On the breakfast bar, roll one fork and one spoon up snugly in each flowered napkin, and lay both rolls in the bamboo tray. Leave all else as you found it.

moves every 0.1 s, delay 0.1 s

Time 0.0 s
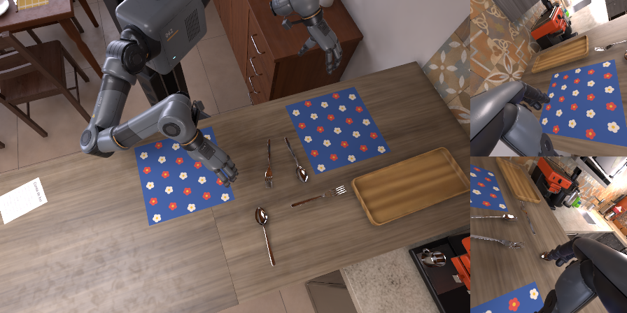C567 R487704330500600500581500442096t517487622i529606624m506607625r482607621e392706353 L570693419499600500419499558096t517513622i529394623m506393625r482393621e551688514

hold
R500498500 L500498500
R500494500e500494500 L500494500e500494500
R500487500e500487500 L500488500e500487500
R500481501e500482500 L500482501e500482500
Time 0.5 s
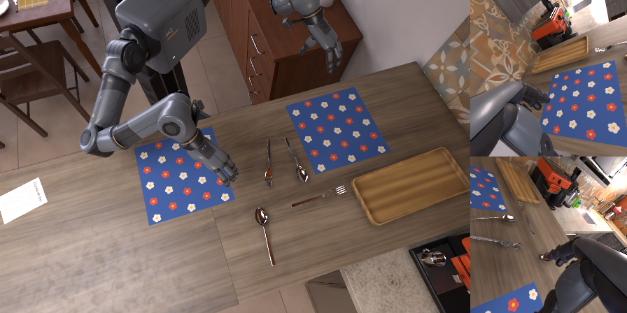C567 R487702330500600500581500442096t517487622i529606624m506607625r482607621e392705352 L570691419499600500419499558096t517513622i529394623m506393625r482393621e551687514

R499477501e501479499 L499477501e500479499
R499476501e501478499 L499475500e500478498
R500478500e501479500 L500477500e500479499
R500479499e500479500 L500478500e500479500
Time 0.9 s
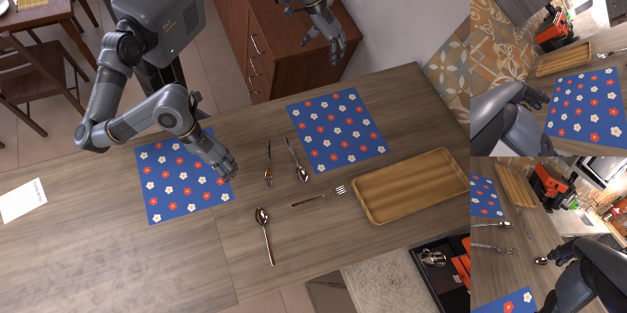C567 R487692330500600500581500442096t517487622i529606624m506607625r482607621e393696352 L569682419499600500419499558096t517513622i529394623m506393625r482393621e551678514

R500479500e500479500 L500479500e500479500
R500479500e500479500 L500479500e500479500
R500479501e500479500 L500479500e500479500
R500479501e500479500 L500479500e500479500
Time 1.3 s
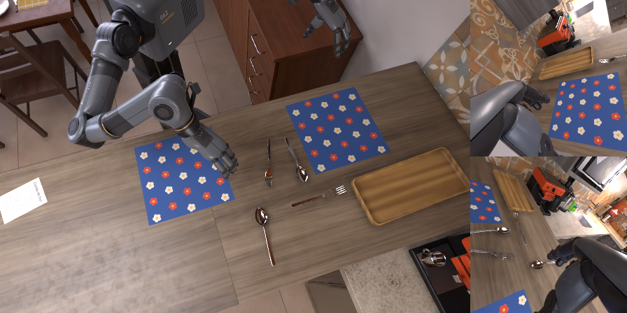C567 R487682330500600500581500442096t517487622i529606624m506607625r482607621e393687352 L570672419499600500419499558096t517513622i529394623m506393625r482393621e551669514

R500479500e500479500 L500479500e500479500
R500480500e500480500 L500480500e500480501
R500481500e500481500 L500481500e500481501
R500481500e500481500 L499482501e500482501
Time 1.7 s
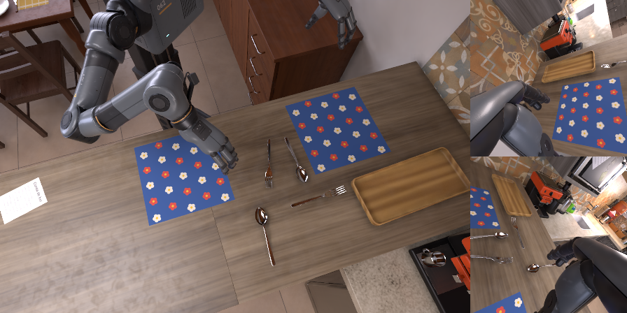C567 R487674330500600500581500442096t517487622i529606624m506607625r482607621e393678352 L570663419499600500419499558096t517513622i529394623m506393625r482393621e551660514

R500480500e500480500 L499480501e500481500
R500481500e500480500 L500480500e500480500
R500482500e500481500 L500482500e500481500
R500485500e499484501 L500485500e500483501
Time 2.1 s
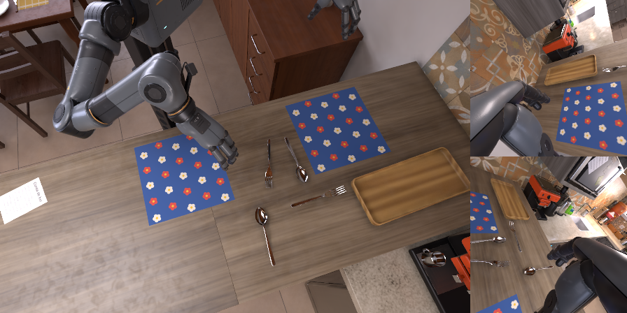C567 R487666330500600500581500442096t517487622i529606624m506607625r482607621e393670352 L569656419499600500419499558096t517513622i529394623m506393625r482393621e551651514

R500489500e498487502 L500490500e500487502
L500496500
hold
hold
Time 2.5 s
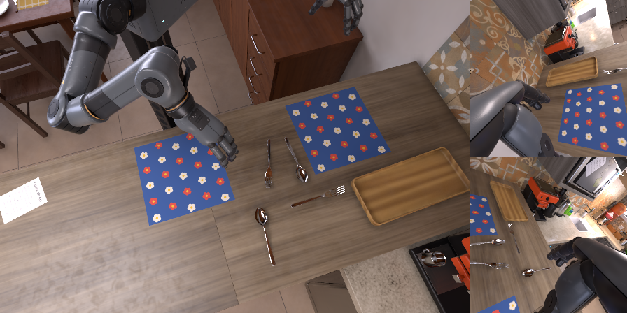C567 R487662330500600500581500442096t517487622i529606624m506607625r482607621e392664353 L569652419499600500419499558096t517513622i529394623m506393625r482393621e551646514

R500499500
hold
B499500499
B496500491
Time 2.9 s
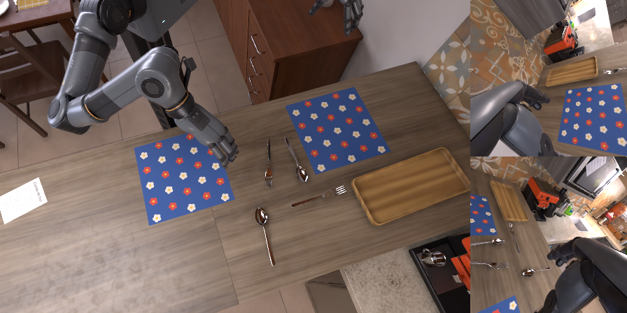C567 R487662330500600500581500442096t517487622i529606623m506607625r482607621e392664353 L570652419499600500419499558096t517513622i529394623m506393625r482393621e551646514

B489500478
R497499500 B481501462
L494498500 B474501448
B469502438
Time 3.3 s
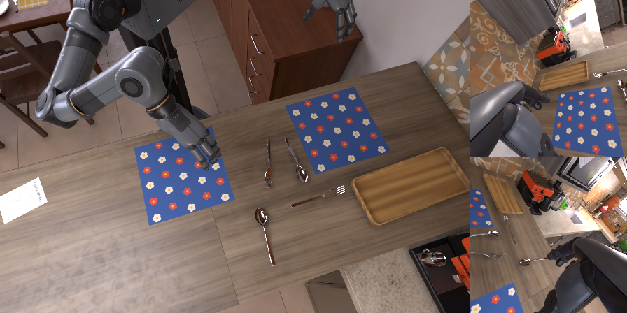C567 R472662329499600500576501435096t517487622i529606623m506607625r482607621e382664358 L562652411499600500424499565096t517513622i529394623m506393625r482393621e550646510

R493498502 B465502432
L497498501 B463503428
B463503428
B464502430
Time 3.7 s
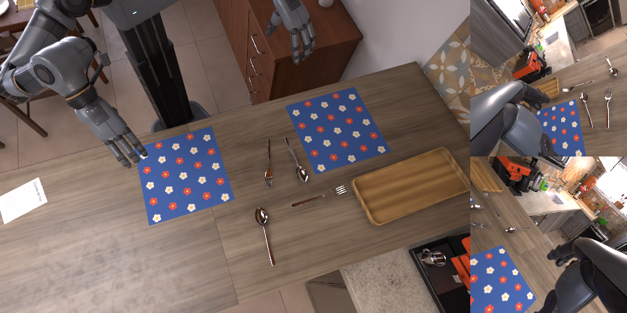C567 R426662334500600500561500421096t517487622i529606623m506607625r482607621e347664379 L531651395499600500439499579096t517513622i529394623m506393625r482393621e543646494

B466502438
L503500501 B470502444
B476501454
B483501468
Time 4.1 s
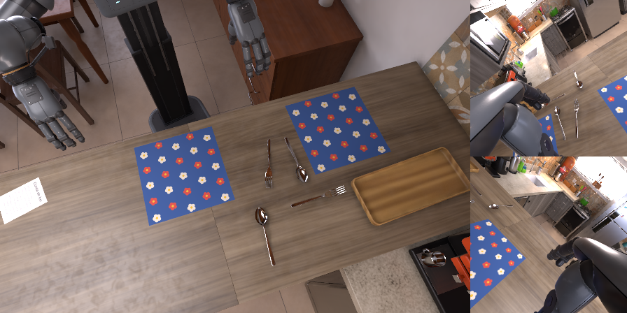C567 R389661346500600500545500411096t517487622i529606623m506607625r482607621e319665407 L504651387500600500455499589096t517513622i529394623m506393625r482393621e533646481

R504501497 B491500483
L506502498 B499500491
R506501496 B507500483
R504501497 B513500465
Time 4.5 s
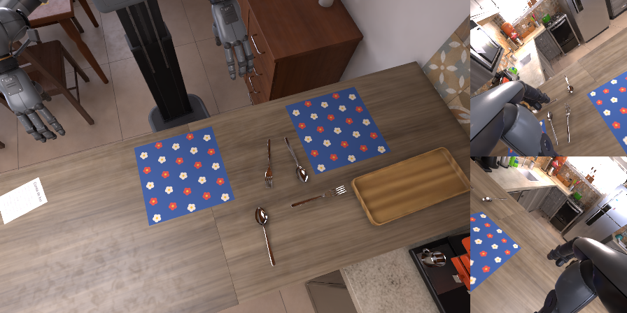C567 R380661350500600500541500409096t517487622i529606623m506607625r482607621e311664417 L497651385500600500459500591096t517513622i529394623m506393625r482393621e529646477

R499501497 L499501496 B517500451
L494500496 B516500452
B511500466
B505500486
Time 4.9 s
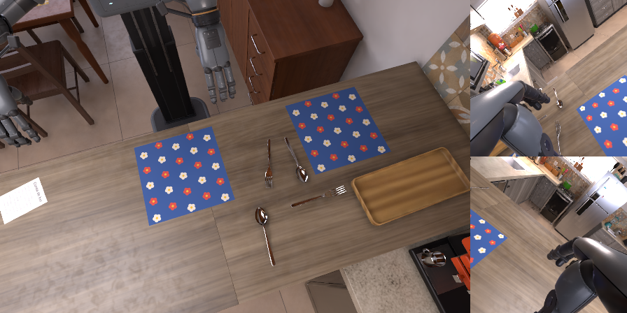C567 R364662347500600500529500404096t517487622i529606623m506607625r482607621e304664423 L484652367499600501471499596096t517513622i529394623m506393625r482393621e528646457

R504497506 L504498507
hold
hold
hold
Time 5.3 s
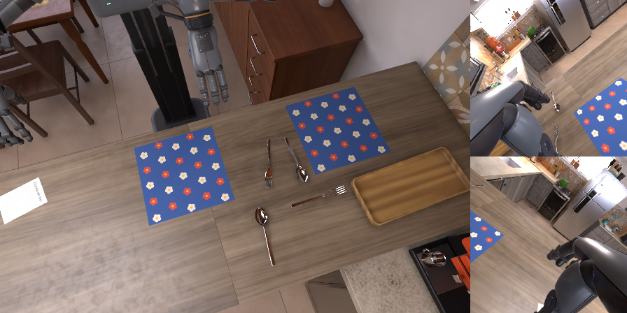C567 R363661348500600500528500404096t517487622i529606623m506607625r482607621e302664424 L483651367500600500472499596096t517513622i529394623m506393625r482393621e527646452

hold
hold
hold
hold
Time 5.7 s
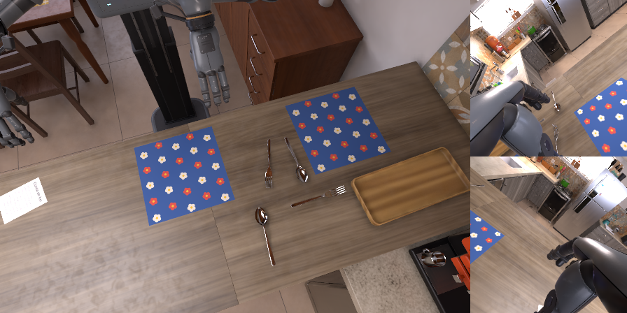C567 R362662347500600500528500404096t517487622i529606623m506607625r482607621e302664424 L482652366500600501472499596096t517513622i529394623m506393625r482393621e527646453

hold
R507505504t500503501i500497501m500496500r500496500 L501507504t500497501i500503501m500504500r500504500
R511514504499500500500t500509502i499491501m500491500r501491500 L498517504499500500500t500491502i499509501m500509500r501510500
R518527507498500499500t500504501i500496501m500499500r500495500 L494530505498500499500t500496501i500504501m500501500r501506500
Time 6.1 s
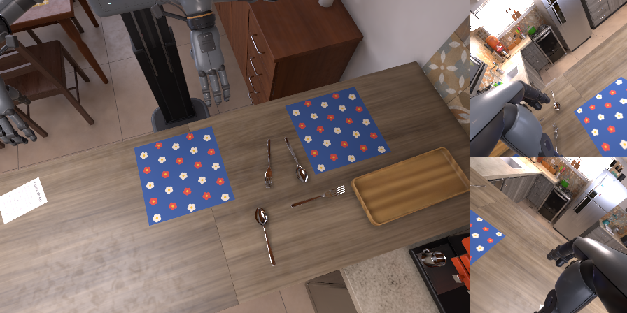C567 R364662348500600500528500404096t517488622i529606624m506606625r482606621e302665424 L483652367499600500472499596096t517512622i529394624m506394625r482394621e527646453

R526536512497500499500t500519504i499491503m500493501r500495500 L492540509497500499500t500481504i499509503m500507501r500505500
R531541515497500499500t500504500i500497500m500496500 L492547513496500499500t500496500i500503500m500504500r500502500
R534541517496500499500m500496500r500496500 L494549514496500499500m500504500r500504500
R535542517496499499500m500497499r500497500 L494549514497500499500m500503499
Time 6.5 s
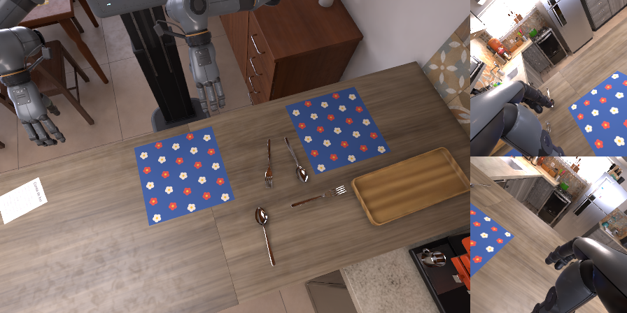C567 R376679353501600496527496404079t517501625i528595626m506598625r483598621e303671428 L479672371501600495472505596078t517499625i528405626m506402625r483402621e530655460

R534543515497499498500t500502500i500499500 L493550512497500499500t500498500i500501500m500502500
R532544514497500498500t501520501i499490501m500492500 L492550511496500499500t500480501i499510501m500508500e502519519
R531544514497500499500t500504500i500498500m500499500 L491550511496500499500t500496500i500502500m500501500e500519518
R532543515496500499500t500495499i500502499 L491550512497499499500t500505499i500498499m500499500e498522517
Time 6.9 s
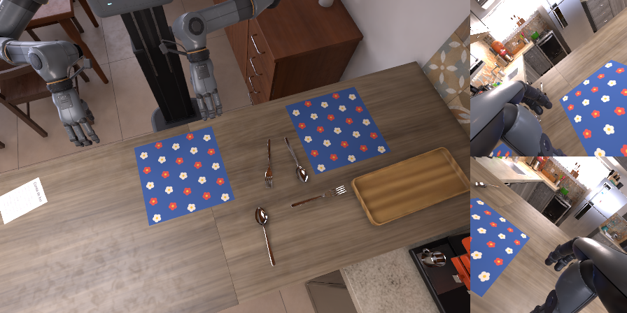C567 R390698359503599490528490404067t517508625i528590626m506593624r483596621e306680430 L476693376503599490472510595067t517492625i528410626m506407625r483404621e531664468

R533542515496500498500m500503500 L492550513497500500500e496522517
R534542516497499498500 L493550513496500499500e496521517
R533543515497499499500 L493549513496500499500
R531542514496500499500 L493548512496500499500
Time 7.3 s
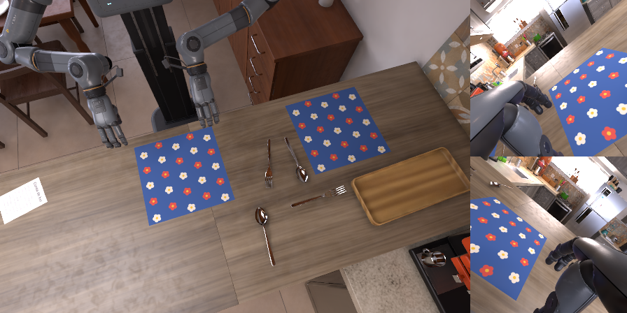C567 R405717366504599485528485405080t517499624i528595625m506595625r483596621e313690432 L473715382504599485472516595080t517501624i528405625m506405625r483404621e530673476

R529539513497500499500 L493545511497500499500
R522529510498500499500 L494534509498500500500
R514518506498500499500 L497521505498500500500
R507509503 L498510502
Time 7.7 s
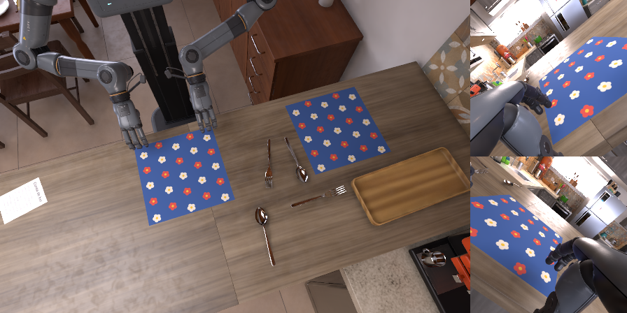C567 R416731371505598481528480406080t517498624i528595625m506595625r483596621e322699436 L470732386505598481472520594080t517502624i528405625m506405625r483405621e526682482

L499503501
hold
hold
hold
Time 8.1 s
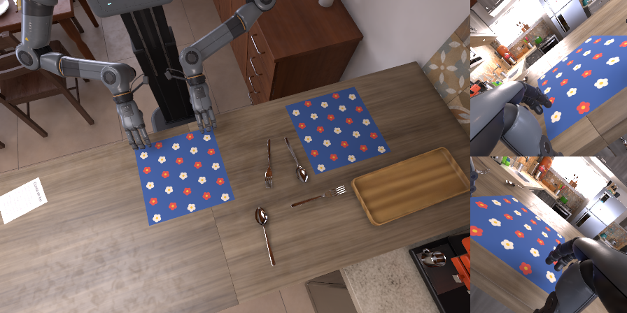C567 R417733371505598480528480406080t517498624i528595625m506595625r483596621e323700436 L470733387505598480472521594080t517502624i528405625m506405625r483404621e525683483

hold
hold
L501499500
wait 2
L500500500
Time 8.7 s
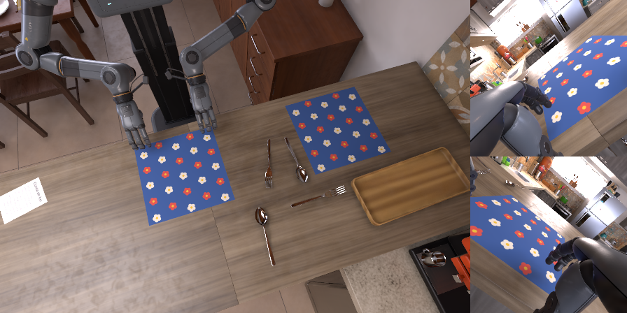C567 R417733371505598480528480406080t517498624i528595625m506595625r483596621e323700436 L470733386505598480472521594080t517502624i528405625m506405625r483404621e526683483

hold
R499501500 L500502500
R499505501498500499500 L499505500498500499500e499501499
R497510500496500499500 L497510500496499499500e497504500
R495516500495500498500 L496515500495499498500
R496517499495500498500 L496516499495500498500
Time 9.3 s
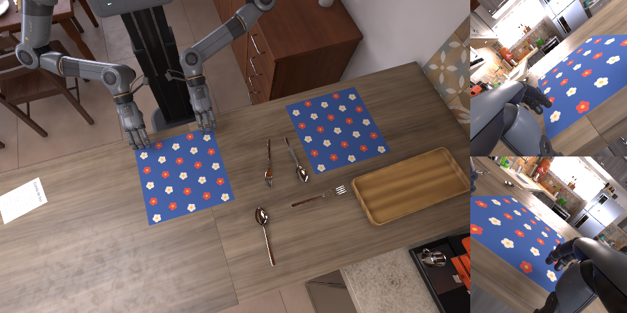C567 R416735371506597477528477407080t517498624i528595625m506595625r483596621e322700438 L470735386506597477472523593080t517502624i528405625m506405625r483404621e525684483

R499512496496500499500e498500503 L498512496496500499500
R502506492497499499500e500499497 L500506492497500500500
R503503490e502500495 L502502490
R502501492 L503500492500500500500
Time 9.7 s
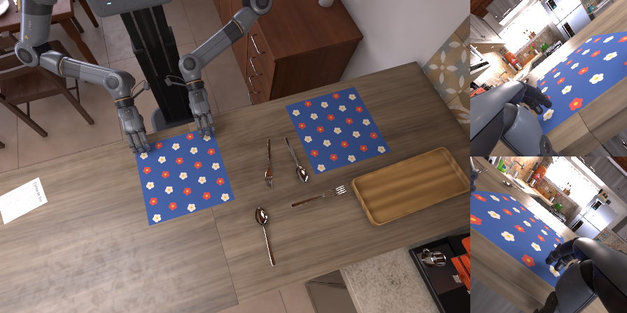C567 R416740369509595472528470409080t517498624i528595625m506595625r483596621e321700440 L469740384508596472472530591080t517502624i528405625m506405625r483404621e522687483

L502500496
hold
Lt500496501
Lt500495501
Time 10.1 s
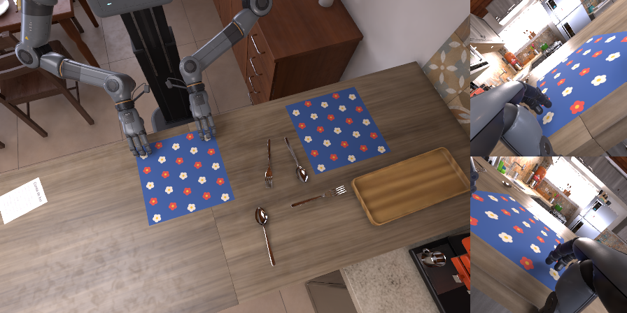C567 R416740367509595471528470409080t517498624i528595625m506595625r483596621e322700439 L469740383508596472472529592084t517505623i528405625m506405625r483404621e522687482

R500500500501501500500 L500500500t500495501
R500500501502500501500 L500500502502500500500t500494501
R499500504504500501500 L499501505504500501500
R498500506506500502500 L498500508506500502500t499495500
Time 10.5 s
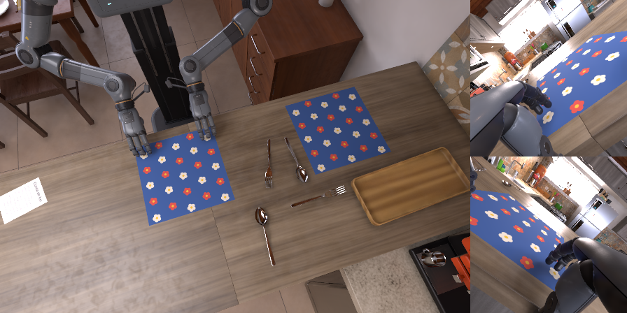C567 R416740367508596473528471408080t517498624i528595625m506595625r483596621e322700439 L469740383508596473472528592082t517503624i528405625m506405625r483404621e522687482

R498502507506500502500 L497501510506500502500
R499503505504500501500 L498503507504500501500t500501500
R499504503 L499505504t500503500
R500504501 L499505502
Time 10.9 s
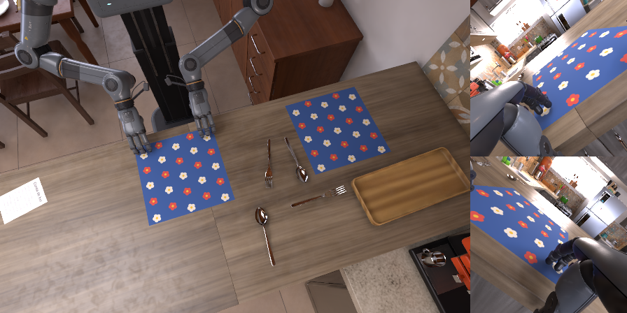C567 R415741370506598480528479406081t517498624i528595625m506596624r483596621e322700438 L468741386506598480472521594077t516499624i528405625m506405625r483404621e523687482

R500505500 Lt500502500
hold
hold
Rm500498501
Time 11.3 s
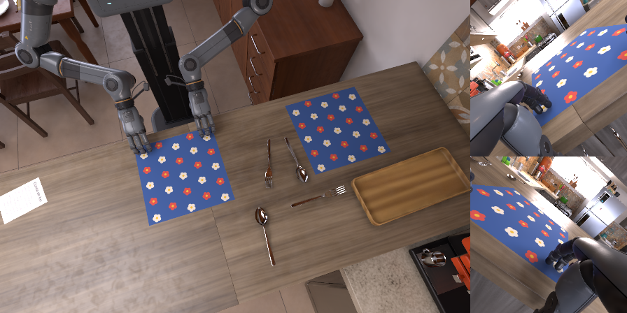C567 R415742370506598479528478406081t517498624i528595625m506597624r483596621e322700439 L468742387506598480472521594081t516502624i528405625m506403625r483404621e523687482

Lm500502500
R499503501t500504500i499494500m500494501r500495500 L500501500t500496500i499506500m500505500r500505500
R499502503500500500500 L499501502499500500500
R499501505499500500500t500504500i499494500m500495500r500495500 L499501504498500499500i499506500m500505500r500505500
R498501505499500500500t500504500i499494500m500495500r500495500 L499501505t500497499i499506500m500505500r500505500
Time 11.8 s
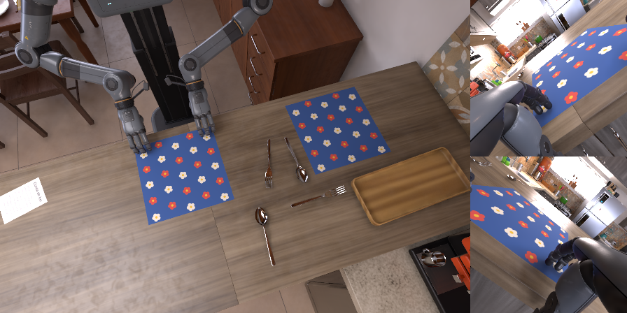C567 R415741371506597478528477407076t517501624i528591625m506596625r483592621e322700439 L468742387506598479472522593075t517499624i528409625m506406624r483408621e523687483

R498501505499500499500t500504500i499494500m500495500r500495500 L499501504498500500500t500497499i499506500m500505500r500505500
R499501504499500499500t500504500i499494500m500495500r500495500 L499501504498500500500t500496500i499506500m500505500r500505500
R499501503498500500500t500504500i499494500m500495500r500495500 L499501504498500499500t500494500i499506500m500505500r500505500
R499502503498500499500t500504500i499495500m500495500r500495500 L499501503498500499500t500494500i499506500m500505500r500505500
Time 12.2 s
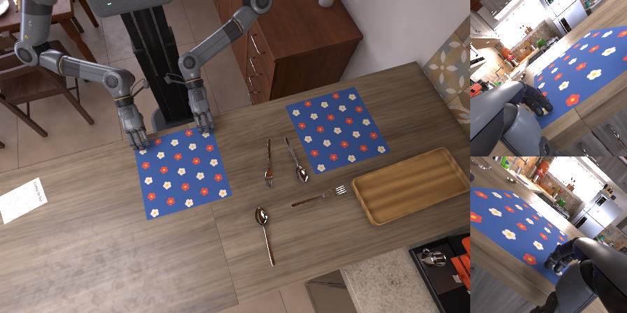C567 R415741373507597476528475407066t517505624i527585625m506591624r484587621e321701441 L467742389507597476472525593067t517496623i527414624m506410624r484414621e523688485

R499501504498500499500t500504500i499495500m500495500r500495500 L499501503498500499500t500495500m500505500r500505500
R498501504498500500500t500504500i499495500m500495500r500495500 L498501504498500499500t500495500i499505500m500505500r500505500
R498501504497500499500t500504500i500495500m500495500r500495500 L498501504497500499500t500495500i500505500m500505500r500505500
R499501503497500499500t500504500i500495500m500495500r500495500 L499501503497500500500t500495500i500505500m500505500r500505500
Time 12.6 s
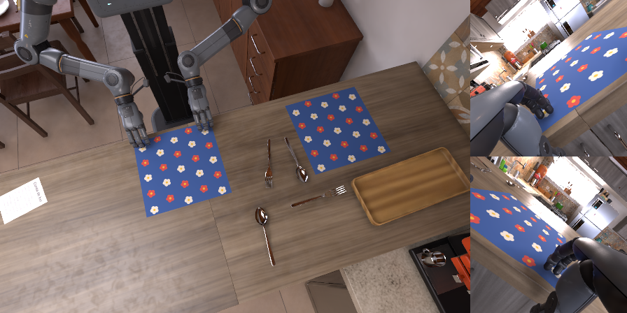C567 R414741374508596472527471408057t517510624i527581625m506585624r484581621e320701444 L467742391509596472472529592055t517489623i527419625m506416624r484420621e522689487

R499501503496500499500t499504500i500495500m500495500r500495500 L500501503496500499500t500496500i500505500m500505500r500505500
R500501502496500499500t499504500i500495500m500495500r500495500 L500501502496500499500t500496500i500505500m500505500r500505500
R499501502496500499500t500504500i500495500m500495500r500495500 L499501502496500499500t500496500i500505500m500505500r500505500
R499501502495500498500t500504500i500495500m500495500r500495500e497499504 L499501502495500498500t500496500i500505500m500505500r500505500e500500502
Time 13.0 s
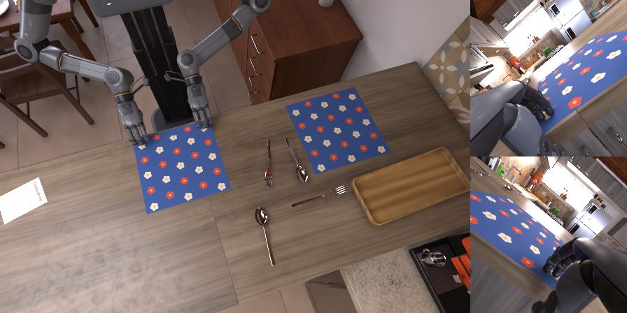C567 R414742375510594467527465410047t517514624i526576625m506580625r485575621e319701446 L466742392510594467473535590045t517484623i526423625m506421624r485425621e522689489

R499501503494500498500t500504500i500495500m500495500r500495500 L500501503494500498500t500496500i500505500m500505500r500505500
R499501503494500498500t500504500i500495500m500495500r500495500 L500501503494500498500t500496500i500505500m500505500r500505500
R499501504493500498500t500505500i500495500m500495500r500495500 L499501504493500498500t500496500i500505500m500505500r500505500
R499501504492500498500t500505500i499495500m500495500r500495500 L498501505491500498500t500496500i500505500m500505500r500505500
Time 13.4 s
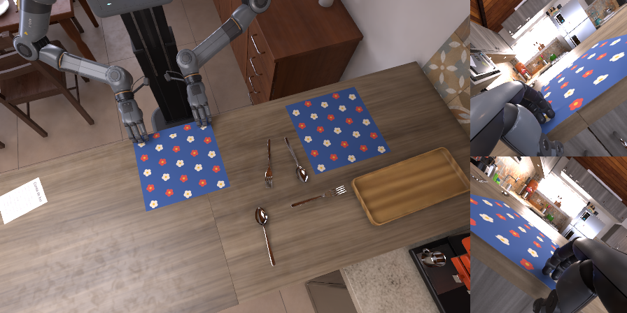C567 R414742376513590459526457414038t517519624i526571625m506574625r485569621e317701449 L466743393513590459474543587036t517480623i526428625m506426624r485432621e522690490

R499502505490500497500t500505500i499494500m500495500r500495500 L499501505490500497500t500496500i500505500m500505500r500505500
R498502505488501496500t500505500i499494500m500495500r500495500 L499501504488500496500t500496500i499505500m500505500r500505500
R498501505490500497500t500505500i499494500m500495500r500495500 L499501504490500497500t500496500i499505500m500505500r500505500
R499500503t500505500i499493500m500495500r500495500 L499500503t500496500i499505500m500505500r500505500
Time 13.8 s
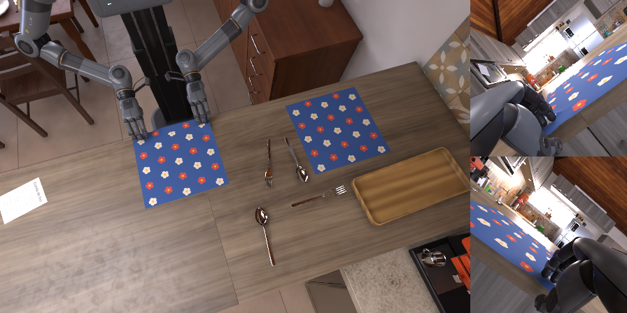C567 R413742378516582446523443421026t517524624i525566625m506568625r486563621e317701454 L466743394517582446476557579025t517475623i525434625m506432624r486438621e520692493

R500499501t500505500i499493499m500495500r500495500 L499499501t500496500i499506500m500505500r500505500
R500499500t500506500i499492499m500495500r500495500 L500498500t500496500i499506500m500505500r500505500
R499499500499500500500t500506500i499492499m500495500r500495500 L500498501499500500500t500496500i499507499m500505500r500505500
R499499501497500499500t500506500m500495500r500494500 L500498501497500499500t500495500i499507499m500505500r500505500
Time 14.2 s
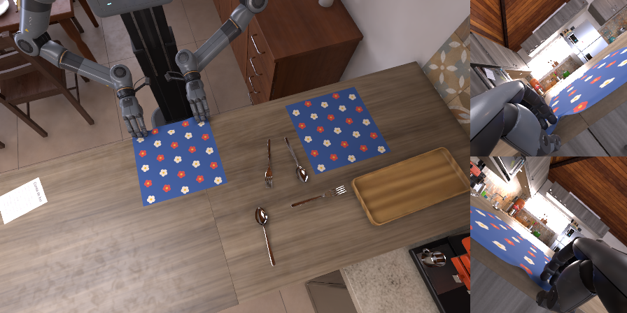C567 R413741378517580442523440424015t517530624i525560625m506562625r487557621e316701455 L465742395517580443477560577015t517471624i525440625m506438625r487443621e520692494

Rt500506500i499493499m500495500r501494500 L499499501497500499500t500495500i499507499m500505500r500505500
R500500501499500499500t500506500i499493500m500495500r501494500 Lt500495500m500505500r500506500
Rt500506500i499494500m500495500 Lt500495500i500505500m500505500
Rt500506500i499494499m500494500 Lt500495500i500505500m500505500
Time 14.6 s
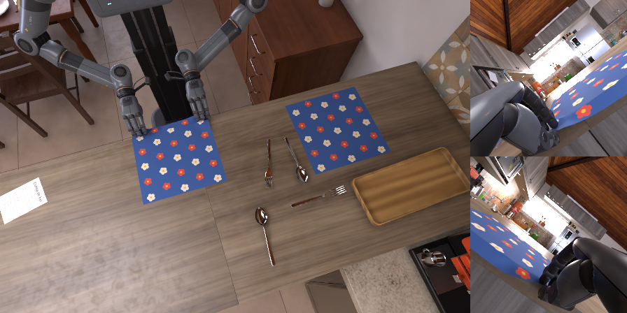C567 R413740379518578440522437425002t517537624i524553625m506557625r487550621e316701455 L465741395518578440477563575003t517465624i524447625m506444625r487449621e519693494

R500499499502500501500t500507499m500498499 L501499500502500501500t500495500i500505499m500506500
R500495498505500502500i500496499m500497499 L501495499505500501500t500495500m500507499
R500487497508501503500t502516495i499490497m500494497 L501488498509500502500t500493500m500502499
R500477497513501503500t504525489i499484493m500492496e499497491 L502479497513500504500t501491497i500506498m500503498e510488495
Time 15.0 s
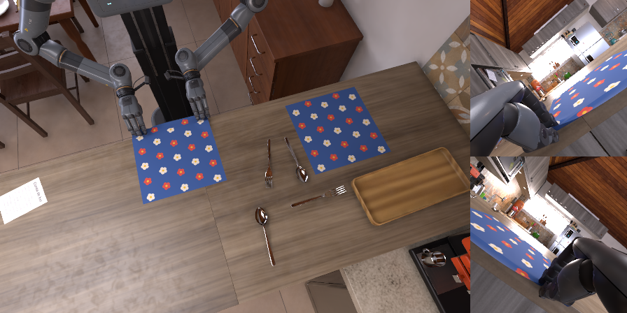C567 R413740379517580442523440424000t516539625i524552625m506555625r487548621e316701455 L465740395517580442477560577000t517463624i524450625m506449625r487452621e520692494

R501477499514500504500t505532485i498480491m500490495e499497488 L501477498514500504500t502479492i499512495m500506497
R501483499511499503500 L500482499511500503500t504470486i499518492m500510496
R501491499506500502500 L499491500506500502500t505468485i498519491m500509495
R500495499502500501500m500492496 L500496500
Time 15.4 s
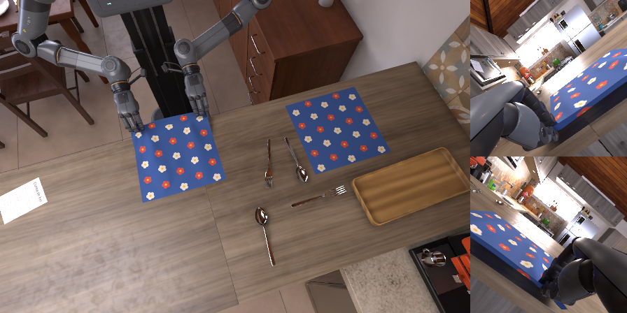C567 R413732378513590458525456414000t515542624i524549625m506553624r487548621e316700451 L466732395513590458474544586000t516461624i524450625m506452624r487452621e523688492

R500498500 L500499500
L500500500500500500500m500508496
hold
hold
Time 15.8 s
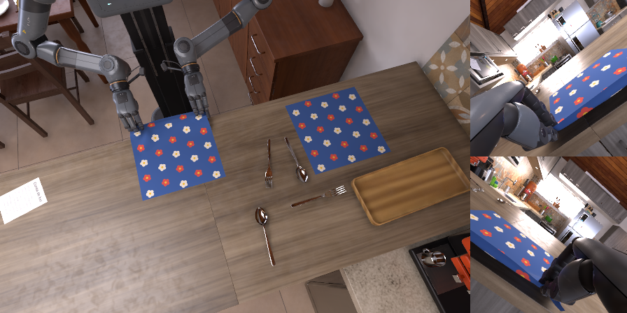C567 R413730378512591459526458413000t515543623i524549625m506552624r487548621e316700450 L465731395512591459474542587000t516461624i524451625m506452624r487452621e524687492

L500500500t505469486
hold
hold
R500495498502500501500 L500495499502500500500
R501488496505500501500 L501487495505500501500
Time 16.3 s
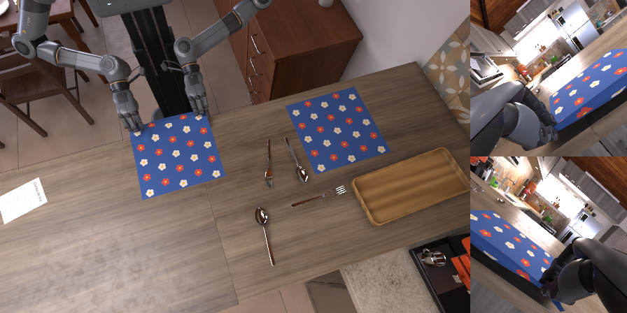C567 R413731378512591459526458413000t515543623i524549625m506552624r487548621e316700450 L465731395512591459474542587000t516460624i524451625m506452624r487452621e524687492

R503474490510500503500 L504474489510500503500
R504459483516500505500 L506460483516500505500e508483472
R505450481519500506500 L506450481519500506500e507478463
R505447484520500506500 L504447482520500505500e504477459
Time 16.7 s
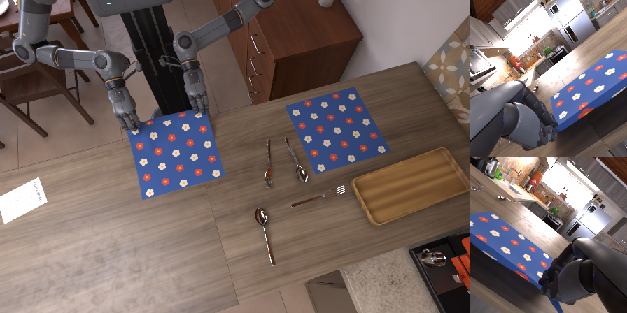C567 R414720375508596473527472408000t514543623i524549625m506553624r487548621e320700441 L467721391508596473472528592000t516460624i524451625m506452624r487452621e526683485

R503445491518500506500 L502446489519500505500e501477461
R500446500515499505500 L499446499516500504500e500479467
R498447508512499504500 L497447508512501503500
R496449514510500503500e519477464 L495449515510501503500
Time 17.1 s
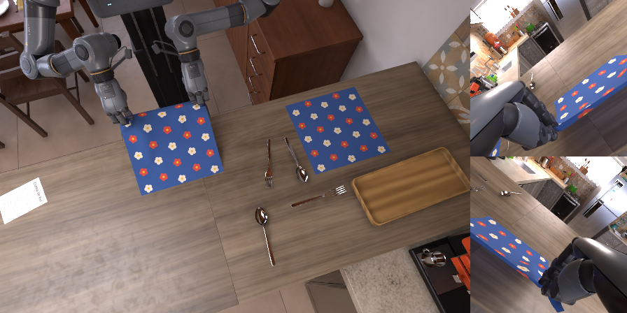C567 R415700371501600497528496404000t514543623i524549625m506553625r487548621e334696421 L468701386501600497471503596000t515460624i524451625m506451625r487452621e527674469

R496451516509500503500e491447456 L495451517509500503500e501475479
R495451515508500503500e475425456 L495451515509500502500e506459482
R494456509508501503500e479429468 L496455510508500502500e507453485
R497466502507501502500e491449480 L498464503507499502500e505460489
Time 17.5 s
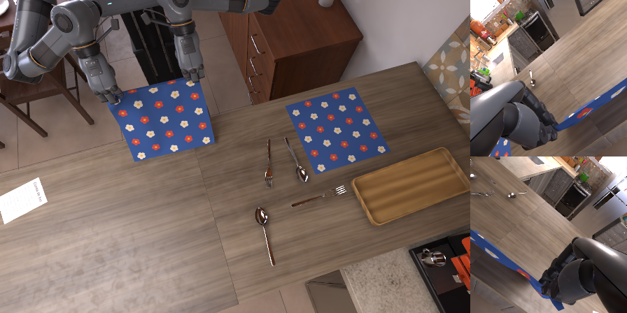C567 R414674378496599512529513405000t514544623i524549625m506554625r487548621e333676404 L466676394496599512472487595000t515459624i524451625m506451625r487452621e528662461

R503483490504501501500e493463489 L503482491e503468494
R508504475e489468496 L509503475e502480498
R511518463499501499500e488471499 L512517463499500500500e498495496
R512524457e493482499 L513523457497500500500
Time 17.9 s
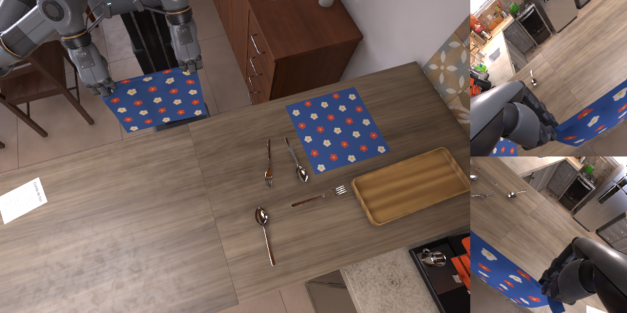C567 R414666375494598518528519406000t514544623i524549625m506554625r487548621e330657398 L467667390495598519472481594000t515459624i524450625m506451625r487452621e530648458

R511526455497500498500e504495497 L512526456497500499500
R511527456496500498500 L512527458497500499500
R511528458496500498500 L512527459496500499500
R511530460495500498500e514517498 L512530460495500499500
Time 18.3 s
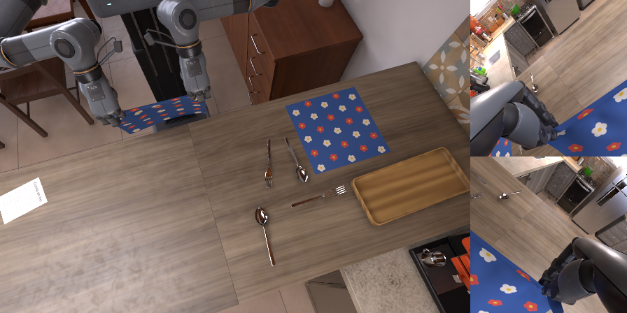C567 R420676356495599515529516405000t514544623i524549625m506554625r487548621e331654396 L472677372496599516472484594000t515459624i524451625m506451625r487452621e527651453

R511533462494501498500e514519499 L512533462494500499500e489519492
R510538462493501498500 L511537463493500498500
R510541463493500498500 L511541463492500498500
R510543463492500498500 L510543463492500498500
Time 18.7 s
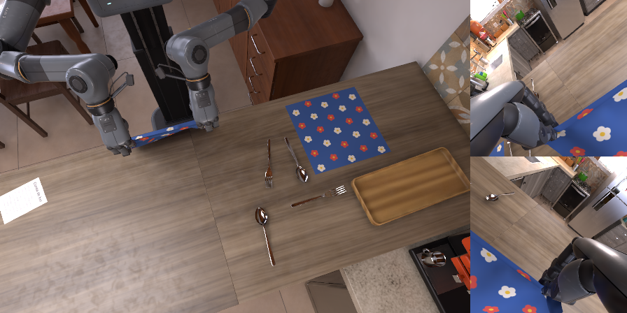C567 R425690339498600508528509405000t514544623i524549625m506554625r487548621e337660395 L477690355498600509472491595000t515459624i524451625m506451625r487452621e522658449

R509544464491500497500 L510544464492500498500
R509545465491500497500 L510544465491500497500
R509544467491500497500 L510543468491500497500
R508542471491500498500 L509542471491500498500
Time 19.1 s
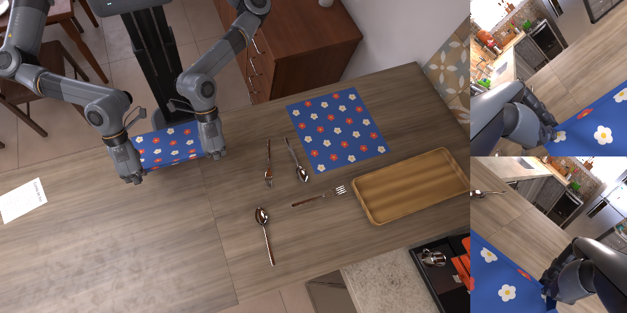C567 R429708323501600498529498404000t514544623i524549625m506554625r487548621e344667396 L482708339501600498471502596000t515459624i524451625m506451625r487452621e516665445

R506539477492500498500 L507539476491500498500
R505536482492500497500e512514505 L505536483492500497500e487515497
R503534487491500497500 L504534487492500497500e488515499
R502533490491500498500 L503532490492500498500e487517501
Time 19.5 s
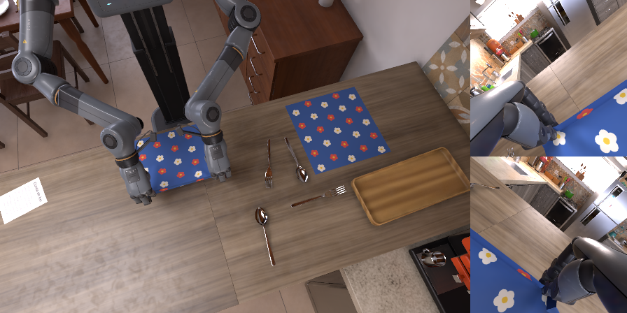C567 R433724312504599488528487405000t514544623i524549625m506554625r487548621e352674397 L485725327504599487472513595000t515459624i524451625m506451625r487452621e509672442

R502530492493500498500t506524488i499486493m500492496r500502500 L502530492492500498500t505475488i499515493m500507496r500498500e487517501
R501526494494500498500t504508495i500500499m500500498r499508500 L502526494493500498500t503490495i500503498m500497498r499492500
R501518496495500499500t503490500i501511501m500509500r499515500 L501518496t502507499i501489501m500488499r499487501
R501508499t503484501i502516500m500512500r499516500 L500509499t502514500i501484501m500485500r499484500
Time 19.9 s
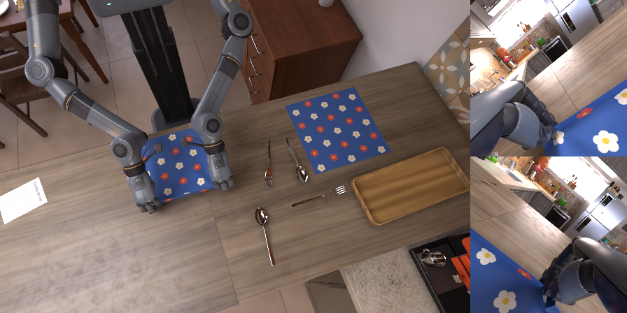C567 R434736307507597477527476407000t514544623i524549624m506554624r487550621e356680400 L487736323507597477472524593000t515458623i524450625m506450625r487450621e503678442

Rt503482502i502517500m500512501 L499503501t502517501i502480500m500485500r499489500
Rt501488501i501510500m500506501 L499501501499500500500t500512501i501489499m500492501r499493499
R499499502t500491501i500504500m500502500r500502500 L499497501t500505500i500497499
R499494502t500493501 L500492502t500502501i500502500
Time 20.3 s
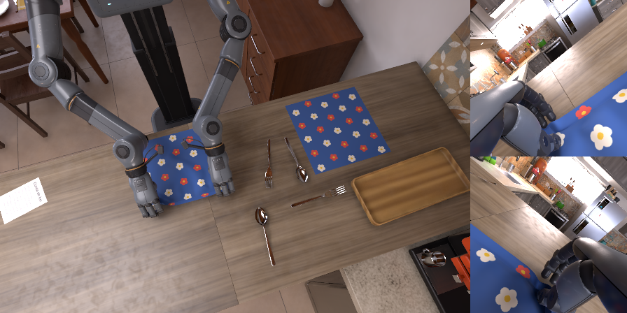C567 R434737307507597475527474407020t517531623i525567624m506567625r486565621e357681400 L487738322507597476472525593023t517472623i525432625m506434624r486435621e502679442

R499483503t500494501i500499500 L499481503m500501500
R498469505t499500500 L498469506t500499500
R498467507t500503499 L498466507
R498475506e489489496 L499475506
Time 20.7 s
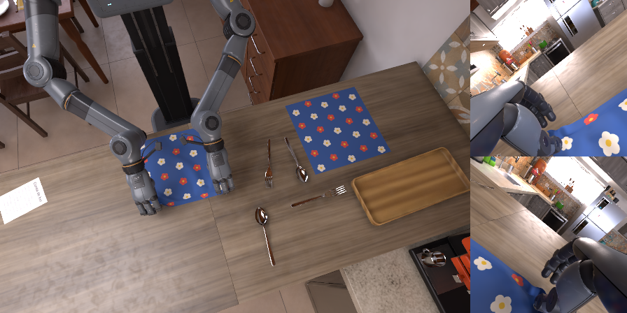C567 R434730308507597475527474407027t517524624i525566625m506567624r486566621e353679400 L486731324507597475472526592024t517474624i525434625m506434625r486434621e506677443

R499486504 L499486503
Rt500501500
hold
L501501499
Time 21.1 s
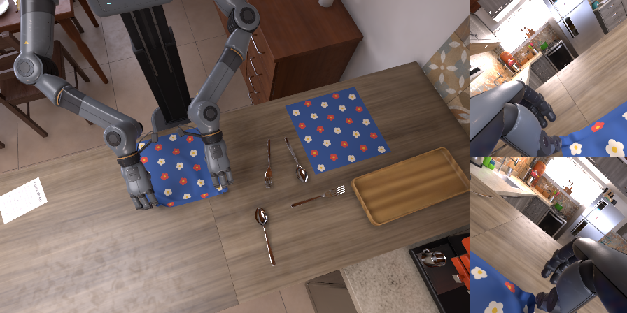C567 R433723310507597475527474407023t517527623i525566625m506567624r486566621e350676398 L486723326507597475472526592022t517473623i525434625m506434625r486434621e509675444

hold
hold
hold
R500498501 L500499502
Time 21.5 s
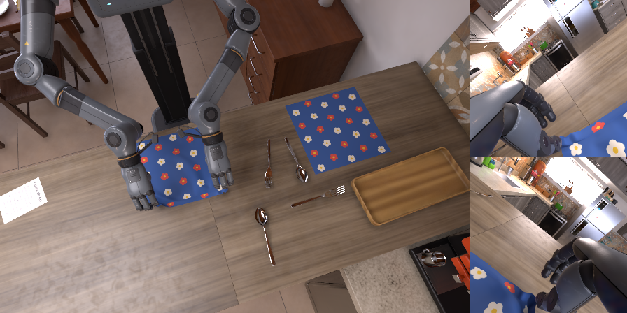C567 R433723310507597475527474407023t517527623i525566625m506567624r486566621e350676398 L486724325507597476472525593022t517473623i525434625m506434625r486434621e509675444

hold
hold
hold
hold
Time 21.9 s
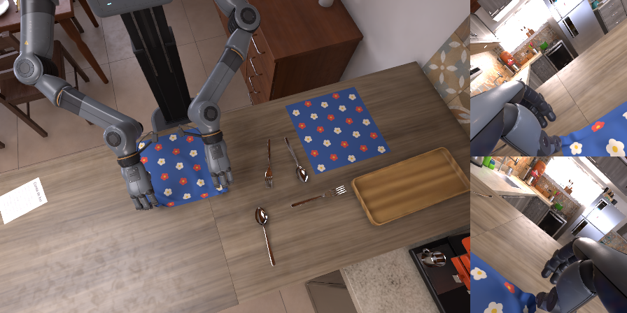C567 R433722310507597475528474407023t517527623i525566625m506567624r486566621e350676398 L486723326507597475472526593022t517473623i525434625m506434625r486434621e509675445

B500500501
B501500506
B502500515
B503500527
R503501500 L502501500 B504500537
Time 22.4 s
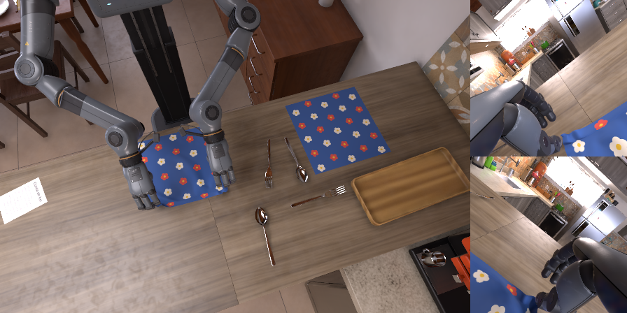C567 R436722310508597475529474408023t517527623i525566625m506567624r486566621e352676397 L489723327508597476470526592022t517473623i525434625m506434625r486434621e510675446

R504500501 L503501501 B505500547
B507500555
L502500501 B508500562
R501500501 L501500501 B508501568
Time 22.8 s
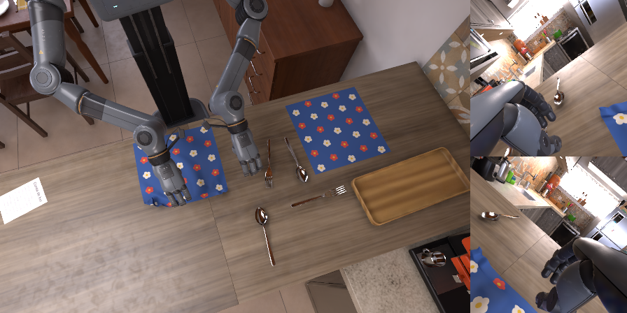C567 R463722314511597477541474413023t517527623i525566625m506567624r486566621e367676388 L512723337511597477458525587022t517473623i525434625m506434625r486434621e517675458

B508501573
L501499501 B509501577
B510501579
R501499501 B510501580
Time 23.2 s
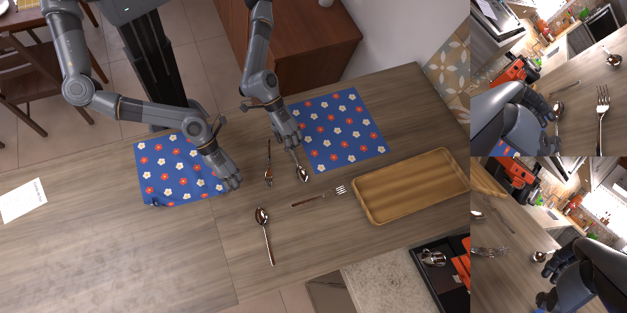C567 R503723327516597480559474424023t517527623i525566625m506567624r486566621e393676379 L546724360516597480440525576022t517473623i525434625m506434625r486434621e524675480

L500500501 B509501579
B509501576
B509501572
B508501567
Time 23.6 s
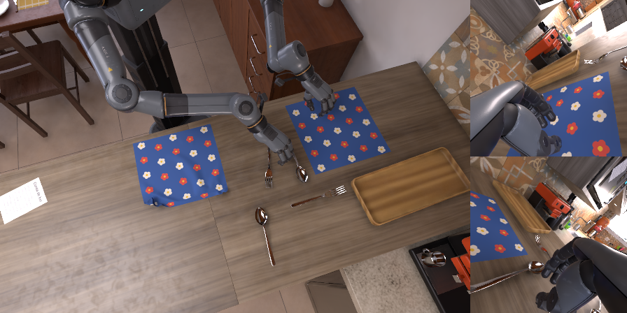C567 R543723351520597484576474440023t517527623i525566625m506567624r486566621e424676375 L577724394520597484424525560022t517473623i525434625m506434625r486434621e527675504

B507501561
B506501554
R498500499 L499499499 B505501545
L498499498 B504501535
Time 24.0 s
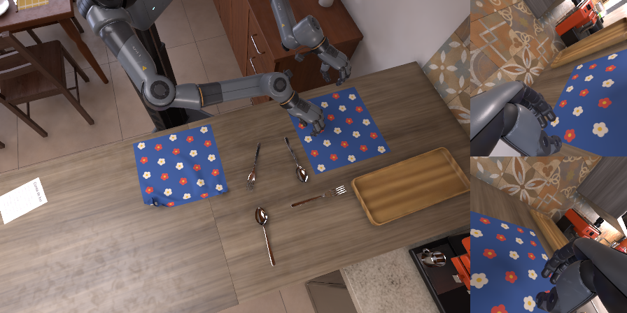C567 R567722373523597487585474454023t517527623i525566625m506567624r486566621e448676377 L593724421522597488415525546022t517473623i525434625m506434625r486434621e525675524

R498499498 B503500525
B502500515
R498500497 L499500497 B502500504
L499500498 B506500492
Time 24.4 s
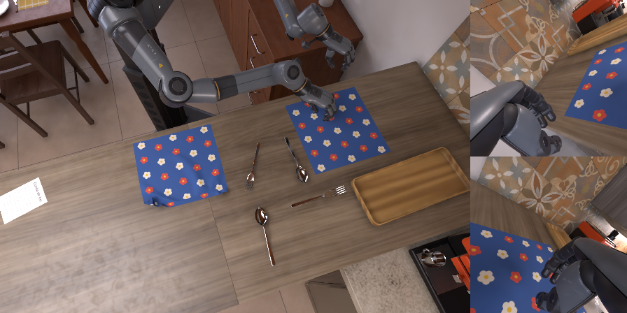C567 R579722388524597490589474463023t517527623i525566625m506567624r486566621e458676379 L600723439523597490411525537022t517473623i525434625m506434625r486434621e523675532

B513500477
R501501498 L501501498 B522500462
Le502497500 B531499448
R502503495 L503503495 B538498437
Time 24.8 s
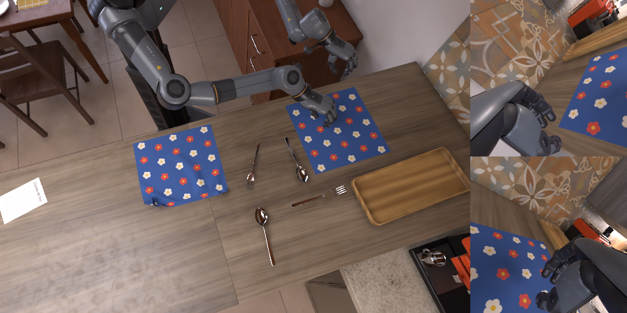C567 R578722378524596488587474458023t517527623i525566625m506567624r486566621e457676375 L602723428523597488413526541022t517473623i525434625m506434625r486434621e530675524

L502502494 B543497429
B546497425
R498500498 B548496423
L498498500500501499500 B548496422
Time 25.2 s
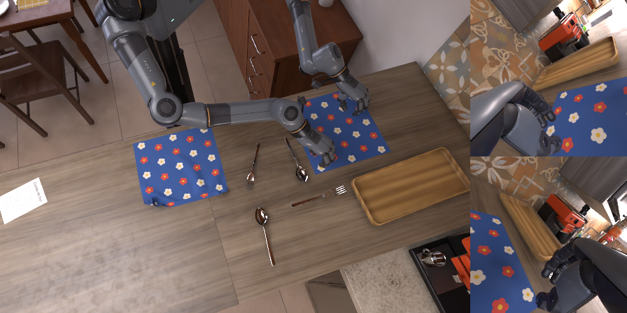C567 R572723345521597485579474444023t517527623i525566625m506567624r486566621e450676361 L604724389520597485421525556022t517473623i525434625m506434625r486434621e551675492

B546496425
B543496432
B539497440
R499499502 L499499502 B533498451
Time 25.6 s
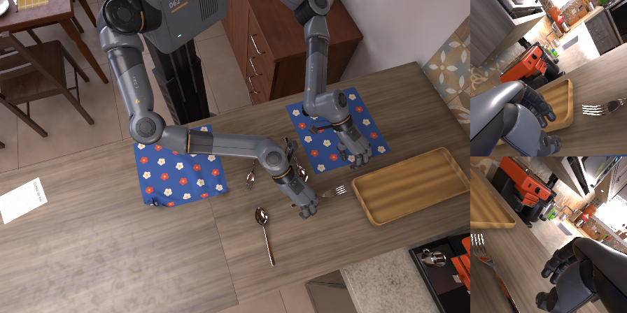C567 R551723299517597480562474426023t517527623i525566625m506567624r486566621e439676347 L593724334517597480438526574022t517473623i525434625m506434625r486434621e567675453

B525498464
R500497505 L500498505 B517499476
R501497505 B508499490
R502497505 L501497506500499500500
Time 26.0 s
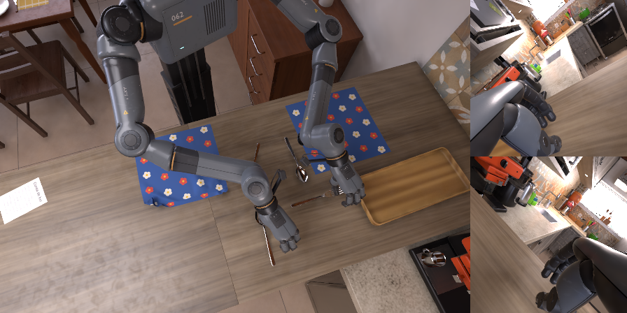C567 R537723278514597479553474419023t517527623i525566625m506567624r486566621e432676340 L584724308514597479448526581022t517473623i525434625m506434625r486434621e572675430

hold
hold
L500500499
hold
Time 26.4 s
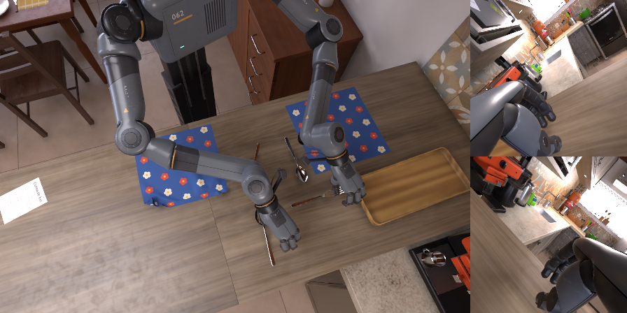C567 R538722280514597478553474419023t517527623i525566625m506567624r486566621e433676340 L584723310514597479447526581022t517473623i525434625m506434625r486434621e573675430

hold
hold
hold
B500500500
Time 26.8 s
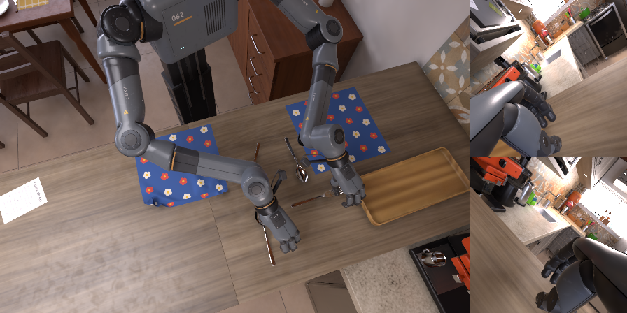C567 R538723279514597478553474419023t517527623i525566625m506567624r486566621e433676340 L584724309514597479447525581022t517473623i525434625m506434625r486434621e572675430

Rt499497501i500504501m500498499
Rt499487503i501515503m500487490r500494497
Rt500473502i503528502m500479473r501480480
Rt501466498i503531499m500479461r502474460
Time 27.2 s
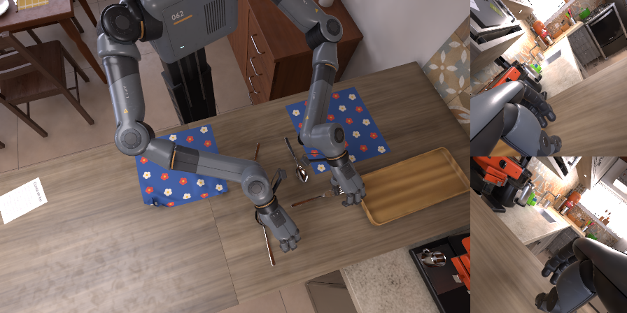C567 R538722279514597478553474419027t516524625i526571626m506563622r486565621e433676340 L584723309514597479447526581022t517473623i525434625m506434625r486434621e572675430

Rt501472496i503524496m500492464r501482452
Rm500498480r500495469
Rm500499492r500501485
Rm500499495r500500495
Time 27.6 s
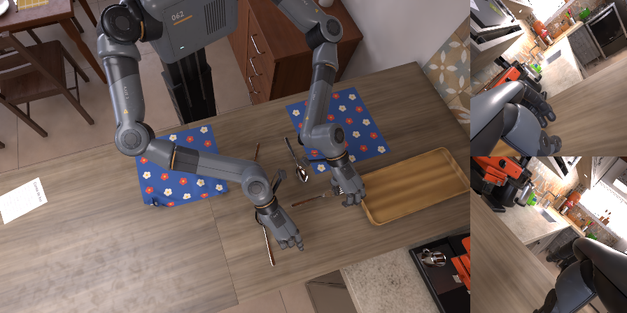C567 R538722279514597478553474419067t517490623i529602625m506545580r487540572e433676340 L584723309514597479447526581022t517473623i525434625m506434625r486434621e572675430

hold
Lt499503501i500496501m500502499
Rr500500499 Lt499513502i501485502m500513489r501509495
Lt500527501i503472501m500519473r502522480
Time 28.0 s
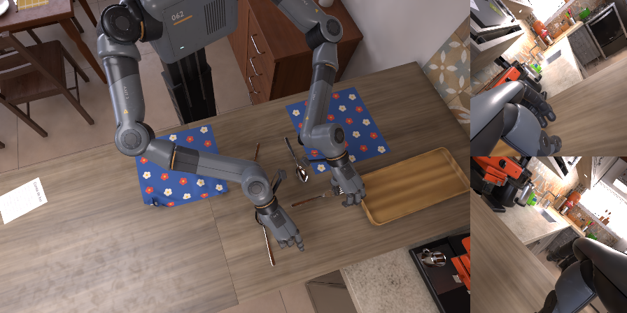C567 R538723279514597478553474419070t517487622i529603625m506544575r487540567e433676340 L584723309514597479447525581023t517473623i525433625m506434625r486434621e572675430

Lt501533499i503470499m500518461r502527459
Lt501529497i503475497m500509467r501516458
Lm500503478r500504470
Lm500501490r500500487
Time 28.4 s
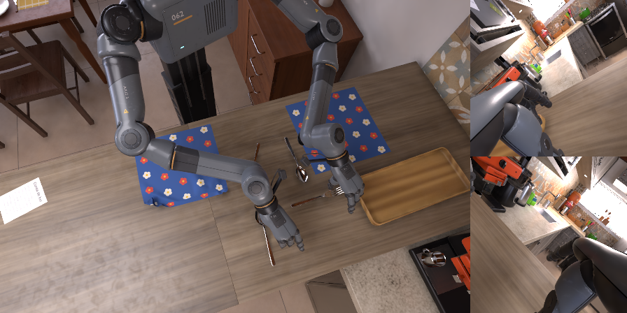C567 R538722279514597478553474419070t517487622i529603625m506544575r487540567e433676340 L584723309514597479447526581061t517505624i528401625m506455586r487461583e572675430

Lm500501494r500501494
Lr500500495
Rt500504501i500496500 Lt500490501i500504501
R499500501500498501500t500509502i499491501 L498500500t500484501i499510501r500499498
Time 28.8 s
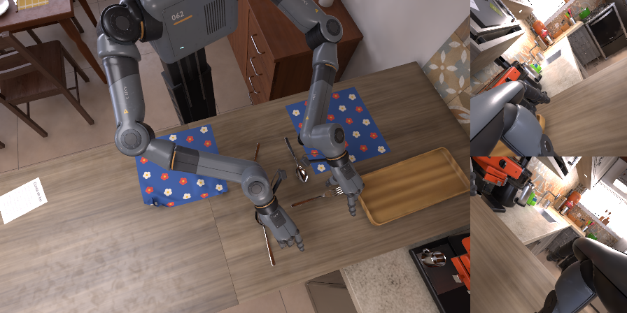C567 R538722279514597478553474419070t517487622i529603625m506544575r487540567e433676340 L584723309514597479447526581071t517513622i529395624m506456576r487461569e572675430

R497501502501496501500t500511501i499490500 L497501500501499501500t500483497i499511501
R495501503502493502500t500513500i500493499 L495502501503499502500t500486491i499512498
R494502503502491503500t500512494 L493502501503499502500t500487485i499512492
R494502504503490503500t500513489i500495493 L492502501503499502500t500489487i499513487
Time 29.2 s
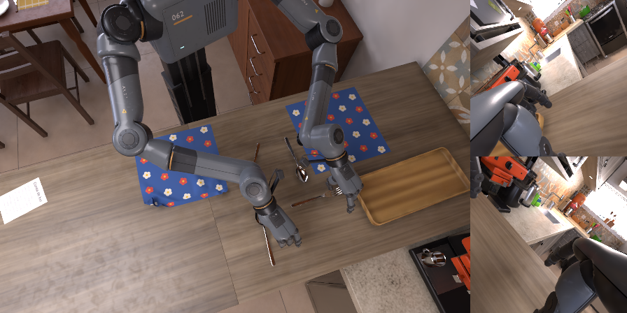C567 R537723280513597480558476422052t517499624i528590626m506544575r487540567e431675339 L583724310513597481446523581045t517494620i528407625m506456575r487460567e572674429

R493502504503490503500t500512485i499491487 L493503501503498502500t500490492i500512486
R493502504503490503500t500510489i499489485 L493503501503498503500t500490497i499510491
R494502504503490503500t500510494i499490489 L493503501504498503500t500495500i499510496
R494502505503490503500t500510498i499490495 L493502501504498502500t500497500
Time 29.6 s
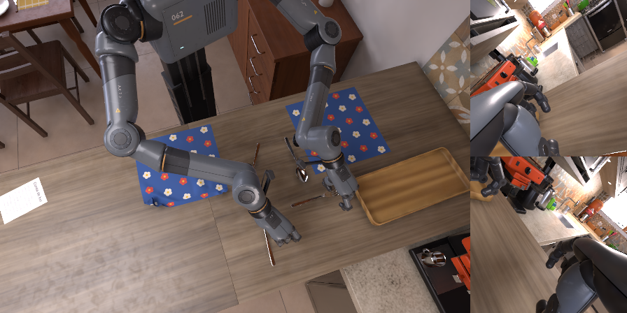C567 R534724282511598486570482431031t517515610i527580614m506544575r487540567e427672338 L580725310510598485443518580024t518481607i527424610m506456575r487460567e571675427

R494502504502490503500t500506499i499490498 L493502501503498502500t500499500i500505500
R493502504502489503500i500495500 L492503501503499503500i500504500
R493502504503489504500i500496500 L493503501503499502500t500499500
R494502504503490504500 L493502501503498502500t500498500
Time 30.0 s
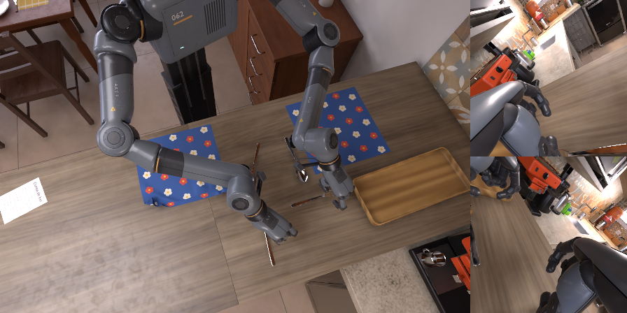C567 R531725284509599491581488443017t517523608i526569609m506544575r487540567e424668336 L576727311506599491441511580017t518477607i526431609m506456575r487460567e569674425

R494502504503490503500t500501500 L493502501503498502500i500503499
R494503504503490503500t500499500i500498500 L493503500503499503500t499500500i500499500
R494502504503490503500t500503499i500495498m500500498r500500498 L493503501504499503500t499499500i500499500
R494501504503490503500t500501500i500500499m500500501r500500499 L493502501503498502500t500499500
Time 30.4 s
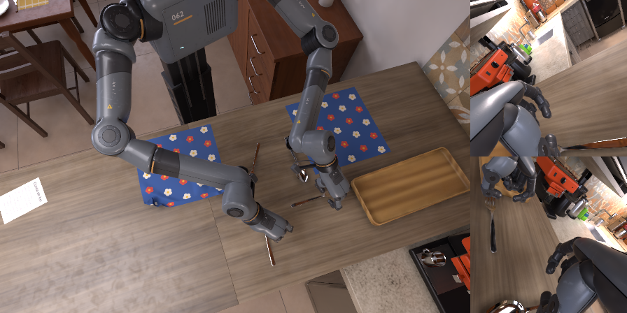C567 R529726286505600496589494456015t517524608i526567609m506544575r487540567e424664334 L573728311503600495438506579013t518475608i526434608m506456575r487460567e568674423

R494502504502492503500t500502500i500502500m500500501r500500501 L494502501503498502500t500499500
R496501503501494502500m500500501r500500501 L496502501
R498500501501496502500 L497501500
hold
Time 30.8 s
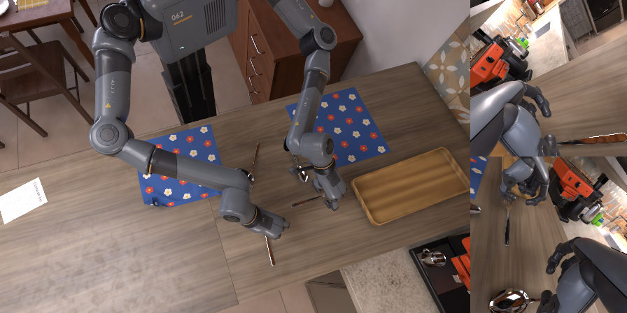C567 R526727288501600499594499467013t518526607i526567608m506544575r487540567e424662334 L571729311500600500437501577013t517475608i526433609m506456575r487460567e567674421

hold
R500500501
hold
hold
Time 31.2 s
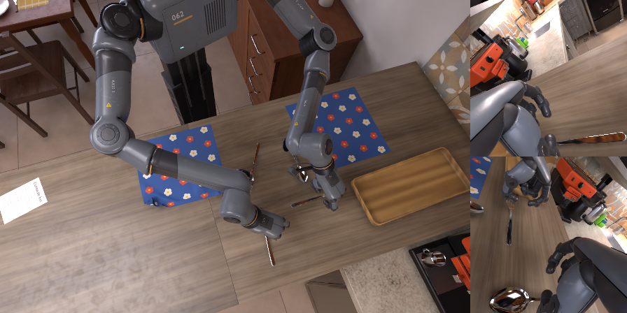C567 R526727288500600500595500469013t518526607i526567609m506544575r487540567e424662334 L570729311500600500437501577013t517475608i526433609m506456575r487460567e566674421

hold
R500501499 L500500500
hold
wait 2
R499504497 L502505502
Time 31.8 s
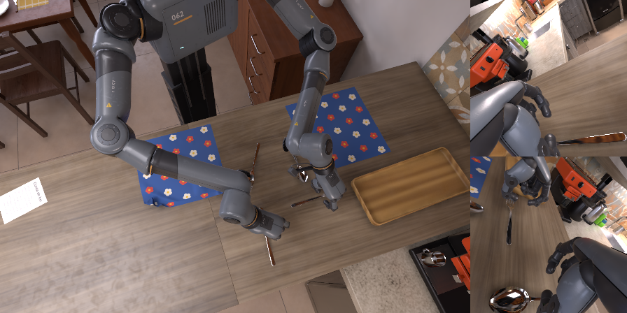C567 R526727287500600500595500469013t518526607i526567609m506544575r487540567e424662334 L570729311500600500437501577013t517475608i526433609m506456575r487460567e566674421

R498510493 L505511504
R498518489500499500500 L508517506500501500500
R498523487 L508521506
R499524490500499500500 L506523504500501500500
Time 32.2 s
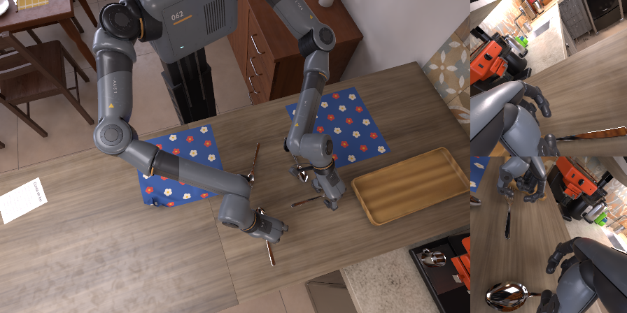C567 R525732285500600500595500469013t518526607i526567609m506544575r487540567e427663334 L572733313500600500437501578013t517475608i526433609m506456575r487460567e566676423

R500522495e510506503 L502521502e497504500
R500519499 L500518501
R499515500 L499513500500500500500
R499509501 L499508501
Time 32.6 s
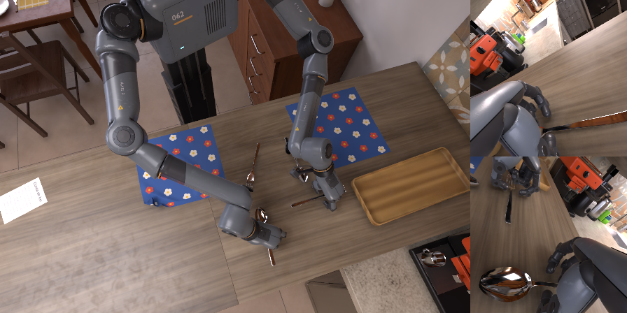C567 R525741282500600500595500470013t518526607i526567609m506544575r487540567e431667336 L574742314500600500438500578013t517475608i526433609m506456575r487460567e565678423

hold
Ri500500501
Rt500499501 L501502499
R499504500
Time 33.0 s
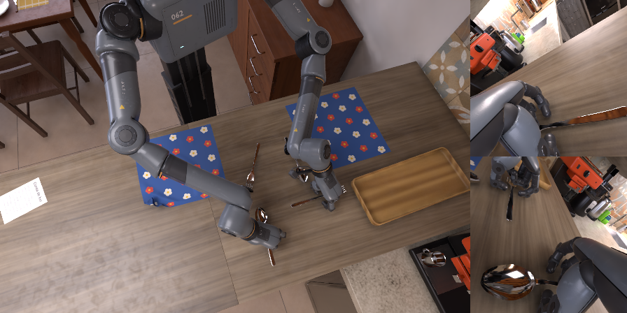C567 R525743282500600500595500470013t517526607i526567608m506544575r487540567e432668336 L573744314500600500438500578013t517474607i526433608m506456575r487460567e564679423

R499500500t500499501 L501499499i500500501
R499496501t500502501i500498501 L501497499t500498501i500502501
R499492502t500504500i500495500 L501494499t500496500i499505500
R499490504t500505500 L500493500t500495500
R498493507i500495500 L499495501i499505500
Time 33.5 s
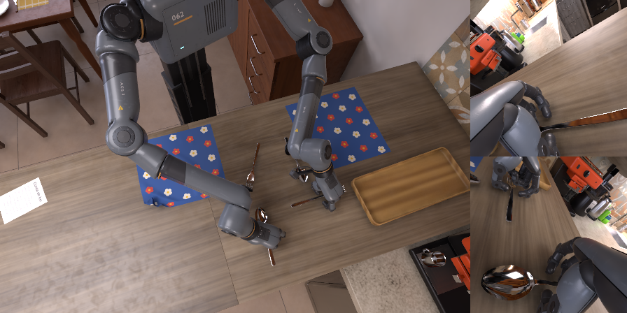C567 R525741282500600500595500470011t517527608i526565609m506544575r487540567e431667336 L574743314500600500438500578011t517473608i526435609m506456575r487460567e565679423

R498497508i500495500 Li499505500
Ri500495500 Li499505500
Rt500501500i500495500 Lt500498500i499505500
Rt500502500i500495500 Lt500498500i499505500
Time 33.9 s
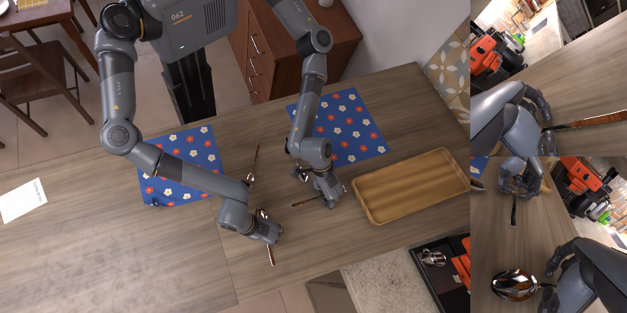C567 R525739285500600500595500470004t518531608i525559609m506544575r487540567e428666335 L573742314500600500438500578004t517469608i525441609m506456575r487460567e565678423

Rt500504500i500495500 Lt500497500i499505500
Rt500504500i500495500 Lt500496500i499505500
R500498501t500504500i500496500 L499498501t500496500i500504500
R500493501t500504500i500497500 L500493500t500495500
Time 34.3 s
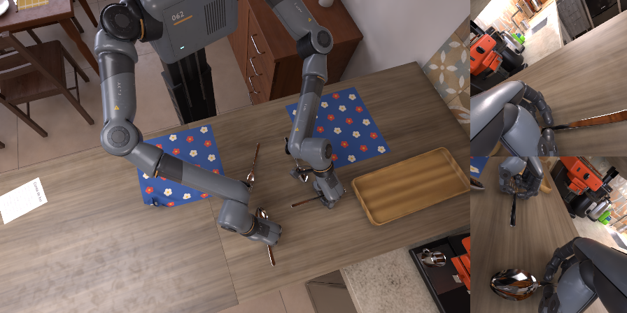C567 R525739284500600500595500470000t518534608i524553609m506544575r487540567e428666335 L574742314500600500438500578000t517467608i524447609m506456575r487460567e565678423

R500487500t500501499i500498499 L500486500t500496500
R500478500t501502498i500497497m500500498r500500498 L500477500t501499499i500503498
R499472500m500500497r500500497 L500472501t501497497i500506496m500500498r500500498
R499476500t501504498i500496498 L499476501t501494496i499509494m500500497r500500497
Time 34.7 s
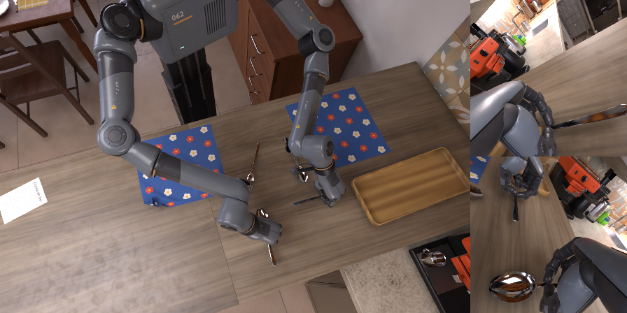C567 R525734284500600500595500470000t517536608i524551609m506544575r487540566e426664334 L574736314500600500438500578000t517464608i524448610m506456575r487460567e567677424

R500483501m500500497r500500497 L499484501t501492496
R500492501m500500497 L500492500t501494498i499505497m500500497r500500497
Rr500501498 Lt502496498i500504498m500500497r500500497
Lm500500497
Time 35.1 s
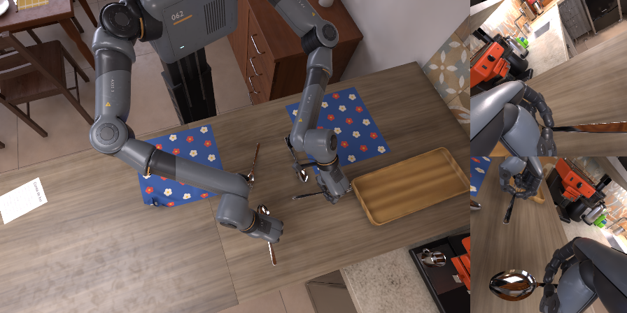C567 R525726285500600500595500470000t517536607i524550609m506544571r487540563e424661333 L573729314500600500438500578000t516464608i524450609m506456572r487460564e569675424

Lm500500497r500499498
B500500501
B496500507
B490500518
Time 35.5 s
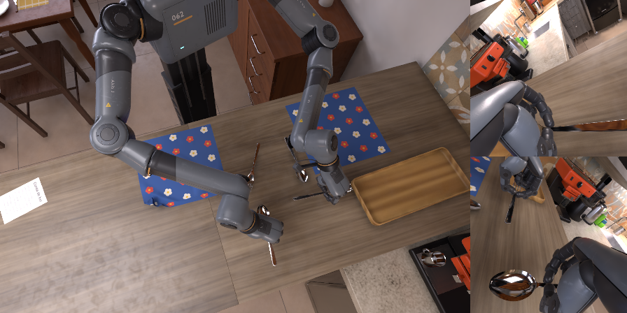C567 R525726284500600500595500470000t517536607i524550609m506544570r487541562e425661333 L574729314500600500438500578000t516465608i524450609m506456568r487459561e569674424

B482499532
R501497504 L501498505 B476499545
R502496506 B470498555
B465498563
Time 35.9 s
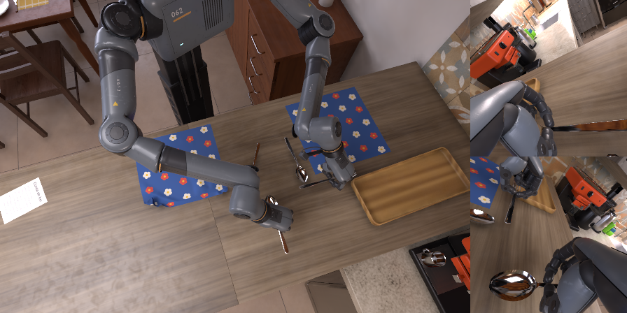C567 R535727296500600501598500478000t517536607i524550609m506544570r487541562e431661337 L581729329500600501431500573000t516465608i524450609m506456568r487459560e567674439

R500498503 L500498503 B461498569
B459497572
B458497575
B458497574
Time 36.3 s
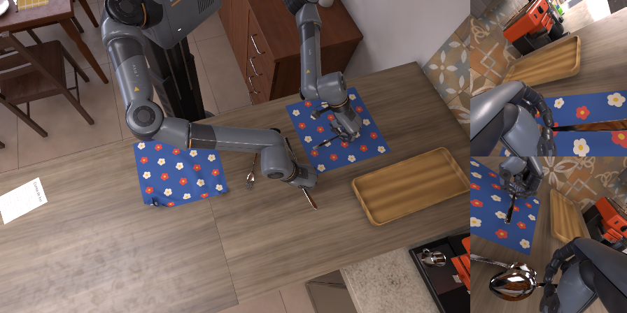C567 R556726329500600500600500499000t517536607i524550609m506544570r487541562e445661346 L594729371500600500418500557000t516465608i524450609m506456568r487459560e557674475

B460497570
B463498565
B467498558
B472499549
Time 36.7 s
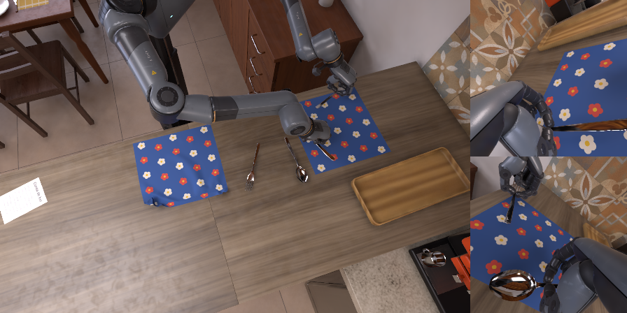C567 R569726367500600500598500521000t517536607i524550609m506544570r487541562e458661359 L597728416500600500407500538000t516465608i524450609m506456568r487459560e538674509

B478499539
R500501497 L500501497 B485499525
L501501497 B493500513
R501502496 L501501496 B498500500
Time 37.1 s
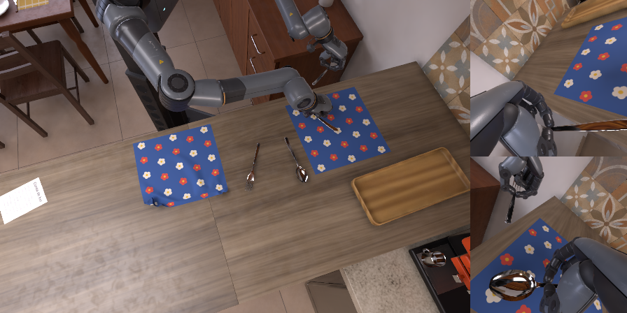C567 R572726388500600500595500532000t517536607i524550609m506544570r487541562e463661367 L594728441500600500403500526000t516465608i524450609m506456568r487459560e525675526

B499500490
B497500479
B495500469
R496497500 L496498499e502496500 B494500459
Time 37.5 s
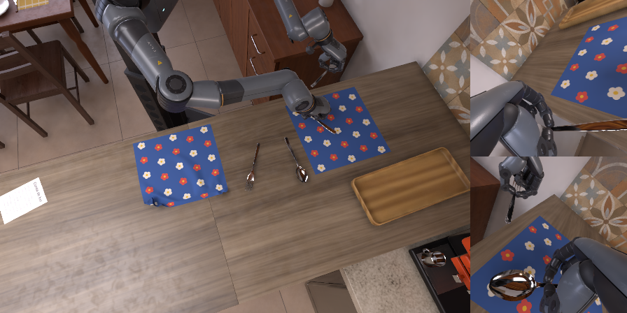C567 R570727384499600500595500530000t517536607i524550609m506544570r487541562e459661367 L593729436500600500404500528000t516465608i524450609m506456568r487459560e525675524

R495497500 Le502496499 B492500450
R497499499 B491500442
L499500499 B490500435
B489500429
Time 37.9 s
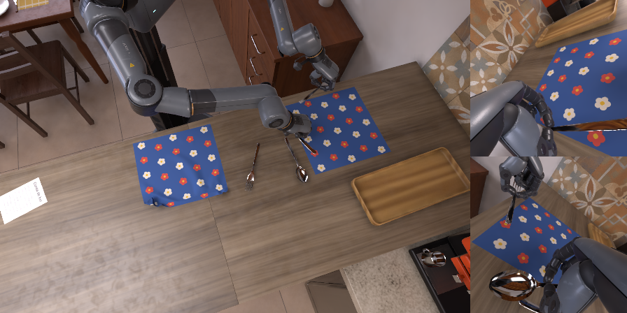C567 R550726365500600500599500516000t517536607i524550609m506544570r487541562e439661363 L580729414500600500409500542000t516465608i524450609m506456568r487459560e527673510

R499500499 B488500424
B488501420
L498498500 B487501418
B487501417
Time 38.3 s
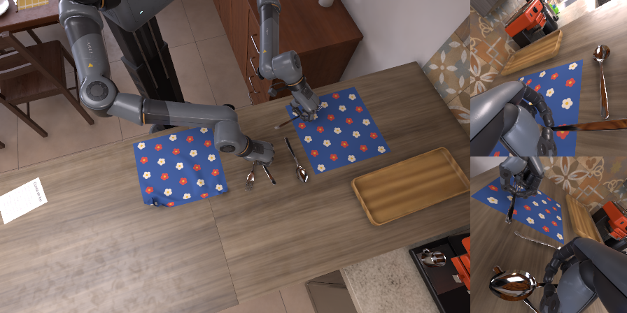C567 R517727341500600500600500495000t517536607i524550609m506544570r487541562e407661364 L557729382500600500420500560000t516465608i524450609m506456568r487459560e525674488

B487501418
Lt503495498m500500501r500500501 B488501420
B488501425
B489501430
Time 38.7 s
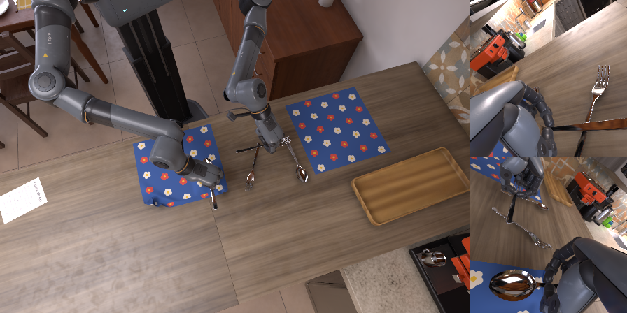C567 R474726325500600500596500471000t517536607i524550609m506544570r487541562e374661373 L523729354500600500437500578000t516465608i524450609m506456568r487459561e518673464

B490501436
R501499501 L501499502 B491500443
B492500452
R502499501 B493500460
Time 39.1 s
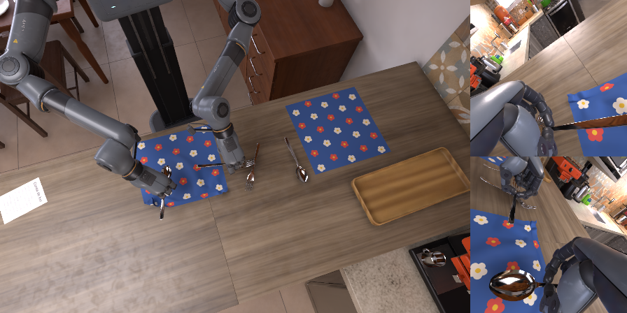C567 R438726319500600500588500453000t517536607i524550609m506544570r487541562e350661386 L492728339501600500454500589000t517464608i524450609m506456569r487459561e509673448

R503500501 B495500470
L503501501 B497500480
R502500500 B499500491
R503500500 L503500500
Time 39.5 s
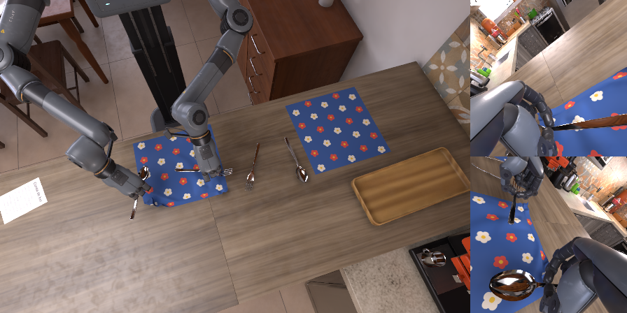C567 R422726319500600500583500445000t517536607i524550609m506544570r487541562e339661394 L477728334501600500462500592000t517464608i524450609m506456569r487459561e503674440

hold
hold
R499499500
hold
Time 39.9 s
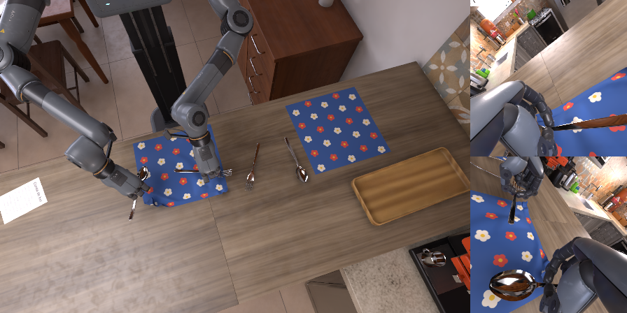C567 R421727319500600500583500444000t517536607i524550609m506544570r487541562e339661395 L476729333500600500463500593000t517464608i524450609m506456569r487459561e503674440

hold
hold
hold
R505500502500504500500 L509499504500498500500
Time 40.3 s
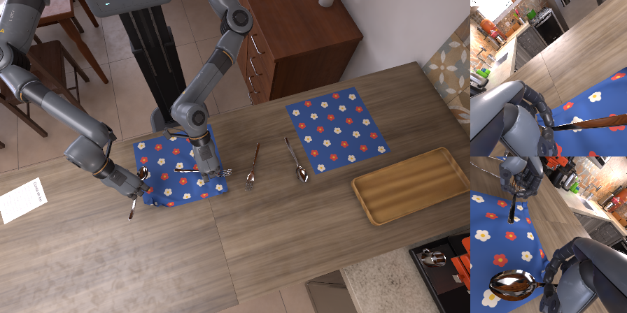C567 R420726319500600500583500444000t517536607i524550609m506544570r487541562e339661395 L476729333500600500463500593000t517464608i524450609m506456569r487459561e503674440

R509500505500509500500 L519497510500495500500
R516500509500516500500 L534494518500491500500
R523499513500522500500 L548492525500488500500
R527499515500526500500 L557492530500486500500e531496529
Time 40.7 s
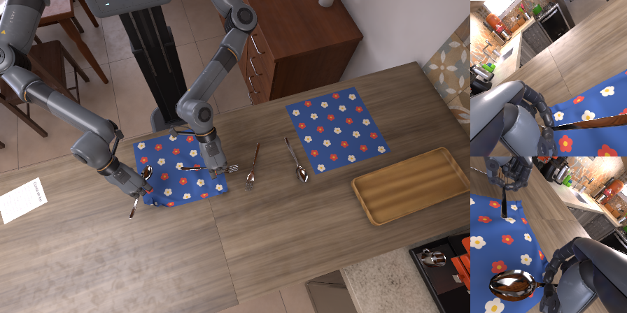C567 R423727320500600500577500436000t517536607i524550609m506544570r487541562e339662395 L481728336500600500458500591000t517464608i524450609m506456569r487459561e508674444

R529499514500528500500 L559492531500485501500e530493530
R529500513499528500500 L559492530500485501500e526493529
R528501513499528500500 L556492528500486500500e522493527
R526501514500528500500 L547493523501488499500e516493521
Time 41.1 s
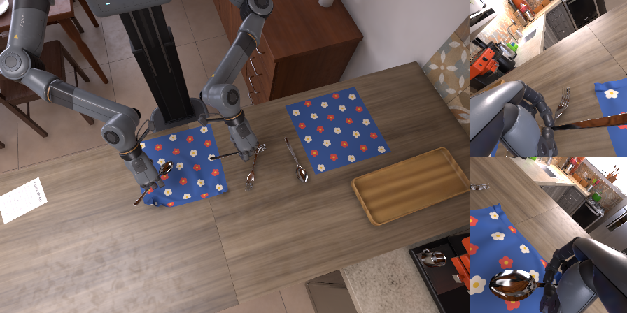C567 R436726327500600500542500409000t517536607i524550609m506544570r487541562e347668395 L509724350499600499437500578000t517464608i524450609m506456569r487459561e521672458

R526500513500528500500 L535494518501491500500e511494516
R526501513500527501500 L521496511500494500500e507496510
R525502512500526501500 L511498506500497500500
R520507510500521500500
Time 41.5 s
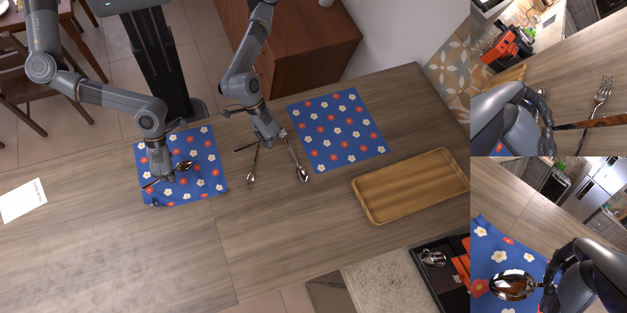C567 R447727332500600500501500400000t517536607i524550609m506544570r487541562e364672396 L525722358500600499427500568000t517464608i524450609m506456569r487459561e526669465

R514512507500514500500
R506519503500507501500
R501522501i500498499
R499520501t500501500i500499500
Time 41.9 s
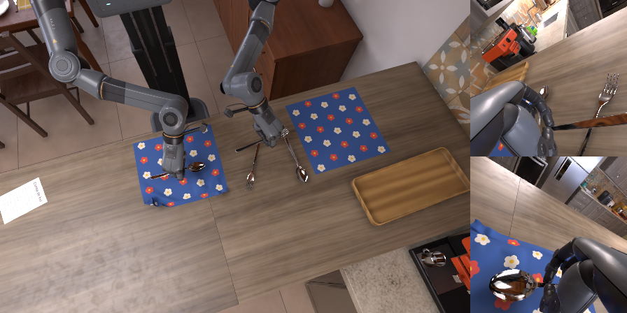C567 R454731336500600500479500402000t517536607i524550609m506544570r487541562e377675399 L526722359500600500426500568000t517464608i524450609m506456569r487459561e527669466

R500515501500500499500t500499500i500501500e502502502
R501508500t500498500
R500502500t500497500i500502500
Rt500497500i500503500
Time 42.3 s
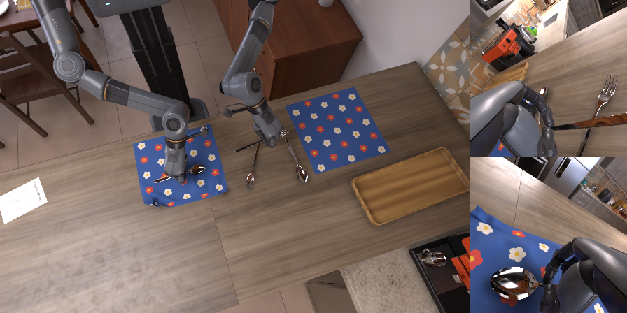C567 R454739336500600500478500402000t517535607i524551609m506544570r487541562e378676401 L526721359500600500427500568000t517464608i524450609m506456569r487459561e526669466

Rt500494500i501509500m500500502r500500501 L500500500
Rt500490500i501514500m500500503r500499503
R500497500t500490501i501514500m500500504r500499504
R500486500t500495500i501509500m500500503
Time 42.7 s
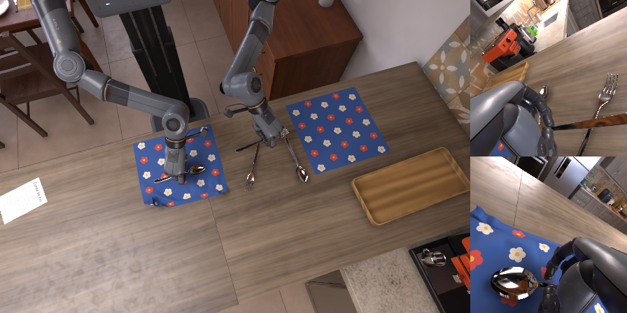C567 R454739336500600500478500402006t517529607i525559609m506544571r487541563e378676401 L526722359500600500426500568000t517464608i524450609m506456569r487459561e526669466

R498474500t500499500m500500502r500500502
R488470497499497500500
R475472493499493500500m500500501r500500501 L497499500
R456479487498488500500e447492490 L485500496
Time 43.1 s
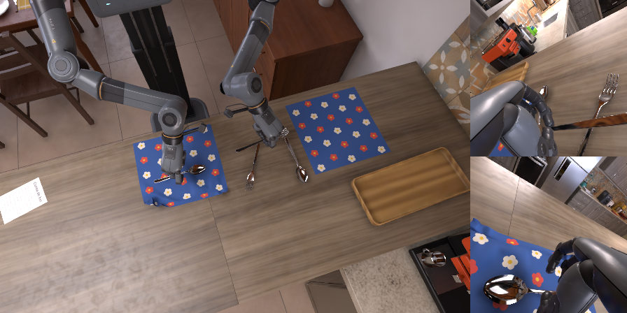C567 R452730335500600499480500402015t517524608i526568609m506544574r487540566e374674398 L526722359500600500427500568000t517464608i524450609m506456569r487459561e526669466

R442484482498484500500 L471501492
R434489480498482500500 L458503488
R433489480497482500500 L450503486
R435489481497483500500e438482512 L448503485
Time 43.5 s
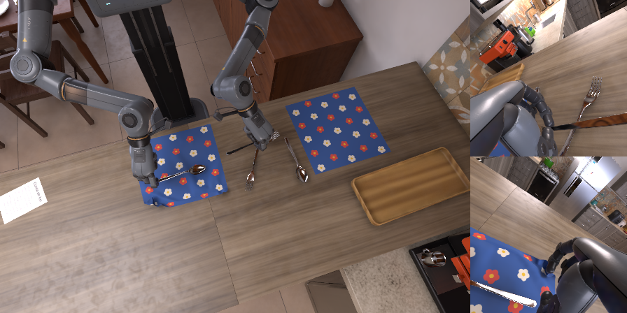C567 R430722328500600496502496400015t517524608i526568609m506544575r487540567e347671396 L516723356500600500426500568000t517464608i524450609m506456569r487459561e523672461

R441489482498484500500e447479514 L449504486
R457492487498488500500e464484512 L450504486
R473495492499492500500e478488508 L450504486
R487498496500496500500 L449504486
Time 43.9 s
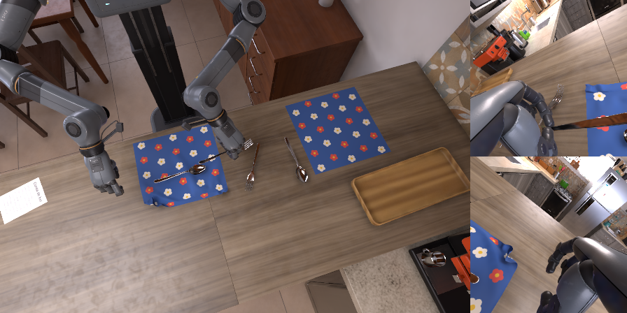C567 R405718320502600492525491404015t517524608i526568609m506544575r487540567e325663401 L493724349500600500427500568000t517464608i524450609m506456569r487459561e512676450

L449504485e468501475
L449504485e465498475
L450504486e463498477
L456506488e466499482
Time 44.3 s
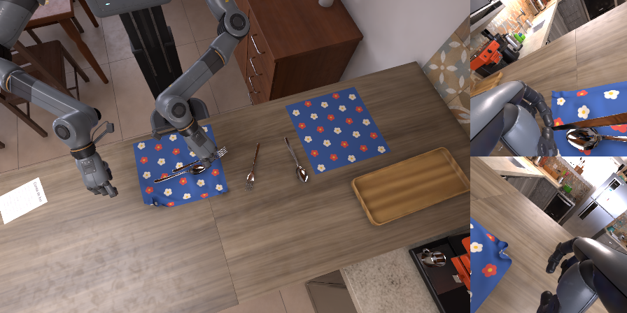C567 R402717319502600492529491405015t517524608i526568609m506544575r487540567e322661402 L471726342500600500426500568000t517464608i524450609m506456569r487459561e498676439

L465510491
L478515494
L489519497
L497522499
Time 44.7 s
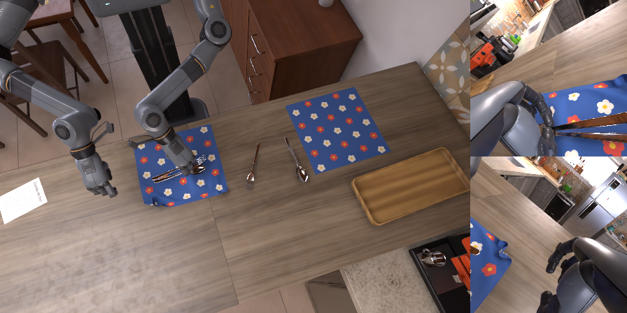C567 R402717319502600492528491404015t517524608i526568609m506544575r487540567e322662402 L455730338500600500427500568000t517464608i524450609m506456569r487459561e485677433

L500522500t502496498i500502498
L500514501t501499499i500501499
L500506501t500501500i500499500
Lt500502500
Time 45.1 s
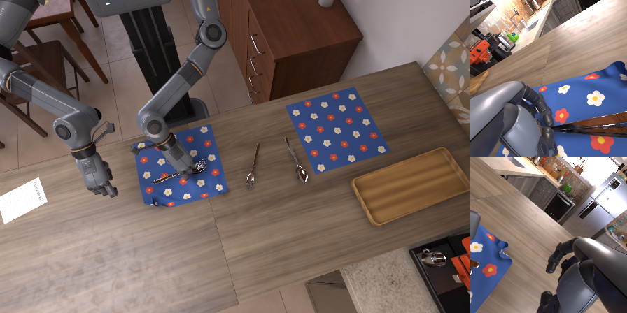C567 R402717319502600492528491404015t517524608i526568609m506544575r487540567e322662402 L454739338500600500427500568000t517464608i524450609m506456569r487459561e482679433

Lt500503500i500498500
Lt500503500i500497500
Lt500505500i501492500m500500501r500500501
L500497500t500509500i501486500m500500503r500501503
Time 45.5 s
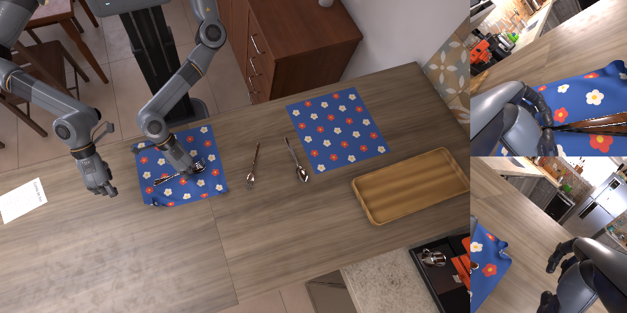C567 R402717319502600492528491404015t517524608i526568609m506544575r487540567e322662402 L454739338500600500427500568000t517467608i524448609m506456569r487459561e482679433

L500492500t500510500i501486500m500500504r500501504
L500480500t500506500m500500504
L501470500t500501500m500500503r500500502
L500473501m500500502e508490496
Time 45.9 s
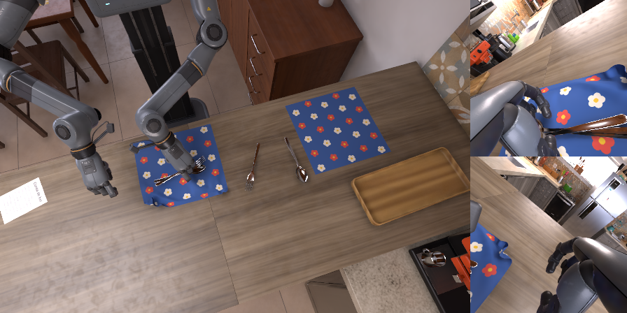C567 R402717319502600492528492404015t517524608i526568609m506544575r487540567e322662402 L454735338500600500427500568015t517477608i526433609m506456573r487460565e483678433

L500483501r500500501
L500491500
hold
hold
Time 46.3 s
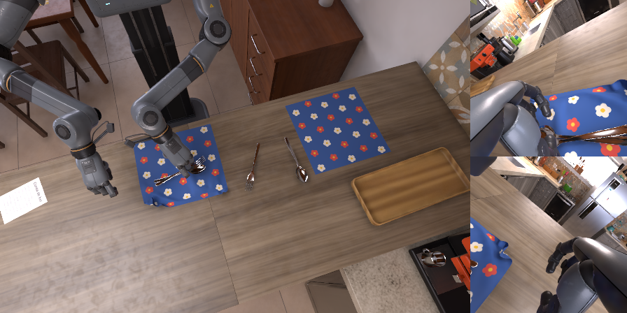C567 R402717319502600492528491404015t517524608i526568609m506544575r487540567e322662402 L454727338500600499427500568015t517476608i526432609m506456574r487460566e485675432

L500500500
hold
Lt500502503i500496505m500500504r500500501
Lt500512512i501484514m500496521r500502513
Lt500526515i502471515m500475542r500487541
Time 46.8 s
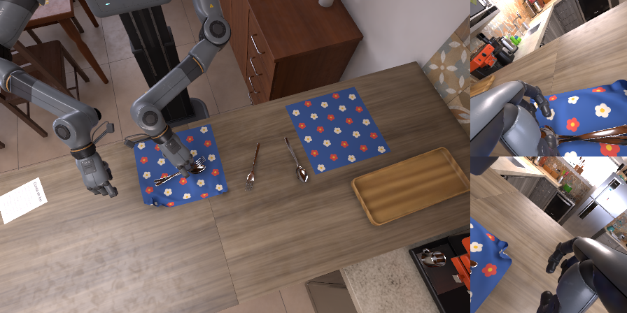C567 R402717319502600492528491404015t517524608i526568609m506544575r487540567e322662402 L454727338500600500427500568015t517476608i526431610m506457575r487460566e485675432

Lt501529512i503471509m500451544r497458553
Lt500526503i502478500m500442528r495433540
Li501490498r496449517
Lt500507498m500479501r498473501
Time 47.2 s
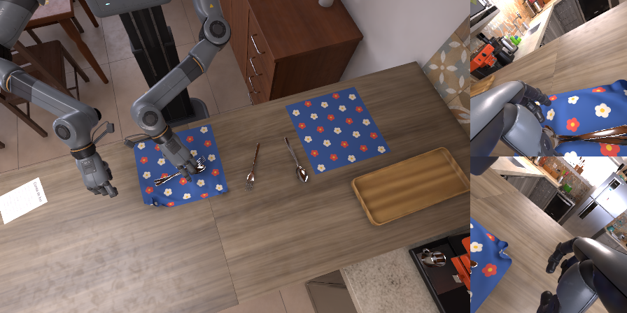C567 R402717319502600492528491404015t517524608i526568609m506544575r487540567e322662402 L454727338500600500427500568083t517506624i529398625m506414624r485425621e485675432

Lr499489498
Lm500497500
Rt500499501i500501502m500500501
Rt500493509i501510511m500502514r500499506
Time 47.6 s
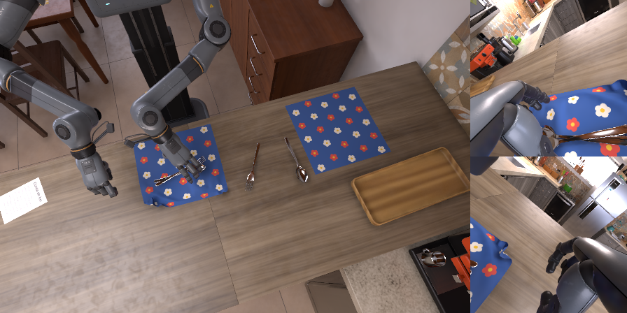C567 R402717319502600492528491404015t517524608i526568609m506544575r487540567e322662402 L454727338500600500427500568096t517512622i529394623m506393625r482394622e485675432

Rt499480515i502524516m500512534r500503528
Rt500468513i503532512m500542546r498531551
Rt500470506i502527503m500555535r496559548
Rm500547517r495558527
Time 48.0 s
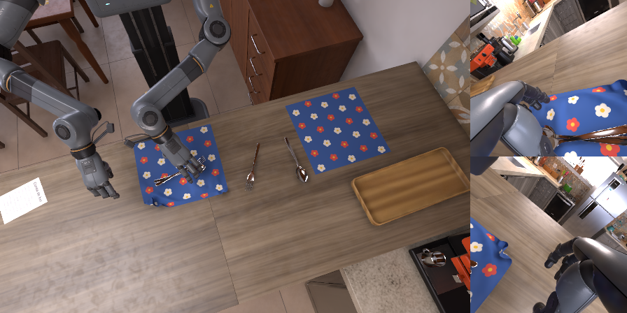C567 R402717319502600492528491404051t516506622i528592625m506555608r487543595e322662402 L454727338500600500427500568096t517513622i529394623m506393625r482393621e485675432

Rm500529502r497539505
Rm500513500r498518498
hold
R501500500t500509502i499492502m500496500r500498499 L501500500t500490502i499508502m500503500r500503500
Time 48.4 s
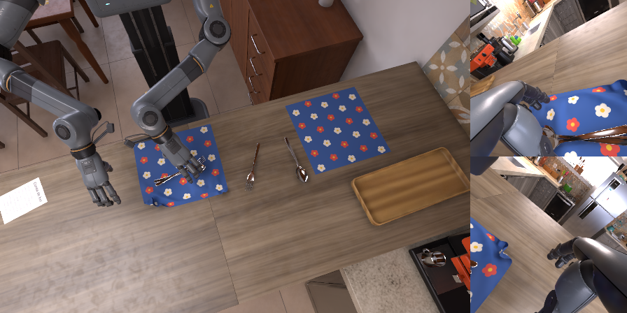C567 R402717319502600492528491404096t517488622i529606623m506605625r482603622e322662402 L454727338500600500427500568096t517513622i529394623m506393625r482393621e485675432

R503501499t500511502i499486502m500489500r501490499 L503500499500501500500t500485502i499514502m500509500r501509500
R506502498t500514501i498484501r501489500 L506500496500503500500t500483501i498516501m500512500r501511500
R511503496501500500500t500512500i499488500m500489500r501489500 L511500493500505500500t500487500i499511500m500512500r501511500
R515505494502500500500t500510500i499490500m500489500r501488500 L517501490500507500500t500489500i499510500m500512500r501511500
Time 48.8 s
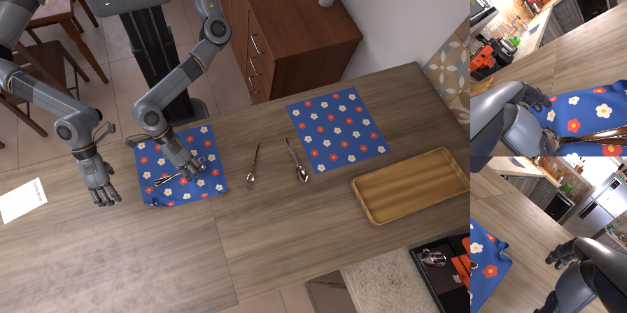C567 R403718318502600492528492404081t517498624i528593625m506597625r483597621e324662402 L455727337500600500428500569079t517499624i528407625m506401625r483401621e486675432

R518506493502500501500t500511500i499489500m500489500r501489500 L520501489500509500500t500487500i499511500m500512500r501511500
R519506492501500501500t500513500i499489500m500488500r501488500 L520501488500510501500i499511500m500512500r501511500
R518506493501500501500t500511500i499489500m500488500r501488500 L520500488500510501500i499511500m500512500r501511500
R518506493502500500500t500509500i500495500m500489500r501494500 L519500489500509500500i500505500m500511500r501512500
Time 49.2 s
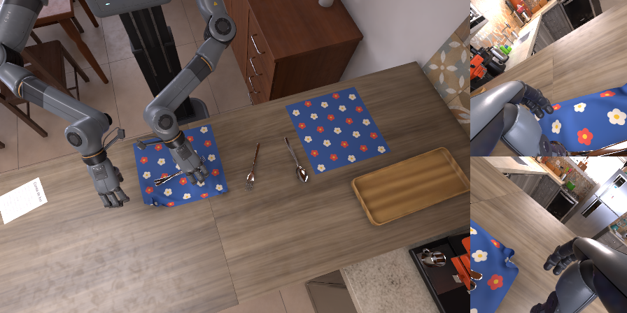C567 R410720316501600495528495404054t517512624i527580625m506584625r484583621e332664398 L463727332500600500437500578050t517485624i527420625m506415625r484414621e490674433

R518506493502500500500t500502500i500496500m500494500r500495500 L519500489500509500500t500498500i500504500m500505500r500505500
R518505493t500502500m500496500r500497500 L518501488500510500500t500498500m500504500r500505500
R518506493501500501500i500497499 L520501488500510500500t500497500m500502500
R518506493501500501500t500506499i500496499m500497499 L520501489500509500500t500498500i500503500
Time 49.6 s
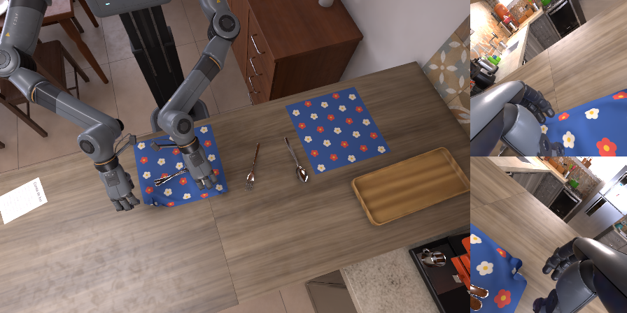C567 R418723313501600498528497404039t517519624i526573625m506574625r485575621e341666395 L471728327500600501449499586040t517482624i526426625m506425625r485424621e493672433

R518506493501500501500t500502500i500499500m500499500 L520501489500509500500t500493499i500505499m500503499
R518506493501500500500i500502501m500501500 L519501489500510501500t500499500i500501500m500501500
R517505493502500500500t500498500m500501500 L518500489500509501500i500498500
R515505494i500501500 L516500490500508500500
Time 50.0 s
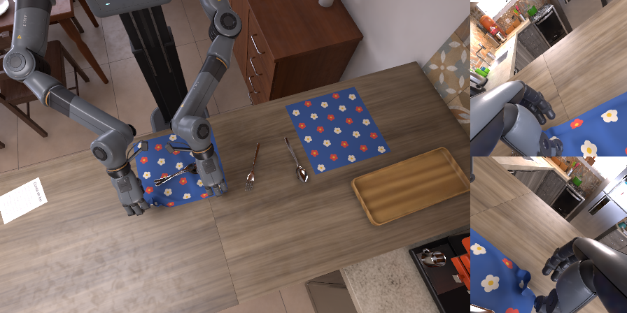C567 R426726310500600500528500404034t517522624i526572625m506572625r485573621e352667394 L480728322499600501463498593031t517477623i526430624m506428624r485426621e494670432

R511503495 L511500493500506500500m500499500
R506502497500500500500 L506500496500504500500
R503500499 L502499498
hold
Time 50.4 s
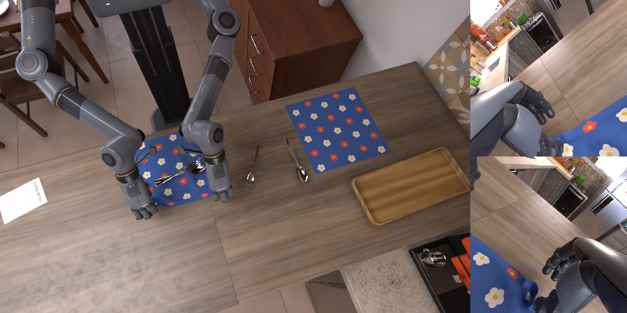C567 R431728307499600502529502404036t517520623i526573625m506573624r485573621e360667393 L485728319499600502472498596035t517479624i526427625m506427624r485426621e492668431

hold
R500504501 L500504501
R500509500 L501509500
R501516499 L500516500
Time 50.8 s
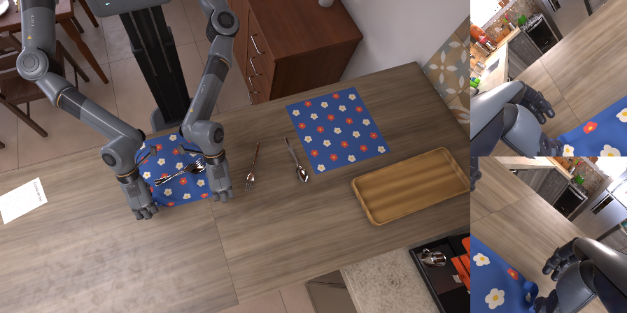C567 R431728307499600502528502404036t517520623i526573625m506573624r485573621e360667393 L485729319499600502472498596035t517479624i526427625m506427624r485426621e492668431

R501520499 L500521499
R500521499 L500522499
R500519499 L500518500
R499511500 L500511501
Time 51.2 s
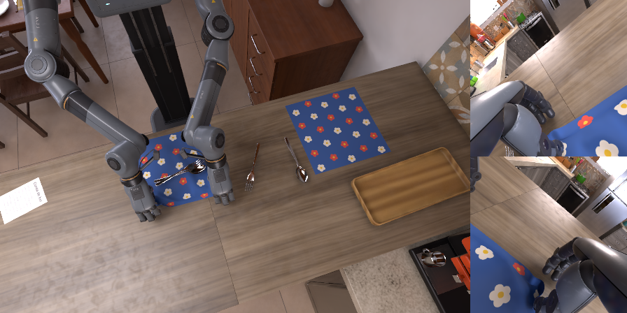C567 R432736307499600502529502404036t517520623i526573625m506573624r485573621e364670395 L486737318499600502472498596036t517479624i526427625m506427624r485426621e487670430

hold
Ri500501500
hold
R500503500
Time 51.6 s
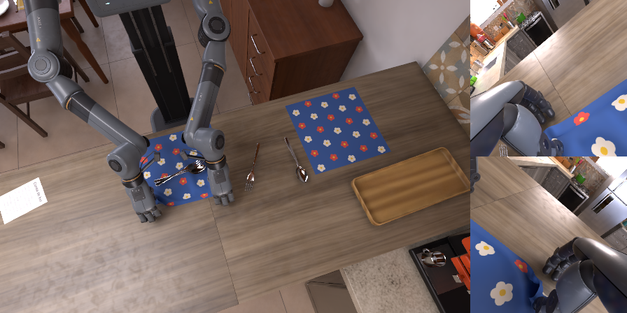C567 R432738307500600501528501404036t517520623i526573625m506573624r485573621e365671395 L485739319499600501472499596036t517479624i526427625m506427624r485426621e485671430

hold
Rt500505500i500496500m500495500r500495500 Lt500495500i499505500m500505500r501506500
hold
R500502501r500495500 Li499506500r501506500
Rt500504500i500495500m500495500r500495500 L500502500t500496500i499506500m500505500r501506499
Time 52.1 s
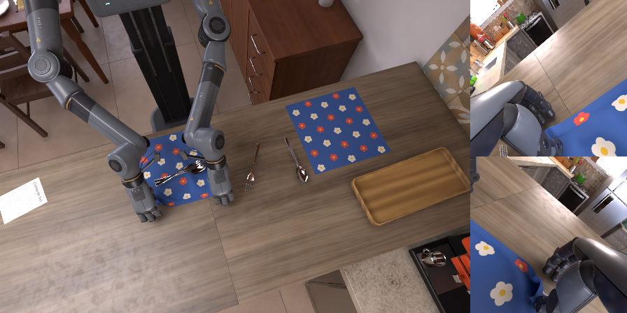C567 R432738307500600501528501404031t517523623i526572625m506569624r485570621e365671395 L486739319499600501472499596030t517476624i526429625m506430624r485430621e485671430

R499502501t500504500i500495500m500495500r500495500 L500502501t500496500i499506500m500505500r501506500
R499502502r500495500 L499502502i499507499r501506500
Rt500504500i500495500m500495500r500495500e498497499 L500502502t500496500i499507499m500505500r500505500
R499502502t500504500i500495500m500495500r500495500 L500502502t500496500i499507499m500505500r501506500
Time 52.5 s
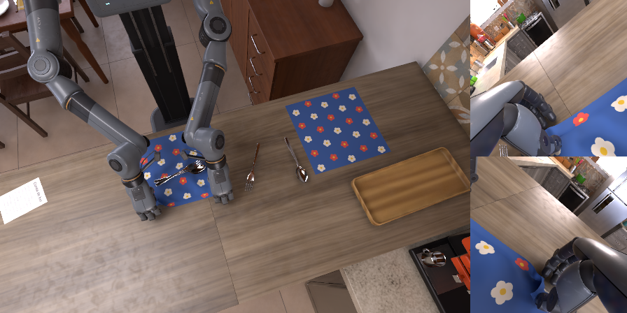C567 R432738307500600501529501404023t517527623i525568625m506564624r486564621e364671395 L485739319499600501472499596020t517472624i525435625m506436624r486437621e486671430

Rt500504500i499495500m500495500r500495500 Lt500496500m500505500r501506500
R499502501t500504500i499494500m500495500r500494500 L500501501t499496500i500504500m500505500r500506500
R499502501t500504500i499494500m500495500r501494500 L500501501t499495500i500504500m500505500r501506500
R499503501t500504500i499494500m500495500r501494500 Lt499495500i500504500m500505500r501506500
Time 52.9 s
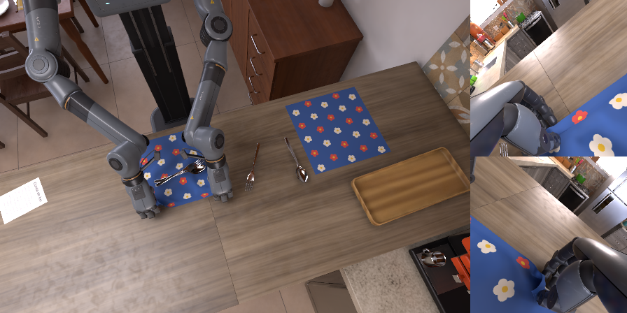C567 R432738308500600501529501404013t517531624i525563625m506558625r486558621e363670395 L485739320499600501472498596010t517468624i525442624m506441625r487444621e487671430

R499503502t500505500i499493499m500495500r501494500 L500501500t500495500i500504500m500505500r501506500
Rt500505500i499493499m500495500r501494500 L500501501t500494500i500504500m500505500r500505499
R499501502t500505500i499493499m500495500r500495500 L500499501t500494500i500504500m500505500
R499497502t500505500i500495500m500495500 L500496501t500493500i500505500m500505500e509497500
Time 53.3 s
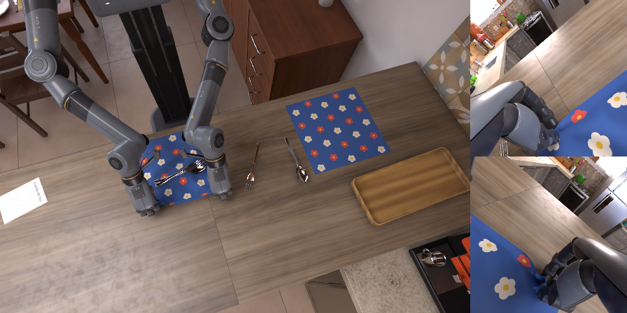C567 R431738309500600501529501404002t517536624i524556625m506552625r487551621e362670395 L485739320499600502472498596000t517463624i524446625m506447625r487451621e488672431

R499491501t500505500i500495500 L500491501t500493500i500505500m500504500
R499485502t500506500i500495500 L499485502t500493499i500503499m500502499
R499485503t500507499i500494498 L499484503t502484494i499509497m500506497
R499489503i500496499m500498499 L499488503t503474489i499514494m500509495
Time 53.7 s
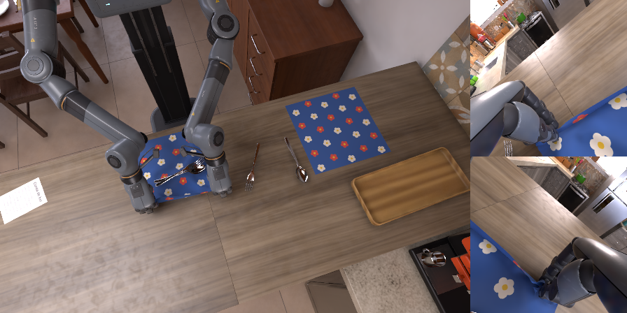C567 R431735309499600502528502404000t516538625i524553626m506549625r487548621e359670394 L485736321499600502472498596000t516461626i524448625m506450626r487452621e493670432

R499493502t502515495i499491497m500496498 L499494501t504468485i498519492m500511494
Rt503526490i499486494m500493496 L500498500t504470486m500511495
Rt505531486i498482492m500492495
Lt505474488
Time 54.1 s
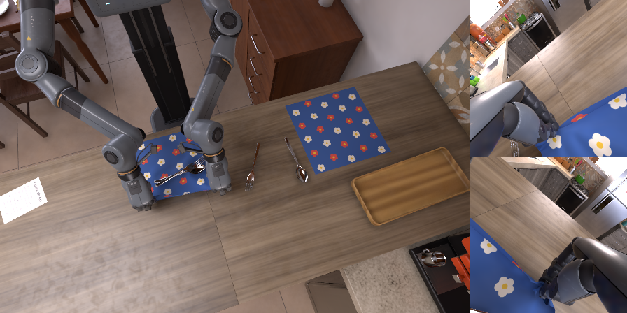C567 R431731310500600501528501404000t516539625i524552625m506546624r487548621e358669394 L485733322499600501472498596000t516455623i524451624m506450626r487452621e495670433

Rt505529487
hold
hold
hold
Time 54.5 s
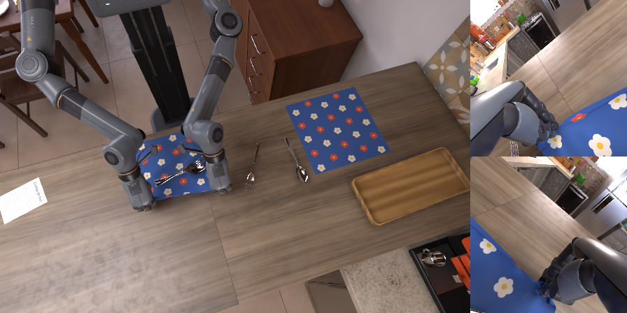C567 R431732310499600502528502404000t516541624i524553626m506546624r487548621e358669394 L485733322499600502472498596000t515455623i524450625m506450626r487452621e495670433

R499497502498500500500 L499497504498500499500
R498493506495500499500m500494497 L497493509495500498500
R497488514490500497500 L495490519491500497500
R495485520487500496500 L492485527487500496500
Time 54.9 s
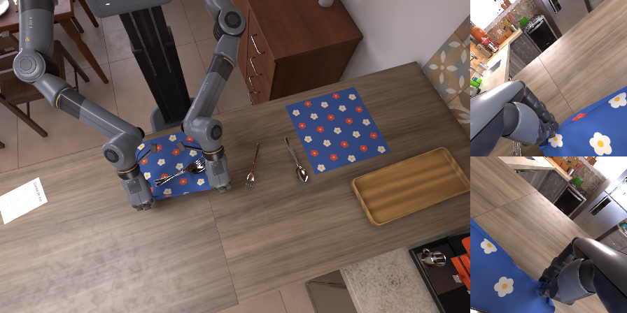C567 R430730311500600498529498404000t516541624i524553626m506546624r487548621e355669394 L484731323501600498472502596000t515455623i524450625m506449627r487452621e499671435

R492488527487500495500e464507510 L490486533487500496500
R491492531489500496500 L490490534488500497500
R491498532491500497500 L490496534490500498500
R491503531492500497500 L490501533491500498500t502504501i500499500m500500498r500496500e516512529
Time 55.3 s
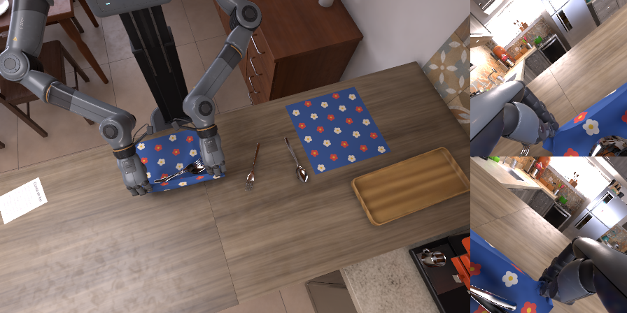C567 R428725321506598479528478406000t516541624i524553626m506545624r487548621e339672399 L481726335506598480472521594000t514454623i524450625m506449627r487452621e511676449

R492508528493500498500 L491507531493500498500e512511526
R492511526494500498500 L492511529494500498500m500500498e507511523
R493515524495500498500 L492513527495500498500
R494518521496500499500 L493515525496500499500t502498499i500502499m500502498
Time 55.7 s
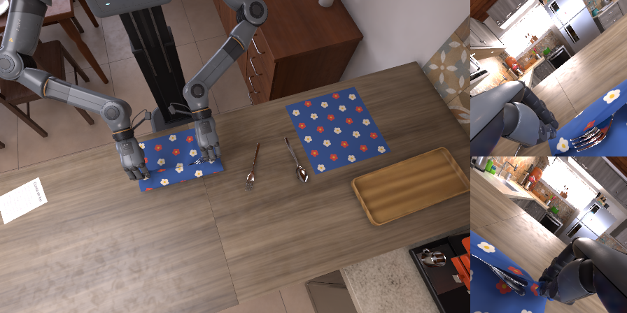C567 R424727332509594468527467409000t516541624i524553626m506545624r487548621e330677405 L477728348509595469473533591000t515457624i524448625m506448626r487449621e517682461

R496519516 L494517520497500499500t502499499i500501499m500501499
R498519511499500499500 L496518514t501500499
R499516505t503519492i499488495m500501499r500504500 L497517508t501504500i500497500m500497499r500497501
R499510502500500500500t502502497i500502498m500513502r499511501 L499515504t501510501i501491501m500491500r499491501
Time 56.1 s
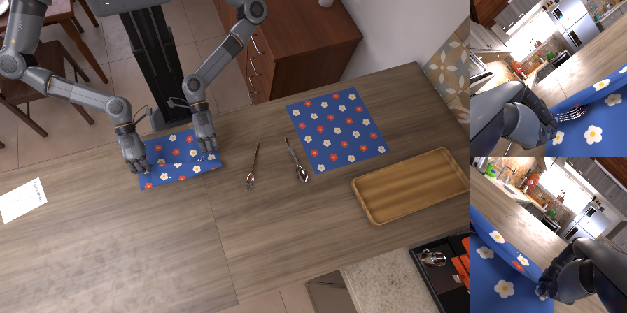C567 R422735340510593464526463411000t516541624i524553626m506545624r487548621e327682411 L474734357511593464474537589000t515457623i524448625m506448625r487449621e517686468

R499504500t501489499i501511499m500517501r499515501 L500509502t501514500i501485501m500490500r499489500
Rt501486500i501515500m500513501r499510500 Lt501512500i501489500m500490500r499489500
Rt501484501i501512500m500510500r499508499
R500499501t500486501i500504500e499497497 L500498501t500506501
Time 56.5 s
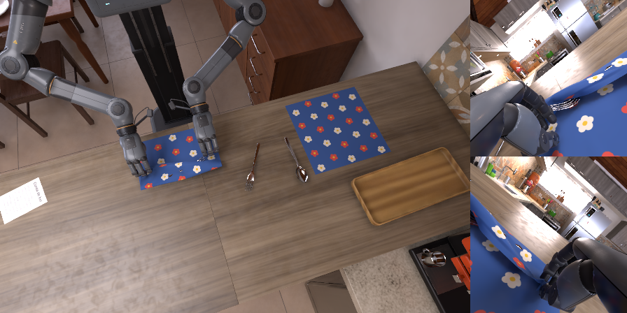C567 R422737340510593464526463411007t517537622i525561625m506560625r486561622e327684411 L474738359511593464474537589014t516467623i525436625m506438625r486438621e516688469

R499492503t500488501e496494497 L499491502t500505501e505495500
R498483506t499488501i500500499m500503500r500503500e492491498 L498482505t500506501i500498500m500497500r500497500e507492501
R496478513501500501500t499491500i501506500m500508500r499508500 L496477513501500500500t500508500i501492500m500492500r499492500e509491505
R493480522503500501500t500491500i501512500m500513500r499511500 L494479522502500501500t500512500i501487500m500487500r499489500e510492509
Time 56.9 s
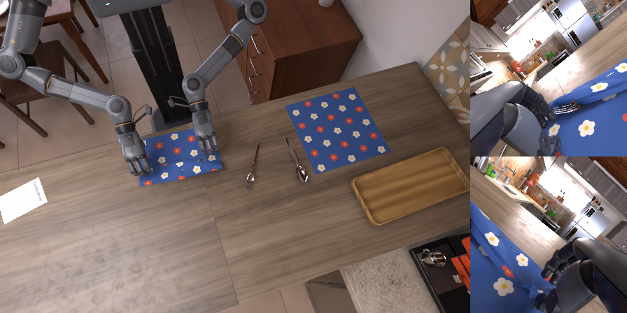C567 R422733341511593464526463411026t517523623i525566624m506565625r486565621e326681410 L473734360511593464474537589022t517474624i525434625m506435624r486434621e518686470

R490490534505500501500t500489500i502516500m500517500r499512500 L491491533505500502500t500515500i502484500m500483500r499488500e509496514
R488502543507500502500t500486500i502518500m500518500r499514500 L488504542508500502500t500517500i502483500m500482500r499486500e507499517
R487509545508500503500t500485500i502517500m500517500r499516500 L487510544509500502500t500516500i501484500m500484500r499484500e506501518
R488510542508500503500m500511500r499515500 L488510539508500502500r499486500e504501516
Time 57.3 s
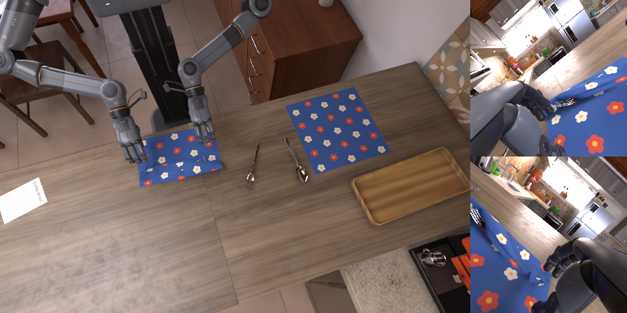C567 R417729355509595471527469409055t517511623i527582624m506583625r485579621e319678413 L469730373508595471473530591055t517489624i527417625m506417625r484420621e521684475

R491509532506500502500 L492509528506500501500
R495506519504500501500 L495505516504500501500m500498500
R498503508 L498502506
L500501501
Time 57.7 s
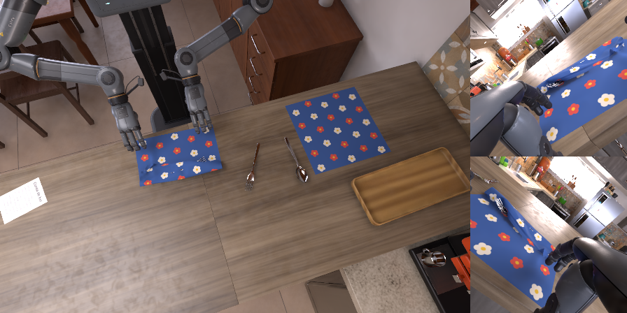C567 R413733369506598479528478406077t517500623i528593625m506593625r483593621e314678417 L465734386506598479473522594076t516500624i528407625m506407625r483407622e523685481

R500500500
hold
hold
hold
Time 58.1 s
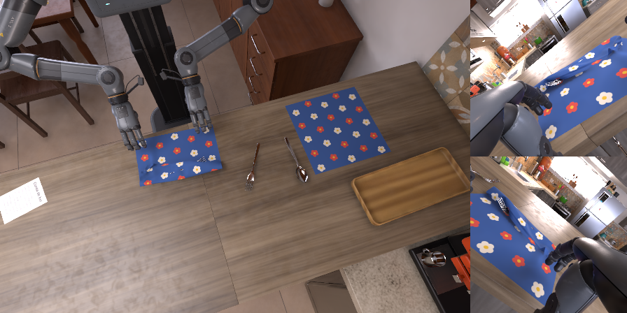C567 R413733370506598480528479406077t517500623i528593625m506593625r483593621e314678418 L465734387506598480472521594077t516500624i528407625m506407625r483407621e523685481

R506507503t500502500i500499500r500499500 L506506503i500499500r500501500
R511515505m500499500 L511513505499500500500t501495500i500502500m500501500
R509516504 L509515504t500499500i500501500
R504514502i500499500r500499500 L504513501t500495500i500502500m500502500
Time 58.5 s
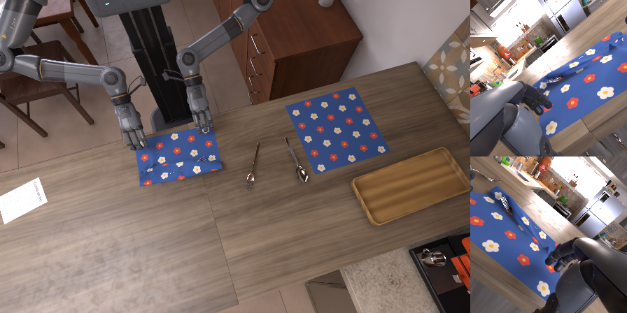C567 R415736371506598480528479406076t517501623i528593625m506593625r483593621e317681418 L468737388506598479472521594076t517499624i528407625m506407625r483407621e523684484

R500512500 L500511500t500501500m500501500
R499510500 L498509500
R499506500 L498507500
R499504500500500500500 L500505500
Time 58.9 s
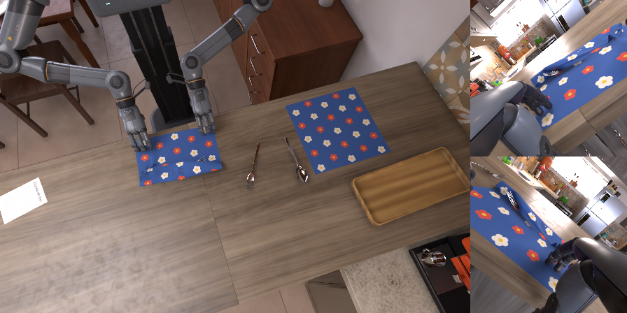C567 R416741371506598479528478406074t517502623i528592625m506592624r483592621e318684419 L468741388506598479472522594072t517497624i528408625m506408625r483407621e523686485

hold
hold
Rm500498500
R499503500t500506500i499494500m500495500r500496500 L500502500500500500500t500495500i500504500m500505500r500504500
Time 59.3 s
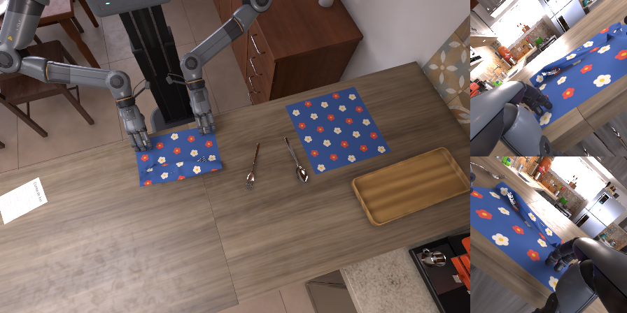C567 R416741371506597478528477407074t517502623i528592625m506593624r483592621e318684419 L468742388506597478473522593073t517498624i528408625m506408624r483407621e522686485

R498502503500500500500 L500502503499500499500
R498502505498500499500t500506500i499494500m500494501r500496500 L499502505498500499500i500504500m500505500
R498502505t500506500i499494500r500495500 L499502505498500500500t500496500i500504500m500505500r500504500e501499503
R498501505499500500500t500505500i499494500m500495500r500495500 L499501505498500500500t500496500i500504500m500505500r500504500e501499502
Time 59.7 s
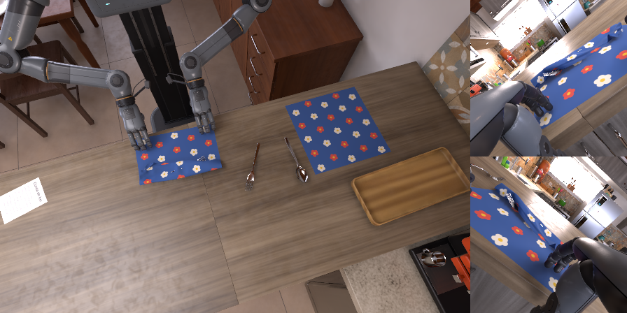C567 R416741372507597476528474407065t517507623i527586625m506591624r484588621e317684420 L468742389507597476473525593066t517493624i527412625m506410624r484411621e522687486

R498502505498500500500t500505500i499494500m500495500r500495500 L499501504498500499500t500496500i500504500m500505500r500504500e500501503
R498502504498501499500t500504500i499495500m500495500r500495500 L499501504498500499500t500496500i500504500m500505500r500504500e499501503
R498502503498501499500t500504500i500495500m500495500r500495500 L499501503498500499500t500496500i500504500m500505500r500504500
R498502503497500499500t500504500i500495500m500495500r500495500 L499501503497500499500t500496500i500505500m500505500r500505500
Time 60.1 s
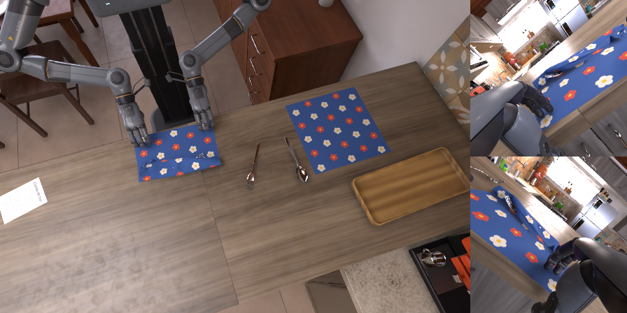C567 R415741374508596472527471408054t517513623i527581625m506586624r484582621e316685421 L468742391508596472473529592057t517489624i527417625m506414624r484416621e522687488

R499501504497500499500t500504500i500495500m500495500r500495500 L499501503496500500500t500496500i500505500m500505500r500505500
R499501504497500499500i500495500m500495500r500495500e499500501 L499501503496500499500t500497500i500505500m500505500r500505500
R499501503496500499500t500503500i500495500m500495500r500495500 L500501503496500499500t500497500i500505500m500505500r500505500
R499501502495500499500t500503500i500495500m500495500r500495500 L500501503496500499500t500497500i499505500m500505500r500506500
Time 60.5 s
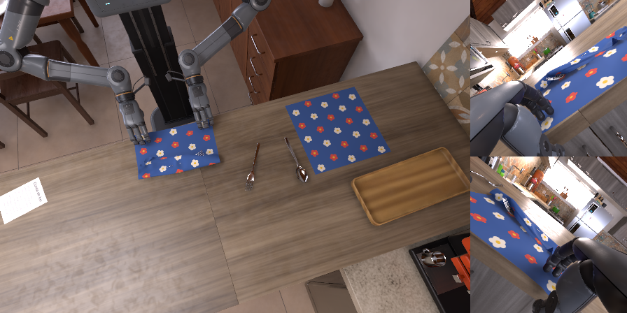C567 R415741375510594467527466410045t517517623i526577625m506581625r485576621e316686423 L467743392510594467474535590048t517485624i526421625m506419624r485422621e522688489

R499501503495500499500t500503500i500495500m500495500r500495500 L500501503495500498500t500496500i499505500m500505500r501506499
R498501503494500498500t500503500i500495500m500495500r500495500 L499501503494499498500t500496500i499506500m500505500r501506499
R498501503493500498500t500503500i499495500m500495500r500495500 L499501503493499498500t500496500i499506500m500505500r501506500
R499502504492500498500t500503500i499495500m500495500r500495500 L499501504492500498500t500496500i499506500m500505500
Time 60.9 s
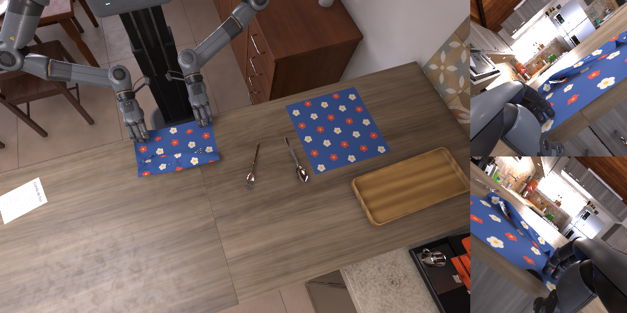C567 R415741376512590459526457413037t517520623i526572625m506575625r485570621e315687425 L467743393512590459474543587038t517481624i526427625m506425624r485429621e521689492

R499502505491500497500t500503500i499494500m500495500r500494500 L499501505491501498500t500496500i499507500m500505500r500504500
R499501505491500497500t500504500i499494500m500495500r500494500 L498501505490500497500t500496500i499507500m500505500r500505500
R499501505491500497500i499494500m500495500r501494500 L498501505490500497500t500495500i499507499m500505500r500506500
R499501504492500498500t500504500i499493499m500495500r501494500 L499500504492500498500t500495500i499508499m500505500
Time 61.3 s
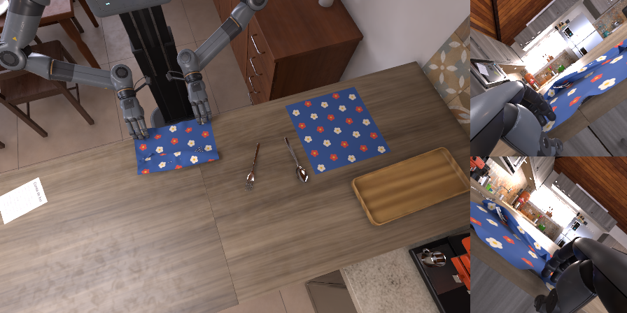C567 R414741378516583447524445420028t517524623i525567625m506569625r486563621e315689428 L467743394516583447476555580028t517476624i525434625m506431624r486435621e520691495

R499499503t500504500i499493499m500495500r501494500 L500499502t500495500i499507499m500505500r500505500
Rt500504500i499493499m500495500r501494500e500498498 L499499501499500500500t500495500m500505500r500506500
R499499500500500499500t500504500m500495500r501494500 L500499501t500495500i499505500m500505500
R500499500499500499500t500504500i500495500m500495500r501494499 L500498501499500499500t500495500i500505500m500505500r501506500
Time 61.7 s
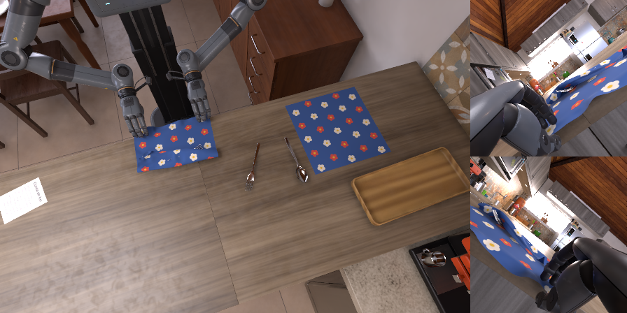C567 R414741379517580442523440423017t517528623i525560625m506563625r487557622e315690428 L466742395517580442477560577016t517471624i525440625m506437625r486441621e519691496

R500499501497500499500t499504500i500495500m500495500r501493499 L500498500497500499500t500495500i499506500m500505500r501506500
R500499501t499505500i500496500m500495500r501493499 L499499500497500499500t500495500i499507500m500505500r501506500
R500499501499500500500t500505500i499495500m500494500 Lt500495500i499507500m500505500r501506500
R500500500t500505500i500495500m500494499 Lt500494500i499508499m500505500r500505499
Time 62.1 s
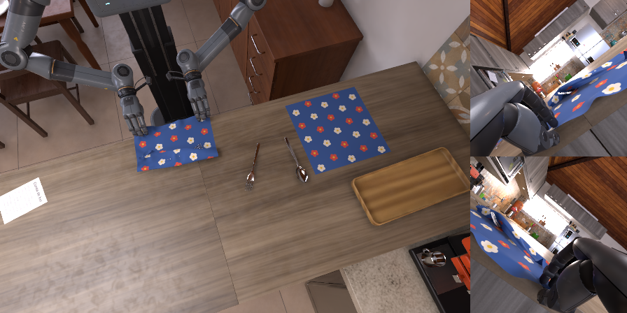C567 R414740379518578440522438425007t517533624i524555625m506558625r487549621e315690429 L466741395518578440478563575004t517465624i524445626m506443625r487448621e519692496

Rt500505500i500495500m500493499 Lt500494500i500504499m500505500
R500499499501500500500t500505500i500495499m500498499 L501499500501500501500t500494500m500505500
R500495499504500501500t500505500m500498499 L501495499504500501500t500493499m500506499r500501500e505495498
R500488498508500502500t500506500i500496499 L501489498509500502500t500493499i500503499m500505499e507492496
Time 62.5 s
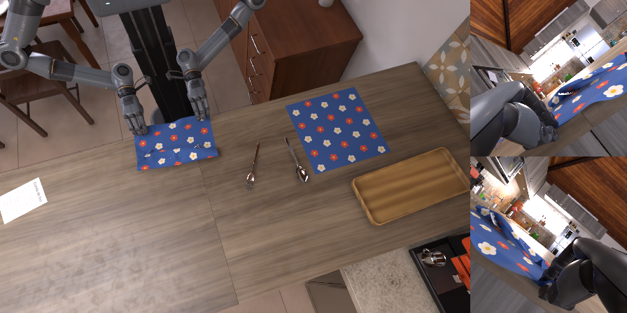C567 R414740379517579441522438424000t517537624i524551625m506554625r487547621e315690429 L466741396517579441478562575000t517461625i524447626m506447626r487452621e519691496

R500479497513500504500t500507500 L501480498513500504500t501487495i499510496m500504497e509490496
R500477498514500504500t501508499 L501477499514500504500t503476490i499517493m500507496e509489496
R501482500511500503500t501509497i500494498m500498499 L500482499511500503500t505468485i498522491m500510495e506492495
R501489500507500502500t503520492i499488495m500494497 L499489500507500502500e503495496
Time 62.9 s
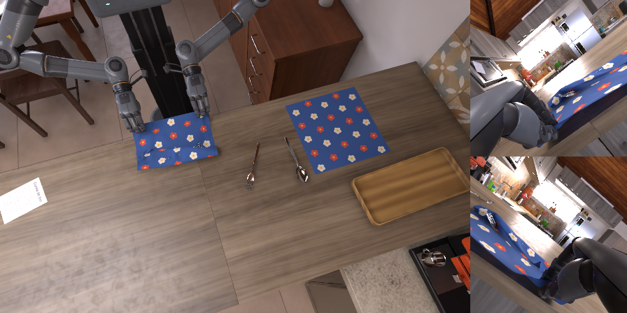C567 R414733378514588454525452416000t516539625i524551625m506554625r487547621e312685426 L467734395514588454475548584000t516459624i524448625m506449625r487453621e523687495

Rt505529487i499482492m500491496 Lm500509495
Rt506532485i498481491m500491496 Lm500509495
hold
hold
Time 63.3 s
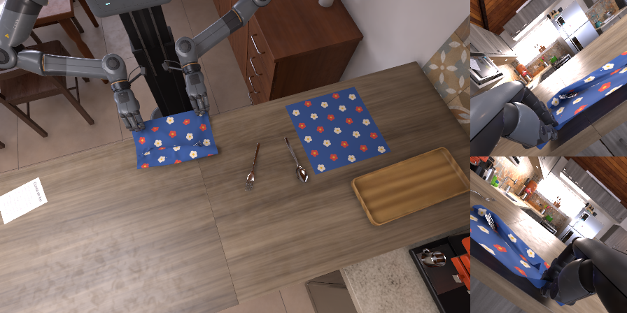C567 R414730379512591460526458413000t514542624i524549624m506552624r487547621e312684425 L466732395512591459474542587000t516459624i524449625m506449625r487453621e523686494

hold
hold
hold
hold
hold
hold
hold
hold
R500499500
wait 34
R501496496501500501500 L501496495501500500500
R502492491503500501500 L503491490503500501500
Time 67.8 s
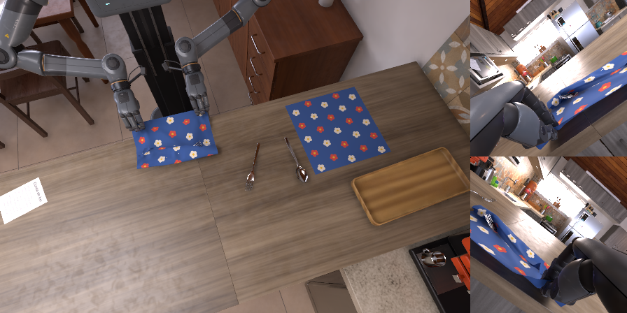C567 R414730379512591460526458413000t514542624i524549624m506552624r487547621e312684425 L466732395512591459474542587000t516459624i524449625m506449625r487453621e523686494

R504485482506500502500 L505484482506500502500
R506479475508500503500 L507479475508500502500
R508477470509500503500e510485477 L508476469509500503500e504488470
R508479468510500503500t507529486e512484476 L508477467510500503500
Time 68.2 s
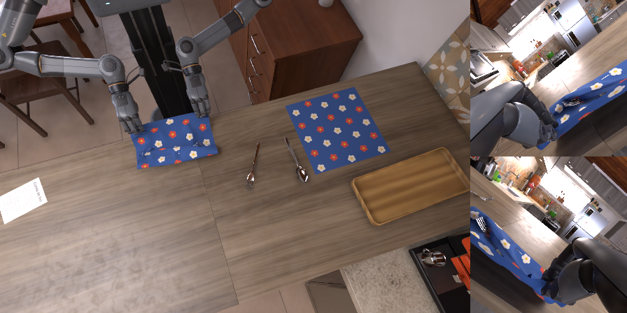C567 R416724372509594467527466410000t514542624i524548624m506552624r487547621e314681420 L468725388510594466473535590000t516459624i524449625m506449625r487453621e524684488

R508483465510500503500e515485477 L508481465511500503500
R509487464511500503500e518486477 L509486464512500503500
R509492462512500504500 L510491462512500503500
R510496462512500504500 L510496461512500504500
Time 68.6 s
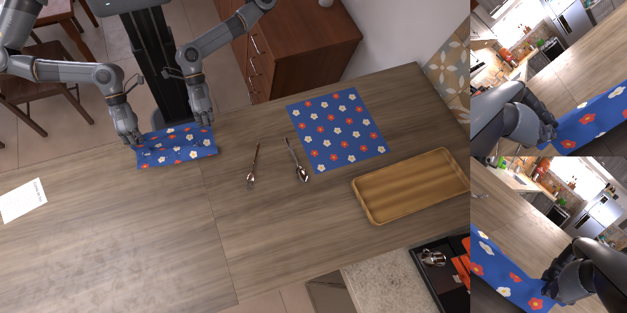C567 R419717357505598482528482406000t514542623i524549624m506553624r487547621e321674409 L472718374505598482472519594000t516459624i524449625m506449625r487453621e524678473

R510502462511500503500 L510502461511500504500
R510508463510500503500 L510508462511500503500
R510514466509500503500 L510513465510500503500
R508517470508500502500 L509518469508500503500
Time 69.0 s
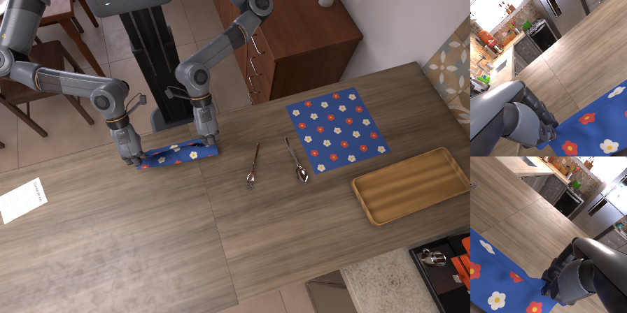C567 R424718342500600500529500404000t514543623i524549624m506553624r487547621e332671401 L476719357500600500472500596000t515459624i524449625m506448625r487453621e519675458

R506520476506500502500 L508521475506500502500
R505522481504500502500 L506523481504500501500
R504524486503500501500e517502497 L505524486503500500500
R503524490 L504525490502500500500
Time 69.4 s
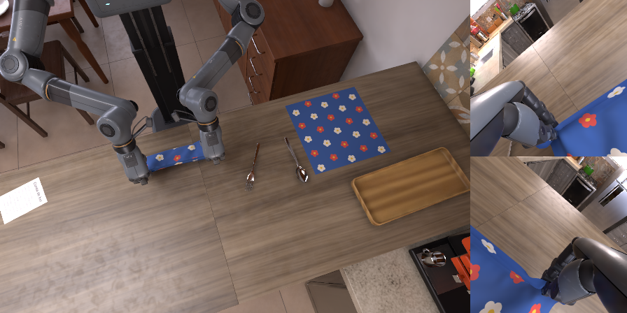C567 R427726331496599511529511405000t514543623i524549624m506553624r487547621e344672397 L480727346496599511472489595000t515458624i524449625m506448625r487453621e511675448

R502522492501501500500 L502523492
R501520494 L502520493500499500500t505470486
R501511496t505519492i499491496m500496498r500505501 L502511496t504480491i499511495m500504497r500495501
Rt504500498i501506500m500506500r499511501 L500504499500500500500t502499497i501495500m500494498r499489501
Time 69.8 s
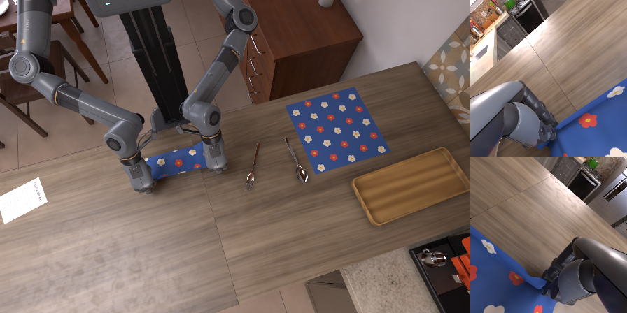C567 R428736327496599514528514405000t514543623i524549624m506553624r487547621e349673397 L481737342496599513472486595000t515458624i524449625m506448625r487453621e506677445

Rt503486500i501515501m500512500r499516501 L500500501t502513500i501487500m500487500r499484501
Rt503483500i502517500m500513500r499511500 Lt502516500i502483501m500486500r499489500
Rt503482501i502516500r499509499 Lt501516501i501486499r499492499
Rt500492501i501507500m500503501r500505499 Lt500507500i501495499m500496500r500495499
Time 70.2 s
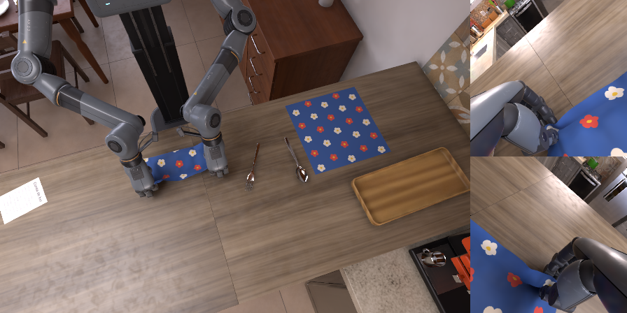C567 R428737327496599513528514405012t517534623i525560625m506563624r486561622e350674397 L481738342496599513472486595012t517467623i525439625m506437625r486439622e506677444

Rt500499500i500501500 Lt500501500i500500499
Rm500499500
Lm500501500
L500500500
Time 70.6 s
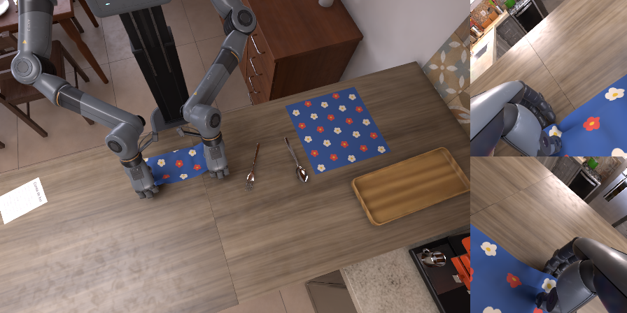C567 R428737326496599513528514405023t517527623i525566625m506566625r486566621e350674397 L481738342496599513472486595023t517473623i525433624m506433625r486434621e506677444

R501500496499500500500 L501500496498500500500
R503500491497500499500 L502500490497500499500
R505501484494499499500 L505501483495500498500e494497493
R506501478492500498500 L506500478493500498500e492497492
R506496478493500498500 L506496479492500498500e494497494
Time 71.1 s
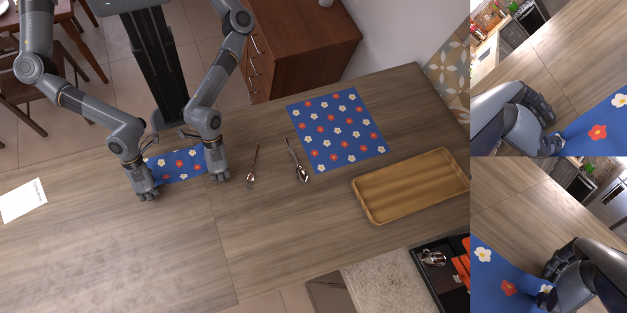C567 R429737323497600509528509405022t517527623i525566625m506566624r486566621e352674397 L482738337498600509472491595022t517473623i525433624m506434625r486434621e504677443

R505489483494500498500t500496500i500503500m500504500r500504500 L504489484493500498500t500503500i500497500m500496500r500497500
R502481495t500491500i501509500m500510500r499509500 L502481496t500509500i501492500m500491500r499491500
R497477508t500486500i501514500m500515500r499513500 L499477508t500514500i501486500m500486500r499488500
R493482520t500483500i502517500m500517500r498517500 L496483520t500517500i502483500m500483500r498483500
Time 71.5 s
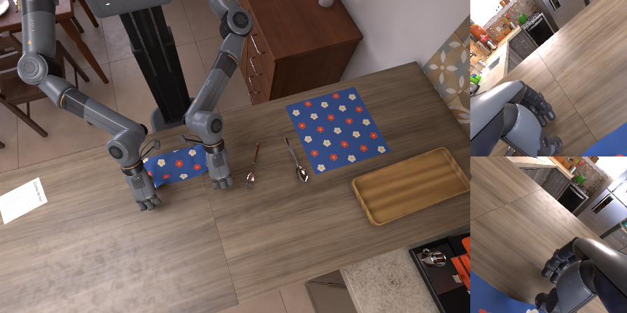C567 R432733315500600501528501404029t517524623i526569625m506570624r485570621e354673396 L484734330500600500472500596028t517475623i526431624m506431625r485431621e503675441

R489492527t500486500i501514500m500513500r499514500 L494492529t500515500i501486500m500486500r499486500
R488497530500500500500m500508500e473502506 L493497532r499490500
R489499530e473500507 L493498532500500500500
R489499530 L494499531
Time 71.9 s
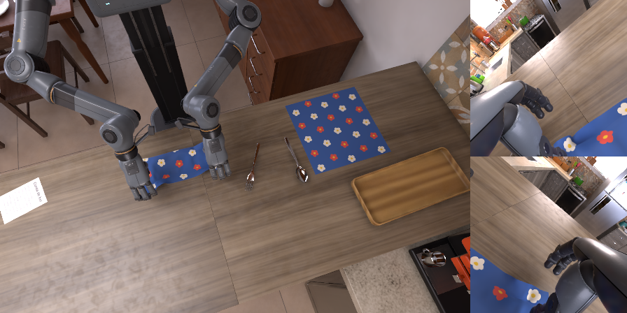C567 R427728325500600500528500404063t517507623i527587625m506587625r484587621e344673398 L482729341500600500471500596063t517493624i527413625m506413625r484413621e511676449

R489498530 L494499531
R490498529 L494498531e514500519
R491499527 L494498529
R493499520 L495499522
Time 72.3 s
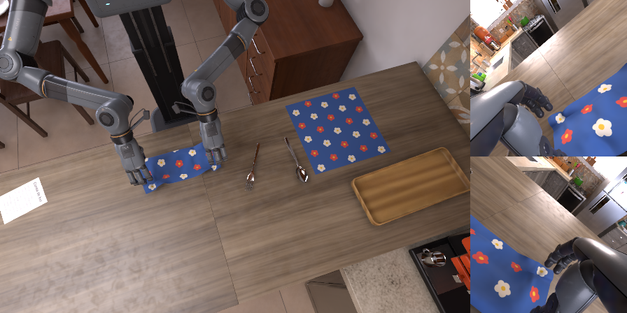C567 R423727338500600500528500404066t517506623i527588625m506588625r484588621e333674402 L479728355500600499471501596066t517495624i527412625m506412625r484412621e517678458

R495499512 L497500513
R498500505 L499500505
R500501501
hold
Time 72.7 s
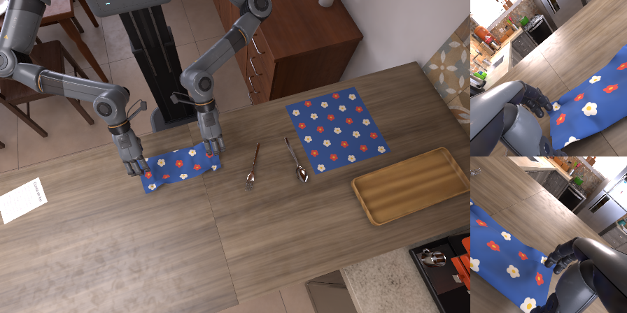C567 R420726344500600500528500404066t517506623i527588625m506588625r484588621e329674404 L478728361500600500472500596066t517495624i527412625m506412625r484412621e520678462

R500500500 L500500500
hold
R499502501 L499503501
R499507500 L499507500
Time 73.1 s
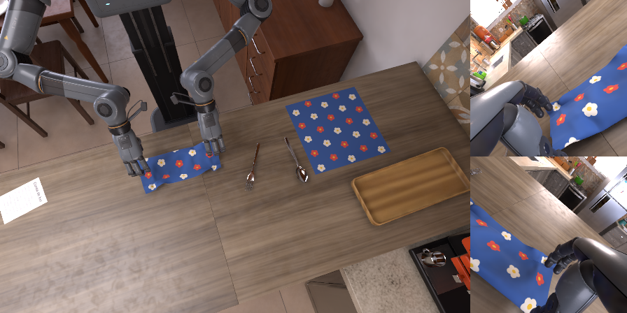C567 R421727344500600500528500404066t517506623i527588625m506588625r484588621e329674404 L478728361500600500472500596066t517495624i527412625m506412625r484412621e520678462

R500513500 L500513500
R500517500 L500517500
R499521500 L499521500
R499521501t500505500i500497500m500497500r500497500 L499521500t500496500i500503500m500503500r500503500
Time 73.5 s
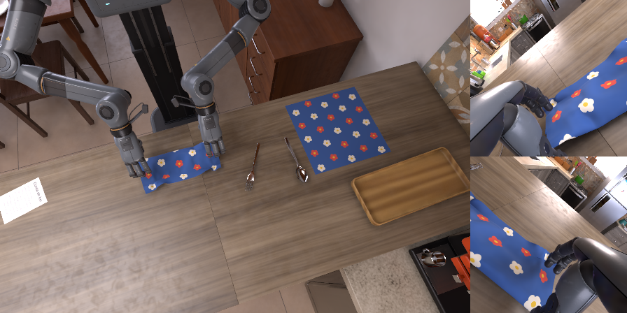C567 R420732344499600500528500404066t517506623i527588625m506588625r484588621e330676405 L477733361500600500472500596066t517495624i527412625m506412625r484412621e519680463

R499515501t500507500i500495500m500495500r500495500 L499516501t500494500i499506500m500505500r500505500
R499510501m500495500r500495500e500500500 L499509501
Rt500505500i500495500m500495500r500495500e500499499 L500504501t500495500i500505500m500505500r500505500
Rt500504500i500495500m500495500r500495500 Lt500496500i500505500m500505500r500505500
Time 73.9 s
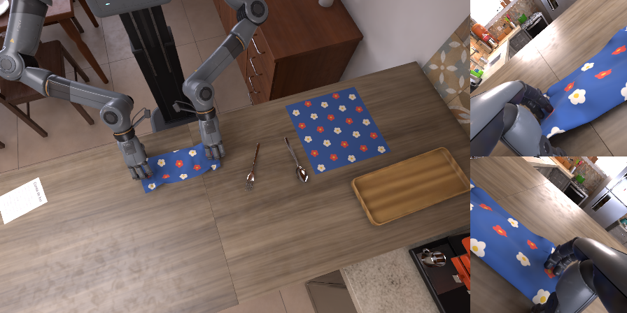C567 R420738344500600500528500404056t517511623i527584625m506584624r484584621e331679406 L477739361500600500472500596057t517490624i527417625m506416625r484416621e517683463

Rt500504500i500495500m500495500r500495500 Lt500496500i500505500m500505500r500505500
R500503500t500504500i500495500m500495500r500495500 Lt500496500i500505500m500505500r500505500
Ri500495500m500495500r500495500 Lt500496500i500505500m500505500r500505500
Rt500503500i500495500m500495500r500495500 Lt500496500i500505500m500505500r500505500
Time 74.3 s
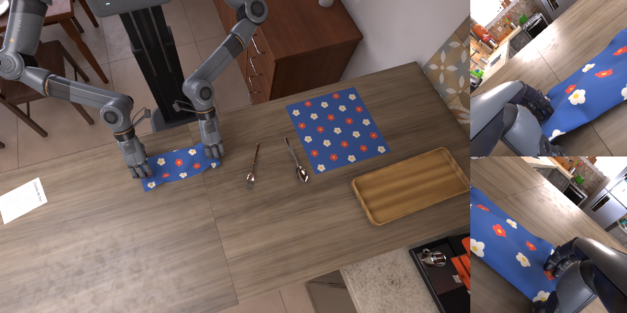C567 R420738344500600499528499404047t517516623i527580625m506579624r485578621e331679406 L477739361500600500472500596049t517487624i526423625m506421625r485421621e517683463

Rt500503500i500495500m500495500r500495500 Lt500496500i500505500m500505500r500505500
Rt500504500i500495500m500496500r500495500 Lt500495500i500505500m500505500r500505500
Ri500495500m500495500r500495500 Li500505500m500505500r500505500
Rt500504500i500495500m500496500r500495500 L501503499t500495500i500505500m500505500r500505500
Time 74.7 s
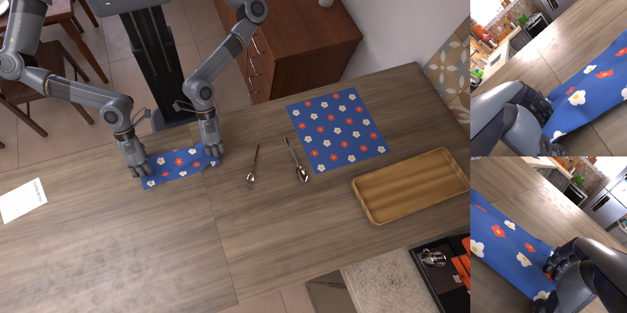C567 R420738345500600499528499404040t517518623i526576625m506573624r485572621e331679406 L477739362500600500472500596040t517485624i526428625m506427624r485428621e517683463

Rt500504500i500495500m500496500r500495500 Lt500495500i500505500m500505500r500505500
Rt500504500i500495500m500496500r500495500 Lt500494500i500505500m500505500r500505500
Rt500504500i500495500m500496500r500495500 Lt500494500i500505500m500505500r500505500
Rt500504500i499495500m500496500r500495500 Lt500493500i500505500m500505500r500505500
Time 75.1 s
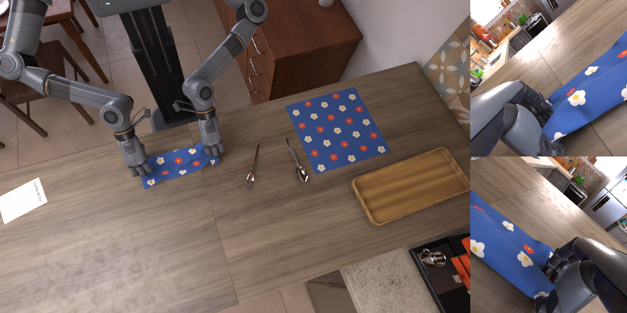C567 R420738345500600499528499404032t517522623i526571625m506568624r486566621e331679406 L477739362500600500472500596032t517482624i525434625m506433624r486434621e517683463

Rt500504500i499495500m500496500r500495500 L501503499t500493500i500505500m500505500r500505500
Rt500505500i499494500m500496500r500495500 Lt500492499i499505500m500505500r500505500
Rt500505500i499494500m500495500r500495500 Lt500492499i499505500m500505500r500505500
Rt500505500i499494500m500495500r500495500 Lt500492499i499506500m500505500r500505500
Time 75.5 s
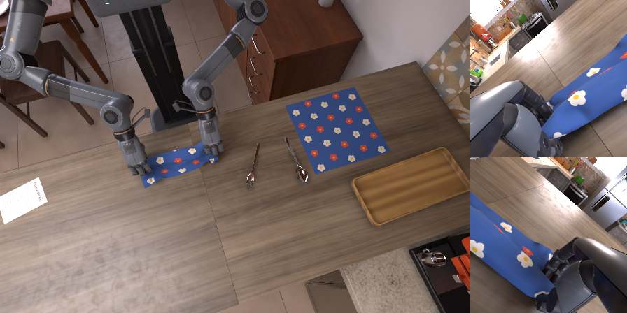C567 R420738345500600499528500404023t517525624i525566625m506563624r486560621e331679406 L477739362500600500472500596022t516478624i525439625m506439624r486440621e517683463

Rt500505500i499494500m500495500r500495500 Lt500494500i499506500m500505500r500505500
Rt500505500i499494500m500495500r500495500 Lt500495500i499506500m500505500r500505500
Rt500505500i499493499m500495500r500495500 Lt500496500i499507499m500505500r500505500
Rt500505500i499493499m500495500r500495500 Lt500495500i499507499m500505500r500505500
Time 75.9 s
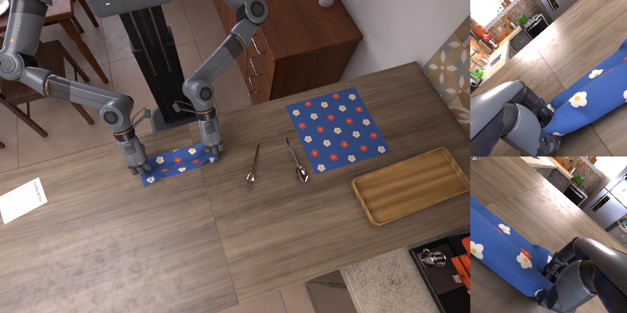C567 R420738344500600499528499404011t517531624i525559625m506557624r487554621e331679406 L477739361500600499472500596008t516470624i524446625m506445625r487445621e517683463

Rt500505500i499494500m500495500r500495500 Lt500495500m500505500r500505500
R499502500t500505500i500495500m500495500 L501501500t500495500m500505500r500504500
R499496499t500506500i499494499m500495500 L501496500t500494500
R499489498500500500500t500507500m500495500 L501489499500500500500t500493499
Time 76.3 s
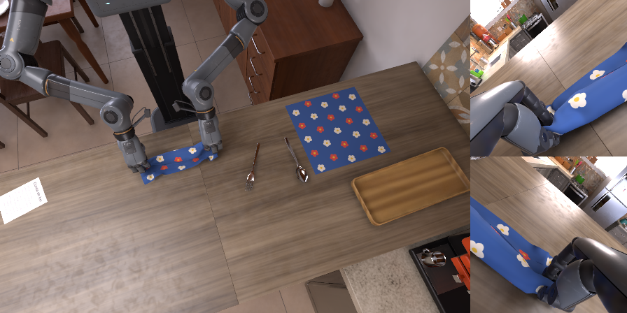C567 R420738345500600500528500404000t517535624i524553625m506552625r487549621e331679406 L477739362500600500472500596000t517466624i524450625m506451625r487451621e517683463

R500480497498500499500 L501479498498500499500t500496499i500501500e506491499
R501474498496500499500t501514495i499492497m500495497 L501473498496500499500t501486496i499507498m500505498e507489499
R501468497494500499500t502525490i499485494m500491495 L501468497494500498500t503477492i499513495m500508496
R501466494493500498500t504532486i498480492m500489494 L502466495493500498500t504471488i499517493m500509495
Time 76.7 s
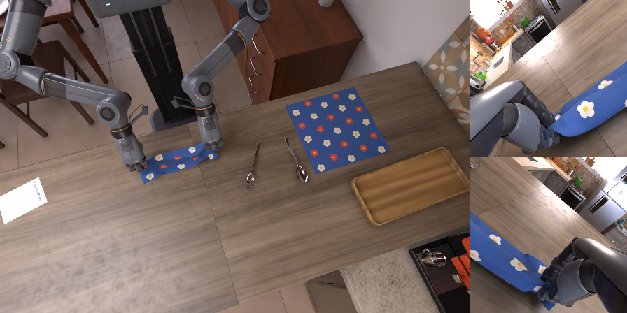C567 R420731344501600497528497404000t517536625i524552625m506551626r487548621e329676405 L477732360501600497472503596000t516465624i524449625m506451625r487452621e519680463

R502467493493500498500 L501467494493500498500
R502470494493500498500 L502470493493500498500t504471487i499517492
R501478495495500499500e496492498 L501478495495500498500
R501486497497500499500e498493498 L501486498497500499500
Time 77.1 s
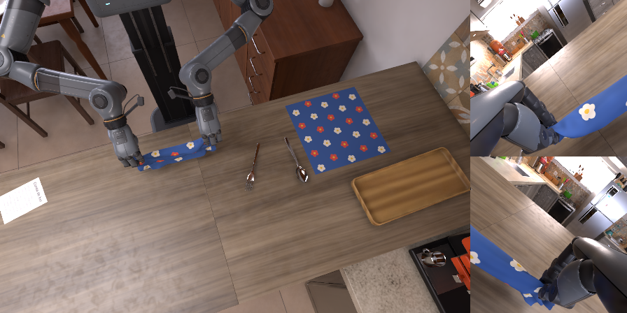C567 R421716341504599487528486405000t516536625i524550625m506550626r487548621e327673404 L478718358504599486472514595000t517464624i524450625m506451626r487452621e521677463

L500492499
R500498501 L500497500499500500500
hold
hold
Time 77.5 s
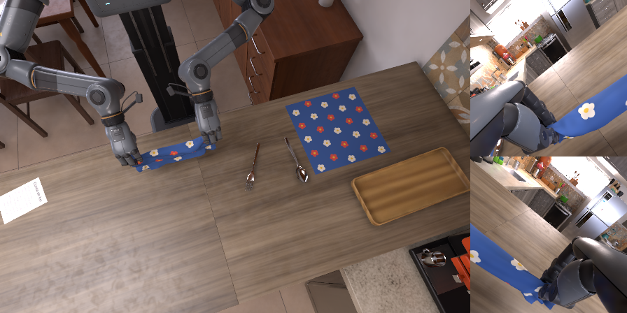C567 R421713340505599484528483405000t516537625i524551625m506550626r487548621e327671404 L478714357505599483472517594000t517464624i524449625m506451626r487452621e521676463

hold
hold
hold
hold
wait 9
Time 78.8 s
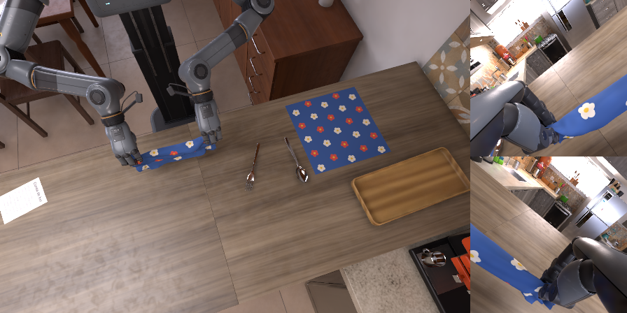C567 R421713340505599484528483405000t516537625i524551625m506550626r487548621e327671404 L478714357505598483472517594000t517464624i524449625m506451626r487452621e521676463

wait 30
B499500504
B494500514
B488500529
R501498503499500500500 L501499503 B482499545
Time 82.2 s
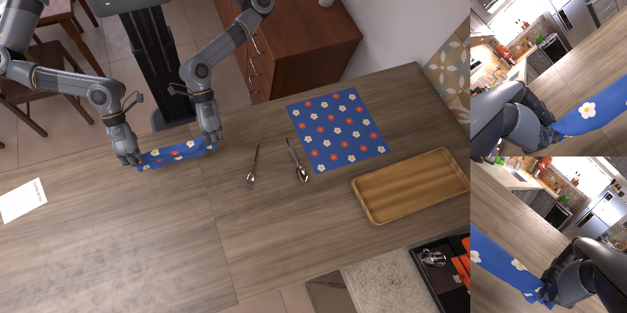C567 R423713340505599484529484406000t516537625i524551625m506550626r487548621e328671404 L480714358505599484471517594000t517464624i524449625m506451626r487452621e521676466

R502497504 L502498505 B477499557
R503497505 L503498506 B473498565
B471498570
B470498572
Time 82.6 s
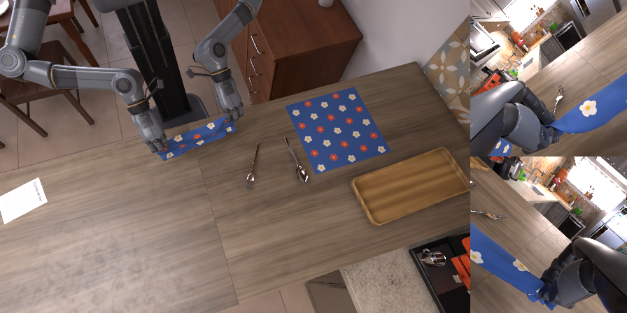C567 R445713354507599485544483412000t516537625i524551625m506550626r487548621e341671401 L498714381507599485456517588000t517464624i524449625m506451626r487452621e522676493

B470498569
B472498565
B476499557
Lt504472488 B481499546
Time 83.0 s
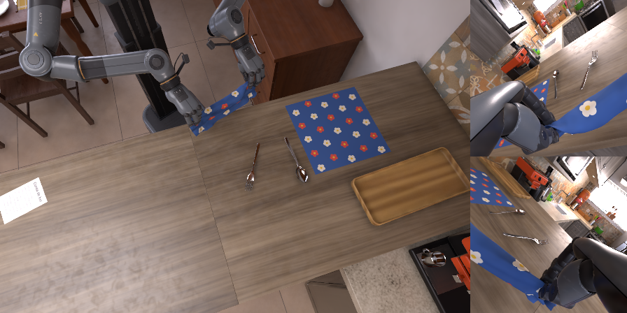C567 R470713378511599486562483423000t516537625i524550625m506550626r487548621e358671401 L516714416511598486438517577000t517463624i524449625m506451626r487452621e515676530

R500501498 B486499533
L500501496 B492500519
R499502496 B499500507
L499501496 B508500510
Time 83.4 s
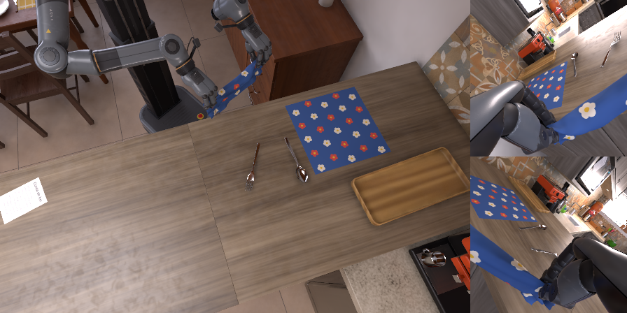C567 R480712392512598487569483430000t516537625i524550625m506550626r487548621e367671403 L522714434512598487431518570000t516463624i524449625m506451626r487452621e509676548

B518500524
B527501541
R506501500 L507502500 B534502555
R507501502 L507502502 B541502564
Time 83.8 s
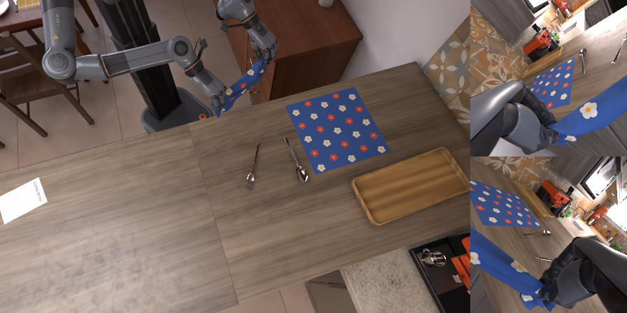C567 R491712392513598488573482435000t516537625i524550625m506550626r487548621e378671397 L530713437514598488426518565000t516463624i524449625m506451626r487452621e512676550

B547503569
B550503573
R500500500 L500500500 B550504575
B549503572
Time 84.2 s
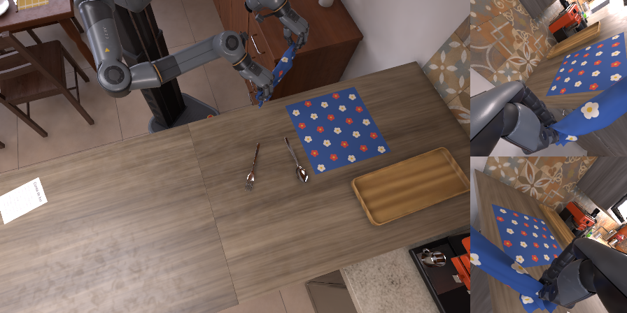C567 R533713404515598491585483451000t516537625i524550625m506550626r487548621e420671385 L562714456515598491414517549000t516463624i524449625m506451626r487452621e519676562

B547503568
B543503562
B536502554
R498498500 Lt504472488 B528502540
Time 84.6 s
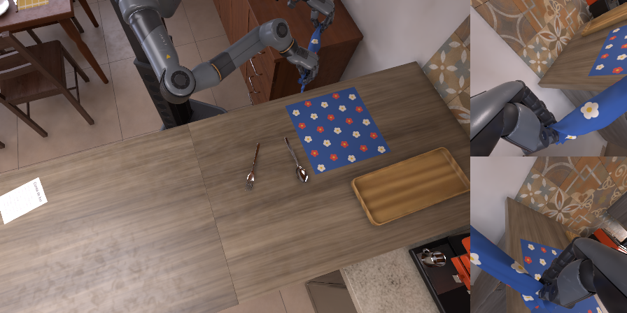C567 R571713423516599495594483470000t516537625i524550625m506550626r487548621e464672381 L589714480516599495406517530000t516463624i524449625m506451626r487452621e524676575

B520501526
R494497498 L494497498 B510501513
R494498497 L495497497 B505501499
B507500487
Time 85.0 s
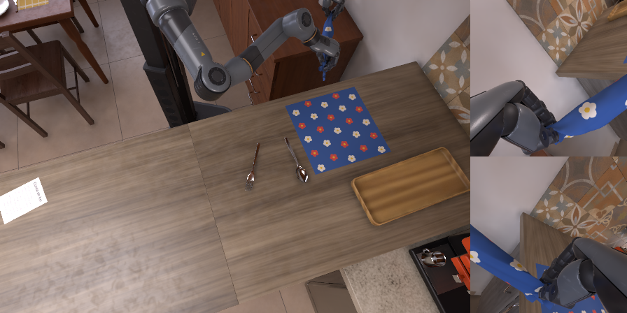C567 R586713434516599496596483479000t516537625i524550625m506550626r487548621e484671382 L599715492516599496404517521000t516463624i524449625m506451626r487452621e525676581

B514500476
R502502498 L503501498 B521500464
R505503497 B527499454
L505503497 B533499443
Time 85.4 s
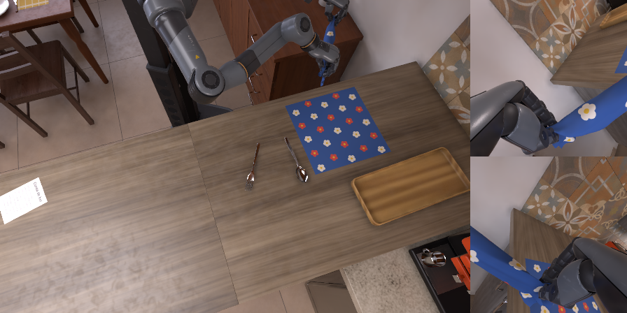C567 R585712424517598495595482473000t516537625i524550625m506550626r487548621e482671378 L602713481517598495405518527000t516463624i524449625m506451626r487452621e536676574

R501501496 B539498435
L498499497 B543497428
B545497422
B547496421
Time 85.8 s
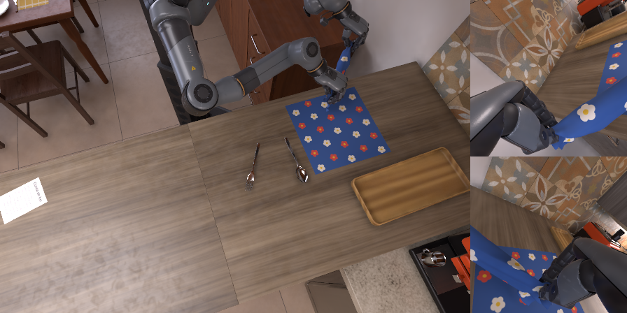C567 R586713393515598492588483456000t516537625i524550625m506550626r487548621e474671367 L613714446515598492412517544000t516463624i524449625m506451626r487452621e564676550

B548496420
L500500499 B548496420
B547496424
B544496428
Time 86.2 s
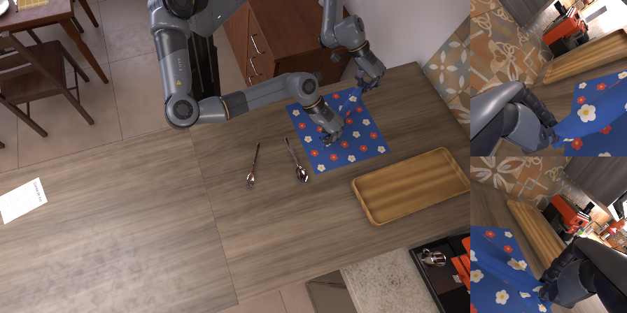C567 R577713354513599489575483436000t516537625i524550625m506550626r487548621e462671356 L616714399513599489425517563000t516463624i524449625m506451626r487452621e593676512

Rt505531487 B540497435
B536497444
L499498503 B531498452
R500498503 B525498462
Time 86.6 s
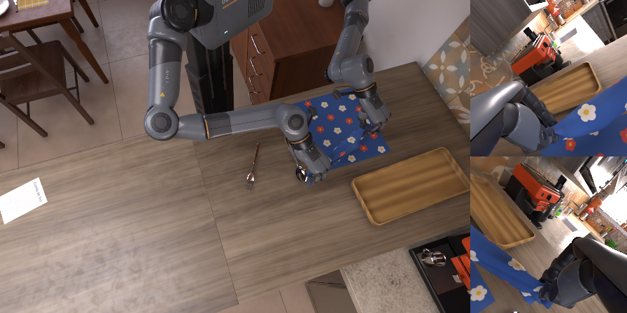C567 R562713323510599487561483422000t516537625i524550625m506550626r487548621e450671349 L609714359511599487439517577000t516463624i524449625m506451626r487452621e610676475

L501499504 B518499473
B511499484
R501498504 L500498504
R500498504
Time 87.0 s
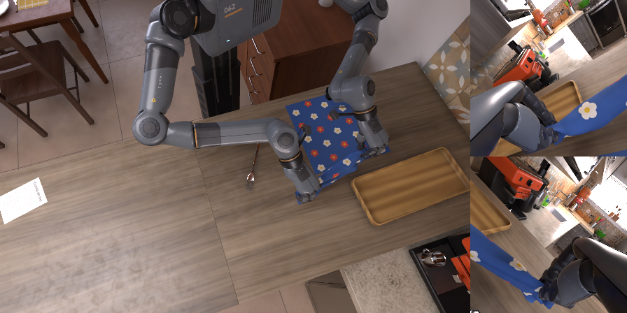C567 R554713310509599486553483417000t516537625i524550625m506550626r487548621e445671346 L604714342509599486446517583000t516463624i524449625m506451626r487452621e615676457

hold
hold
hold
hold
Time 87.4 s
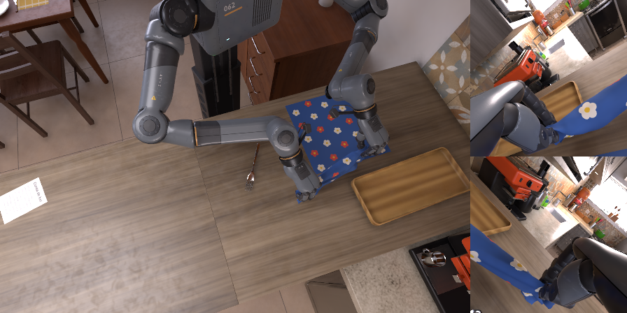C567 R554712312509598485553483417000t516537625i524550625m506550626r487548621e445671346 L604714344509598485446518583000t516463624i524449625m506451626r487452621e615676457

hold
hold
L500499502
hold
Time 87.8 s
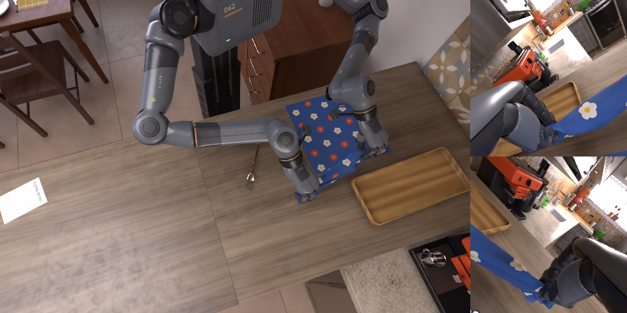C567 R554713311509599485553483417000t516537625i524550625m506550626r487548621e445671346 L604714343509599485446517583000t516463624i524449625m506451626r487452621e615676457

B500500500
hold
hold
hold
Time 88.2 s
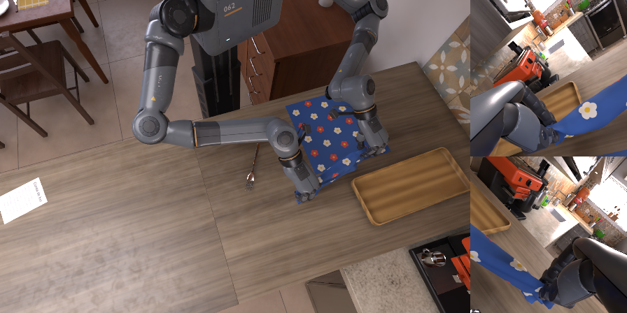C567 R554713311509598485553483417000t516537625i524550625m506550626r487548621e445671346 L604714343509598485447517583000t516463624i524449625m506451626r487452621e615676457

hold
hold
hold
hold
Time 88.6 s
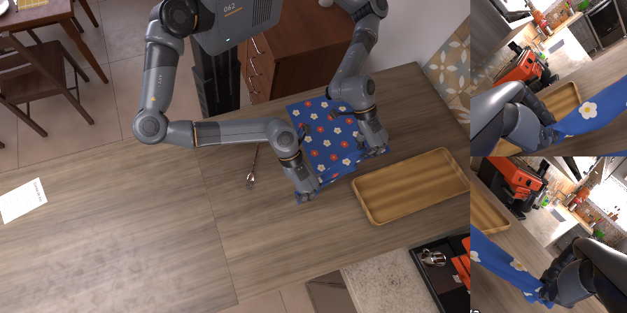C567 R554713311509598485553483417000t516537625i524550625m506550626r487548621e445671346 L604714343509598485447517583000t516463624i524449625m506451626r487452621e615676457

hold
hold
hold
hold
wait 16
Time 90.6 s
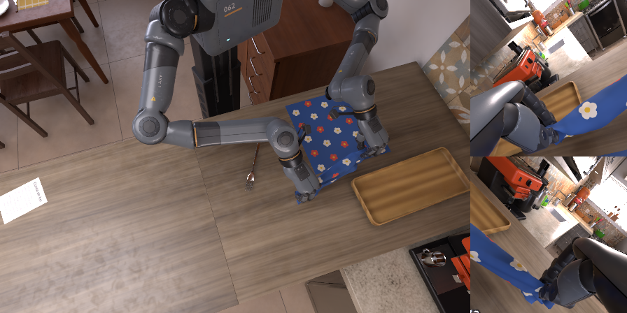C567 R554713311509599485553483417000t516537625i524550625m506550626r487548621e445671346 L604714343509598485447517583000t516463624i524449625m506451626r487452621e615676457

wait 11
L500499500
R500499500e500503499 Le501503499
Re500505498 Le502506499
Re500507498 Le502507499
Re500508498 L500498500e503508498
Re500509497 Le503510498
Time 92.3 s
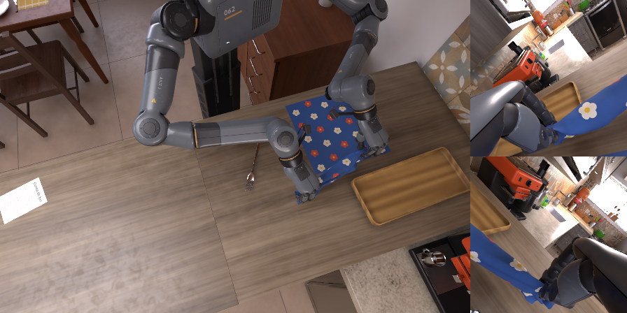C567 R554713311509598485553483417000t516537625i524550625m506550626r487548621e445673345 L604714343509598485447517583000t516463624i524449625m506451626r487452621e616678457

Re500510497 Le503511498
Re501510497 Le503511497
Re501511497 Le503512497
Re501512497 Le503512497
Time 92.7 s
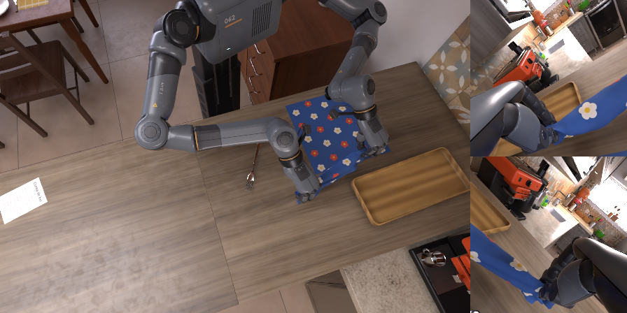C567 R554713311509598485553483417000t516537625i524550625m506550626r487548621e445678344 L604714343509598485446517583000t516463624i524449625m506451626r487452621e617683456

Re501511497 Le503512497
Re501511497 L499500501e503512497
Re502512497 Le503512497
Re502512497 Le503512496
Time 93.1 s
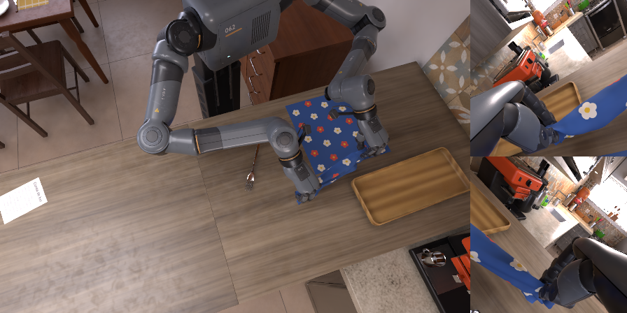C567 R554713311509598485553483417000t516537625i524550625m506550626r487548621e445683343 L604714343509598485446517583000t516463624i524449625m506451626r487452621e618689455

Re502511497 Le502512496
R500500500e502509498 Le501510497
Re501507498 Le501507498
hold
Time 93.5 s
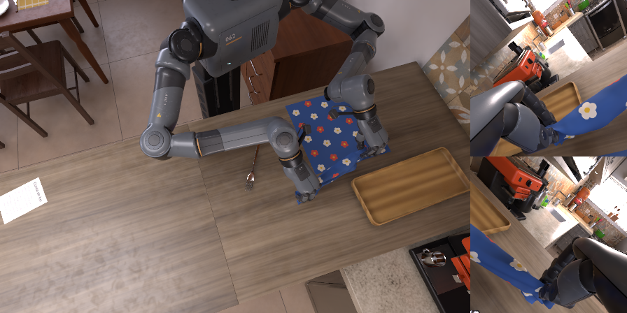C567 R554713311509599485553483417000t516537625i524550625m506550626r487548621e446688342 L604714343509598485447517583000t516463624i524449625m506451626r487452621e619694453

Re500503499 L500500501e501503499
R499500500
L500501500
hold
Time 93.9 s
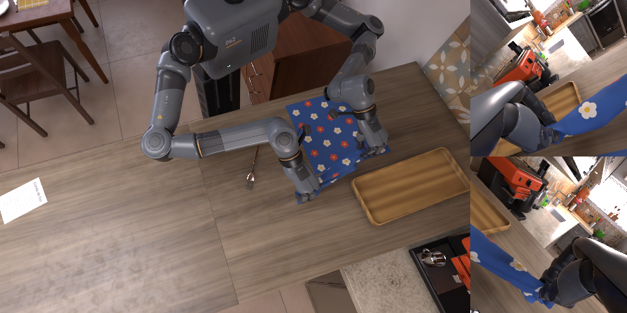C567 R554713311509599486553483417000t516537625i524550625m506550626r487548621e446689341 L604714343509598485447517583000t516463624i524449625m506451626r487452621e619695453

hold
hold
R501500501 L501500501
R506501503 L506500502
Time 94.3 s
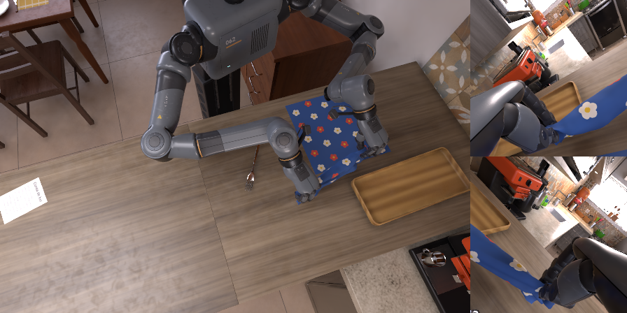C567 R554713311509599486553483417000t516537625i524550625m506550626r487548621e446689341 L604714343509598485447517583000t516463624i524449625m506451626r487452621e619695452

R512501506 L513500504500500499500
R522501512499499499500 L525501507499499498500
R532501517498499497500 L535502510499499498500
R538502520499499497500 L541503512499499498500
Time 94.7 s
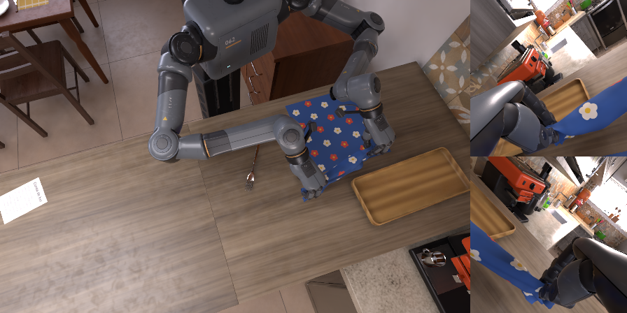C567 R561713314511598485554482418000t516537625i524550625m506550626r487548621e451691341 L611714345511598485446519582000t516463624i524449625m506451626r487452621e620694456

R540503521499498497500 L543503513499499498500
R539503521498498497500e534502502 L543503512499499497500e505492522
R538502520498499497500 L543502512499498497500e504491520
R538502520499499497500 L542501512499498497500e503492519
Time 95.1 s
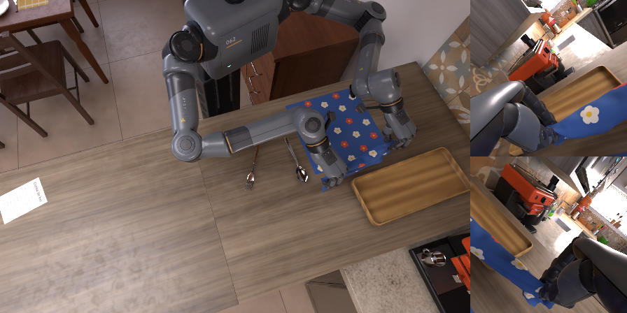C567 R578715323515597483555478419000t516537625i524550625m506550626r487548621e466693341 L630716350515598484446522581000t516463624i524449625m506451626r487452621e622692466

R539503521499498497500 L542502512499499498500
R539503521499498497500 L542503511498499498500
R539502520499499497500 L543503512498499497500
R538503518498499497500 L542502511499499497500
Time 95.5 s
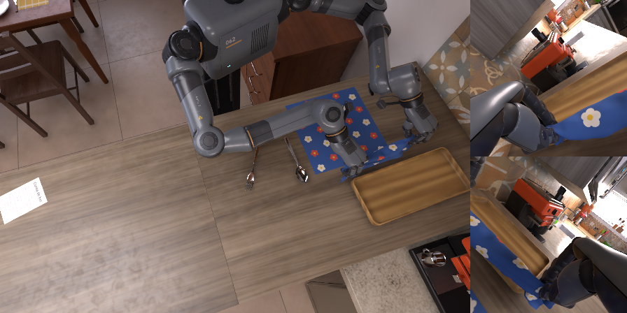C567 R595716332519597482555475421000t516537625i524550625m506550626r487548621e482694345 L649717355519597482445525579000t516463624i524449625m506451626r487452621e623689473

R535503516498498497500e529496512 L540503509499498497500
R530505507497498497500 L534504502497498497500
R524506497496499497500 L528506494495499497500
R518509485494500497500 L520509484494500497500
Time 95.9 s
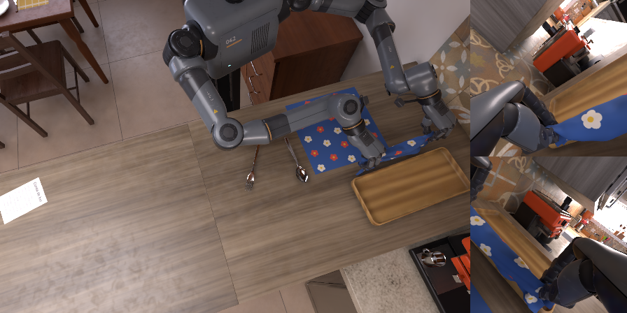C567 R609717337522595480556471423000t516537625i524550625m506550626r487548621e495693350 L664718358522595480444529578000t516463624i524449625m506451626r487452621e623689475

R513510476493500497500 L514510476493500497500
R509512472492500497500 L511510472492500498500
R508512470492500497500 L509511472492500498500
R508512472493499497500e504500502 L508511474493500497500
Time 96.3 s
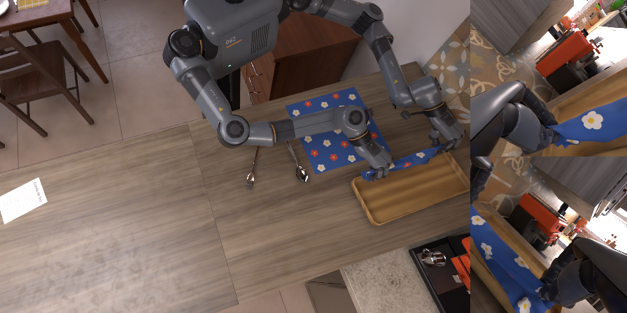C567 R617722327526591469555460427000t516537625i524550625m506550626r487548621e499693353 L673723347526592470445540574000t516463624i524449625m506451626r487452621e621695468

R507511475495499498500 L508511476494500498500
R506510477496500499500 L507510478496499499500
R505510479 L506509480497499499500
R505509481499500499500 L506509482
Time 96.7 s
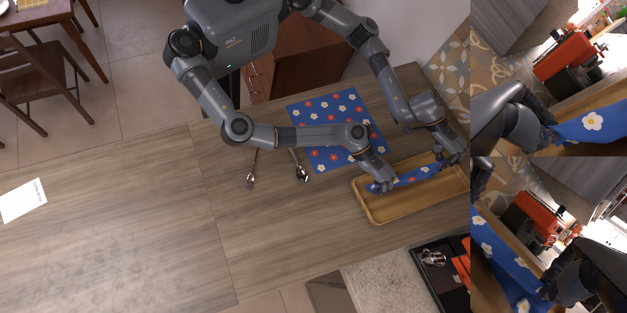C567 R620726318528589463554454430000t516537625i524550625m506550626r487548621e502693355 L676727338528589464446545571000t516463624i524449625m506451626r487452621e618700457

R504508482 L506509483
R504508482 L505508484
R504509482 L505508484
R505510483 L505508484
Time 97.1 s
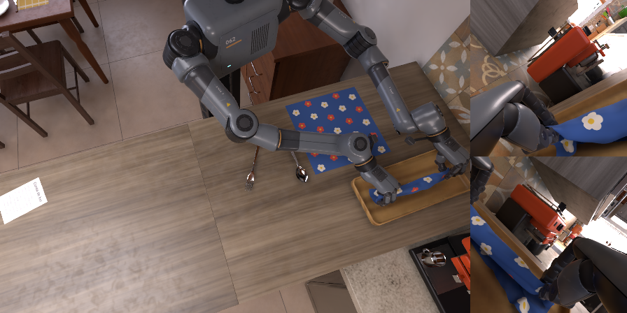C567 R623730309528588462554453430000t516537625i524550625m506550626r487548621e506694358 L679732329528588463446547570000t516463624i524449625m506451626r487452621e615701447

R505509483t505530487 L505509484t504473488
R503506488t503521492i499491496m500497497r500505501 L504507489t503481493i499509496m500503497r500495500
R501502494t502502498i501508501m500509499r499514501 L502503494t501499498i501494500m500489500r499489500
R500500498t501489499i501516500m500514500r498518500 Lt501511499i501489499m500483499r498477502
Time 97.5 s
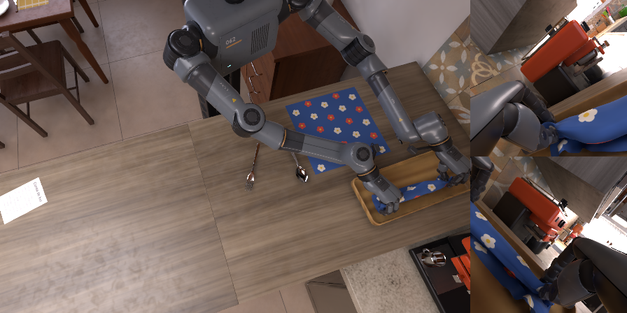C567 R625734303528588463554453430000t516538624i524552625m506551626r487550621e511694363 L681735323528588463446547570000t516463624i524448625m506450625r487450621e611700437

Rt501485499i502518500m500517499 Lt500514500i502482500r498483501
Rt500485500i501514499m500513499r499509499 Lt500514501i502484500m500488499r499489499
Rt500493500i501506499m500507499r500505500 Lt500506501i501491500m500494500
Rm500502500 Li500498500r500499499
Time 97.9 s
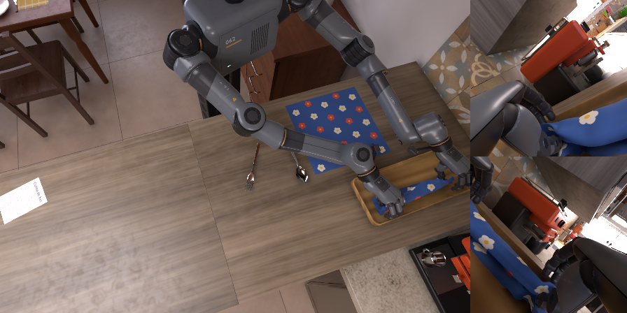C567 R625734303528588462554453430027t517525623i526569625m506568624r486567621e511694363 L681735323529588463446547570026t517475623i526431625m506433624r485431621e610700436

R499499500 L500498501
R496489501r500501500 L501489504
R493477503t500501500e486491482 L503477507
R490469505 L503469509e515485514
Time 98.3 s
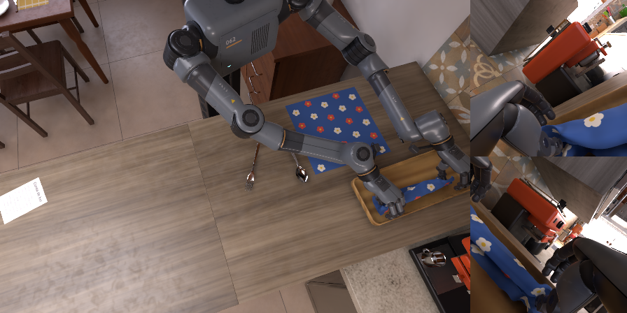C567 R624731303528588462554453430029t517524623i526569624m506569624r485569621e510693362 L681732324529588463446547570028t517476624i526431625m506431625r485431621e611699437

R489468505 L503467510e515483514
R492474504 L503474508e509488510
R496483503 L502483505
R499493501 L501492502
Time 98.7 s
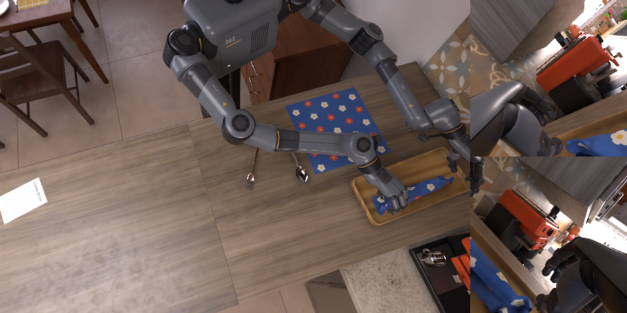C567 R620719305529588462554453430028t517525623i526569624m506569624r485569621e503689354 L683720328529588463446547570028t517476624i526431625m506431625r485431621e616694443

L501498500
hold
hold
hold
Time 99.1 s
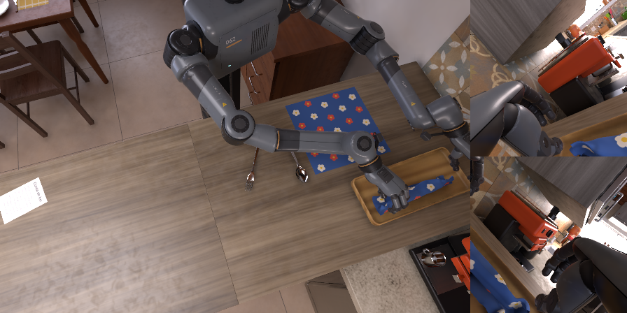C567 R620718305528588462554453430028t517525623i526569624m506569624r485569621e503688353 L683719328529588463446547570028t517476624i526431625m506431625r485431621e617693443

hold
hold
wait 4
R499498500 L500498500
R499493500e500494500 L500493500e500493500
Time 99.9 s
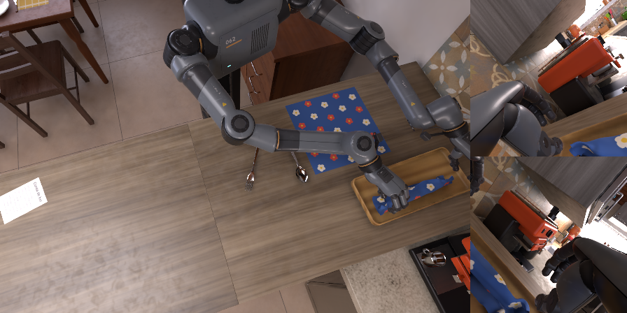C567 R620718305528588462554453430028t517525623i526569624m506569624r485569621e503688354 L683719328529588463446547570028t517476624i526431625m506431625r485431621e617693443

R500485500e500486500 L500485500e500485500
R500478501e500480500 L499478500e500480500
R499474501e500478499 L499474501e501478500
R499476500e500478499 L499476501e501478501
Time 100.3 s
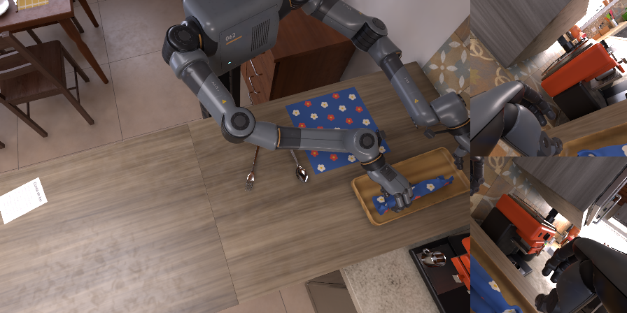C567 R620712305528588462554453430028t517525623i526569624m506569624r485569621e503683353 L683713328529588463446547570028t517476624i526431625m506431625r485431621e617687443

R499480500e500480500 L500479500e500480500
R500480500e500480500 L500480500e500480500
R500479500e500480500 L500480500e500479500
R500479500e500479500 L500479500e500479500
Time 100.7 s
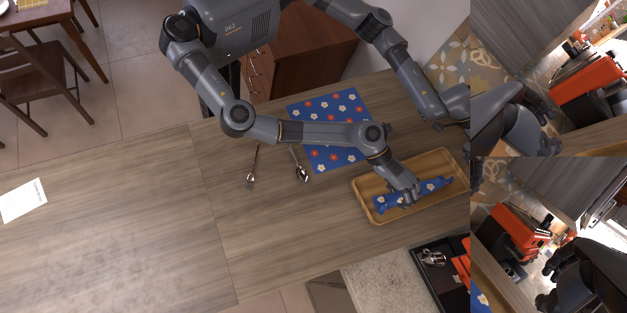C567 R620702305528588462554453430028t517525623i526569624m506569624r485569621e503673353 L683703328529588463446547570028t517476624i526431625m506431625r485431621e617678444

R500481501e500480500 L500480500e500480500
R499481500e500481500 L499481501e500482500
R499480500e500480500 L500480501e500480500
R500482500e500480501 L500482500e499479500
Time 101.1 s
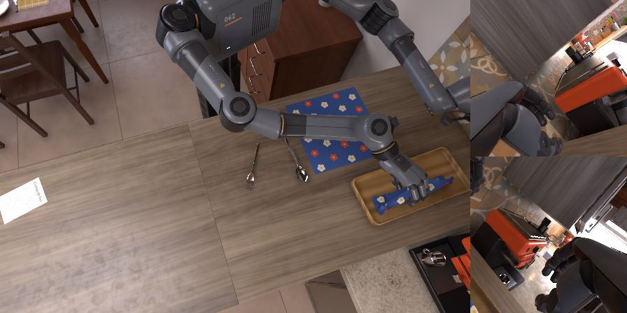C567 R620693305528588462554453430028t517525623i526569624m506569624r485569621e503665353 L683694328529588463446547570028t517476624i526431625m506431625r485431621e617669444

R500487500e501484501 L500487500e499483499
Re500493501 L499495500
hold
hold
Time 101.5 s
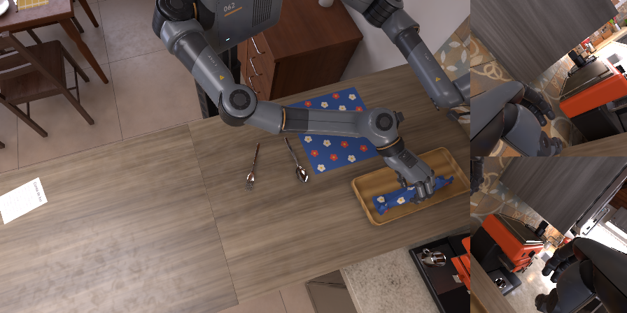C567 R620688305528588462554453430028t517525623i526569624m506569624r485569621e503658354 L683689328529588463446547570028t517476624i526431625m506431625r485431621e617663443

hold
hold
R494499506 L493499505
R486499514 L484499512
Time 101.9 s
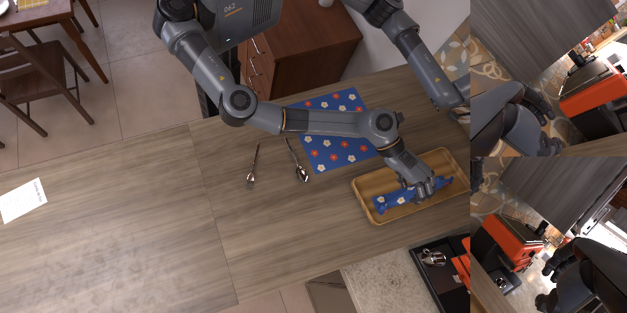C567 R620688305528588462554453430028t517525623i526569624m506569624r485569621e503658354 L683689328529588463446547570028t517476624i526431625m506431625r485431621e617663443

R475499525 L472498522
R466499534e466509484 L461498531
R460499540e464508485 L454499536
R458500543e465510489 L451499537
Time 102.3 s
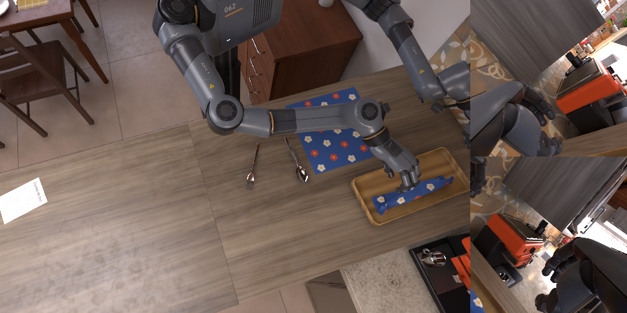C567 R611688315529588462554452430028t517525623i526569624m506569624r485569621e492662348 L672689336529588463446547570028t517476624i526431625m506431625r485431621e619667457

R458500543e468510492 L451500537
R459500541e471509495 L452501536
R460501540e474509497 L453501535501501500500
R463501537e478508499 L453500535
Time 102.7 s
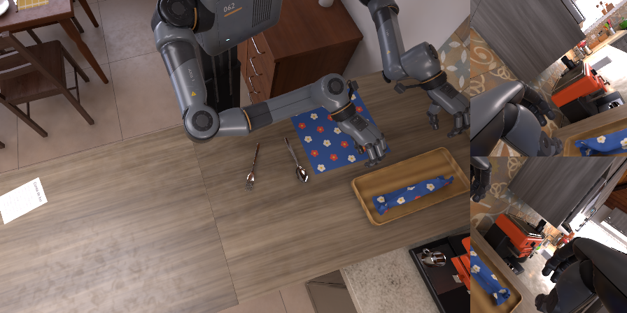C567 R593687333529588462554452431028t517525623i526569624m506569624r485569621e477666344 L651689352529588462446548570028t517476624i526431625m506431625r485431621e619670477

R472501528e485506500 L453501535
R483500518 L456500533
R492500509 L468501525
L481502515
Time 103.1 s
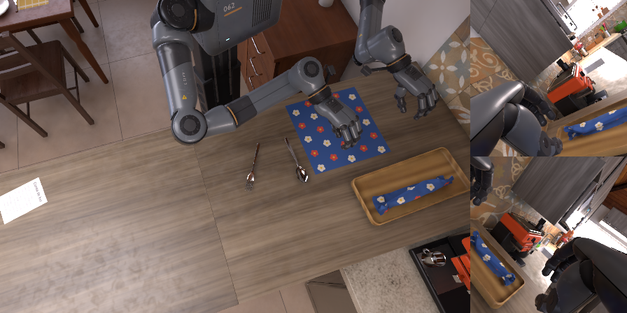C567 R580687345529588462554452431028t517525623i526569624m506569624r485569621e470669344 L631688367529588462447548570028t517476624i526431625m506431625r485431621e617669492

R501501499 L492502506
L498501501
R500500499501500500500
hold
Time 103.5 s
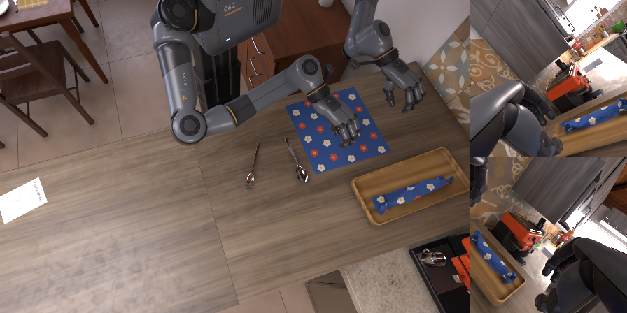C567 R580688345528588462554453430028t517525623i526569624m506569624r485569621e470669344 L626689371529588463446547570028t517476624i526431625m506431625r485431621e616669495

hold
R500500501
hold
B496500504
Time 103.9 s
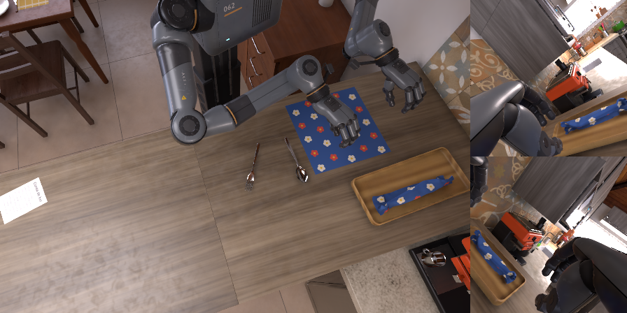C567 R580688346529588463554453430028t517525623i526569624m506569624r485569621e470669344 L626688371529588463447547570028t517476624i526431625m506431625r485431621e616669495

B484500516
B468499532
R497496508 L497497508 B455498545
B450498550
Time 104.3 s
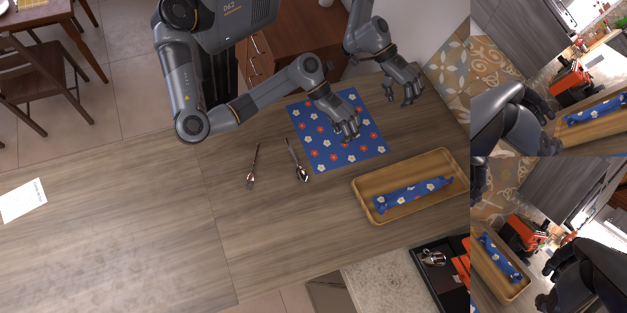C567 R582689352530589465557454432028t517525623i526569624m506569624r485569621e471669349 L627690380530589465443546568028t517476624i526431625m506431625r485431621e610669506

B451498547
B458498540
B472499526
B489500508
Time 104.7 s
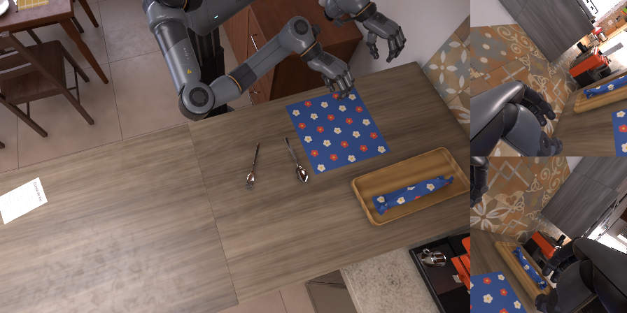C567 R582686389535588468566452442028t517525623i526569624m506569624r485569621e475669363 L622687422535588468434548559028t517476624i526431625m506431625r485431621e590669539

R507507484 L507506485
hold
hold
hold
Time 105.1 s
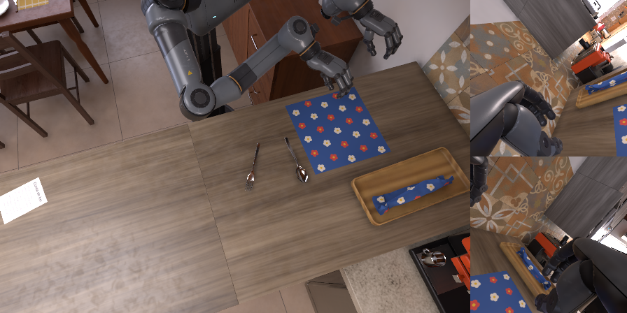C567 R583689387535589470567454442028t517525623i526569624m506569624r485569621e475669365 L622689421535589470433546558028t517476624i526431625m506431625r485431621e587669542

L495496508
hold
hold
hold
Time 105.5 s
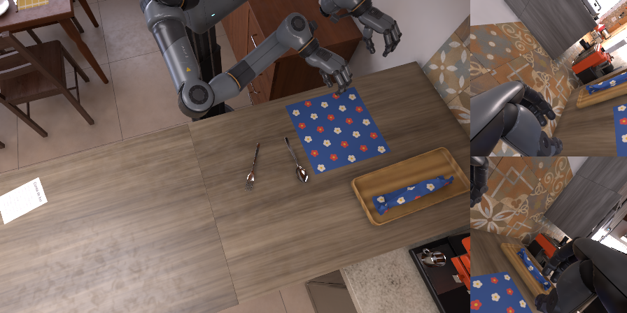C567 R581687390536588469567453442028t517525623i526569624m506569624r485569621e475669365 L621688424536588469434547558028t517476624i526431625m506431625r485431621e587669542

hold
R497504503501500501500t500495500i500504500m500504500r500504500 L498504501501500501500t500502500i500497500m500497500r500497500
R491509509501501501500t500490500i501509500m500510500r499510500 L494510505501501501500t500508500i501492500m500492500r499492500
R485519513502502502500t500485500i501514500m500515500r499513500 L491519505502502502500t500514500i501487500m500487500r499487500
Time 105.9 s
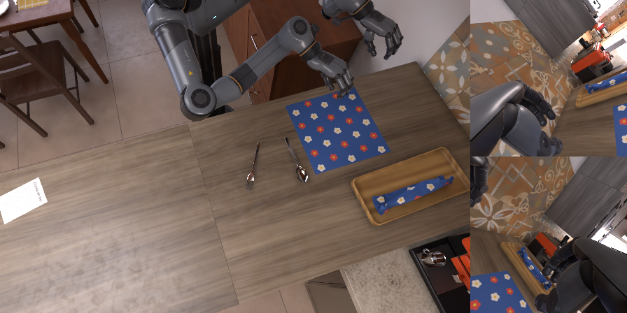C567 R582689388535589470567454442029t517524623i526570624m506570624r485570621e475670365 L622690422535589470433546558029t517476624i526430625m506430625r485430621e587669542

R481529515504502504500t500482500i502517500m500517500r499515500 L490529503504502504500t500517500i502484500m500484500r499485500
R479536516505503505500t500481500i502518500m500518500r498517500e493515506 L490536502505503505500t500519500i502482500m500482500r498483500
R479538517506503506500t500482500i502517500m500517500r498518500e493515506 L489539501505503505500t500519500i502482500m500482500r499484500
R478539518506503506500e492517508 L488539503506503506500m500487500r499487500
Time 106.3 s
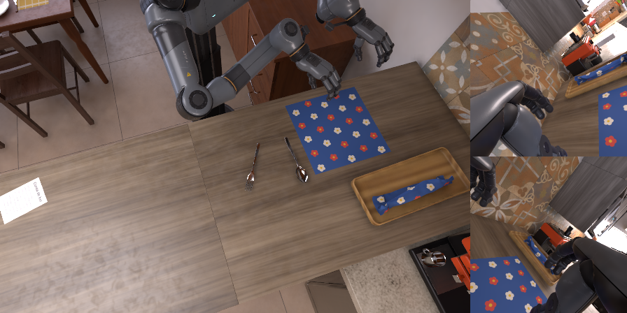C567 R574700395530592473567460437067t517505624i527589625m506589625r484587621e472675367 L617701425529592473433540563064t517493624i527413625m506413625r484414621e585672543

R476538520505503506500e491519509 L488538504506503506500i501493500r499492500
R476537520505503505500e491518510 L488538504505503505500
R477538519505503505500e491517510 L487538504505503505500r500498500
R478536517505503505500e491515510 L488536504505503505500
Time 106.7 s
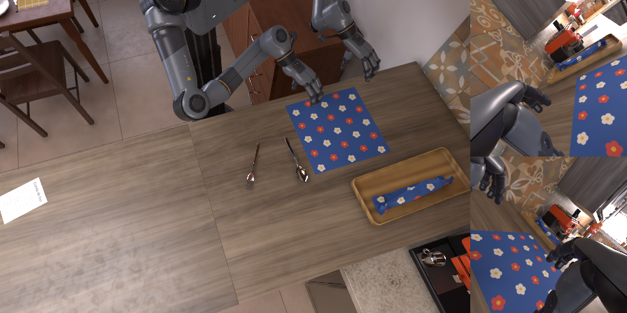C567 R564717403521596480567471432091t517493623i528600624m506600625r483600621e468683371 L612718426521596480433529569090t517507624i528399625m506400625r483400621e583676543

R480533515505503505500e492514509 L490533503504502505500
R486524511504502504500 L493525502503501504500
R491515507502501503500 L495515501502501502500
R496507504 L497506501501501501500
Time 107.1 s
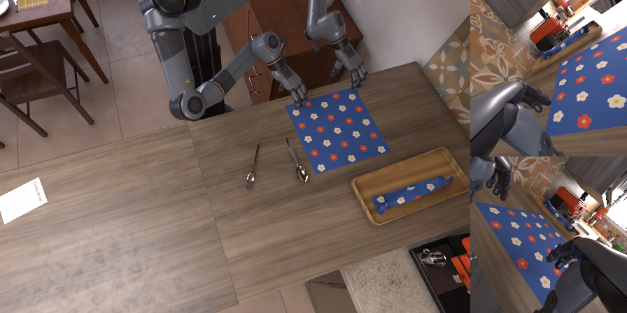C567 R556730409514598485566480428091t517493623i528600624m506600625r483600621e464689374 L607732427514598485434520572090t517507624i528400625m506400625r483400621e581680542

L499502501
hold
hold
R499503500500500499500 L500503500499500499500
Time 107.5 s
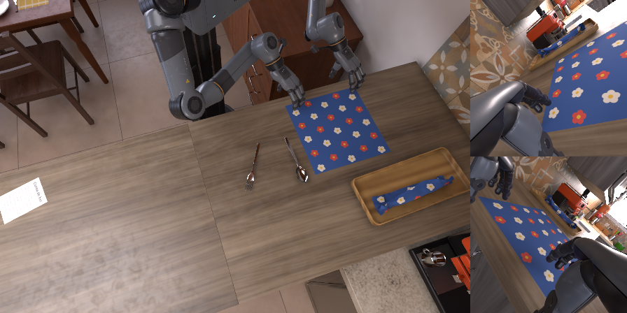C567 R554733411512598486566481427091t517493623i528600624m506600625r483600621e464690375 L606734428512598486434518573090t517507624i528400625m506400625r483400621e581680542

R499507501499500498500 L500507500498500498500
R498513502497500497500 L499513501497500497500
R498516502495500496500 L498517501496500496500
R499514498496500497500 L499515498496500497500
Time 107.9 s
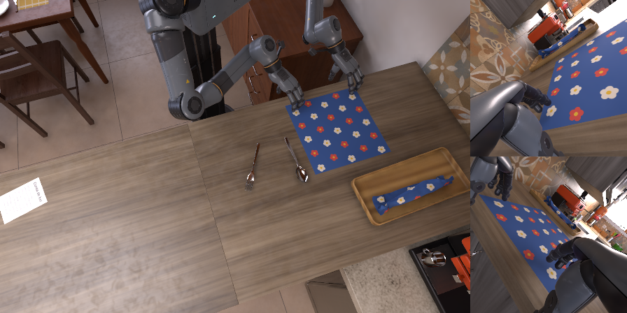C567 R554737411516597483565477428091t517493623i528600624m506600625r483600621e463691376 L606738428516597483435523572090t517507624i528400625m506400625r483400621e578683543

R501509494498500498500 L501509494
R502504491 L503504491499500499500
R502502491 L503501491
R502500494 L501500494e503499495
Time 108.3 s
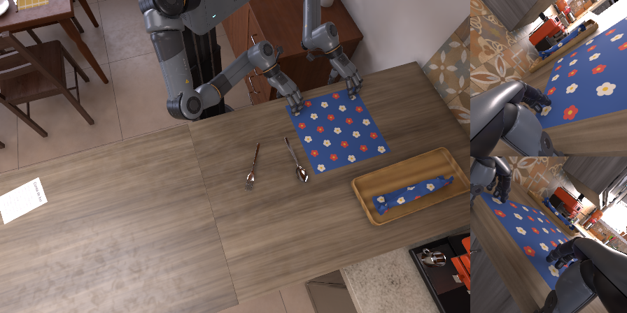C567 R554740409518596480564473428091t517493623i528600624m506600625r483600621e462692376 L607742425518596480436527572090t517507624i528400625m506400625r483400621e575687542

hold
R500499500
hold
hold
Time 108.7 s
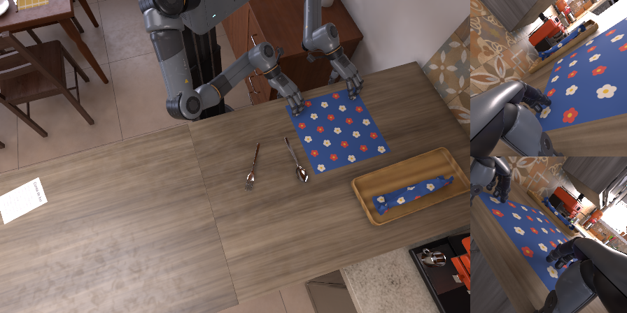C567 R555740408518596480564473428091t517493623i528600624m506600625r483600621e462691376 L607742424518596480436527572092t516508623i528400625m506400625r483400621e576687540

R500500501501500501500 L500500501501500501500t501498501
R499500502502500502500 L500499503502500502500
R499499505503500503500 L499499506503500503500
R499498506504500504500e503499499 L498499508504500504500t501498500
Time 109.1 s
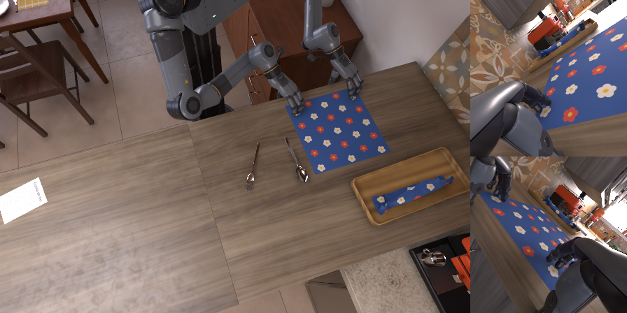C567 R554740408516597482565476428091t517493623i528600624m506600625r483600621e462691376 L607742425516597482435524572090t517507624i528400625m506400625r483400621e577686541

R499501505504500503500e503499499 L498501506504500503500t499500500
R499504503502500502500 L499504504503500502500t500501500
R499505501501500501500 L500504501
R500503500 L500504501
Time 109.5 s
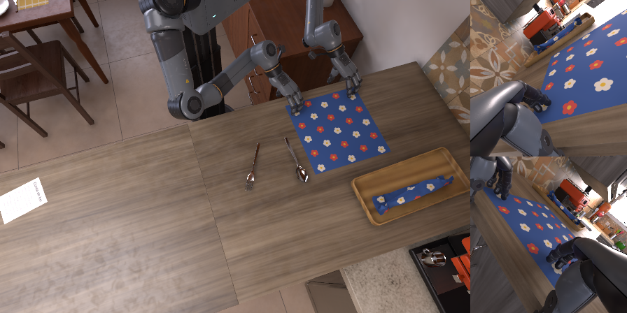C567 R554741410512598486566481427091t517493623i528600624m506600625r483600621e463691376 L606742428512598486435519573090t517506624i528400625m506399625r483400621e579684541

hold
L501504500
Li500501500
hold
R500503500t500504500i500496500m500496500r500498500 Lt500498500i500502499m500504500r500502500
R499502501500500500500t500506500i499494500m500494500r500496500 L499503502500500500500t500496500i500505500m500506500r500504500
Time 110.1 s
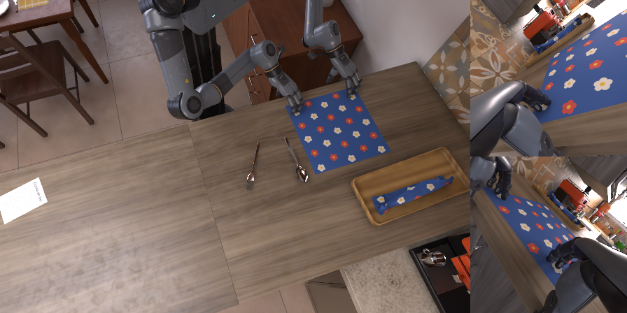C567 R554741410513598486565481427091t517493623i528600624m506601624r483600621e463691376 L606742428513598486435519573091t517507624i529399625m506399624r483400621e578684541

R497502503499500500500i499494500 L498503504t500496500r500504500
R497501504499500499500t500505500i499494500m500494501r500496500 L497502504499500500500t500496499i499506500m500506500r500504500
R497501504t500505500i499493500m500494501r500496500 L497502504t499496500i499506500m500506501r500504500
R497501503499500499500t500505500i499493500m500494500r500496500 L497502504499499499500t499496500i499506500m500506501r500505500
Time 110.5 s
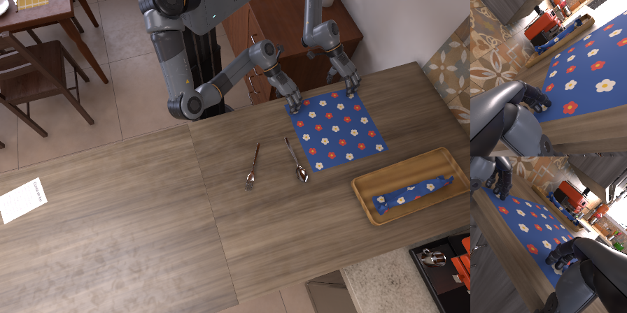C567 R553741411514598484565479427080t517499624i528594624m506598624r483596621e463692377 L606742429514598484435521573083t517502624i528404625m506402624r483404621e577684543

R497502503t500505500i499494500m500495500r500496500 L497502504t500494500i499506500m500506501r500505500
R498502503499500499500t500505500i499494500m500495500r500496500 L497502503499500499500i499506500r500505500
R498501503499500499500t500505500i499493500m500494500r500496500 L498503503t500496500i499506500m500505500r500505500
R497501503499500499500t500505500r500496500 L498503503499500499500t500495500i499506500m500505500r500505500
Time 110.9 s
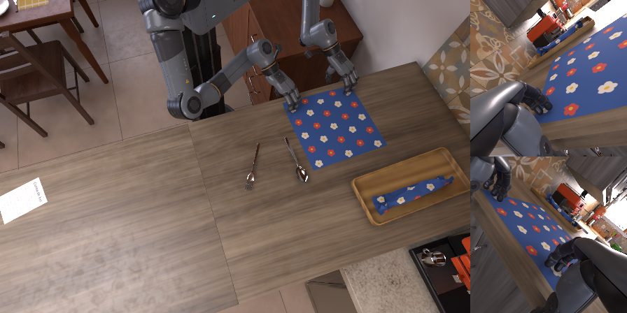C567 R552741412516597483565476428069t517505624i527588624m506593624r483591621e462692377 L604742430516597482435524572071t517496624i527411624m506407625r484410621e575685545

R497502503499500499500t500504500i499494500m500495500r500495500 L498502504498500499500t500495500i499506500m500505500r500505500
R497502503498500499500t500504500i499494500m500495500r500495500 L498502504498500499500i499506500m500505500r500505500
R497502503498500499500t500504500m500495500r500495500 L498502504499500499500t500496500i499506500m500505500r500505500
R497502503498500498500t500504500i499495500m500495500r500495500 L498502503499500498500t500496500i499506500m500505500r500505500
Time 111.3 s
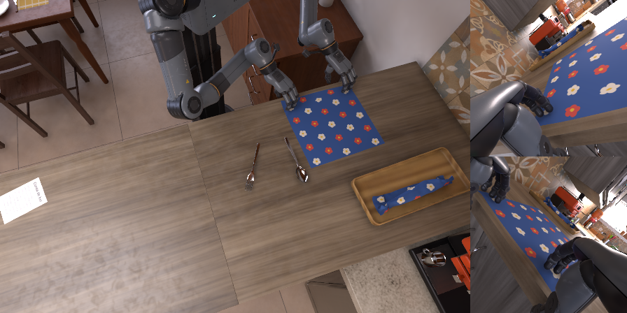C567 R551741413518596480564473428058t517510624i527583624m506587624r484586621e462693378 L603742431518596480436527572061t517491624i527416624m506411625r484416621e573686547

R497502503498500498500t500504500i499495500m500495500r500495500 L497503503498500498500t500496500m500505500r500505500
R497501502498500498500t500504500i500495500m500495500r500495500 L497503503497499498500t500496500i500505500m500505500r500505500
R497501502497500498500t500504500i500495500m500495500r500495500 L498502503497499498500t500496500i500505500m500505500r500505500
R497501502497500498500i500495500m500495500r500495500 L498502502497500497500t500496500i500505500m500505500r500505500
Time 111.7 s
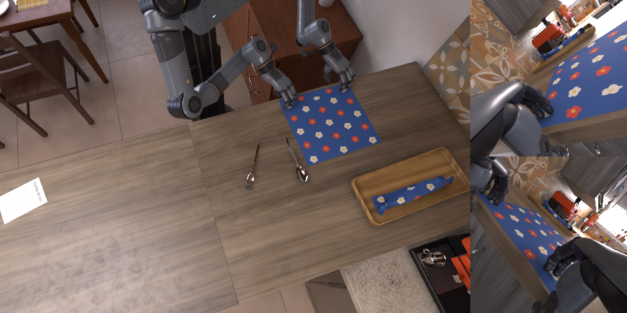C567 R550741414522595477563468429049t517515624i526578624m506582624r484580621e462694379 L602742432521595476437532570052t517487624i527420625m506416625r485422621e570687549

R498501502497500497500t500503500i500495500m500495500r500495500e502500500 L498502502497500497500t500496500i500505500m500505500r500505500
R498501501496500496500t500503500m500495500r500495500 L498502502496500497500t500496500i500505500m500505500r500505500
R497501502496500496500t500504500i500495500m500495500r500495500 L498502502496500496500t500496500i500505500m500505500r500505500
R497502502495500496500t500504500i500495500m500495500r500495500 L498502503495500495500t500496500i500505500m500505500r500505500
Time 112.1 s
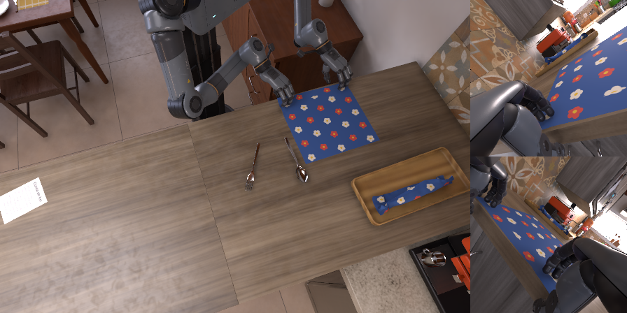C567 R549741415526592472562461431041t517518624i526574625m506577624r485574621e462694379 L602743432525592471438538568043t517482624i526425625m506422625r485428621e565689550

R497502503494500495500t500504500i500495500m500495500r500495500 L497502503494500495500t499496500i500505500m500505500r500505500
R497501504494500494500t500504500i500495500m500495500r500495500 L497502504493500494500t499496500i500505500m500505500r500505500e479509505
R497501504493500494500t500504500i500495500m500495500r500494500 L497502504492500493500t500496500i500505500m500505500r500505500
R497501503492500493500t500504500i500495500m500495500r500494500 L497501504492500493500t500496500i500505500m500505500r500505500
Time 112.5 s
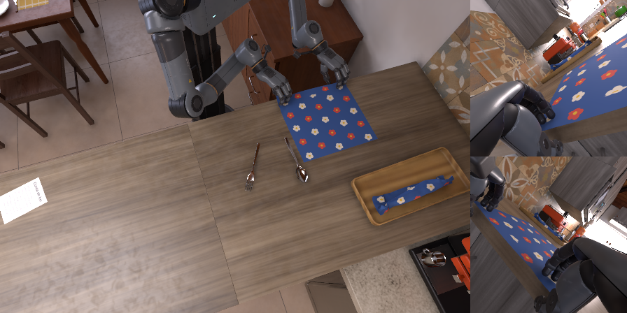C567 R548741416533587464558451435031t517523624i526569625m506572625r486568621e462696380 L601743433533587464442549565033t517478624i526430625m506427625r486434621e557693553

R497501503493500493500t500504500i500495500m500495500r501494500 L496501504493500494500t500495500i500505500m500505500r500505500
R497500502496500496500t500504500i499494500m500495500r501494500 L497501503496500496500t500495500i500505500m500505500r500505500
R498499501t500504500i499494500m500495500r501494500 L498500501t500495500i500505500m500505500r500505500
R499498500t500505500i499494500m500495500r501494500e503498499 L499499500t500495500i499506500m500505500r500506500
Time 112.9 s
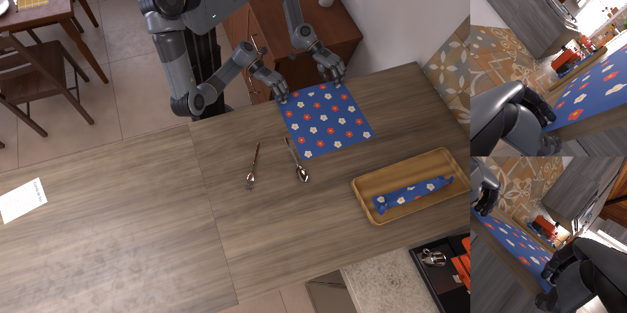C567 R547741417541580456554440440021t517527624i525564625m506566625r486561621e463697382 L599743435540580456446560560022t517473624i525435625m506433625r486439621e548696554

R499498500499500500500t500505500i499493500m500495500r501494500 L499498500499500500500t500495500i499506500m500505500r500506500
R499499500498500499500t500505500i499493499m500495500r501494499 L499499500498500499500t500495500i499507500m500506500r501506500
R499499500498500498500t500505500i499492499m500495500r501494499e496504504 L499499500497500498500t500495500i499507499m500506500r501506500
Rt499505500i499492499m500495500r501494500e495505504 Lt500495500i499508499m500506500r501506500
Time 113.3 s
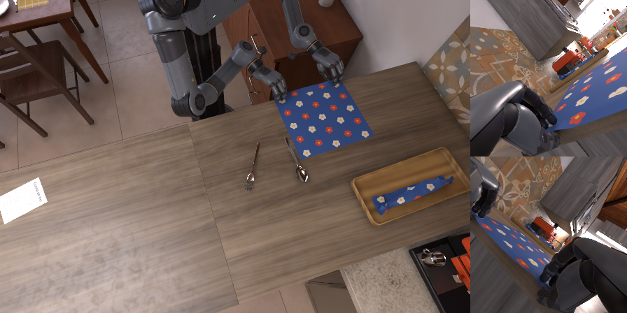C567 R547740417541579455553439441010t517532624i524558626m506560625r487554621e464697382 L599742435541579455447561559011t517467624i525440626m506439625r487446621e547696554

Rt499505500m500495500 Lt500495500i499508499m500506499
R500501500t500505500i499494499m500495500 Lt500495500m500507499
Rt500506500m500494500r500498499 L500501500t500495500i499508499m500507500
R501498499502500502500t500507500 L501497500503500502500t500495500i500503499m500501500
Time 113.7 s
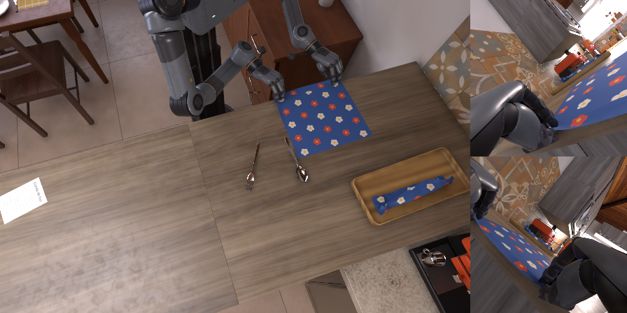C567 R546740417542578454552437442000t516537624i524551625m506555625r487550622e462698383 L599741435542578453448563557000t517461624i524446626m506445625r487452621e547697554

R501492499505500505500t500508499m500498499e493500499 L501492499506500504500t500494500
R502483498509501508500t501508498i500495499m500496498r500499499 L502483498508500507500t501492498i500506498m500504498
R501477498511500510500t503519493i499488496m500493497r500498499 L501477498511500510500t502481493i499512496m500508498
R501480498510500508500t504529487i499482492m500490495r500497498 L500481499511500510500t504471487i499518492m500511496
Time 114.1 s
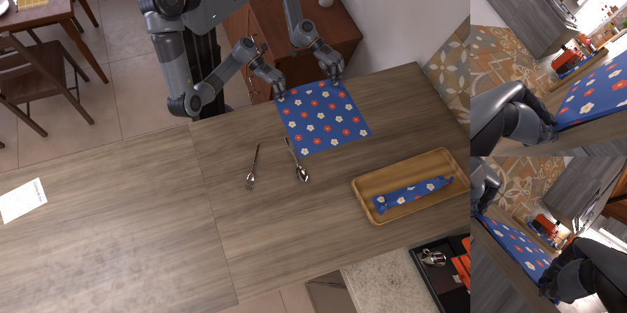C567 R547736417536584459556446437000t516540625i524552625m506553625r487548621e460698382 L599737434537583459444556561000t516460625i524449625m506447625r487452621e551695555

R501486499507500505500t505532485i498480491m500489495 L499488500508500507500t505467484i498519491m500511495
R500493500503500503500r500498499 L499494500504500503500t506469485
hold
hold
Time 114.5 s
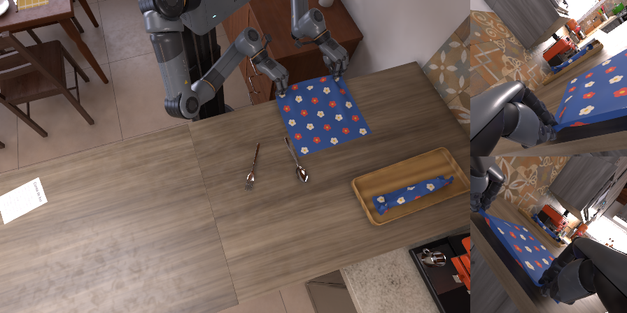C567 R547730417529591469560458432000t515542624i524550625m506551625r488545619e459696380 L599732435528591469439542567000t514458624i524451625m506448626r487452621e562688555

hold
hold
hold
hold
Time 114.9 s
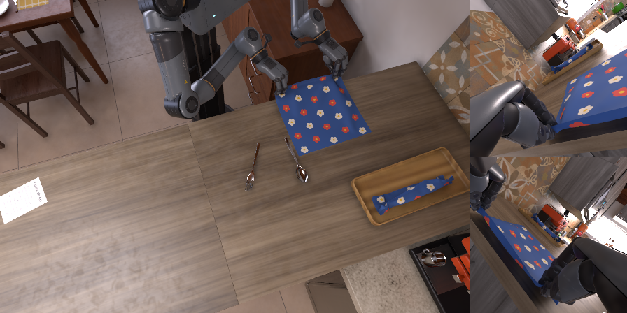C567 R546730417528591469560458432000t515542624i524549625m506551625r488545619e459696380 L599732435528591469439542567000t513456623i524451624m506447627r487452621e562688555

R501492498502500502500 L501492497502500502500e513492496
R502482494505500505500 L502482493505500505500
R504467488510500509500e503490490 L505467486510500509500
R506454484514500512500e507489489 L507456481514500512500
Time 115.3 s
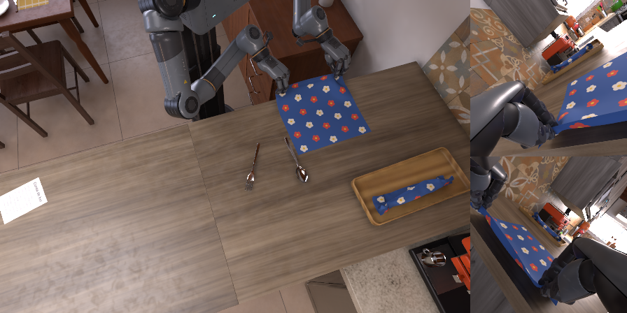C567 R547727416525593472562462431000t515542624i524550625m506551625r488545619e459695379 L599728433525593472438538569000t513456623i524451624m506447627r487452621e568684553

R508447484515500514500e514490493 L507448481516500514500
R507446487514500514500e522493499 L506447485516500514500
R505448496512500511500e531477488 L503448494513500512500
R503451505510500509500m500489494e536444468 L502450503510500509500
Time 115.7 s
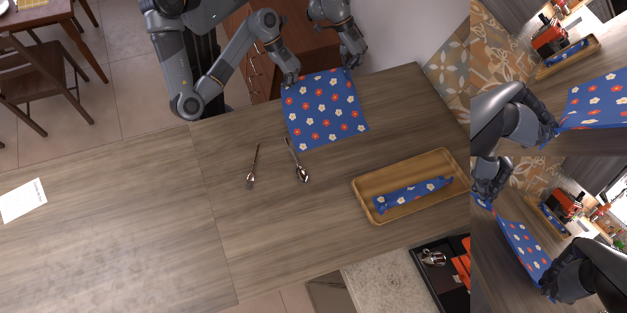C567 R549705410506600493566491426000t515542624i524550625m506552626r488545619e465691377 L602708426507599493433510574000t513456623i524451624m506447627r487452621e587673539

R502451511508500508500e535423463 L501450511509500508500
R501450515507500507500e532424476 L502449515508500507500
R501449517506500507500e528433488 L502449517506500506500
R502450517506500506500e523441496 L502450518506500506500
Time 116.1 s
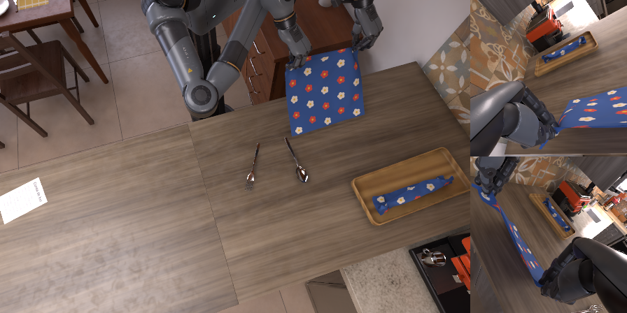C567 R550684415495600506567508426000t515543624i524549625m506552626r488545619e479663364 L603686430495600506433492574000t513456623i524451624m506447626r487452621e594662533

R504458512506500505500e516452500 L504458513506500506500
R506469503505500504500e506463499 L506468504505500505500
R510490486 L510488487
R514510470e477470490 L514507470500500500500
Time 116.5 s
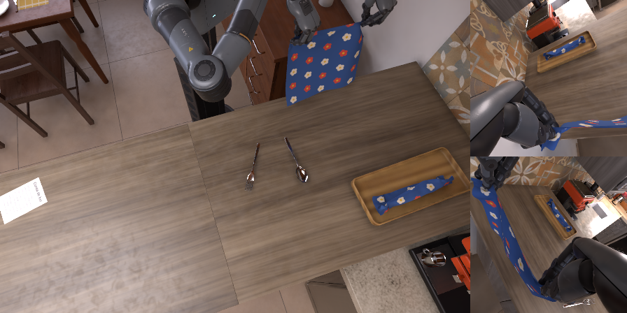C567 R551665420488598513566518427000t515543624i524549625m506552626r488545619e486642363 L604667436487598514434481573000t513456623i524451624m506447626r487452621e598654530

R516522460499501499500e470465488 L517520460499500499500
R516522457498501498500e475482491 L517524458498499498500
R515524459498500498500e483504494 L516525459497499497500
R516525461498500498500e487512495 L516525461497500497500
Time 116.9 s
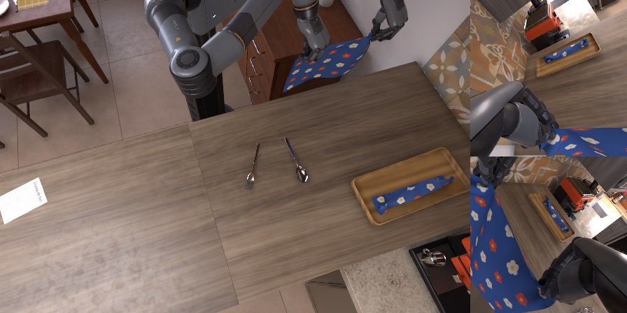C567 R558672405488599513566517427000t515543624i524549625m506552626r488545619e477632359 L611673421488598514434482573000t513456623i524451624m506447626r487452621e600656517

R516527462497500497500 L516527462496500497500
R515530461497500496500e489520496 L516531462495500497500
R513535462496500496500e489523497 L515534462495500496500e497509487
R512538463495500495500e491521498 L513537462495500495500e493517477
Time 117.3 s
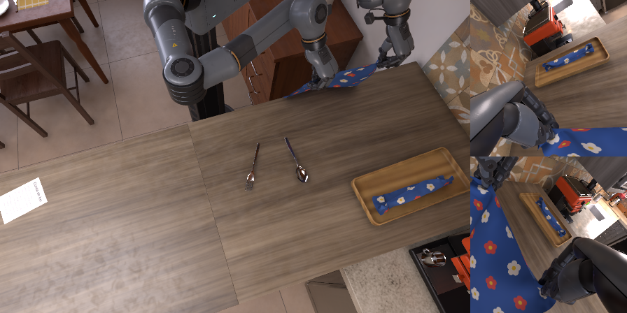C567 R565683388492599509566513426000t515543624i524549625m506552626r488545619e472638358 L618685404492599510434487574000t513456623i524451624m506447626r487452621e600661504

R511540464494500495500e491519499 L512540463494499495500e490523476
R510542464494500495500e493519500 L511543464493499495500
R510543465494500494500 L511543465493500494500
R510543466494500494500 L511544465493500494500
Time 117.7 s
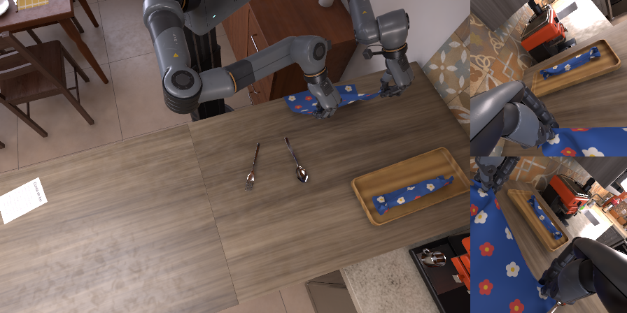C567 R571700372498600502567503426000t515543624i524549625m506552626r488545619e469647357 L624701388498600503433497574000t513456623i524451624m506447626r487452621e597668494

R509543469494500494500 L510543468493500494500
R508541473494500494500 L509540471493500494500
R506538479494500494500e500518504 L507538477493500494500
R504535484494500494500 L504535483493500495500
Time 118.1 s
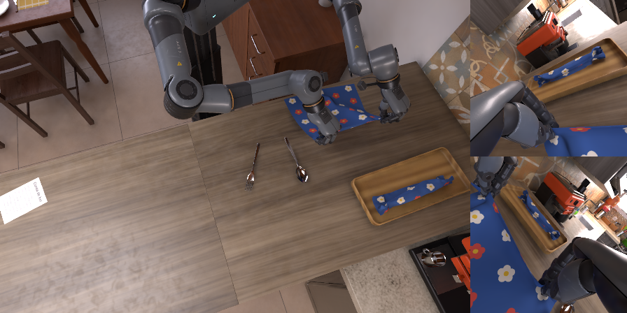C567 R575715359505600495566493426000t515543624i524549625m506552626r488545619e468656359 L628717375505600495433507574000t513456623i524452624m506447626r487452621e591675484

R503532488494500494500 L503533489493500495500
R502531492494499495500 L502532491493500494500
R501528493495499495500t505522490i499488495m500493496r500504501 L501529492494500495500t506479491i499511495m500508495r500497500
R501524494496500496500t503504497i500502499m500504498r499509501 L501524493495500496500t505497497i500496500m500497497r499492500
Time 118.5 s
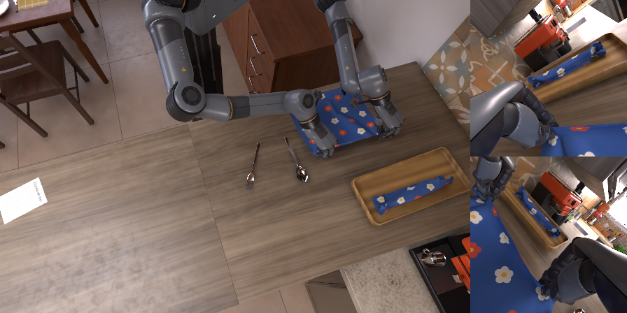C567 R578731351513598485565480427000t515542624i524549625m506552626r488545619e468664361 L631732367514598485435520573000t513456623i524452624m506447626r487452621e585681479

R500515496497500497500t502488500i501509500m500513500r498519502 L501515496t504513500i501490500m500489498r499484500
Rt502485500i502517500m500514499r499515501 Lt504517501i502482501m500487499r499487500
Rt503483501i502518500m500512500 Lt504519502i502482500m500489500r499492499
Rt502485501i501511500m500505500r499506500 Lt501512501i501489500m500495500r499494500
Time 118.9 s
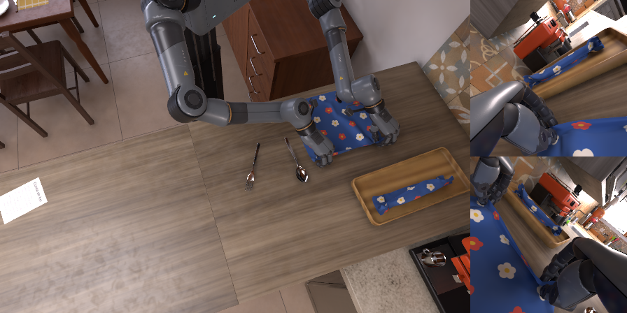C567 R578737349517597481565474428006t516537623i524557624m506562625r486560621e468669363 L631739364517597481435525572007t516464623i524443624m506438624r486439621e582684477

R500497503t501487500i500503500m500501500 L500497502t501509501i500497500m500499500
R500491503 L499491503i500501500m500501500
R499478504t500495500i500498500e498487494 L499478504t500501500i500502500e511494511
R498467506t499504501e496481492 L498467507t499497500e514490514
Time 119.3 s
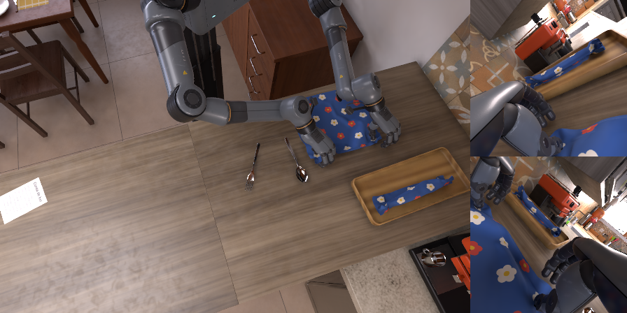C567 R578735350517597481565474428028t518522623i525567625m506567625r486566621e468668362 L631737365517597481435526572027t518476624i525433625m506433624r486434621e583684478

R498469507t499506501 L498469507t499496500e511491512
R498478506 L498478505e507494507
R499489502 L499489502e504497503
R500497499t500502500 Le501498501
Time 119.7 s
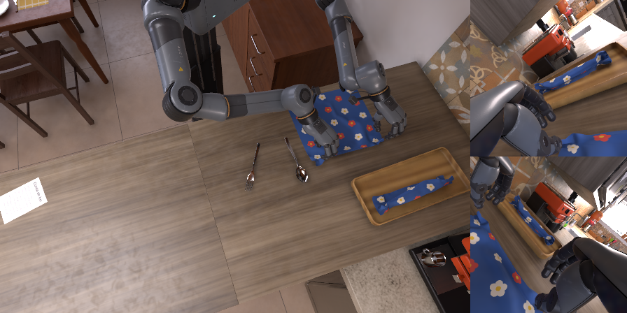C567 R577723352518597481565474428024t517526624i525566624m506566624r486566621e466662360 L630725368517597481435526572023t517473624i525434624m506434624r486434621e587680483

Rt500501500
hold
hold
hold
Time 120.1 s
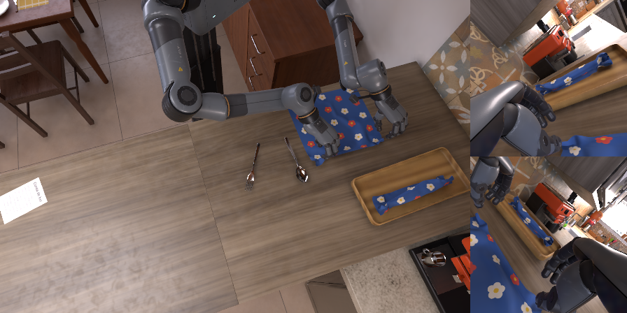C567 R577723352517597481565474428023t517527624i525566624m506566624r486566621e466661359 L630724367517597481435525572022t517473624i525434624m506434624r486434621e588680483

R500499502 L499499501
R500499502 L499499501
hold
hold
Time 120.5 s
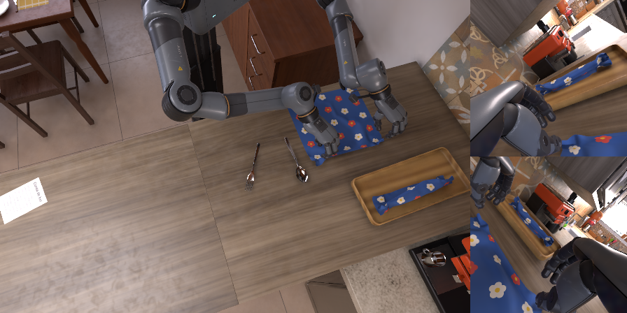C567 R577722353517597481565474428023t517527624i525566624m506566624r486566621e466661360 L630724368517597481435525572022t517473624i525434624m506434624r486434621e588680483

hold
hold
Ri500501501
Rt500493501i501509502m500494496r500497499
Rt499479502i502523503m500482482r501484488
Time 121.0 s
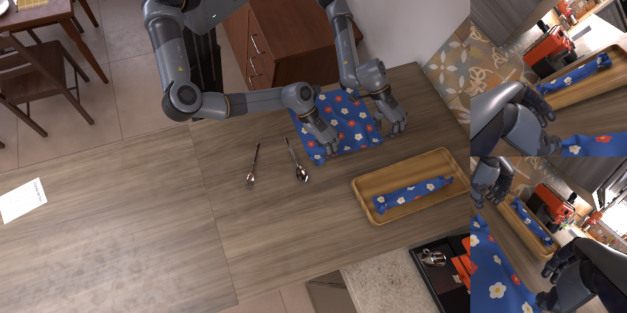C567 R577722353517597481565474428023t517527624i525567625m506566624r486566621e466661359 L630724368517597481435525572022t517473624i525434624m506434624r486434621e588680483

Rt500467500i503531500m500478465r502476471
Rt500467497i503530497m500486460r501477455
Rt501478496m500494472r500490462
hold
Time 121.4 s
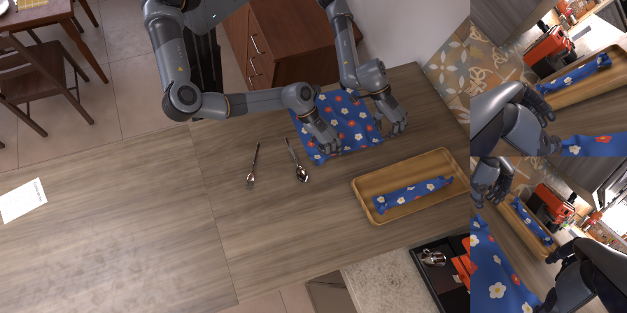C567 R577722352517597481565474428062t517494624i528600625m506544585r487540584e466661359 L630724368517597481435525572022t517473624i525434624m506434624r486434621e588680483

Rm500499494r500499492
Rm500500495r500500495
R499500500t500503501i500496501r500500496
R498500499500499501500t500509501i499491501
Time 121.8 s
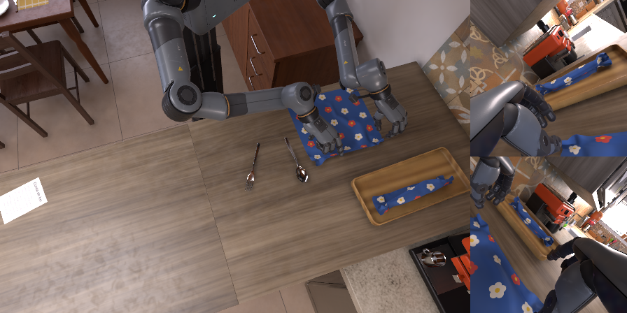C567 R577722352517597481565474428070t517488622i529605624m506544576r487540569e466661359 L630724368517597481435525572022t517473624i525434624m506434624r486434621e588680483

R495501499501496502500t500511501i499487501
R493501499502494502500t500511501i499488498
R490502498502492503500t499510497i499489493
R489502497502491503500t500512490i499488486
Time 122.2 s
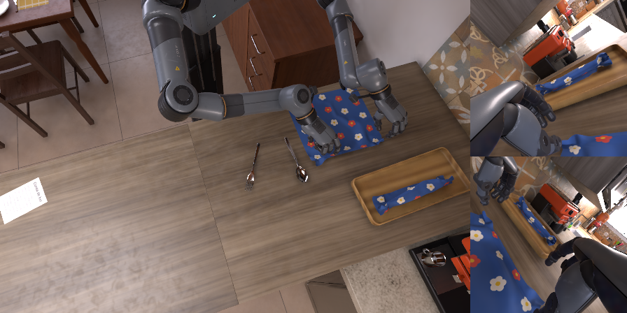C567 R575723352516597484570477432051t517500624i528590624m506544575r487540567e464660359 L630724368517597481435525572022t517473624i525434624m506434624r486434621e588680483

R489502497502491503500t500513485i499489486
R490502498502491504500t500511487i499490491
R490502498502491504500t500510492i499489496
R490502498503491503500t500510497i499490499
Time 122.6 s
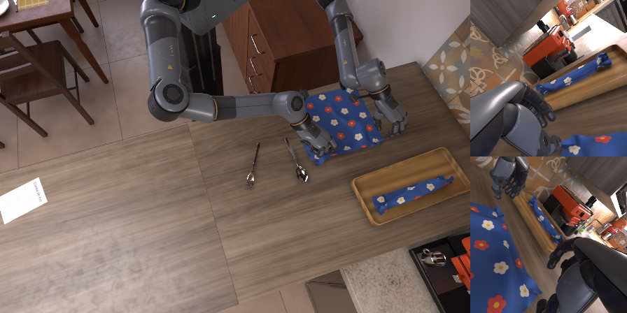C567 R570724351512599488580483442028t517515609i527575609m506544575r487540567e458656357 L630724368517597481435525572022t517473624i525434624m506434624r486434621e588680483

R489502498503490503500t500506499i499495500
R489502497502490504500i500497500
R489502497502491504500
R490502497503491503500t500501500
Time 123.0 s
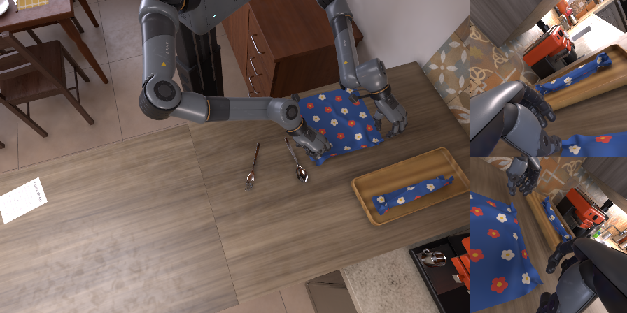C567 R565725350508599493588490454017t517523608i526568609m506544575r487540567e454652356 L630724368517597481435525572022t517473624i525434624m506434624r486434621e588680483

R490502497502491503500t500503500
R490502498502491504500t500501499i500497499r500500499
R489502498502491504500t500500499i500501500r500500499
R490502498502491503500t500501500i500501500r500500501e498485499
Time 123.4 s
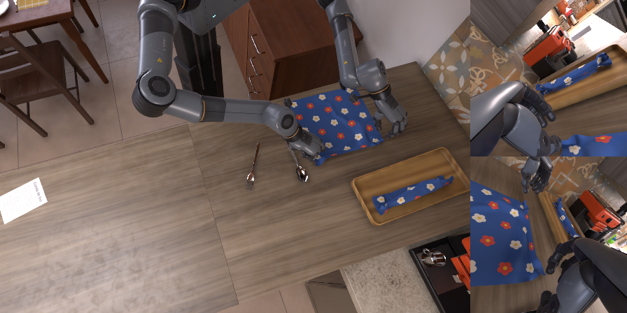C567 R561726349504600497594496466014t517525607i526566609m506544575r487540566e452647355 L630724368517597481435525572022t517473624i525434624m506434624r486434621e588680483

R491502498502493503500r500500501e501486499
R494501498502495502500e503489499
R496500499501497501500e502493499
Re500496500
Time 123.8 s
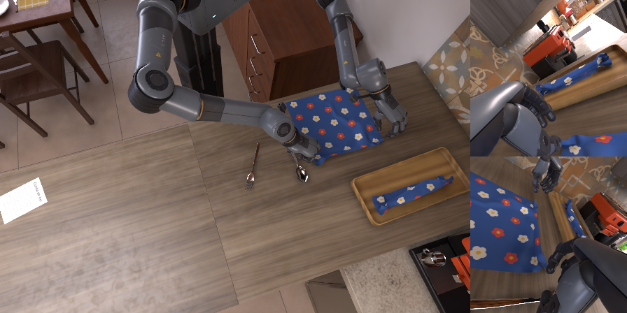C567 R558727348501600500597500476014t517526608i526567609m506544575r487540567e452641355 L630724368517597481435526572022t517473624i525434624m506434624r486434621e588680483

hold
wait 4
R500501500
hold
hold
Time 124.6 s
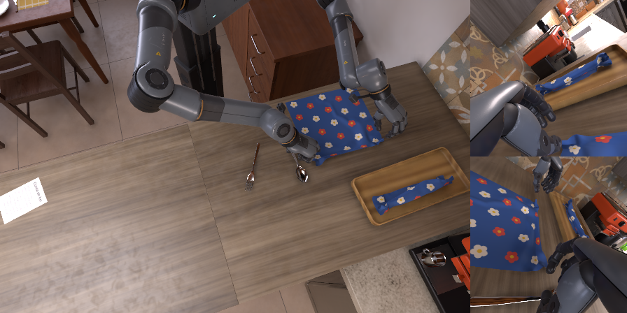C567 R557727348500600500597500476014t517526608i526567609m506544575r487540567e452641355 L630724368517597481435525572022t517473624i525434624m506434624r486434621e588680483

hold
R499506499
R498512498
R497519498
R496524498
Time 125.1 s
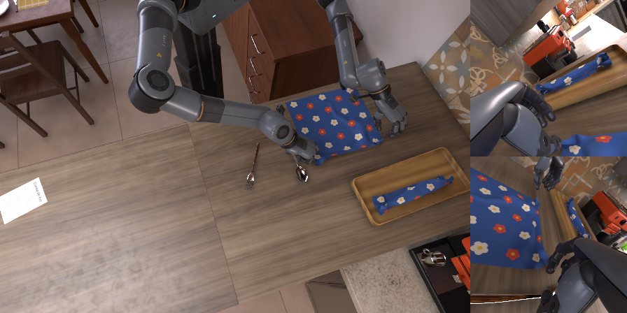C567 R557730348500600500597500476014t517526608i526567609m506544575r487540567e452642355 L630724368517597481435525572022t517473624i525434624m506434624r486434621e588680483

R497524499
R499521500500500500500
R500517500
R499514500
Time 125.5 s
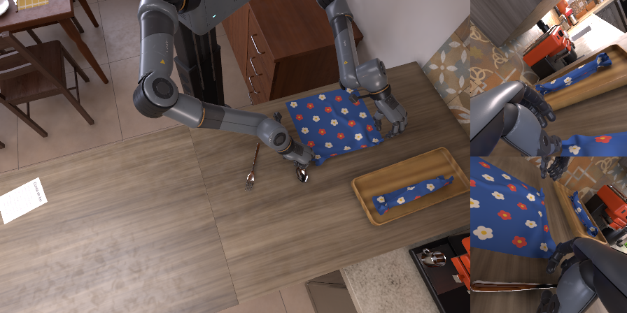C567 R556740347500600500597500476014t517526608i526567609m506544575r487540567e453649356 L630724368517597481435525572022t517473624i525434624m506434624r486434621e588680483

R500508501
Rm500500501
Ri500500501
hold
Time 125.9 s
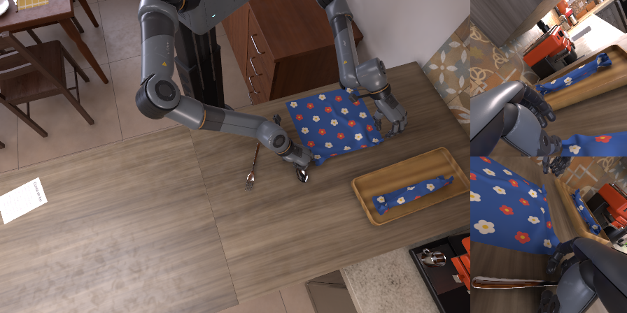C567 R556742347500600500597500476013t517526607i526567608m506544574r487540567e453651356 L630724368517597481435526572022t517473624i525434624m506434624r486434621e588680483

hold
R499502500
R498498500t500500501i500500501
R499494499t500505500i499495500
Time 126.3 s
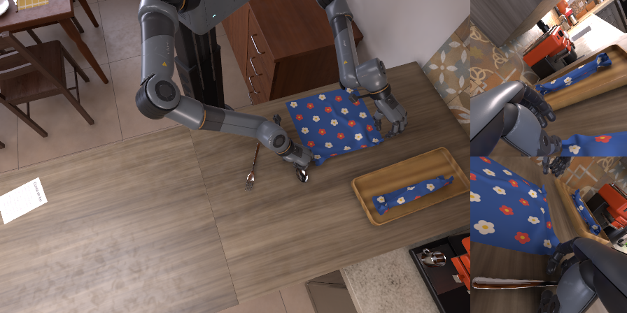C567 R556742347500600500597500476013t517526607i526567609m506544574r487540567e453651356 L630724368517597481435526572022t517473624i525434624m506434624r486434621e588680483

R501490496t500505500
R501492495i499495500
R502496494t500502500i499495500
R501499495i500495500
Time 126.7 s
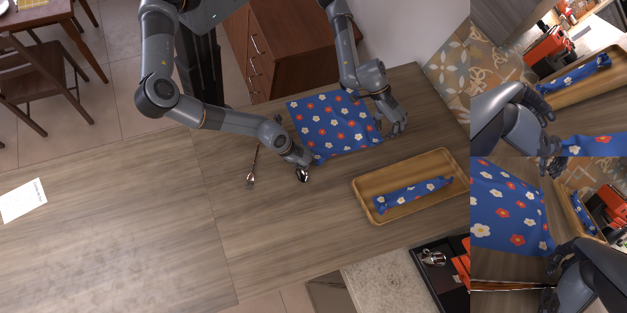C567 R556739346500600500597500476006t517530608i525562609m506544575r487540567e453649356 L630724368517597481435525572022t517473624i525434624m506434624r486434621e588680483

Rt500501500i500495500
Rt500502500i500495500
Rt500504500i500495500
Rt500504500i500495500
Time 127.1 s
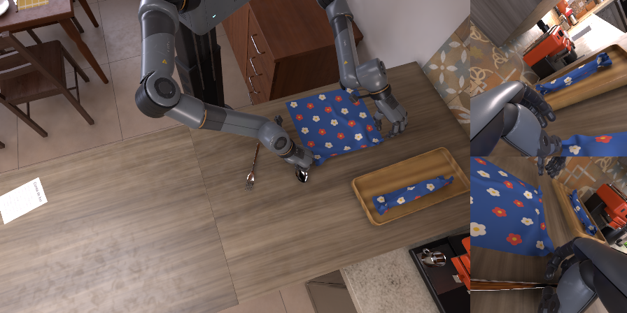C567 R556739344500600500597500476002t517532608i525556609m506544575r487540567e454648355 L630724368517597481435525572022t517473624i525434624m506434624r486434621e588680483

Rt500504500i500496500
R500496500t500504500
R500490500t500500499i500499499
R500482500t501503498i500496497m500500498r500500498
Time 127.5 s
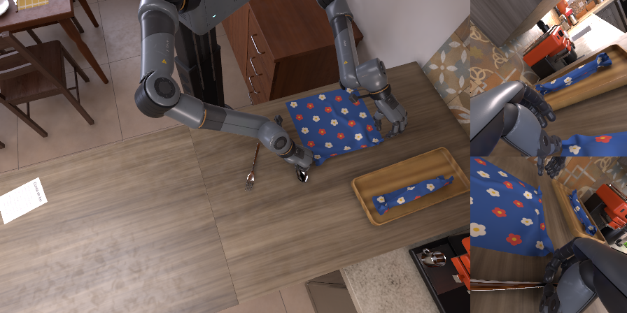C567 R556739344500600500597500476000t517536608i524551609m506544575r487540567e453648355 L630724368517597481435525572022t517473624i525434624m506434624r486434621e588680483

R500474500t501503498m500500497r500500497
R500473500
R500480501m500500497r500500497
R500489501m500500497r500500497
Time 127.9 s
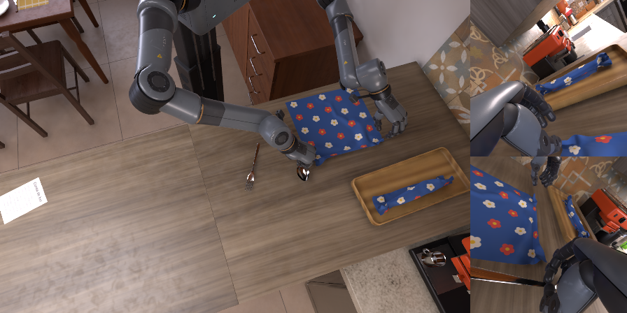C567 R556729344500600500597500476000t517536607i524551608m506544573r487540565e452642355 L630724368517597481435525572022t517473624i525434624m506434624r486434621e588680483

Rm500500497
Rr500501498
hold
hold
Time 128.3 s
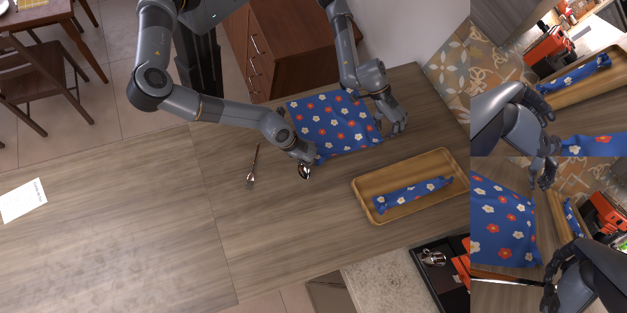C567 R556726344500600500597500476000t517536607i524551608m506544569r487540562e451640355 L630724368517597481435525572022t517473624i525434624m506434624r486434621e588680483

R502500503500502500500 L506499502
R505499505500506500500 L516497505
R511500509500513501500e509510500 L533495510
R518501514500520501500e515515501 L551494516
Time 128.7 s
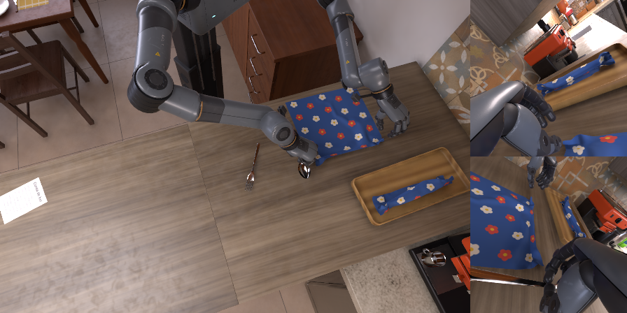C567 R557726345500600500596500472000t517536607i524551608m506544569r487541561e452641355 L633723369517597481435525572022t517473624i525434624m506434624r486434621e588679484

R524500518500525500500e522518502 L563492519
R525500519499527500500e528519504 L566491519
R524501519499528500500e534518506 L554493516
R524500518499528500500e539516509 L536494511
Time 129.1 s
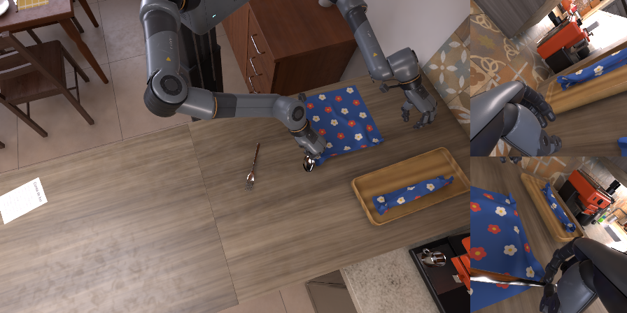C567 R566726352499600501581501441000t517536607i524551608m506544569r487541561e461648356 L658721376517597481435525572022t517473624i525434624m506434624r486434621e592671482

R524499518499528500500e541514512 L518497506
R524499518499528500500e544512516 L506497502
R524500519500528500500e545512520
R524499520500528500500e545511524
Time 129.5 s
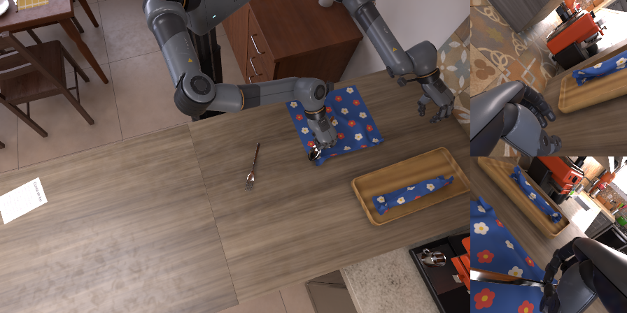C567 R577727360500600501549500413000t517536607i524551608m506544569r487541561e478655361 L668719379517597481435526572022t517473624i525434624m506434624r486434621e593668479

R525499519499528501500e544509529
R525500518499527501500
R524501518499526500500
R521503517499524500500
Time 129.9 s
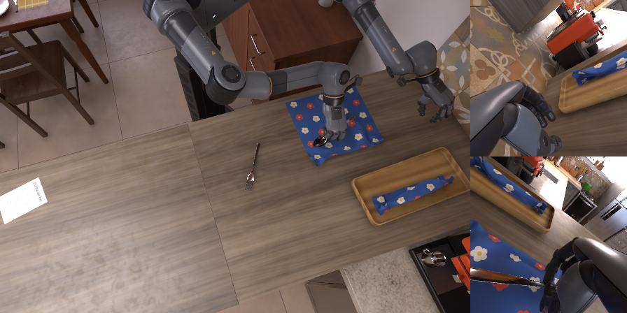C567 R587727368500600501509501400000t517536607i524551608m506544569r487541561e497659374 L668719379517597481435526572022t517473624i525434624m506434624r486434621e593668479

R516507513500519500500
R509513508500512500500
R504519504499506500500
R501523501i500497499
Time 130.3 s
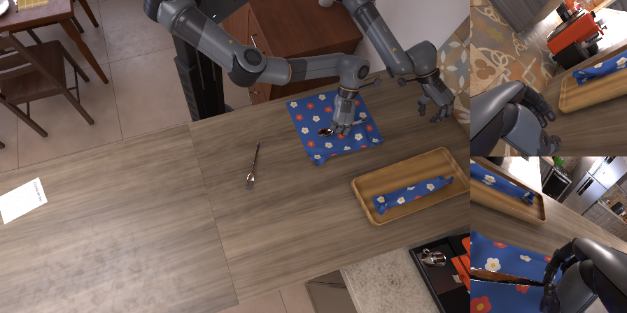C567 R594730374500600501480501402000t517536607i524551608m506544569r487541561e510663390 L669719380517597481435526572022t517473624i525434624m506434624r486434621e593668479

R500520500500500499500t500502499i500498499
R500512500t500499500i500501500
R500505500
R500502500t500498500i500502500
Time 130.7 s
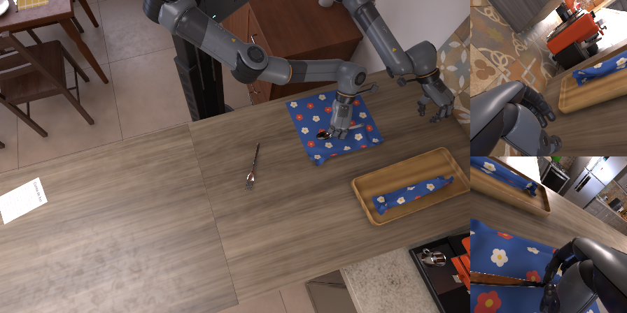C567 R595738374500600501478501402000t517536607i524550609m506544569r487541561e511667395 L668719379517597481435526572022t517473624i525434624m506434624r486434621e593668479

Rt500497500i500503500
Rt500496500i500504500
R499499500t500491500i501512500m500500502r500499502
R499497500t500489500i501514500m500500504r500499504
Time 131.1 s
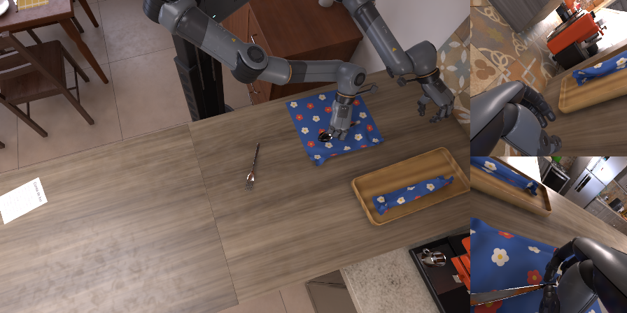C567 R595739374500600500478501402000t517533607i525554608m506544569r487541561e511667395 L668719379517597481435526572022t517473624i525434624m506434624r486434621e593668479

R500487500t500492500m500500505r500499504
R500473500t500497500r500500503e499485487
R500469500t500501500r500500502
R500477500m500500501
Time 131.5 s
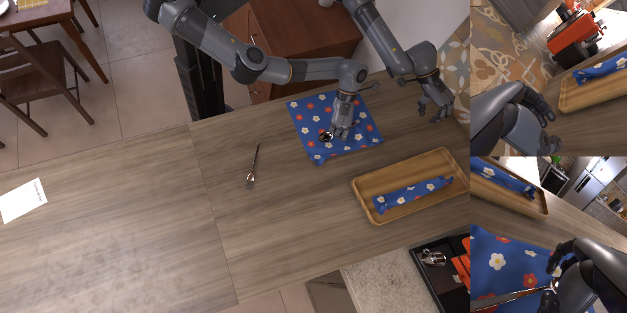C567 R595735374501600500478501402015t517523607i526567608m506544573r487540565e511664392 L668719379517597481435526572022t517473624i525434624m506434624r486434621e593668479

R499487500r500500501
hold
hold
hold
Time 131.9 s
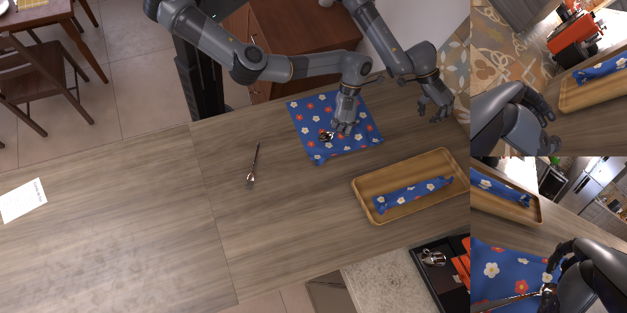C567 R595726374501600500478500402014t517525607i526567608m506544575r487540566e510661389 L668719379517597481435526572022t517473624i525434624m506434624r486434621e593668479

hold
L500500500
L500500499
hold
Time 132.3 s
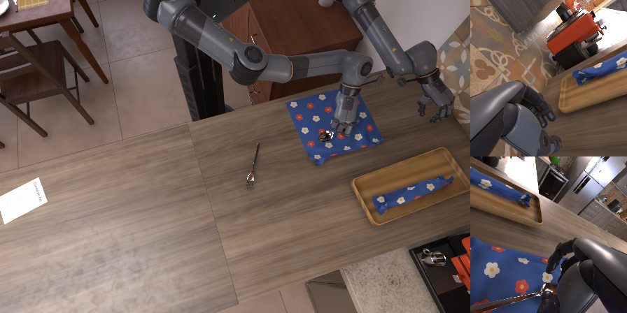C567 R595726374501600500478501402014t517525607i526567608m506544575r487540566e510661389 L668719379517597481435526572022t517473624i525434624m506434624r486434621e593668479

hold
R499500500 L500500500
R494500498500497500500t500501500
R486500495500494500500
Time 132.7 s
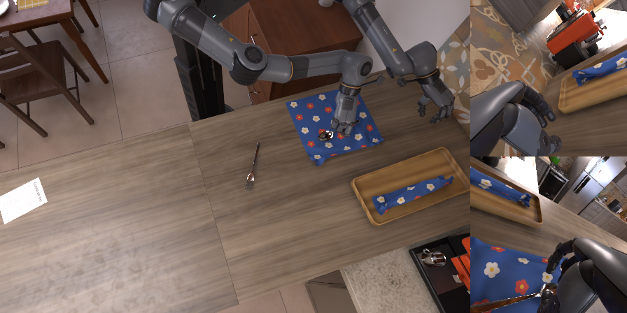C567 R595726374501600500478501402014t517525607i526567608m506544575r487540566e510661389 L668719379517597481435526572022t517473624i525434624m506434624r486434621e592668478

R474500488500489500500
R463501484500484500500
R455502481500481500500e448493455
R452501481501480501500e444489460
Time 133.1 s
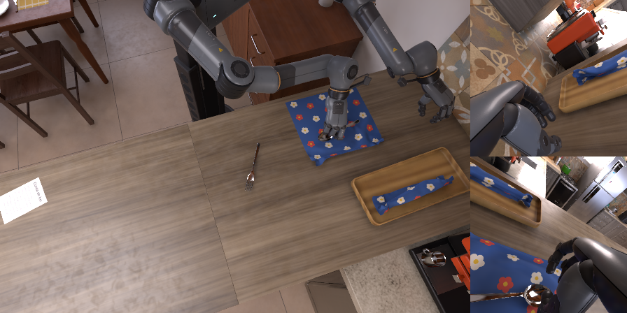C567 R585726370501600500494500400014t517526607i526567608m506544575r487540567e498661375 L669719379517597481435526572022t517473624i525434624m506434624r486434621e592668478

R451501481501480501500e441487466
R452502482501480500500
R453501483501480500500
R453501482500479501500
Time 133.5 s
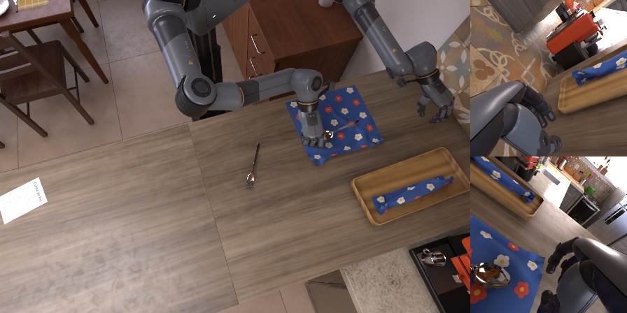C567 R564727361501600500525500403014t517526607i526568608m506544575r487540567e472656360 L668719379517597481435526572022t517473624i525434624m506434624r486434621e592668478

R453501481500479501500e439479492
R453501481501480500500e440477498
R453501482501480500500e441478504
R454501482501480500500e445478509
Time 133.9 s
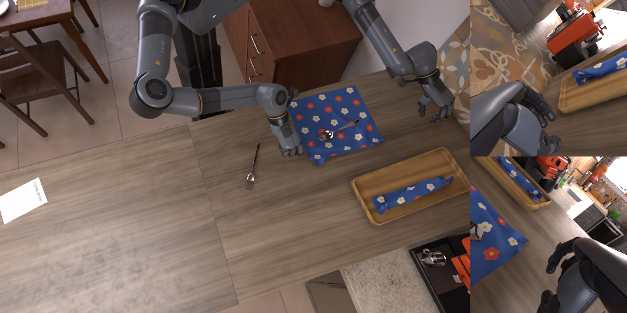C567 R544727353500600500554500416014t517526607i526568608m506544575r487540567e446648356 L668719379517597481435526572022t517473624i525434624m506434624r486434621e592667478

R456501482501481500500e452476512
R460501483500483500500e460477513
R470501488500487499500
R482501493501492500500
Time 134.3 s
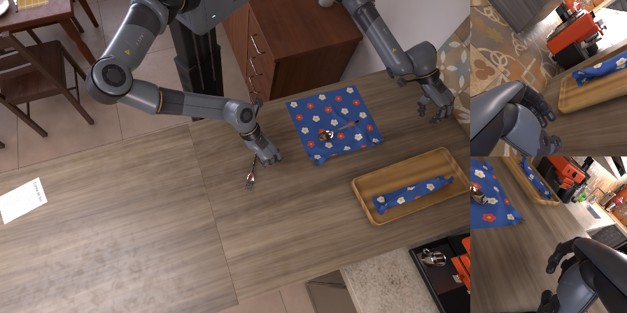C567 R524728345500600500576500434014t517526607i526568608m506544575r487540567e425638360 L668719379517597481435526572022t517473624i525434624m506434624r486434621e592667478

R492501496
R499500498500499500500
hold
R500499500
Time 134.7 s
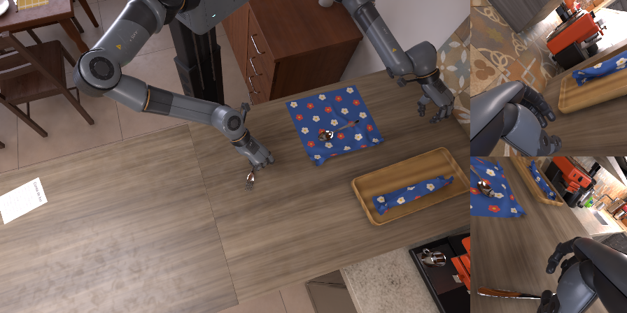C567 R519728343500600500580500441014t517526607i526568608m506544575r487540567e421636362 L668719379517597481435526572022t517473624i525434624m506434624r486434621e592667478

R499500500
R497505498500501500500
R496511495
R495517492500501500500
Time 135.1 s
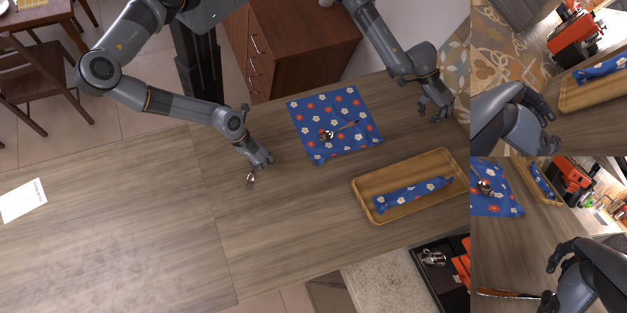C567 R519729343500600500580500440014t517526607i526568608m506544575r487540567e421636362 L668719379517597481435526572022t517473624i525434624m506434624r486434621e592667478

R494521491500501500500
R496522495
R498520498
R499518500
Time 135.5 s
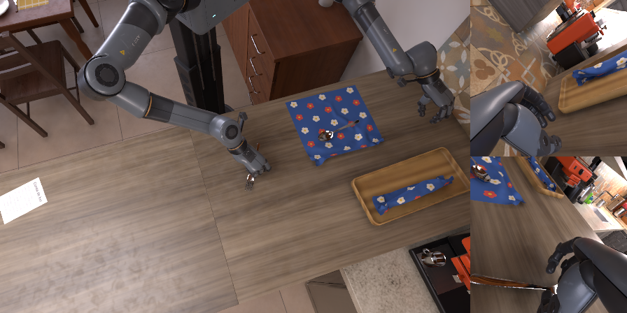C567 R517737339500600500579501439014t517526607i526568608m506544575r487540567e421641362 L669719379517597481435526572022t517473624i525434624m506434624r486434621e592667478

R500514501
R500508501
Ri500500501
hold
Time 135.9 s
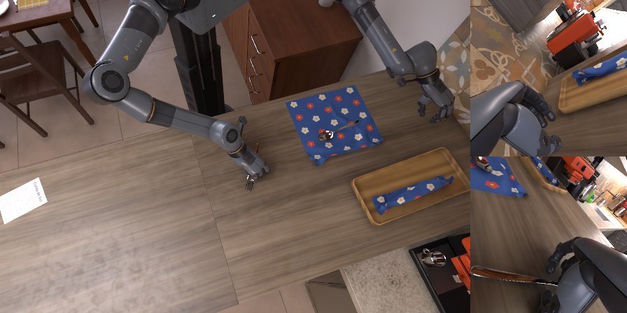C567 R517743339500600500580500439013t517526607i526567608m506544575r487540567e423645361 L668719379517597481435526572022t517473624i525434624m506434624r486434621e592667478

Rt501501500
Rt501503500i500497500m500500498r500500498
R499500500t501505499i500496499m500500497r500500497
R499497500i500495499
R499494500t500506498i499495498m500500497r500500497
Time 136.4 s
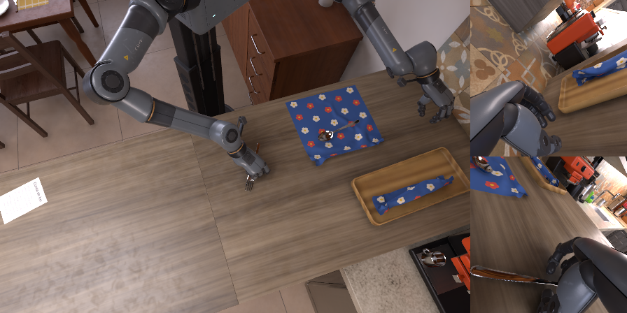C567 R517742339500600500580500439010t518528607i526565608m506544573r487540565e422645361 L668719379517597481435526572022t517473624i525434624m506434624r486434621e592667478

R500493500t500505499i499495499m500500497r500500497
R500495501t499497502i500500502m500500503r500500503
Rt500499502i500498502
R500500500t500500502i500498502
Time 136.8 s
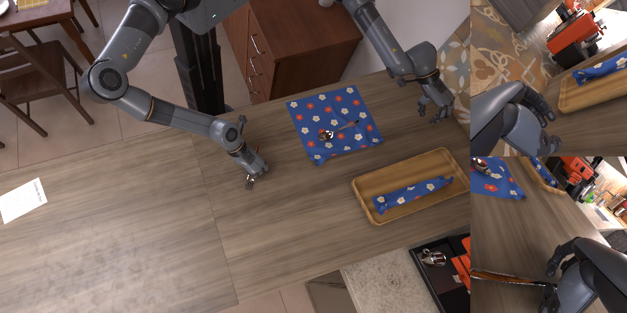C567 R517740339500600500579500439002t518533606i525560607m506544570r487540562e422643362 L668719379517597481435526572022t517473624i525434624m506434624r486434621e592667478

Rt500503501i500496501
Rt500504500i500496500
Rt500505500i500495500
Ri500495500
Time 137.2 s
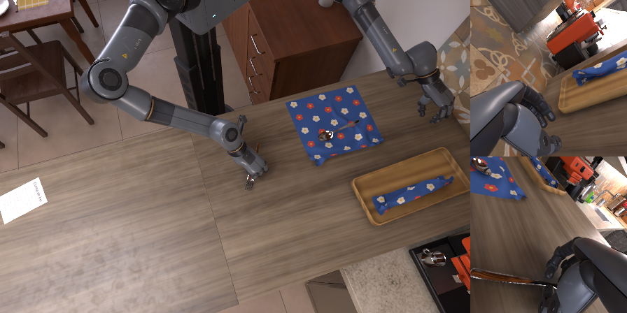C567 R517740339500600500579500439000t517534608i525557609m506544574r487540566e422643362 L669719379517597481435526572022t517473624i525434624m506434624r486434621e592667478

Rt500503500i500495500
Rt500504500
R500498500t500501498i500498498
R500492500t501503498i500497497m500500498r500500498
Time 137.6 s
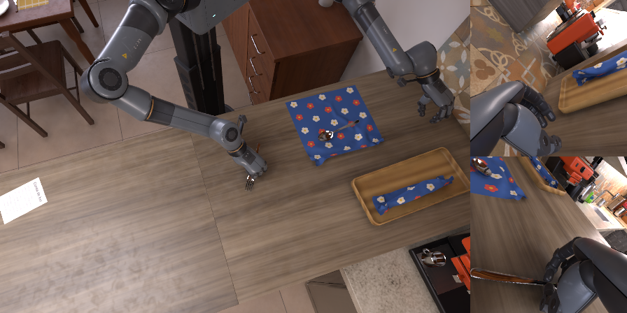C567 R517740339500600500579500439000t517537608i524553610m506544574r487540566e422643362 L668719379517597481435526572022t517473624i525434624m506434624r486434621e592667478

R500484500m500500497r500500497
R500475501t501504499i500495498
R499473501m500500497r500500497
R499478500
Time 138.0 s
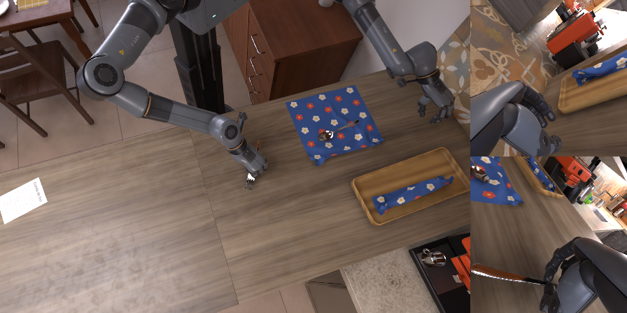C567 R517734339500600500579500439000t517537607i524553609m506544572r487540564e420639362 L669719379517597481435526572022t517473624i525434624m506434624r486434621e592667478

R500487500
R501494500
hold
R500500500
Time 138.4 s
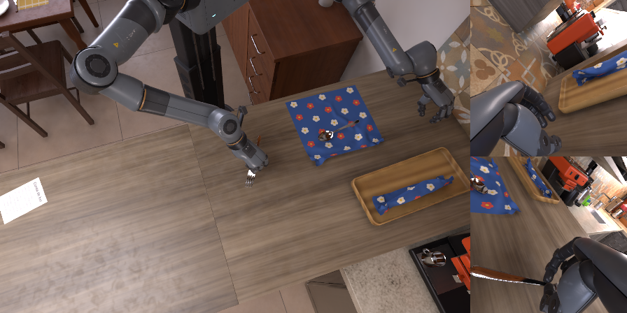C567 R517727340500600500579500439000t517537608i524552609m506544570r487540562e419635363 L668719379517597481435526572022t517473624i525434624m506434624r486434621e592667478

hold
R502500502499501500500
R509499505499504500500
R519499509500507500500
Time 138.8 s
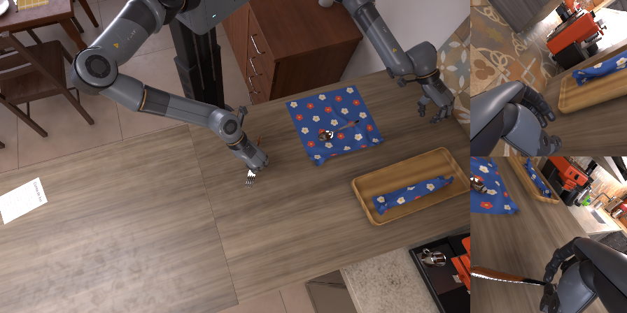C567 R517727340500600500579500439000t517537608i524552609m506544570r487540562e419635363 L668719379517597481435526572022t517473624i525434624m506434624r486434621e592667478

R533499515500512500500
R544499519500516500500e539521485
R550499522500517500500e551522485
R551499523499518501500
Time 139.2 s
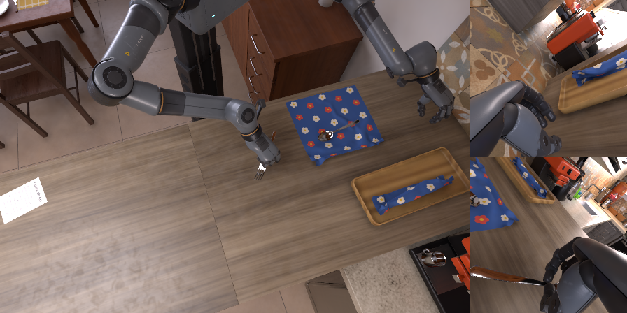C567 R530727346500600500568500426000t517537608i524552609m506544570r487540562e430642359 L668719379518597481435526572022t517473624i525434624m506434624r486434621e592667478

R551499524499518501500
R550498524499518500500
R549498523500519500500e564518507
R550498523500519500500
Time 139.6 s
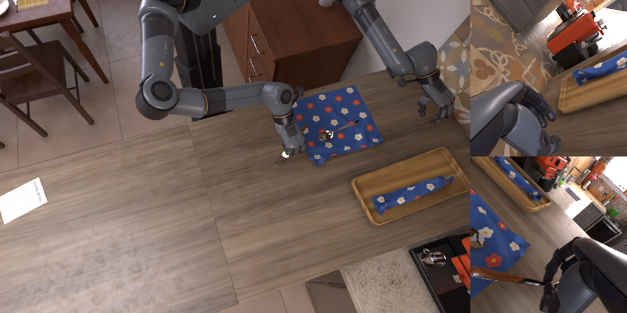C567 R549727354500600500548500412000t517537608i524552609m506544570r487540562e455653356 L669719379517597481435526572022t517473624i525434624m506434624r486434621e592668478

R551499523499518500500
R551499523499518500500
R551498523499518500500e561509534
R548499523499517500500e559505540
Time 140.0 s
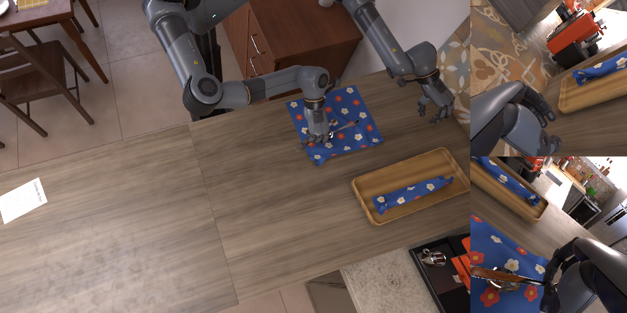C567 R574726366500600501518501402000t517537608i524552609m506544570r487540562e483660365 L669719379518597481435526572022t517473624i525434624m506434624r486434621e592667478

R543502521499516499500e553505544
R536506517499513499500e540504543
R523511511499508499500
R512517505500504499500
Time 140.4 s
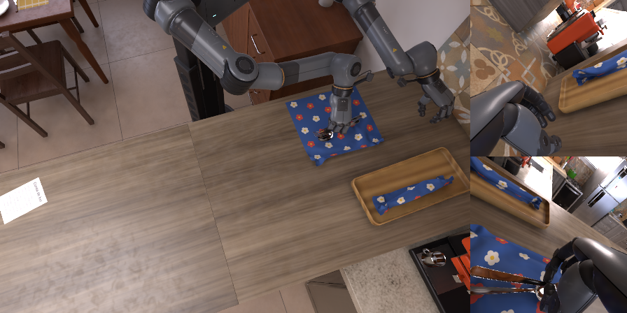C567 R593728375499600500494500400000t517537608i524552609m506544570r487540562e506662384 L669719379517597481435526572022t517473624i525434624m506434624r486434621e592667478

R504523500
R500522498t501503498i500497498m500500499
R499514499t500501500i500499500m500500499
R500506500t500499500i500501500m500500501
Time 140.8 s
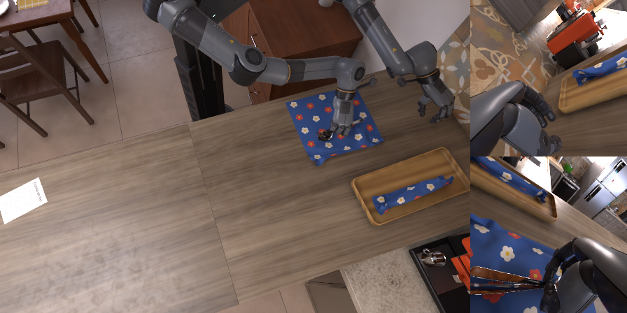C567 R596736376500600501490500400000t517537608i524552609m506544570r487540562e510666392 L669719379517597481435526572022t517473624i525434624m506434624r486434621e592667478

Rt500498500i500502500m500500501
Rt500497500i500503500
Rt500497500i500503500
Rt500493500i501509500m500500501r500500501
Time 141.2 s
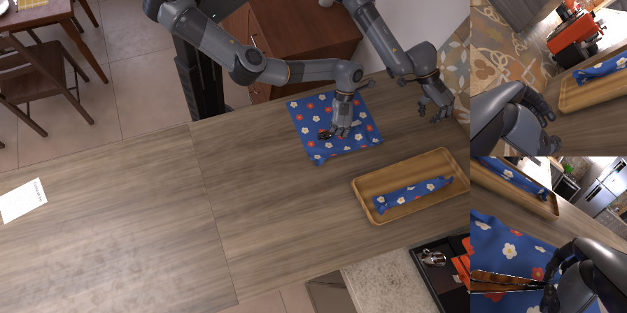C567 R596738377500600500491500400000t517535608i525554609m506544570r487540562e510667393 L669719379517597481435526572022t517473624i525434624m506434624r486434621e592667478

R499498499t500489500i501513500m500500503r500500503
R499491500m500500504r500500504
R500477500t501495500
R500469500t500499499r500500502
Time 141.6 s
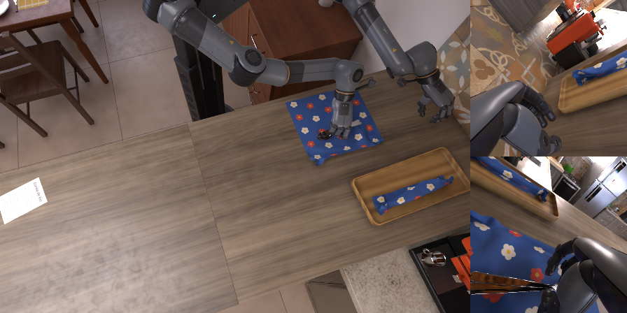C567 R596736376500600500491500400013t517525608i526566609m506544573r487540564e510666391 L669719379517597481435526572022t517473624i525434624m506434624r486434621e592667478

R500474500m500500501
R500484500r500500501e501490495
hold
R500499500
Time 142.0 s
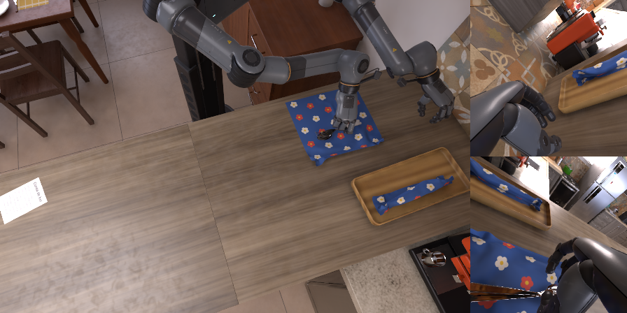C567 R596726376500600500491500400015t517524607i526568610m506544575r487540566e509661388 L668719379517597481435526572022t517473624i525434624m506434624r486434621e592667478

R500500501
hold
Rt500500501i500501501
Rt500496507i500507508m500501508r500499503
Rt500484515i502520515m500509528r501497518
Rt500474515i503532513m500535545r499519545
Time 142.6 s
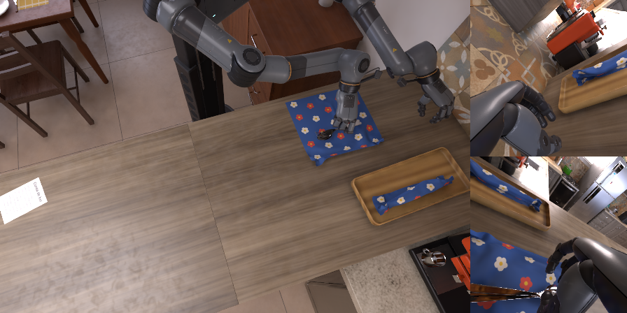C567 R596725376500600500491500400015t517524608i526568610m506544575r487540567e509661387 L669719379517597481435526572022t517473624i525434624m506434624r486434621e592667478

Rt500469508i503529505m500557540r496552551
Ri501516500m500547523r495567535
Ri501507498m500534505
Rt500495499m500515500r498520499
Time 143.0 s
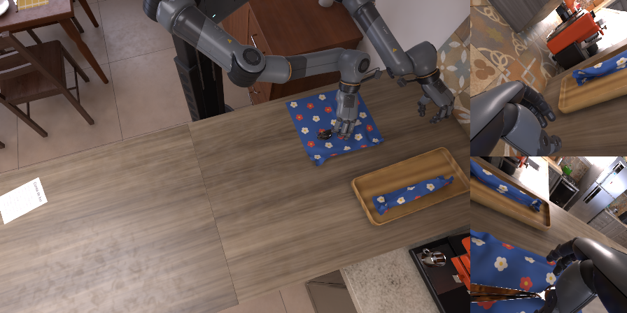C567 R596725376500600500491500400089t517492623i529603624m506592625r484582622e509661387 L669719379517597481435526572022t517473624i525434624m506434624r486434621e592667478

Rr499508498
Rt500501500i500496501m500499499r500501499 Lt500502500i500498500m500498500r500498500
R499500498t500507502i499488502m500491500r500496499 L497500499t500507500i501493500m500493500r499493500
R497500495500498500500t500511502i498484502m500489500r501488500 L494501498501500501500
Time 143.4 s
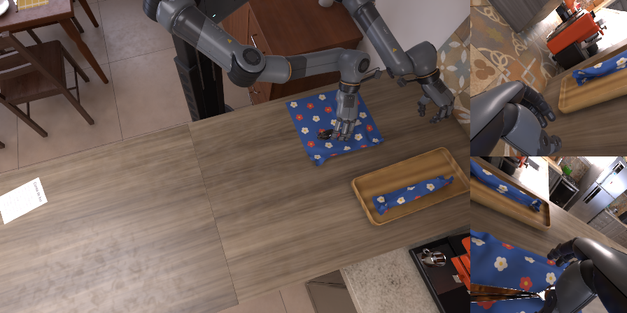C567 R596725376500600500491500400096t517488622i529605623m506606625r482605621e509661387 L668719379517597481435526572022t517473624i525434624m506434624r486433621e592667478

R494501491500495500500t500515501i499487500m500488500r501488500 L489503495502501502500
R491501486500493500500t500512500i499490500m500488500r501488500 L483504492503502502500
R489501483500491500500t500509500i499490500m500488500r501488500 L478505490504502502500
R488501481500491500500t500509500i499488500m500488500r501488500 L477506490504501503500
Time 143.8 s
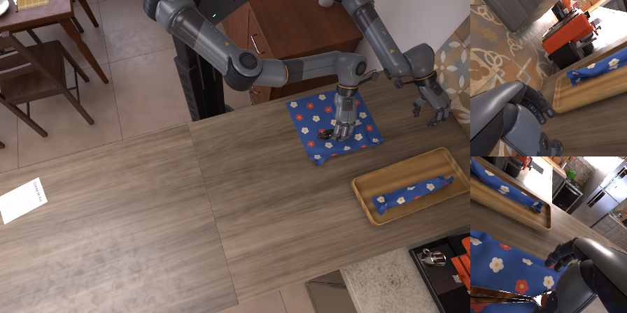C567 R594726373500600500497500400070t517503624i527588625m506592625r483592621e505661383 L664720377515597483436522573035t517479624i526427624m506427624r485427621e592668477

R488501481501491500500t500512500i499489500m500488500r501488500 L477506490504501503500
R489501482501490500500i500495500m500489500r501489500 L477505490504502503500
R490501483500490500500t500509500i500495500m500495500r500495500 L477505491504502503500
R489501482500491500500t500498500i500498500m500499500r500496500e482494484 L478506491504501504500
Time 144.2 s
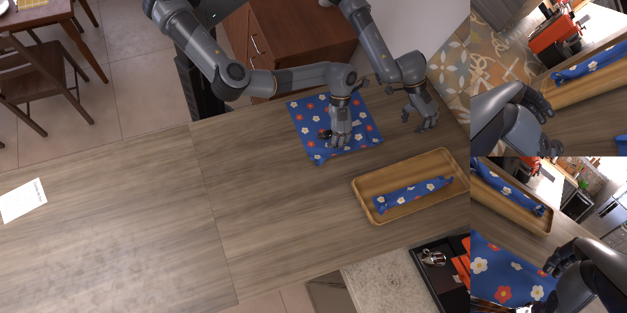C567 R589726364500600501512501401045t517515624i526576625m506577625r485577621e497660374 L654723373510599489437515576036t517479624i526427624m506427624r485427621e590669475

R489501482501491500500t500503499i500494499m500498499 L478506490504501504500
R489501481501490500500i500499500m500498500 L477505489504502503500
R489501481500490500500i500498500m500499500 L477505490504502503500
R489501482500491500500t500501500i500502500 L477506490504502503500
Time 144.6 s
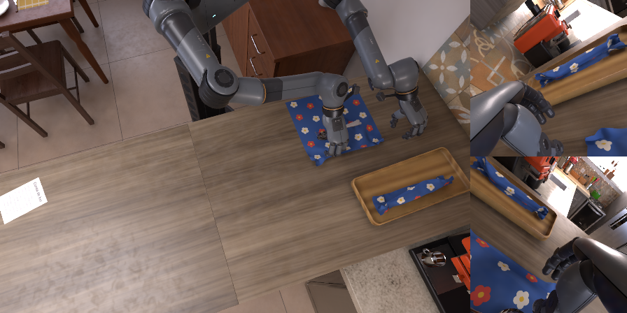C567 R585727358500600501524501403040t517517624i526572625m506575624r485573621e489658368 L645725369506600494437508577036t517479624i526427624m506427624r485427621e588669472

R490501483501491500500t500501500i500499500m500499500 L478506491504501503500
R490501483501491500500i500501500m500499500 L479505492503501503500
R492500487500494500500 L485503494502501502500
R495500492500496500500 L490502495502501501500
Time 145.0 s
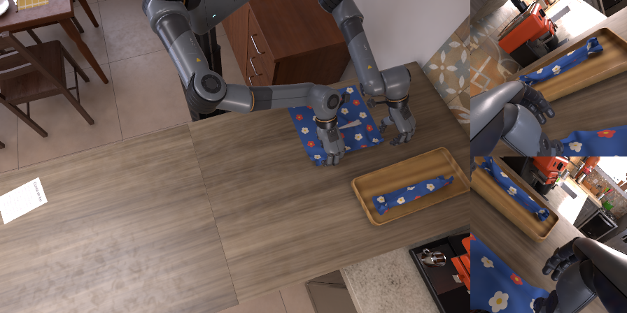C567 R580727349499600502539502408036t517520623i526572625m506573625r485573621e481657363 L634728365501600500439500579036t517479624i526427624m506427624r485427621e585670467

R498500496 L495501498
R500500499
L500501501500500501500
hold
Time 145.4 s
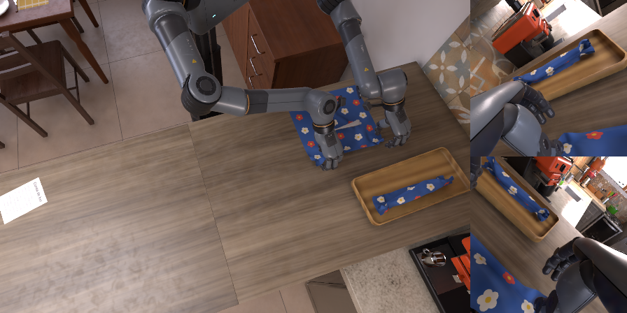C567 R579727346499600502543502410036t517520623i526573625m506573625r485573621e479657362 L631729363500600502440498580036t517479624i526427624m506427624r485427621e584670466

hold
R499504500 L499503500
R499508500 L499508500
R500515500e503505503 L500515500
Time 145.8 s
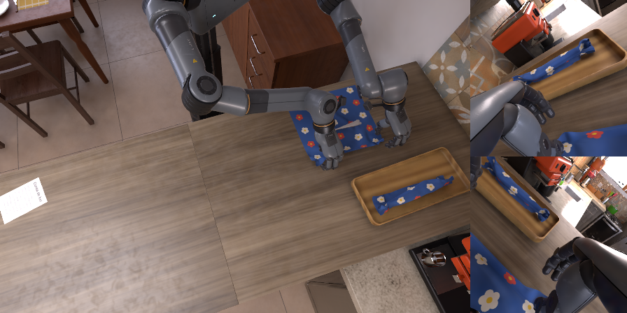C567 R579728346499600502543502410036t517520623i526573625m506573625r485573621e479657363 L631729364499600502440498580036t517479624i526427624m506427624r485427621e584670466

R500521500e504507504 L500520500
R500522501e503509504 L500521501
R500519501e503509504 L499518501
R500511500 L500510500
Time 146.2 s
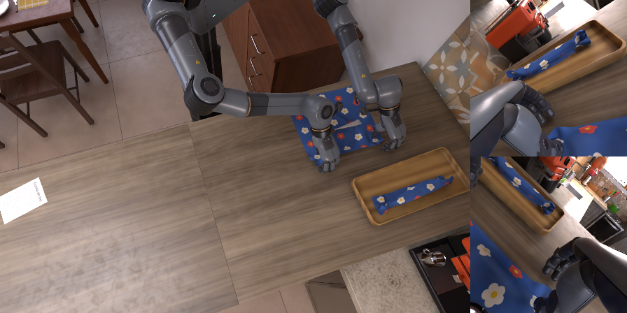C567 R579736347499600502543502410036t517520623i526573625m506573625r485573621e481660364 L631737364499600502440498580036t517479624i526427624m506427624r485427621e581672464

L499503500
hold
hold
Rt500499500 Lt500497500r500501500
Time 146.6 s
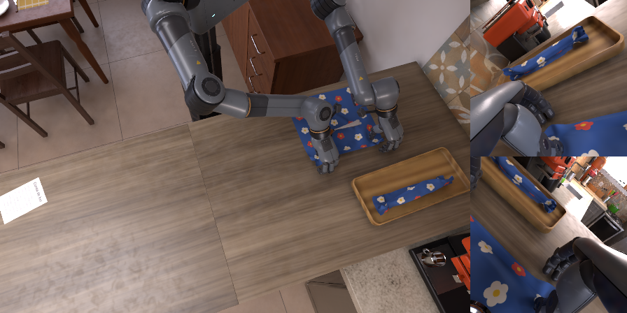C567 R579738346500600501543501410037t517520623i526573625m506573625r485573621e481662365 L631739364499600502440498580036t517479624i526427624m506427624r485427621e580672463

R500502501t500504500i500495500m500495500r500495500 Lt500493500i500504500m500505500r500505500
L501501500500500500500
R499501501m500495500r500495500 L501501501t500494500m500505500r500505500
R499502502t500503501i499494500m500495500r500495500 L500501502t500495500i500504500m500505500r500505500
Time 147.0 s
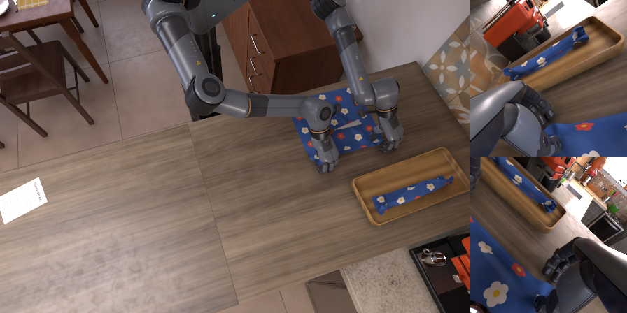C567 R579738346500600501543501409030t517523623i526571625m506569625r485569621e481661365 L631739364499600501440499580027t517474624i526429624m506431624r485431621e580672463

Rt500503500i499494500m500495500r500495500 Li500504500m500505500r500505500
R499502503t500504500m500495500r500495500 L500501502t500495500i500504500m500505500r500505500
R499502503t500505500i499493500m500495500r500495500 Lt500495500i500504500m500505500r500505500
Ri499494500m500495500r500495500 L500501501t500495500i500504500m500505500r500505500
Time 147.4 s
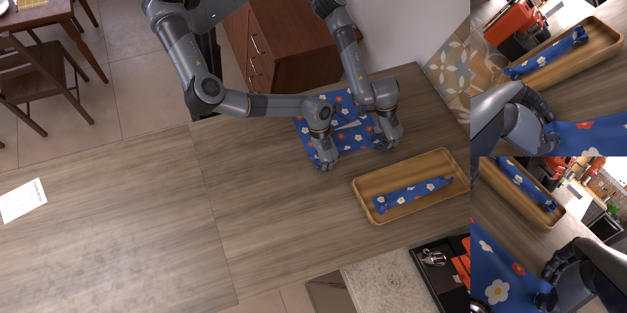C567 R579738347500600501543501410021t517526623i525565625m506563625r486563621e481662365 L631739364499600501440498580017t517469624i525434624m506437624r486437621e581673464

R500502502t500504500i499493499m500495500r500495500 L500501501t499494499i500504500m500505500r500506500
R499502502t500505500i499492499m500495500r500495500 Lt500494499i500504500m500505500r500506500
R499502502t500505500i499493500m500495500r500495500 L501501501t500494499i500504500m500505500r501506500
Rt500505500m500495500r500495500 Li500504500m500505500r501506500
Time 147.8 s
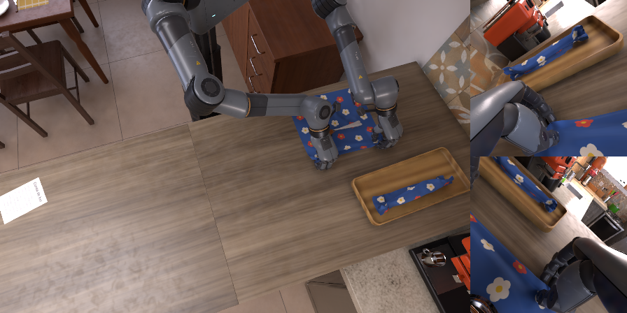C567 R579738348500600501543501410009t517532624i524557625m506557625r487557621e481662365 L631739365499600501440498580006t517464624i525438625m506443625r487443621e581673465

R500501502t500505500i499494500m500495500r500495500 L500501502t500496500i500505500m500505500r501506500
Rt500505500i499492499m500495500r500495500 L500500502i500505500m500505500r501506500
R499498503t500505500m500494500r500494500 L500497502t500497500i500505500m500505500
R499494503t500505500 L499493502t500496500i500505500m500505500e507497507
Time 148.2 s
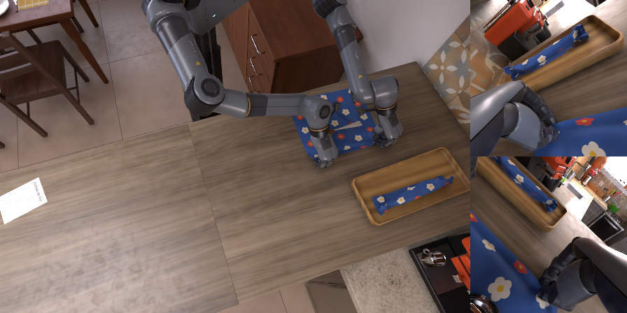C567 R578738348499600502543502410000t517537624i524551625m506551625r487551621e481662364 L631739366499600502440498580000t517460624i524443625m506448625r487450622e582673466

R499487502t500506500 L499488502i499505500e508495509
R499484502t500507499 L499484503t500494500i499506500
R499487502t500509499 L499486503t500496500i499507499
R499492502t501513496i499493498m500496498 L499492502t501491497m500504498
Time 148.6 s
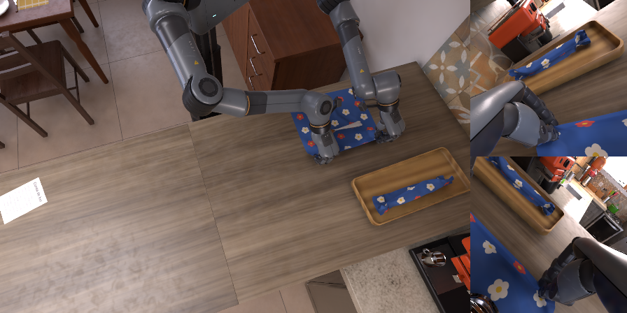C567 R578733349499600502543502410000t517539625i524549625m506549626r487548621e480659363 L630734367499600501440498580000t517460625i524446626m506450626r487452621e585672469

R500495501t503522491i499488495m500493496 L499496500t502480492i499512495m500507496
Rt504530486i499483492m500490495 Lt503470487i499517493m500509495
Lt504469486i499518492m500510494
hold
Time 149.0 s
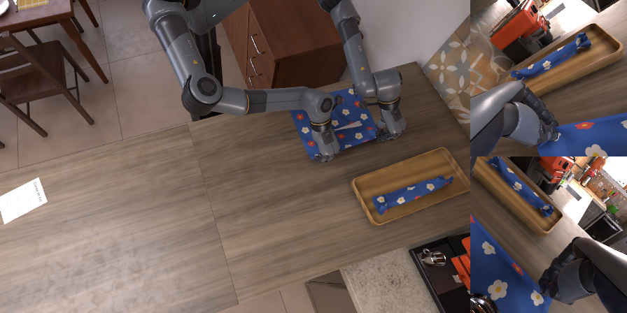C567 R578731350499600502543502410000t516543624i524550625m506548625r487548621e479659363 L630733367499600502440498580000t516459624i524448625m506451626r487452621e586672470

Rm500492495
Rt501499500i500499500m500504500r500504500 L500500501
Ri500501500
Rt501500500m500503500
Rt501505498i500497498m500500499
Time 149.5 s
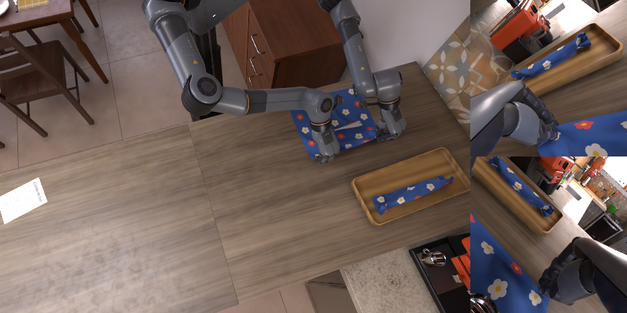C567 R578731350499600502543502410000t516541624i524552625m506550625r487550621e479659363 L630733367499600502440498580000t516458624i524448625m506451625r487452621e586672470

Rt501508498i500495498
Rt501506498i500496498
Rt501504499i500497499
Rt501503499i500497499
R500500500i500498499
Rt500502499
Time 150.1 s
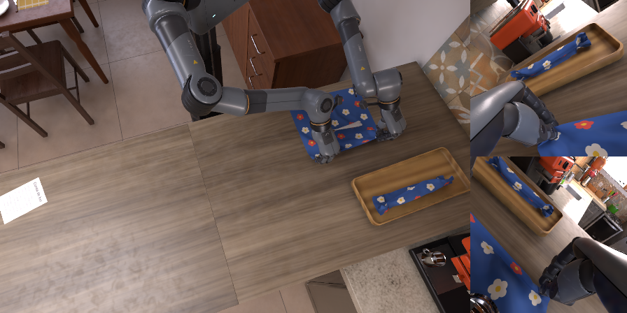C567 R578731350499600502543502410000t516542624i524553625m506551624r487552621e479659363 L630733367499600502440498580000t516458624i524448625m506451625r487452621e586672470

hold
Rt500503499i500497499
Rt501504499
hold
Rt500499499i500501500m500503500r500504500
Rt500488500i501511501m500513501r499508500
Rt500479500i502519500m500518501r498519500
R499499501t500480500i502518500m500519500r499515500
R499499502t500487500
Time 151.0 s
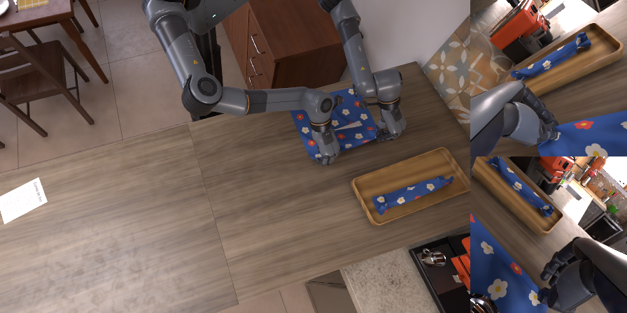C567 R578731350499600502543502410020t517529624i525565625m506564625r486564621e479659363 L630733367499600502440498580000t516458624i524448625m506451625r487452621e586672470

R499499502499500500500r499506500
hold
R500500501
R500499501
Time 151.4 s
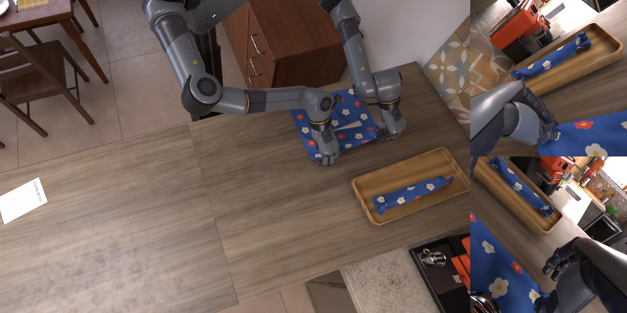C567 R578731350499600501543501410036t516520623i526573625m506573624r485572621e479659363 L630733367499600502440498580000t516458624i524448625m506451625r487452621e586672470

R500499501500500499500
R499500501
R499501502499500500500
R499503502
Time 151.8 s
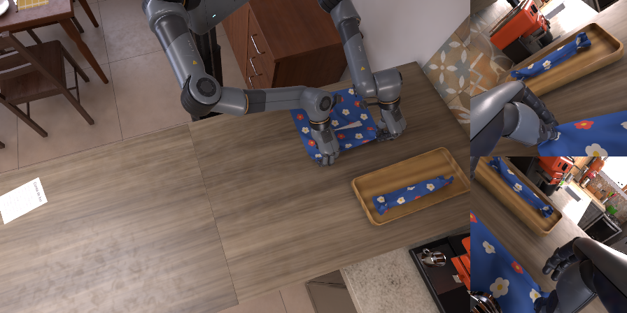C567 R578731351500600501543500410037t516520623i526573625m506573624r485573621e479659363 L630733367499600502440498580000t516458624i524448625m506451625r487452621e586672470

R500506501
R500510500
R500513500
R500514500
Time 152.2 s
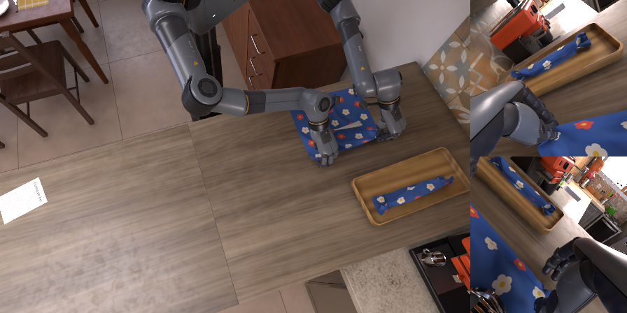C567 R578734351500600500543500410037t516520623i526573625m506573624r485573621e479660363 L630733367499600502440498580000t516458624i524448625m506451625r487452621e586672470

R500513501e502503502
R499508500
hold
hold
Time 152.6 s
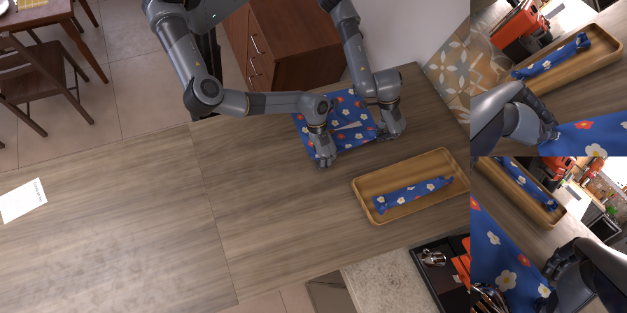C567 R578738351500600499543499410036t516520623i526573625m506573624r485573621e480662364 L630733367499600502440498580000t516458624i524448625m506451625r487452621e586672470

R500503500
Rt501500500
Rt501505500i500495500m500495500r500494500
R500502501
R499501501t500505500i499494500
Rt500504500i499494499m500495500r501494500
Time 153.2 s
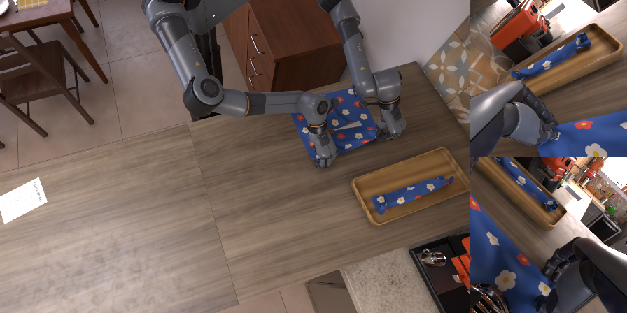C567 R578738351500600499543499410029t517524623i526570625m506569624r486568621e480662364 L630733367499600502440498580000t516458624i524448625m506451625r487452621e586672470

R499501501t500503500i499494499m500495500r501494500
R499501502t500503500i499494500m500495500
R499501502t500503500m500495500r501494500
Rt500503500i500496500m500495500r501494500
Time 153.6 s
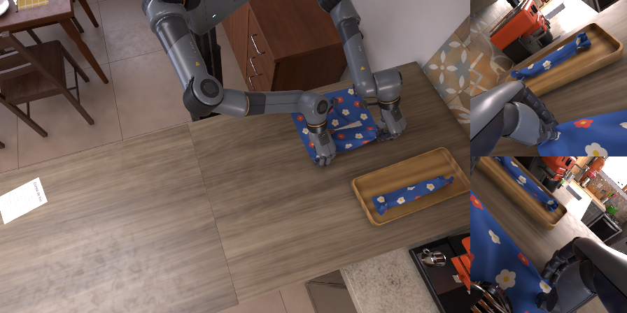C567 R577738352500600500543500410019t517528623i525563625m506564624r486562621e480662364 L630733367499600502440498580000t516458624i524448625m506451625r487452621e586672470

R499501501t500504500i499494500m500495500r501494500
R499502502t500504500i499494500m500495500r501494500
Rt500504500i499494500m500495500r501494500
R499502502t500504500i499493499m500495500r501494499
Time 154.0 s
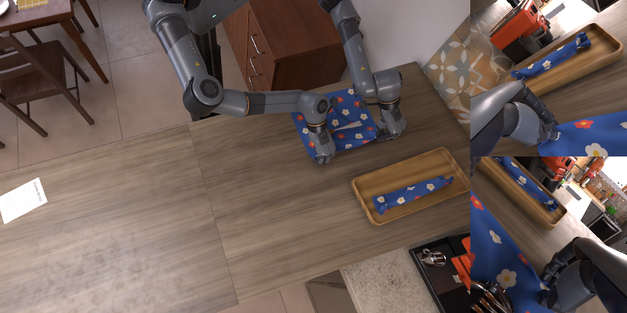C567 R577738352500600499543499410010t517532623i525559625m506558625r487555622e480662364 L630733367499600502440498580000t516458624i524448625m506451625r487452621e586672470

R499502503t500504500i499492499m500495500r501494499
Rt500504500i499493499m500495500
R499500502t500504500i499494499m500495500
R499496502t500504500m500495500
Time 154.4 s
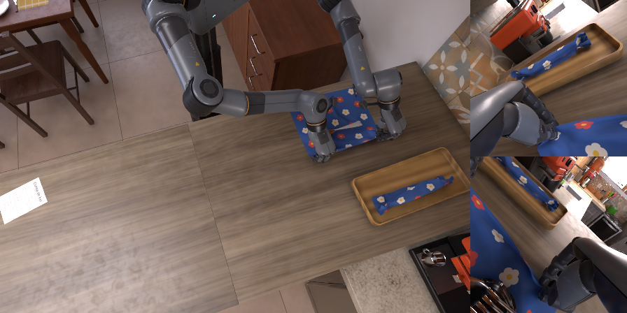C567 R577738353500600500543500410000t517536623i524551625m506552625r487548621e480662364 L630733367499600502440498580000t516458624i524448625m506451625r487452621e586672470

R499491502t500504500
R500486502t500505500
R499485503t500506500
R499488503t500507499
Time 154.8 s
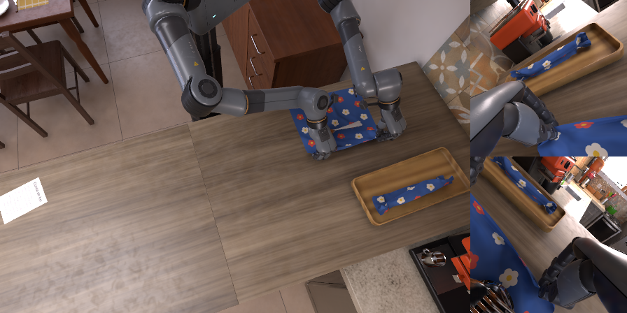C567 R577734354500600500543500410000t517538624i524549624m506549626r487548621e479661363 L630733367499600502440498580000t516458624i524448625m506451625r487452621e586672470

R499493501t500508499
Rt501512496i500495498m500495497
Rt502521492i499489496m500492496
Rt504530486i499484493m500489494
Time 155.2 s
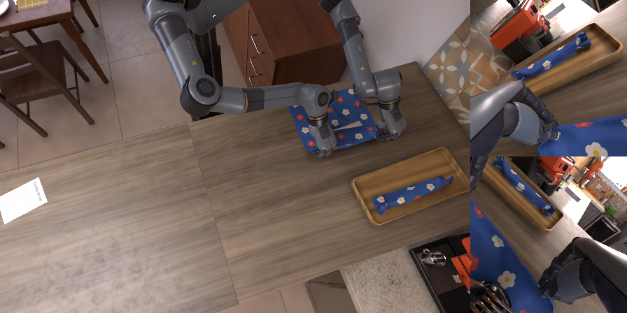C567 R577731354500600500543500410000t517540625i524550625m506551626r487548621e478659363 L630733367499600502440498580000t516458624i524448625m506451625r487452621e586672470

Rt504529487
hold
hold
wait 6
R500498501499497499500 L499497502498499498500
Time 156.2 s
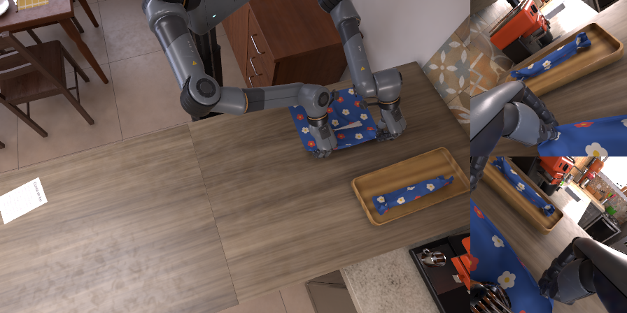C567 R577731354500600500543500410000t516542624i524549624m506551626r487548621e478659363 L630733367499600502440498580000t516458624i524448625m506451625r487452621e586672470

R499496502497494498500 L498493505496498496500
R498492503495491497500 L497489511493496494500
R498489505494487495500e486491493 L495485516490494492500
R497489509493486494500 L493487522489495492500
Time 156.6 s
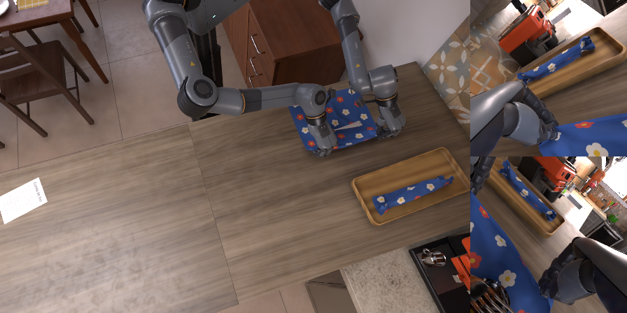C567 R577729354503600496550495413000t516542624i524549624m506551626r487548621e476658361 L630730369505600496437506578000t516458624i524448625m506451625r487452621e588674477

R495489512492487494500 L491491527490497492500
R493493519492491494500 L491496531492499493500
R492496526492495494500 L490502532493500494500
R491501531493497494500 L491507530494500495500e497510538
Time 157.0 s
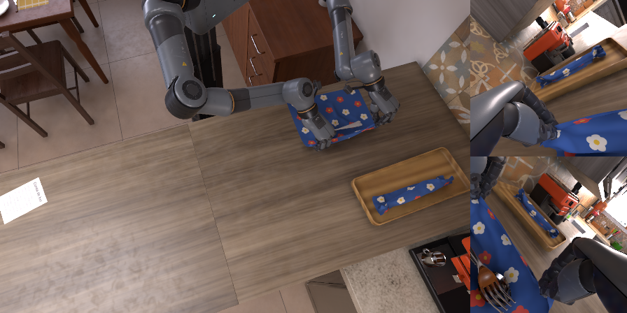C567 R575725359513598485564480425000t516542624i524549624m506551626r487548621e469657359 L626725379517597482436525572000t516458624i524448625m506451625r487452621e590681496

R490505532494499494500 L492512527495500496500m500509495
R491512528494500495500e503514505 L493516524496500496500
R493518524495500496500 L494519520497500497500
R495521517497500497500t505524488 L496520514498500498500
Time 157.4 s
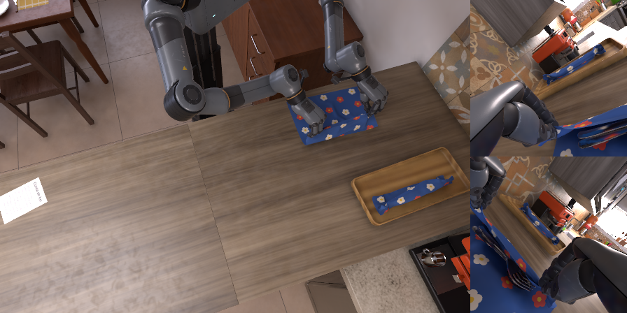C567 R572726371521595477564469429000t515545623i524550625m506547624r487548621e468662360 L623729390523594475437534570000t516458624i524448625m506451625r487452621e588686510

R496522512498500498500t505524489m500493496 L498520509i499516493
R497519507t504515493i499491496m500499498r500504501 L499515505t503481492i499510496m500503497r500496500
R498514504t502497498i501505500m500510501r499508500 L499509502t502499497i500496499m500492499r499489500
R500506502t501485501i501512500m500513501r498519502 Lt501512499i501488499m500487500r499485500
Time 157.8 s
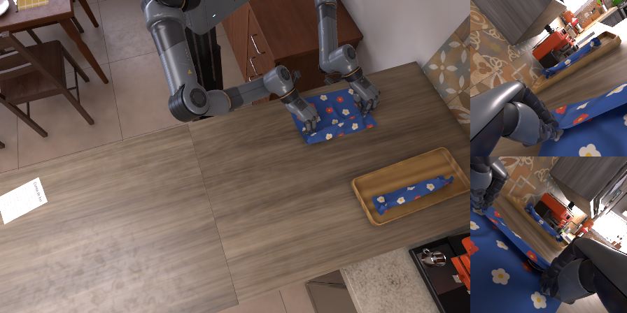C567 R569736378525593472562462431000t516545623i524551625m506548625r487548621e469669363 L622737395525593473438537569000t516458624i524448625m506451625r487451621e584689514

Rt500484501i501513500m500515500r499515501 Lt501515500i502484501m500486500r499489500
R500500500i501510500r499509500 Lt501516501i501488500m500488500r499492500
R499499501t500491501r500502499 L500498501t500507501i500495500m500495500
R498489503t500492501e500493497 L499487504t500504500i500501499
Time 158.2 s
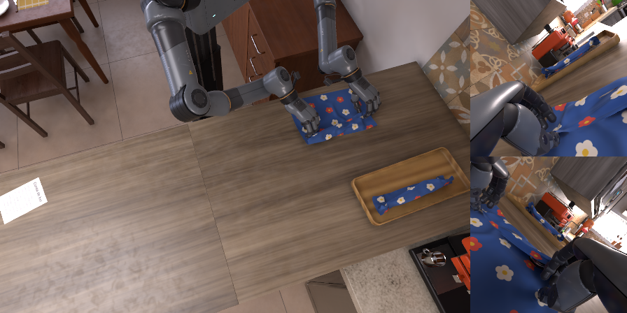C567 R570737378525593472562462431013t517534623i525564625m506563625r486565622e470670364 L621738396525593472438537569017t517469623i525434625m506436625r486437621e584690514

R497477507t500492501m500501500r500501500e500489495 L497476509t500504500i500499500m500499500r500497500
R493475517501500501500t500492500i501506500m500507500r499506500e500491496 L493476517501500501500t500507500i501494500m500493500r499492500
R488483527503500503500t500489500i501511500m500512500r499511500e501497499 L488484527503500503500t500512500i501488500m500487500r499489500
R483495537505500505500t500486500i502516500m500516500r499512500e503505503 L482495537505500505500t500516500i502484500m500483500r499488500e503483531
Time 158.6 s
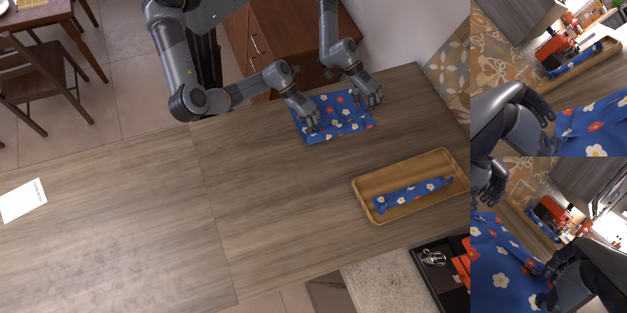C567 R569731380525593472562463431022t517526624i525565625m506565625r486565621e469667362 L621732398525593473438537569023t517474623i525433625m506434625r486434621e586686520

R479505545506500506500t500484500i502517500m500518500r499514500e505512507 L479506544506500506500t500518500i502482500m500482500r499486500e500482536
R478509547507500506500t500482500i502518500m500518500r499516500e506516509 L478511546507500506500t500519500i502482500m500482500r498483500e497482536
R479509543507500506500t500482500i502518500m500518500r498519500e507516510 L479510543507500506500t500518500i501485500m500482500r498482500e496482533
R484507532505500505500t500485500i501514500m500514500r498518500e506513508 L484508532505500505500t500513500i501488500r499485499e497485524
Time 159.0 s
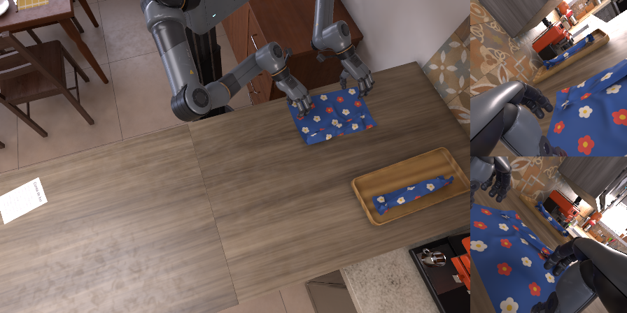C567 R559730400517597481565475428062t517508624i527586625m506587625r484583621e471671365 L611731418517597481435526572066t517494624i527412625m506412625r484415622e586679534

R490505520503500503500e505508506 L490506521504500503500r499490499
R496503509 L495503509
R499501502 L499501502r500498500
hold
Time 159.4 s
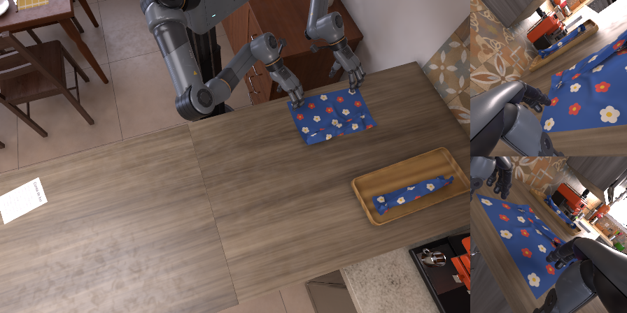C567 R554733410513598486566481427091t517493624i528600625m506600625r483601622e473675367 L606734428513598486434519573091t517507624i528400625m506400625r483400621e585674542

R500500500
hold
hold
R504508501t500499500i500501500m500501500 L504509501t500501500i500499500m500499500r500499500
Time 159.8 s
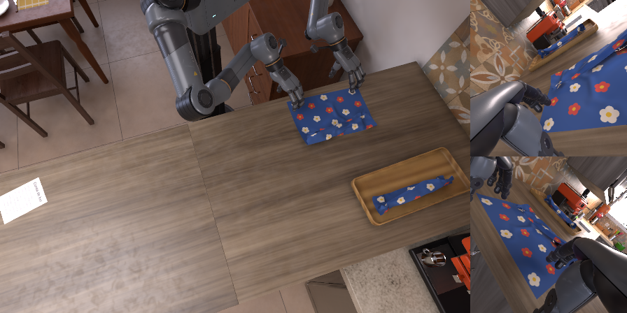C567 R554733410513598486566481427091t517493624i528600625m506600625r483601621e473675367 L606734428513598486434519573091t517507624i528400625m506399625r483399621e585674542

R507515501 L507517501
R506516501 L506519501
R503513500 L503516501
R500511500 L500511500
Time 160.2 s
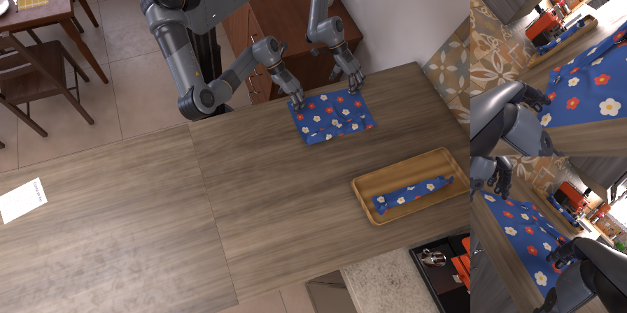C567 R556738411512598486566481427093t517492623i529601625m506601625r483601621e474677369 L608739428513598486434518573093t517508623i529398625m506399625r483399621e583677541

R498509500 L499506500
R499506500
hold
R500503499501500501500
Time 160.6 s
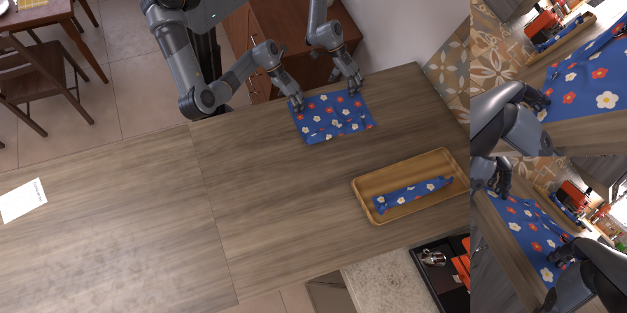C567 R556741411513598486566481427093t517492623i529601625m506602624r483601621e474679370 L608742428513598486434519573093t517508623i529398625m506398625r483399621e582678541

hold
Rt500499500 Lt500501500r500501500
R499502500t500504500i500496499m500494500r500496500 L499501501t500496500i500504500m500505500r500505500
R497502502500501500500e502499500 L498501502499500500500
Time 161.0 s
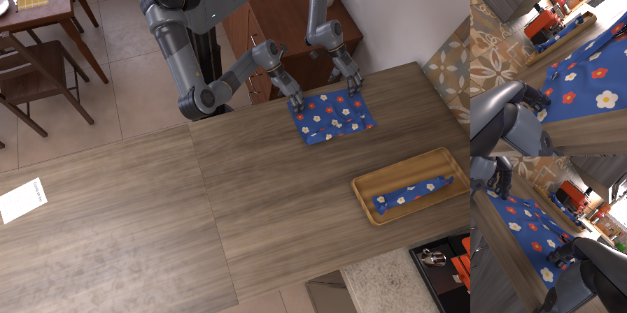C567 R556741411513598486566481427094t517492623i529601625m506602624r483601621e474679370 L608742428513598486435519573093t517508623i529398625m506398625r483399621e582678541

R496501503t500505500i500496499 L497501503499500499500t500495500i500504500r500505500
R496501504499500500500t500504500i499495500m500494501r500496500 L497501504499500499500t500495500i500504500m500505500r500505500
R497501504t500505500i499493501m500494501 L497501503499500499500t500495500i500504500m500505500r501505500
R497501504499500499500t500505500i499493501m500494501r500496500 L498501503499500499500t500495500i500504500m500505500r501505500
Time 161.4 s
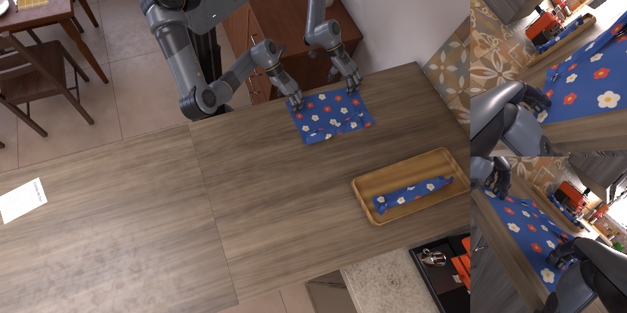C567 R555741411514598485565479427085t517497624i528597624m506599624r483597621e475679370 L607742429514598485435521573085t517503624i528402625m506401624r483404621e581679543

R497501503t500505500i499494500r500496500 L498501503t500495500i500504500m500505500r500505500
R497501503499500499500t500505500m500495500r500496500 L498501502499500499500t500495500i500504500m500506500r500505500
R497502503499500499500t500505500i500496500m500495500r500496500 L498501502498500499500t500495500i500504500r500505500
R497501503499500499500t500505500i500495500r500496500 L497501503498500499500t500495500i500504500m500505501r500505500
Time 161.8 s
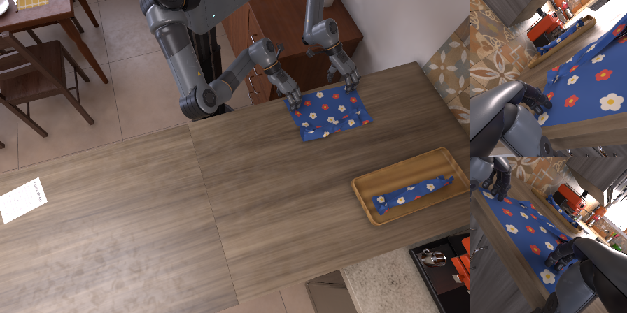C567 R554741413516597482565476428072t517503624i527589625m506595625r483592621e475680371 L606742431516597483435523572073t517497624i528408625m506407624r484411621e580679544

R497501503499500499500t500504500i499495500m500495500r500496500 L497500503499500499500t500495500i500504500m500505501r500505500
R497501503499500499500t500504500i500495500m500495500r500496500 L497500503499500499500t500496500i500505500m500505500r500505500
R497501503498500499500t500504500i500495500m500495500r500496500 L497501503498500498500t500496500i500504500m500505500r500505500
R497501503498500498500t500504500i499495500m500495500r500496500 L497501503497500498500t500496500i500505500m500505500r500505500
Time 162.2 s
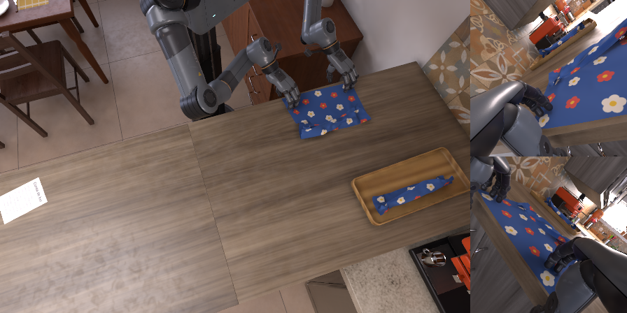C567 R553741414518596480564473428064t517508624i527586625m506591625r484587621e475680372 L605742432518596480436527572063t517491624i527413625m506411625r484417621e578680546

R497501503498500498500t500504500i500495500m500495500r500495500 L498501503497500498500t500496500i500505500m500505500r500505500
R497501502498500498500t500504500i500495500m500495500r500495500 L498501502498500498500t500496500i500505500m500505500r500505500
R498501502497500498500t500504500i500495500m500495500r500495500 L498501502498500498500t500496500i500505500m500505500r500505500
R498501502497500497500i500495500m500495500r500495500 L498501501497500497500i500505500m500505500r500505500
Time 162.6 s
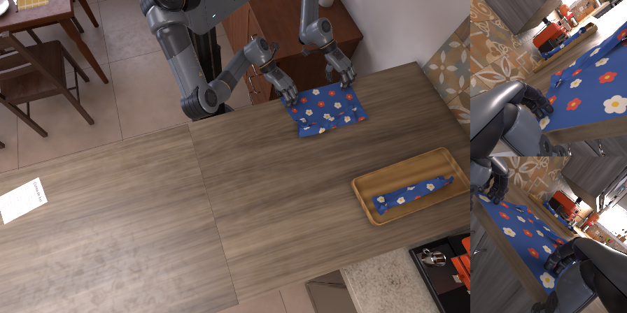C567 R552741415521595477563469429056t517512624i527582625m506587625r484582621e475682372 L604743433521595477437531571054t517487624i527418625m506415625r485422621e575682548

R497501502497500497500t500503500i500495500m500495500r500495500 L498501501496500497500t499497500i500505500m500505500r500505500
R497500501496500497500t500503500i500495500m500495500r500495500 L497500502496500497500t499496500i500505500m500505500r500505500
R497501502495500496500t500503500i500495500m500495500r501494500 L497500502495500496500i500505500m500505500r500505500
R498501502495500495500t500504500i500495500m500495500r501494500e505502504 L498500502495500495500t500496500i499505500m500505500r500505500e488507505
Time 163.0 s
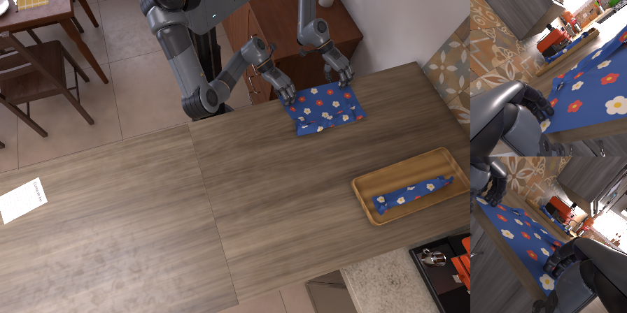C567 R551741416525592472562462431046t517516624i526577625m506581625r485576621e475683374 L603743433525593472438538569044t517483624i526423625m506421625r485429621e571684550

R497500503494500495500t500504500i500495500m500495500r501494500 L497501503494500495500t500496500i499506500m500505500r500505500
R497500503493500495500t500504500i499495500m500495500r501494500 L497501503493500494500t500496500i499506500m500505500r500505500
R497501504493500493500t500504500i500495500m500495500r501494500 L497501503492500493500t500496500i499506500m500505500r500505500
R497501503492500492500t500504500i499495500m500495500r501494500 L497501504491500492500t500495500i499506500m500505500r500505500e479510505
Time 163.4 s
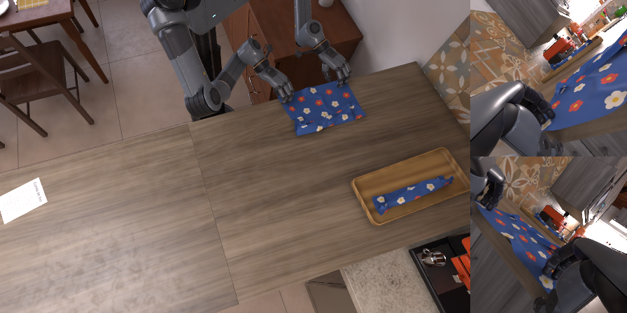C567 R550741417532587464559451435036t517521624i526571625m506575625r486568621e477685376 L602743434533587464442549565033t517478624i526430625m506427625r486435621e564688553

R496501503493500494500t500504500i499495500m500495500r501494499e498511509 L496501504493500493500t500495500i499506500m500505500r500505500
R497500503496500497500t500504500i499495500m500495500r501494499e493511506 L497500503496500497500t500495500i499506500m500505500r500505500
R498499501t499505500i499494500m500495500r501494500 L498498501t500495500i499506500m500505500r500505500
R499498500t499505500i499494500m500495500e493505502 L499498500t500495500i499507500m500505500r500505500
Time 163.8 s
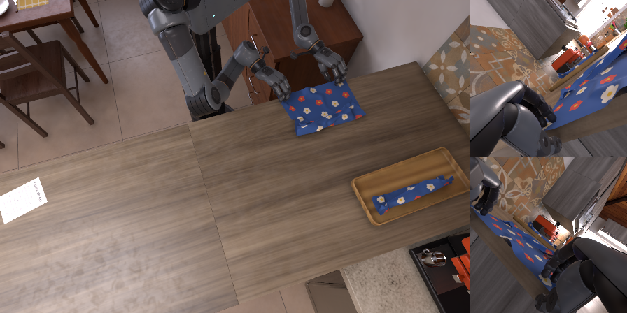C567 R549741418540580456554440440026t517525624i525565625m506569625r486561621e476689379 L601743435540580456446560560022t517473624i525436625m506433625r486441621e558691555

R500498500499500499500t500505500i499494500m500494500r500495500e491506502 L499498500499500499500t500495500i499507500m500505500r500505500
R499498500498500497500t500505500i499494500m500494500r501494500e493507504 L499498500498500497500t500495500i499508499m500505500r500505500
R498499500498500497500t500505500i499493500m500494500r501494500e496505503 L499499500498500497500t500495500i499509499m500505500r500505500
R499499500t500505500i499493500m500494500r500495500 Lt500495500i499508499m500505500r500505500
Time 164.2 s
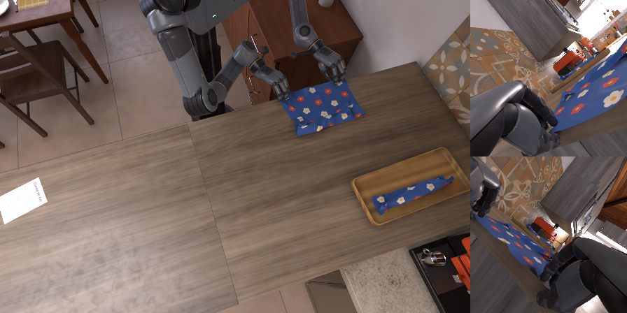C567 R549740418541579454553439441013t517531624i525559625m506562625r487555621e473691380 L601742435542579454448562559009t517467624i524444626m506439625r487447621e557691555

R500500500499500500500t500505500i499493499m500494500r500495500 Lt500495500i499507499m500505500
Rt500505500i499492498m500494500r500499499 Lt500495500m500506500
R500498500501500501500t500505500m500494500 L500499500501500502500t500494500i500503499m500506500r500501500
R501494499504500503500t500506500m500494499e493500497 L500495500503500504500t500494499m500506499
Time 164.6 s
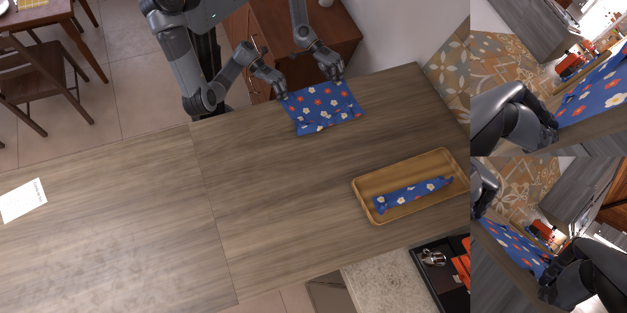C567 R548740418542577453552437442001t517536624i524552625m506556625r487550621e473691380 L600741435543577453448563558000t517463624i524448625m506445625r487452621e557691555

R501487499508500507500t500507499m500493499e487500495 L502486499507500506500t501492499m500506499
R501478499511500510500t500508499e486497492 L502477498511500509500t501490497i499507498m500502499
R501477498510500509500t501506499i500498500m500499500r500501500e491494492 L500478498511500510500t503480492i499513495m500505497
R501484499508500507500t502516495i499491497m500496498r500499500e496494494 L499485499509500507500t505469486i498519491m500508495
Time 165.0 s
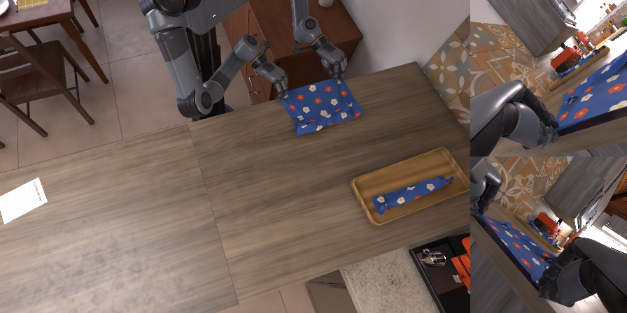C567 R548735418534586462557449436000t516538625i524551625m506550625r487550620e469691378 L601735435535585461443553563000t516461625i524449625m506450625r487452621e562687556

R501491500t504527489i499484493m500492495r500498499 L500492500505500504500t506468485i498519491m500509495
R501496500501500501500t505533484i498481491m500490494r500497499 L501497501502500502500
Rt505532485 Lt507469486
Rm500490495 L500500500
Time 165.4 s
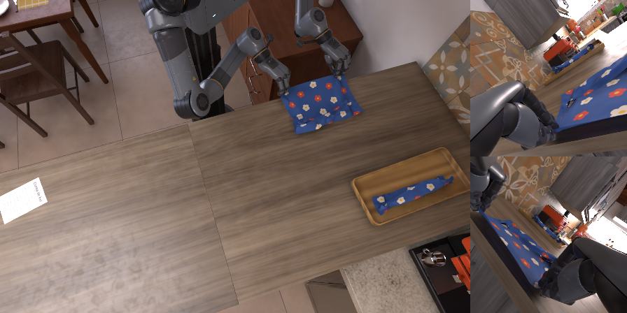C567 R549730417528590468560457433000t515541624i524548624m506550625r487549620e468689376 L600731435528591468440542568000t514458623i524452624m506449625r487452621e569681555

Lr500504498
Rr500499500
hold
R500500499 L501500500
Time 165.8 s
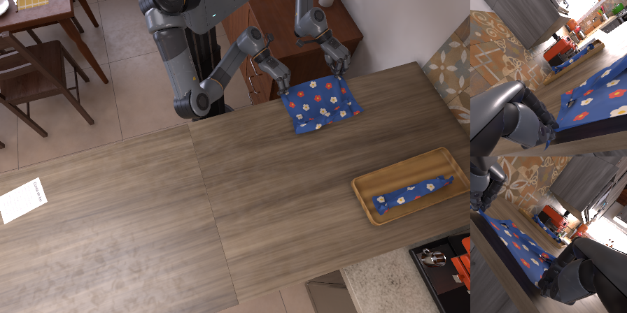C567 R549730418528590468560457433000t515541624i524548624m506551625r487548619e468689376 L600731435528591468440542567000t514457623i524452624m506449625r488455620e569681555

Rr500499500
hold
L500500499
Rr500499500
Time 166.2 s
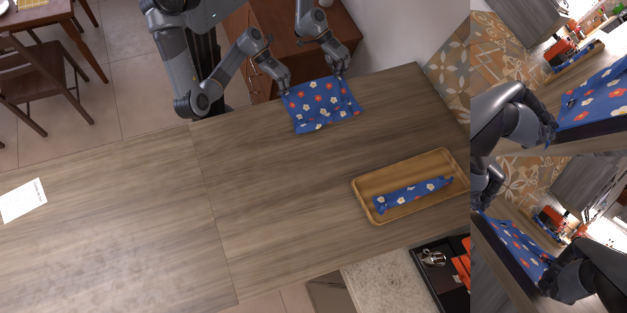C567 R549730417528590468560457433000t515541624i524548624m506551625r487547620e468689376 L601732435528591468440543567000t514457623i524452624m506449625r488456619e569681555

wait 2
Rr500499500
hold
R501498498501500501500 L501497498501500500500
R503494494502500501500r500499500 L503493494502500501500
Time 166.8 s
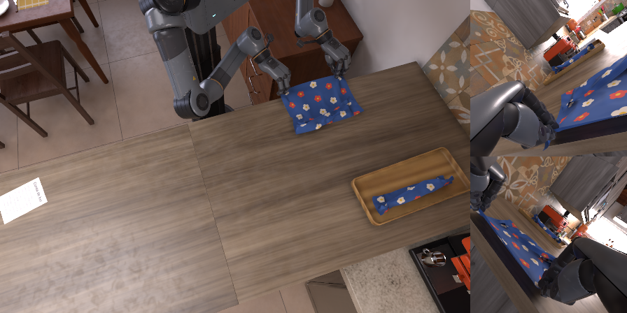C567 R549730417528591468560458433000t515541624i524548624m506551625r488545620e468689376 L601732435528591468440542567000t514457623i524452624m506449625r488456619e569681555

R506488488503500502500 L506487487503500503500
R509481480504500504500 L509480479504500504500
R511476475505500505500 L511475473506500505500
R512475472506500506500e495480483 L512473471507500505500
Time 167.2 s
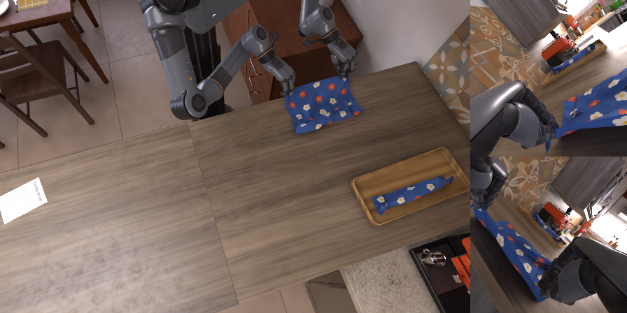C567 R552724411524593473562464431000t514541624i524548624m506551625r488544620e466686373 L604725428524593473438536569000t514457623i524452624m506449625r488456619e575679550

R513477471507500506500e496479484 L512475470507500506500
R514480469507500506500 L514478468507500507500
R515485467507500507500 L515483466508500507500
R515491465508500507500 L515489463508500507500
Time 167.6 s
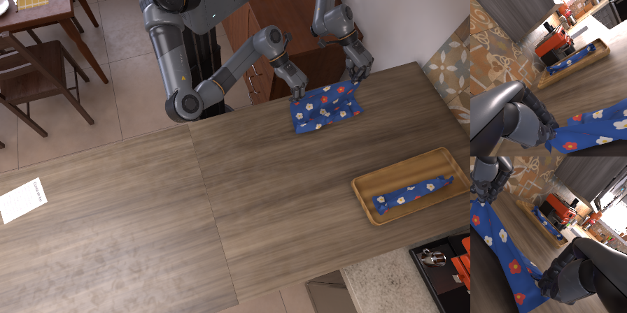C567 R557715399515597483565478427000t514542624i524547624m506551625r488544620e464678367 L610715415515597483435523573000t514457623i524452624m506448625r488456619e587676534

R515495463508500507500 L516494461508500507500
R515499462508500507500e499485492 L515498461508500508500t507473487
R514504464508500507500e500486493 L514504462508499507500
R512510465507500506500 L513510463508500507500
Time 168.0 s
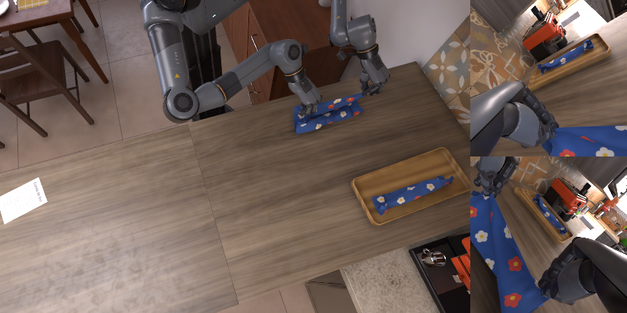C567 R564713383504600496567495426000t514542624i524548624m506551625r488544620e463672363 L616713399504600496434506574000t514456623i524451624m506448625r488456619e594675513

R511514467507500506500 L511514465507500506500
R509518469506500505500 L509518469505500505500
R508520474504500504500 L508521474504500504500
R506521480503500503500 L507524479503499503500
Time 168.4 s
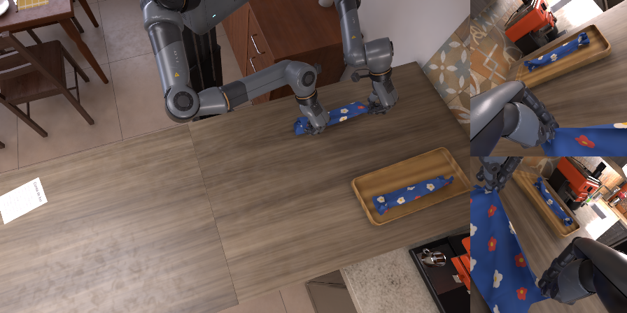C567 R568720369495600506567508426000t514542624i524548624m506551626r488544620e464669362 L621720384494600506434492575000t514456623i524451624m506448625r488456619e593674492

R504522486502500502500 L506525484502499501500
R503523489501500501500 L504526489501500501500
R502524491501500501500 L504525490
R502523491e504504503 L503525491500500500500
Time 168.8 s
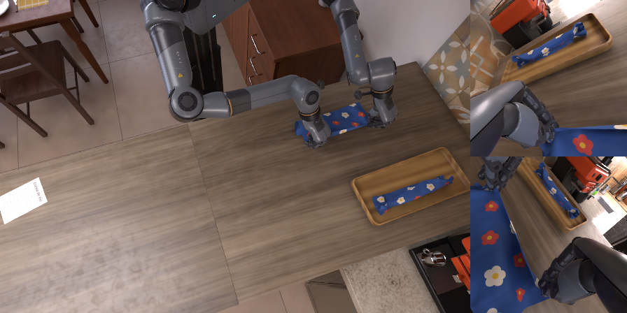C567 R570730363491599509566513426000t514542624i524548624m506551626r488544620e467671364 L623731377491599510434487574000t514456623i524451624m506448626r488456619e589675480

R502518493t506526488i499487494m500491495r500502500 L502520493501500500500t506477489i499514493m500508495r500498500
R501509495500500500500t504511495i500502500m500501498r499509501 L502510496t505492495i500501498m500499498r499491501
R500504499t503492499i501513501m500511499r499516502 L501503498t503510500i501488500m500490499r498483502
Rt502485500i502517501m500512499r498520502 Lt503517501i502484500m500490500r498480502
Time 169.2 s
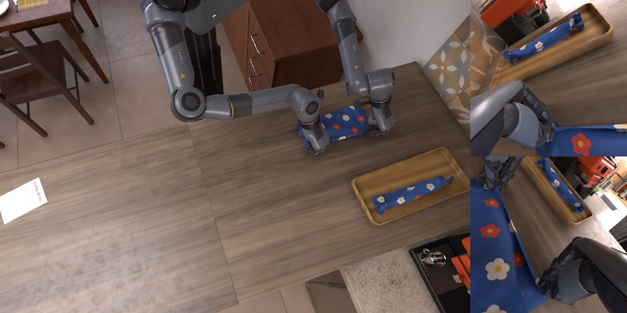C567 R571737360490599510566514426000t515543623i524550624m506553625r487549620e468673365 L624738375491599511434486574000t514456622i524450624m506446625r487451620e586676474

R500499500t502482501i502520501m500514500r499514500 L500500500t504519502i502482501m500487500r499486501
R501499497499500499500i501511500m500508500r499508500 L501500497499500499500i501489500m500493500
R503500490497500497500t500496500i500503499m500503500 L502500490497500498500t500504500i500497500
R504502481495500495500 L504501481495500496500r500499500
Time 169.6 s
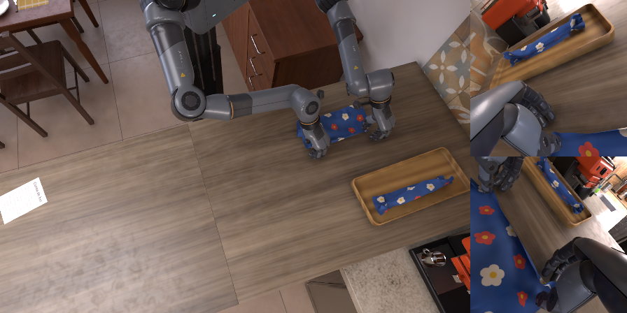C567 R571736360492599509566512426025t517526624i525568625m506567625r486566621e468673365 L624738374492599509434488574024t518474624i525432624m506433625r486434621e585676474

R505500477495500495500t500501500i500498500 L506500477494500494500
R505496477495500495500t500501500 L505496477494500494500t500499500
R504487485496501496500 L503488486495500496500
R500478497497501498500 L501477498497501498500
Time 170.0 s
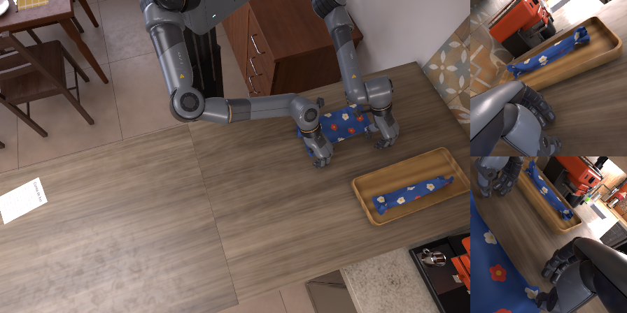C567 R573736351498600502567503426023t517527623i525566625m506566624r486566621e467673365 L626737365498600502434497575023t517473623i525434624m506433625r486434621e582675467

R496477513499503499500t500494500i501506500m500506500r499506500 L499476513499503499500t500506500i501494500m500494500r499493500e517497522
R492485526500506500500t500488500i501512500m500512500r499511500e496498498 L495486527500505500500t500512500i501488500m500488500r499488500e521501536
R489494532500507500500t500484500i502516500m500516500r499512500e496502500 L492495536500507500500t500517500i502484500m500484500r499485500
R489497534500508500500t500483500i502517500m500517500r499514500 L492497538500508500500t500517500i502484500m500484500r499484500
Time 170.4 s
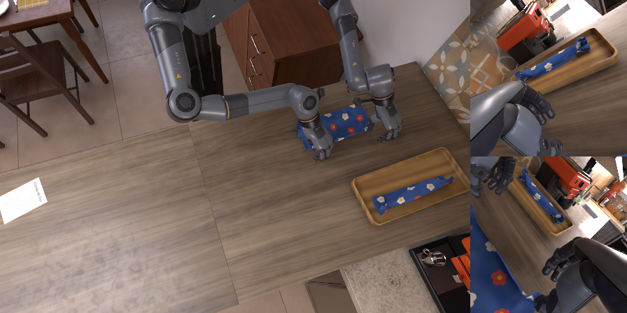C567 R571728356500600500562500422038t517520624i526574625m506574624r485574621e465672364 L625729371501600500438501578038t517480623i526426624m506426625r485425621e588674476

R488498534500508501500i501511500r499512500 L492498537500508501500m500489500
R487498534500508501500 L492499536501508501500
R487499533500507500500 L492499536501508501500
R489498532500507500500 L492499535501508501500
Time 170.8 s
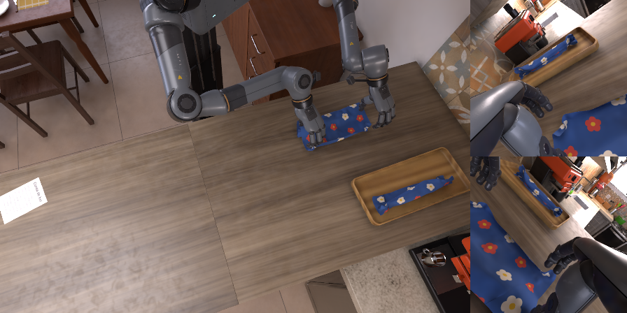C567 R566727371500600500552500415065t517506624i527587625m506588624r484587621e465675365 L622728387501600500447501585065t517494623i527413624m506412625r484412621e593676495

R491498527500506501500e506506505 L493498530500507500500
R494499519500504501500 L495499521500505500500
R496500510 L497500511
R498501503501501500500 L499500503
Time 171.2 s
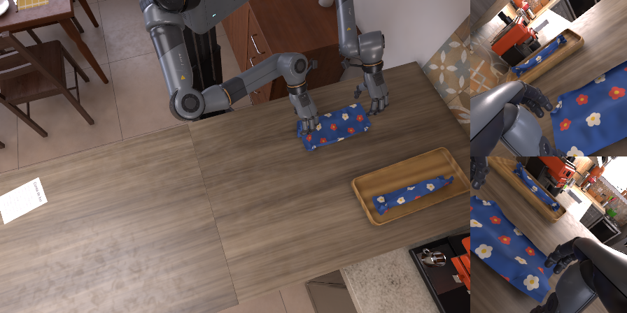C567 R562726381500600499546499411066t517506624i527588625m506588624r484588621e466678368 L619728398501600499455501589065t517494623i527413624m506412625r484412621e594675509

hold
hold
hold
L500500501
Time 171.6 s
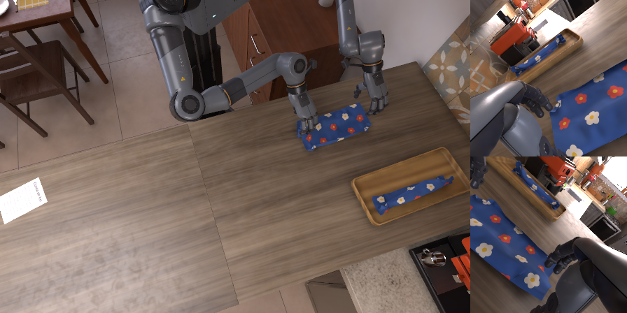C567 R562727381500600500545500411066t517506624i527588625m506588624r484588621e466679368 L619728398500600500455500589065t517494623i527413624m506412625r484412621e595674510

hold
R500499502 L500500502
hold
hold
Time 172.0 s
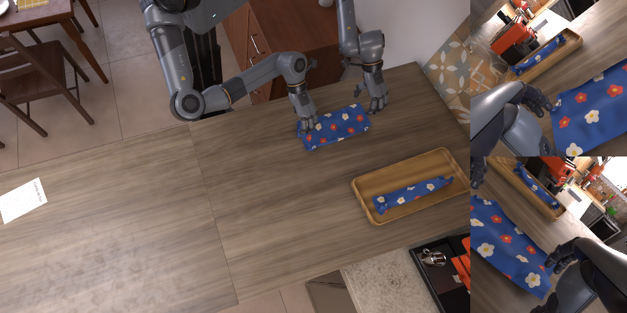C567 R562726382500600500545500411066t517506624i527588625m506588624r484588621e466679368 L619728399500600500455500589065t517494623i527413624m506412625r484412621e595674510

hold
R500503500 L500503500
R501507500 L501507500
R502513499 L502513499
R503517497 L503518498
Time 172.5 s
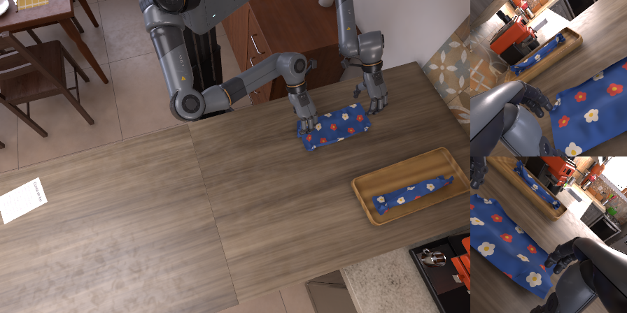C567 R562728382500600500545500411066t517506624i527588625m506588624r484588621e466680368 L619729399500600500455500589065t517494623i527413624m506412625r484412621e594675510

R503520497 L503521497
R502521497t500504500i500498500m500497500r500498500 L503520497t500496500i500504500m500503500r500503500
R501516498t500506500i500496500m500495500r500495500 L502516498t500493500i499506500m500505500r500505500
R501510500500500500500t500506500m500495500e502500500 L501510499m500505500
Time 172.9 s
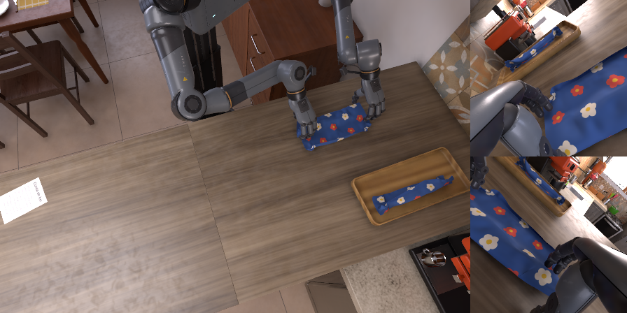C567 R563736380500600500545500411065t517506624i527587625m506588624r484587621e467682370 L620737398500600500455500589064t517494623i527413624m506412625r484413621e593678508

Rt500505500i500496500m500495500r500495500 L500504500t500495500i499506500m500505500r500505500
R500502500t500504500i500496500m500495500r500495500 Lt500495500i500505500m500505500r500505500
Rt500504500i500495500m500495500r500495500 Li500505500m500505500r500505500
Rt500504500i500495500m500495500r500495500 Lt500496500i500505500m500505500r500505500
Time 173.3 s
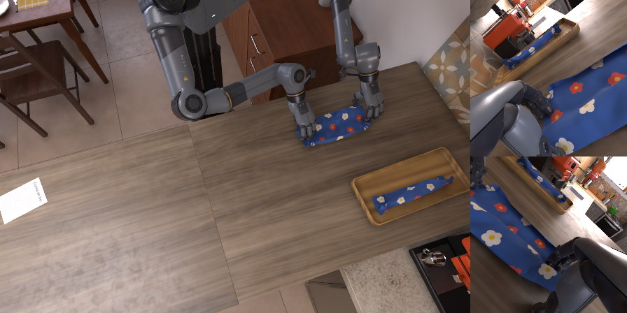C567 R564738380500600500545500411053t517513624i527583625m506582624r484581621e467682370 L621739397501600500455501589052t516489623i527421624m506419625r484419621e592679507

Rt500504500i500495500m500495500r500495500 Lt500495500i500504500m500505500r500505500
Ri500495500m500495500r500495500 Li500505500m500505500r500505500
Rt500504500i500495500m500495500r500495500 Lt500495500i500504500m500505500r500505500
Rt500504500i500495500m500495500r501494500 Lt501495500i500504500m500505500r500505500
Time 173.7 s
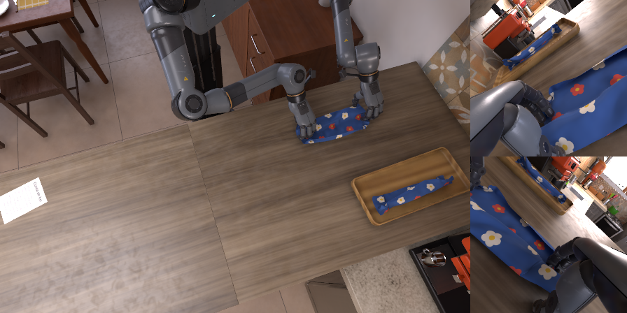C567 R564738380501600500545499411044t517517624i526579625m506576624r485575621e467682370 L620739397500600500455500589045t516487623i526426624m506424625r485425621e592679507

Rt500504500i500495500m500495500r501494500 Lt501495500i500504500m500505500r500505500
Rt500504500i499495500m500495500r501494500 Lt501494500i500504500m500505500r500505500
Rt500504500i499494500m500495500r501494500 Li500504500m500505500r500505500
Rt500504500i499494500m500495500r501494500 Lt500494500i500504500m500505500r500505500
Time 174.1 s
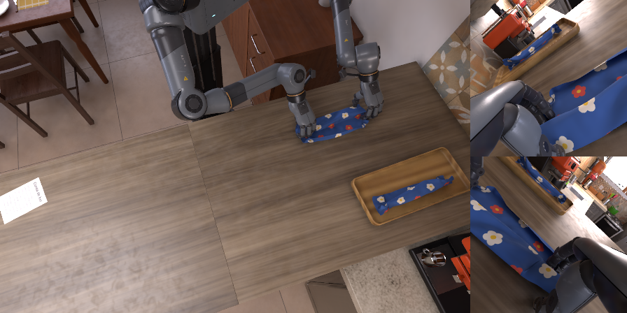C567 R564738380501600500545499411035t517521624i526575625m506570624r486568621e467682370 L620739397500600500455500589038t516485624i526430624m506430625r485431621e592679507

Rt500504500i499494500m500495500r501494500 Lt500493500i500504500m500505500r500506500
Rt500505500i499494500m500495500r501494500 Li500504500m500505500r500506500
Rt500505500i499494500m500495500r501494500 Lt500492500i500504500m500505500r500506500
Rt500505500i499493500m500495500r501494500 Lt501492500i500504500m500505500r501506500
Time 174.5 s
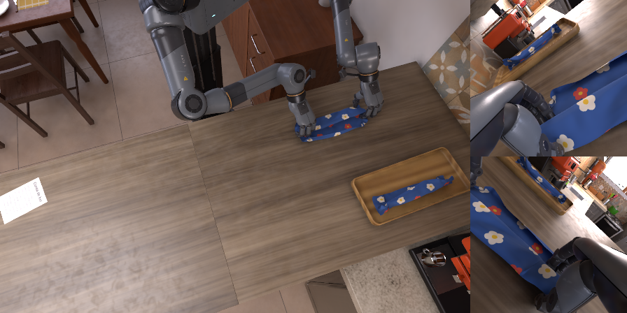C567 R564738380501600500545499411025t517525624i526569625m506564624r486561621e467682370 L620739397500600500455500589030t516483624i525435624m506436625r486438621e592679507

Rt500505500i499493499m500495500r501494499 Lt501491500i500504500m500505500r501506500
Rt500505500i499493499m500495500r501494499 Lt501491499i500504500m500505500r501506500
Rt500505500i499493500m500495500r501494500 Lt501490499i500505500m500505500r501506500
Rt500505500m500495500 Lt500491499i500505500m500505500r501506500
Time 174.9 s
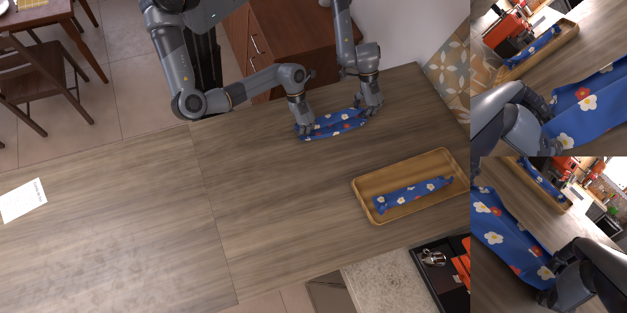C567 R564738380501600500545500411012t517531624i525562625m506558625r487554621e467682370 L620739397500600500455500589020t516478624i525440625m506442625r487445621e592679507

Rt500506500i500495500m500495500r500496500 Lt500493500i500505500m500505500r501506499
Rt500506500i499493500m500495500 Lt500493500i500505500m500505500
Rt500506500i499493500m500495500 Lt500493500i500505500m500506500
R500501500t500506500i499492499m500495500r500499500 L501502500t501491500i500505500r500501500
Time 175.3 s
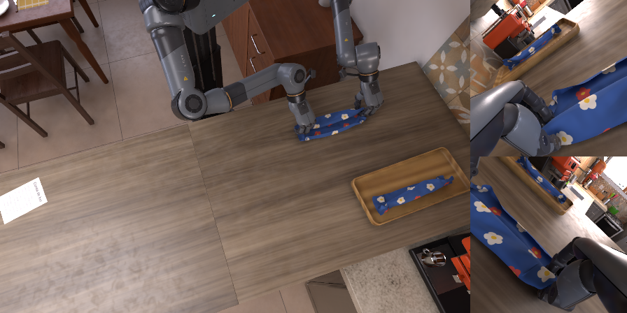C567 R564738380501600500545500411001t517536624i524556626m506552625r487548621e467682370 L620739397500600500455500589008t516472624i524445625m506448625r487452621e592679507

R500496500t500507499i499493498 L501496500t501491499i500505499
R500489499t501510497i499493497m500497498 L501489499t501491499i500505499
R501480498498499499500t502520493i499487495m500493496 L501479498498499499500t500491499
R500473497496497498500t503529487i498482492m500490494 L500473497496497498500t500493498m500502499e504492505
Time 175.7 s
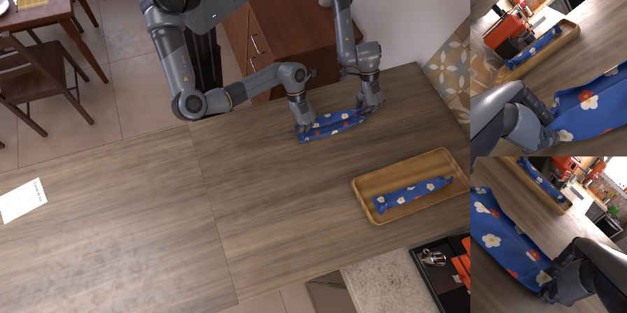C567 R564736380500600500545500411000t517537625i524552625m506551626r487548621e467681370 L621737397500600500455500589000t517465624i524450625m506452625r487453621e593678507

R500468496494495497500t504531486i498480491m500489494 L500469496495495497500t502483494i499509497m500505497
R500466494493494496500 L501466495494494496500t503473489i499516493m500508495
R501467493494494496500e495485490 L501467494493494496500t504470487i499517492m500509495
R501470493494495497500e496485491 L502471494494495496500
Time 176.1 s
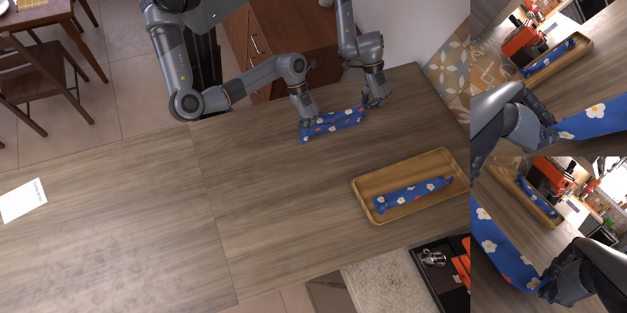C567 R564723378505600492551491414000t516538624i524552625m506551626r487548621e465677366 L621724395505600493450509586000t517464624i524449625m506452625r487453621e594676509

R501478495495496498500e497489494 L502478495495496497500
R501487497497497498500 L501486497497497498500
R501493499 L500494500
R500497500 L500497500
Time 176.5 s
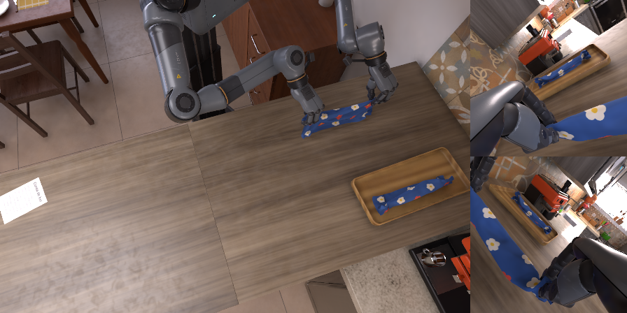C567 R565713376510599486556483419000t516538624i524552625m506551626r487548621e464672364 L622715393510599486445517582000t517463624i524449625m506452625r487453621e594676510

L500499500
hold
hold
hold
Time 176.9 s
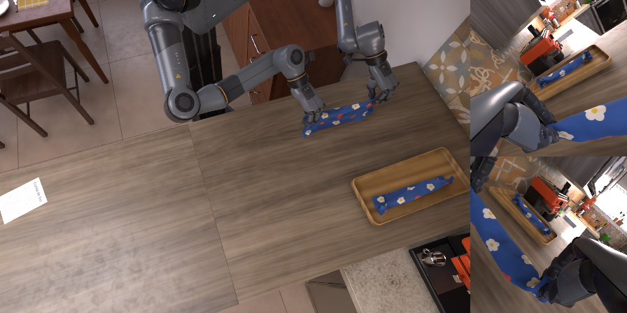C567 R565712376510598486556483419000t516538624i524552625m506551626r487548621e464672363 L622714393510598486444517581000t517463624i524449625m506452625r487453621e594675510

R499500500 L499500499
hold
R499500499
hold
R500500500
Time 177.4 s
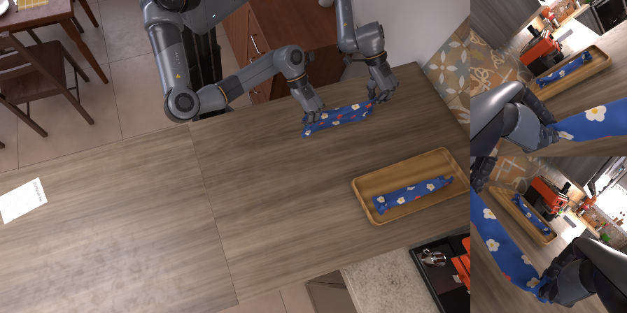C567 R565712375510598486556483419000t516538624i524552625m506551626r487548621e463672363 L622714392510598486445517581000t517463624i524449625m506452625r487453621e594676509

hold
hold
hold
hold
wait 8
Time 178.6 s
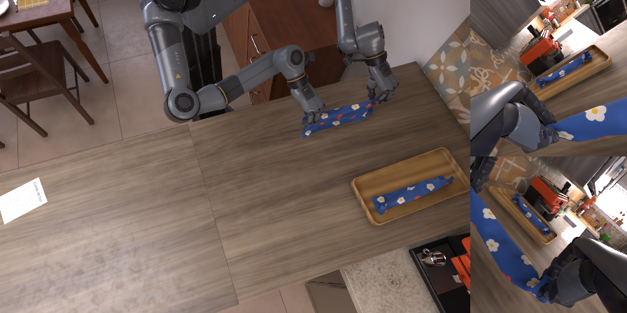C567 R565713375510598486556483419000t516538624i524552625m506551626r487548621e464672363 L622714392510598486445517581000t517463624i524449625m506452625r487453621e594676509

hold
hold
hold
hold
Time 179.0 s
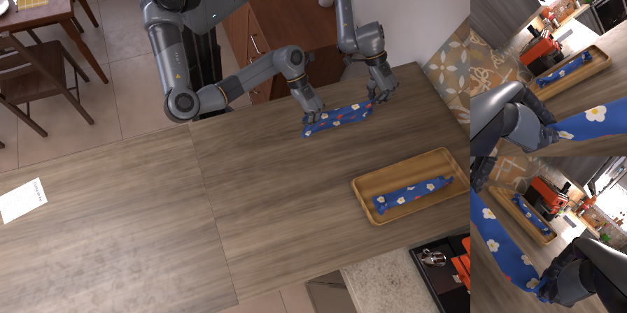C567 R565713375510598486556483419000t516538624i524552625m506551626r487548621e464672363 L622714392510598486445517581000t517463624i524449625m506452625r487453621e594676509

hold
hold
hold
hold
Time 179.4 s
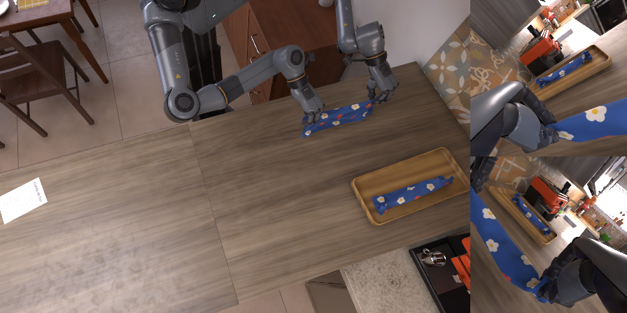C567 R565713375510598486556483419000t516538624i524552625m506551626r487548621e464672363 L622714392510598486445517581000t517463624i524449625m506452625r487453621e594676509

hold
hold
hold
hold
hold
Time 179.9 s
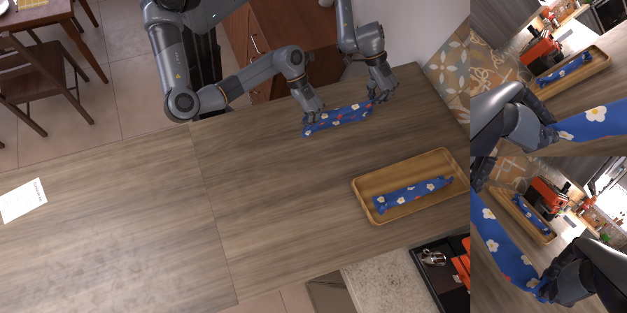C567 R565713375510598486556483419000t516538624i524552625m506551626r487548621e464672363 L622714392510598486445517581000t517463624i524449625m506452625r487453621e594676509

hold
hold
hold
hold
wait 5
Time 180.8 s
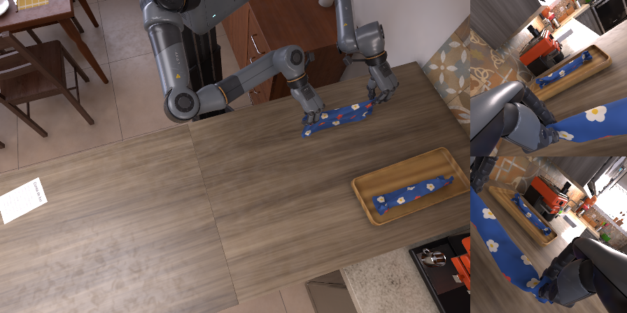C567 R565713375510598486556483419000t516538624i524552625m506551626r487548621e464672363 L622714392510598486445517581000t517463624i524449625m506452625r487453621e594676509

hold
hold
hold
hold
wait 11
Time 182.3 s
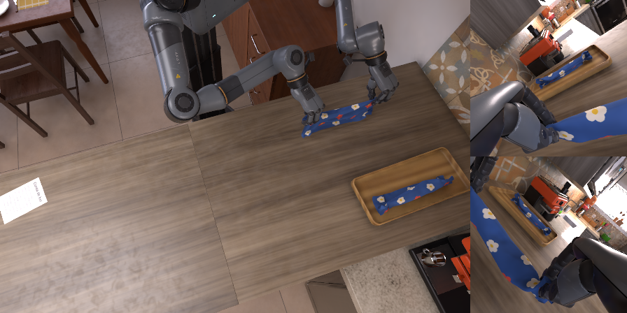C567 R565713375510598486556483419000t516538624i524552625m506551626r487548621e464672363 L622714392510598486445517581000t517463624i524449625m506452625r487453621e594676509

hold
hold
hold
hold
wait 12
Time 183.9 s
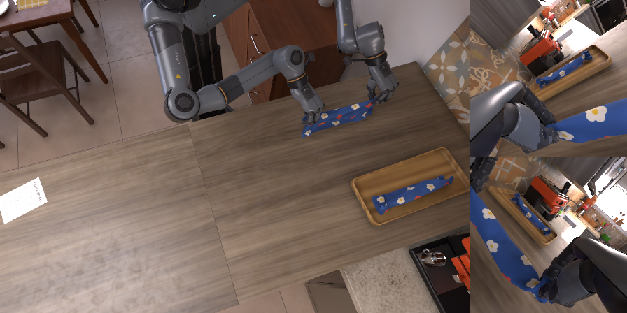C567 R565713375510598486556483419000t516538624i524552625m506551626r487548621e464672363 L622714392510598486445517581000t517463624i524449625m506452625r487453621e594676509

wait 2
B507500494
B521500483
B535499471
R504504493 L504504492 B544498461
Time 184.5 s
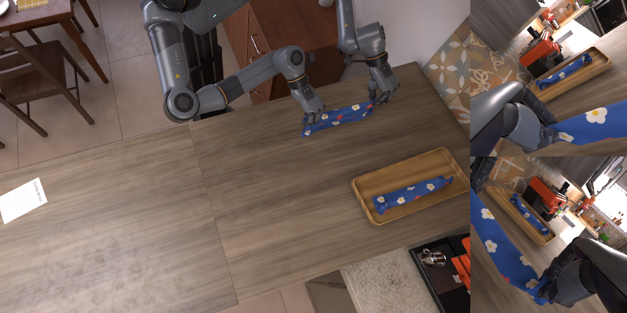C567 R565712373510598485554482418000t516538624i524552625m506551626r487548621e464672361 L622713389510598485446518582000t517463624i524449625m506452625r487453621e597676505

L503505490 B547498459
B544498463
B534499472
L496495507 B520499483
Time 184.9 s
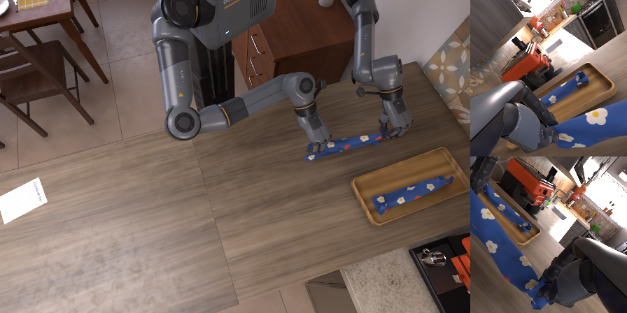C567 R567714346508599485545483412000t516538624i524552625m506551626r487548621e464672349 L625715355508599485455517588000t517463624i524449625m506452625r487453621e612676476

L496494512
hold
hold
hold
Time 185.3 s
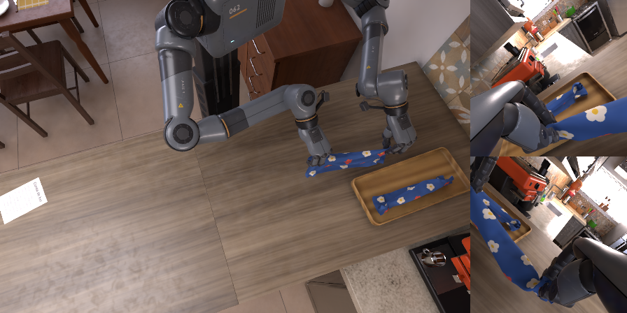C567 R566714338507599485542483411000t516538624i524552625m506551626r487548621e462672345 L625715346507599485458516589000t517463624i524449625m506452625r487453621e615675470

R501500497
hold
hold
hold
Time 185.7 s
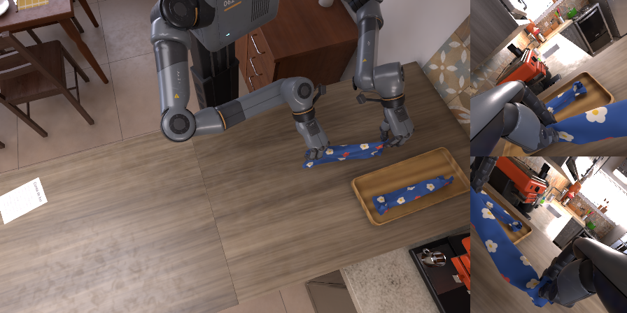C567 R565712342508598484542482411000t516538624i524552625m506551626r487548621e463672346 L624713350508598484458518589000t517463624i524449625m506452625r487453621e615676469

L498497504499500500500
hold
B500500500
R501501498 L501501499
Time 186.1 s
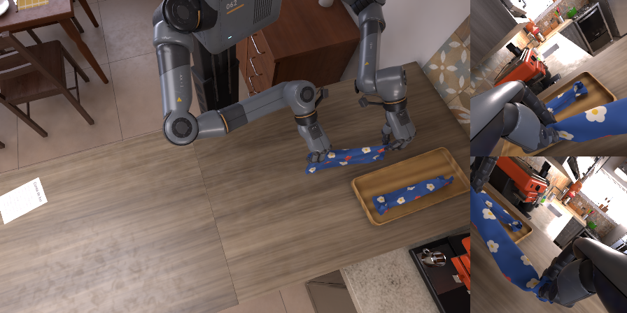C567 R565712342508598484542483411000t516538624i524552625m506551626r487548621e463672345 L624714349508598484458518589000t517463624i524449625m506452625r487453621e615676469

R508503496 L508503498501499500500
R515502498500499500500 L515503501
R526501501500497499500 L525501507500498499500
R535501503500496498500 L534501513500496498500
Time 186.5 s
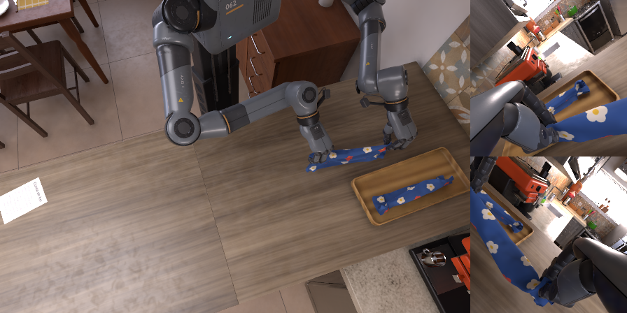C567 R568713341508598484543483411000t516538624i524552625m506551626r487548621e466673346 L627714349508599485457517589000t517463624i524449625m506452625r487453621e615675470

R542501504500496498500 L540501515500496498500
R546502502501496498500e536497506 L543502513500496498500
R547503500501495498500e535495507 L544503512501496498500
R546503499500495497500e534496510 L544504511501495499500
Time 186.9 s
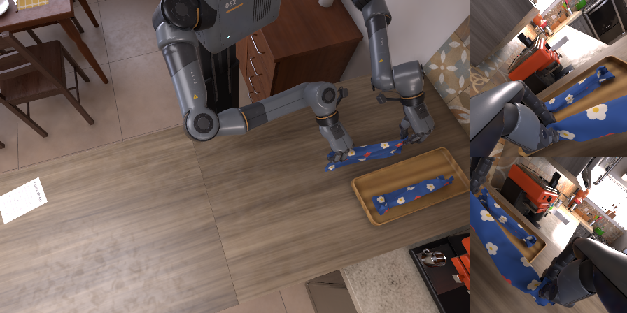C567 R586714342511598486547482414000t516538624i524552625m506551626r487548621e480673348 L644715355512598485453518586000t517463624i524449625m506452625r487453621e617673473

R544504499500496497500e533497513 L542503510500495498500
R541504498499496497500e532496514 L538503508499496498500
R534505494497497497500 L532506502496497497500
R528508487494497496500 L525509493494498497500
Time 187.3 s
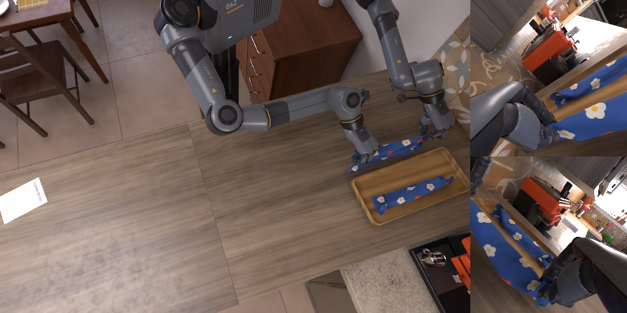C567 R605716341514598487552481417000t516538624i524552625m506551626r487548621e495671354 L662717359515598487447519583000t517463624i524449625m506452625r487453621e618671473

R519513480492498496500 L517513483492499497500
R513515475490499496500 L512514476490499497500
R508516474491500496500 L508516475491499497500
R507516477492500497500 L506515477492500497500
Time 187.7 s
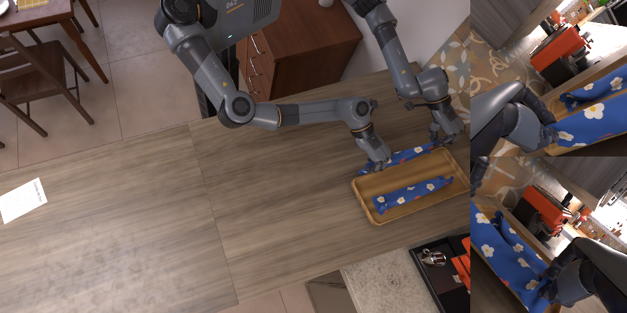C567 R615721333519595476554470421000t516538624i524552625m506551626r487548621e502671359 L671722353519595476447530579000t517463624i524449625m506452625r487453621e615676466

R506516481495500498500 L505515481495500498500
R505514485 L504515485497500499500
R504515486499500499500 L504514486
R504515486t504530487i498481492 L504515487
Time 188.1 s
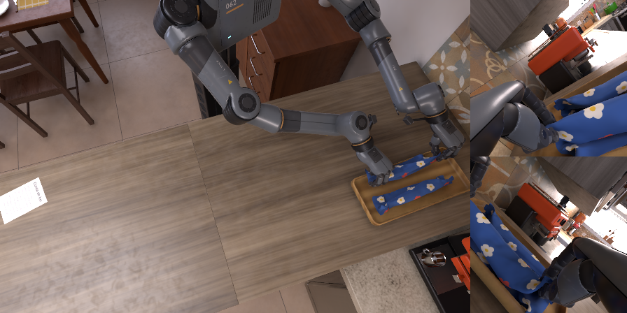C567 R618727325521593469553463423000t516538624i524552625m506551626r487548621e506673363 L674728345521593469447537577000t516463624i524449625m506452625r487453621e610680456

R503511489t503522491i499488495m500495496r500505501 L503511489t503479492i499511496m500503497r500495501
R502507492t501503497i500504500m500508499r499515501 L502507493t501497497i501493500m500489500r499485501
Rt501489499i501511499m500516500r498518500 L501503497t500510499i501485500m500485500r498482500
Rt501485499i502518500m500514499r499513499 Lt500514500i502482500m500480501
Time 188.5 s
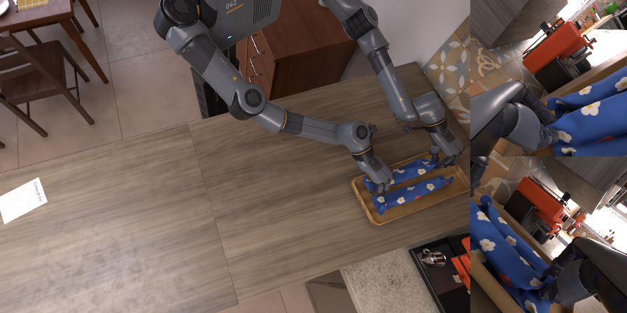C567 R619732320522593469552462424000t516538624i524552625m506552625r487550621e509674368 L676734340521592468448538576000t517463624i524449625m506451625r487450621e606679447

Rt500483501i502518500m500513500r499509499 Lt500516501i501485499m500486500r499491499
Rt500492500i501510500m500506499r499505500 Lt500507501i501493500m500493500r500495500
Rt500498500i500502499m500503500 Lt500502500i500499499
Rt500501500i500499500r500502500 L500499500i500501500r500498500
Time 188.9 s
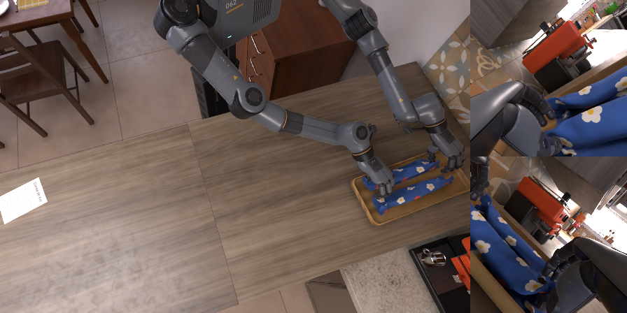C567 R620733320522592469552462424030t517524624i526570625m506569624r486567621e510674368 L676734339521592468448538576029t517476623i526430625m506431625r486433621e606679446

R497491501i500499500e495495490 L501491502
R494480503e488491481 L503480506
R491471504 L504470509
R489467506 L503466511
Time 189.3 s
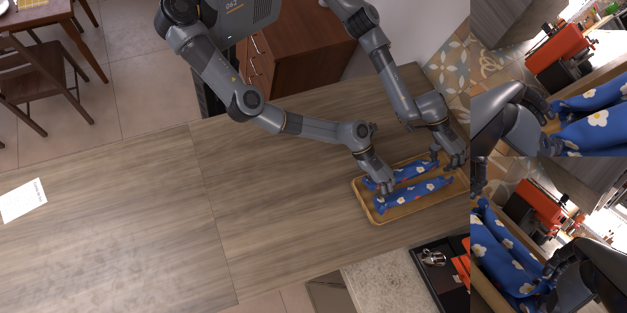C567 R619729320522592469552462424029t517524623i526569625m506569624r485569621e507672364 L677730340521592468447538576028t517476623i526431625m506431625r485431621e608678449

R491472505 L502472509
R495481503 L502482506
R498491501 L502491502e506492505
hold
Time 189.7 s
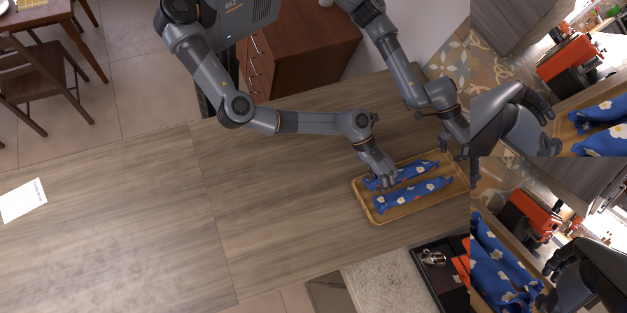C567 R615717322522592469552462424028t517524624i526569625m506569624r485569621e501669357 L678718344522592468447538576028t517476623i526431625m506431625r485431621e613675456

hold
hold
hold
hold
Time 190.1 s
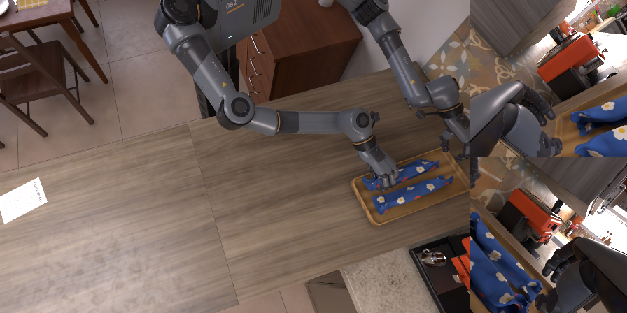C567 R615717322522593469552462424028t517524624i526569625m506569624r485569621e501669357 L678718344521592469447538576028t517476623i526431625m506431625r485431621e614673457

L499500500
hold
hold
R496498504t500498500i500502500m500502500r500502500 L497496506t500502500i500498500m500498499r500498500
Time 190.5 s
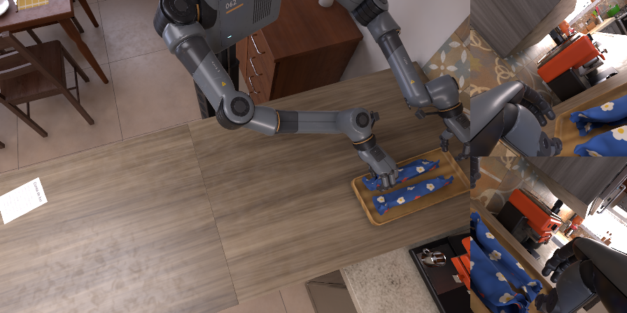C567 R615717322522592469552462424028t517524624i526569625m506569624r485569621e501669357 L678718344521592468448538576028t517476623i526431625m506431625r485431621e614673457

R491494509t500492500i501507500m500507500r499508500 L493492515t500507500i501492500m500493499r499493500
R482489518t500487500i501513500m500513500r499513500e483498488 L488486528t500513500i501487500m500487500r499487500
R474485526t500486500i501513500m500514500r499513500e477498485 L483480538t500514500i501486500m500486500r499486500
R469483531i501509500r499509500e475501487 L480477544
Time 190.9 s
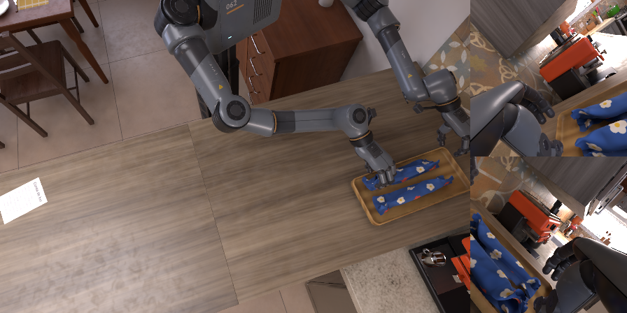C567 R611714325522592469552462424041t517518624i526576625m506576624r485576621e497669354 L675715350521592469447538576040t517481623i526424625m506424624r485424621e615674466

R467482533e475501489 L478477546
R467481532m500501500e477500491 L479478544m500499500r500499500
R468482531e480500493 L481480540
R470483530e483500494 L486485530
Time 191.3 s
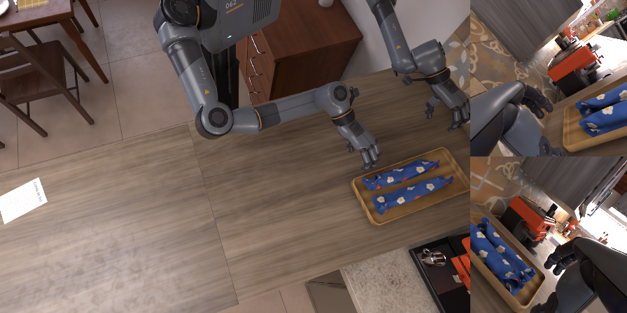C567 R597706339523592468552461424060t517509624i527584625m506585624r484585621e486669348 L667705369522592468447539576059t517491623i527415625m506415624r484415621e617669489

R473485527 L491491519
R480488519 L496495508501500500500
R488493512
R494498505 L500501499
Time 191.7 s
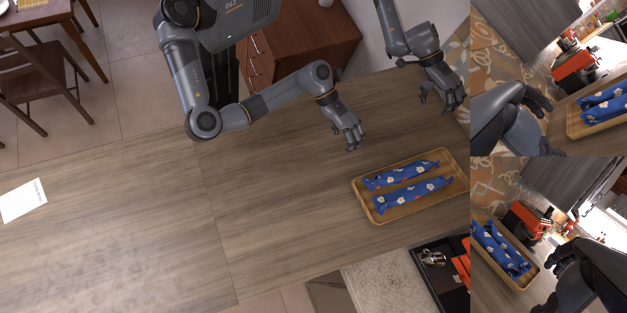C567 R586700351523592469552461424060t517508624i527584625m506585624r484585621e479670347 L662700379522592468447538576060t517492623i527415625m506415624r484415621e616664500

hold
hold
hold
R500499501
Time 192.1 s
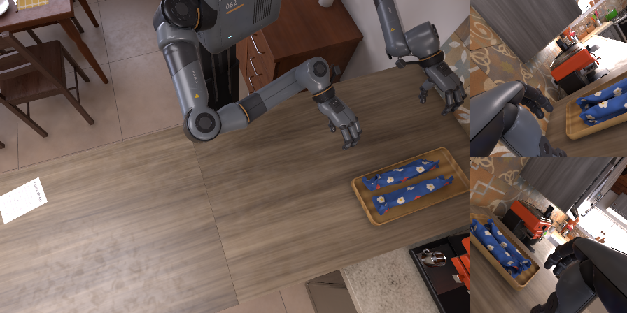C567 R584699352522592469552462424060t517508624i527584625m506585624r484585621e479670346 L662700378522593469447538576060t517492623i527415625m506415624r484415621e616664500

hold
hold
R500499500
hold
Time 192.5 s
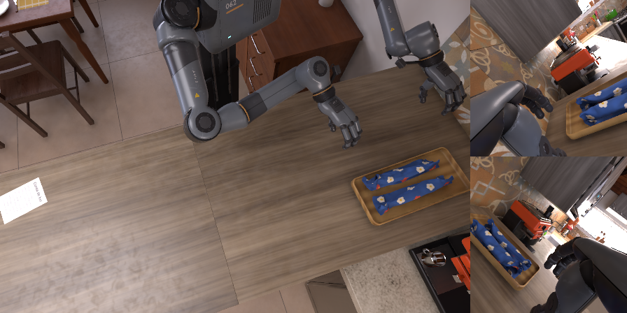C567 R584699352522592469552462424060t517508624i527584625m506585624r484585621e479670347 L662700379522593469447538576060t517492623i527415625m506415624r484415621e616664500

hold
hold
hold
R500500500
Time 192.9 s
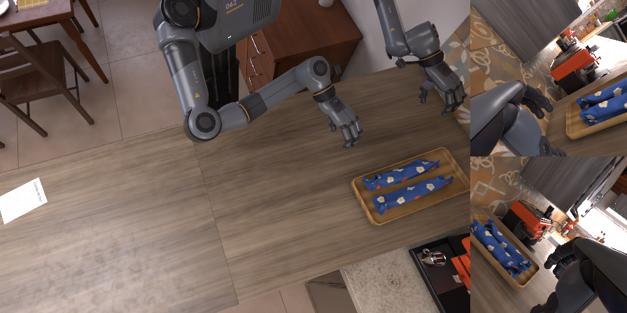C567 R585699352522592469552462424060t517508624i527584625m506585624r484585621e479670347 L662700379522593469447538576060t517492623i527415625m506415624r484415621e616664500

hold
hold
hold
hold
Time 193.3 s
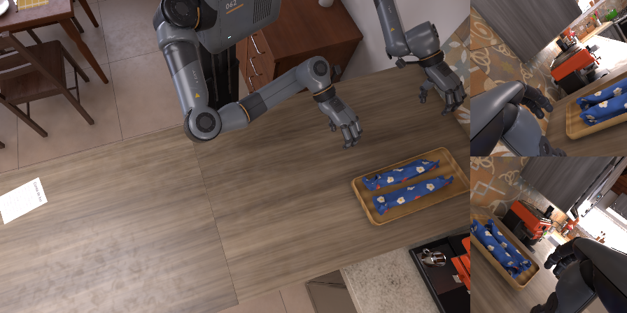C567 R585699352522592469552462424060t517508624i527584625m506585624r484585621e479670347 L662700379522593469447538576060t517492623i527415625m506415624r484415621e616664500

done
